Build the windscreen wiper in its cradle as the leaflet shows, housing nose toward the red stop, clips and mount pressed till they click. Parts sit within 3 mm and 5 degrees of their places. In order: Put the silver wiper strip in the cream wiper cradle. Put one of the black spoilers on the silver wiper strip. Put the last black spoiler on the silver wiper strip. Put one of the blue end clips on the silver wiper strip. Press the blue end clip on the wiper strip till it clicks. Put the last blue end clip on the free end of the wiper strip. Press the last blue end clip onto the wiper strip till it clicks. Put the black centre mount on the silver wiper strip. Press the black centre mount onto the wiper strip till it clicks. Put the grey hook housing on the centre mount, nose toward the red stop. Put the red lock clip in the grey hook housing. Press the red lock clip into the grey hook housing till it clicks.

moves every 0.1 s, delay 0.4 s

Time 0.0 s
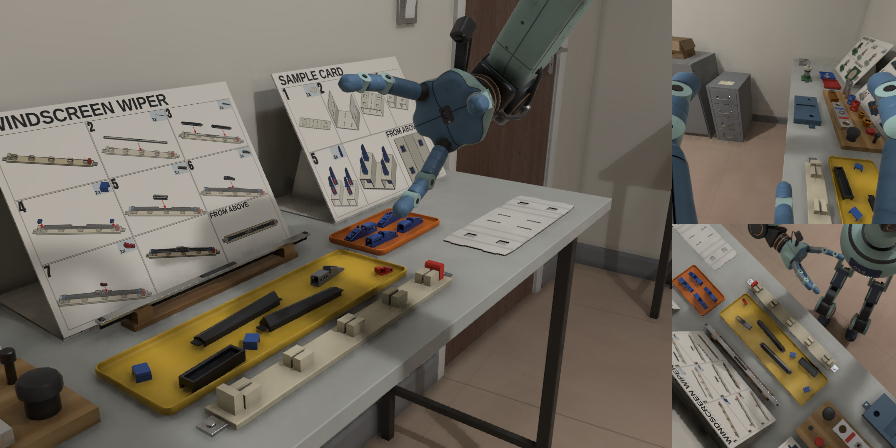C519 R514530418444507417427544553142t500418647i571541647m429541647e571470407

hold
R499501497501500496500
R497503493503501490500
R494505488505502482500
R491507483507502474500
R490508481507504470500
R490508482508506468500
R492506486509509468500
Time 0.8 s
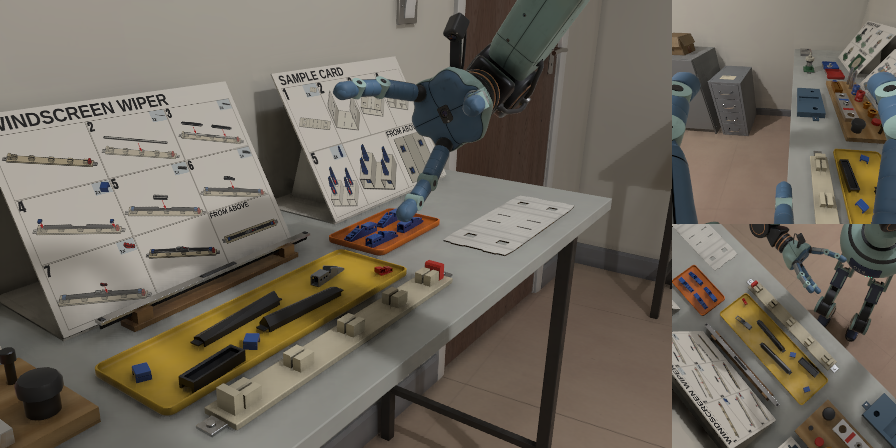C519 R512532415445519419435552556142t500418647i571541647m429541647e572467402

R492505490510513469500
R492505495512517470500
R492506499515521471500
R491506504518526474500
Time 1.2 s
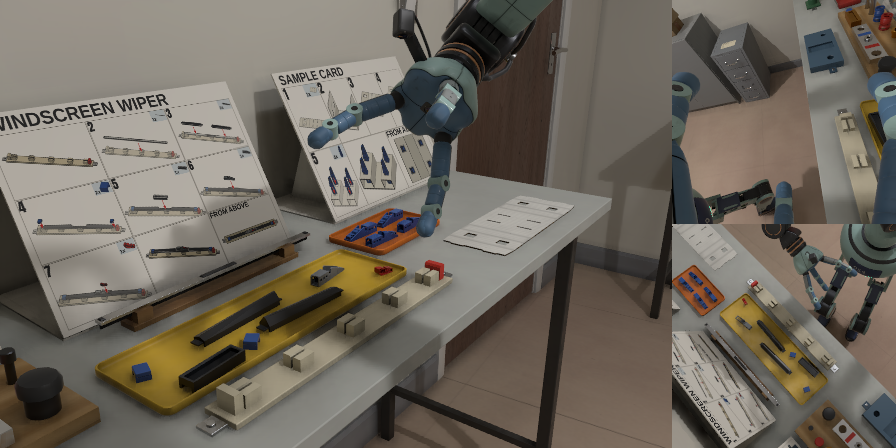C519 R508536408455551427470568567142t500418647i571541647m429541647e575461388

R489507509520531478500
R485508514521536485500
R481509518522540492500
R479507518521540500500
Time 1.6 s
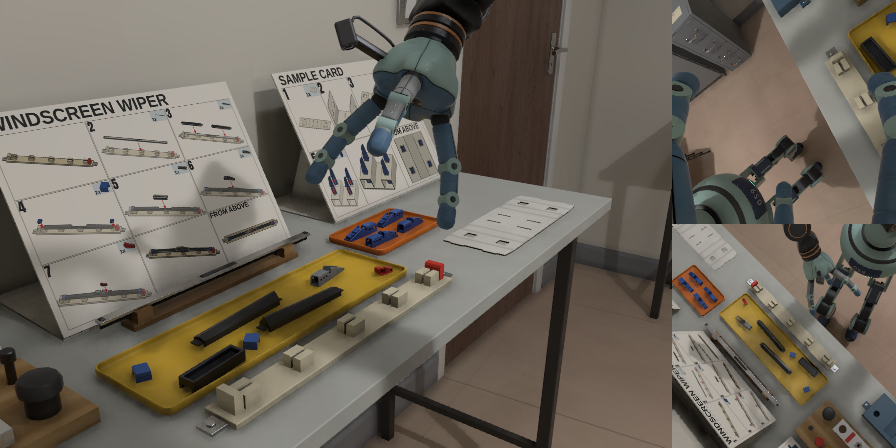C519 R505540408465582454521554581142t500418647i571541647m429541647e580457376

R478504516519536507500
R481501511515528510500
R486501507510519509500
R491501504506511506500
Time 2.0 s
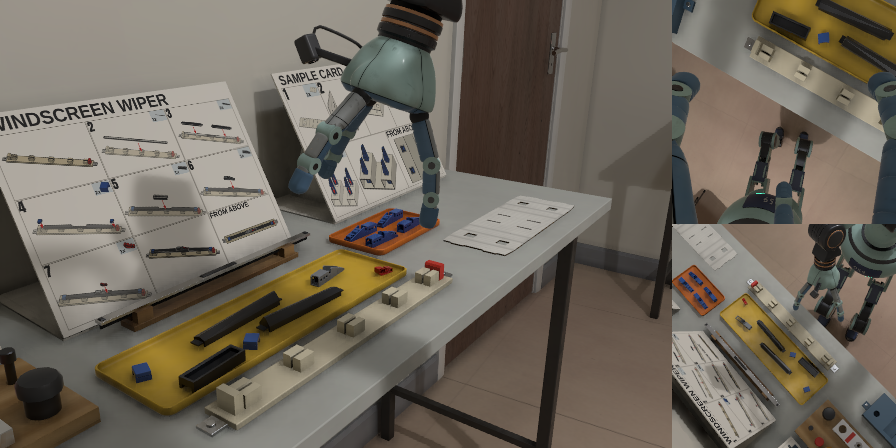C519 R497544417465594502571525566142t500418647i571541647m429541647e586455370

R497501502503505502500
hold
hold
hold
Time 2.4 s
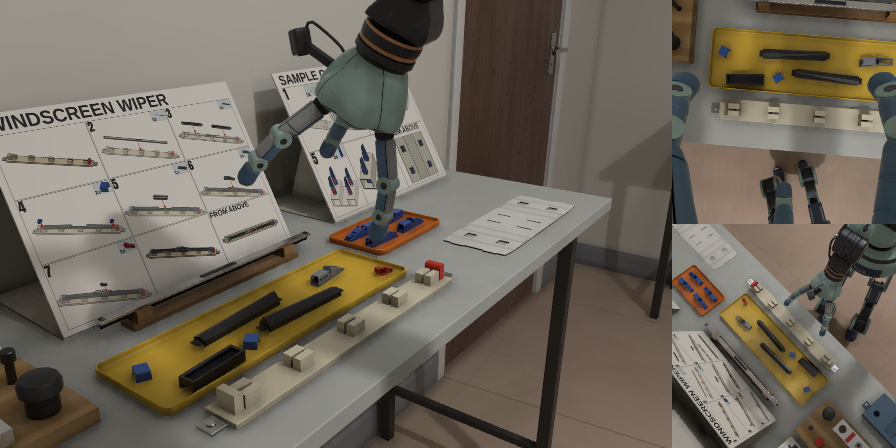C519 R490544421459587528585526546142t500418647i571541647m429541647e588455369

B502498500
B508493500
B516485500
B524478500
B530472500
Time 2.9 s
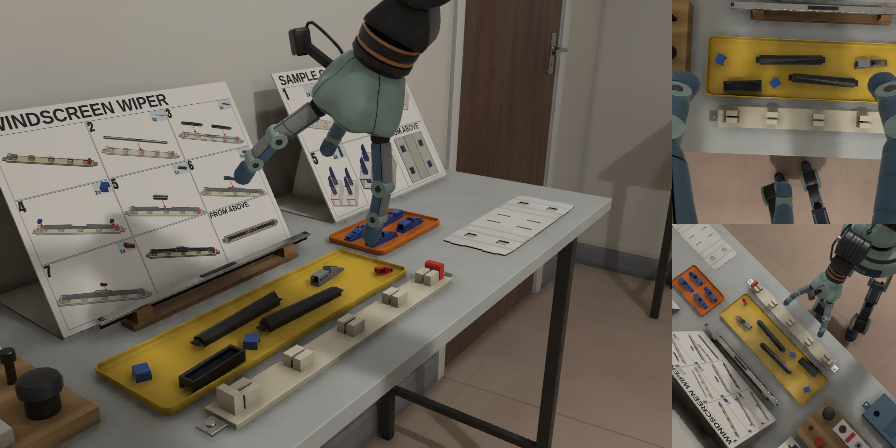C519 R490544421459586529586525545142t500418647i571541647m429541647e588455369

R499501501 B534469500
B533470500
B530473500
B525478500
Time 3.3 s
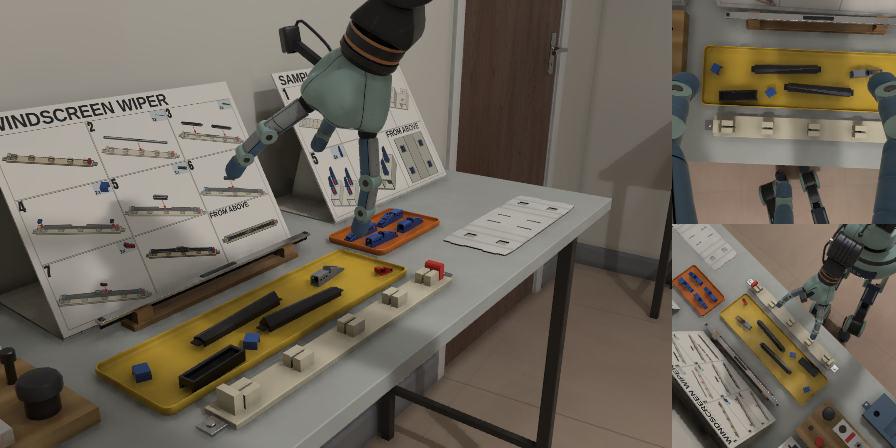C519 R485543430459586530586525545142t500418647i571541647m429541647e581455380

B517485500
B508492500
hold
hold
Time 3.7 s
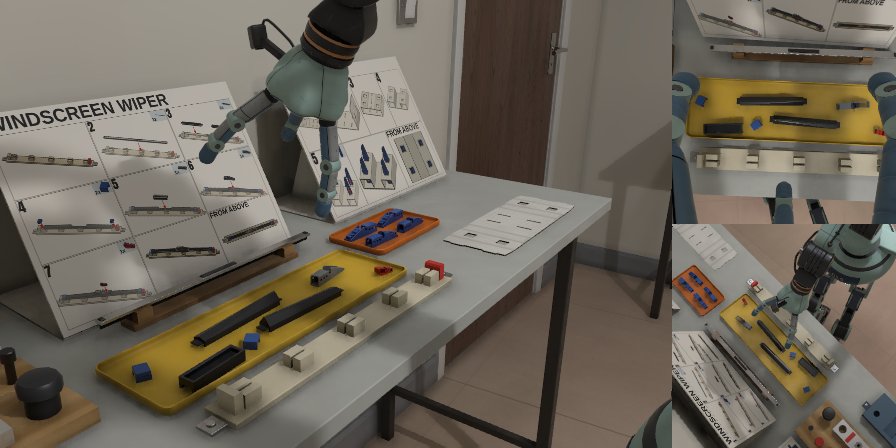C519 R475544447459587529586525545142t500418647i571541647m429541647e572455396

hold
hold
hold
hold
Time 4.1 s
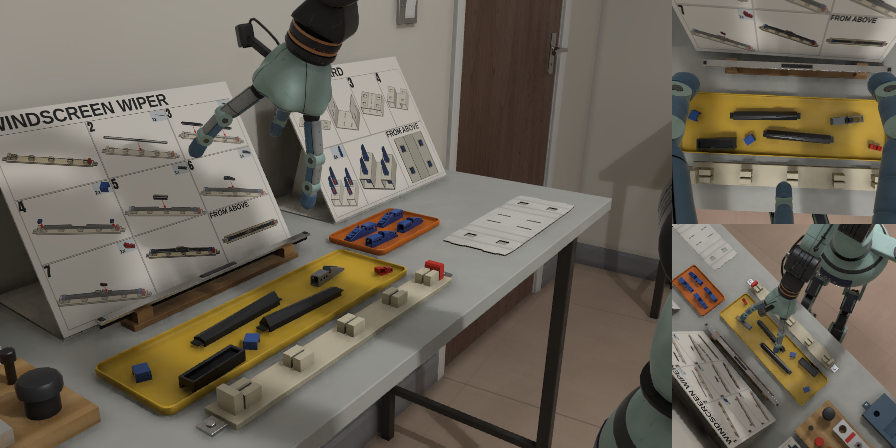C519 R473544451459586529586525545142t500418647i571541647m429541647e571455398

R497510504499497499500t500502500i498499500m502499500
R492523509497494498500t500512500i490494500m510494500
R486539516494490497500t500512500i490494500m510494500
R481551521493486496500t500510499i491495499m509495499
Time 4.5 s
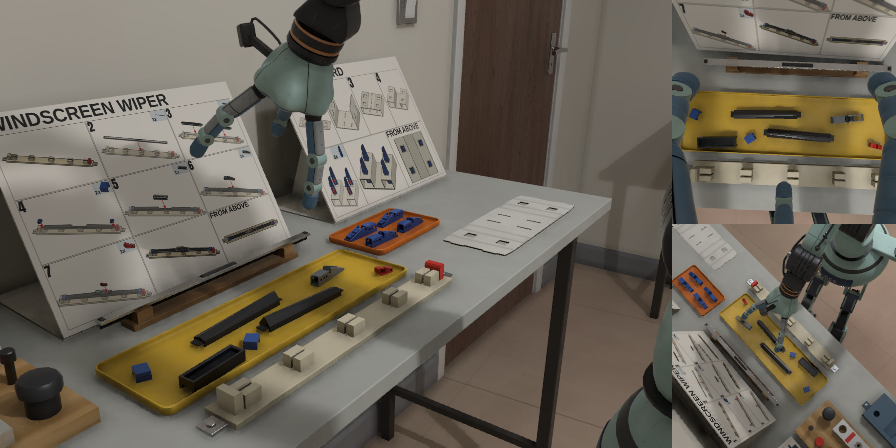C519 R473544450459586529586525545142t500418647i571541647m429541647e571455398

R477554526492482495500t500506500i491495500m509495500
R473551529491480494500t500505500i490494500m510494500
R469539531490478493500t500505500i490494500m510494500
R469528531491477492500t500506500i490494500m510494500
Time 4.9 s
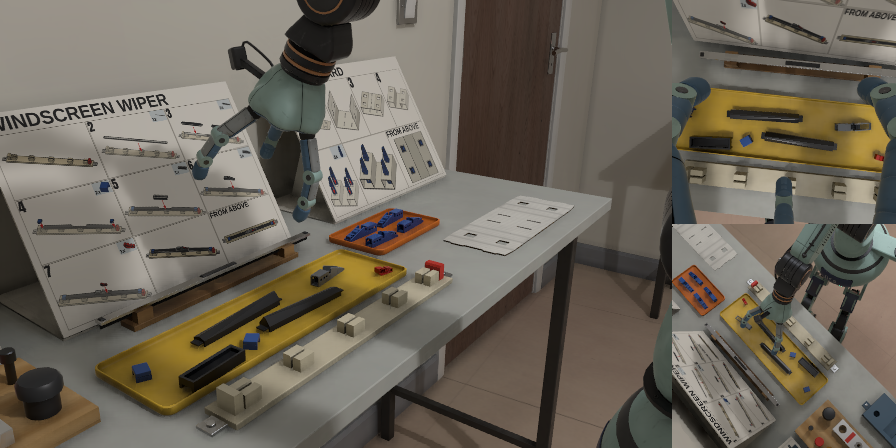C519 R469556455460590519581525553125t500430647i561535647m439535647e557459406

R479519522494484494500t500508500i490494500m510494500
R490515511497492497500t500508500i490494500m510494500
R497508503t500509500i490494500m510494500
Rt500509500i490494500m510494500
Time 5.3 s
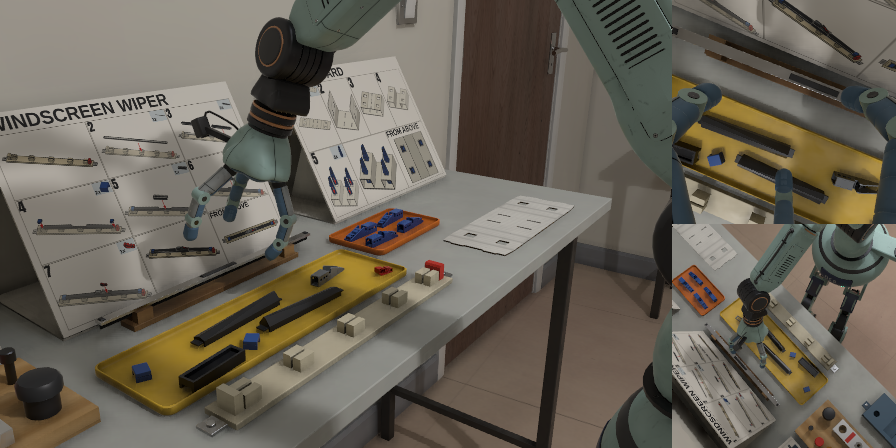C519 R457576467468595495564526572102t500437647i549528647m451528647e534476426

R500500500t500509500i489494500m511494500
Rt500511500i489494500m511494500
Rt500512500i495497500m505497500
Rt500512500i495497500m505497500
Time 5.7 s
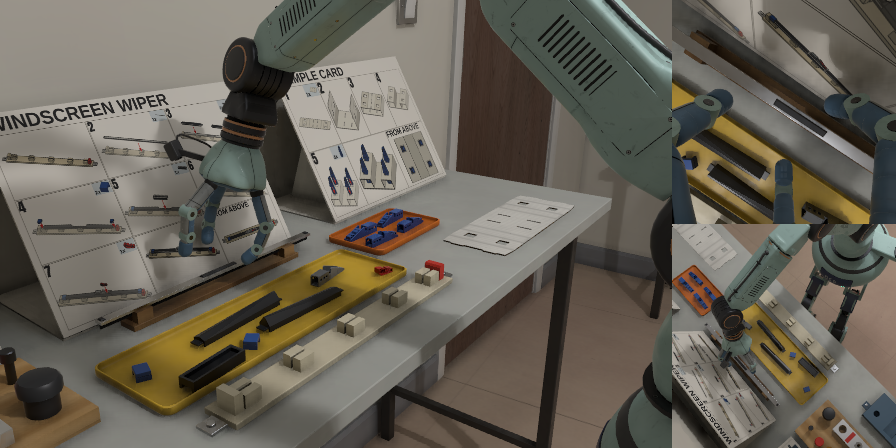C519 R453581471473595487556527578076t500448647i537521647m463521647e530481431

R499500499t500512500
R496504497t500504499i492495498m508495498
R493510494t500503500i499500500m501500500
R492516493t500503500
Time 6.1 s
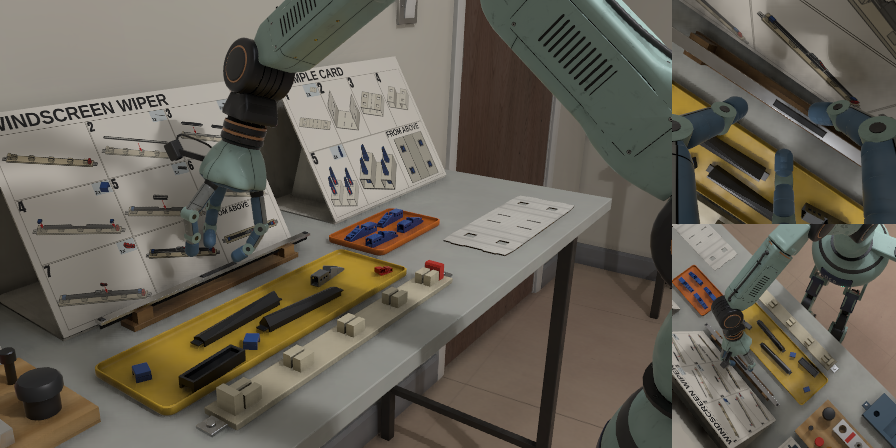C519 R453581471473595487557527578051t500461647i527516647m473515647e530481431

R492520493
R494518495
R497513497
R499506499
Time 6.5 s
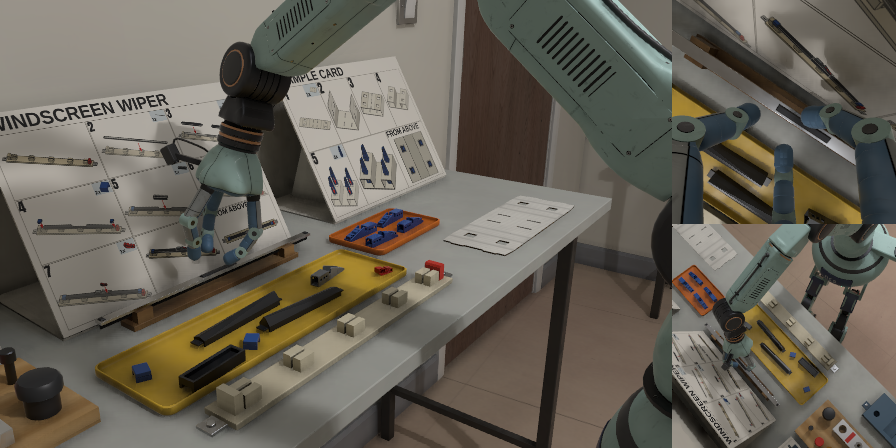C519 R451584470473595487557526578039t500469647i522513646m478513646e528483431

hold
R501503500
hold
Rt500504501i496497500m504497500
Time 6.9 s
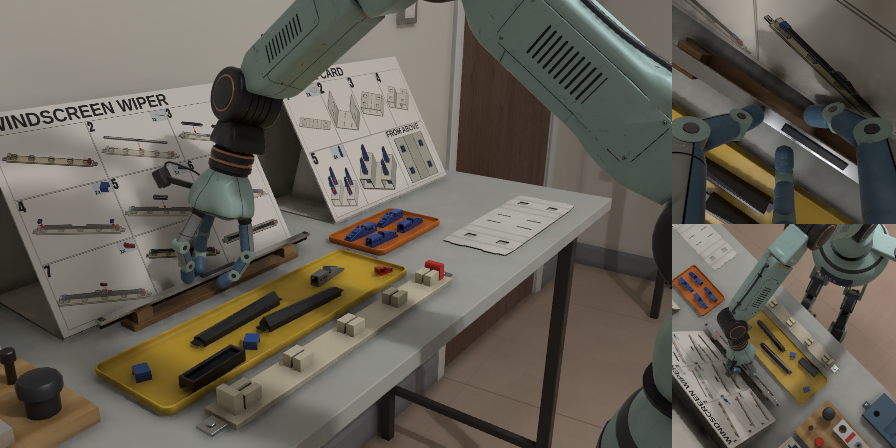C519 R449590468473595487557527578040t500472646i524514647m476514647e526486431

R501502501t500511500i489494500m511494500
R502503501t500512500i489494500m511494500
R502504502t500515499i490494500m510494500
Rt500507498i496497498m504497498
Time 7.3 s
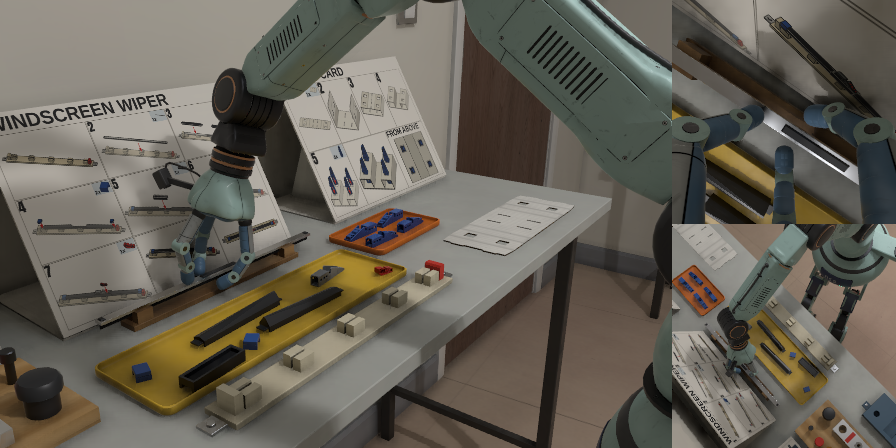C519 R449590468472595487557527578040t500472646i524514647m476514647e526486431

Rt500505497i496498497m503498497
hold
hold
hold
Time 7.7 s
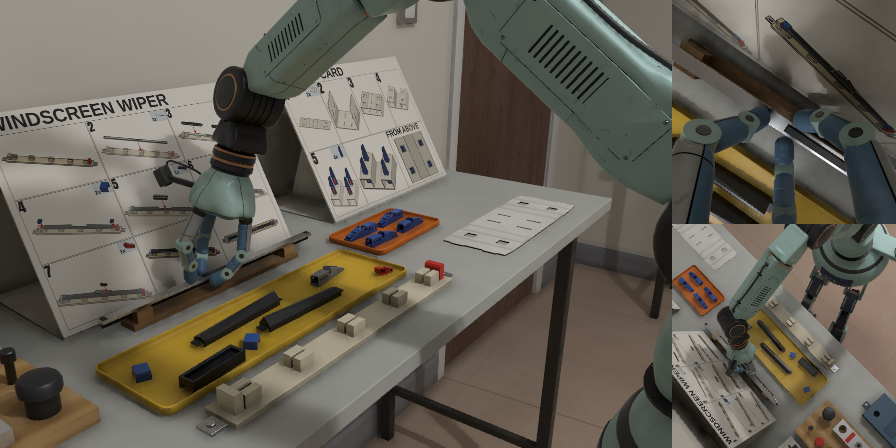C519 R449589468472595487556528578018t500480648i514508648m487508647e526485432

hold
R501503501
R501496500
R502487500
R501480500
R500480500
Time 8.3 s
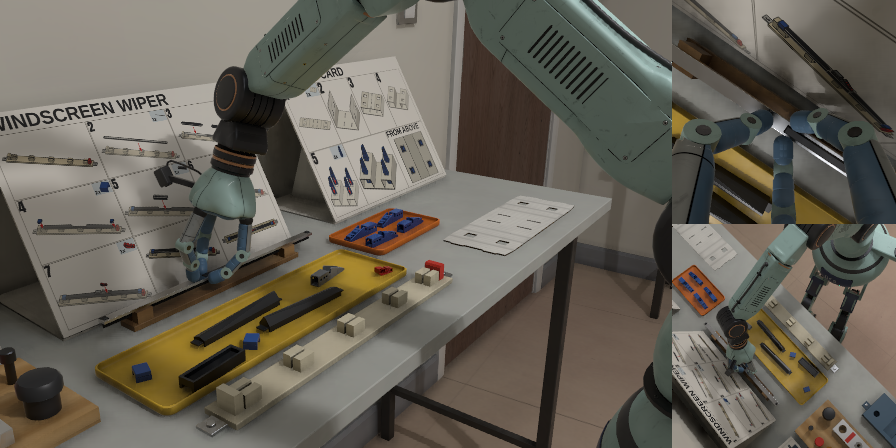C519 R449590468472595487556527578016t500481646i514507646m487506645e526485432

R500488500t500500501i500500501m499501502
Rt500502501i499499501m500500502
Ri499499502m501499502
Rt500504501i499499501
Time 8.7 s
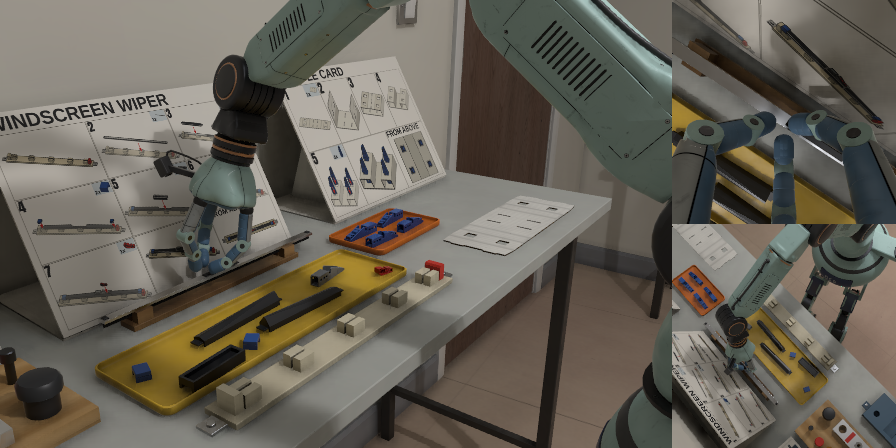C519 R449584468473595487557527578012t500484645i511507645m489506644e528483430

Rt500502500i498499499m503498499
R500500501499500500500t500496500i505503500m495503500
R503500505495500502500t500490500i509505500m491506500
R507500510489499505500
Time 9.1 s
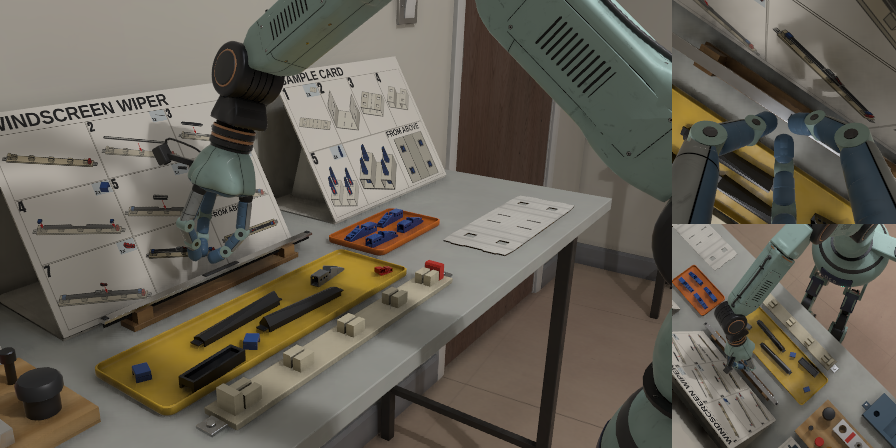C519 R449582468473595487557527578011t500485646i511506647m489506647e528482430

R511499516483498508500
R513498519480498510500
R511499516482498509500
R507499510488499506500m499500500
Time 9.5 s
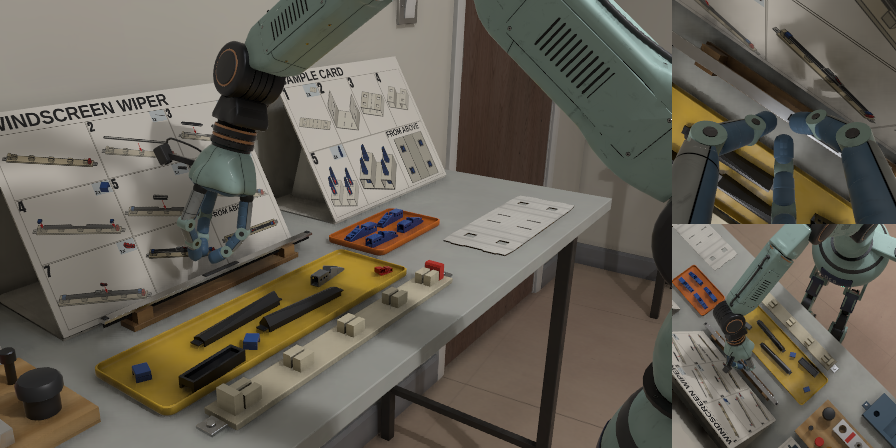C519 R450582470471594482556532577021t500480647i516509646m484509646e529484433

R503499505494500503500
hold
hold
hold
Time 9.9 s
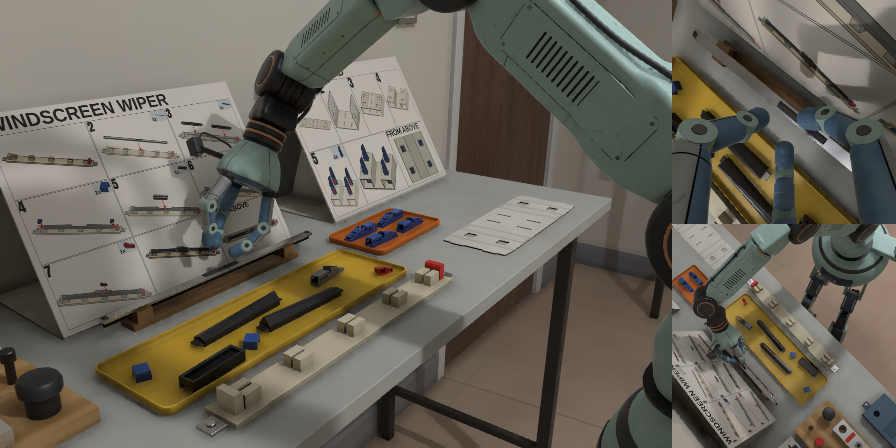C519 R455581476461582458548557567029t500477647i519511646m481511647e531490444

R497505494
R493510488
R489516485500499500500
R489520485
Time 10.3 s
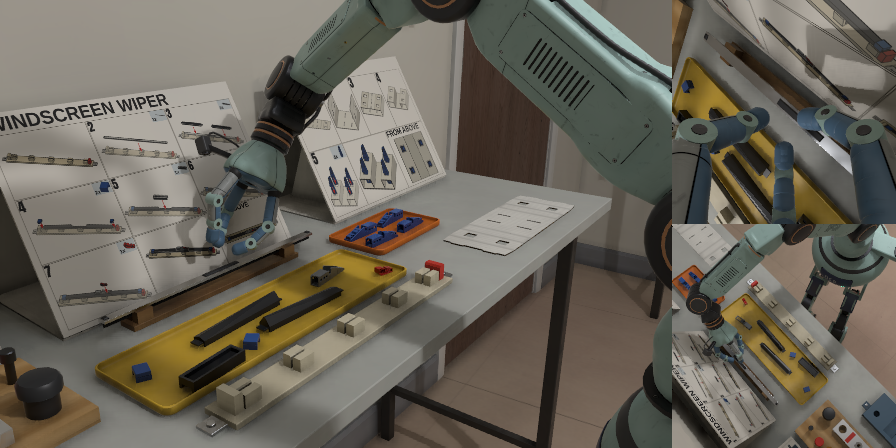C519 R455580476459580456547560565029t500477647i519511646m480511647e531491445

R493518490
R498513495
R500507499
hold
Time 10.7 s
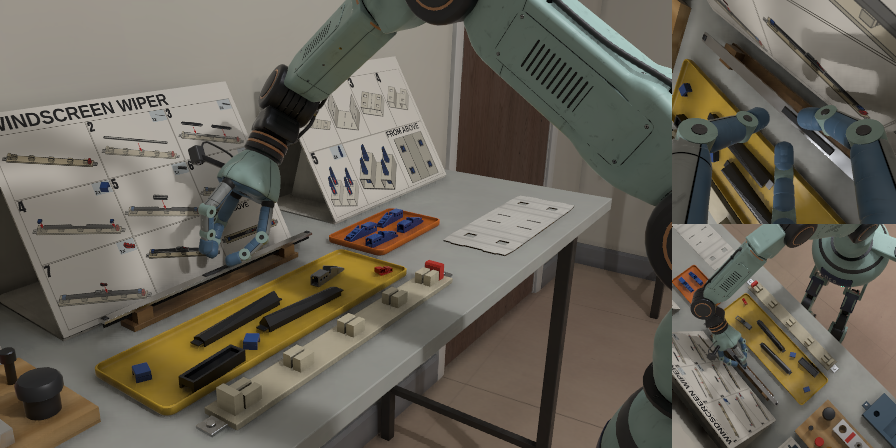C519 R452586471460580455547560565029t500477647i519511646m480511647e528493444

hold
hold
R501500501t500511500i491495500m509495500
R501500502t500504498i496498498m504497498
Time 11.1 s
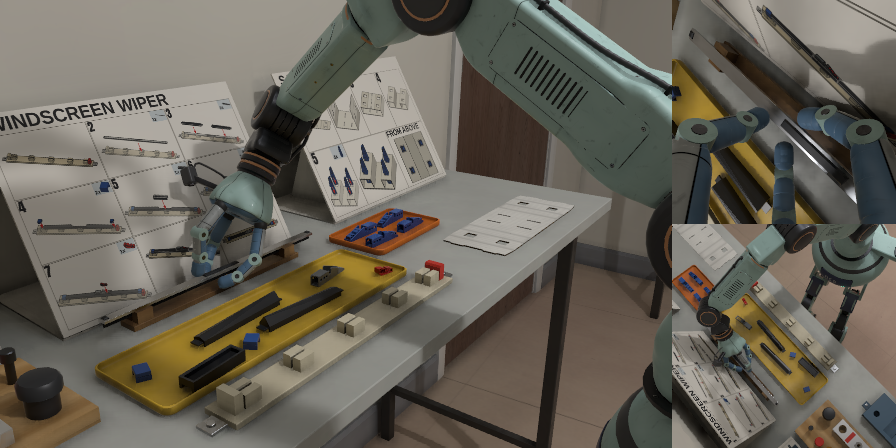C519 R451591469460580455547560565029t500477647i519511646m480511647e527494444

Ri496498498m504498498
Rt500503499i493497497m505497498
R501500500
hold
hold
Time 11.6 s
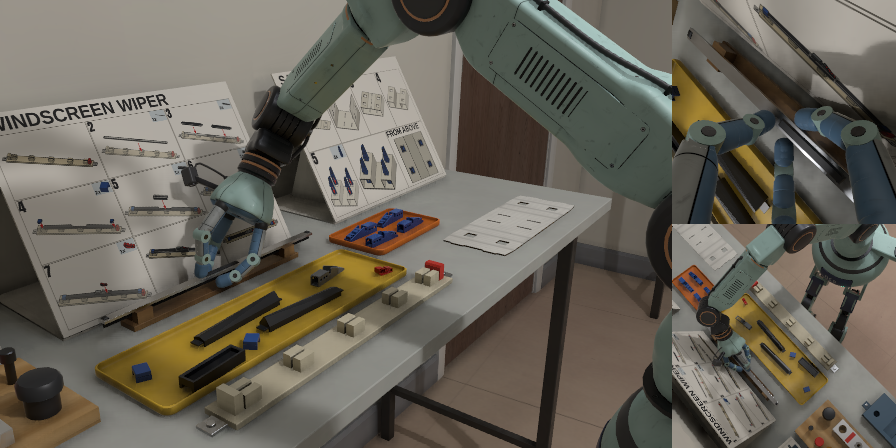C519 R451591470460580456547560565019t500483646i517509647m485508646e527494444

hold
hold
R500498500
R500491500
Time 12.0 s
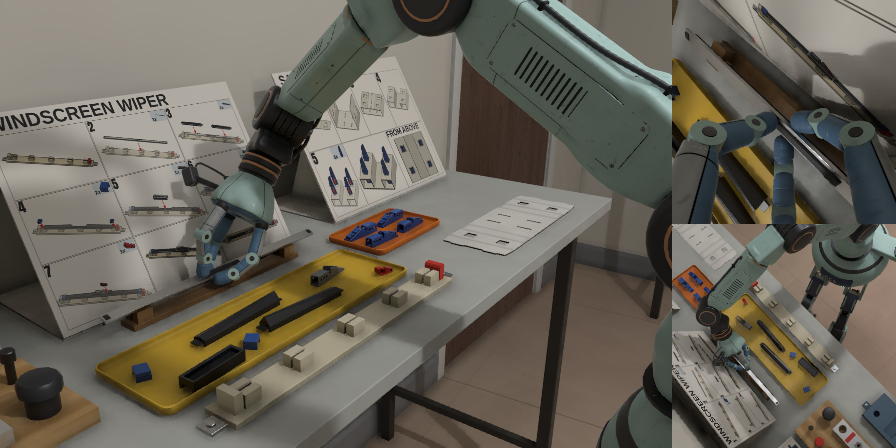C519 R451591470460580455547560565014t500485646i514508646m488507645e527494444

R500482501
R500479501
R500482500i497498499
R500489499
hold
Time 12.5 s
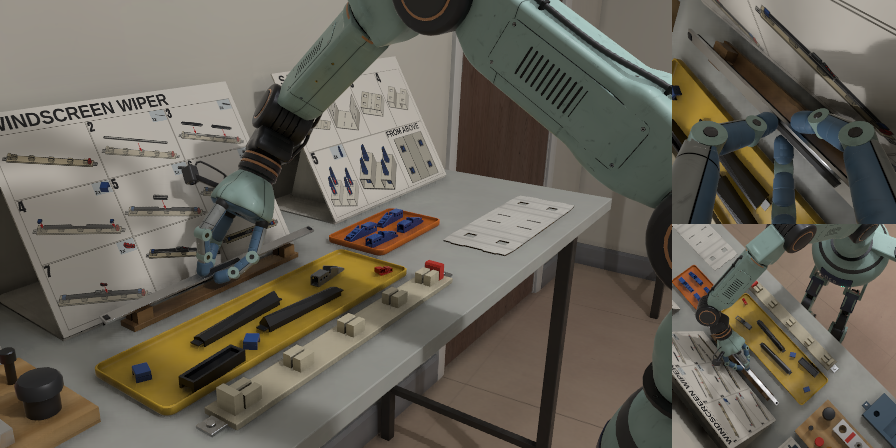C519 R451588470460580455547560565013t500485646i513508646m488507645e528492443

R500500500
hold
R501499499
R505493495
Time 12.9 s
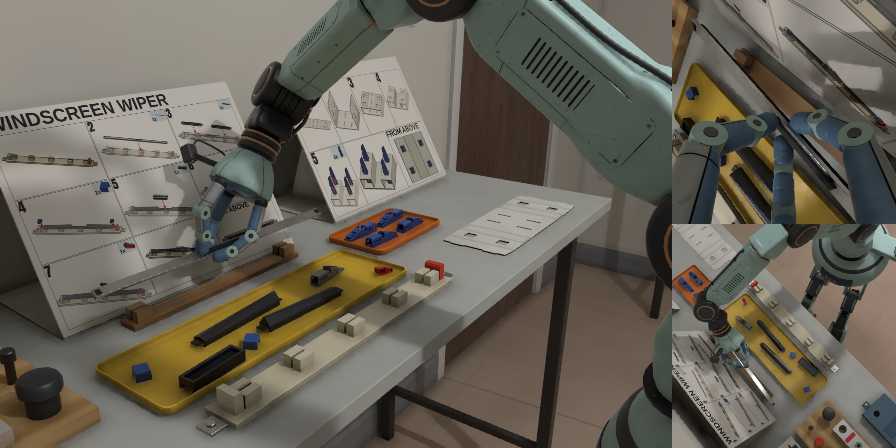C519 R451582470460580456547560565013t500486646i513507646m488507645e529490442

R512488490500500499500m503500499
R526487480497499495500
R538488470493498492500
R544491465491498490500m502499499
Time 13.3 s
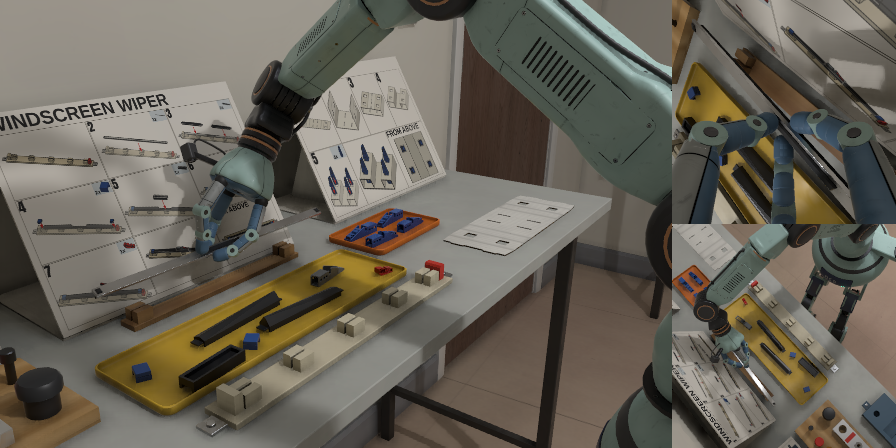C519 R452581469460580455547560565013t500486646i513507646m488507645e530489441

R546495462490498488500
R548501460489497487500
R548506461489497488500
R546510461489498489500
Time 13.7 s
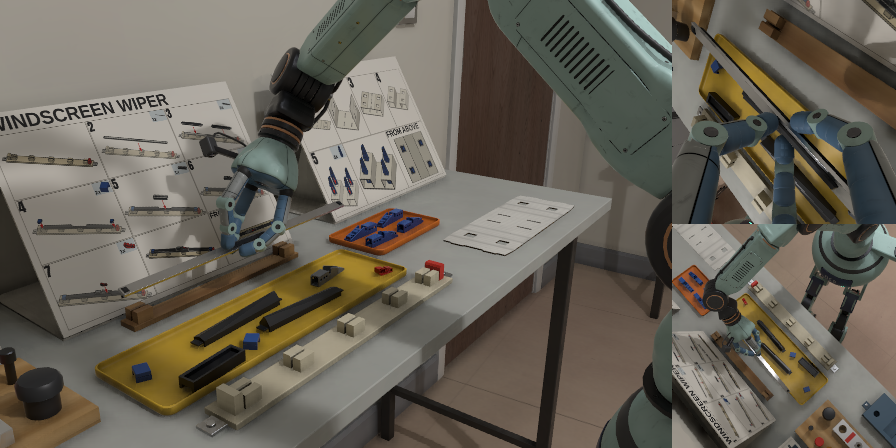C519 R467576457468580449552560561013t500486646i513507646m488507646e536479435

R541514464489498490500
R530517474492498492500
R518517486495498495500
R509516493
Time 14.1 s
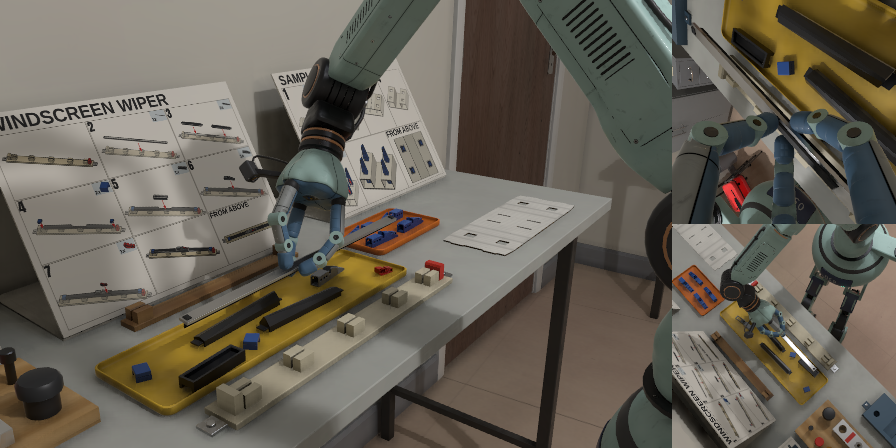C519 R487578440482575436560560553013t500486646i513507646m488507646e541473430

R503513498
R501507500500500499500
hold
hold
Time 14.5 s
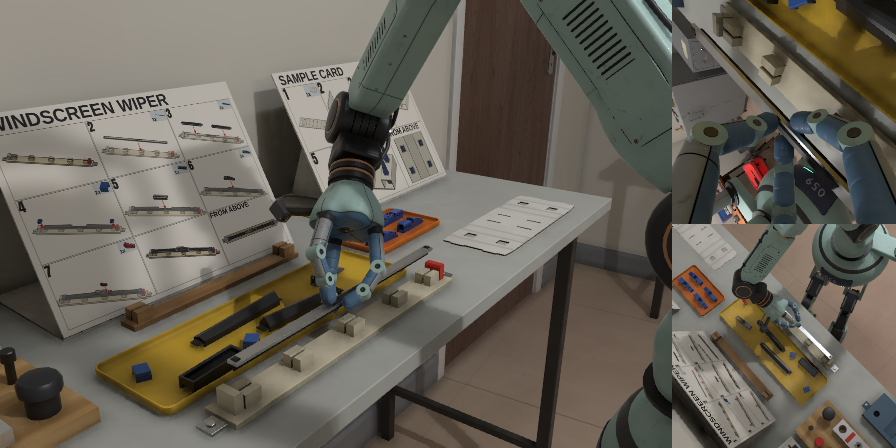C519 R496585432489570429563560549013t500486646i513507646m488507646e539475432

R500500502501501499500
R501500503502502499500
R501500502502501499500
R500502501502500498500
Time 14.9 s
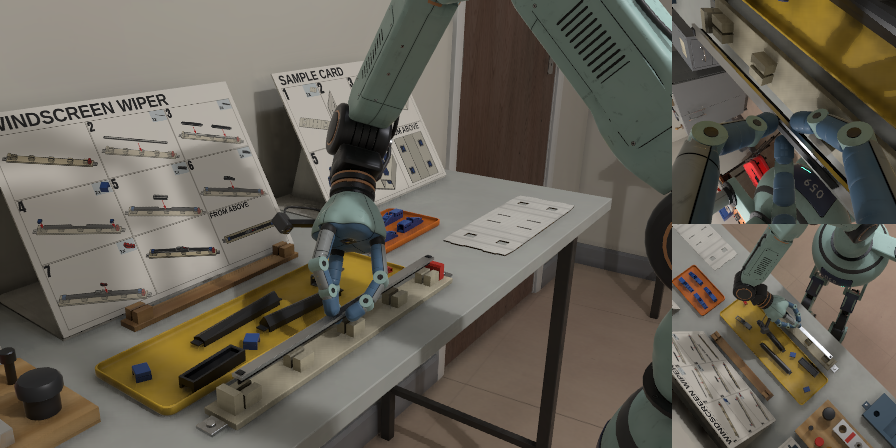C519 R497586432490570429564559549013t500486646i513507646m488507645e538476432

R500503500502500498500
R500502499
R499500498
R498500497
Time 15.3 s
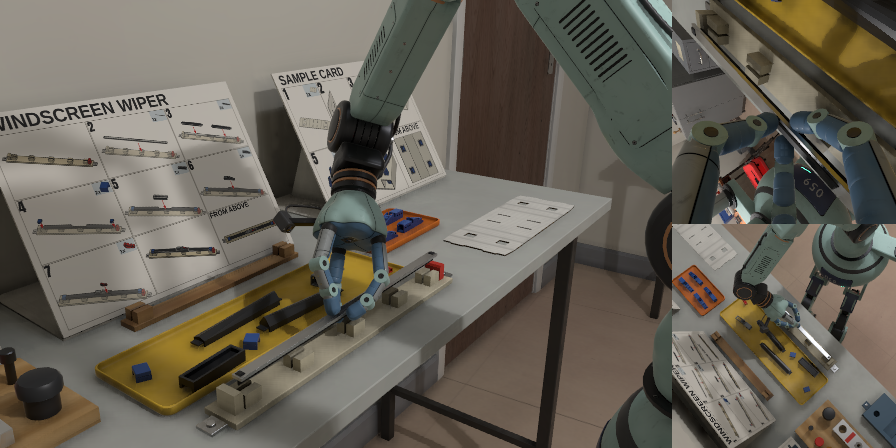C519 R497587433490572432566556550013t500486646i513507646m488507645e539475432

R498500497
R498500497
R497500497
R497501496m502498499
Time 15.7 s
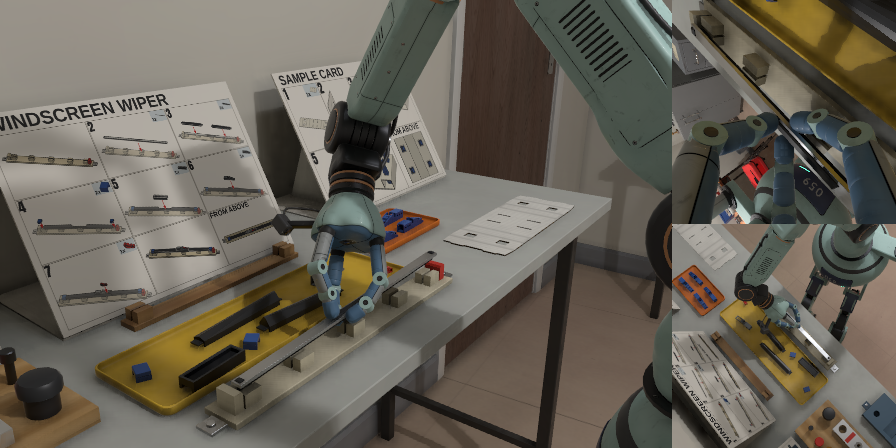C519 R497587432491573432566555550013t500486646i513507646m488507645e539475431

R497501496
R498500497
Rm502499499
hold
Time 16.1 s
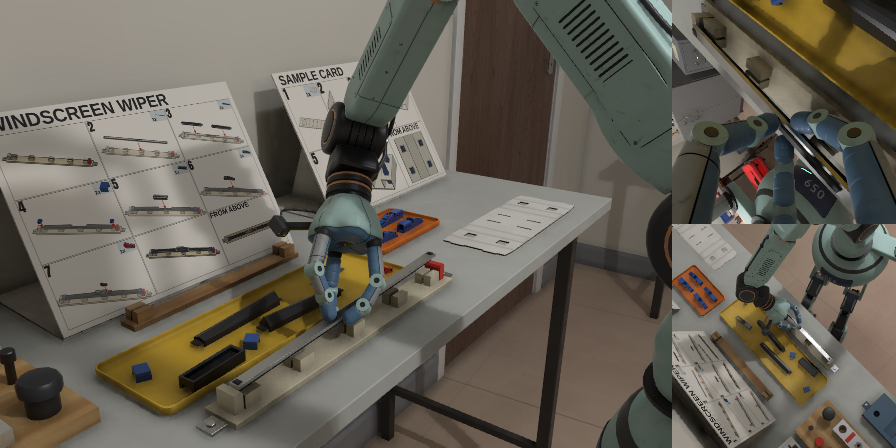C519 R496588431491573432566555550012t500486645i513508646m488507645e538475431

hold
R500500502500500499500
R501500504499500497500i497497498m503500499
R501501503
R501502502i496498498
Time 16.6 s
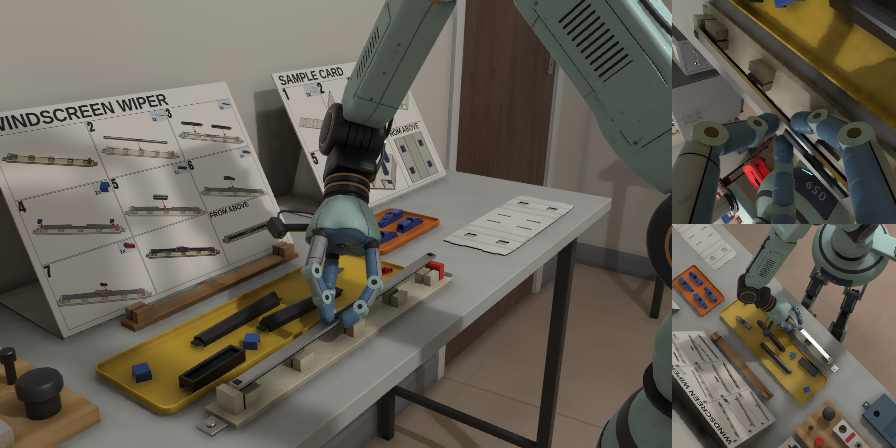C519 R495588430491573432566555550012t500486645i513508646m488506645e538475430

Rm502500499
R501502501
hold
R500502500
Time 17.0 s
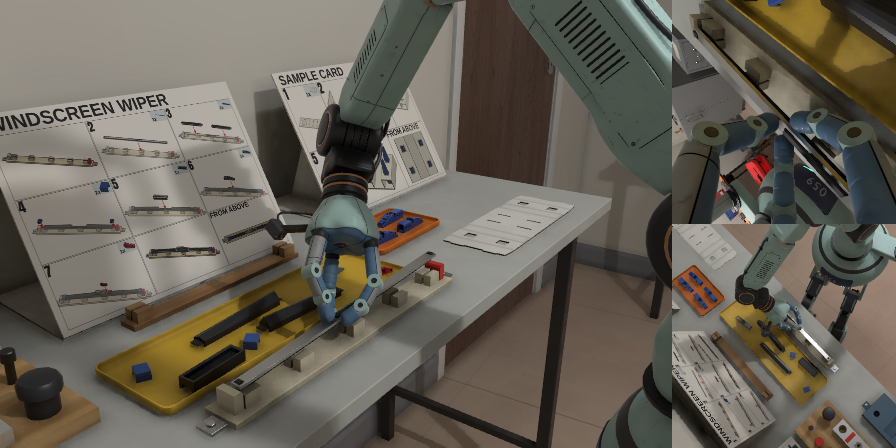C519 R495588431492572431568554550012t500486646i513507646m489507645e537476432

R499502499499500500500
R499502498
R499502499499500501500
Ri496499498
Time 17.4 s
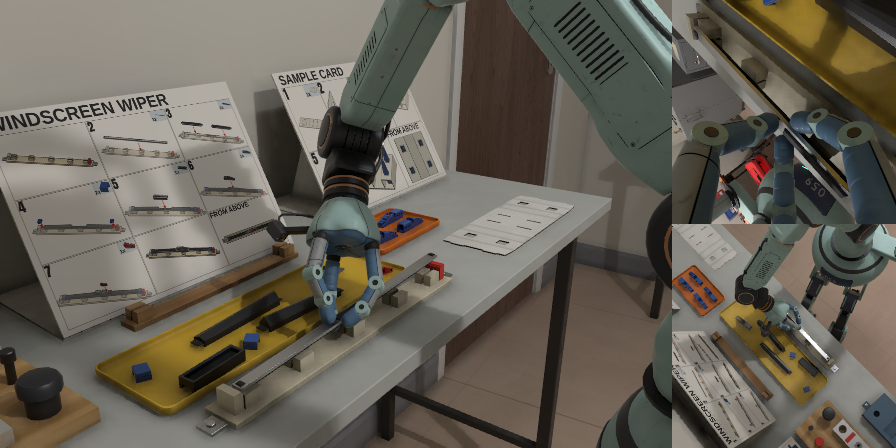C519 R496589431492573432568554550012t500486646i513507646m488507645e537477432

R500501500499500501500
R500502501499500501500
R500502501499500501500m503500499
R500502500
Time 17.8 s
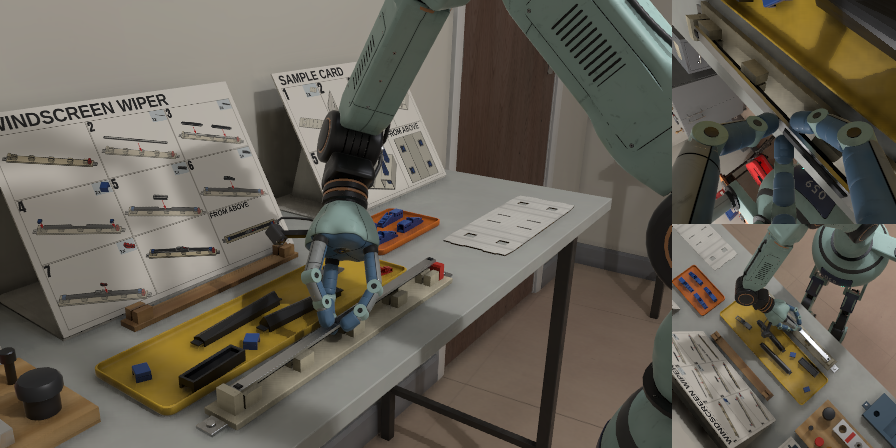C519 R495590431492571430567556549012t500486646i513507646m488507645e536477433

Rt500499500
R500501500
hold
hold
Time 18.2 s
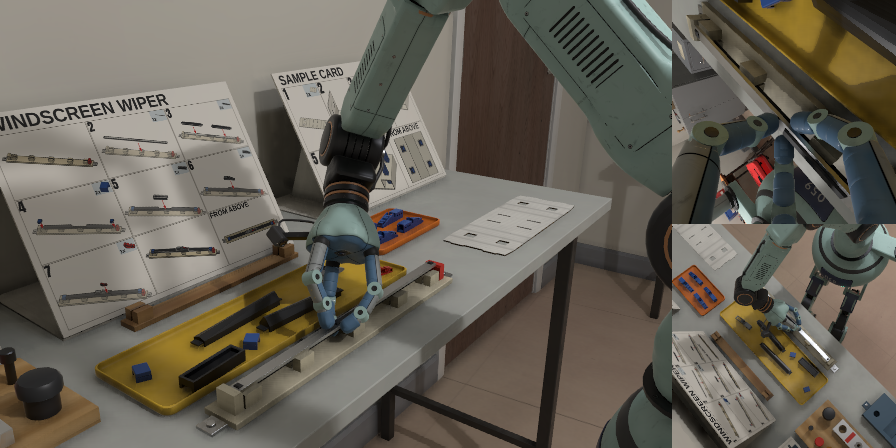C519 R495590431491570429566557548012t500486645i513508646m488507645e536478434

hold
R500499500499500500500i498499499m501500499
Ri500500501m501500500
R499499501t500498500i502501500m498501500
R498498501t500495500i504502500m496502500
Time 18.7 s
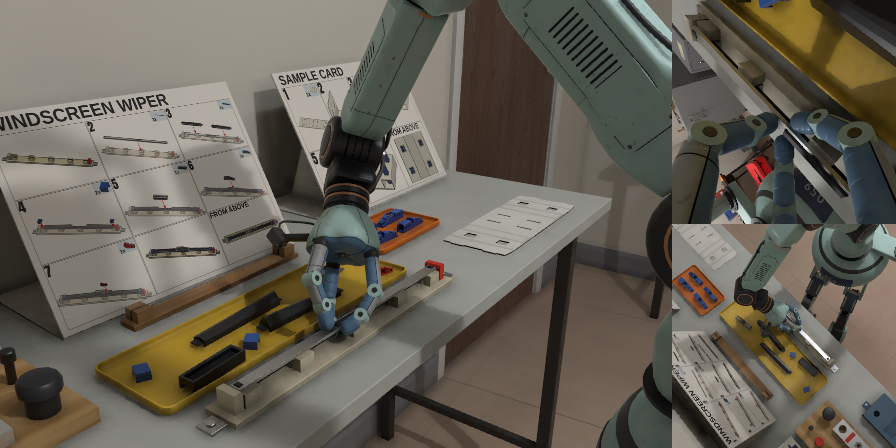C519 R495591431491570429566557548013t500485645i513508646m488507645e536478434

R498497501t500489500i509505499m490506500
R499496501t500490501i510506500m490506501
R499497501i507504500
R499496501t500497501i503502501
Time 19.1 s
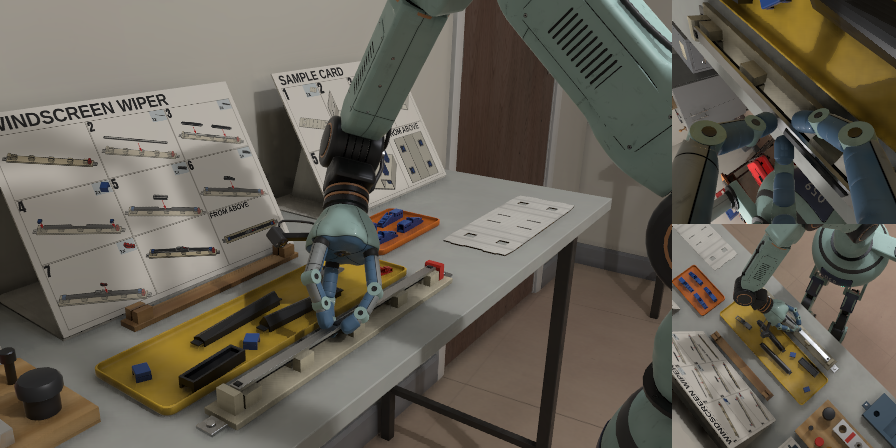C519 R495590431491570429566557548020t500482645i516509646m486508645e536479434

R498491501
R498486501
R499485501
R499486501
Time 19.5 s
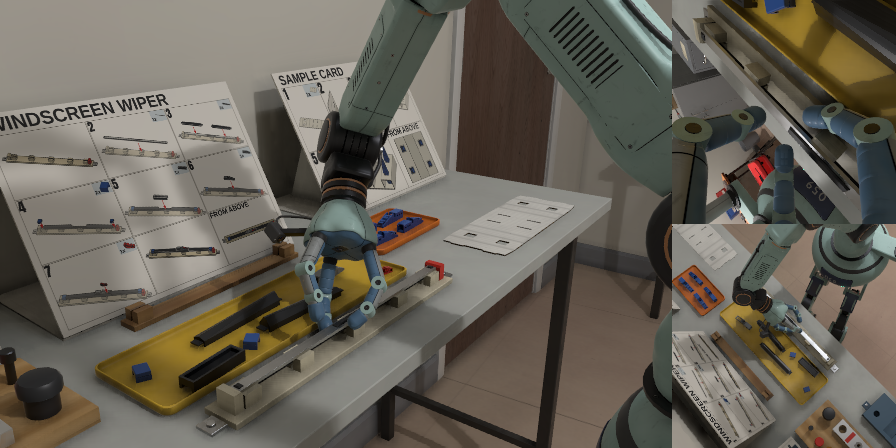C519 R494588432491570429566557548038t500473646i524514646m477513646e536478434

R499492501
hold
R500500500
hold
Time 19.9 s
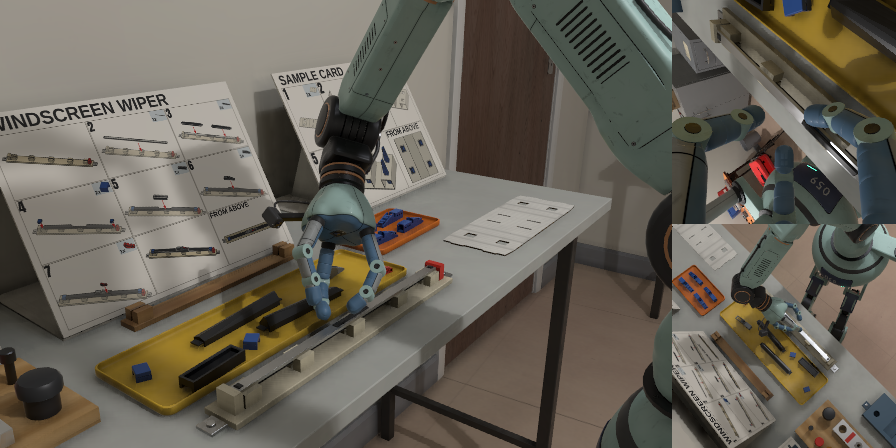C519 R494582432491570429566557548039t500473647i524514647m477514646e538475431

R500498501500500501500t500504500i496497500m503498500
R499491505501501503500t500506498i492495497m507496498
R498484513503502507500t500503500i497498500m503498500
R495485530506505516500t500506498i492496497m507496497
R493491544508508525500t500499501i501501501m499501501
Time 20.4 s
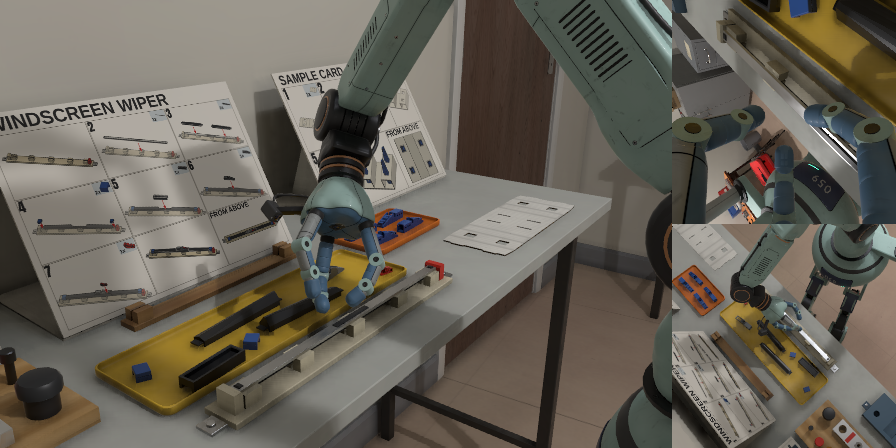C519 R493581433490570429566558548037t500474647i523514647m477513646e539475431

R494505547508509526500m498501501
R495518539507507522500
R496520525504504513500
R497516514
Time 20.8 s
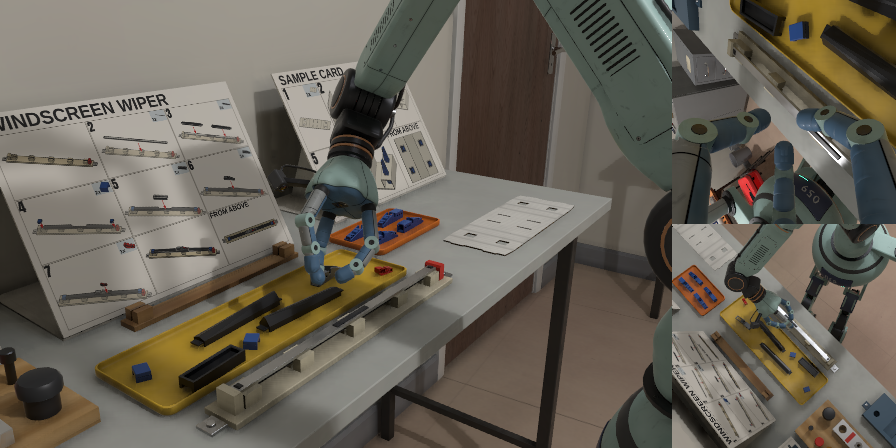C519 R491576445469570436555568548024t500479645i517510645m483510645e545472432

R499508506
R500503501
hold
hold
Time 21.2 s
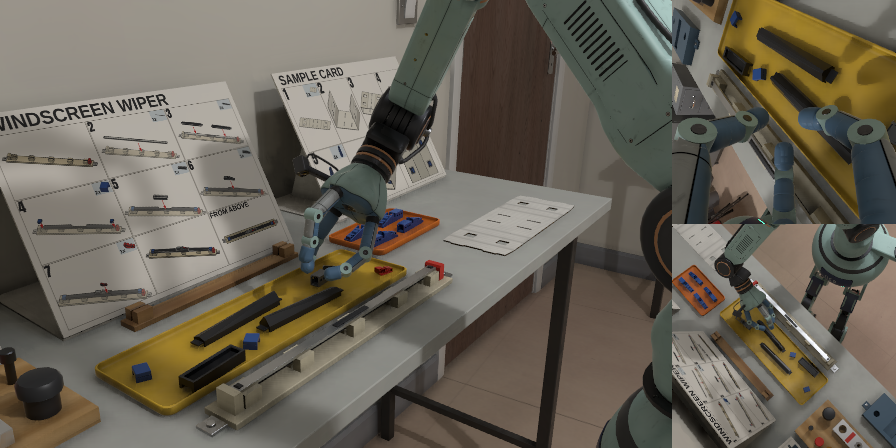C519 R489583457451566443543575550030t500477647i520511646m480512646e545477441

R495504495
R491510490
R488516486
R487520486501501500500
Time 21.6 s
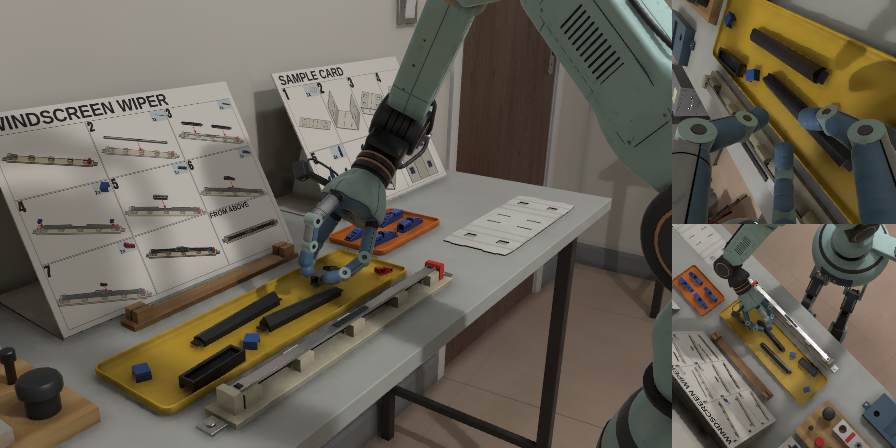C519 R489583457451566443543575550030t500477647i520511646m480512646e545477441

R491519490
R496513495
R499507499
R500503500
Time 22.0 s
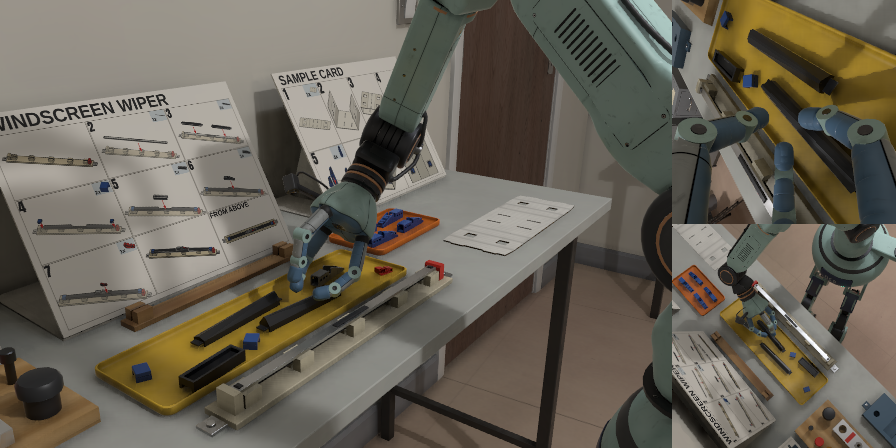C519 R484590452451566443544575550030t500477647i520511646m480512646e541480441

hold
Ri501503501m498503501
Rt500505500i497501501m503501501
R501502500i497500501m503500501
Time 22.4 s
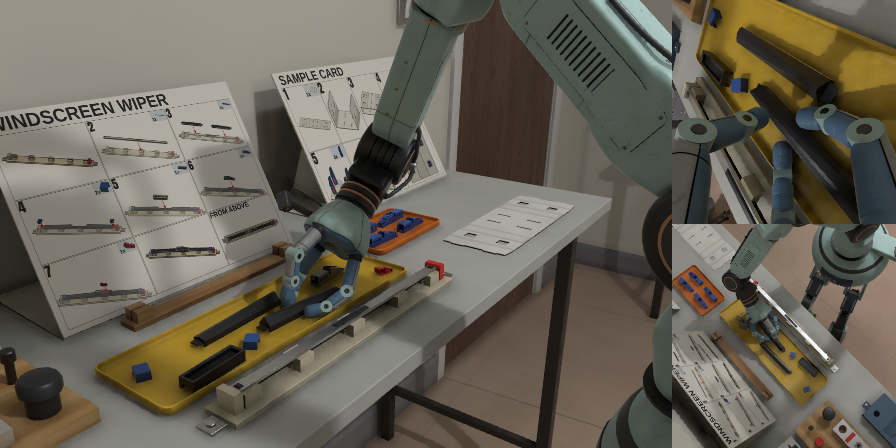C519 R483593451451567444544575550028t500477647i519509646m481509646e539481442

R501501501t500505500i496500501m504500501
R501501502t500505500i496500501m504500501
Rt500501499i498501499m502501499
Rt500502499i496500498m504500498
Rt500501499
hold
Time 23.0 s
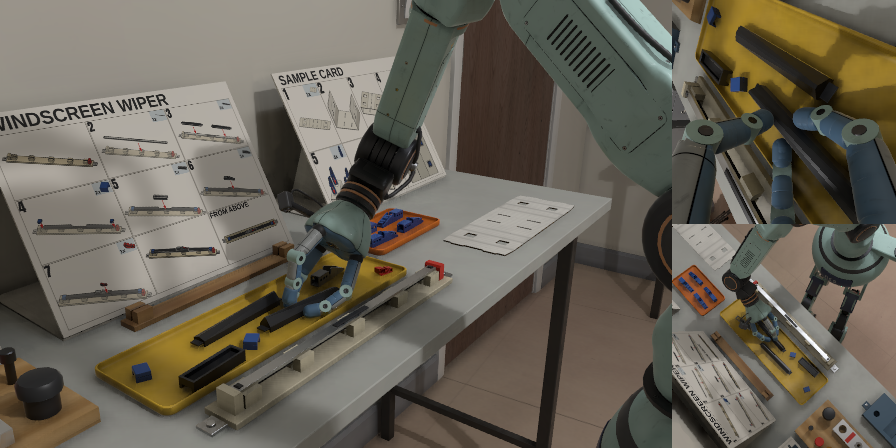C519 R483593451451567444544575550020t500482647i517507647m483507647e539481442

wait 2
R500498500
R500491500
R500483500
R500480500
R500482500
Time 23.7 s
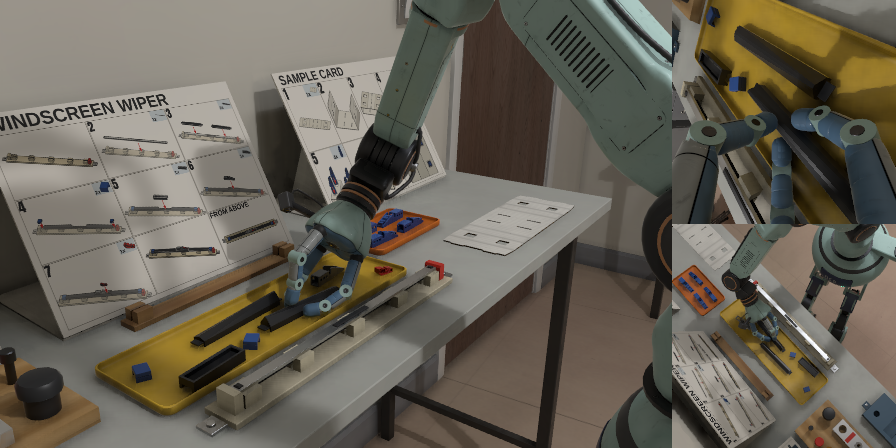C519 R483593452451567444544575550017t500485646i516507646m484507646e539481442

R500490500
hold
R500500500
hold
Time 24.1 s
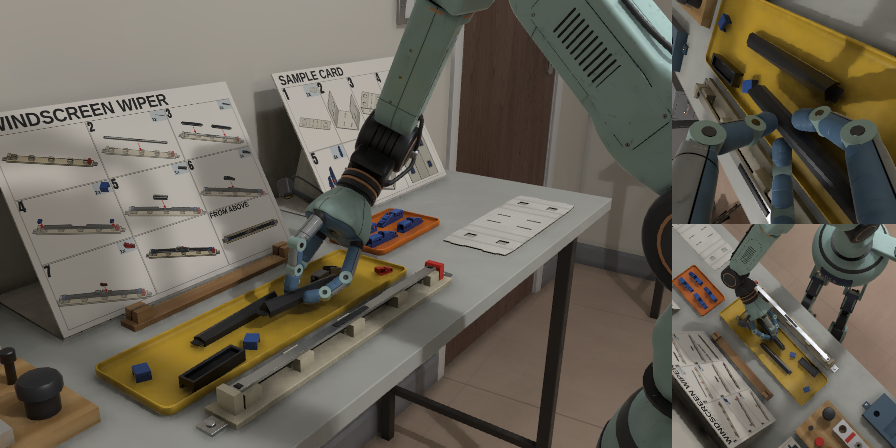C519 R483586452451567444544575550018t500485646i516507646m484507646e542477438

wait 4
R505490501499500500500
R513481503498500499500
R531480507497499496500
R548484511495498494500
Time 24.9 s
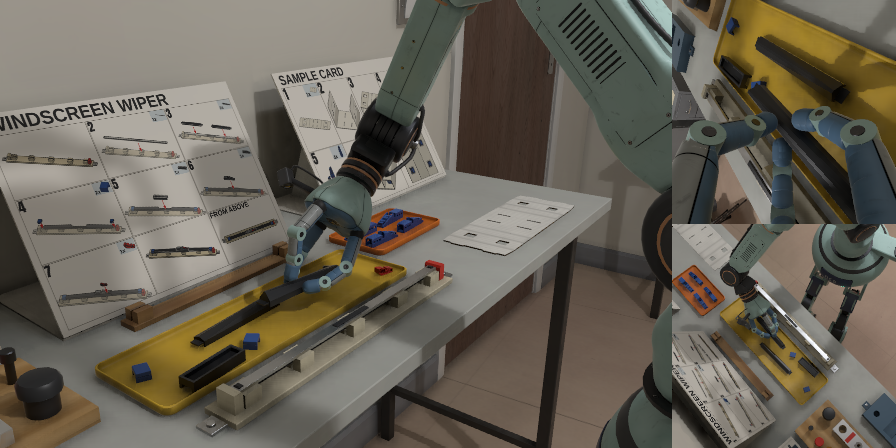C519 R483585452451567444544575550018t500485646i516507646m484507646e542477438

R557494513493498493500
R556506513493498493500
R542514510495499494500
R525517505497499496500
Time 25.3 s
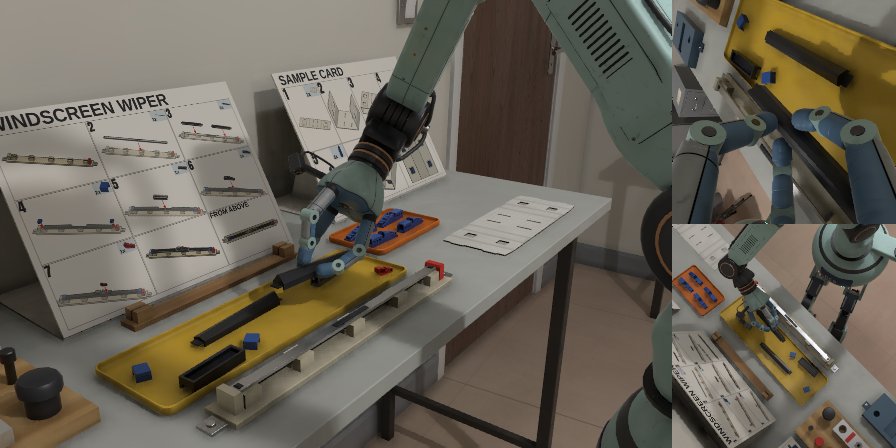C519 R493578454453566441546575548018t500485646i516507646m484507646e549472437

R512517502
R504514501
R500508500
hold
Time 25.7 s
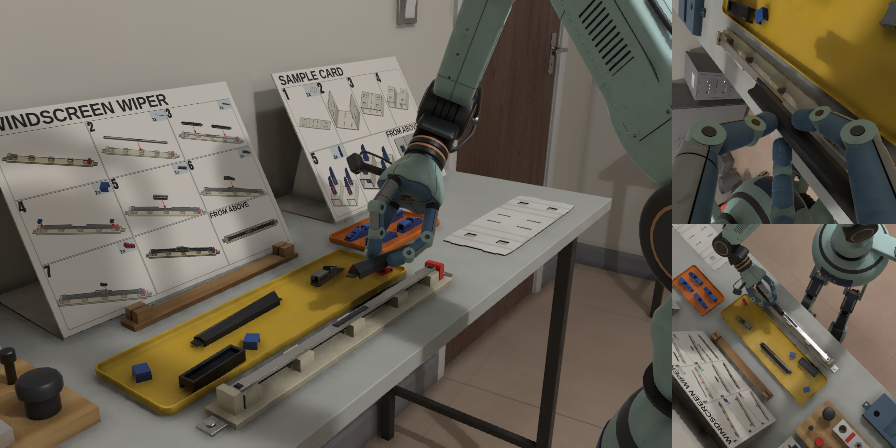C519 R514580458459565436552574542018t500485646i516507646m484507646e553475444

hold
hold
hold
hold
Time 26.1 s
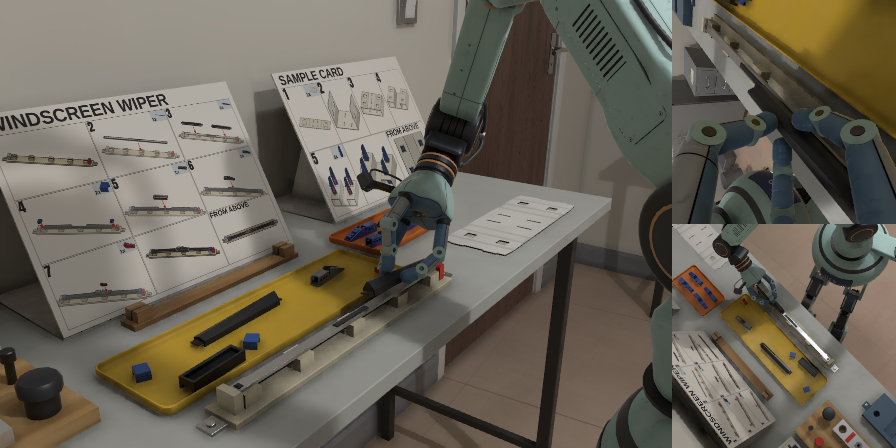C519 R515585459461565435552574542018t500485646i516507646m484507646e552477446

R501502502500499499500
R502504504
R502506503
R501505501
R501504500
R501502499
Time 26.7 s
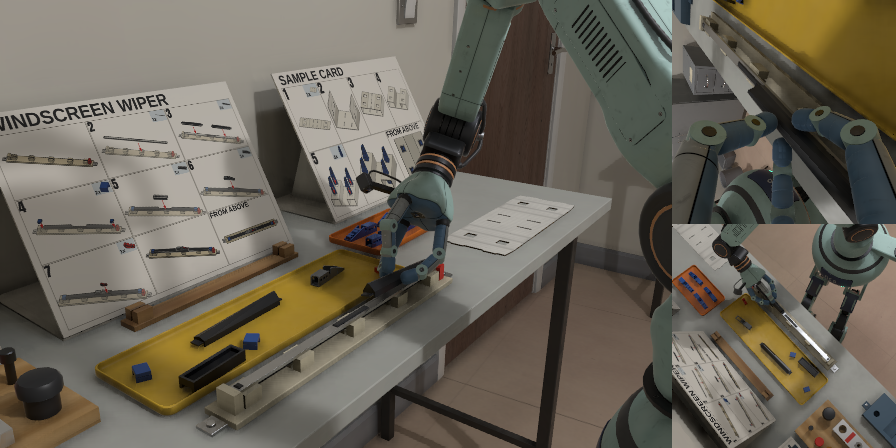C519 R516586459462565434553574542018t500485646i516507646m484507646e552478447

R502501498501500501500
R503500497502500502500
R503500498504500506500
R502500498507500509500
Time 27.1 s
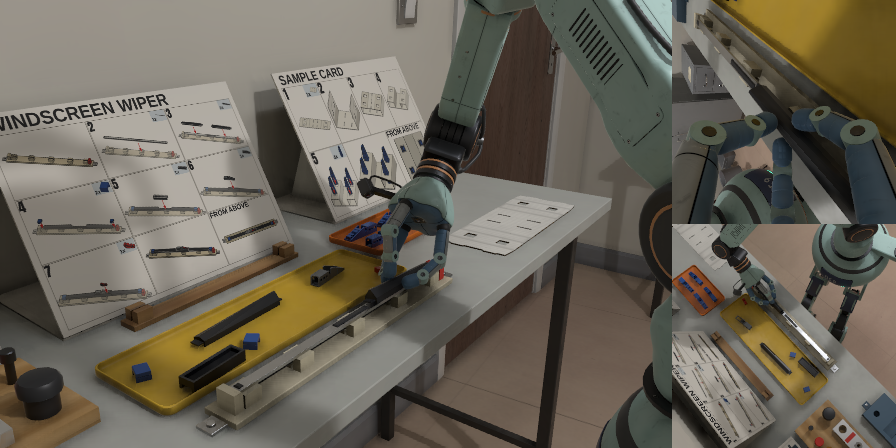C519 R516588459462565434553574542018t500485646i516507646m484507646e552478448

R500501498507500508500
R498501497505500506500
R497501497
R497501496501500501500
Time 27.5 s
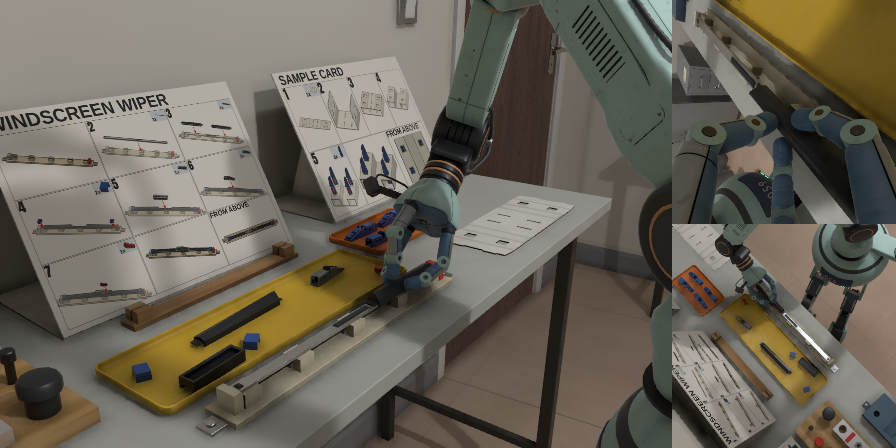C519 R517588459456566439546575547017t500485646i516507646m485507646e554476447

R497501497
R498501498
R499501499
hold
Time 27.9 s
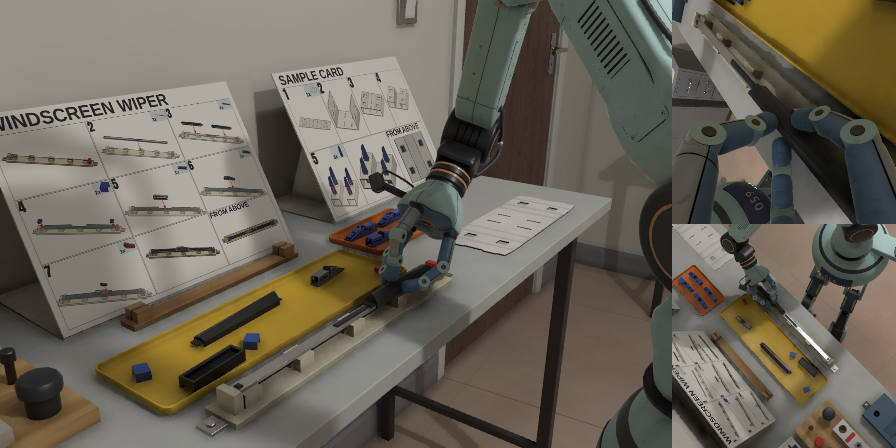C519 R516588457453566442542575551017t500485646i516507646m485506646e554475445

R500501500
hold
hold
hold
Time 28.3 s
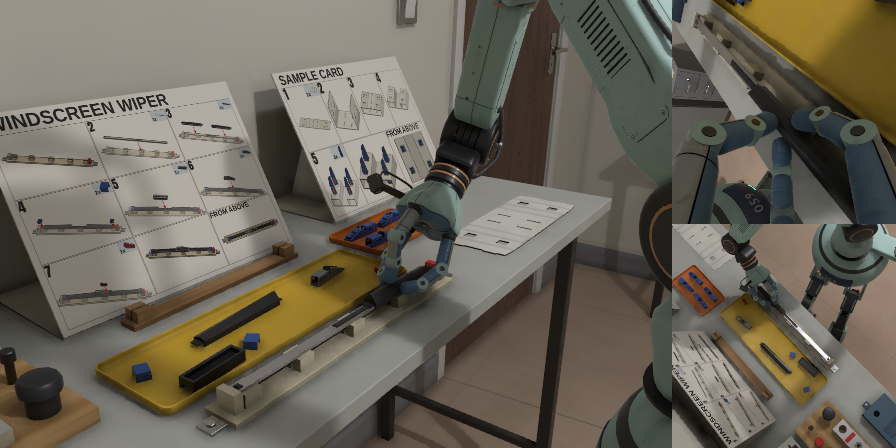C519 R516588457453566442542575551017t500485646i516507646m484507646e554475445

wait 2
Rt500498500i498501499m502502500
Rt500495500i501503500m498504500
Rt500493501i503504501m496505501
Ri504504501m496505501
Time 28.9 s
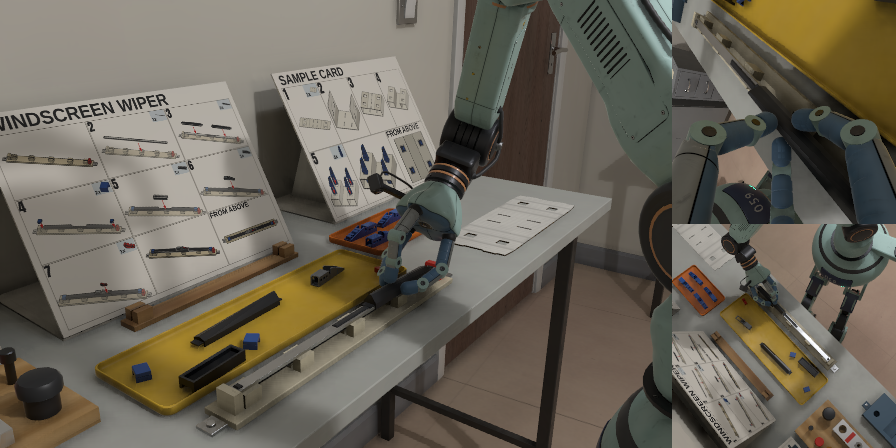C519 R516588457453566442542575551017t500485646i516507646m484506645e554475445

Rt500497501i504505501
Ri505505501
R499495500i502502501
R500489500
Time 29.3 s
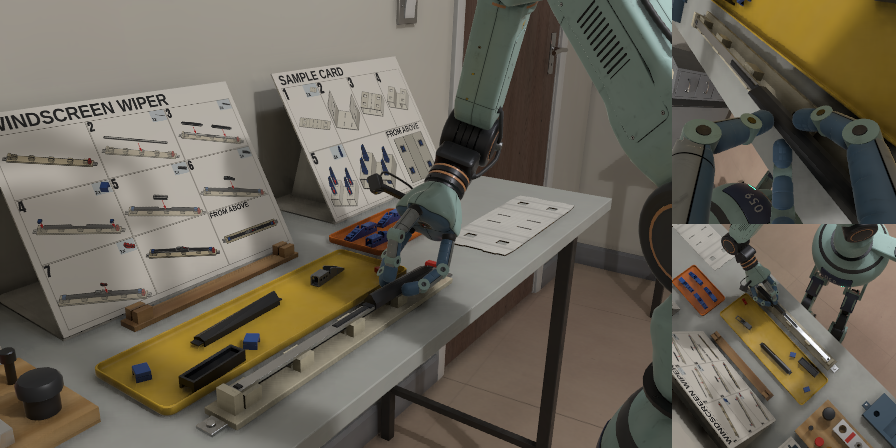C519 R516588457453566442542575551024t500479646i517508646m482510646e554475445

R500487499i499499500
R500489499
R500493500
hold
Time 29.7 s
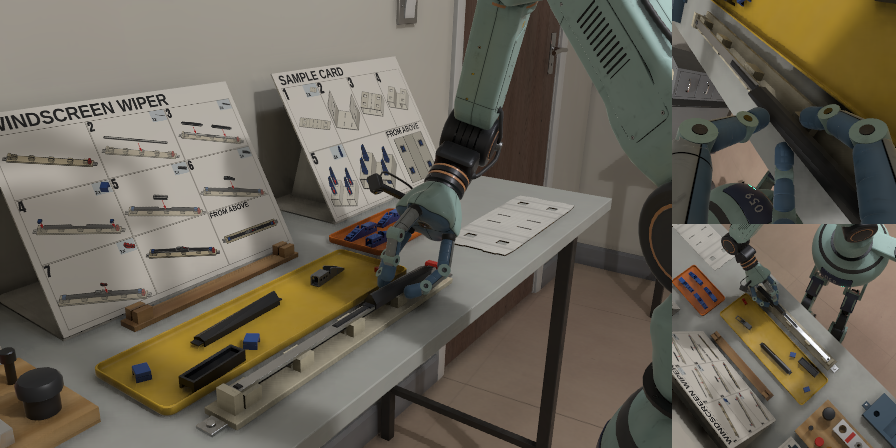C519 R516587457453566442542575551031t500477647i521512647m480512646e554474444

hold
hold
R493490499
R483480498501499499500
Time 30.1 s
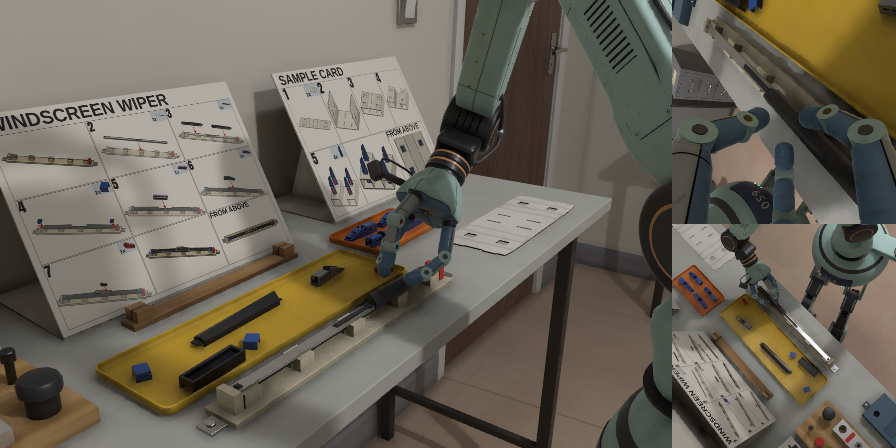C519 R516583457453566442542575551030t500477647i520512647m480512646e555472441

R462479495502498498500
R443484493503498498500
R434492492504498497500
R431500491505498497500
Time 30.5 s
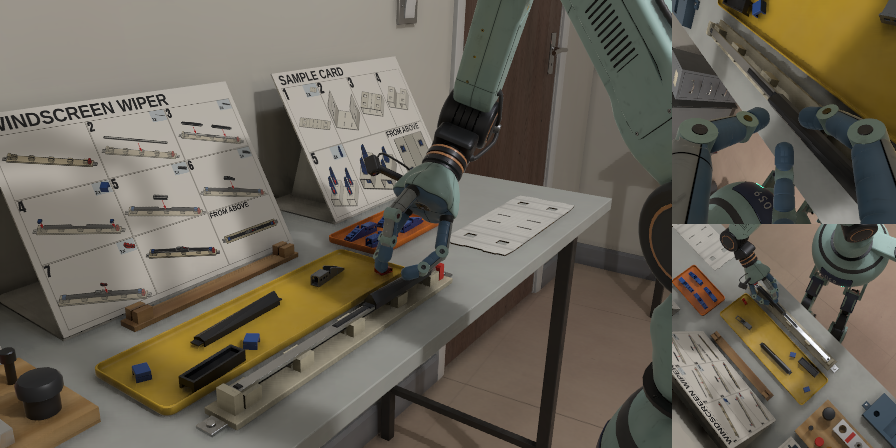C519 R512579457453567442542574552030t500477647i520512647m480512646e555470438

R437511491505499498500
R446518492504499498500
R464519495
R480517498
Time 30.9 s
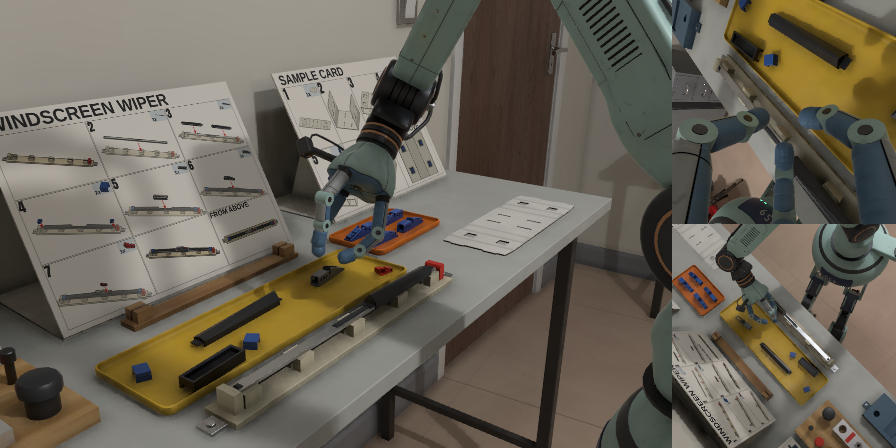C519 R486575453459572444544569558030t500477647i520512647m480512646e546472433

R493510500
hold
hold
hold
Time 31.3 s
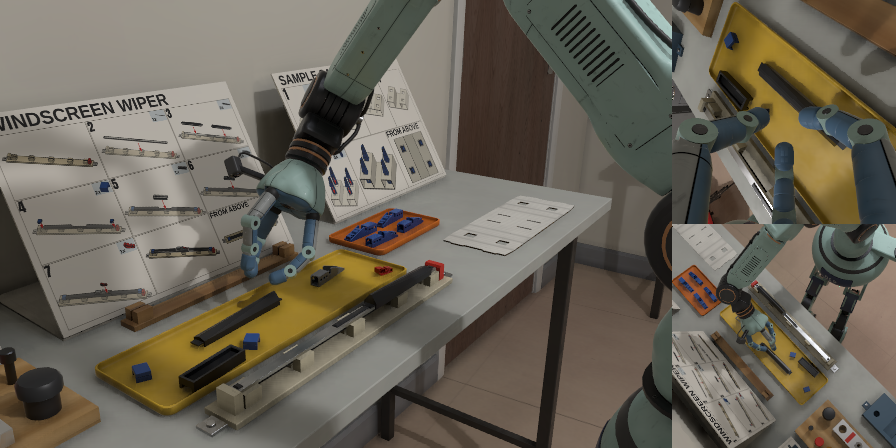C519 R469583451462575446545566561030t500477647i520512647m480512646e536479435

R496505495
R492510490
R490517487
R490520487
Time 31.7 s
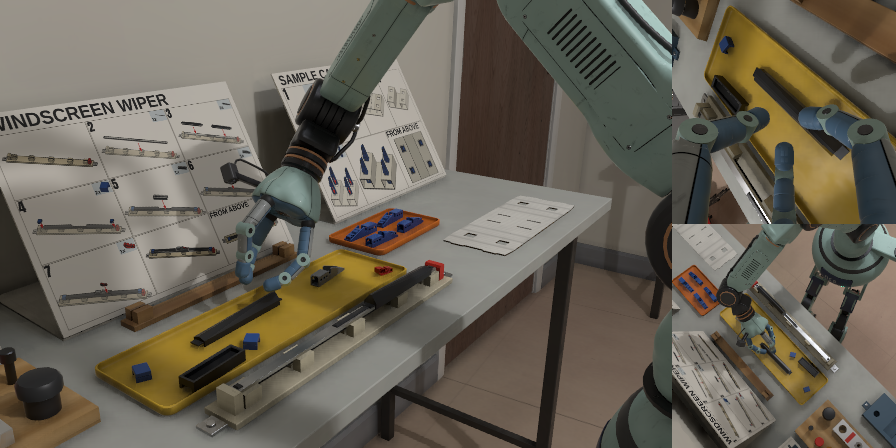C519 R469583451461575446545566560030t500477647i520512647m480512647e536479435

R493518491
R498513496
R500506499
hold
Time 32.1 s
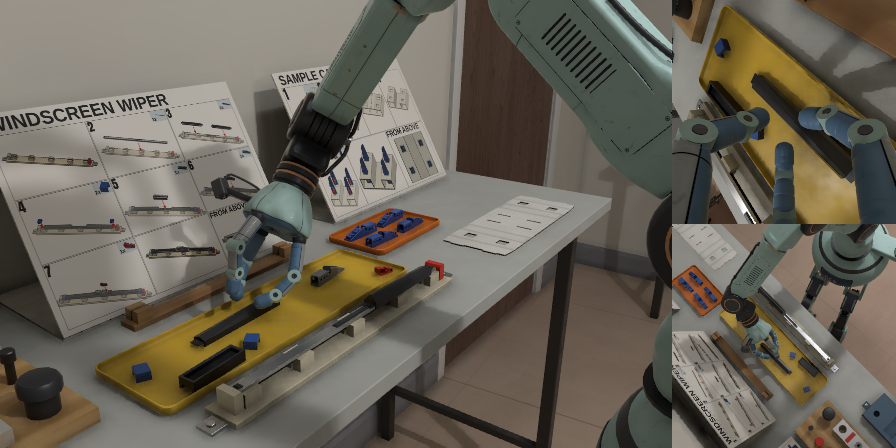C519 R465590446461575446544566560030t500477647i520512647m480512647e532482435

R500502499i500502501
Ri500503501
Rt500505500i496500501m503500501
R501502500
R502502501t500506500i495499500m504499501
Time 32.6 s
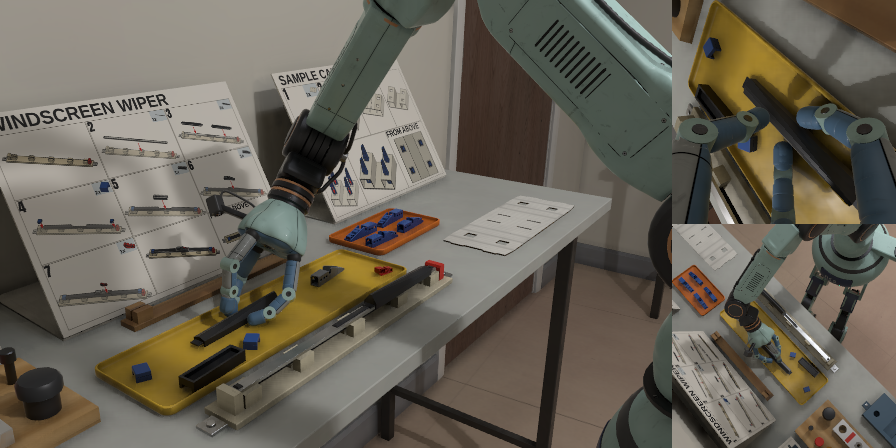C519 R464593445461575447544566560028t500477647i520509646m481510646e531483435

Rt500504500i495499500m504499500
R501501501t500501499i498500499m502501499
Rt500502498i495499498m504500498
hold
hold
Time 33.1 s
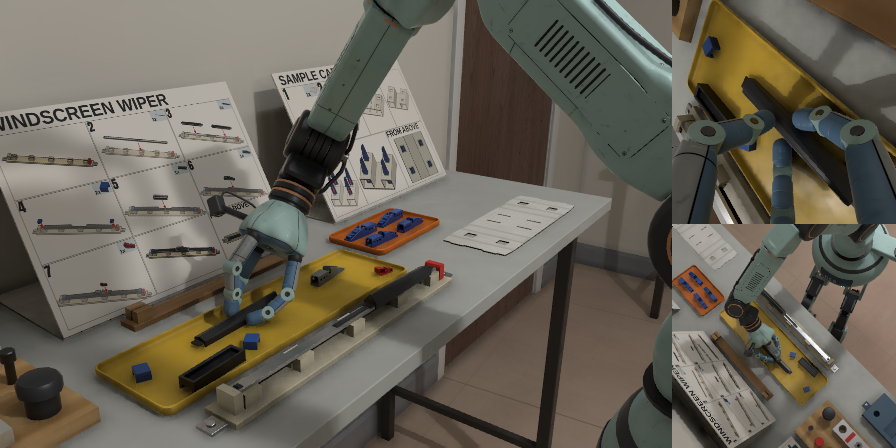C519 R465593445461575447544566560019t500484647i516507647m483507647e531483436

hold
hold
R500498500
R500491500
R500483500
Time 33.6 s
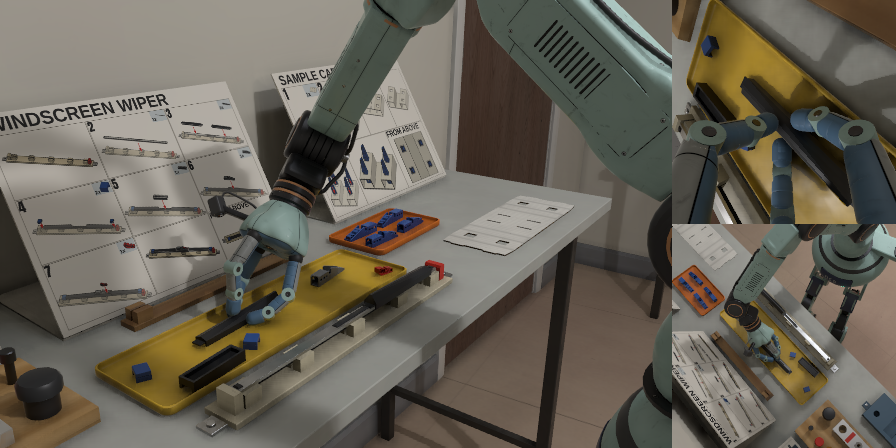C519 R465593446461575447544566560017t500486645i515507646m484507646e531484436

R500480500
R500482500
R500489501
hold
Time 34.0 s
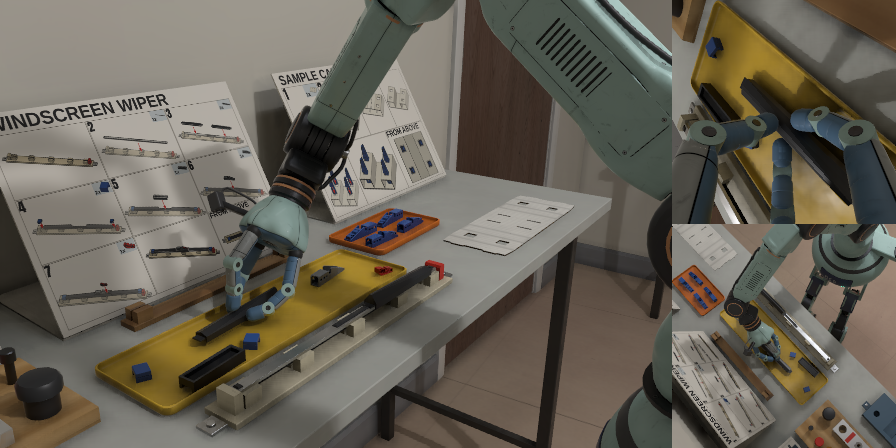C519 R465589446461575447544566560017t500486645i515507646m484507646e532482434

R500500500500500500500
hold
hold
hold
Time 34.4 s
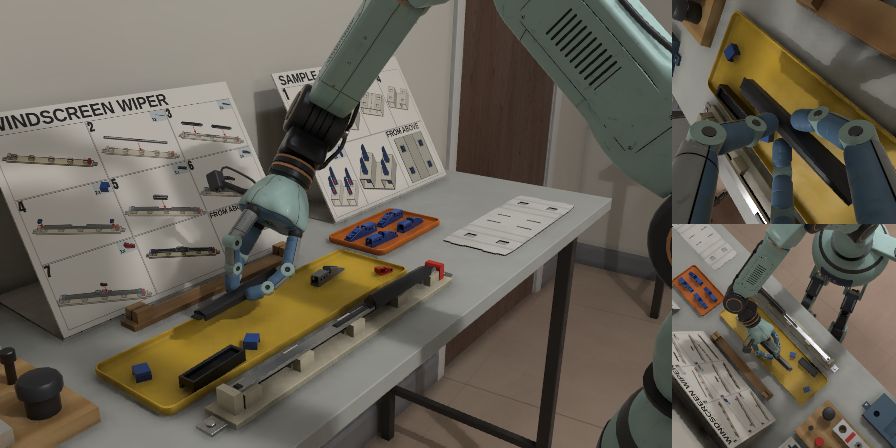C519 R465584446461575447545566560017t500486645i515507646m484507646e534479433

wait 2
R503490495
R507481488499501498500
R517480471497502496500
R526485456496502493500
R530494448495502492500
R530504449494502493500
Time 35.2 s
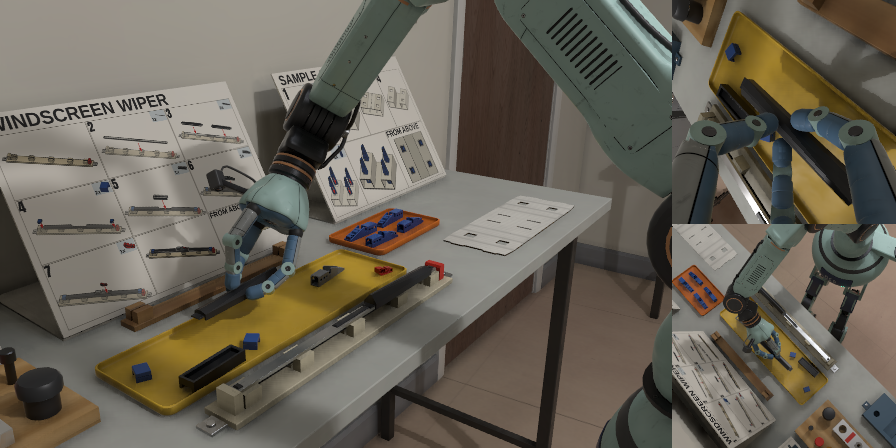C519 R466582444461575447545566560017t500486645i515507646m484508646e536476430

R522513462495501494500
R514517477497500496500
R506517490
R503514496499500499500
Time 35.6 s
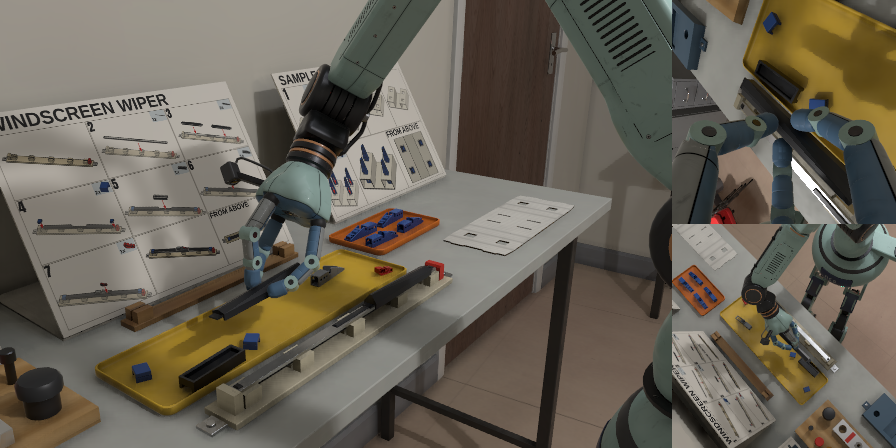C519 R478578423467575443554565553017t500486645i515507646m484508646e544467420

R500508499
hold
hold
hold
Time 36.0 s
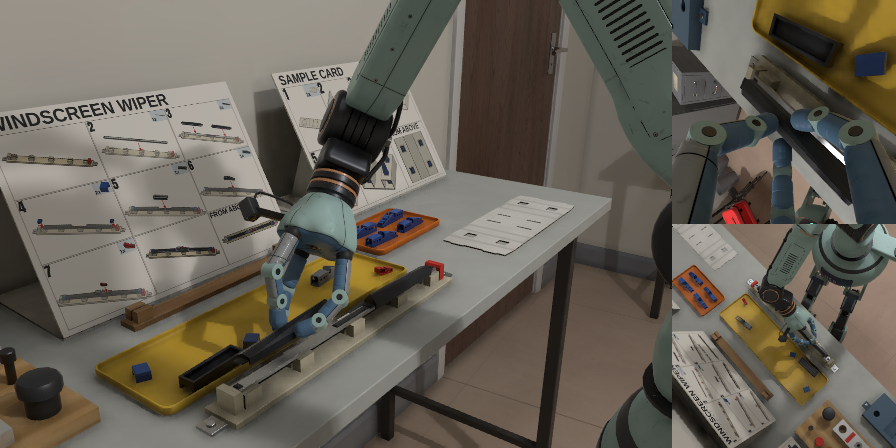C519 R482584416469574441557564552017t500486645i515507646m484508646e542468420

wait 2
R500502499
R499504498500501500500
R499505499
R500505500
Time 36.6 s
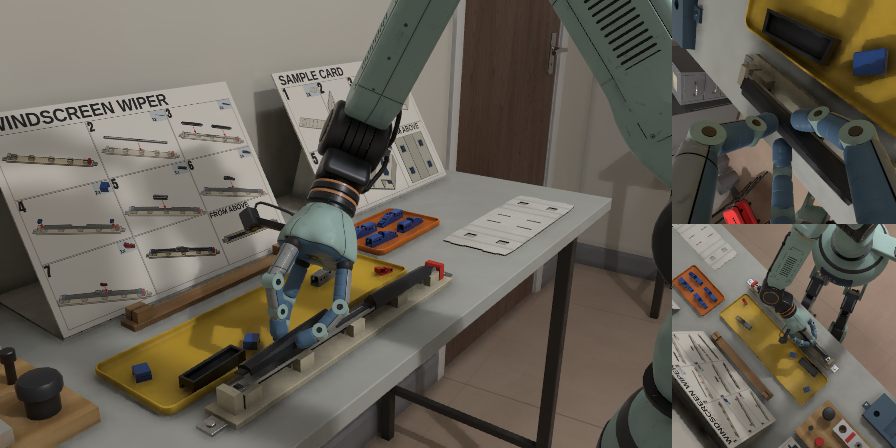C519 R482585416469574441557564551017t500486645i515507646m484508646e541469420

R501504499
R502502498
R502501498501500501500
R502500498502500503500
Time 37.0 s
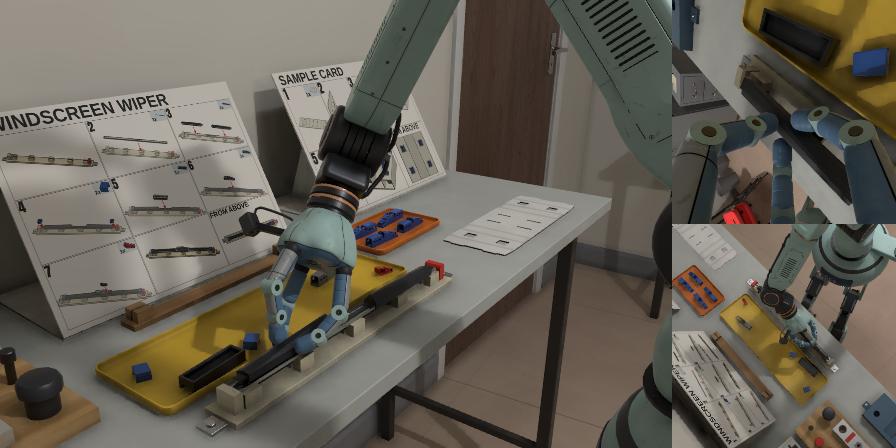C519 R482587416469574441557564551017t500486645i515507646m484508646e540470421

R503500498505500506500
R503500499507500509500
R503500500507500508500
R502501502505500506500
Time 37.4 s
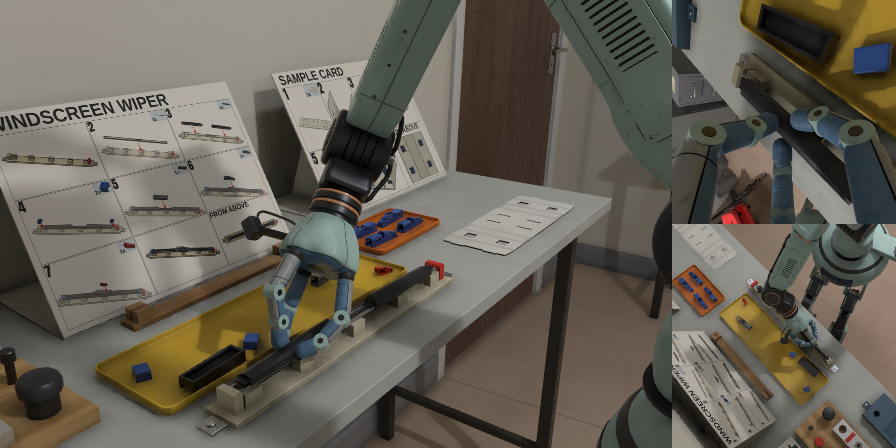C519 R482588415466575443555565552016t500486645i515506646m484508646e541469420

R502501503
R503501503
R503501503
hold
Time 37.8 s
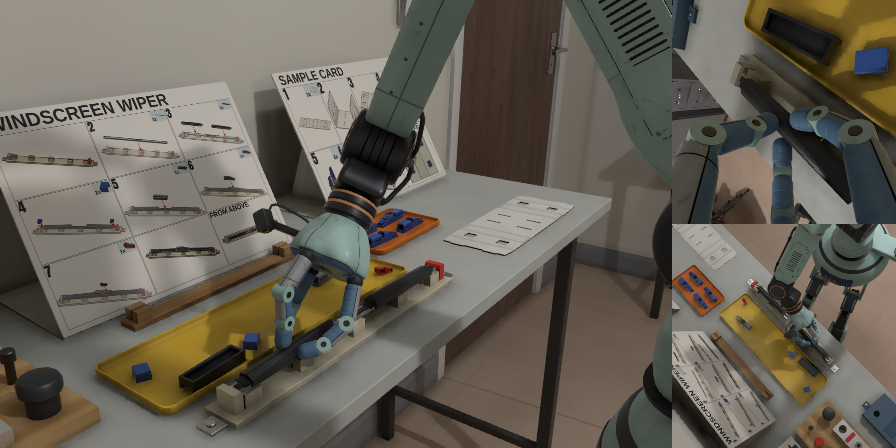C519 R483588415459575449549566558016t500486645i515506646m484507646e544467418

hold
R500501500
hold
hold
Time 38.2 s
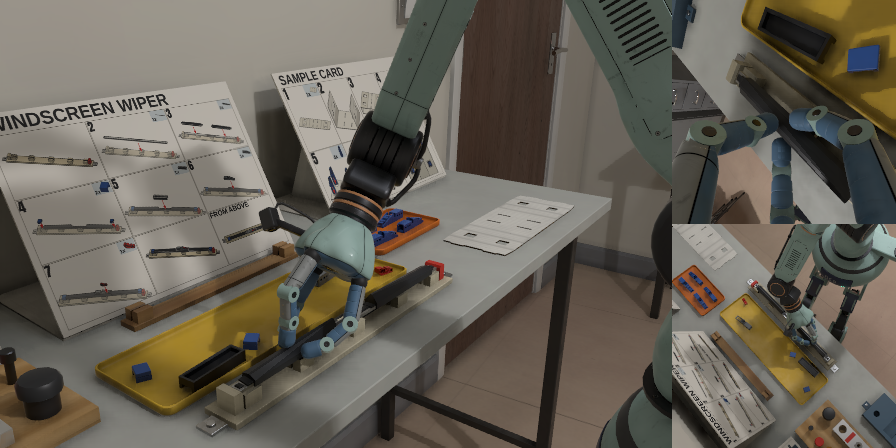C519 R484588416458575449548566558016t500486645i515505646m484506646e544467418

hold
hold
hold
Rt500499501i497502499m502502500
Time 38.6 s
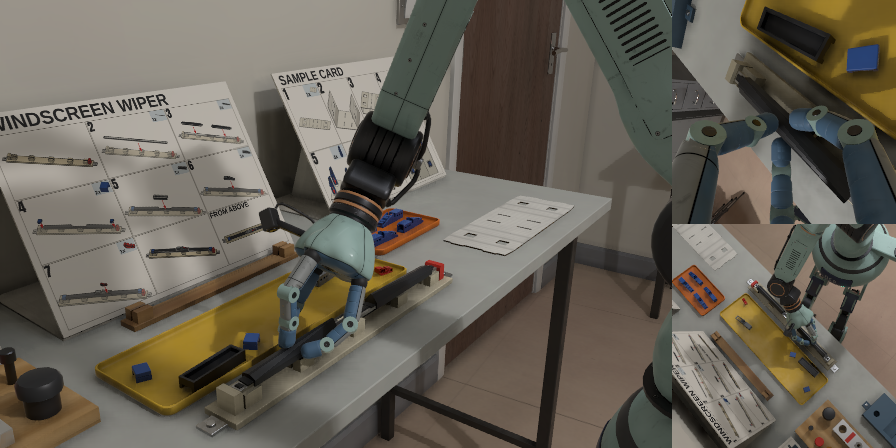C519 R484588416458575449548566558016t500485645i515505646m484506645e544467418

Rt500495501i501504500m499503500
Rt500492501i504506500m497505501
Rt500493501i504506501m496505501
Ri504505501m497504501
Ri504506501
R500496500i504506502m499501500
R500490500i503504501
R500487500i500499500
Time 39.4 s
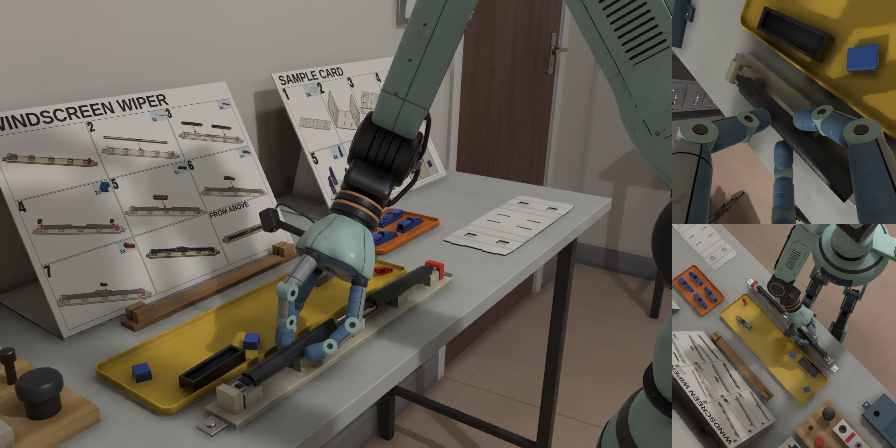C519 R484588416458575449548566558027t500477647i518508645m481511646e544467418

R500488500
R500493500
R499497500
hold
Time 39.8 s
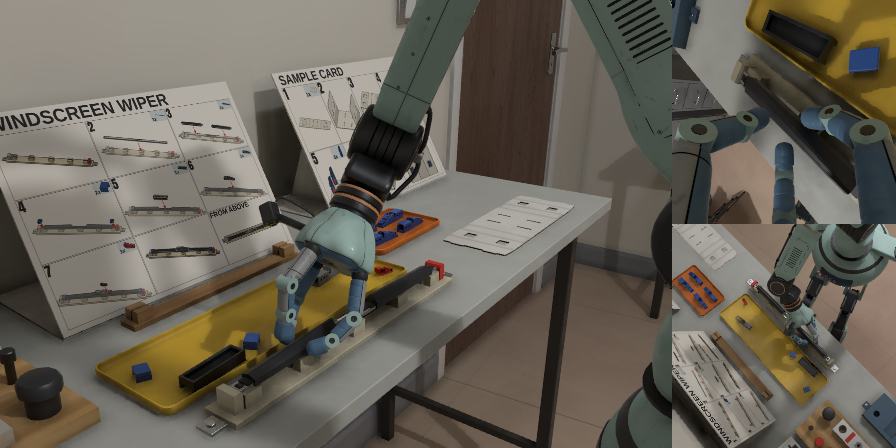C519 R484585416458575449548566558032t500477647i521513647m480512646e546465416

R500500500
Rt500497500i502501500m498501500
R498494500500501500500
R493486500501502500500
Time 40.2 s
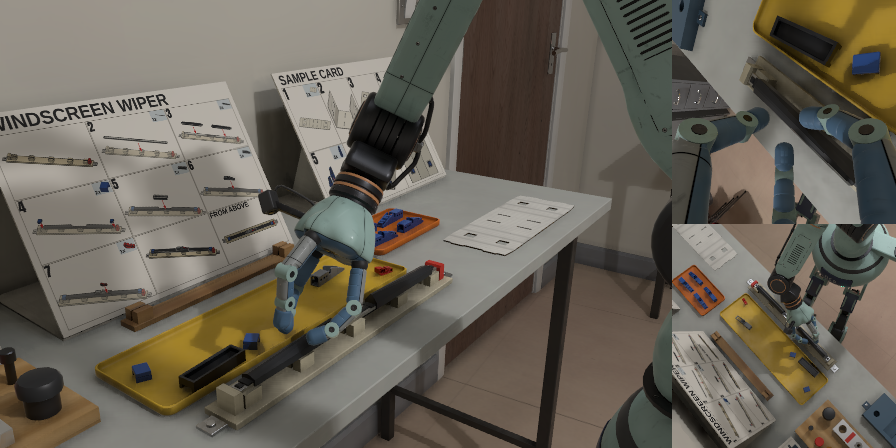C519 R484583416458575449548566558031t500477647i521512646m480512646e548464415

R478482500502507499500
R458481499503513497500
R447489498503517496500
R443498499504520496500
R447508499503518497500
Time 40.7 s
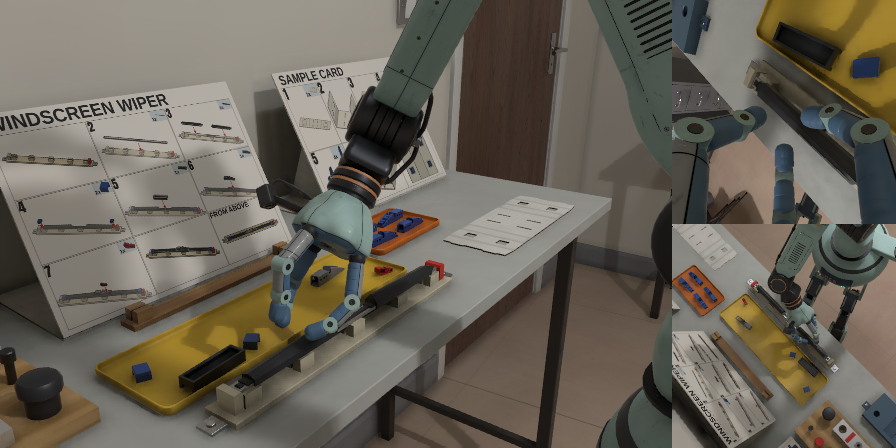C519 R481579417457576451550565557035t500474647i522513647m478513646e550462413

R455516499502514498500
R470518500502509499500
R483515500
R494509500
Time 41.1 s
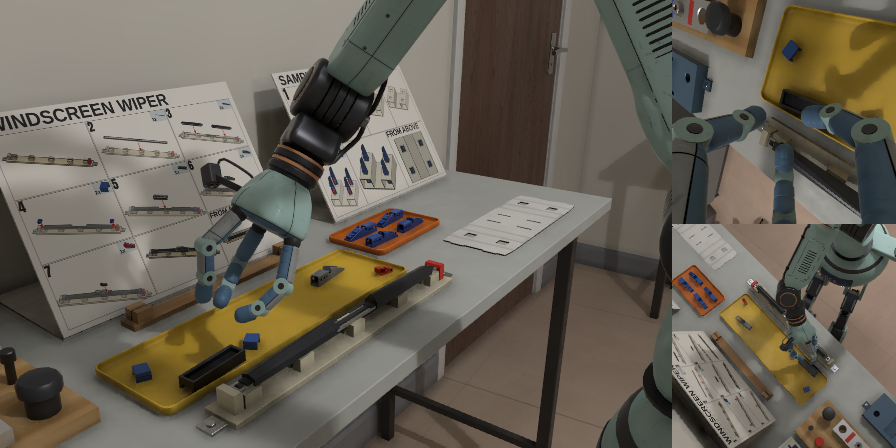C519 R458576417452581467567559545036t500474647i522513647m478513646e543465411

R498504500
hold
hold
R495504497
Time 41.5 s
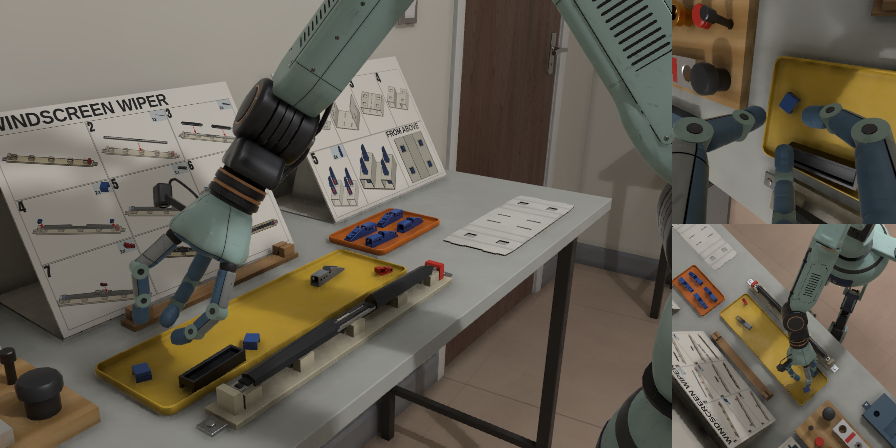C519 R447583417450583474573556539036t500474647i522513647m478513646e536470411

R488510493500501500500
R484517491
R485520491
R490518494500500500500
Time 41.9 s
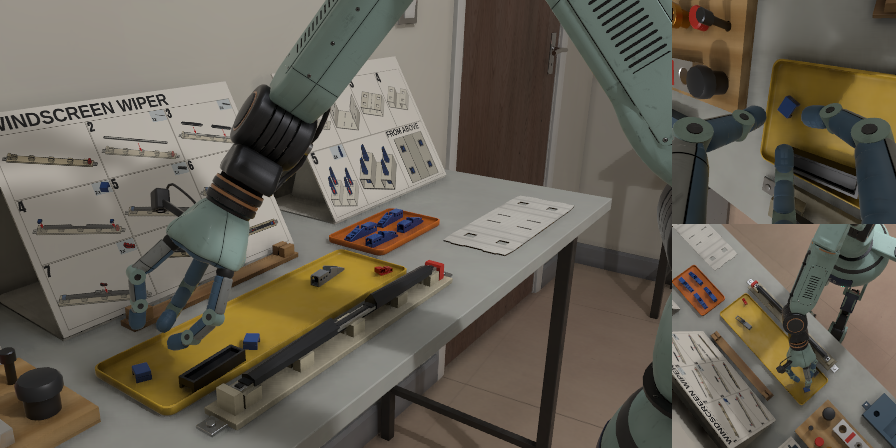C519 R447583416450582474573557539036t500474647i522513647m478513646e535470411

R496514497
R499507499
hold
Ri501502501m499502501
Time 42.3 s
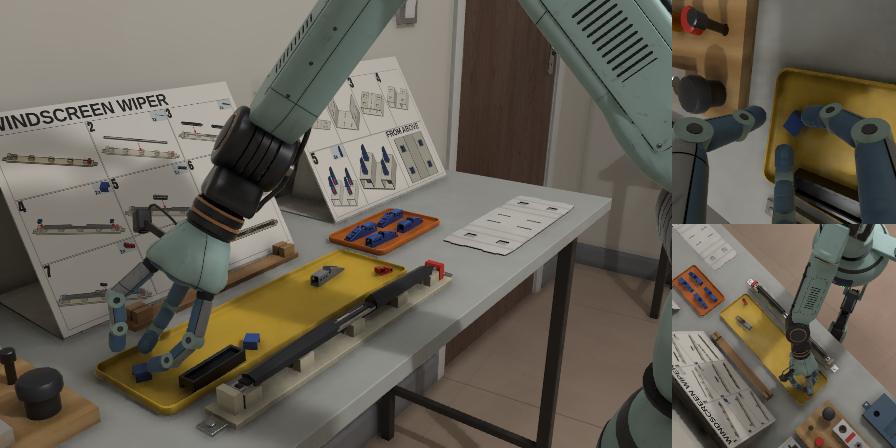C519 R440591413450583474573556538036t500474647i522513647m478513646e528476412

Ri501503501
Rt500505500i495500501m504499501
R501502500i491497501m508497501
R502502501t500505500i496499501m504499501
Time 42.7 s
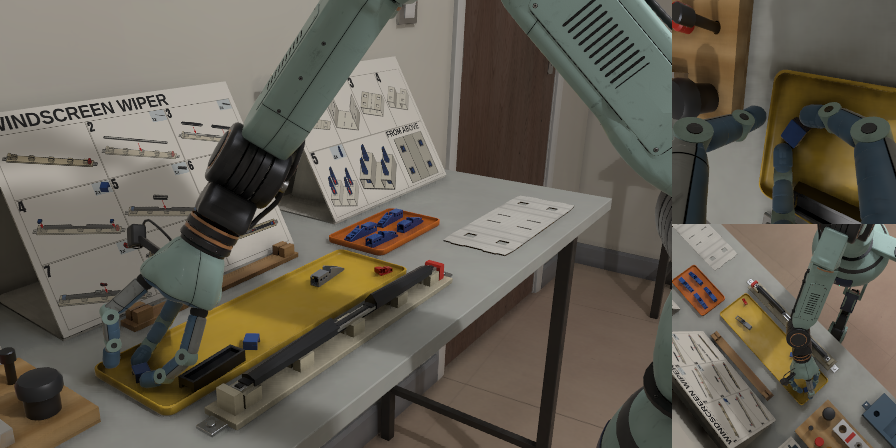C519 R440593412450582474573557538034t500474647i522511646m478511646e527476412

Rt500505500i495499500m504499500
Rt500505500i500502500m500502500
Rt500502499i495499498m505499498
Ri494499498m506499498
Rt500500499
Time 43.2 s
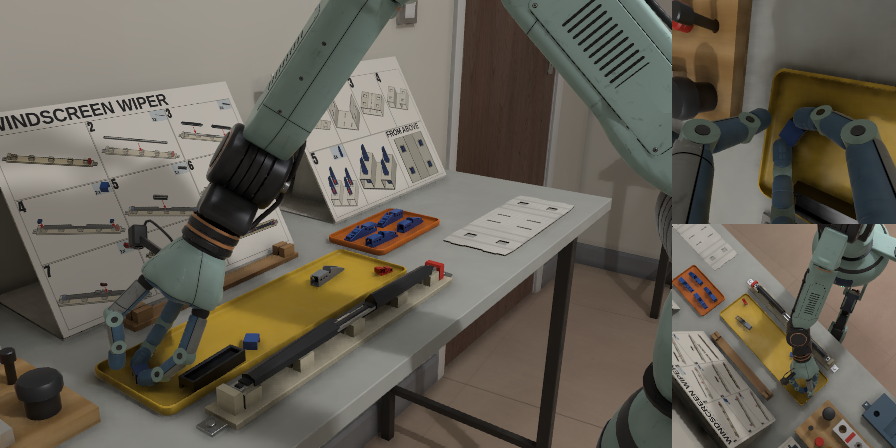C519 R440593413450582474573557538022t500480647i517508647m483508647e527476412

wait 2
R500499500
R500491500
R500482500
R500480500
R500482500
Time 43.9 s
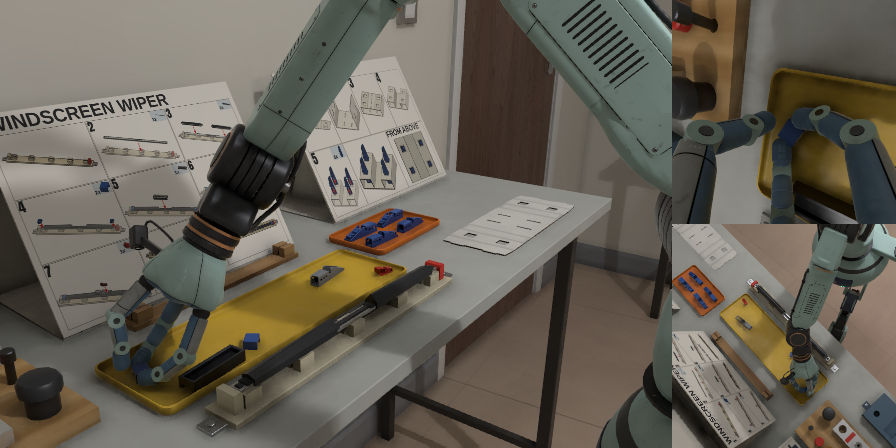C519 R440593413450582474573557538020t500483646i517507647m483507646e527476412

R500490500
R500497500
R500500500
hold
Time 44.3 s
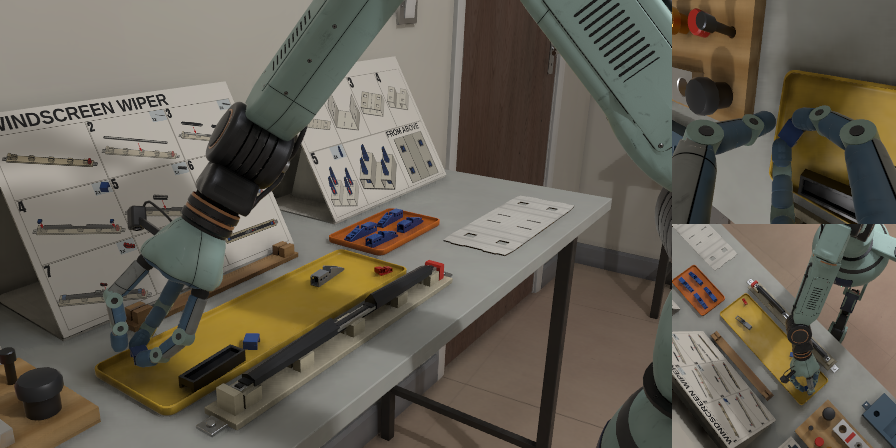C519 R440585413450582474573557538020t500483646i517507647m483507646e531473411

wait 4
R503489499500498500500
R510479495500496500500
R528478487500489500500
R545484479500481500500
R552494476500478500500
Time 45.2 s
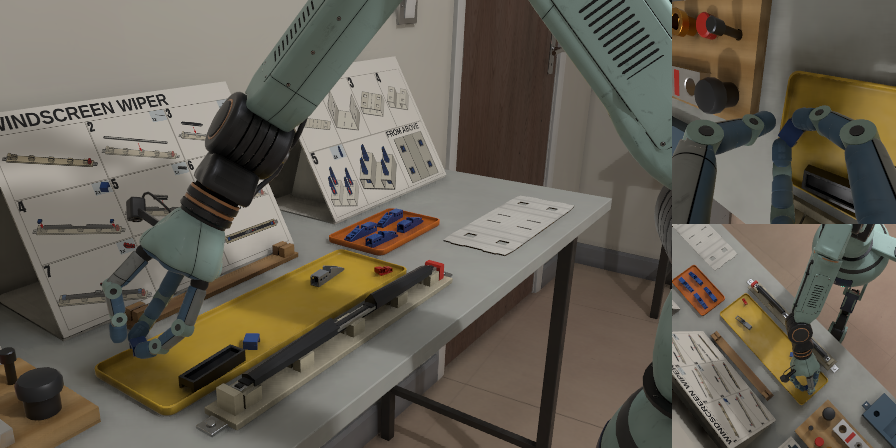C519 R441584412450583474573556538020t500483646i517507647m483507646e533471410

R552505476500478499500
R540513482500483499500
R525517490499489499500
R512517496499494499500
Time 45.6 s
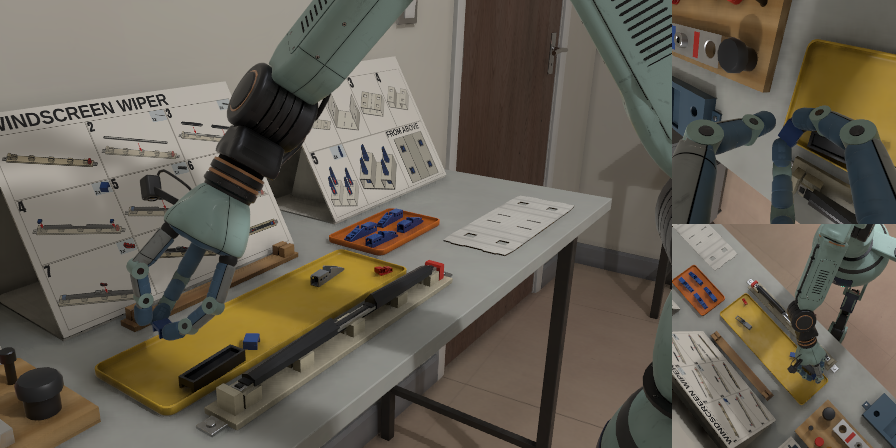C519 R455576406455582465564557552020t500483646i517507647m483507646e544464407

R503514499
R500508499
hold
hold
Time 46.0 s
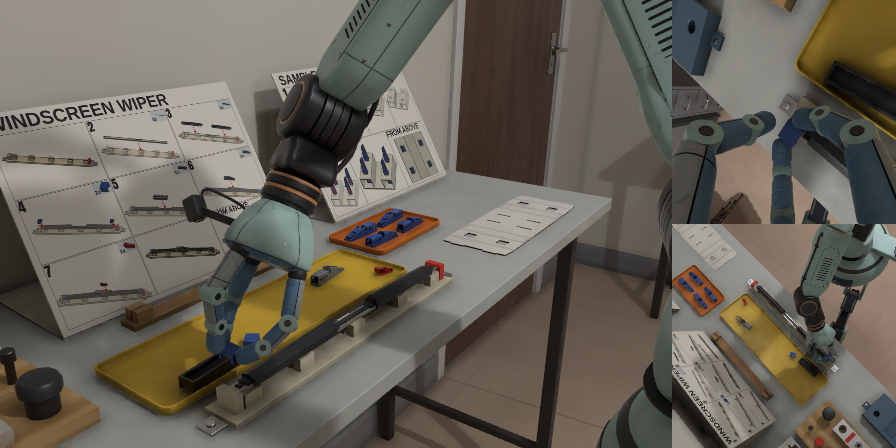C519 R470581399464582456551557564020t500483646i517507647m483507646e545464408

hold
hold
hold
R500502500500501500500
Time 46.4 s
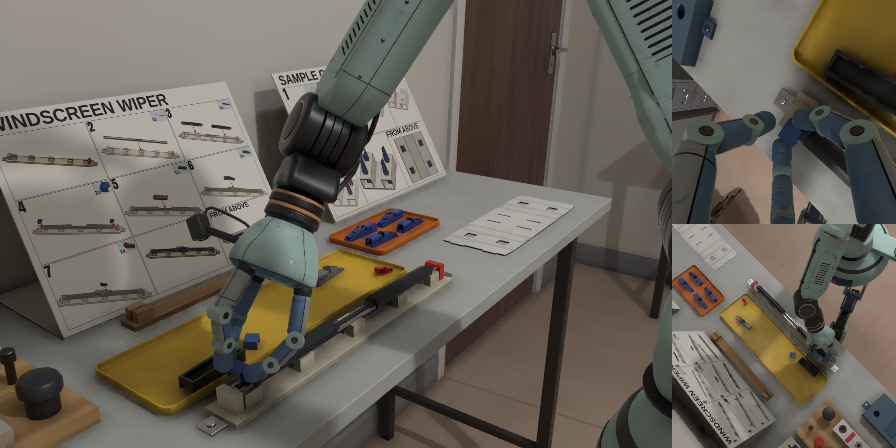C519 R470584399465582456551557565020t500483646i517507647m483507646e543465408

R500503500501501499500
R500504500
R500505500
R500506501
R500506501
R500505500
R500503500
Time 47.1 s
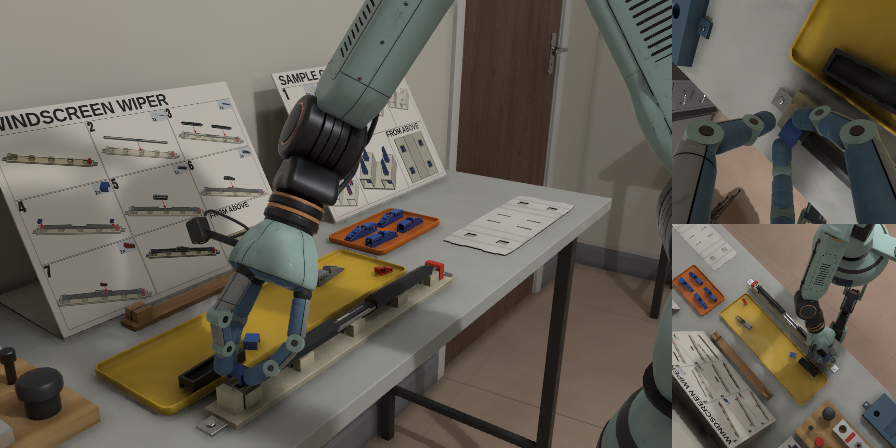C519 R470586399465583457552556565020t500483646i517507647m483507646e542465408

hold
hold
hold
hold
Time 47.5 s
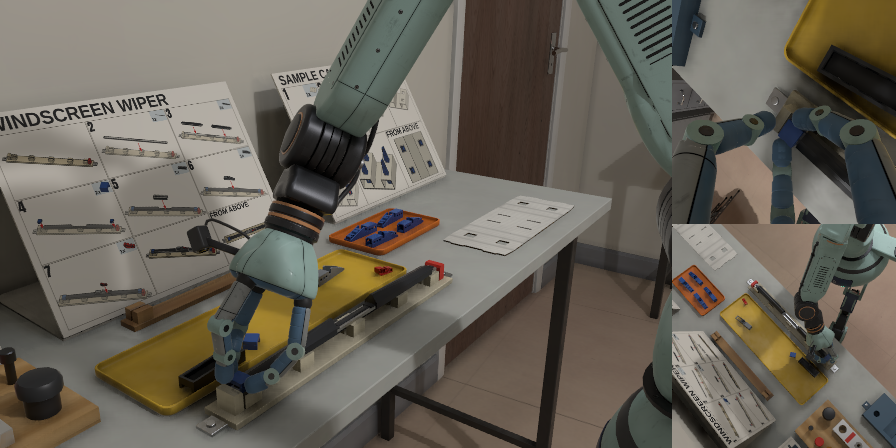C519 R470588399465583457552556565020t500483646i517507647m483507646e541466409

hold
Rt500498500i497501499m503501499
Rt500494501i502503500m498503500
Rt500492501i506506500m495505500
Rt500493501i506506500m495506500
Rm496504500
Ri502501500
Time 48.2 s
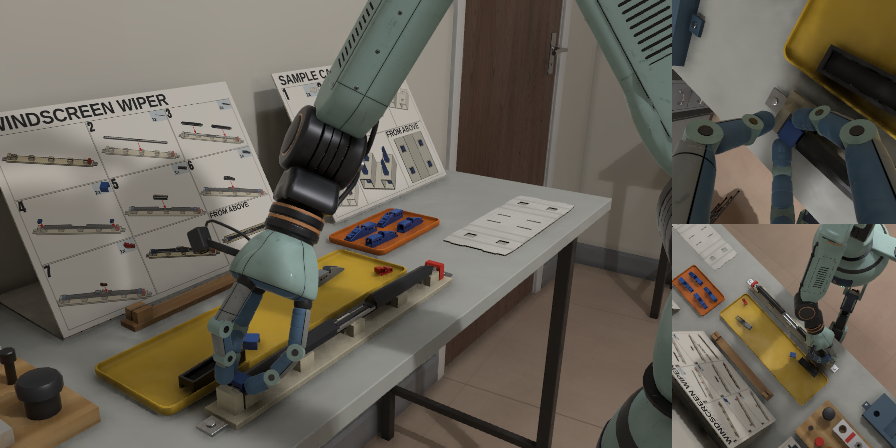C519 R470588399465583457552556565022t500481646i517508647m483508646e541466409

Rm499500500
hold
R500496500
R500492500
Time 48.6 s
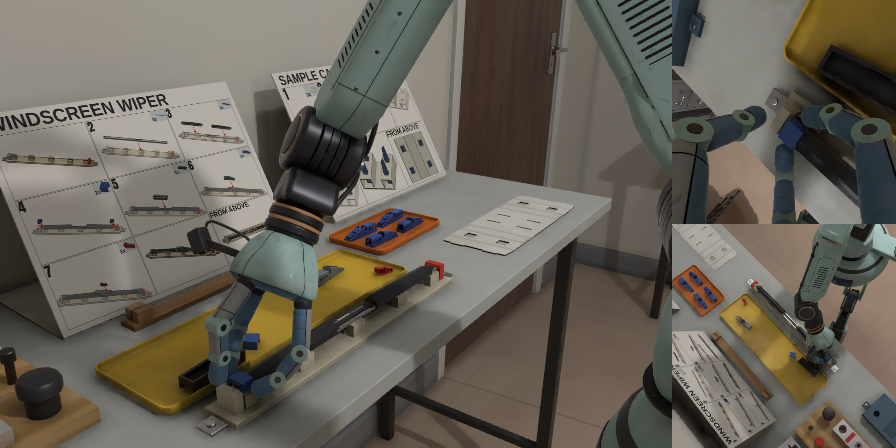C519 R470588399465583457552556565036t500474647i523513647m477513646e541466409

R500491500
R500493500
R500496500
hold
hold
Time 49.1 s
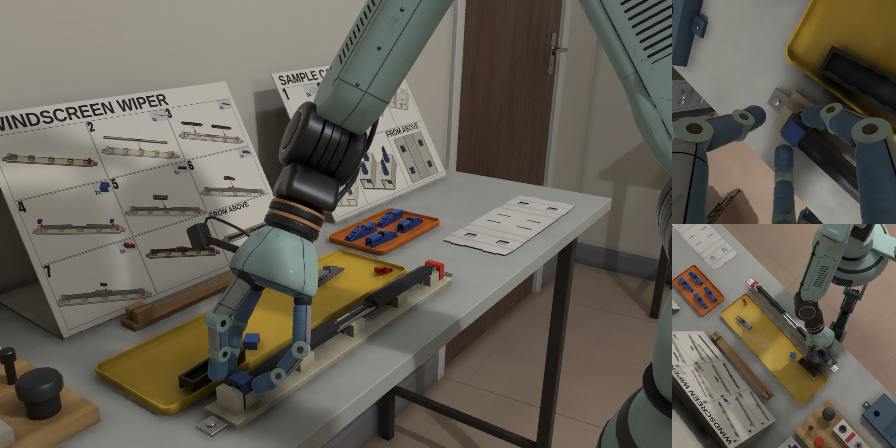C519 R470586399465583457552556565036t500474647i523513647m477513646e543465408

hold
R500499500t500511500i491495500m509495500
R501499501t500513500i490494500m510494500
R501499501t500513500i489494500m510494500
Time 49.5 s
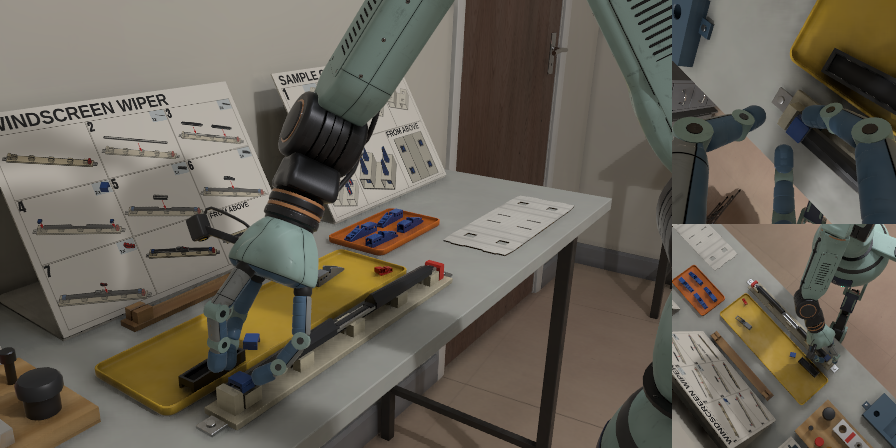C519 R470584399465583457552556565036t500474647i523513647m477513646e544465408

R501499501t500506500i495497500m505497500
Rt500503500i495497500m505497500
R501500500t500505498i494497498m505497498
Rt500501500i498499500m502499500
hold
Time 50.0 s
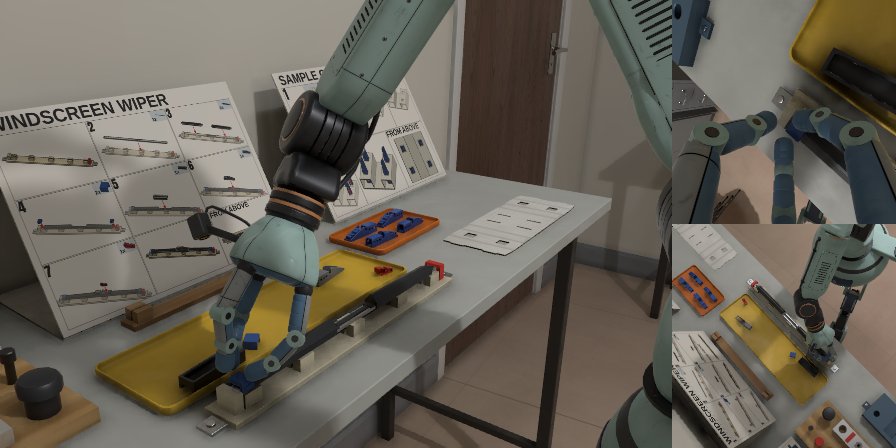C519 R470584399465583457552556565012t500487647i513507647m487507647e544464408

hold
R500502500t500499500
R500505500
R500506500
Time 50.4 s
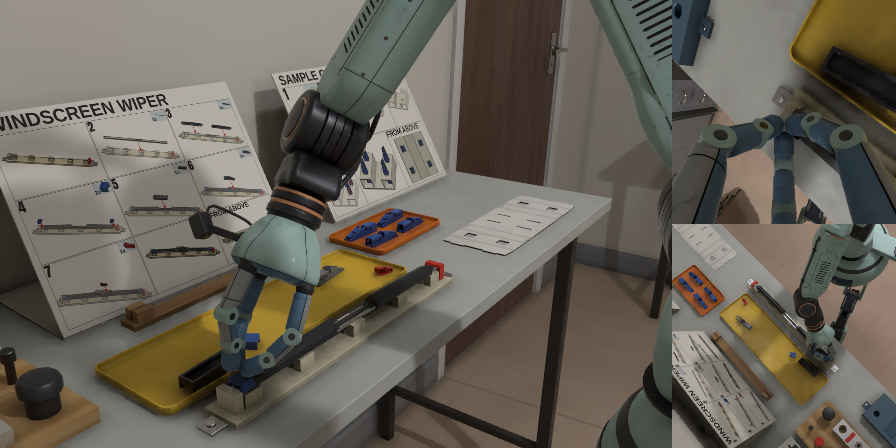C519 R471584399465583457552556565005t500490647i509505647m490505647e544464408

R500506500
R500507500i500501500
R500507500
R499507500i500504501m500504501
R499508499
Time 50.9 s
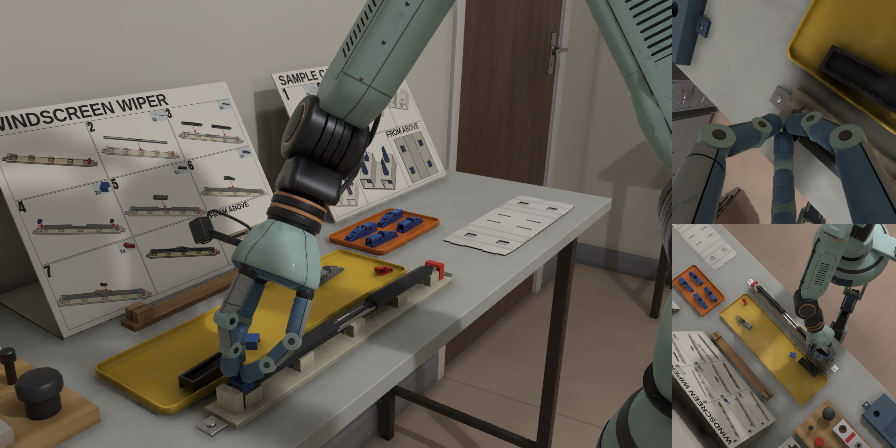C519 R471585399465583456552556565005t500489647i509504646m490504646e543465408

Ri501507503
R499505499m499507503
R499500499i502509504m499508504
R499494499i502510504m499509504
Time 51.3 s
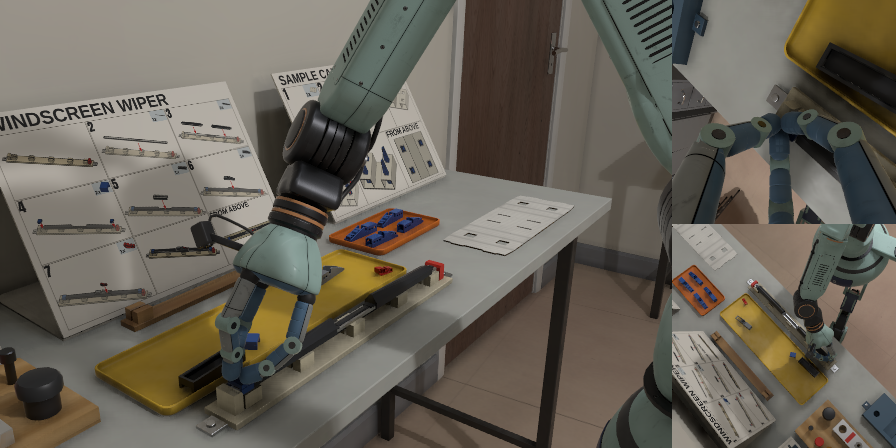C519 R471587400465583456552556565004t500489647i509500645m491500645e542466409

R501488502i502510503m499510503
R504485506i502508502m499508502
R508487509i500499499m500500499
R509490511i499496499m500496499
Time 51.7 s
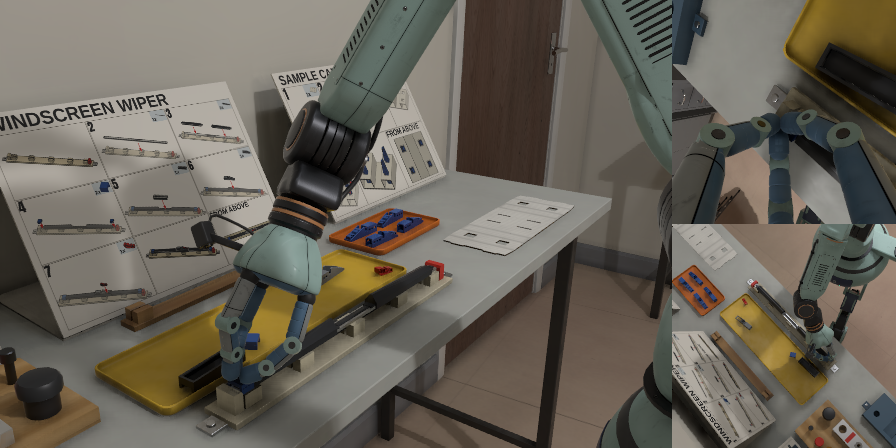C519 R471586399465583456552556565004t500489647i509502646m491502646e543465408

R508493510i499495499
R506496508i499497499m501497499
R504499504
R501500501
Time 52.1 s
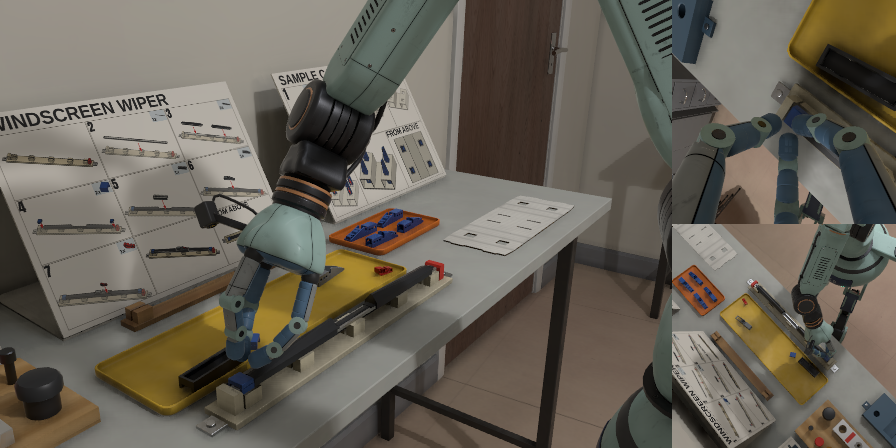C519 R473581402465583457552556565009t500489647i510509648m490509648e548462408

hold
hold
R500497507501508499500t500495500i505503500m495503500
R499494514504517496500t500485500i514508500m486508500
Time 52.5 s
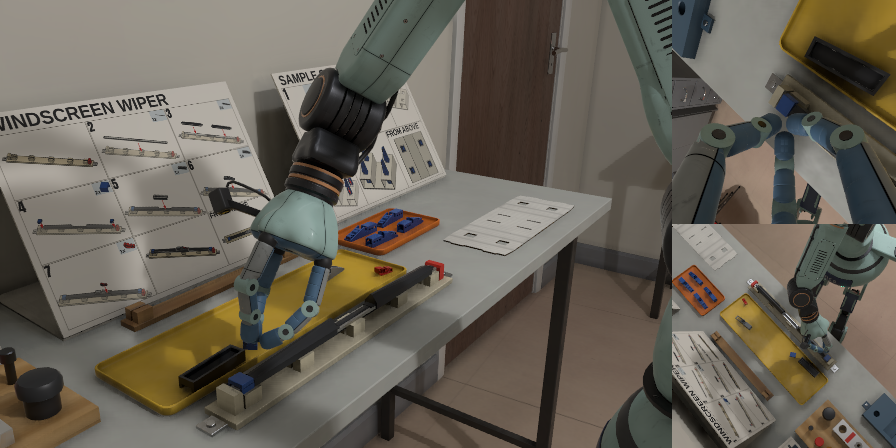C519 R475579405465583457552556565005t500489647i509505647m491506647e550462408

R498492522506526493500i513507500m487507500
R497492528507534490500
R497495528506536489500
R496498525505535489500
R496507524504533490500
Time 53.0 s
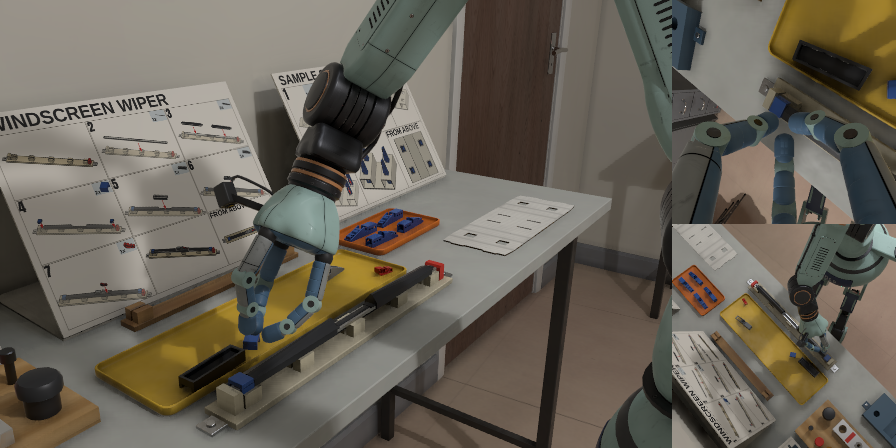C519 R475577410462586466565551557024t500479647i517510647m483510647e554460406

R496516526503530490500
R497518522502521492500
R498516514501510496500
R500510507
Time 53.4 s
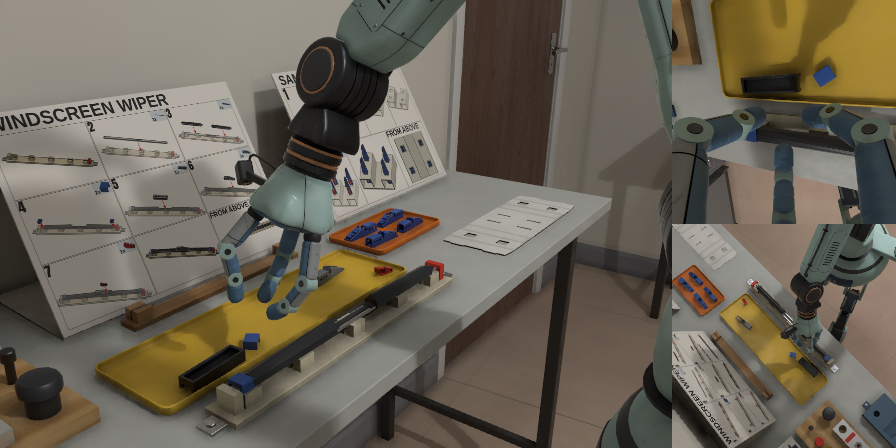C519 R474576422466594492592535518036t500474647i523513647m478513647e555459404

hold
hold
hold
R495505500
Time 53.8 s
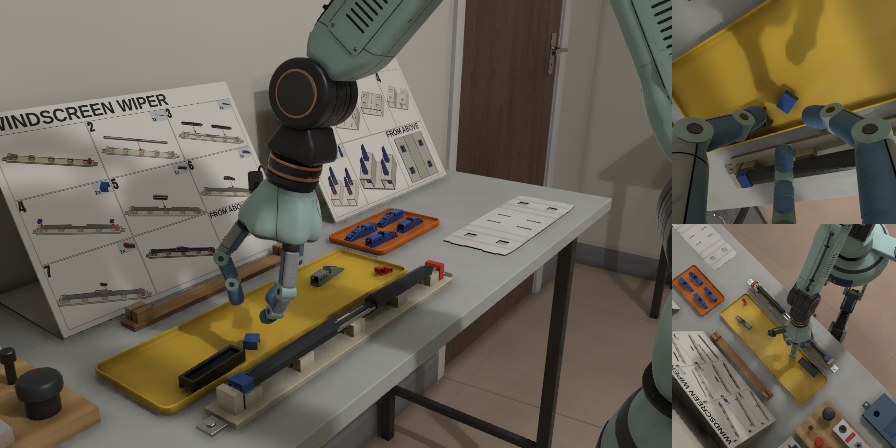C519 R473583430474596501596526494036t500474647i523513647m477513647e548462407

R490512500
R488518499
R488521499
R492518500
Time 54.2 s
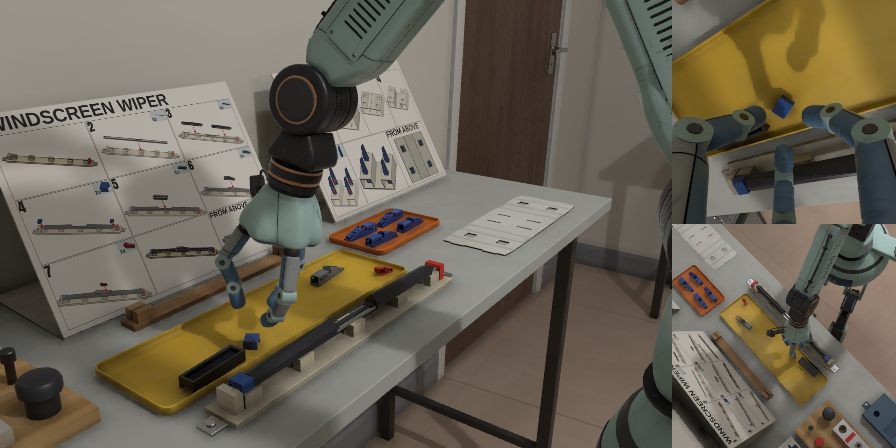C519 R472584430473596502596527494036t500474647i523513647m477513647e547463407

R496512500
R499505500
R500503499
hold
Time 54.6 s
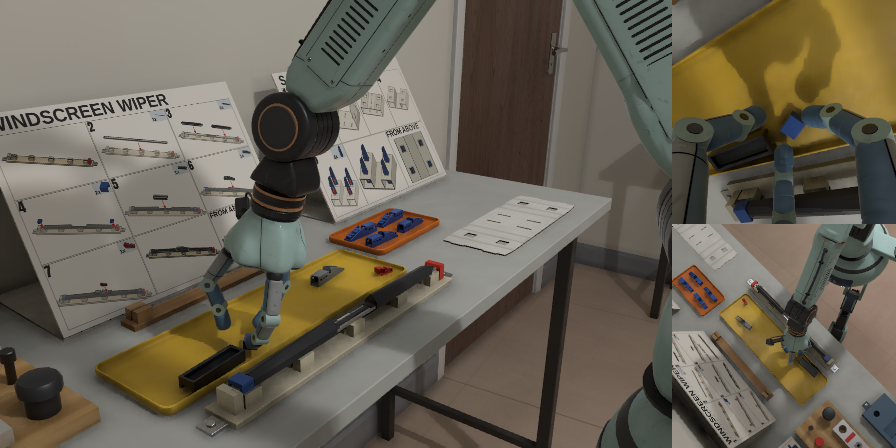C519 R468592430474597502596526494036t500474647i523513647m477513647e539467410

Ri500502501
R500502500t500506500i495499501m504499501
R501502500i491496501m508496501
R502502500t500506500i494498501m505497501
R502502500t500506500i495498500m505498500
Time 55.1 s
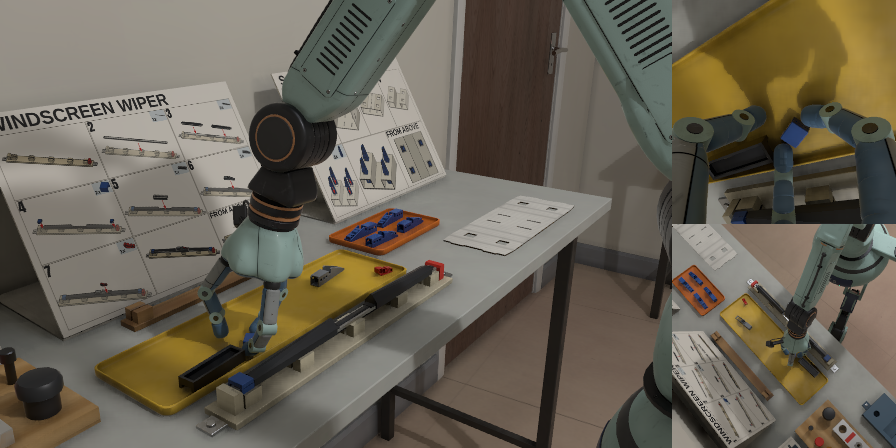C519 R467593430474596502596527494035t500474647i523512646m478512646e538468410

R501502499t500502499i497500498m503500498
Rt500502499i495499498m505499498
Rt500500499
hold
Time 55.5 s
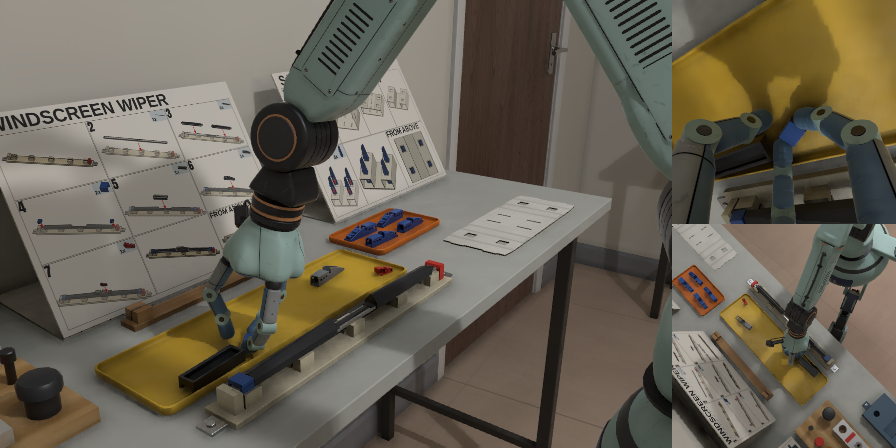C519 R468593430473596502596527494022t500482647i517508647m483508647e539468410

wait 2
R501500500
R501492500
R500483500
R500479500
R500482500
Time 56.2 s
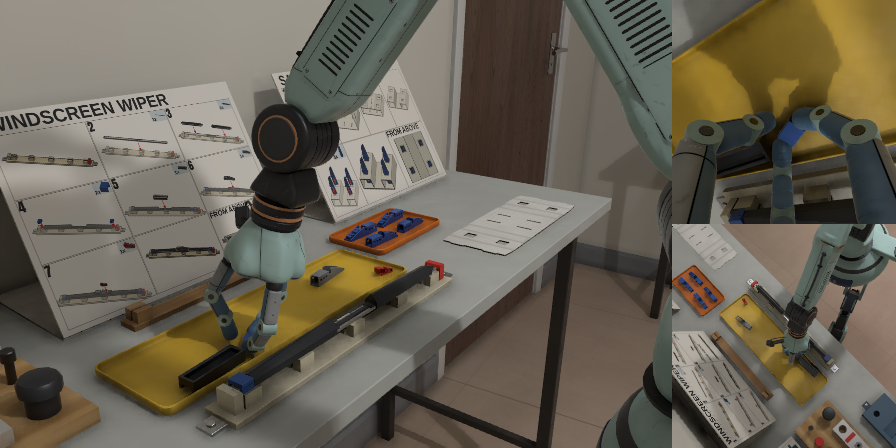C519 R468593430474596502596526494020t500483646i517507646m483508646e539468410

R500489500
hold
hold
hold
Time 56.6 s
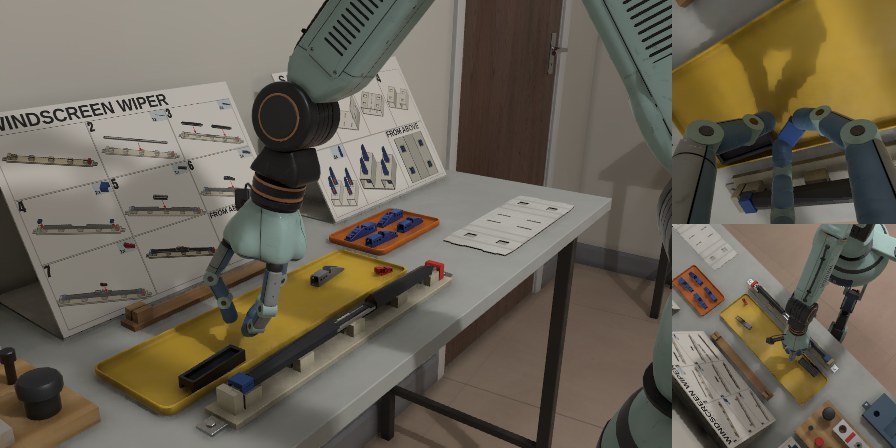C519 R468586430473596502596527494020t500483646i517507646m483508646e544465408

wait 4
R503490502500498500500
R509480506500495500500
R525479518500489501500
R542483531500482501500
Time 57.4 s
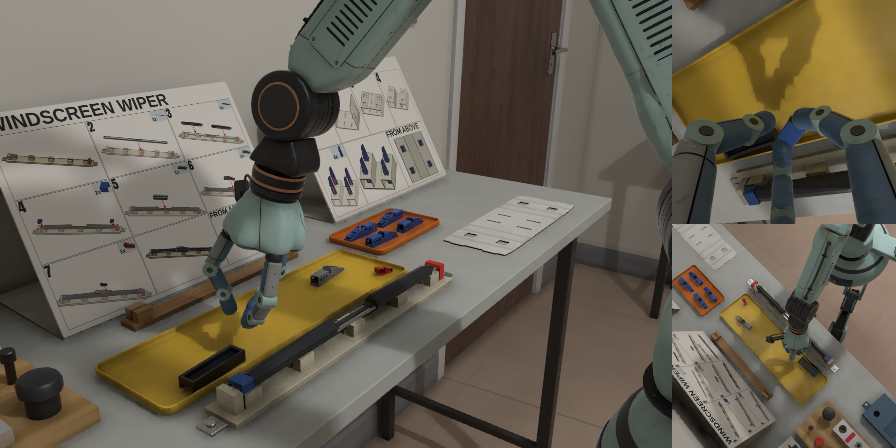C519 R468585430473596502596527494020t500483646i517507646m483508646e544464408

R551487538500478500500
R552491539500477500500
R551495539500477500500
R551499538500477499500
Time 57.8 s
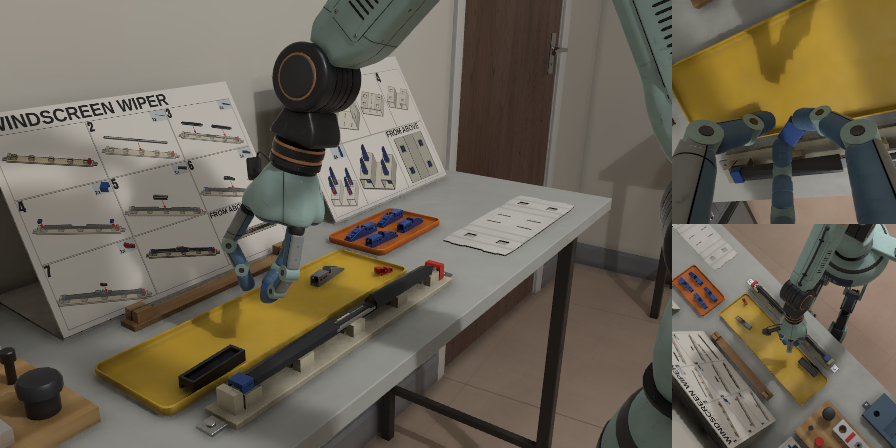C519 R479577437472596497596528510020t500483646i517507646m483508646e554460407

R553504539500477499500
R553508540500477499500
R551509539500478499500
R547511535500479499500
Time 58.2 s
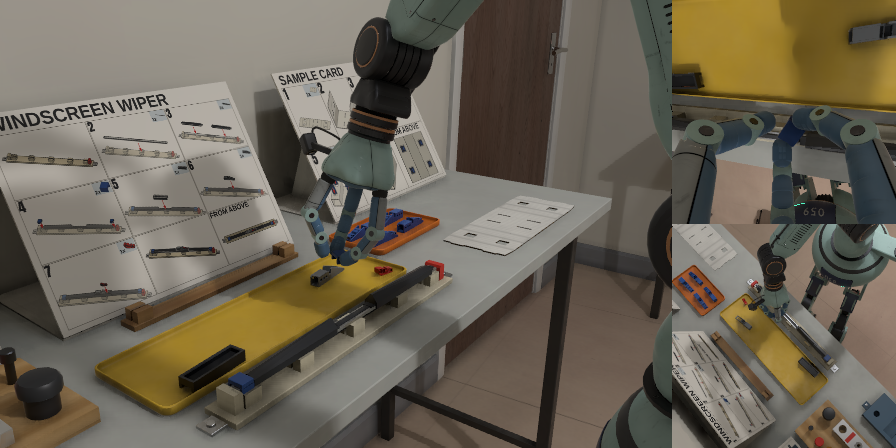C519 R501574454474596488586529542020t500483646i517507646m483508646e560458409

R534514525500484499500
R521517516500490499500
R509516508
R503513503
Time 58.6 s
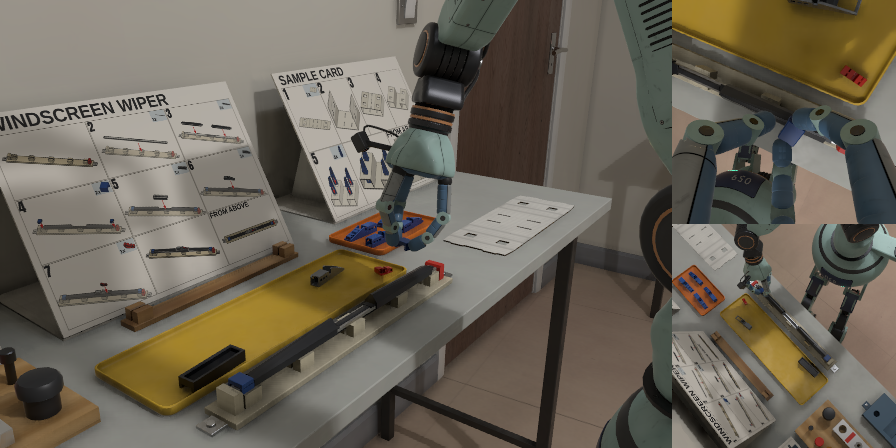C519 R523577470479596480568530567020t500483646i517507646m483508646e559461420

R501507500
hold
hold
hold
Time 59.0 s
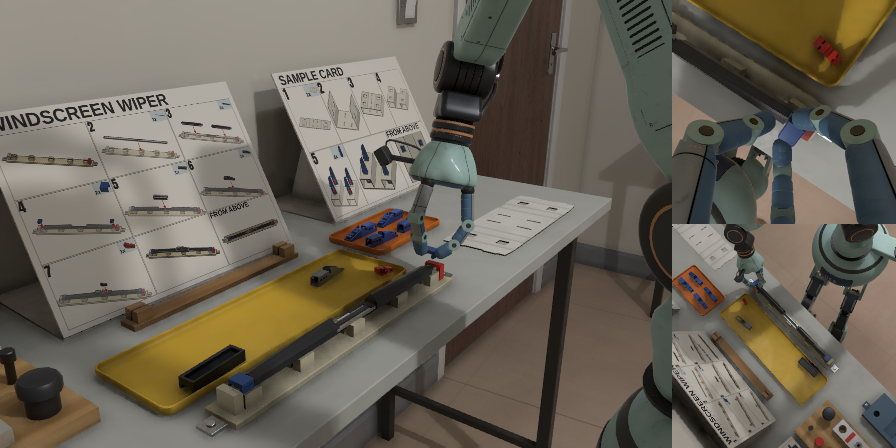C519 R529584474481596478562529573020t500483646i517507646m483508646e558464427

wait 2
R499502500500499499500
R499504500
R499505500501499500500
R500505500
R500505500500500500500
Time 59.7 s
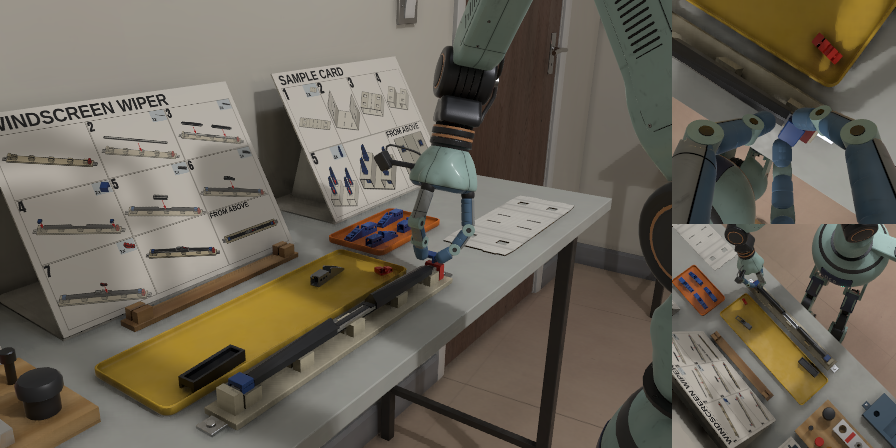C519 R529585474482596478561529573020t500483646i517507646m483508646e558464428

R500506500
R500505500
R500503499
hold
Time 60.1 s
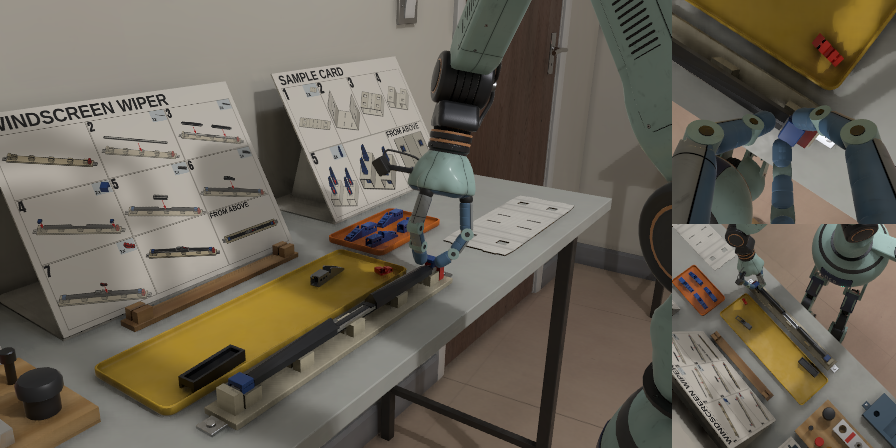C519 R529587474482596478561528574020t500483646i517507646m483508646e557465429

hold
hold
hold
hold
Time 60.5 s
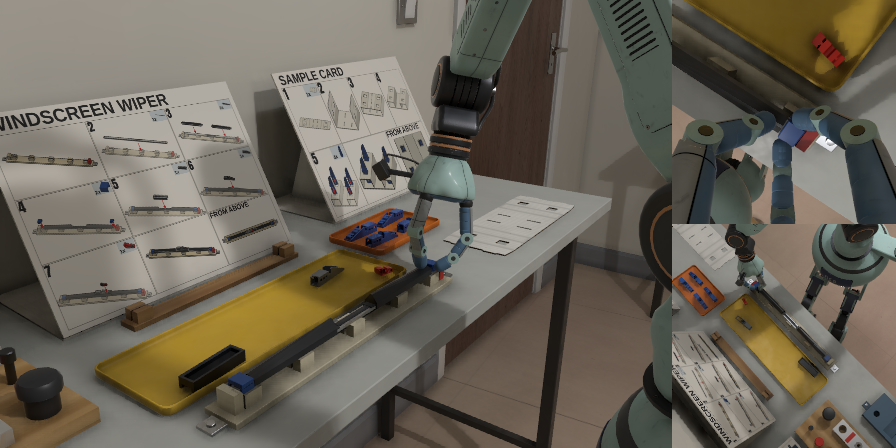C519 R529588474482596478561528574020t500483645i517507646m483508646e557465429

Rt500498501i498501499m502501499
Rt500494501i503504500m497504500
Rt500491501i505505500m495505500
Rt500491501i506505500m495504500
Rt500492501i504503500
Rt500494501
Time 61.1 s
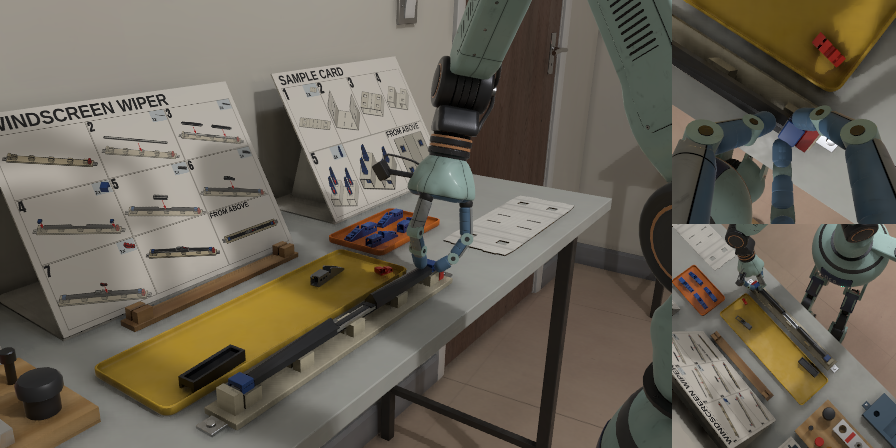C519 R529588474482596478561529574021t500483645i517508646m483508646e557465429

R500497500t500496501
R500492500t500498501
R500491500t500501500
R500493500t500503500
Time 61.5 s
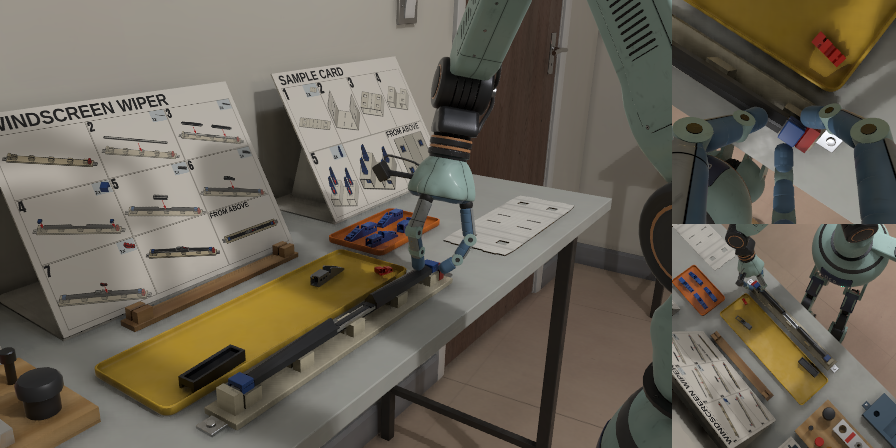C519 R529588474482596478561528574036t500474646i523513646m478513646e557465430

R500496500
hold
hold
hold
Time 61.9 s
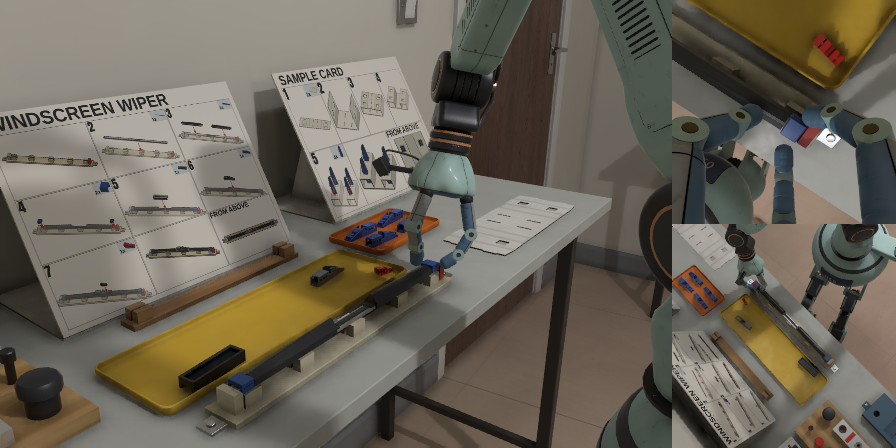C519 R529585474482596478561528574038t500472647i523513646m477513646e558464428

R500499501t500512500i490494500m510494500
hold
R501499501t500513500i489494500m511494500
R501498502t500506500i495497500m505497500
Rt500503500i495497500m504498500
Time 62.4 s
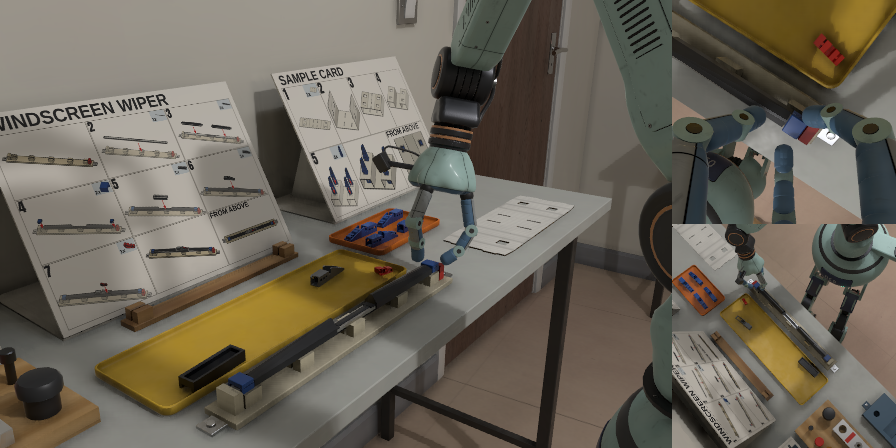C519 R529585474482596478561528574036t500474647i523513646m478513646e558464427

R501500500t500505498i494497497m506497497
Rt500501500i499499500m501500500
Ri500500501m500500501
Ri501500501m499500501
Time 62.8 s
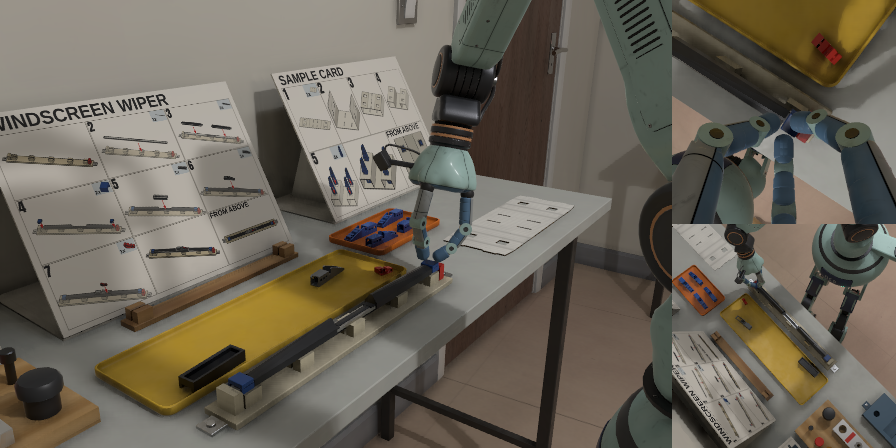C519 R529584474482596478561528574009t500489647i512507647m488506647e558464427

Rt500499500
hold
R500502500
R500504500
R500506501
R500506501
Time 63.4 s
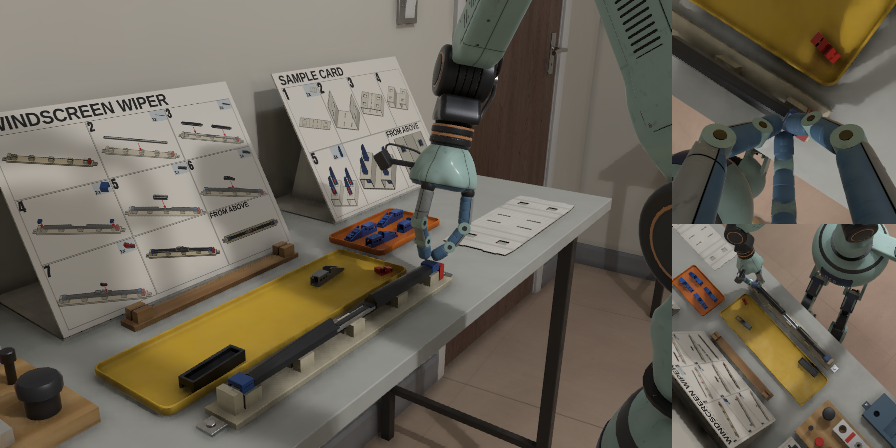C519 R529584474482596478561528574005t500490647i509505647m491505647e558464427

R500506500i500501500m500501500
R500507500
R499508499m500503501
R499509499i500504502m500504502
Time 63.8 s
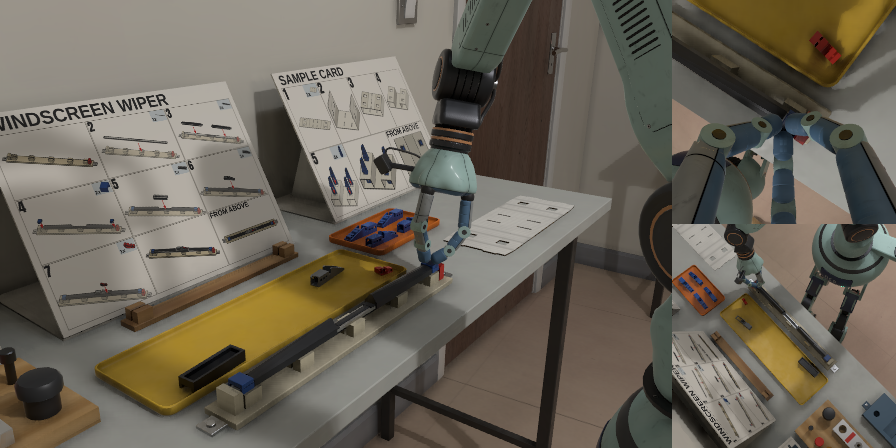C519 R529586475482596478561528574004t500489646i509504646m491504646e557465429

hold
R499507498i501506503m500506503
R499502498i501507503m500507503
R499495498i501507503m500508503
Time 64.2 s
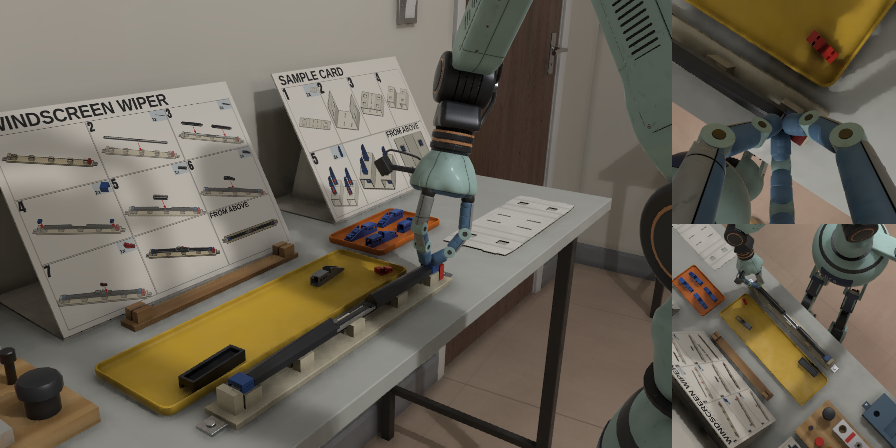C519 R530586475482596479561528574003t500489647i509502645m491501645e557465429

R501490502i501507503
R504486506i501502501m499502501
R507486509i500498499m500498499
R509489512i500496499m500497499
R509494511m500497499
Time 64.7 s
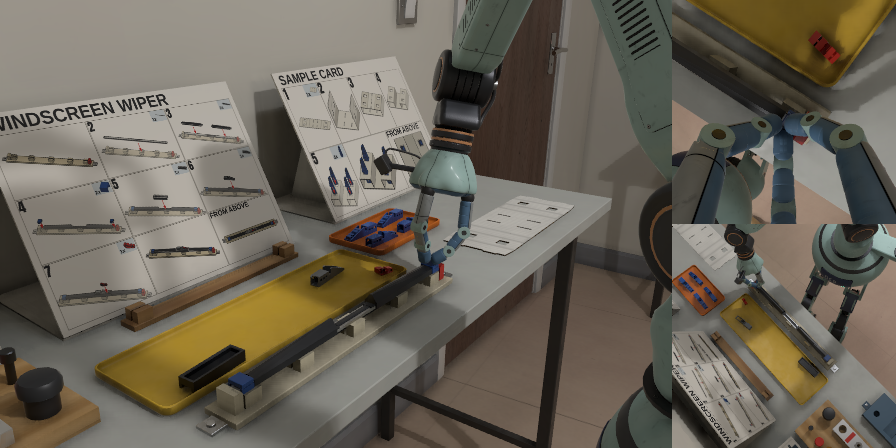C519 R529585475482596478561528574007t500489647i509508647m491508647e558464428

R507497508
hold
hold
hold
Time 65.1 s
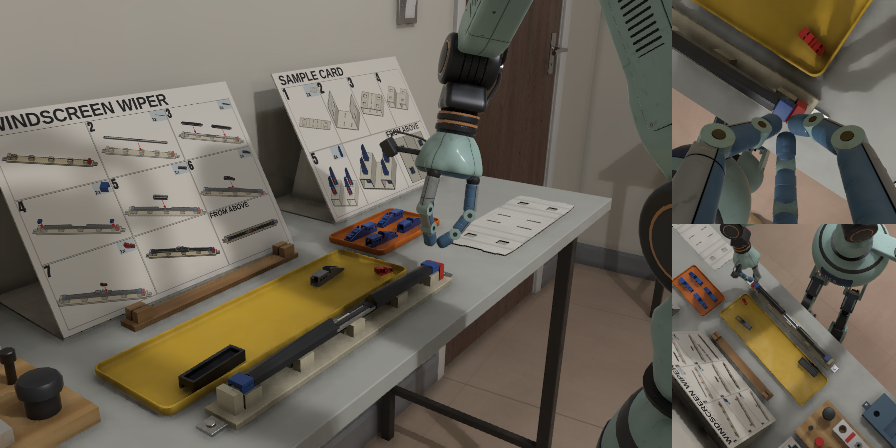C519 R533579479482596478561528574006t500489647i510506647m491506647e560464428

R492499493499500501500t500488500i510506500m490506500
R481496484497499503500t500483500i514509500m485508500
R468493472494498505500
R458491463491499506500
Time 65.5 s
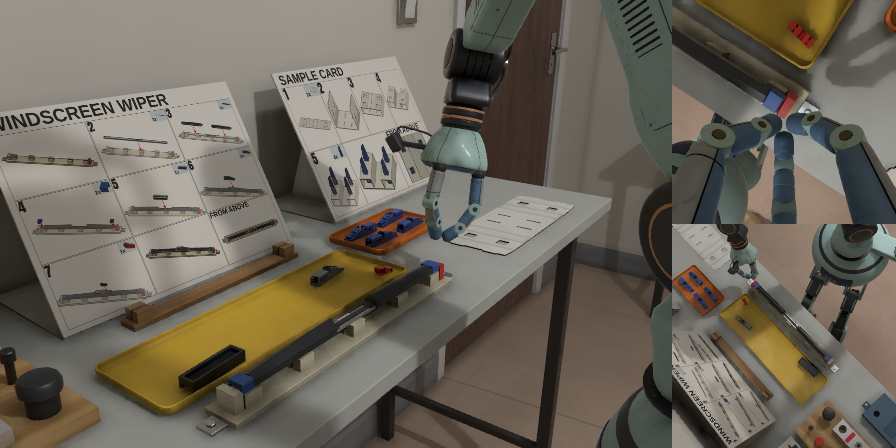C519 R534579480482596478561528574006t500489647i510505647m491505647e560464428

R452491459490499507500m497502500
R451492458490498508500
R450494457490498509500
R450497457490498509500
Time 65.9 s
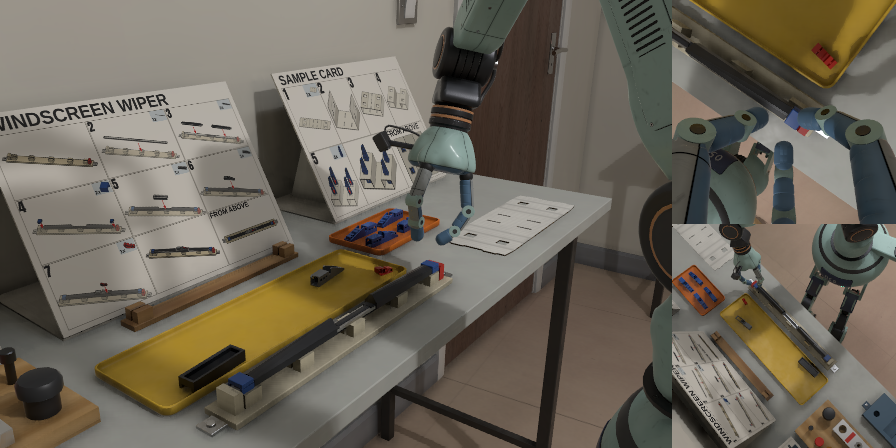C519 R523577471478593472558536573036t500473647i522513647m478512647e558463424

R450501457489499508500
R450504458489499508500
R450507458489499509500
R451509458489499509500
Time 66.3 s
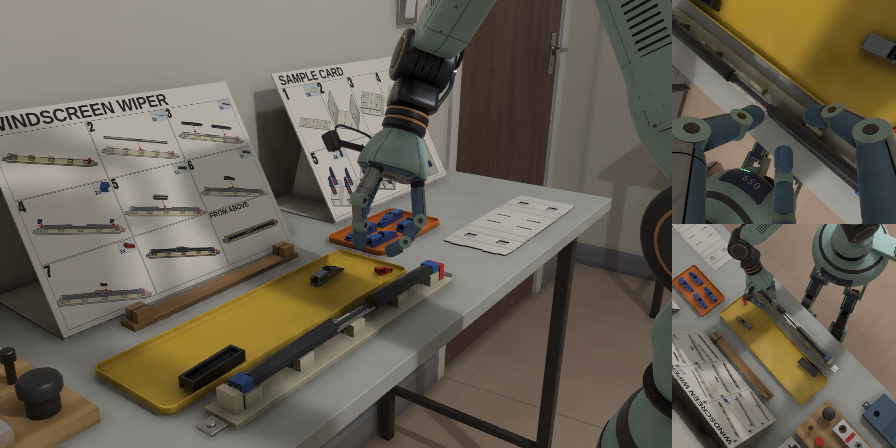C519 R502574453469586459552552568039t500472647i523514647m476514647e553463421

R456512463491499508500
R463515468492499506500
R474515478495499504500
R486513488
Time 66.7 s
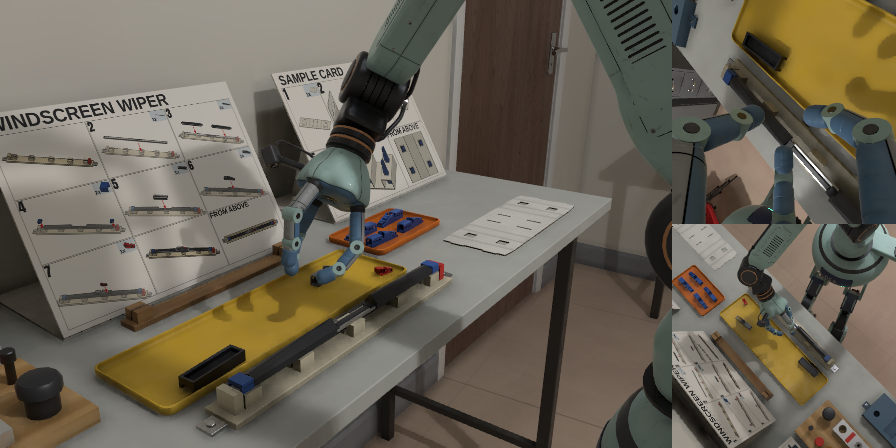C519 R480575434461574445544567560039t500472647i524514647m476514647e544468423

R494508495
hold
hold
hold
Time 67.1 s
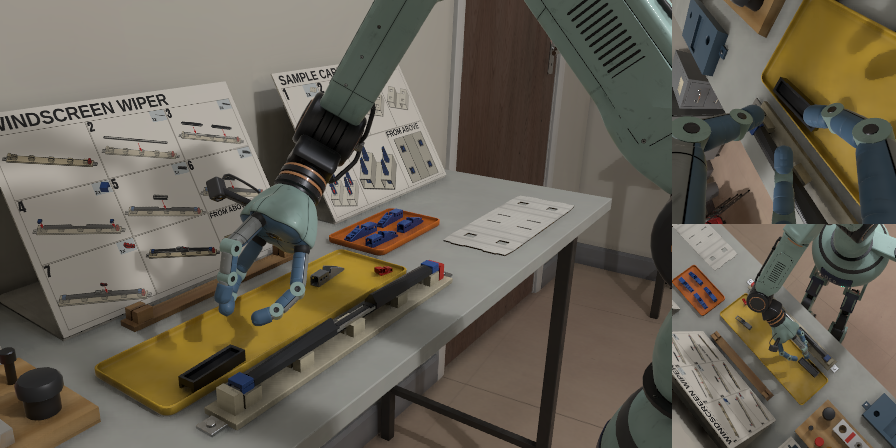C519 R466581422458566438538575555039t500472647i524514647m476514647e536474424

R494503492
R489507484
R489513483
R491517488
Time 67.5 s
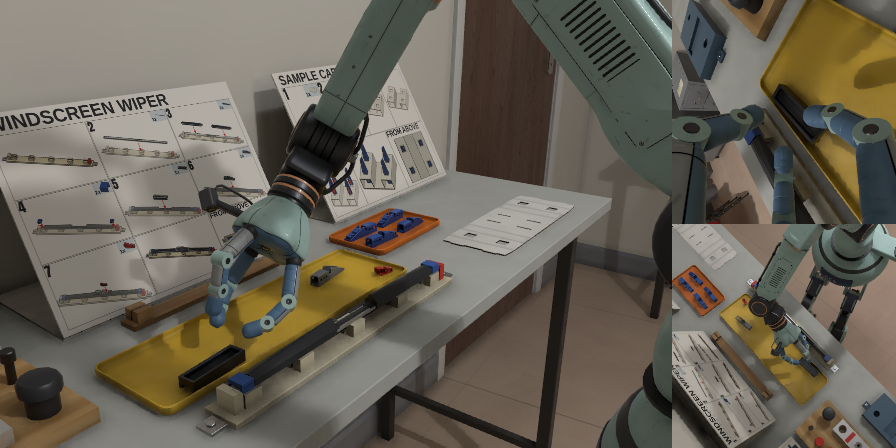C519 R465583421457566438538575554039t500472647i524514647m476514647e535474424

R492514496
R493508502
R493503505
R492500506
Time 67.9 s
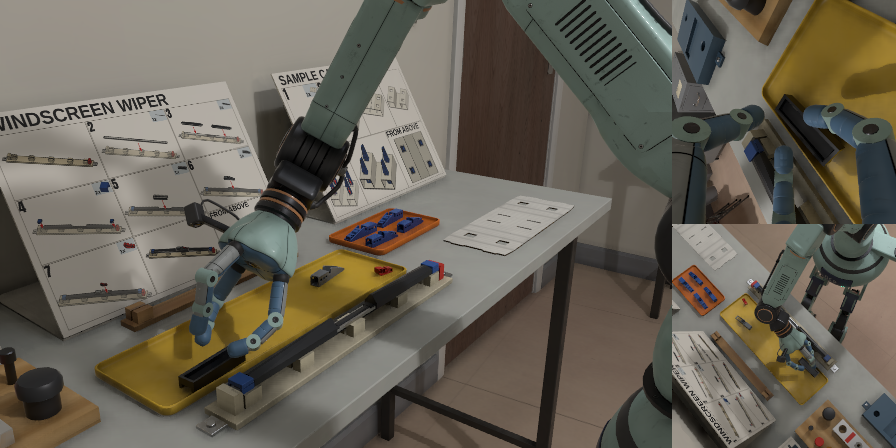C519 R460588415458566438537575555039t500472647i524514647m476514647e531477423

R491500506
R492500506
R494497505
R496494505
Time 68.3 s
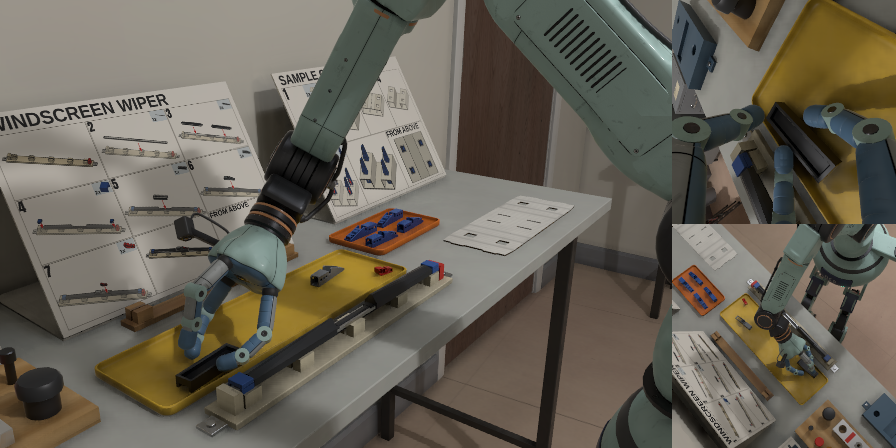C519 R457590416458566438537575554039t500472647i524514647m476514647e528480425

R503487508
R511482512
R513486513
R510492512
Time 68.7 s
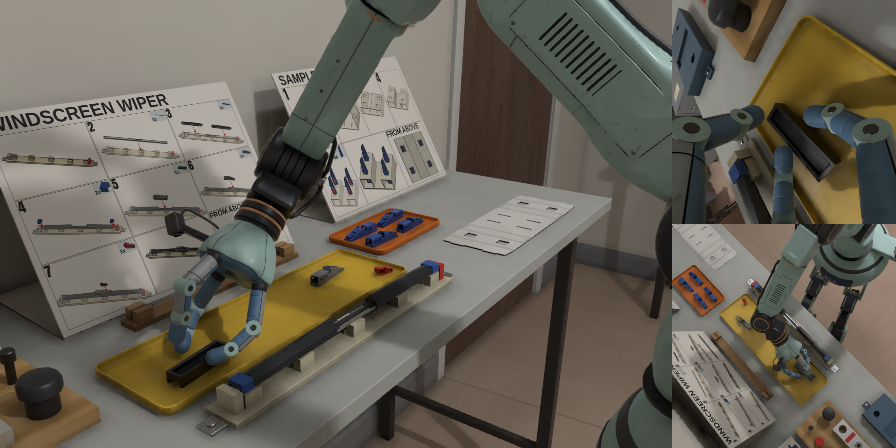C519 R454588419458566438538575554039t500472647i524514647m476514647e528481426

R505497507
hold
hold
hold
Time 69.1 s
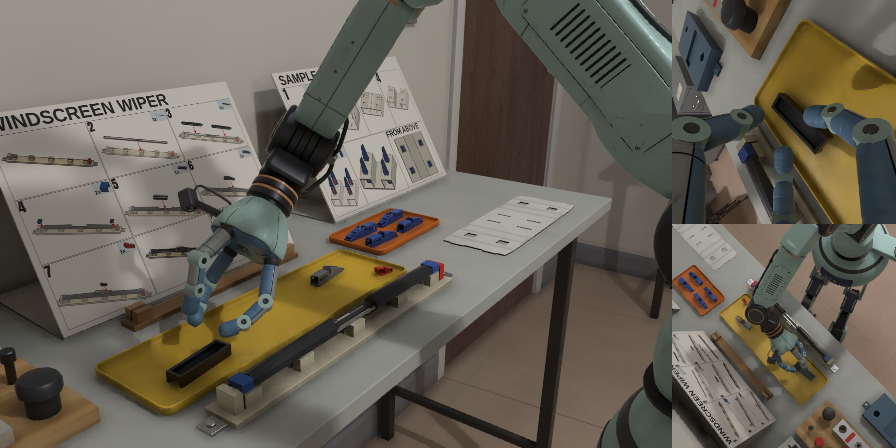C519 R459583424457566438537575554039t500472647i524514647m476514647e532477426

R496505493502499498500
R493510487505498496500
R491516483507497496500
R491519482507497496500
R494518488505498497500
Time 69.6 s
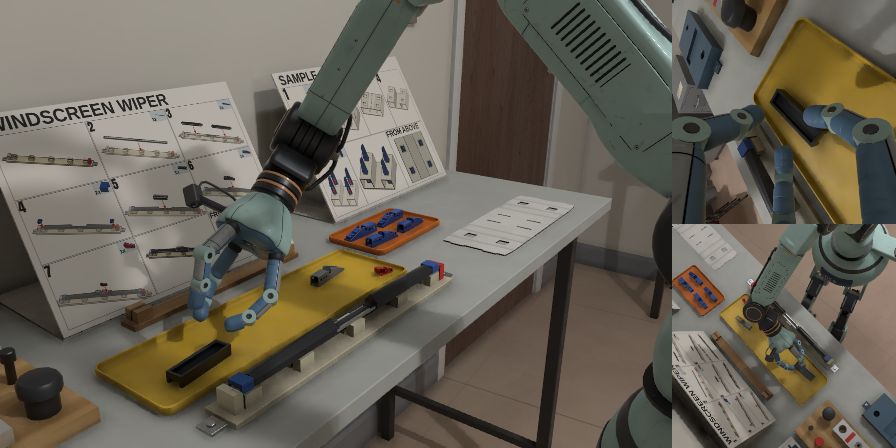C519 R459583424458567438538575555039t500472647i524514647m476514647e532477426

R498513495
R500507499
hold
hold
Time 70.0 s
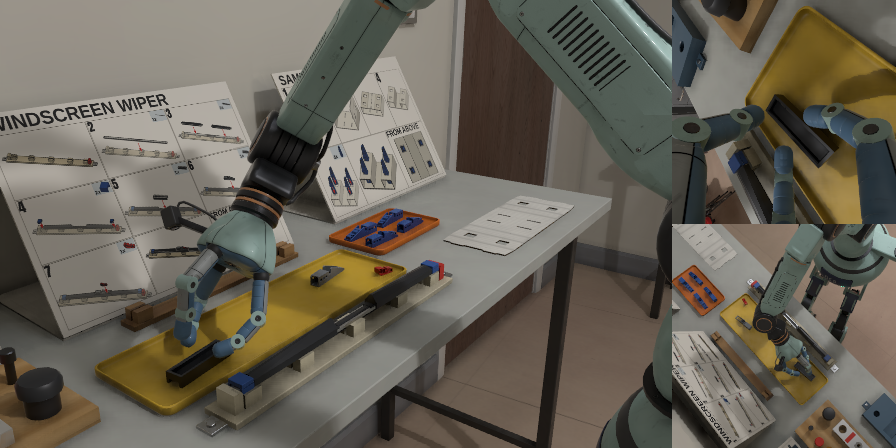C519 R456590417465574443540567563039t500472647i524514647m476514647e528479423

R501502501t500506500i495499500m505499500
Rt500511500m509496500
R501501501t500505500i495499500m506498500
Rt500505500i496499500m504499500
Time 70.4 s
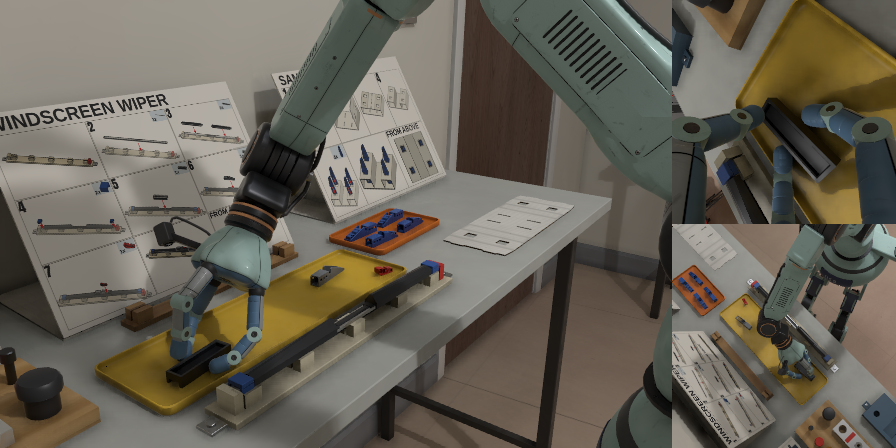C519 R455592417465575444540566564038t500472647i523512647m476513646e527480423

Rt500501500i499501500m501500500
R501500500t500504498i496499498m504498498
hold
Rt500503499i495498498m505498498
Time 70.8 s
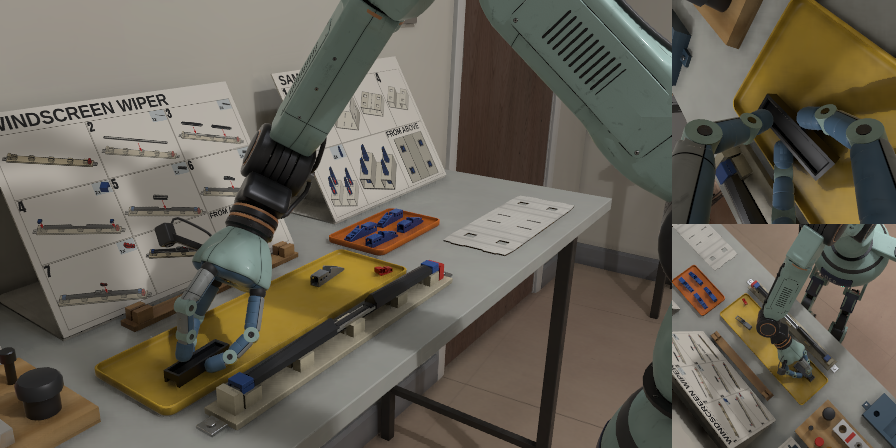C519 R456593417465575444540566564025t500481647i519510647m482510646e527480423

Rt500501500
R500498501i496499499
R500490501
R500482500
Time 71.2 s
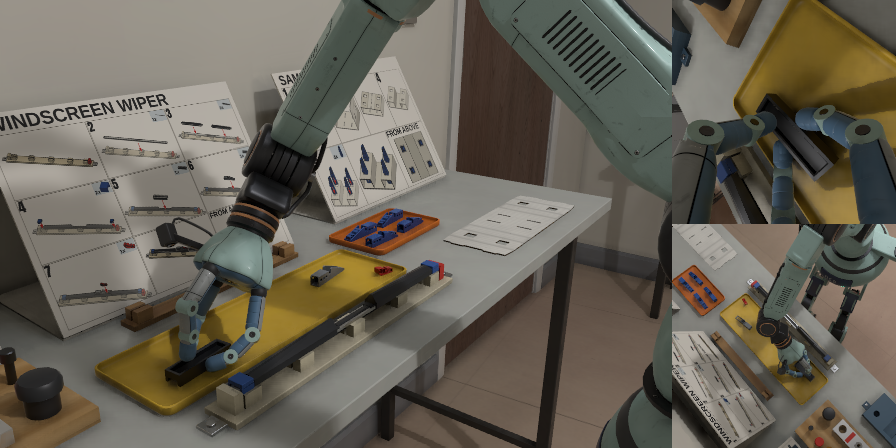C519 R456593417465575444540566564021t500485645i518509646m482509646e527480423

R500480499
R500483500
R500490500m504499499
R500497500
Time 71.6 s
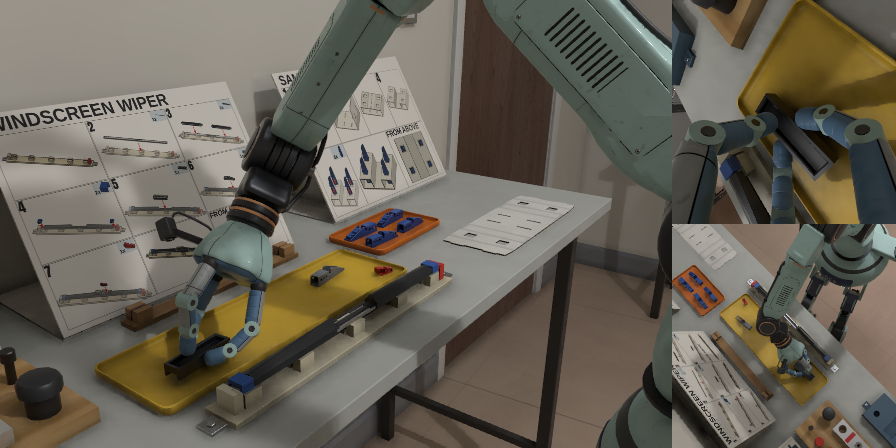C519 R456589417465575444540566564021t500485645i519509646m483508646e529478422

hold
hold
hold
R503488501
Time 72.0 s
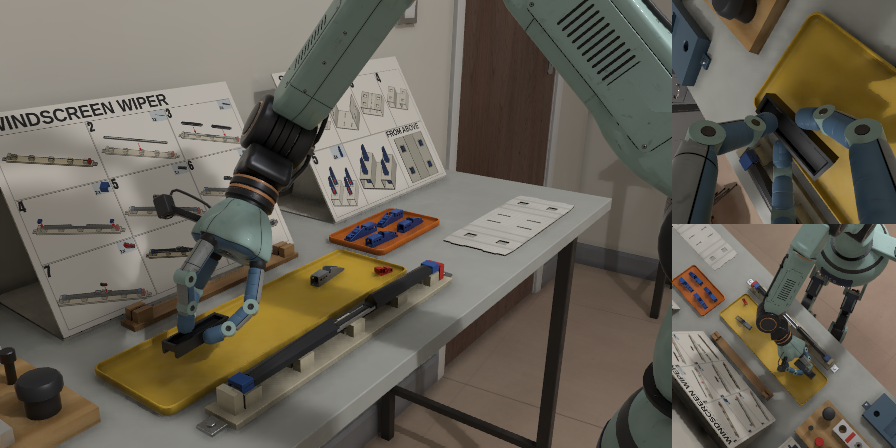C519 R456584417465575444540566564021t500485645i519509646m483508646e531476421

R509476504501501499500
R527474513503502498500
R546479521504502497500
R557486525505502496500
R561494526505502496500
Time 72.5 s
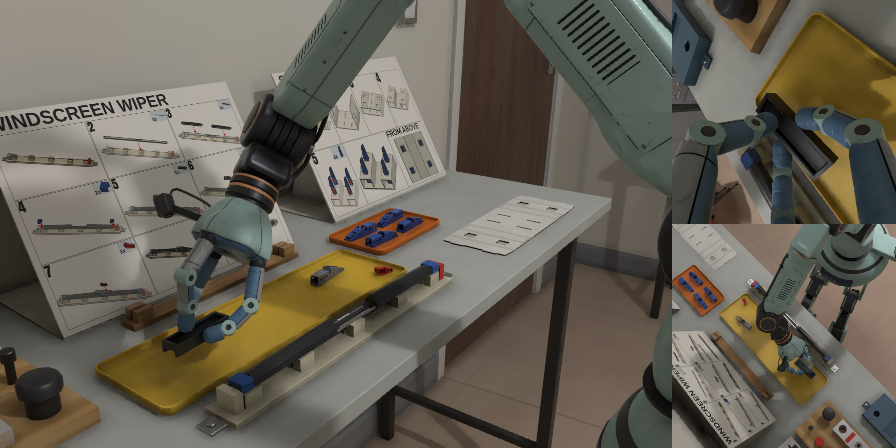C519 R457580418465575444540566564021t500485645i519509646m483508646e535473419

R560503525505502496500
R558510525505502495500
R543515519504502496500
R526517512503501497500
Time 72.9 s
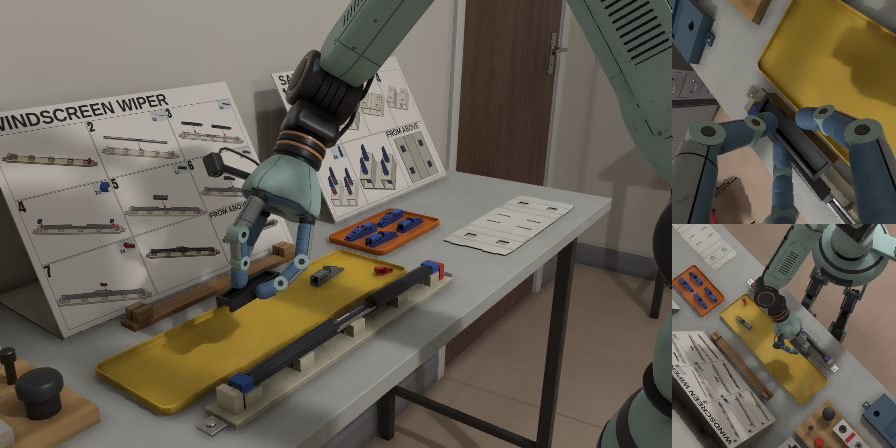C519 R477573427466580450545560566020t500485645i519509646m483508646e549464416

R512516505
R504513502
R501508500
hold
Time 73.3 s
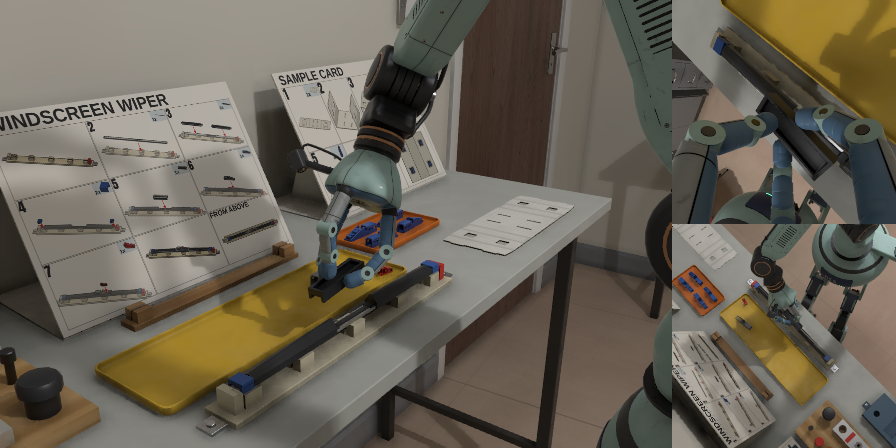C519 R498577436468584456550554568020t500485645i519509646m483508646e554462416

hold
hold
R499502500499500500500
R500504501498501501500
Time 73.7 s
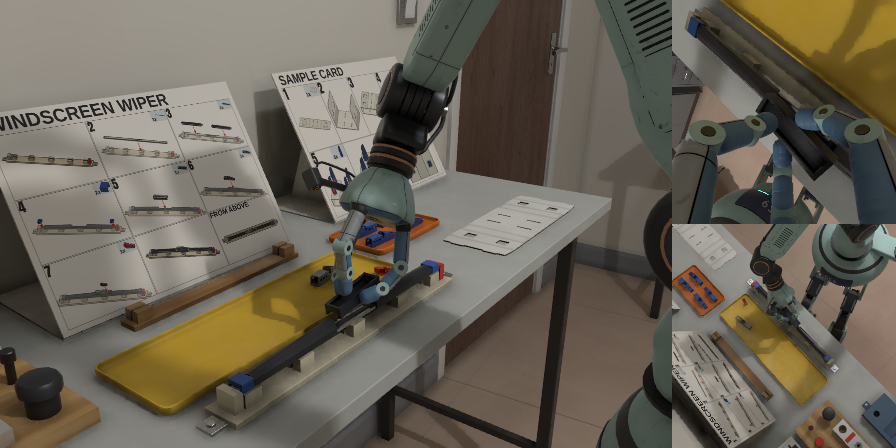C519 R500582437469585457550553568020t500485645i519509646m483508646e553463418

R500506501
R500507500
R500506499
R499504499
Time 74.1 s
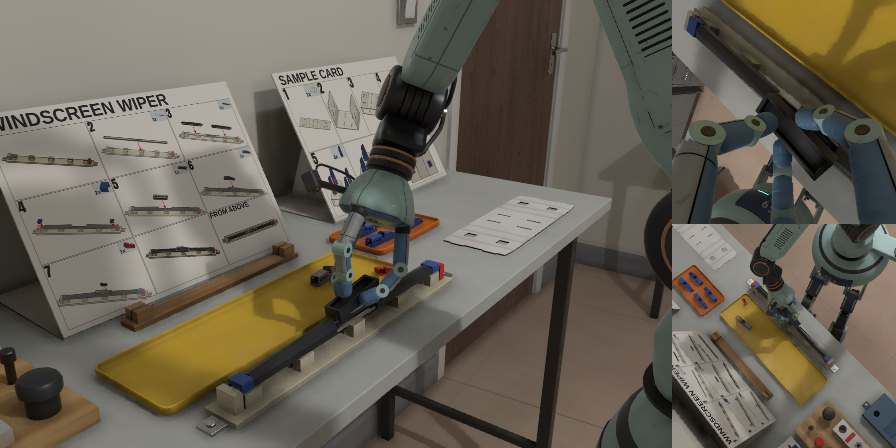C519 R500583437468584456550554567020t500485645i519509646m483508646e552463419

R498503498500500501500
R498502498499500501500
R499502499497500502500
R500502500495500504500
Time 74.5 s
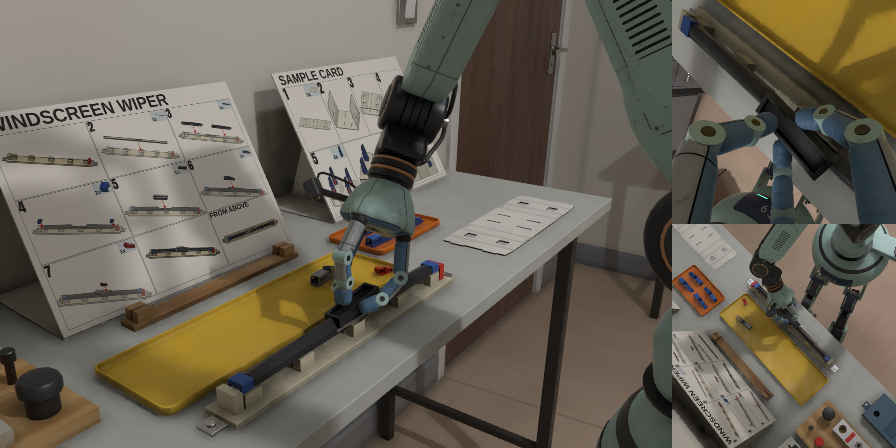C519 R500585437468584456550554567020t500485645i519509646m483508646e551464420

R500503501494500505500
R501504501494500504500
R501504502495500504500
R502504502496500504500
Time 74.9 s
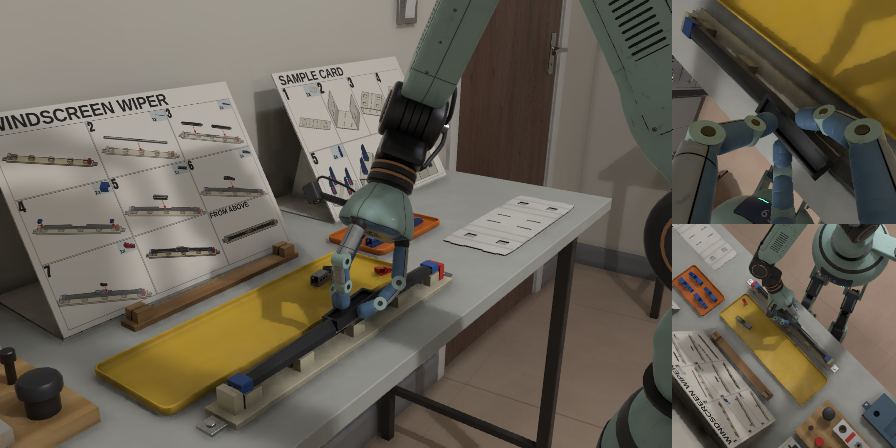C519 R499586436465581452548559565021t500485645i518509646m483508646e550465423

hold
hold
R500500500
hold
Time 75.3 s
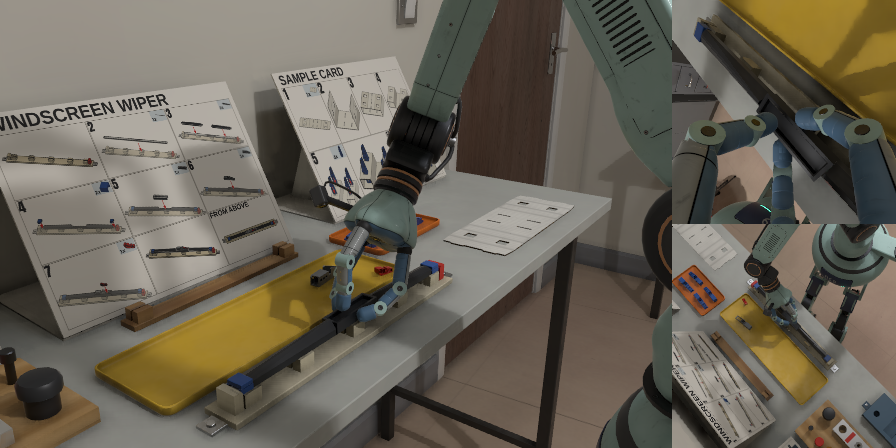C519 R500588437460575446544567560020t500485645i519509646m483508646e548468428

hold
Rt500497500i498501499m502501499
Rt500492501i502503500m497504500
Rt500489502i505505501m494506501
Rt500491501i505505501m494505501
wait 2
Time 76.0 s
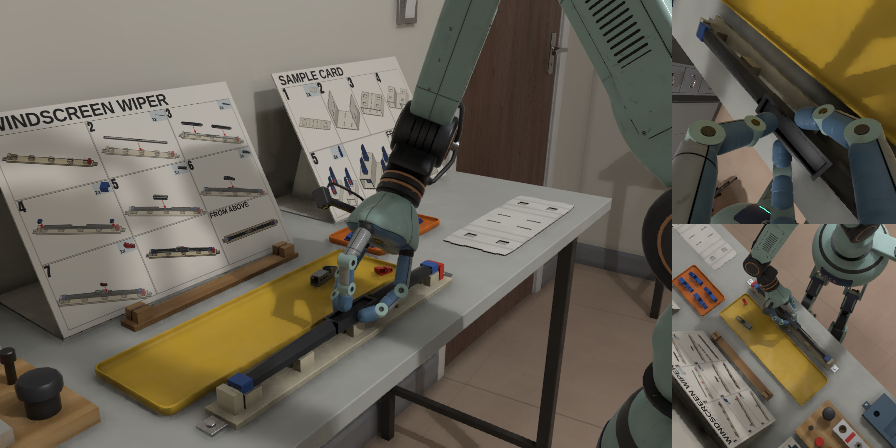C519 R500588437460574446544567560022t500483645i519509646m483508646e548468428

hold
R500499500
R500495500
R500492500
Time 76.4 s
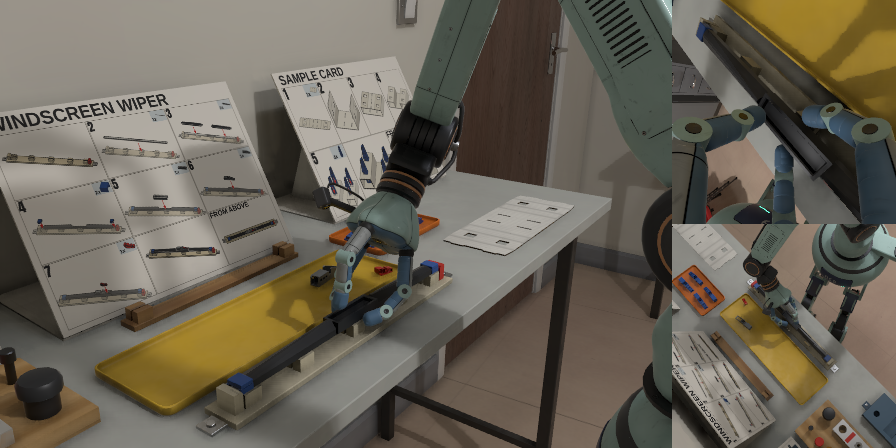C519 R500588437460574446544567560039t500473646i524514647m476514647e548469428

R500491500
R500492500
R500495500
hold
hold
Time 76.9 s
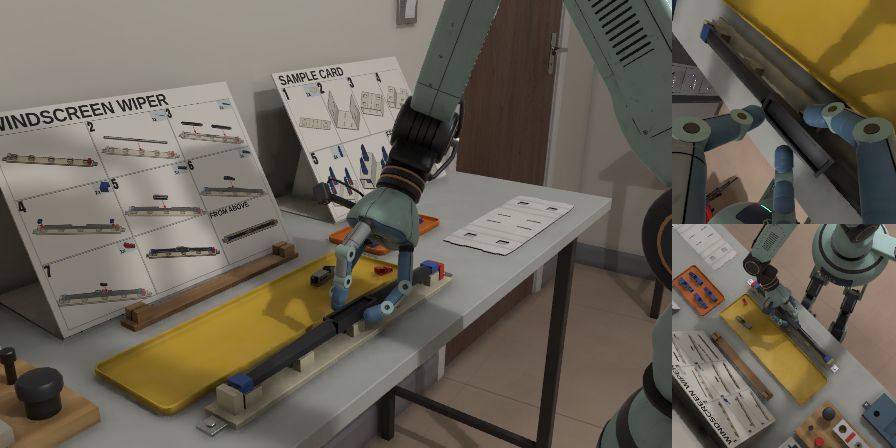C519 R500585437460574446544567560039t500473646i524514647m476514647e549467427

hold
Rt500511500i489494500m511494500
R500499501
Rt500512500i488493499m512493499
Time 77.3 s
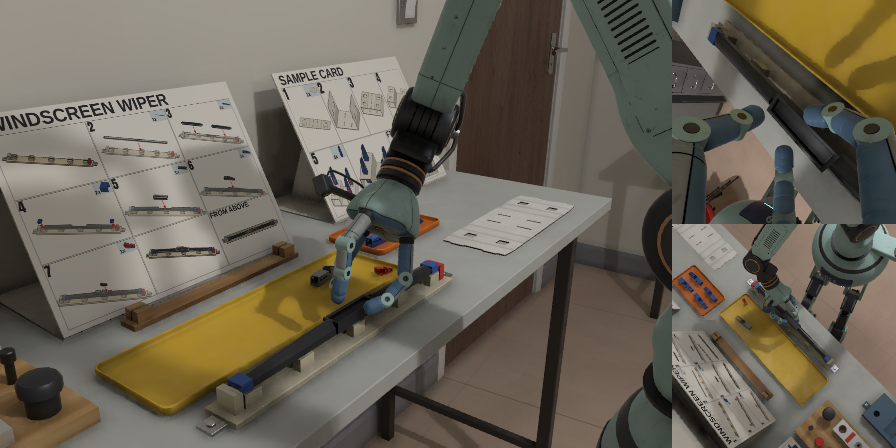C519 R500584437460574446544567560039t500473646i524514647m476514647e550467426

R500499501t500503499i495497498m505497498
Rt500510496i487492493m513492493
R500499500t500503499i496498498m504498498
Rt500509496i490494494m511494494
Rt500498502i503502503m497502503
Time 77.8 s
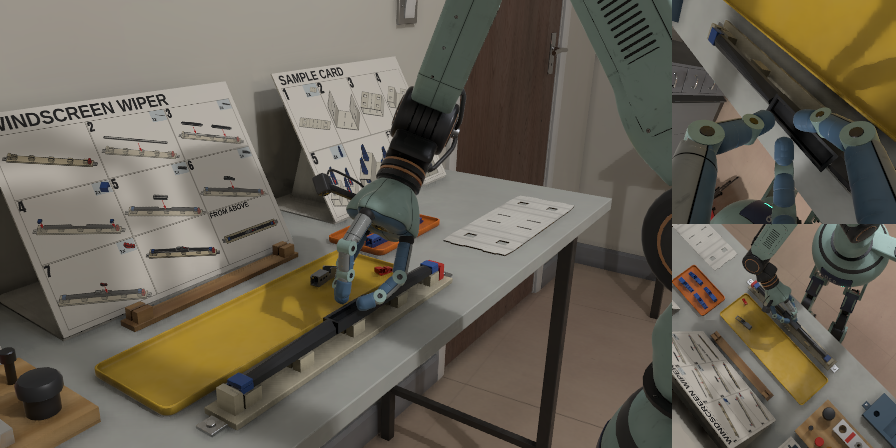C519 R500583437460574446544567560014t500485647i513508647m488507647e550466426

Rt500502499i496498498m504498498
Rt500498502i503502503m496502503
Rt500503499i496498498m504498498
R501503500t500499500i500501500m501500500
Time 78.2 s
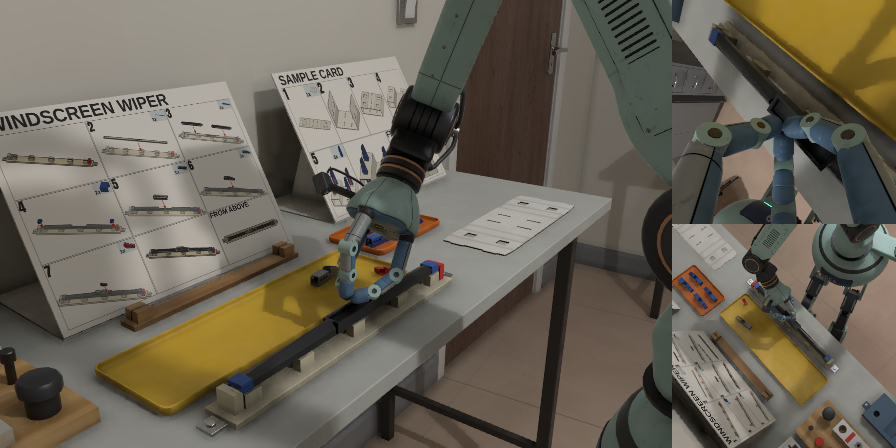C519 R500583437460574446544567560002t500490645i508504644m493504644e550466426

R501505500t500498502i502502502m497502502
R500506500t500498502i503502502
R499506500
R500506500
R500507500m499503501
R499507500i502504502
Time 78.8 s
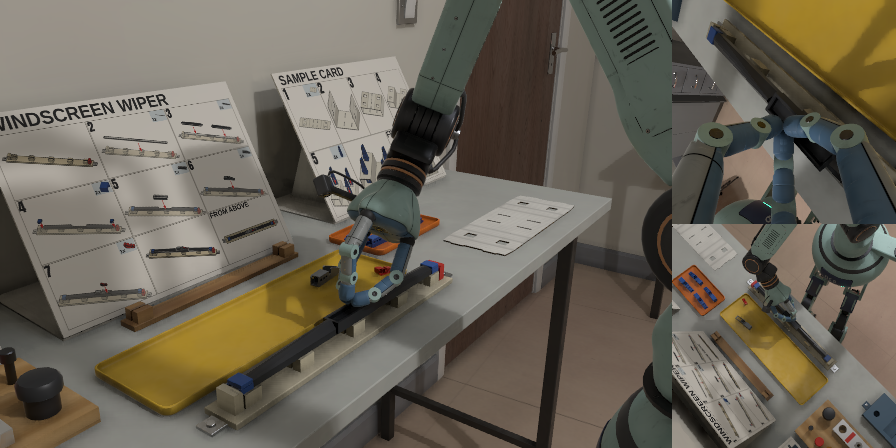C519 R500584437460574446544567560005t500489646i509505646m492505646e549467427

R499507499i502506503m498506502
R499507498m498507503
R499505498i503508504m497508503
R498499498i504509504m497509504
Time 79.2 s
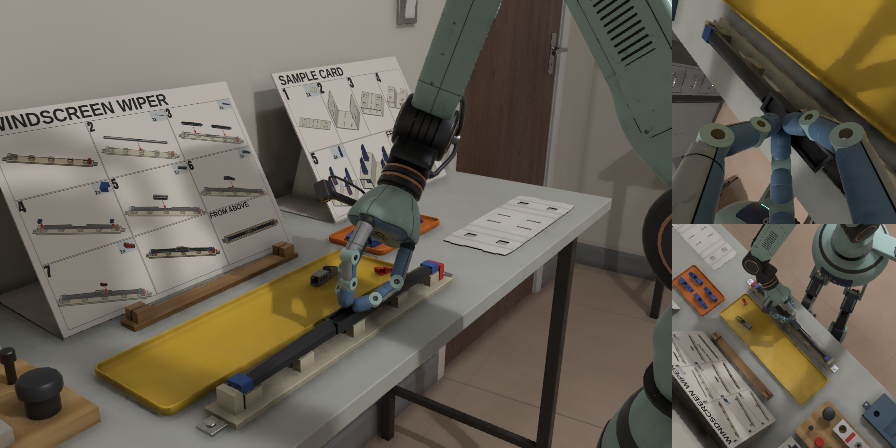C519 R500586437460574446544567560004t500488647i509501645m491501645e549468428

R499493498i504511504m497510504
R501488501i504510504m497510503
R504485506m498507502
R507487510i500498499m501499499
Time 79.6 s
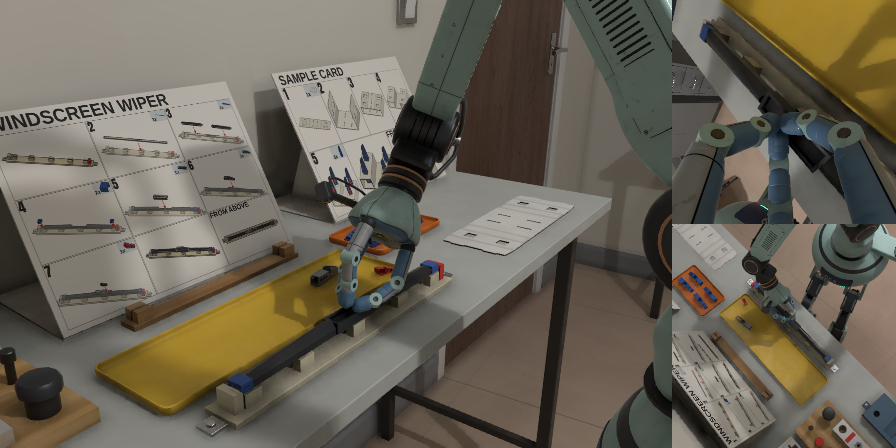C519 R500586438460574446544567560004t500488647i509501645m491501645e549468428

R509490512i498495498m502495499
R508493511m502495498
R506497508m501497499
R503499504
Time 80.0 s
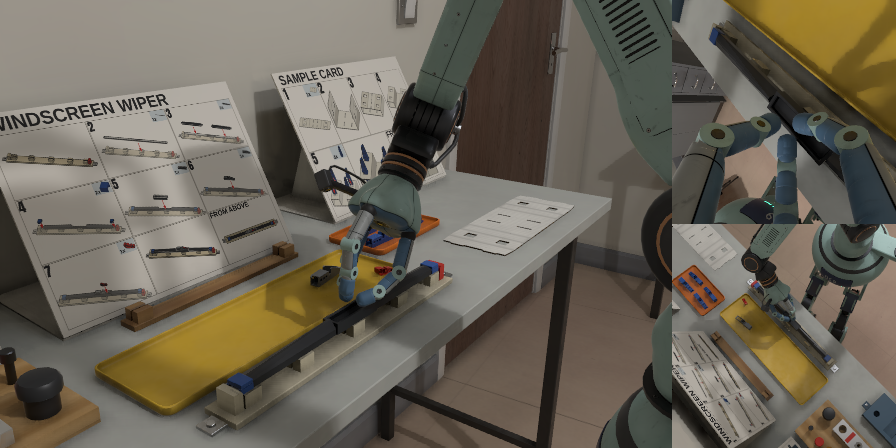C519 R501581439460574446544567560014t500488647i512512649m488511648e552465425

hold
hold
hold
R498498511499499500500t500489500i510505500m490506500
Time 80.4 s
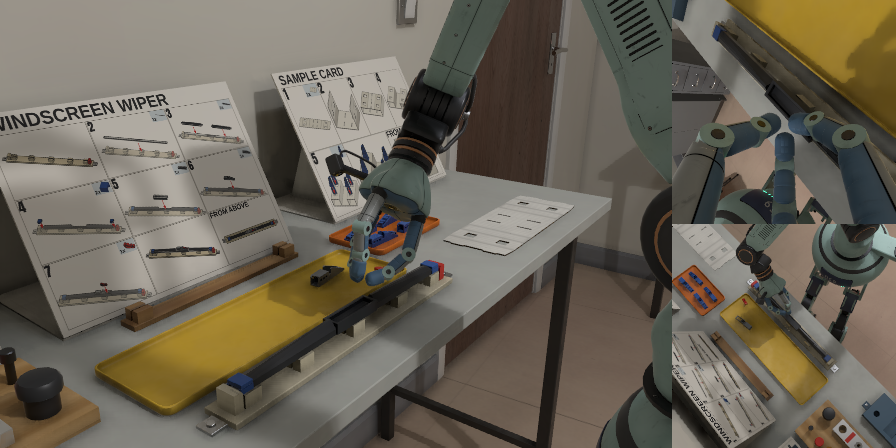C519 R505578443460574446544567560008t500488647i510507647m490506647e553465426

R495495523498499501500
R492493540497498502500
R489492553497497503500
R488497559496496503500
R488504559496496503500
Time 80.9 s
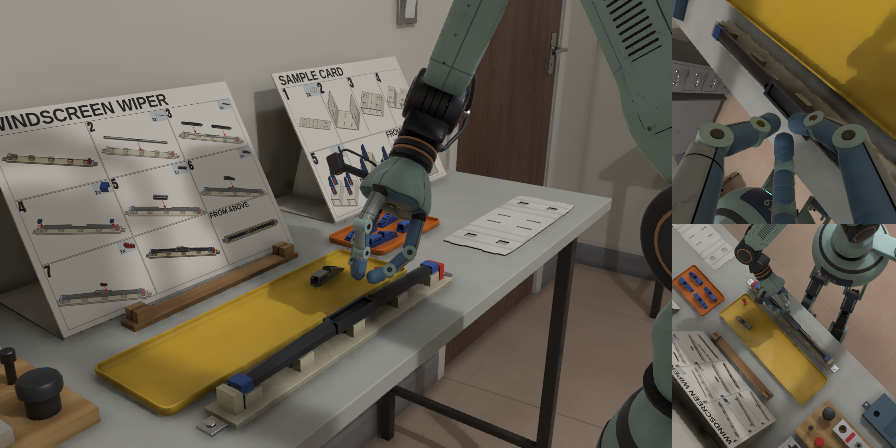C519 R504577446460574445544568559018t500482647i514509647m486508647e552467429

R489511553496497502500
R491515543497498502500
R494515529
R497512516500500501500
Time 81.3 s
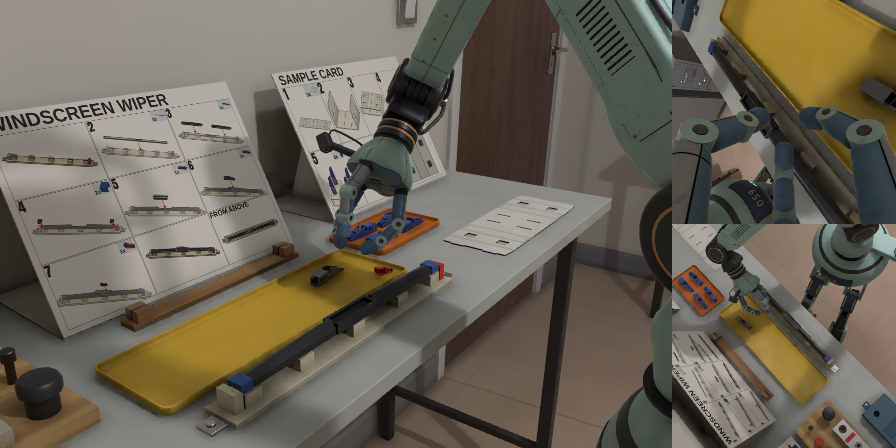C519 R499575469461569439538572558030t500477647i520512647m480512647e548479447

R498507506
hold
hold
R500500500
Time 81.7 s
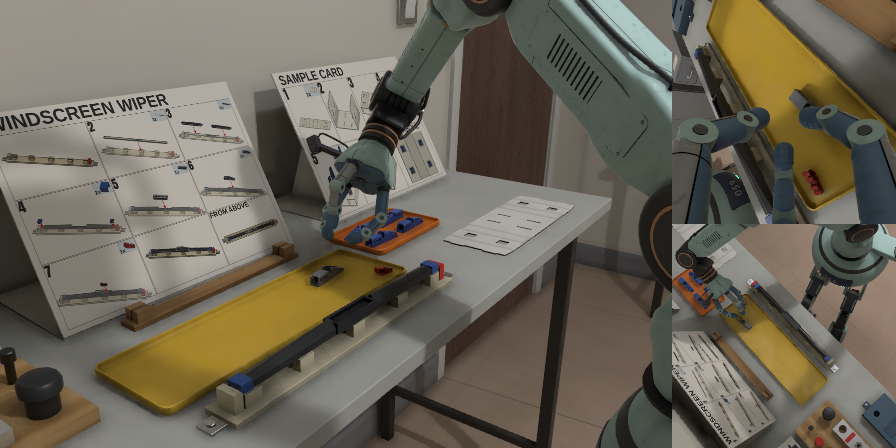C519 R496581485461566435535575556030t500477647i520512647m480512647e546492458

R500501499
R496505493
R491509485
R488515480
R487519479
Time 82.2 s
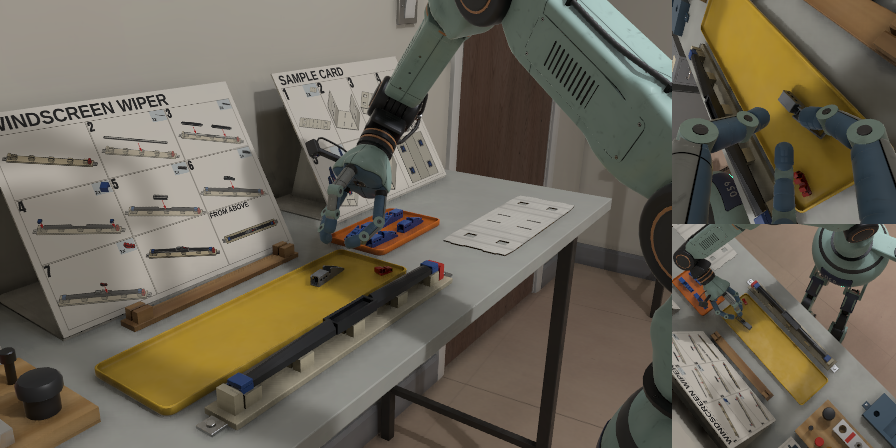C519 R496582486461566436534575556030t500477647i520512647m480512647e546492459

R491518485
R497514494
R500508499
R500503500
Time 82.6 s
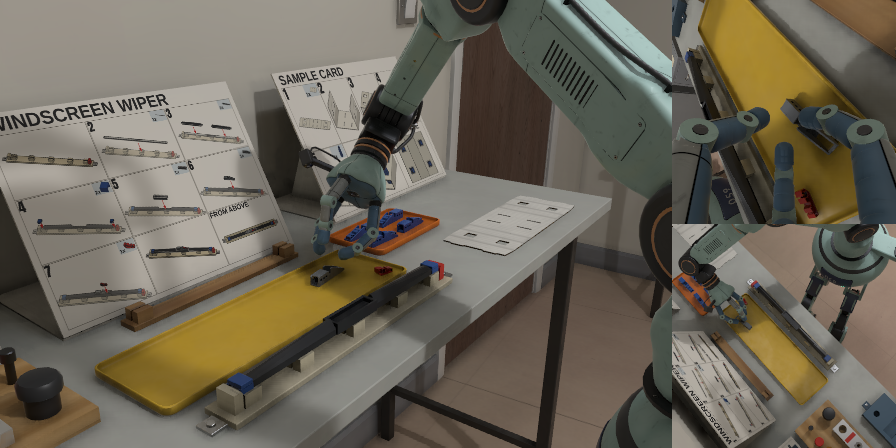C519 R492587480461566436534575556030t500477647i520512647m480512647e542492456

hold
hold
R501500501t500506500i495497500m506497500
R501500502m509494500
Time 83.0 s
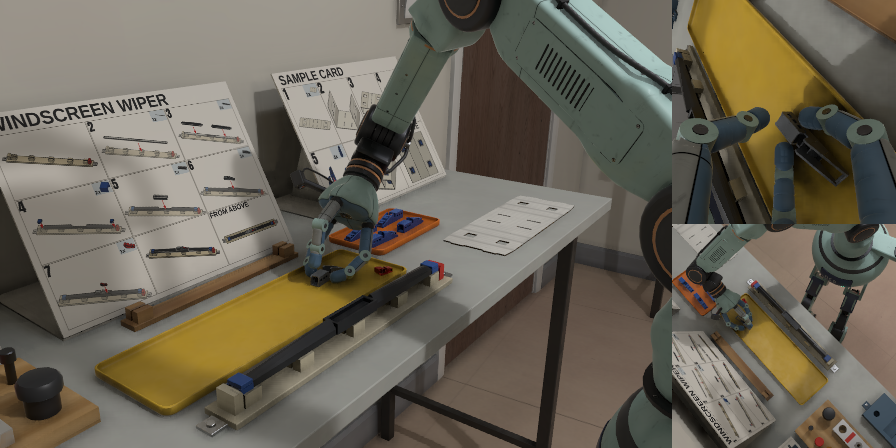C519 R490592477461566436534575556030t500477647i520512647m480512647e541494457

R501500502t500506500i495497500m505497500
Rt500506499i494497499m505497499
Rt500502499i496498498m503498498
Rt500502498i495497497m505497497
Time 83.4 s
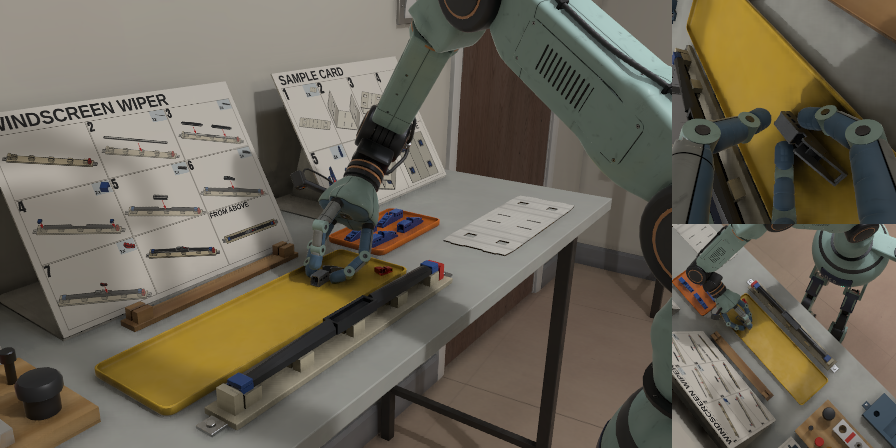C519 R491592477461566436534575556022t500482647i517510647m484509647e541494457

hold
Ri496499498
hold
R500498501
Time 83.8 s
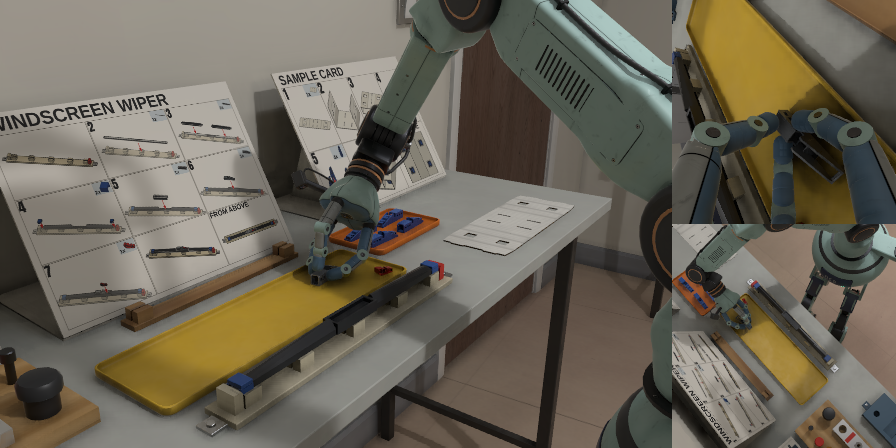C519 R491592477461566436535575556014t500486646i514507646m486506646e541494457

R500490501m504500499
R500482500
R500480499
R500483500
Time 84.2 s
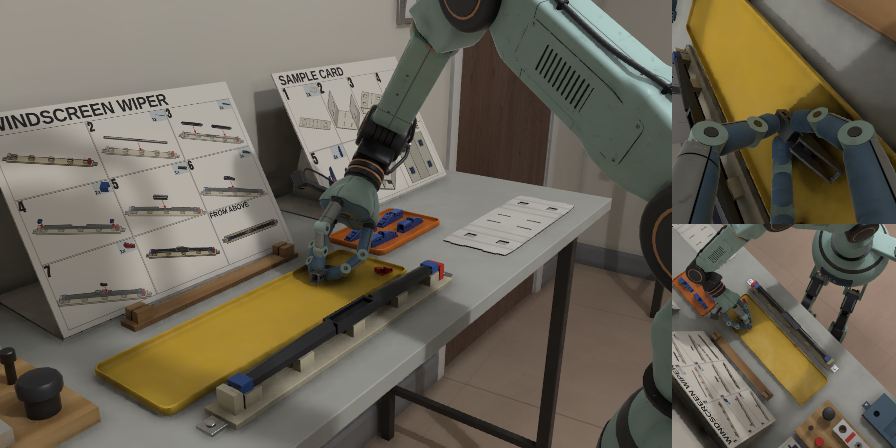C519 R491592477461566436535575556013t500487645i514507646m487505646e542494457

R500490500
hold
hold
hold
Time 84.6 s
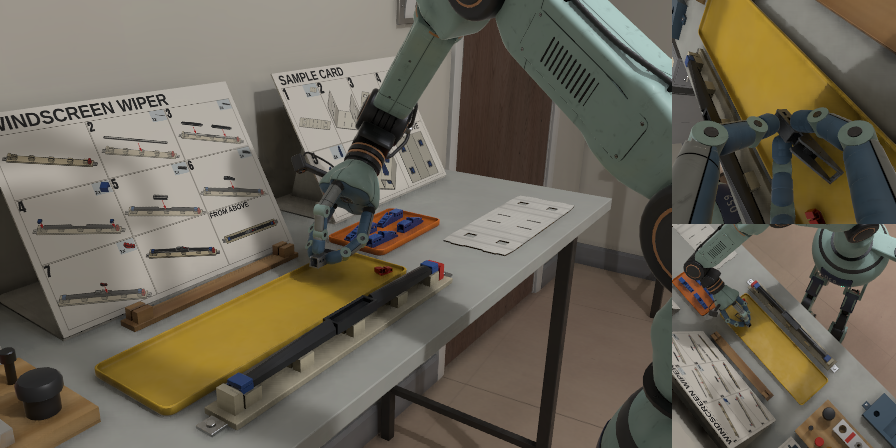C519 R491584477461566436535575556013t500487645i514507646m486506646e543490455

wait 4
R501489499
R502478493
R505474474498502499500
R508477455496503498500
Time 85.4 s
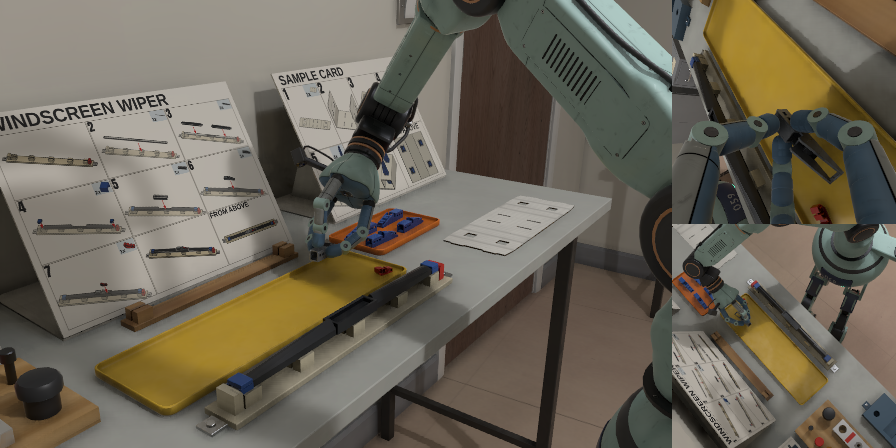C519 R491583477461566436535575556013t500487645i514507646m486506646e543489454

R510485443494503497500
R511495440494504497500
R511504439494504497500
R510509444494503498500
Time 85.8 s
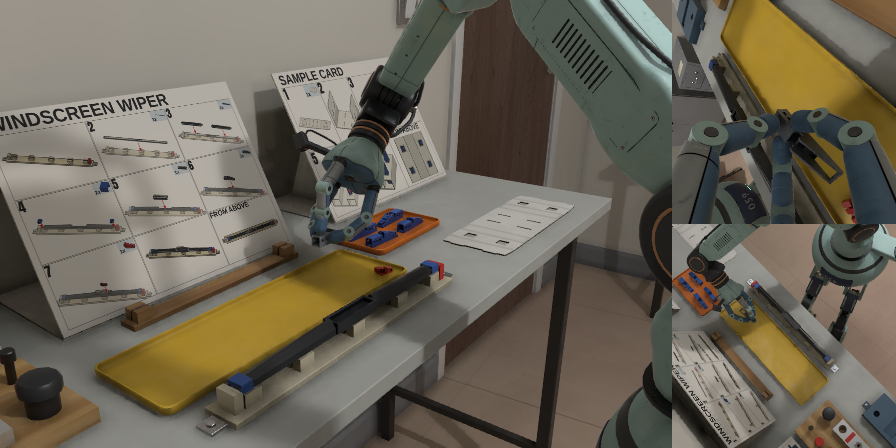C519 R493573467460565435537576553013t500487645i514507646m487506646e546479445

R507513459496502498500
R505516475497501498500
R502515489
R500513497
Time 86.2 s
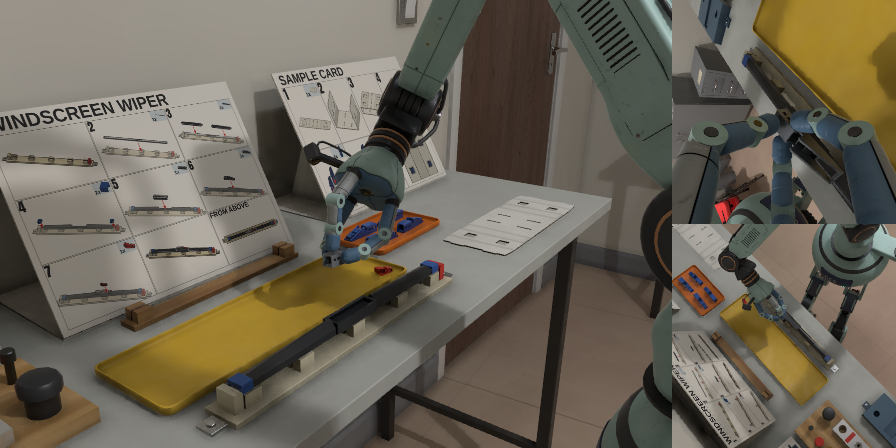C519 R497574441458561432543579544013t500487645i514507646m487506646e549470432

R500507500
hold
R500500500
hold
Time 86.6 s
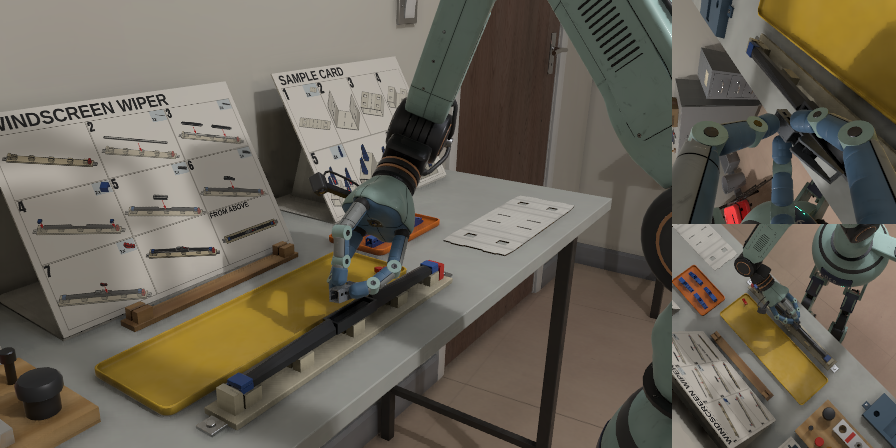C519 R498580434459559431544579542013t500487645i514507646m487506646e547471433

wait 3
R499503500501500500500
R498505500
R498506499501500500500
R499506500
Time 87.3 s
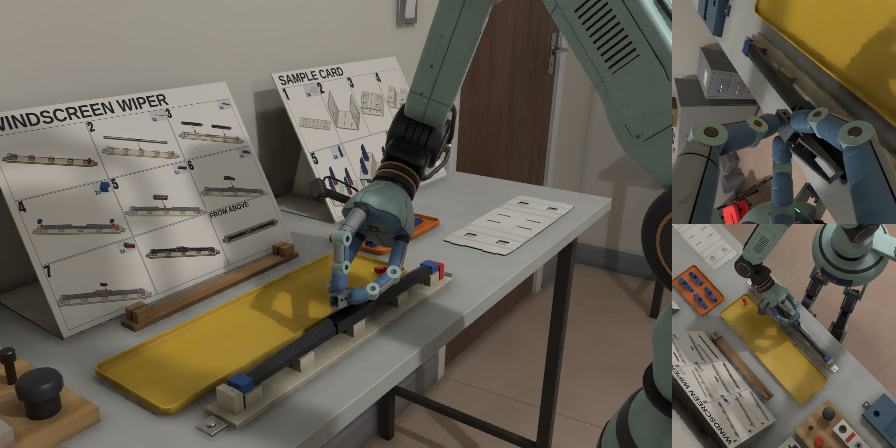C519 R498581434459560431544579542013t500487645i514507646m487506646e546472433

R499504501
R499502502501500501500
R499501501502500502500
R499501501503500504500
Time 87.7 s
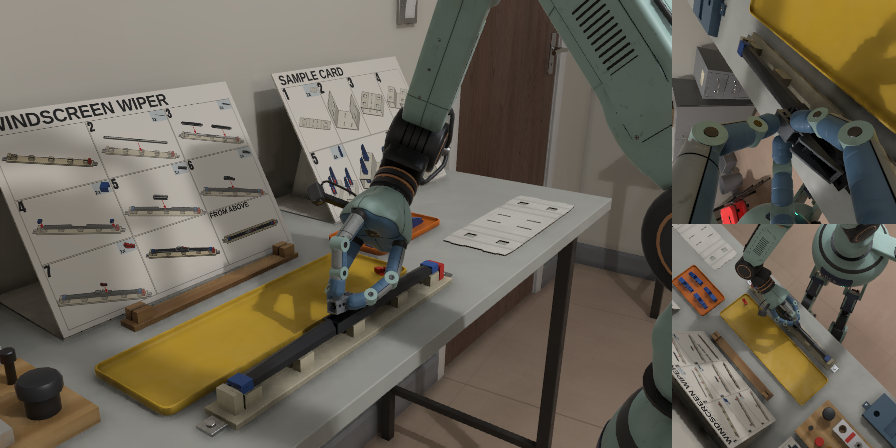C519 R498583434459561432544579543013t500487645i514507646m487506646e545473434

R501501500504500505500
R503501499505501504500
R503502499506501503500
R502502500505500501500
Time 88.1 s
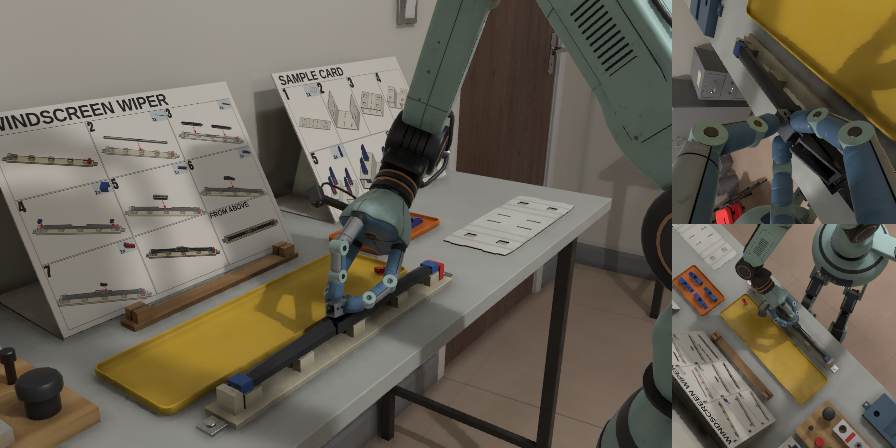C519 R497584435457561433542579545013t500487645i514507646m486506646e545473434

hold
hold
hold
hold
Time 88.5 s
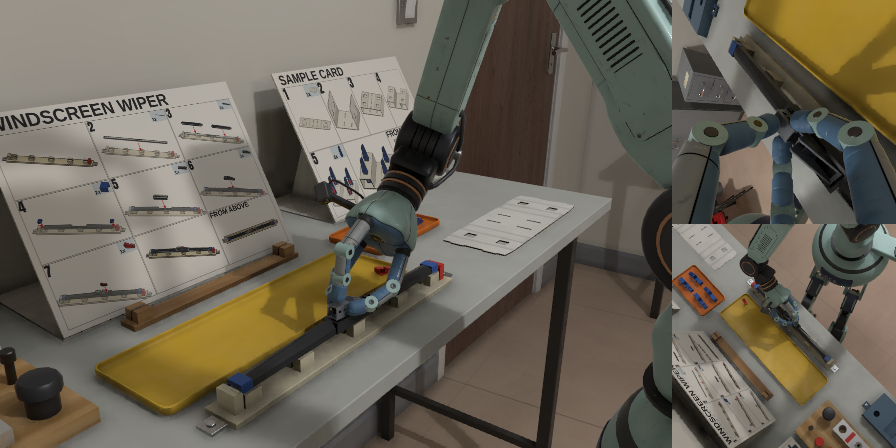C519 R498585435454564439538577551013t500487645i514507646m486506646e547471432

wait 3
Ri497499499
Rt500497501i499501499m501501499
Rt500493501i503503500m497504500
Rt500491502i505504501m494506501
Rt500493501i505504501m494505501
Ri504503501
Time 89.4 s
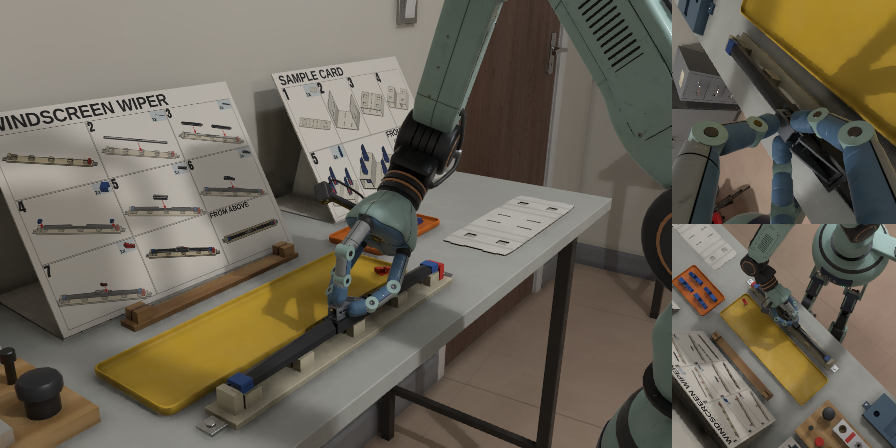C519 R498585435454564439539577551013t500487645i514507646m486506646e547470432

hold
hold
R500499500
R500493500
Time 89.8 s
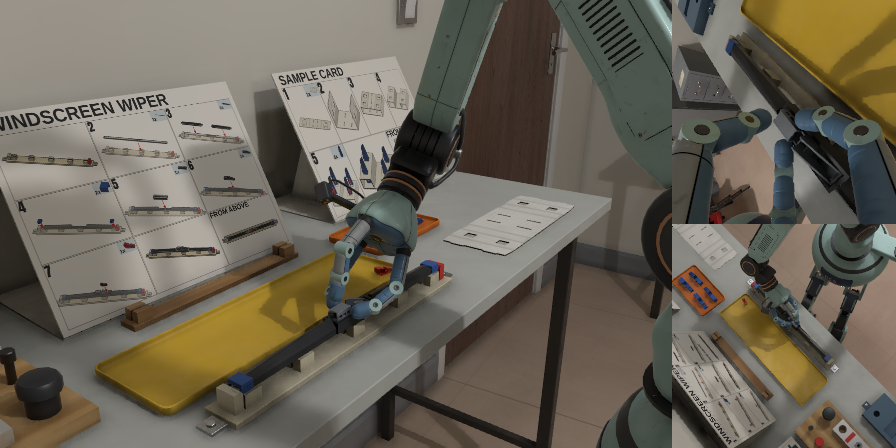C519 R498585435454564439539577551028t500478647i519511647m481511647e547470432

R500488500
R500487500
R501490500
R500494500
hold
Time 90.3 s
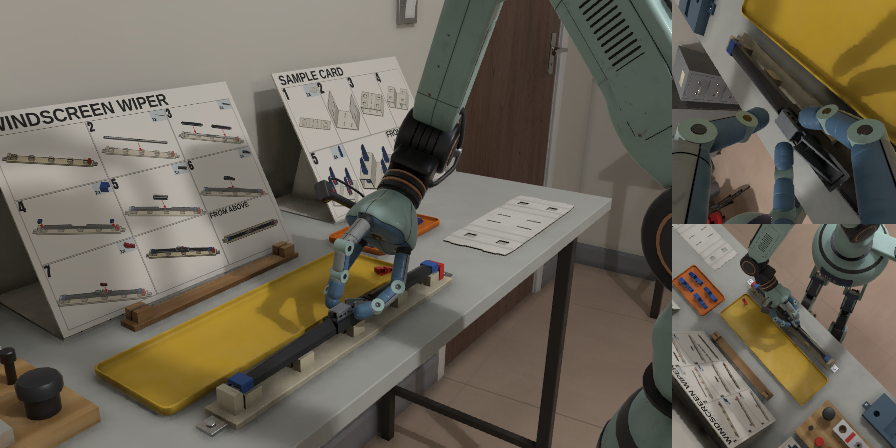C519 R498583435454564439539577551031t500477647i520512647m480512647e548469430

hold
R500500501500499500500t500501500i498499500m502499500
R501499505501492500500t500502499i496498498m504498498
R500498509501483500500t500504499i495497498m505497498
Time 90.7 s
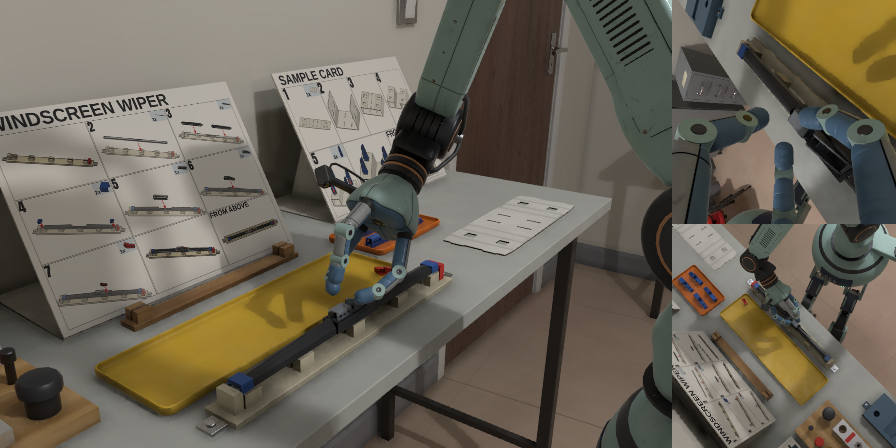C519 R498579435454564439539577551031t500477647i520512647m480512647e550468428

R500497515502472499500t500501500i498499499m502499499
R500495520503463499500t500502499i497498499m503498499
R500495521504460499500t500499501i502501501m498501501
R501495520504460499500t500502500i498499500m502499500
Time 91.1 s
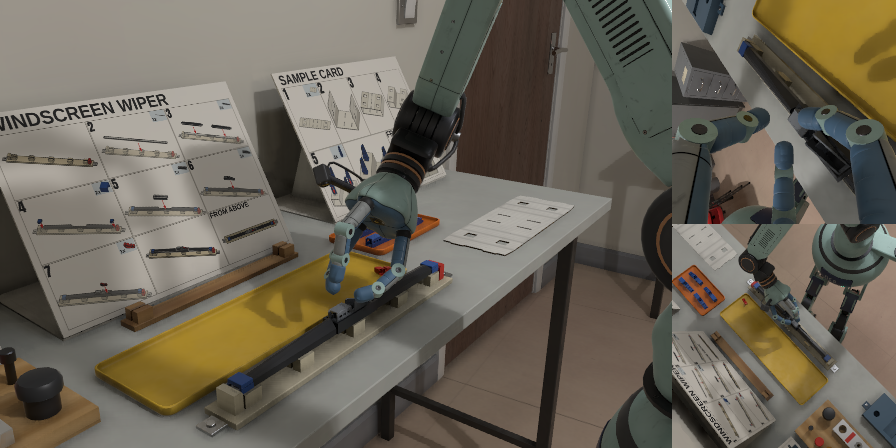C519 R498579436459565436534576555026t500478646i518510646m482510646e548469430

R501496519504460500500
R501496518503460501500t500500501i501501501m499501501
R500497517503459501500t500499501
R501497517504459501500
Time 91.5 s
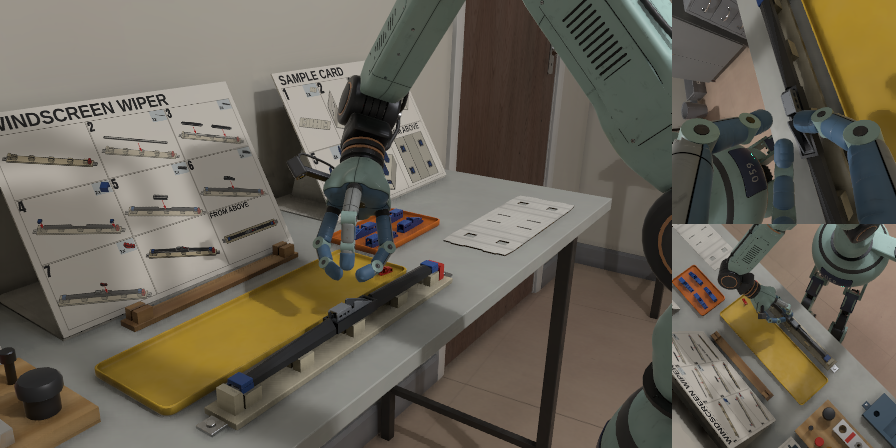C519 R500577444499569428500573569023t500480646i516509646m484509646e539478437

R501498517503459502500
R502499516502459503500
R502500515502458503500
R502500515502459504500
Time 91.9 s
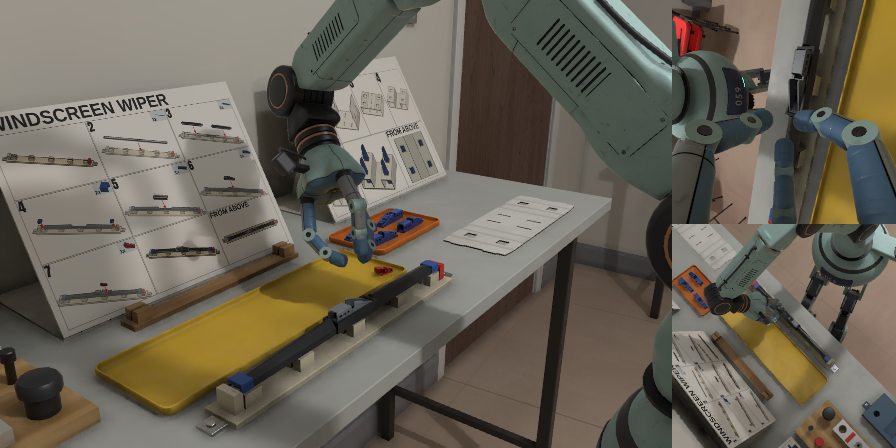C519 R501575453538573443459569560023t500480647i517510646m483510647e530485436

R503502514502459504500
R504504514501458504500
R504504514500458504500
R504505514499459504500
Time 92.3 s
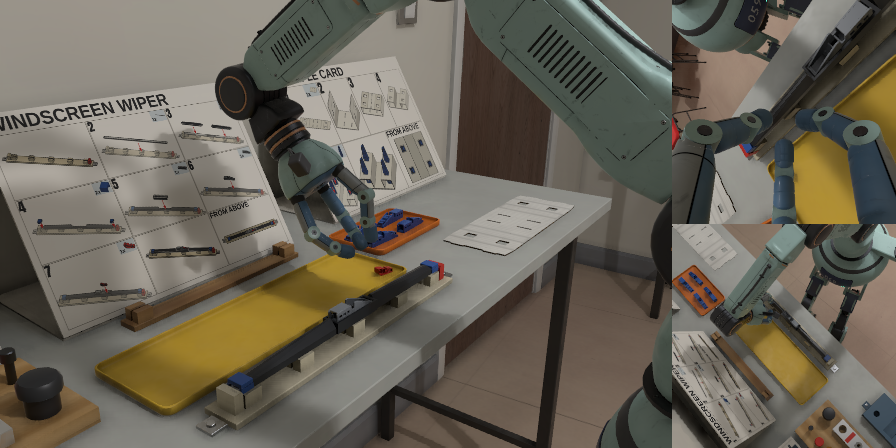C519 R503575461560576477428565526024t500480647i517510647m483510647e526484430

R504508516499460504500
R505512518499465503500
R505514515499477502500
R503513511500491501500
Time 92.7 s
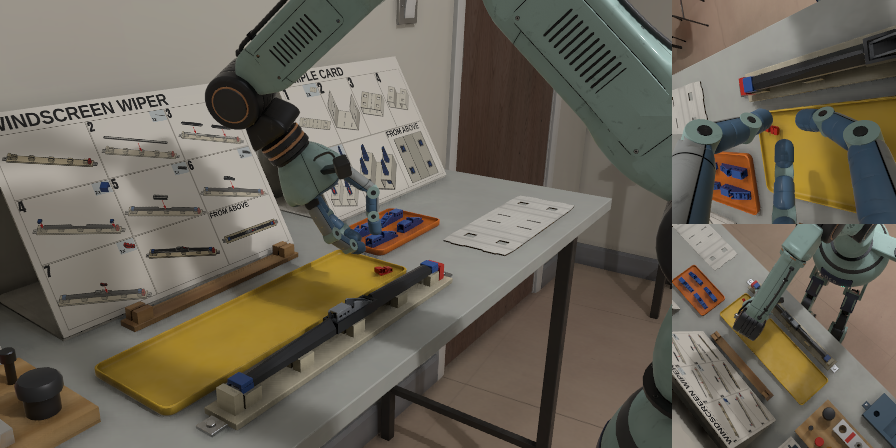C519 R504576469558580515423560479024t500480647i517510647m483510647e531476422

R501508506500498501500
hold
R501501499
hold
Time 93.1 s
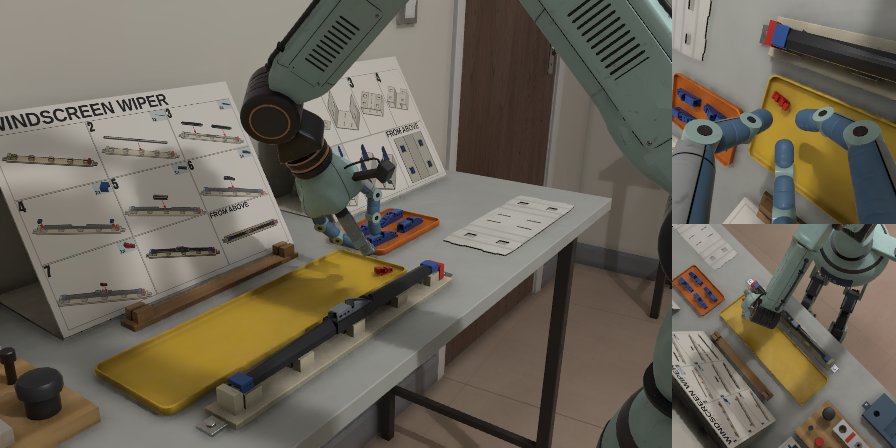C519 R506581477544582536436557448024t500480647i517510647m483510647e534473420

hold
hold
R507504505497500504500t500503499i497498499m503498499
R513509511494500508500t500504498i496497498m505497498
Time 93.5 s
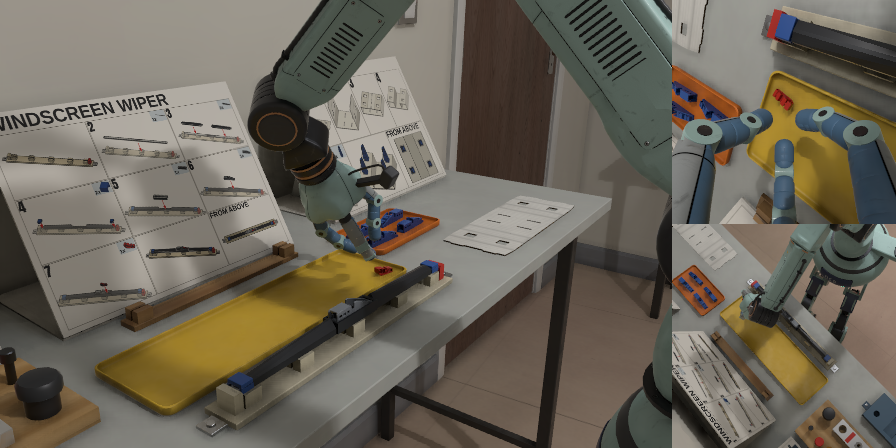C519 R506583478544583536436556447024t500480647i517510647m483510647e534474420

R517515515492500510500t500502499i498498499m502498499
R517519514492500510500t500499501i501500501m499500501
R512518510495500506500
R505514505i501501501
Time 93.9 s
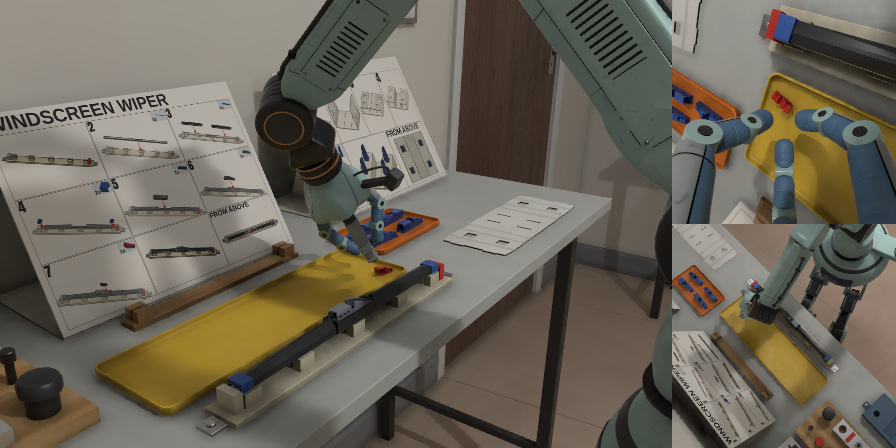C519 R508585480539586532433550445019t500482646i515509646m485509646e536472422

R501508501
hold
hold
R499501499t500506500i496498500m505498500
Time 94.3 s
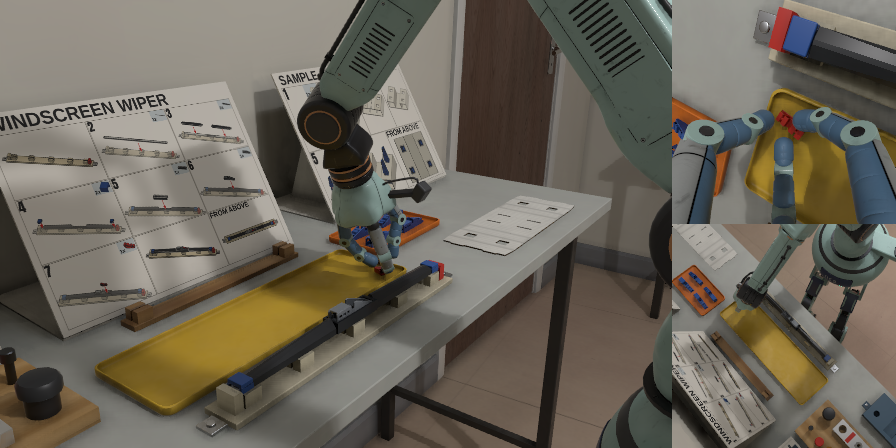C519 R513593484530592525429539442020t500481647i516509647m484509647e538473426

R498501498
Rt500506500i496498500m505498500
R499500499t500505500i496498500m504498500
Rt500502499i497499499m503499499
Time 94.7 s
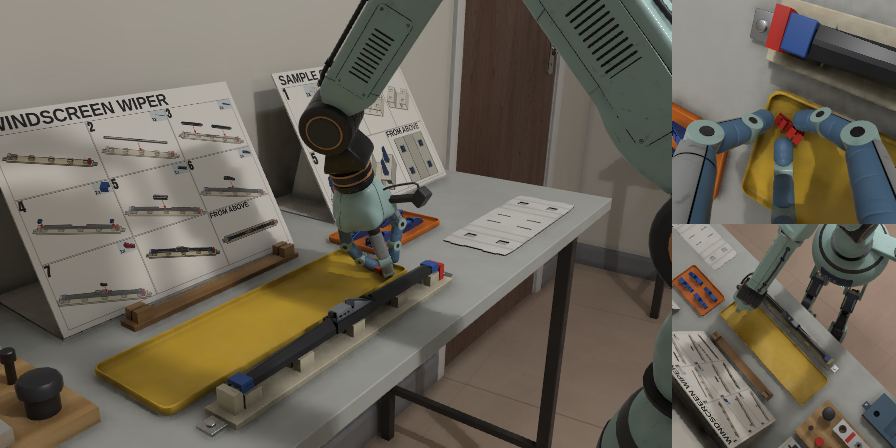C519 R513593484530592525429539442015t500485647i514507647m487507647e538473426

Rt500502498i496499497m504498497
hold
Ri496499498
hold
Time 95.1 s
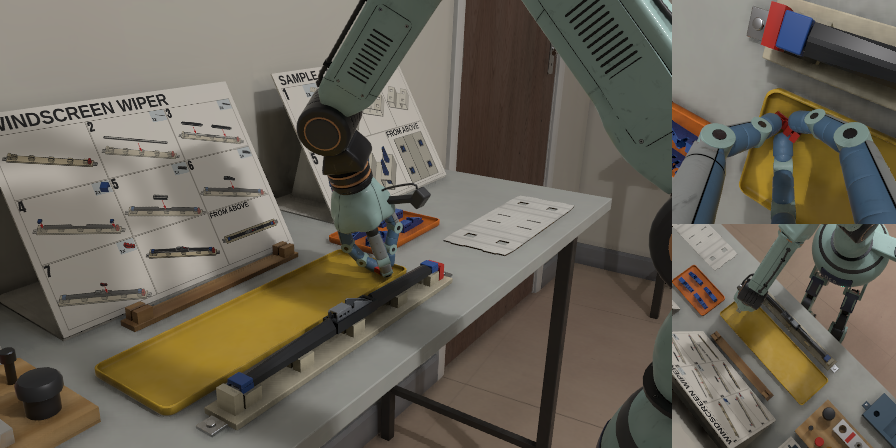C519 R513593483530592525429540442008t500490647i512506647m489505647e538473426

R500498500
R500490500
R500482500
R500480500
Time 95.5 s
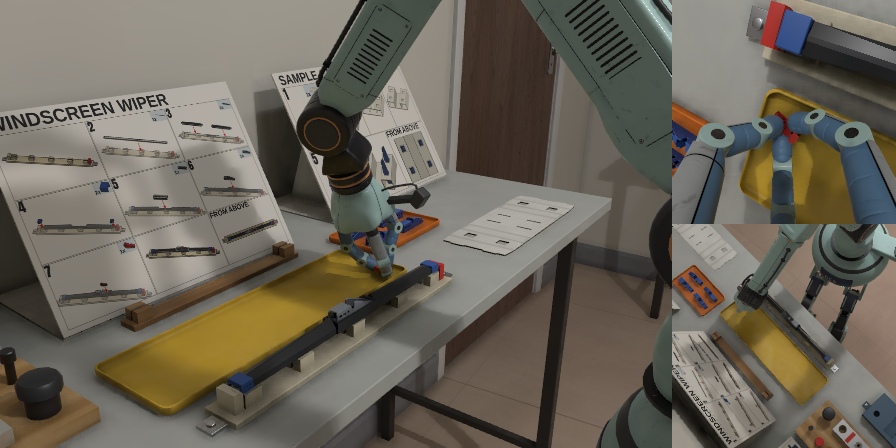C519 R513593483530592525429540442007t500491645i512506646m489505646e538473426

R500483500
R500490500
hold
hold
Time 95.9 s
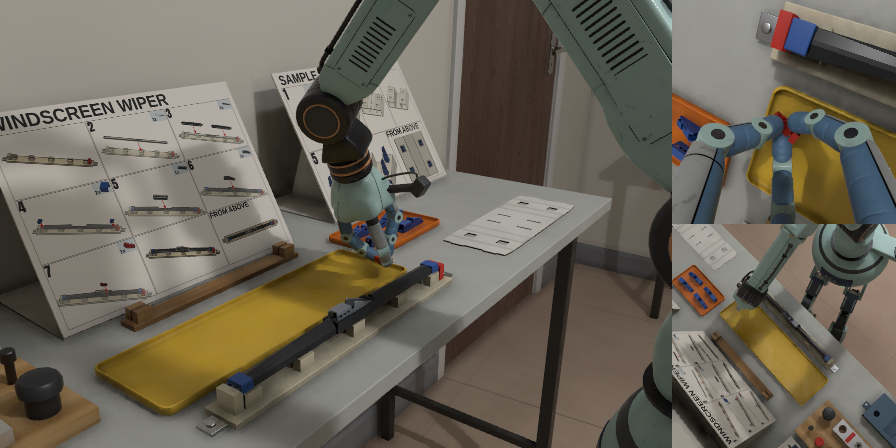C519 R513587483530592525429539442007t500491645i512506646m489504646e541471424

hold
R499488499
R499477494501499501500
R496473475505496504500
R493474454510494507500
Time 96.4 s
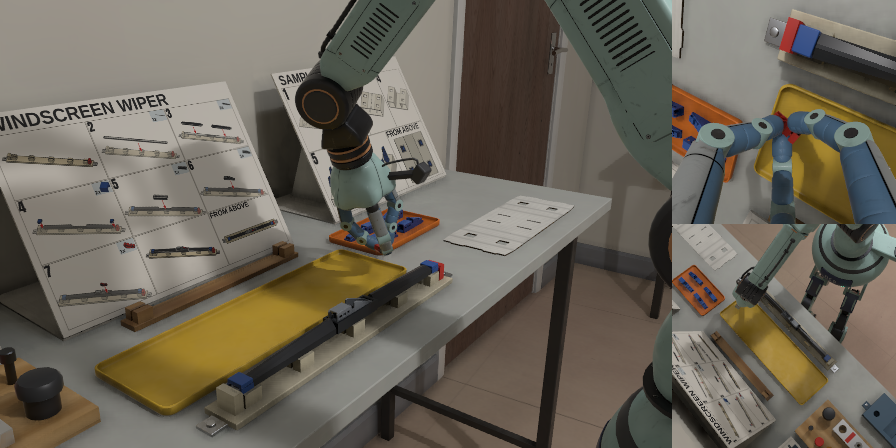C519 R513585483530592525429539442007t500491645i512506646m489504646e542470423

R490483441512492509500
R488494437512492510500
R488503437512492510500
R490510443512492510500
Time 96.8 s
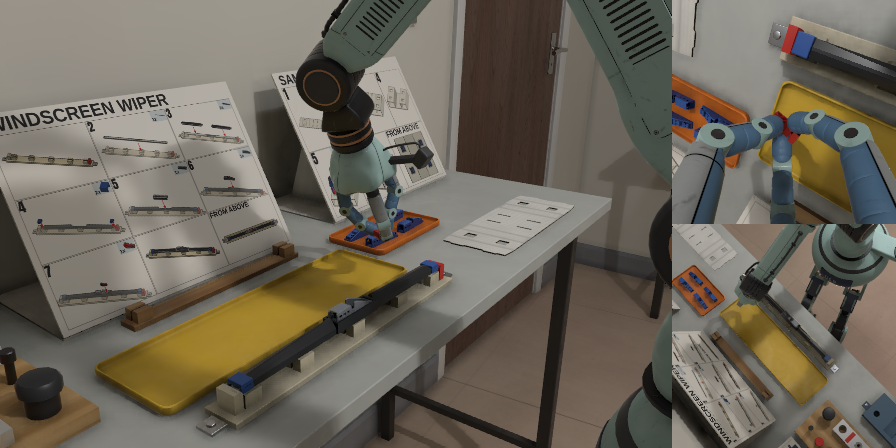C519 R511575476525591531430540441007t500491645i512506646m489504646e551462412

R492515458508494507500
R495517474504497504500
R498517488501499502500m504500499
R500514497500499501500
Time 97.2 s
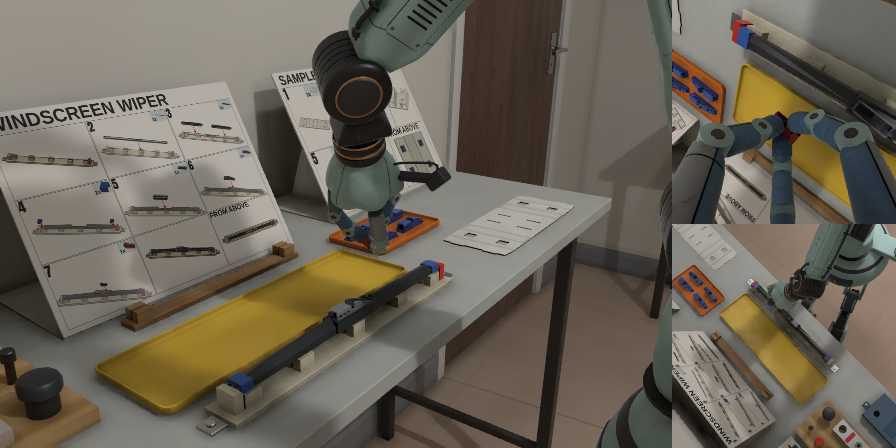C519 R506573450507586551431542441007t500491645i512506646m489504646e560457401

R500508500
hold
hold
hold
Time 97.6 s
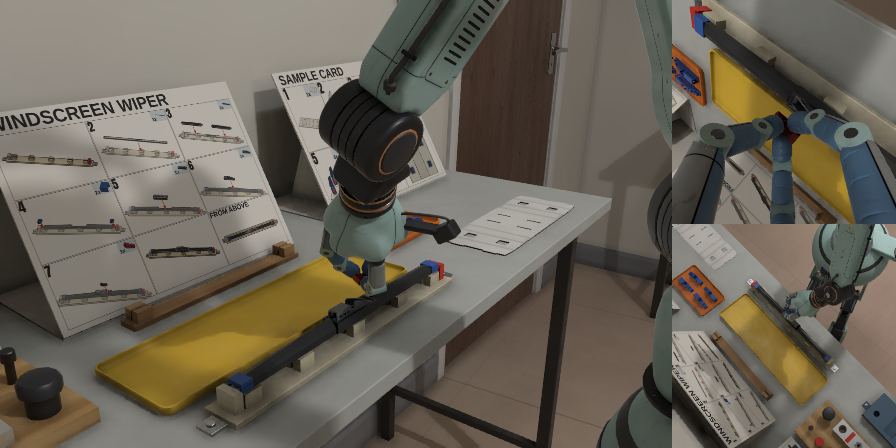C519 R504580440500582557431542440007t500491645i512506646m489505646e555459401

R499502500500500499500t500502499i494498497m506498497
R498504500501500499500m507498497
R498505500
R499505500
R501503500i493498497
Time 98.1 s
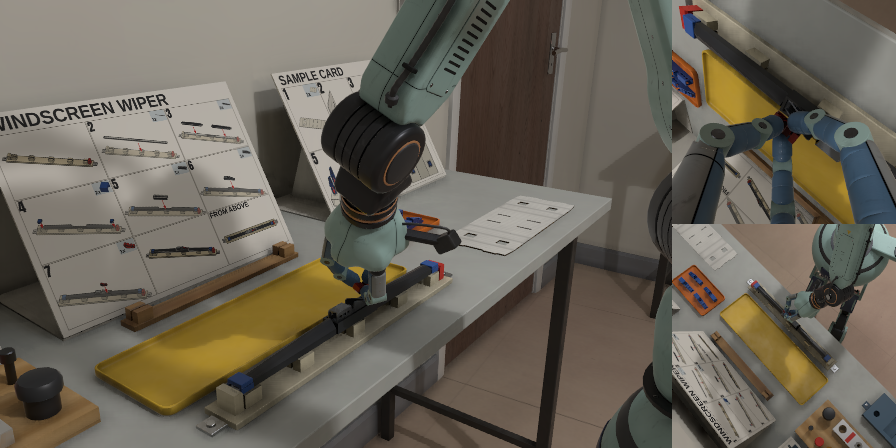C519 R504581440500582557432542440007t500491645i512505646m489504646e554459401

R502502499
R502501498500500499500
R502501498499500497500i494499498
R500500500495500493500
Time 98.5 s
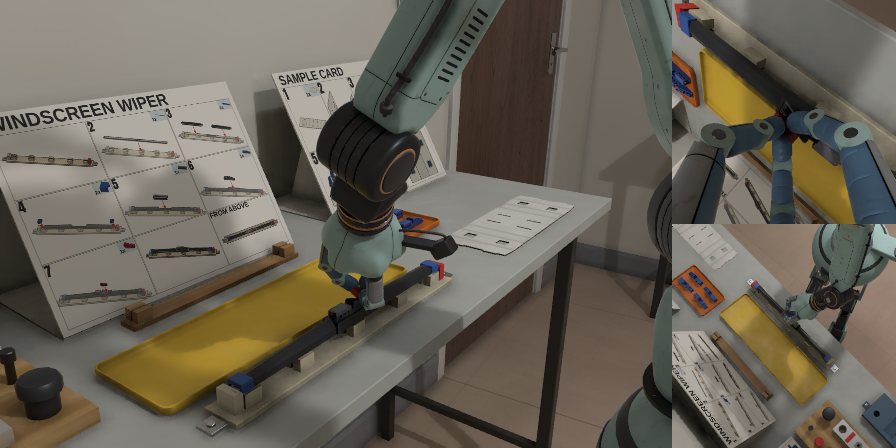C519 R503583440500582557432542440005t500492645i512504645m489504646e552460401

R498500502491500489500
R497500503489500487500i493499497
R497500503489500486500
R496502503490500487500
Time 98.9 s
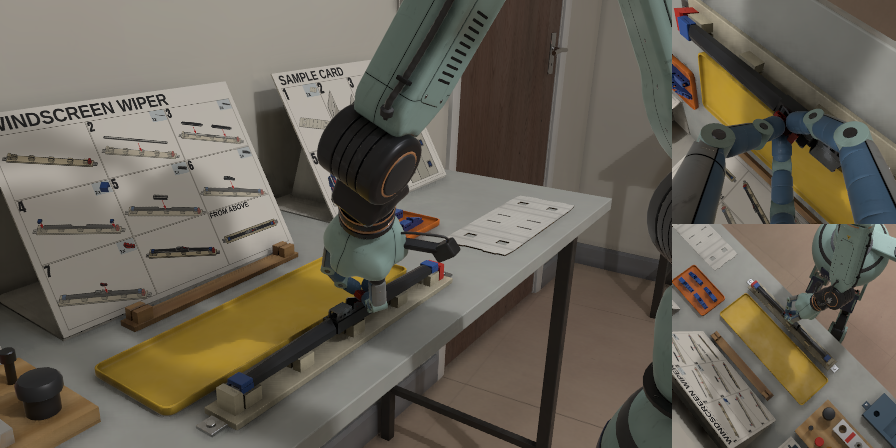C519 R504583439503583556433544440005t500492645i512505646m489504646e551460401

R496503503491500488500
R498502502494500493500
R499501500
R500501500500500500500
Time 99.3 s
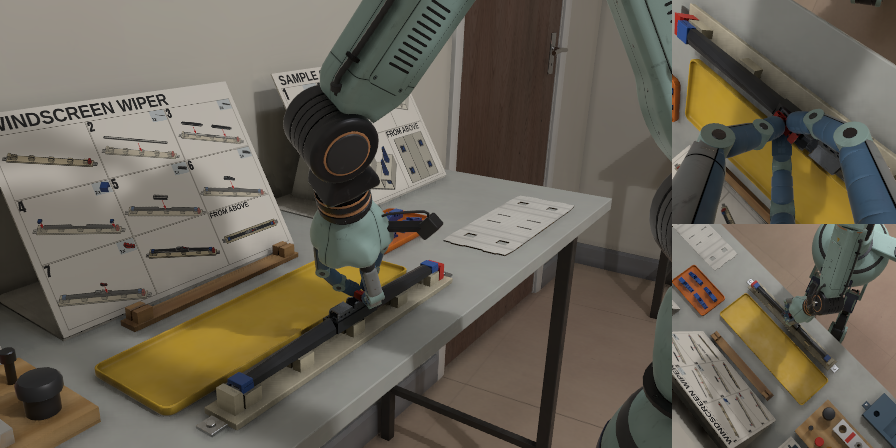C519 R503584440522588541443546432005t500492644i511505646m489504646e546463404

R500501500m506501497
hold
Ri495499498m505501499
R500500500i498500499m502500500
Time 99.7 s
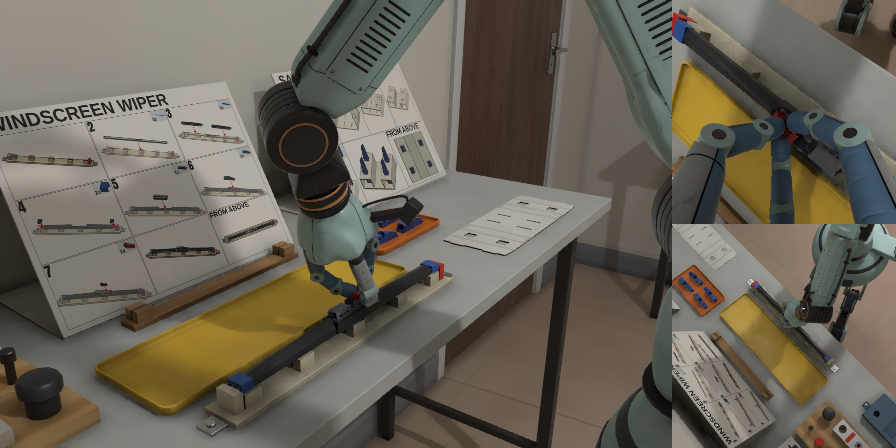C519 R503584441527589536446545429005t500492645i511505646m489503646e543464405

Rt500499500i501501500m499500500
R501500501t500496500i503502500m497502500
R501499501t500494500i504502500m496503500
R501498501t500483501i513509500m487510500
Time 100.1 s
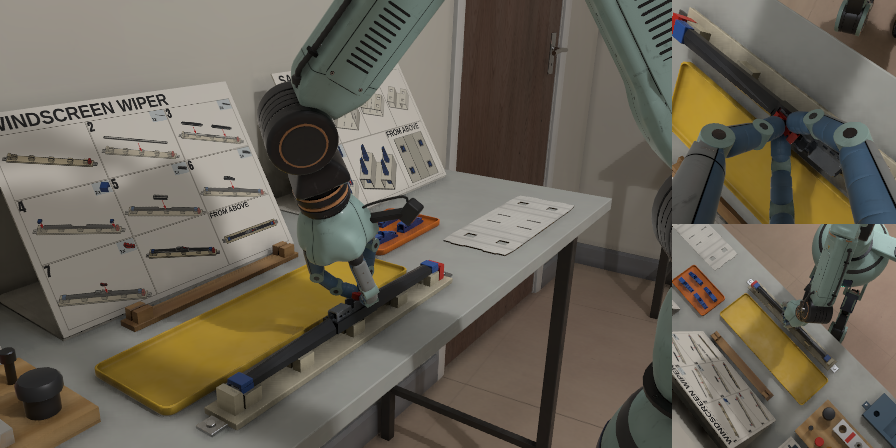C519 R503584441527589537446546429005t500492644i512505646m489503645e543464405

R500498501t500484502i511507501m488509501
Ri507506501m491507501
Rt500495501
Ri501501500m499502500
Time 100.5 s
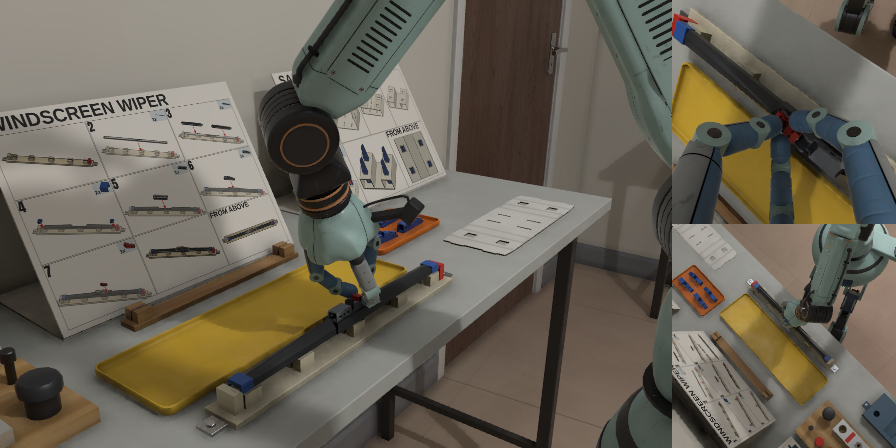C519 R503584441527589536446546429014t500487645i515507646m486505645e544464405

hold
R500499500m500501500
R499494499
R499489498
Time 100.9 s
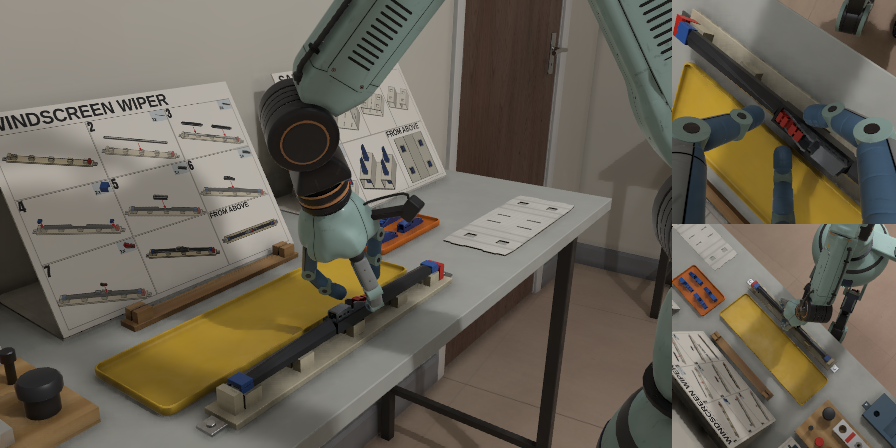C519 R503583441527589536446546429041t500472647i525514647m475514646e544464405

hold
R500498500
hold
hold
R499500500t500505500i496498500m504498500
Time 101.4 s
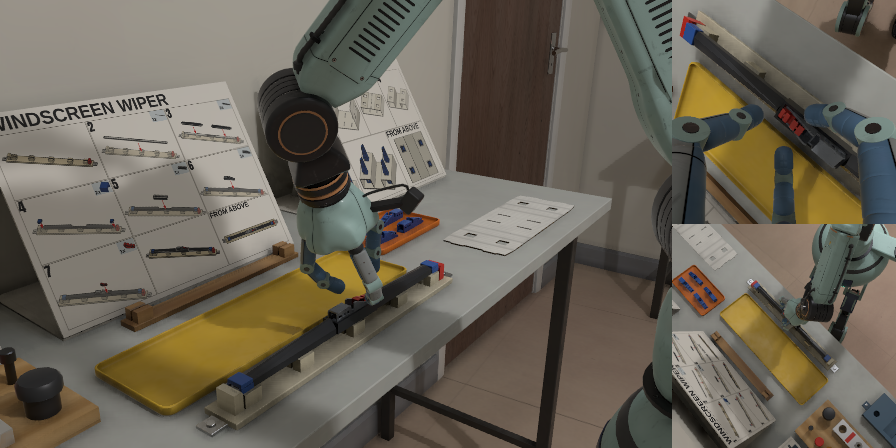C519 R503580441527589537446546429041t500472647i525514647m475514646e546463405

R498500501
R498501502t500505500i496498500
R498501502t500505500i495498500m504498500
R498500501t500505500i496498500
R498500501t500505500i496497500m504498500
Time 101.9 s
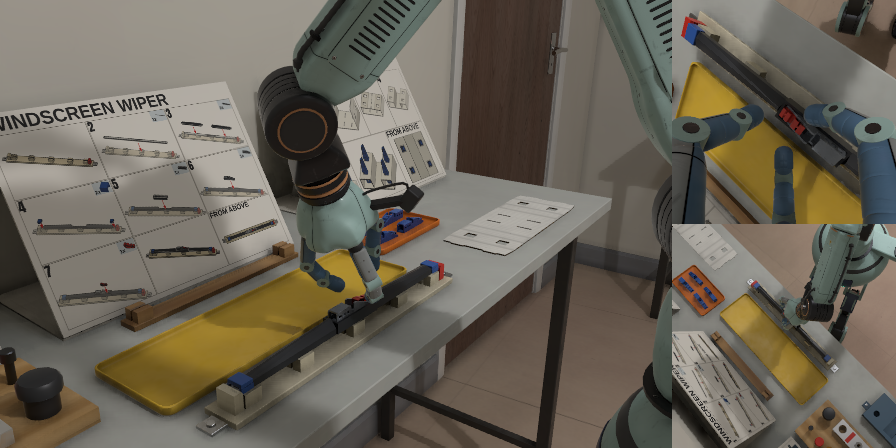C519 R502580441527589536446546429037t500474647i523513647m477513646e545463405

R498500501t500505500i496497500m504498500
R498500501t500505500i495497500m504498500
Rt500505500i495498500m504498500
Rt500505500i495497500m504498500
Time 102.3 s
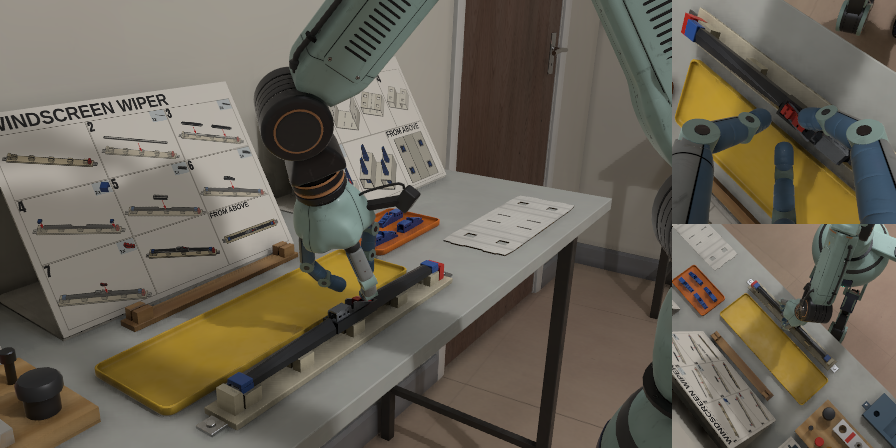C519 R501581441527589536446546429025t500481647i518511647m481511646e544464405

Rt500504500i495497500m504498500
Rm504497500
Rt500505500i495497500m504497500
Rt500505500i495497500m504497500
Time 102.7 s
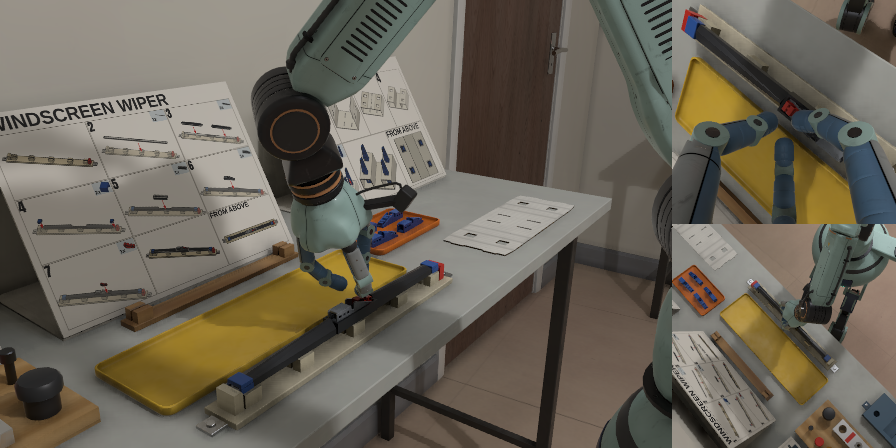C519 R501581442527589536446546429014t500487647i513508647m486509646e544464405

Rt500505500i495497500m504498500
Rm504498500
Rm505497500
Rt500508496i490494494m508495495
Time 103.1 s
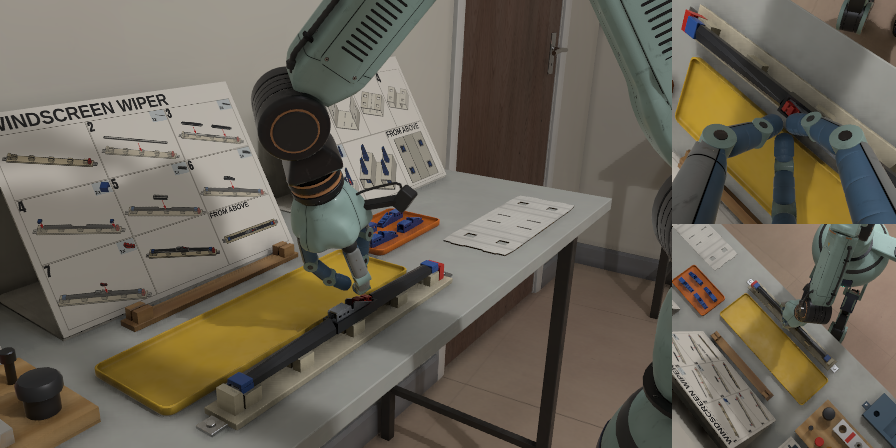C519 R501581442527589536446546429003t500492647i508505647m490506647e544464405

Rt500513493i484491490m513492491
Rt500517490i479488485m518489486
Rt500523485i472483477m526485479
Rt500523485i472483476m526485479
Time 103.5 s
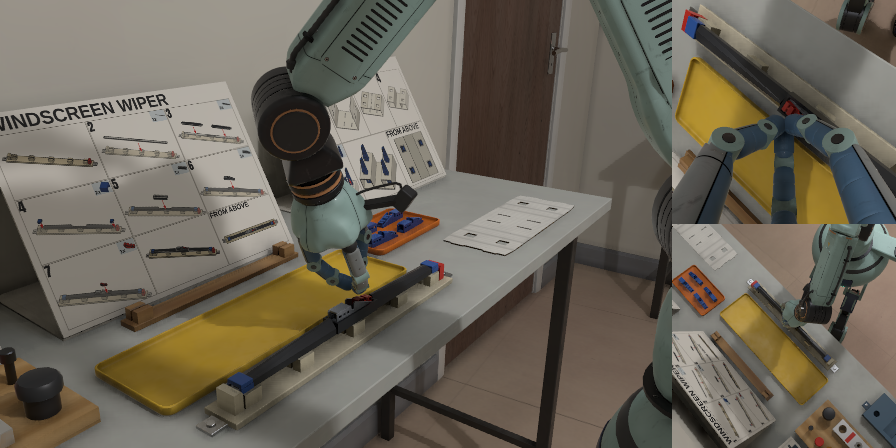C519 R501581442527589536446546429000t500494647i506504648m493504647e544464405

Rt500523485i471482475m527484478
R502501499
R503501497i472482475m526484478
R504501496m526485478
R503502497
R502503498m526484478
R501504499
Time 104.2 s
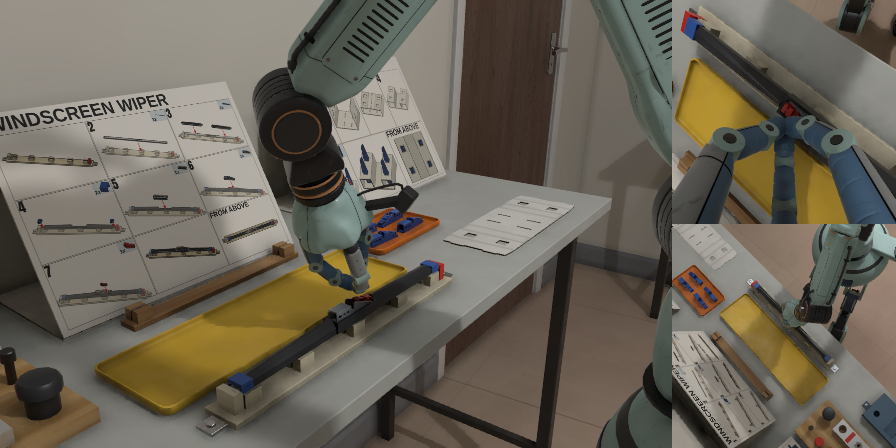C519 R502581441527589537446546429000t500495647i505504648m494504646e544464405

R500505500
R500506500
R500507500
R500508501
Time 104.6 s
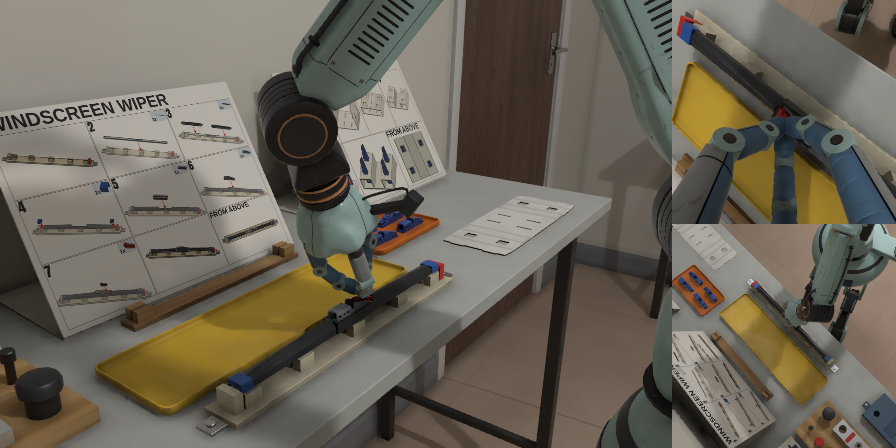C519 R503582440527589537446546429000t500495647i505504648m494504646e544464405

R500509501t500524484
R501510501i472485477
hold
R501507500
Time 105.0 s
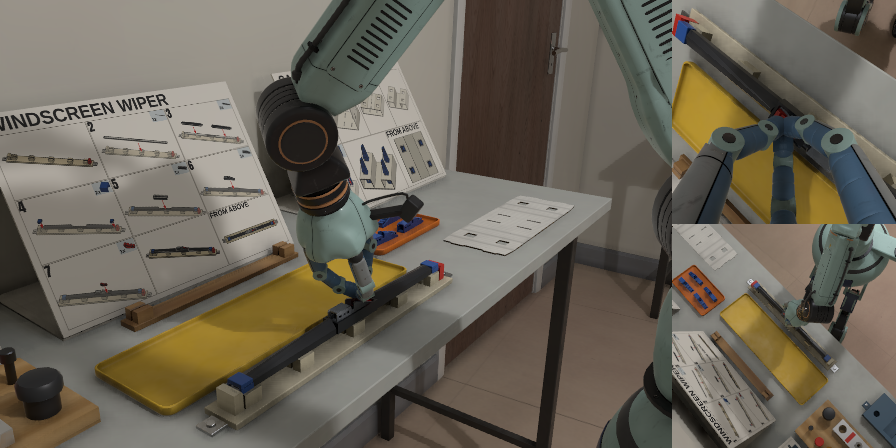C519 R502583440527589537446546429000t500494647i504502646m494502646e543464405

R501501500
R500494500
R499487498
R497484496
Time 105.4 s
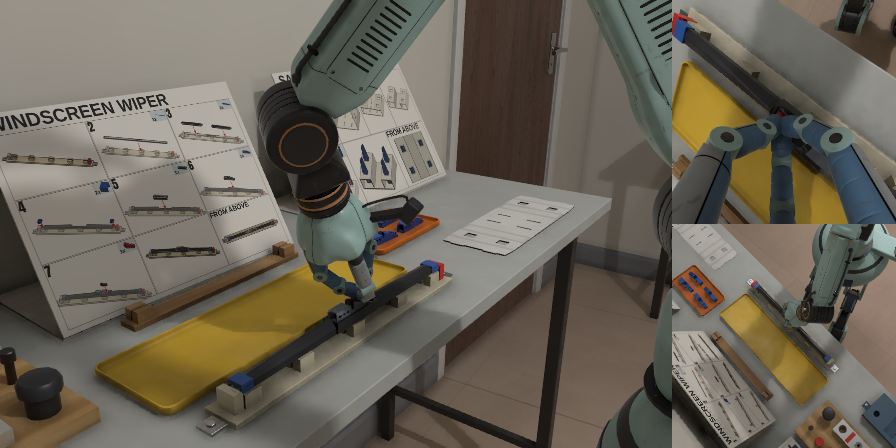C519 R502584440527589537446546429000t500492648i504501646m494501646e543464405

R494487492m526487479
R491490488
R491493488
R493496490
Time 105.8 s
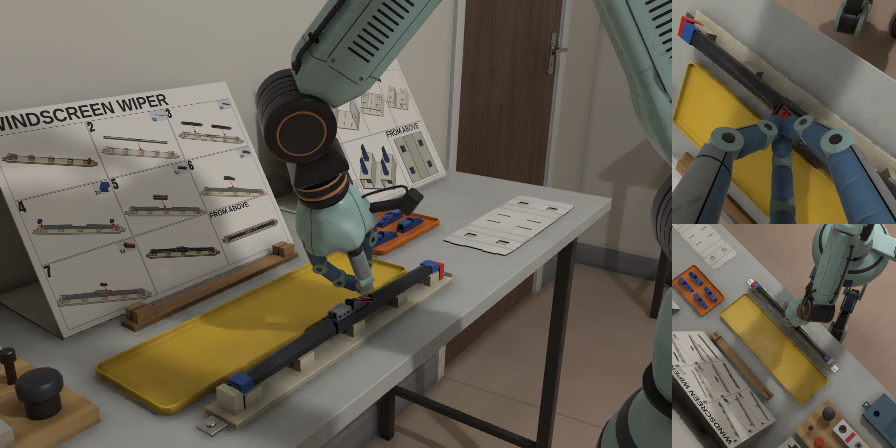C519 R502579439527589537446546429000t500493648i504502646m494501645e546463404

hold
R499500499
hold
hold
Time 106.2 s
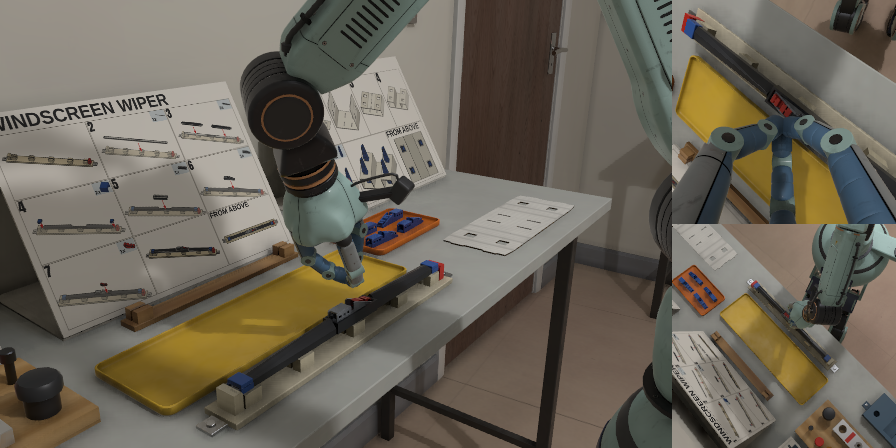C519 R499576434527589537446546429000t500493648i504502647m494501645e546463403

R500486499t500518490i479488484m520491486
R502471498t500485504i511506504m489508505
R509455491t500443505i546526507m455528508
R516445484t500429499i560535502m439538502
R519444481t500447494i549529497m450530496
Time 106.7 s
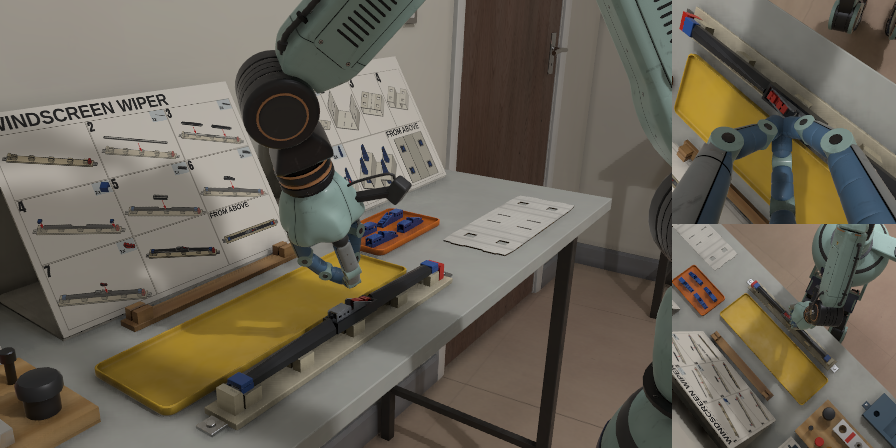C519 R498574434527589537446546429000t500493648i504502647m494501646e547462402

R520451481t500475493i530518492m472517492
R515465486
R509478491
R504490496m498501499
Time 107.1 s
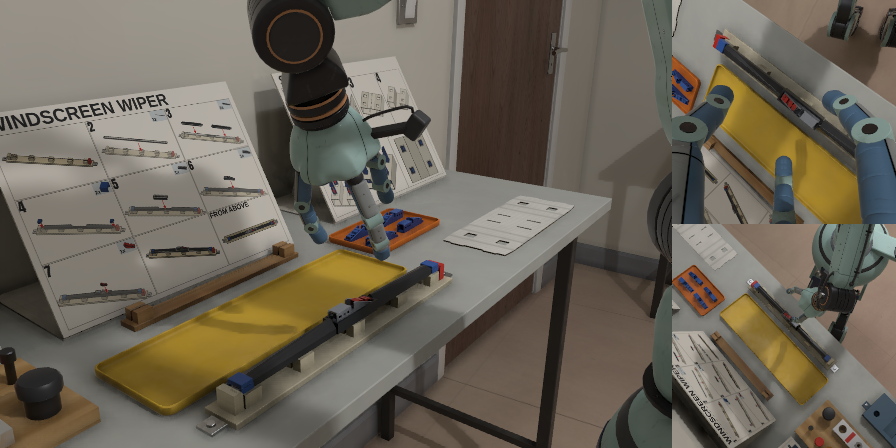C519 R504552428527589537446545429122t500426650i556532652m441534652e564456400

R501497499
R500500500
hold
hold
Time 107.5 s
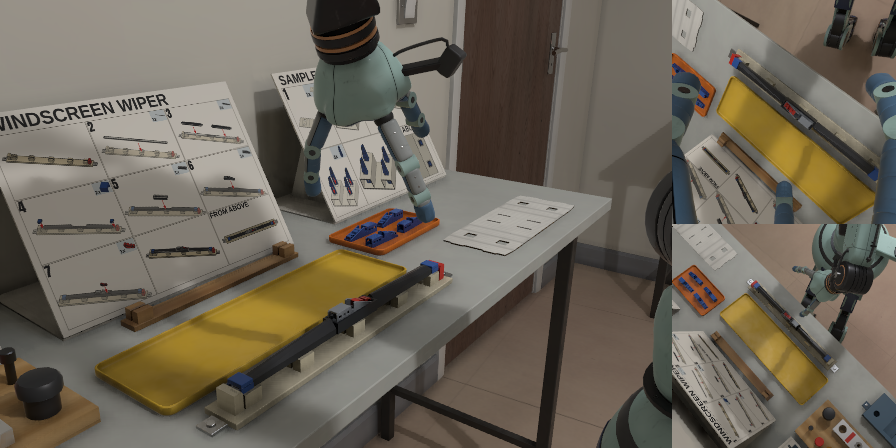C519 R509541424527589537446545429142t500418647i570541647m430541647e573454399

hold
hold
hold
hold
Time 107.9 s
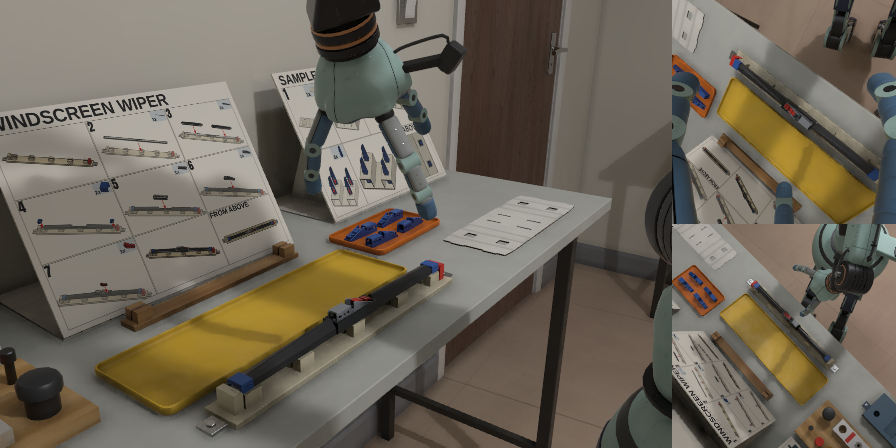C519 R509541424527589537446546429142t500418647i570541647m429541647e573454399

hold
hold
hold
hold
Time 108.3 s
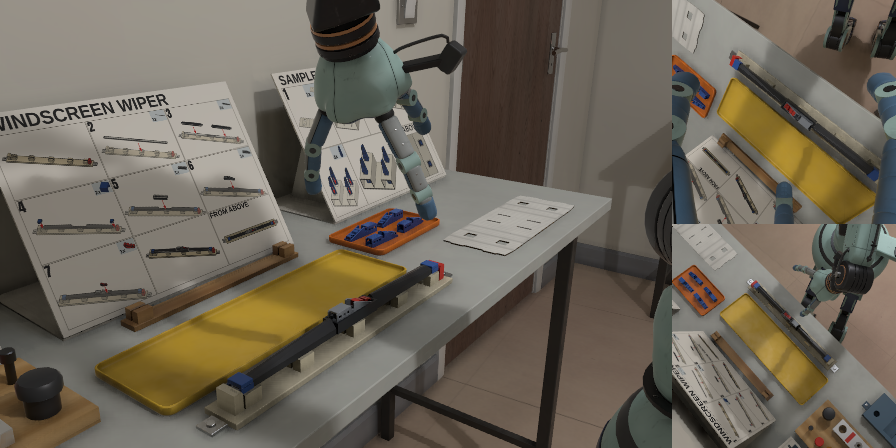C519 R509541424527589537446546429142t500418647i570541647m429541647e573454399

hold
hold
hold
hold
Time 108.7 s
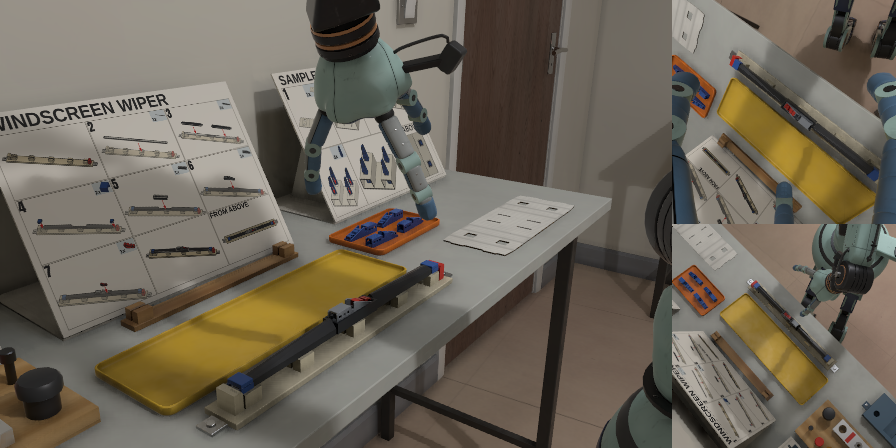C519 R509541424527589537446546429142t500418647i570541647m429541647e573454399

done
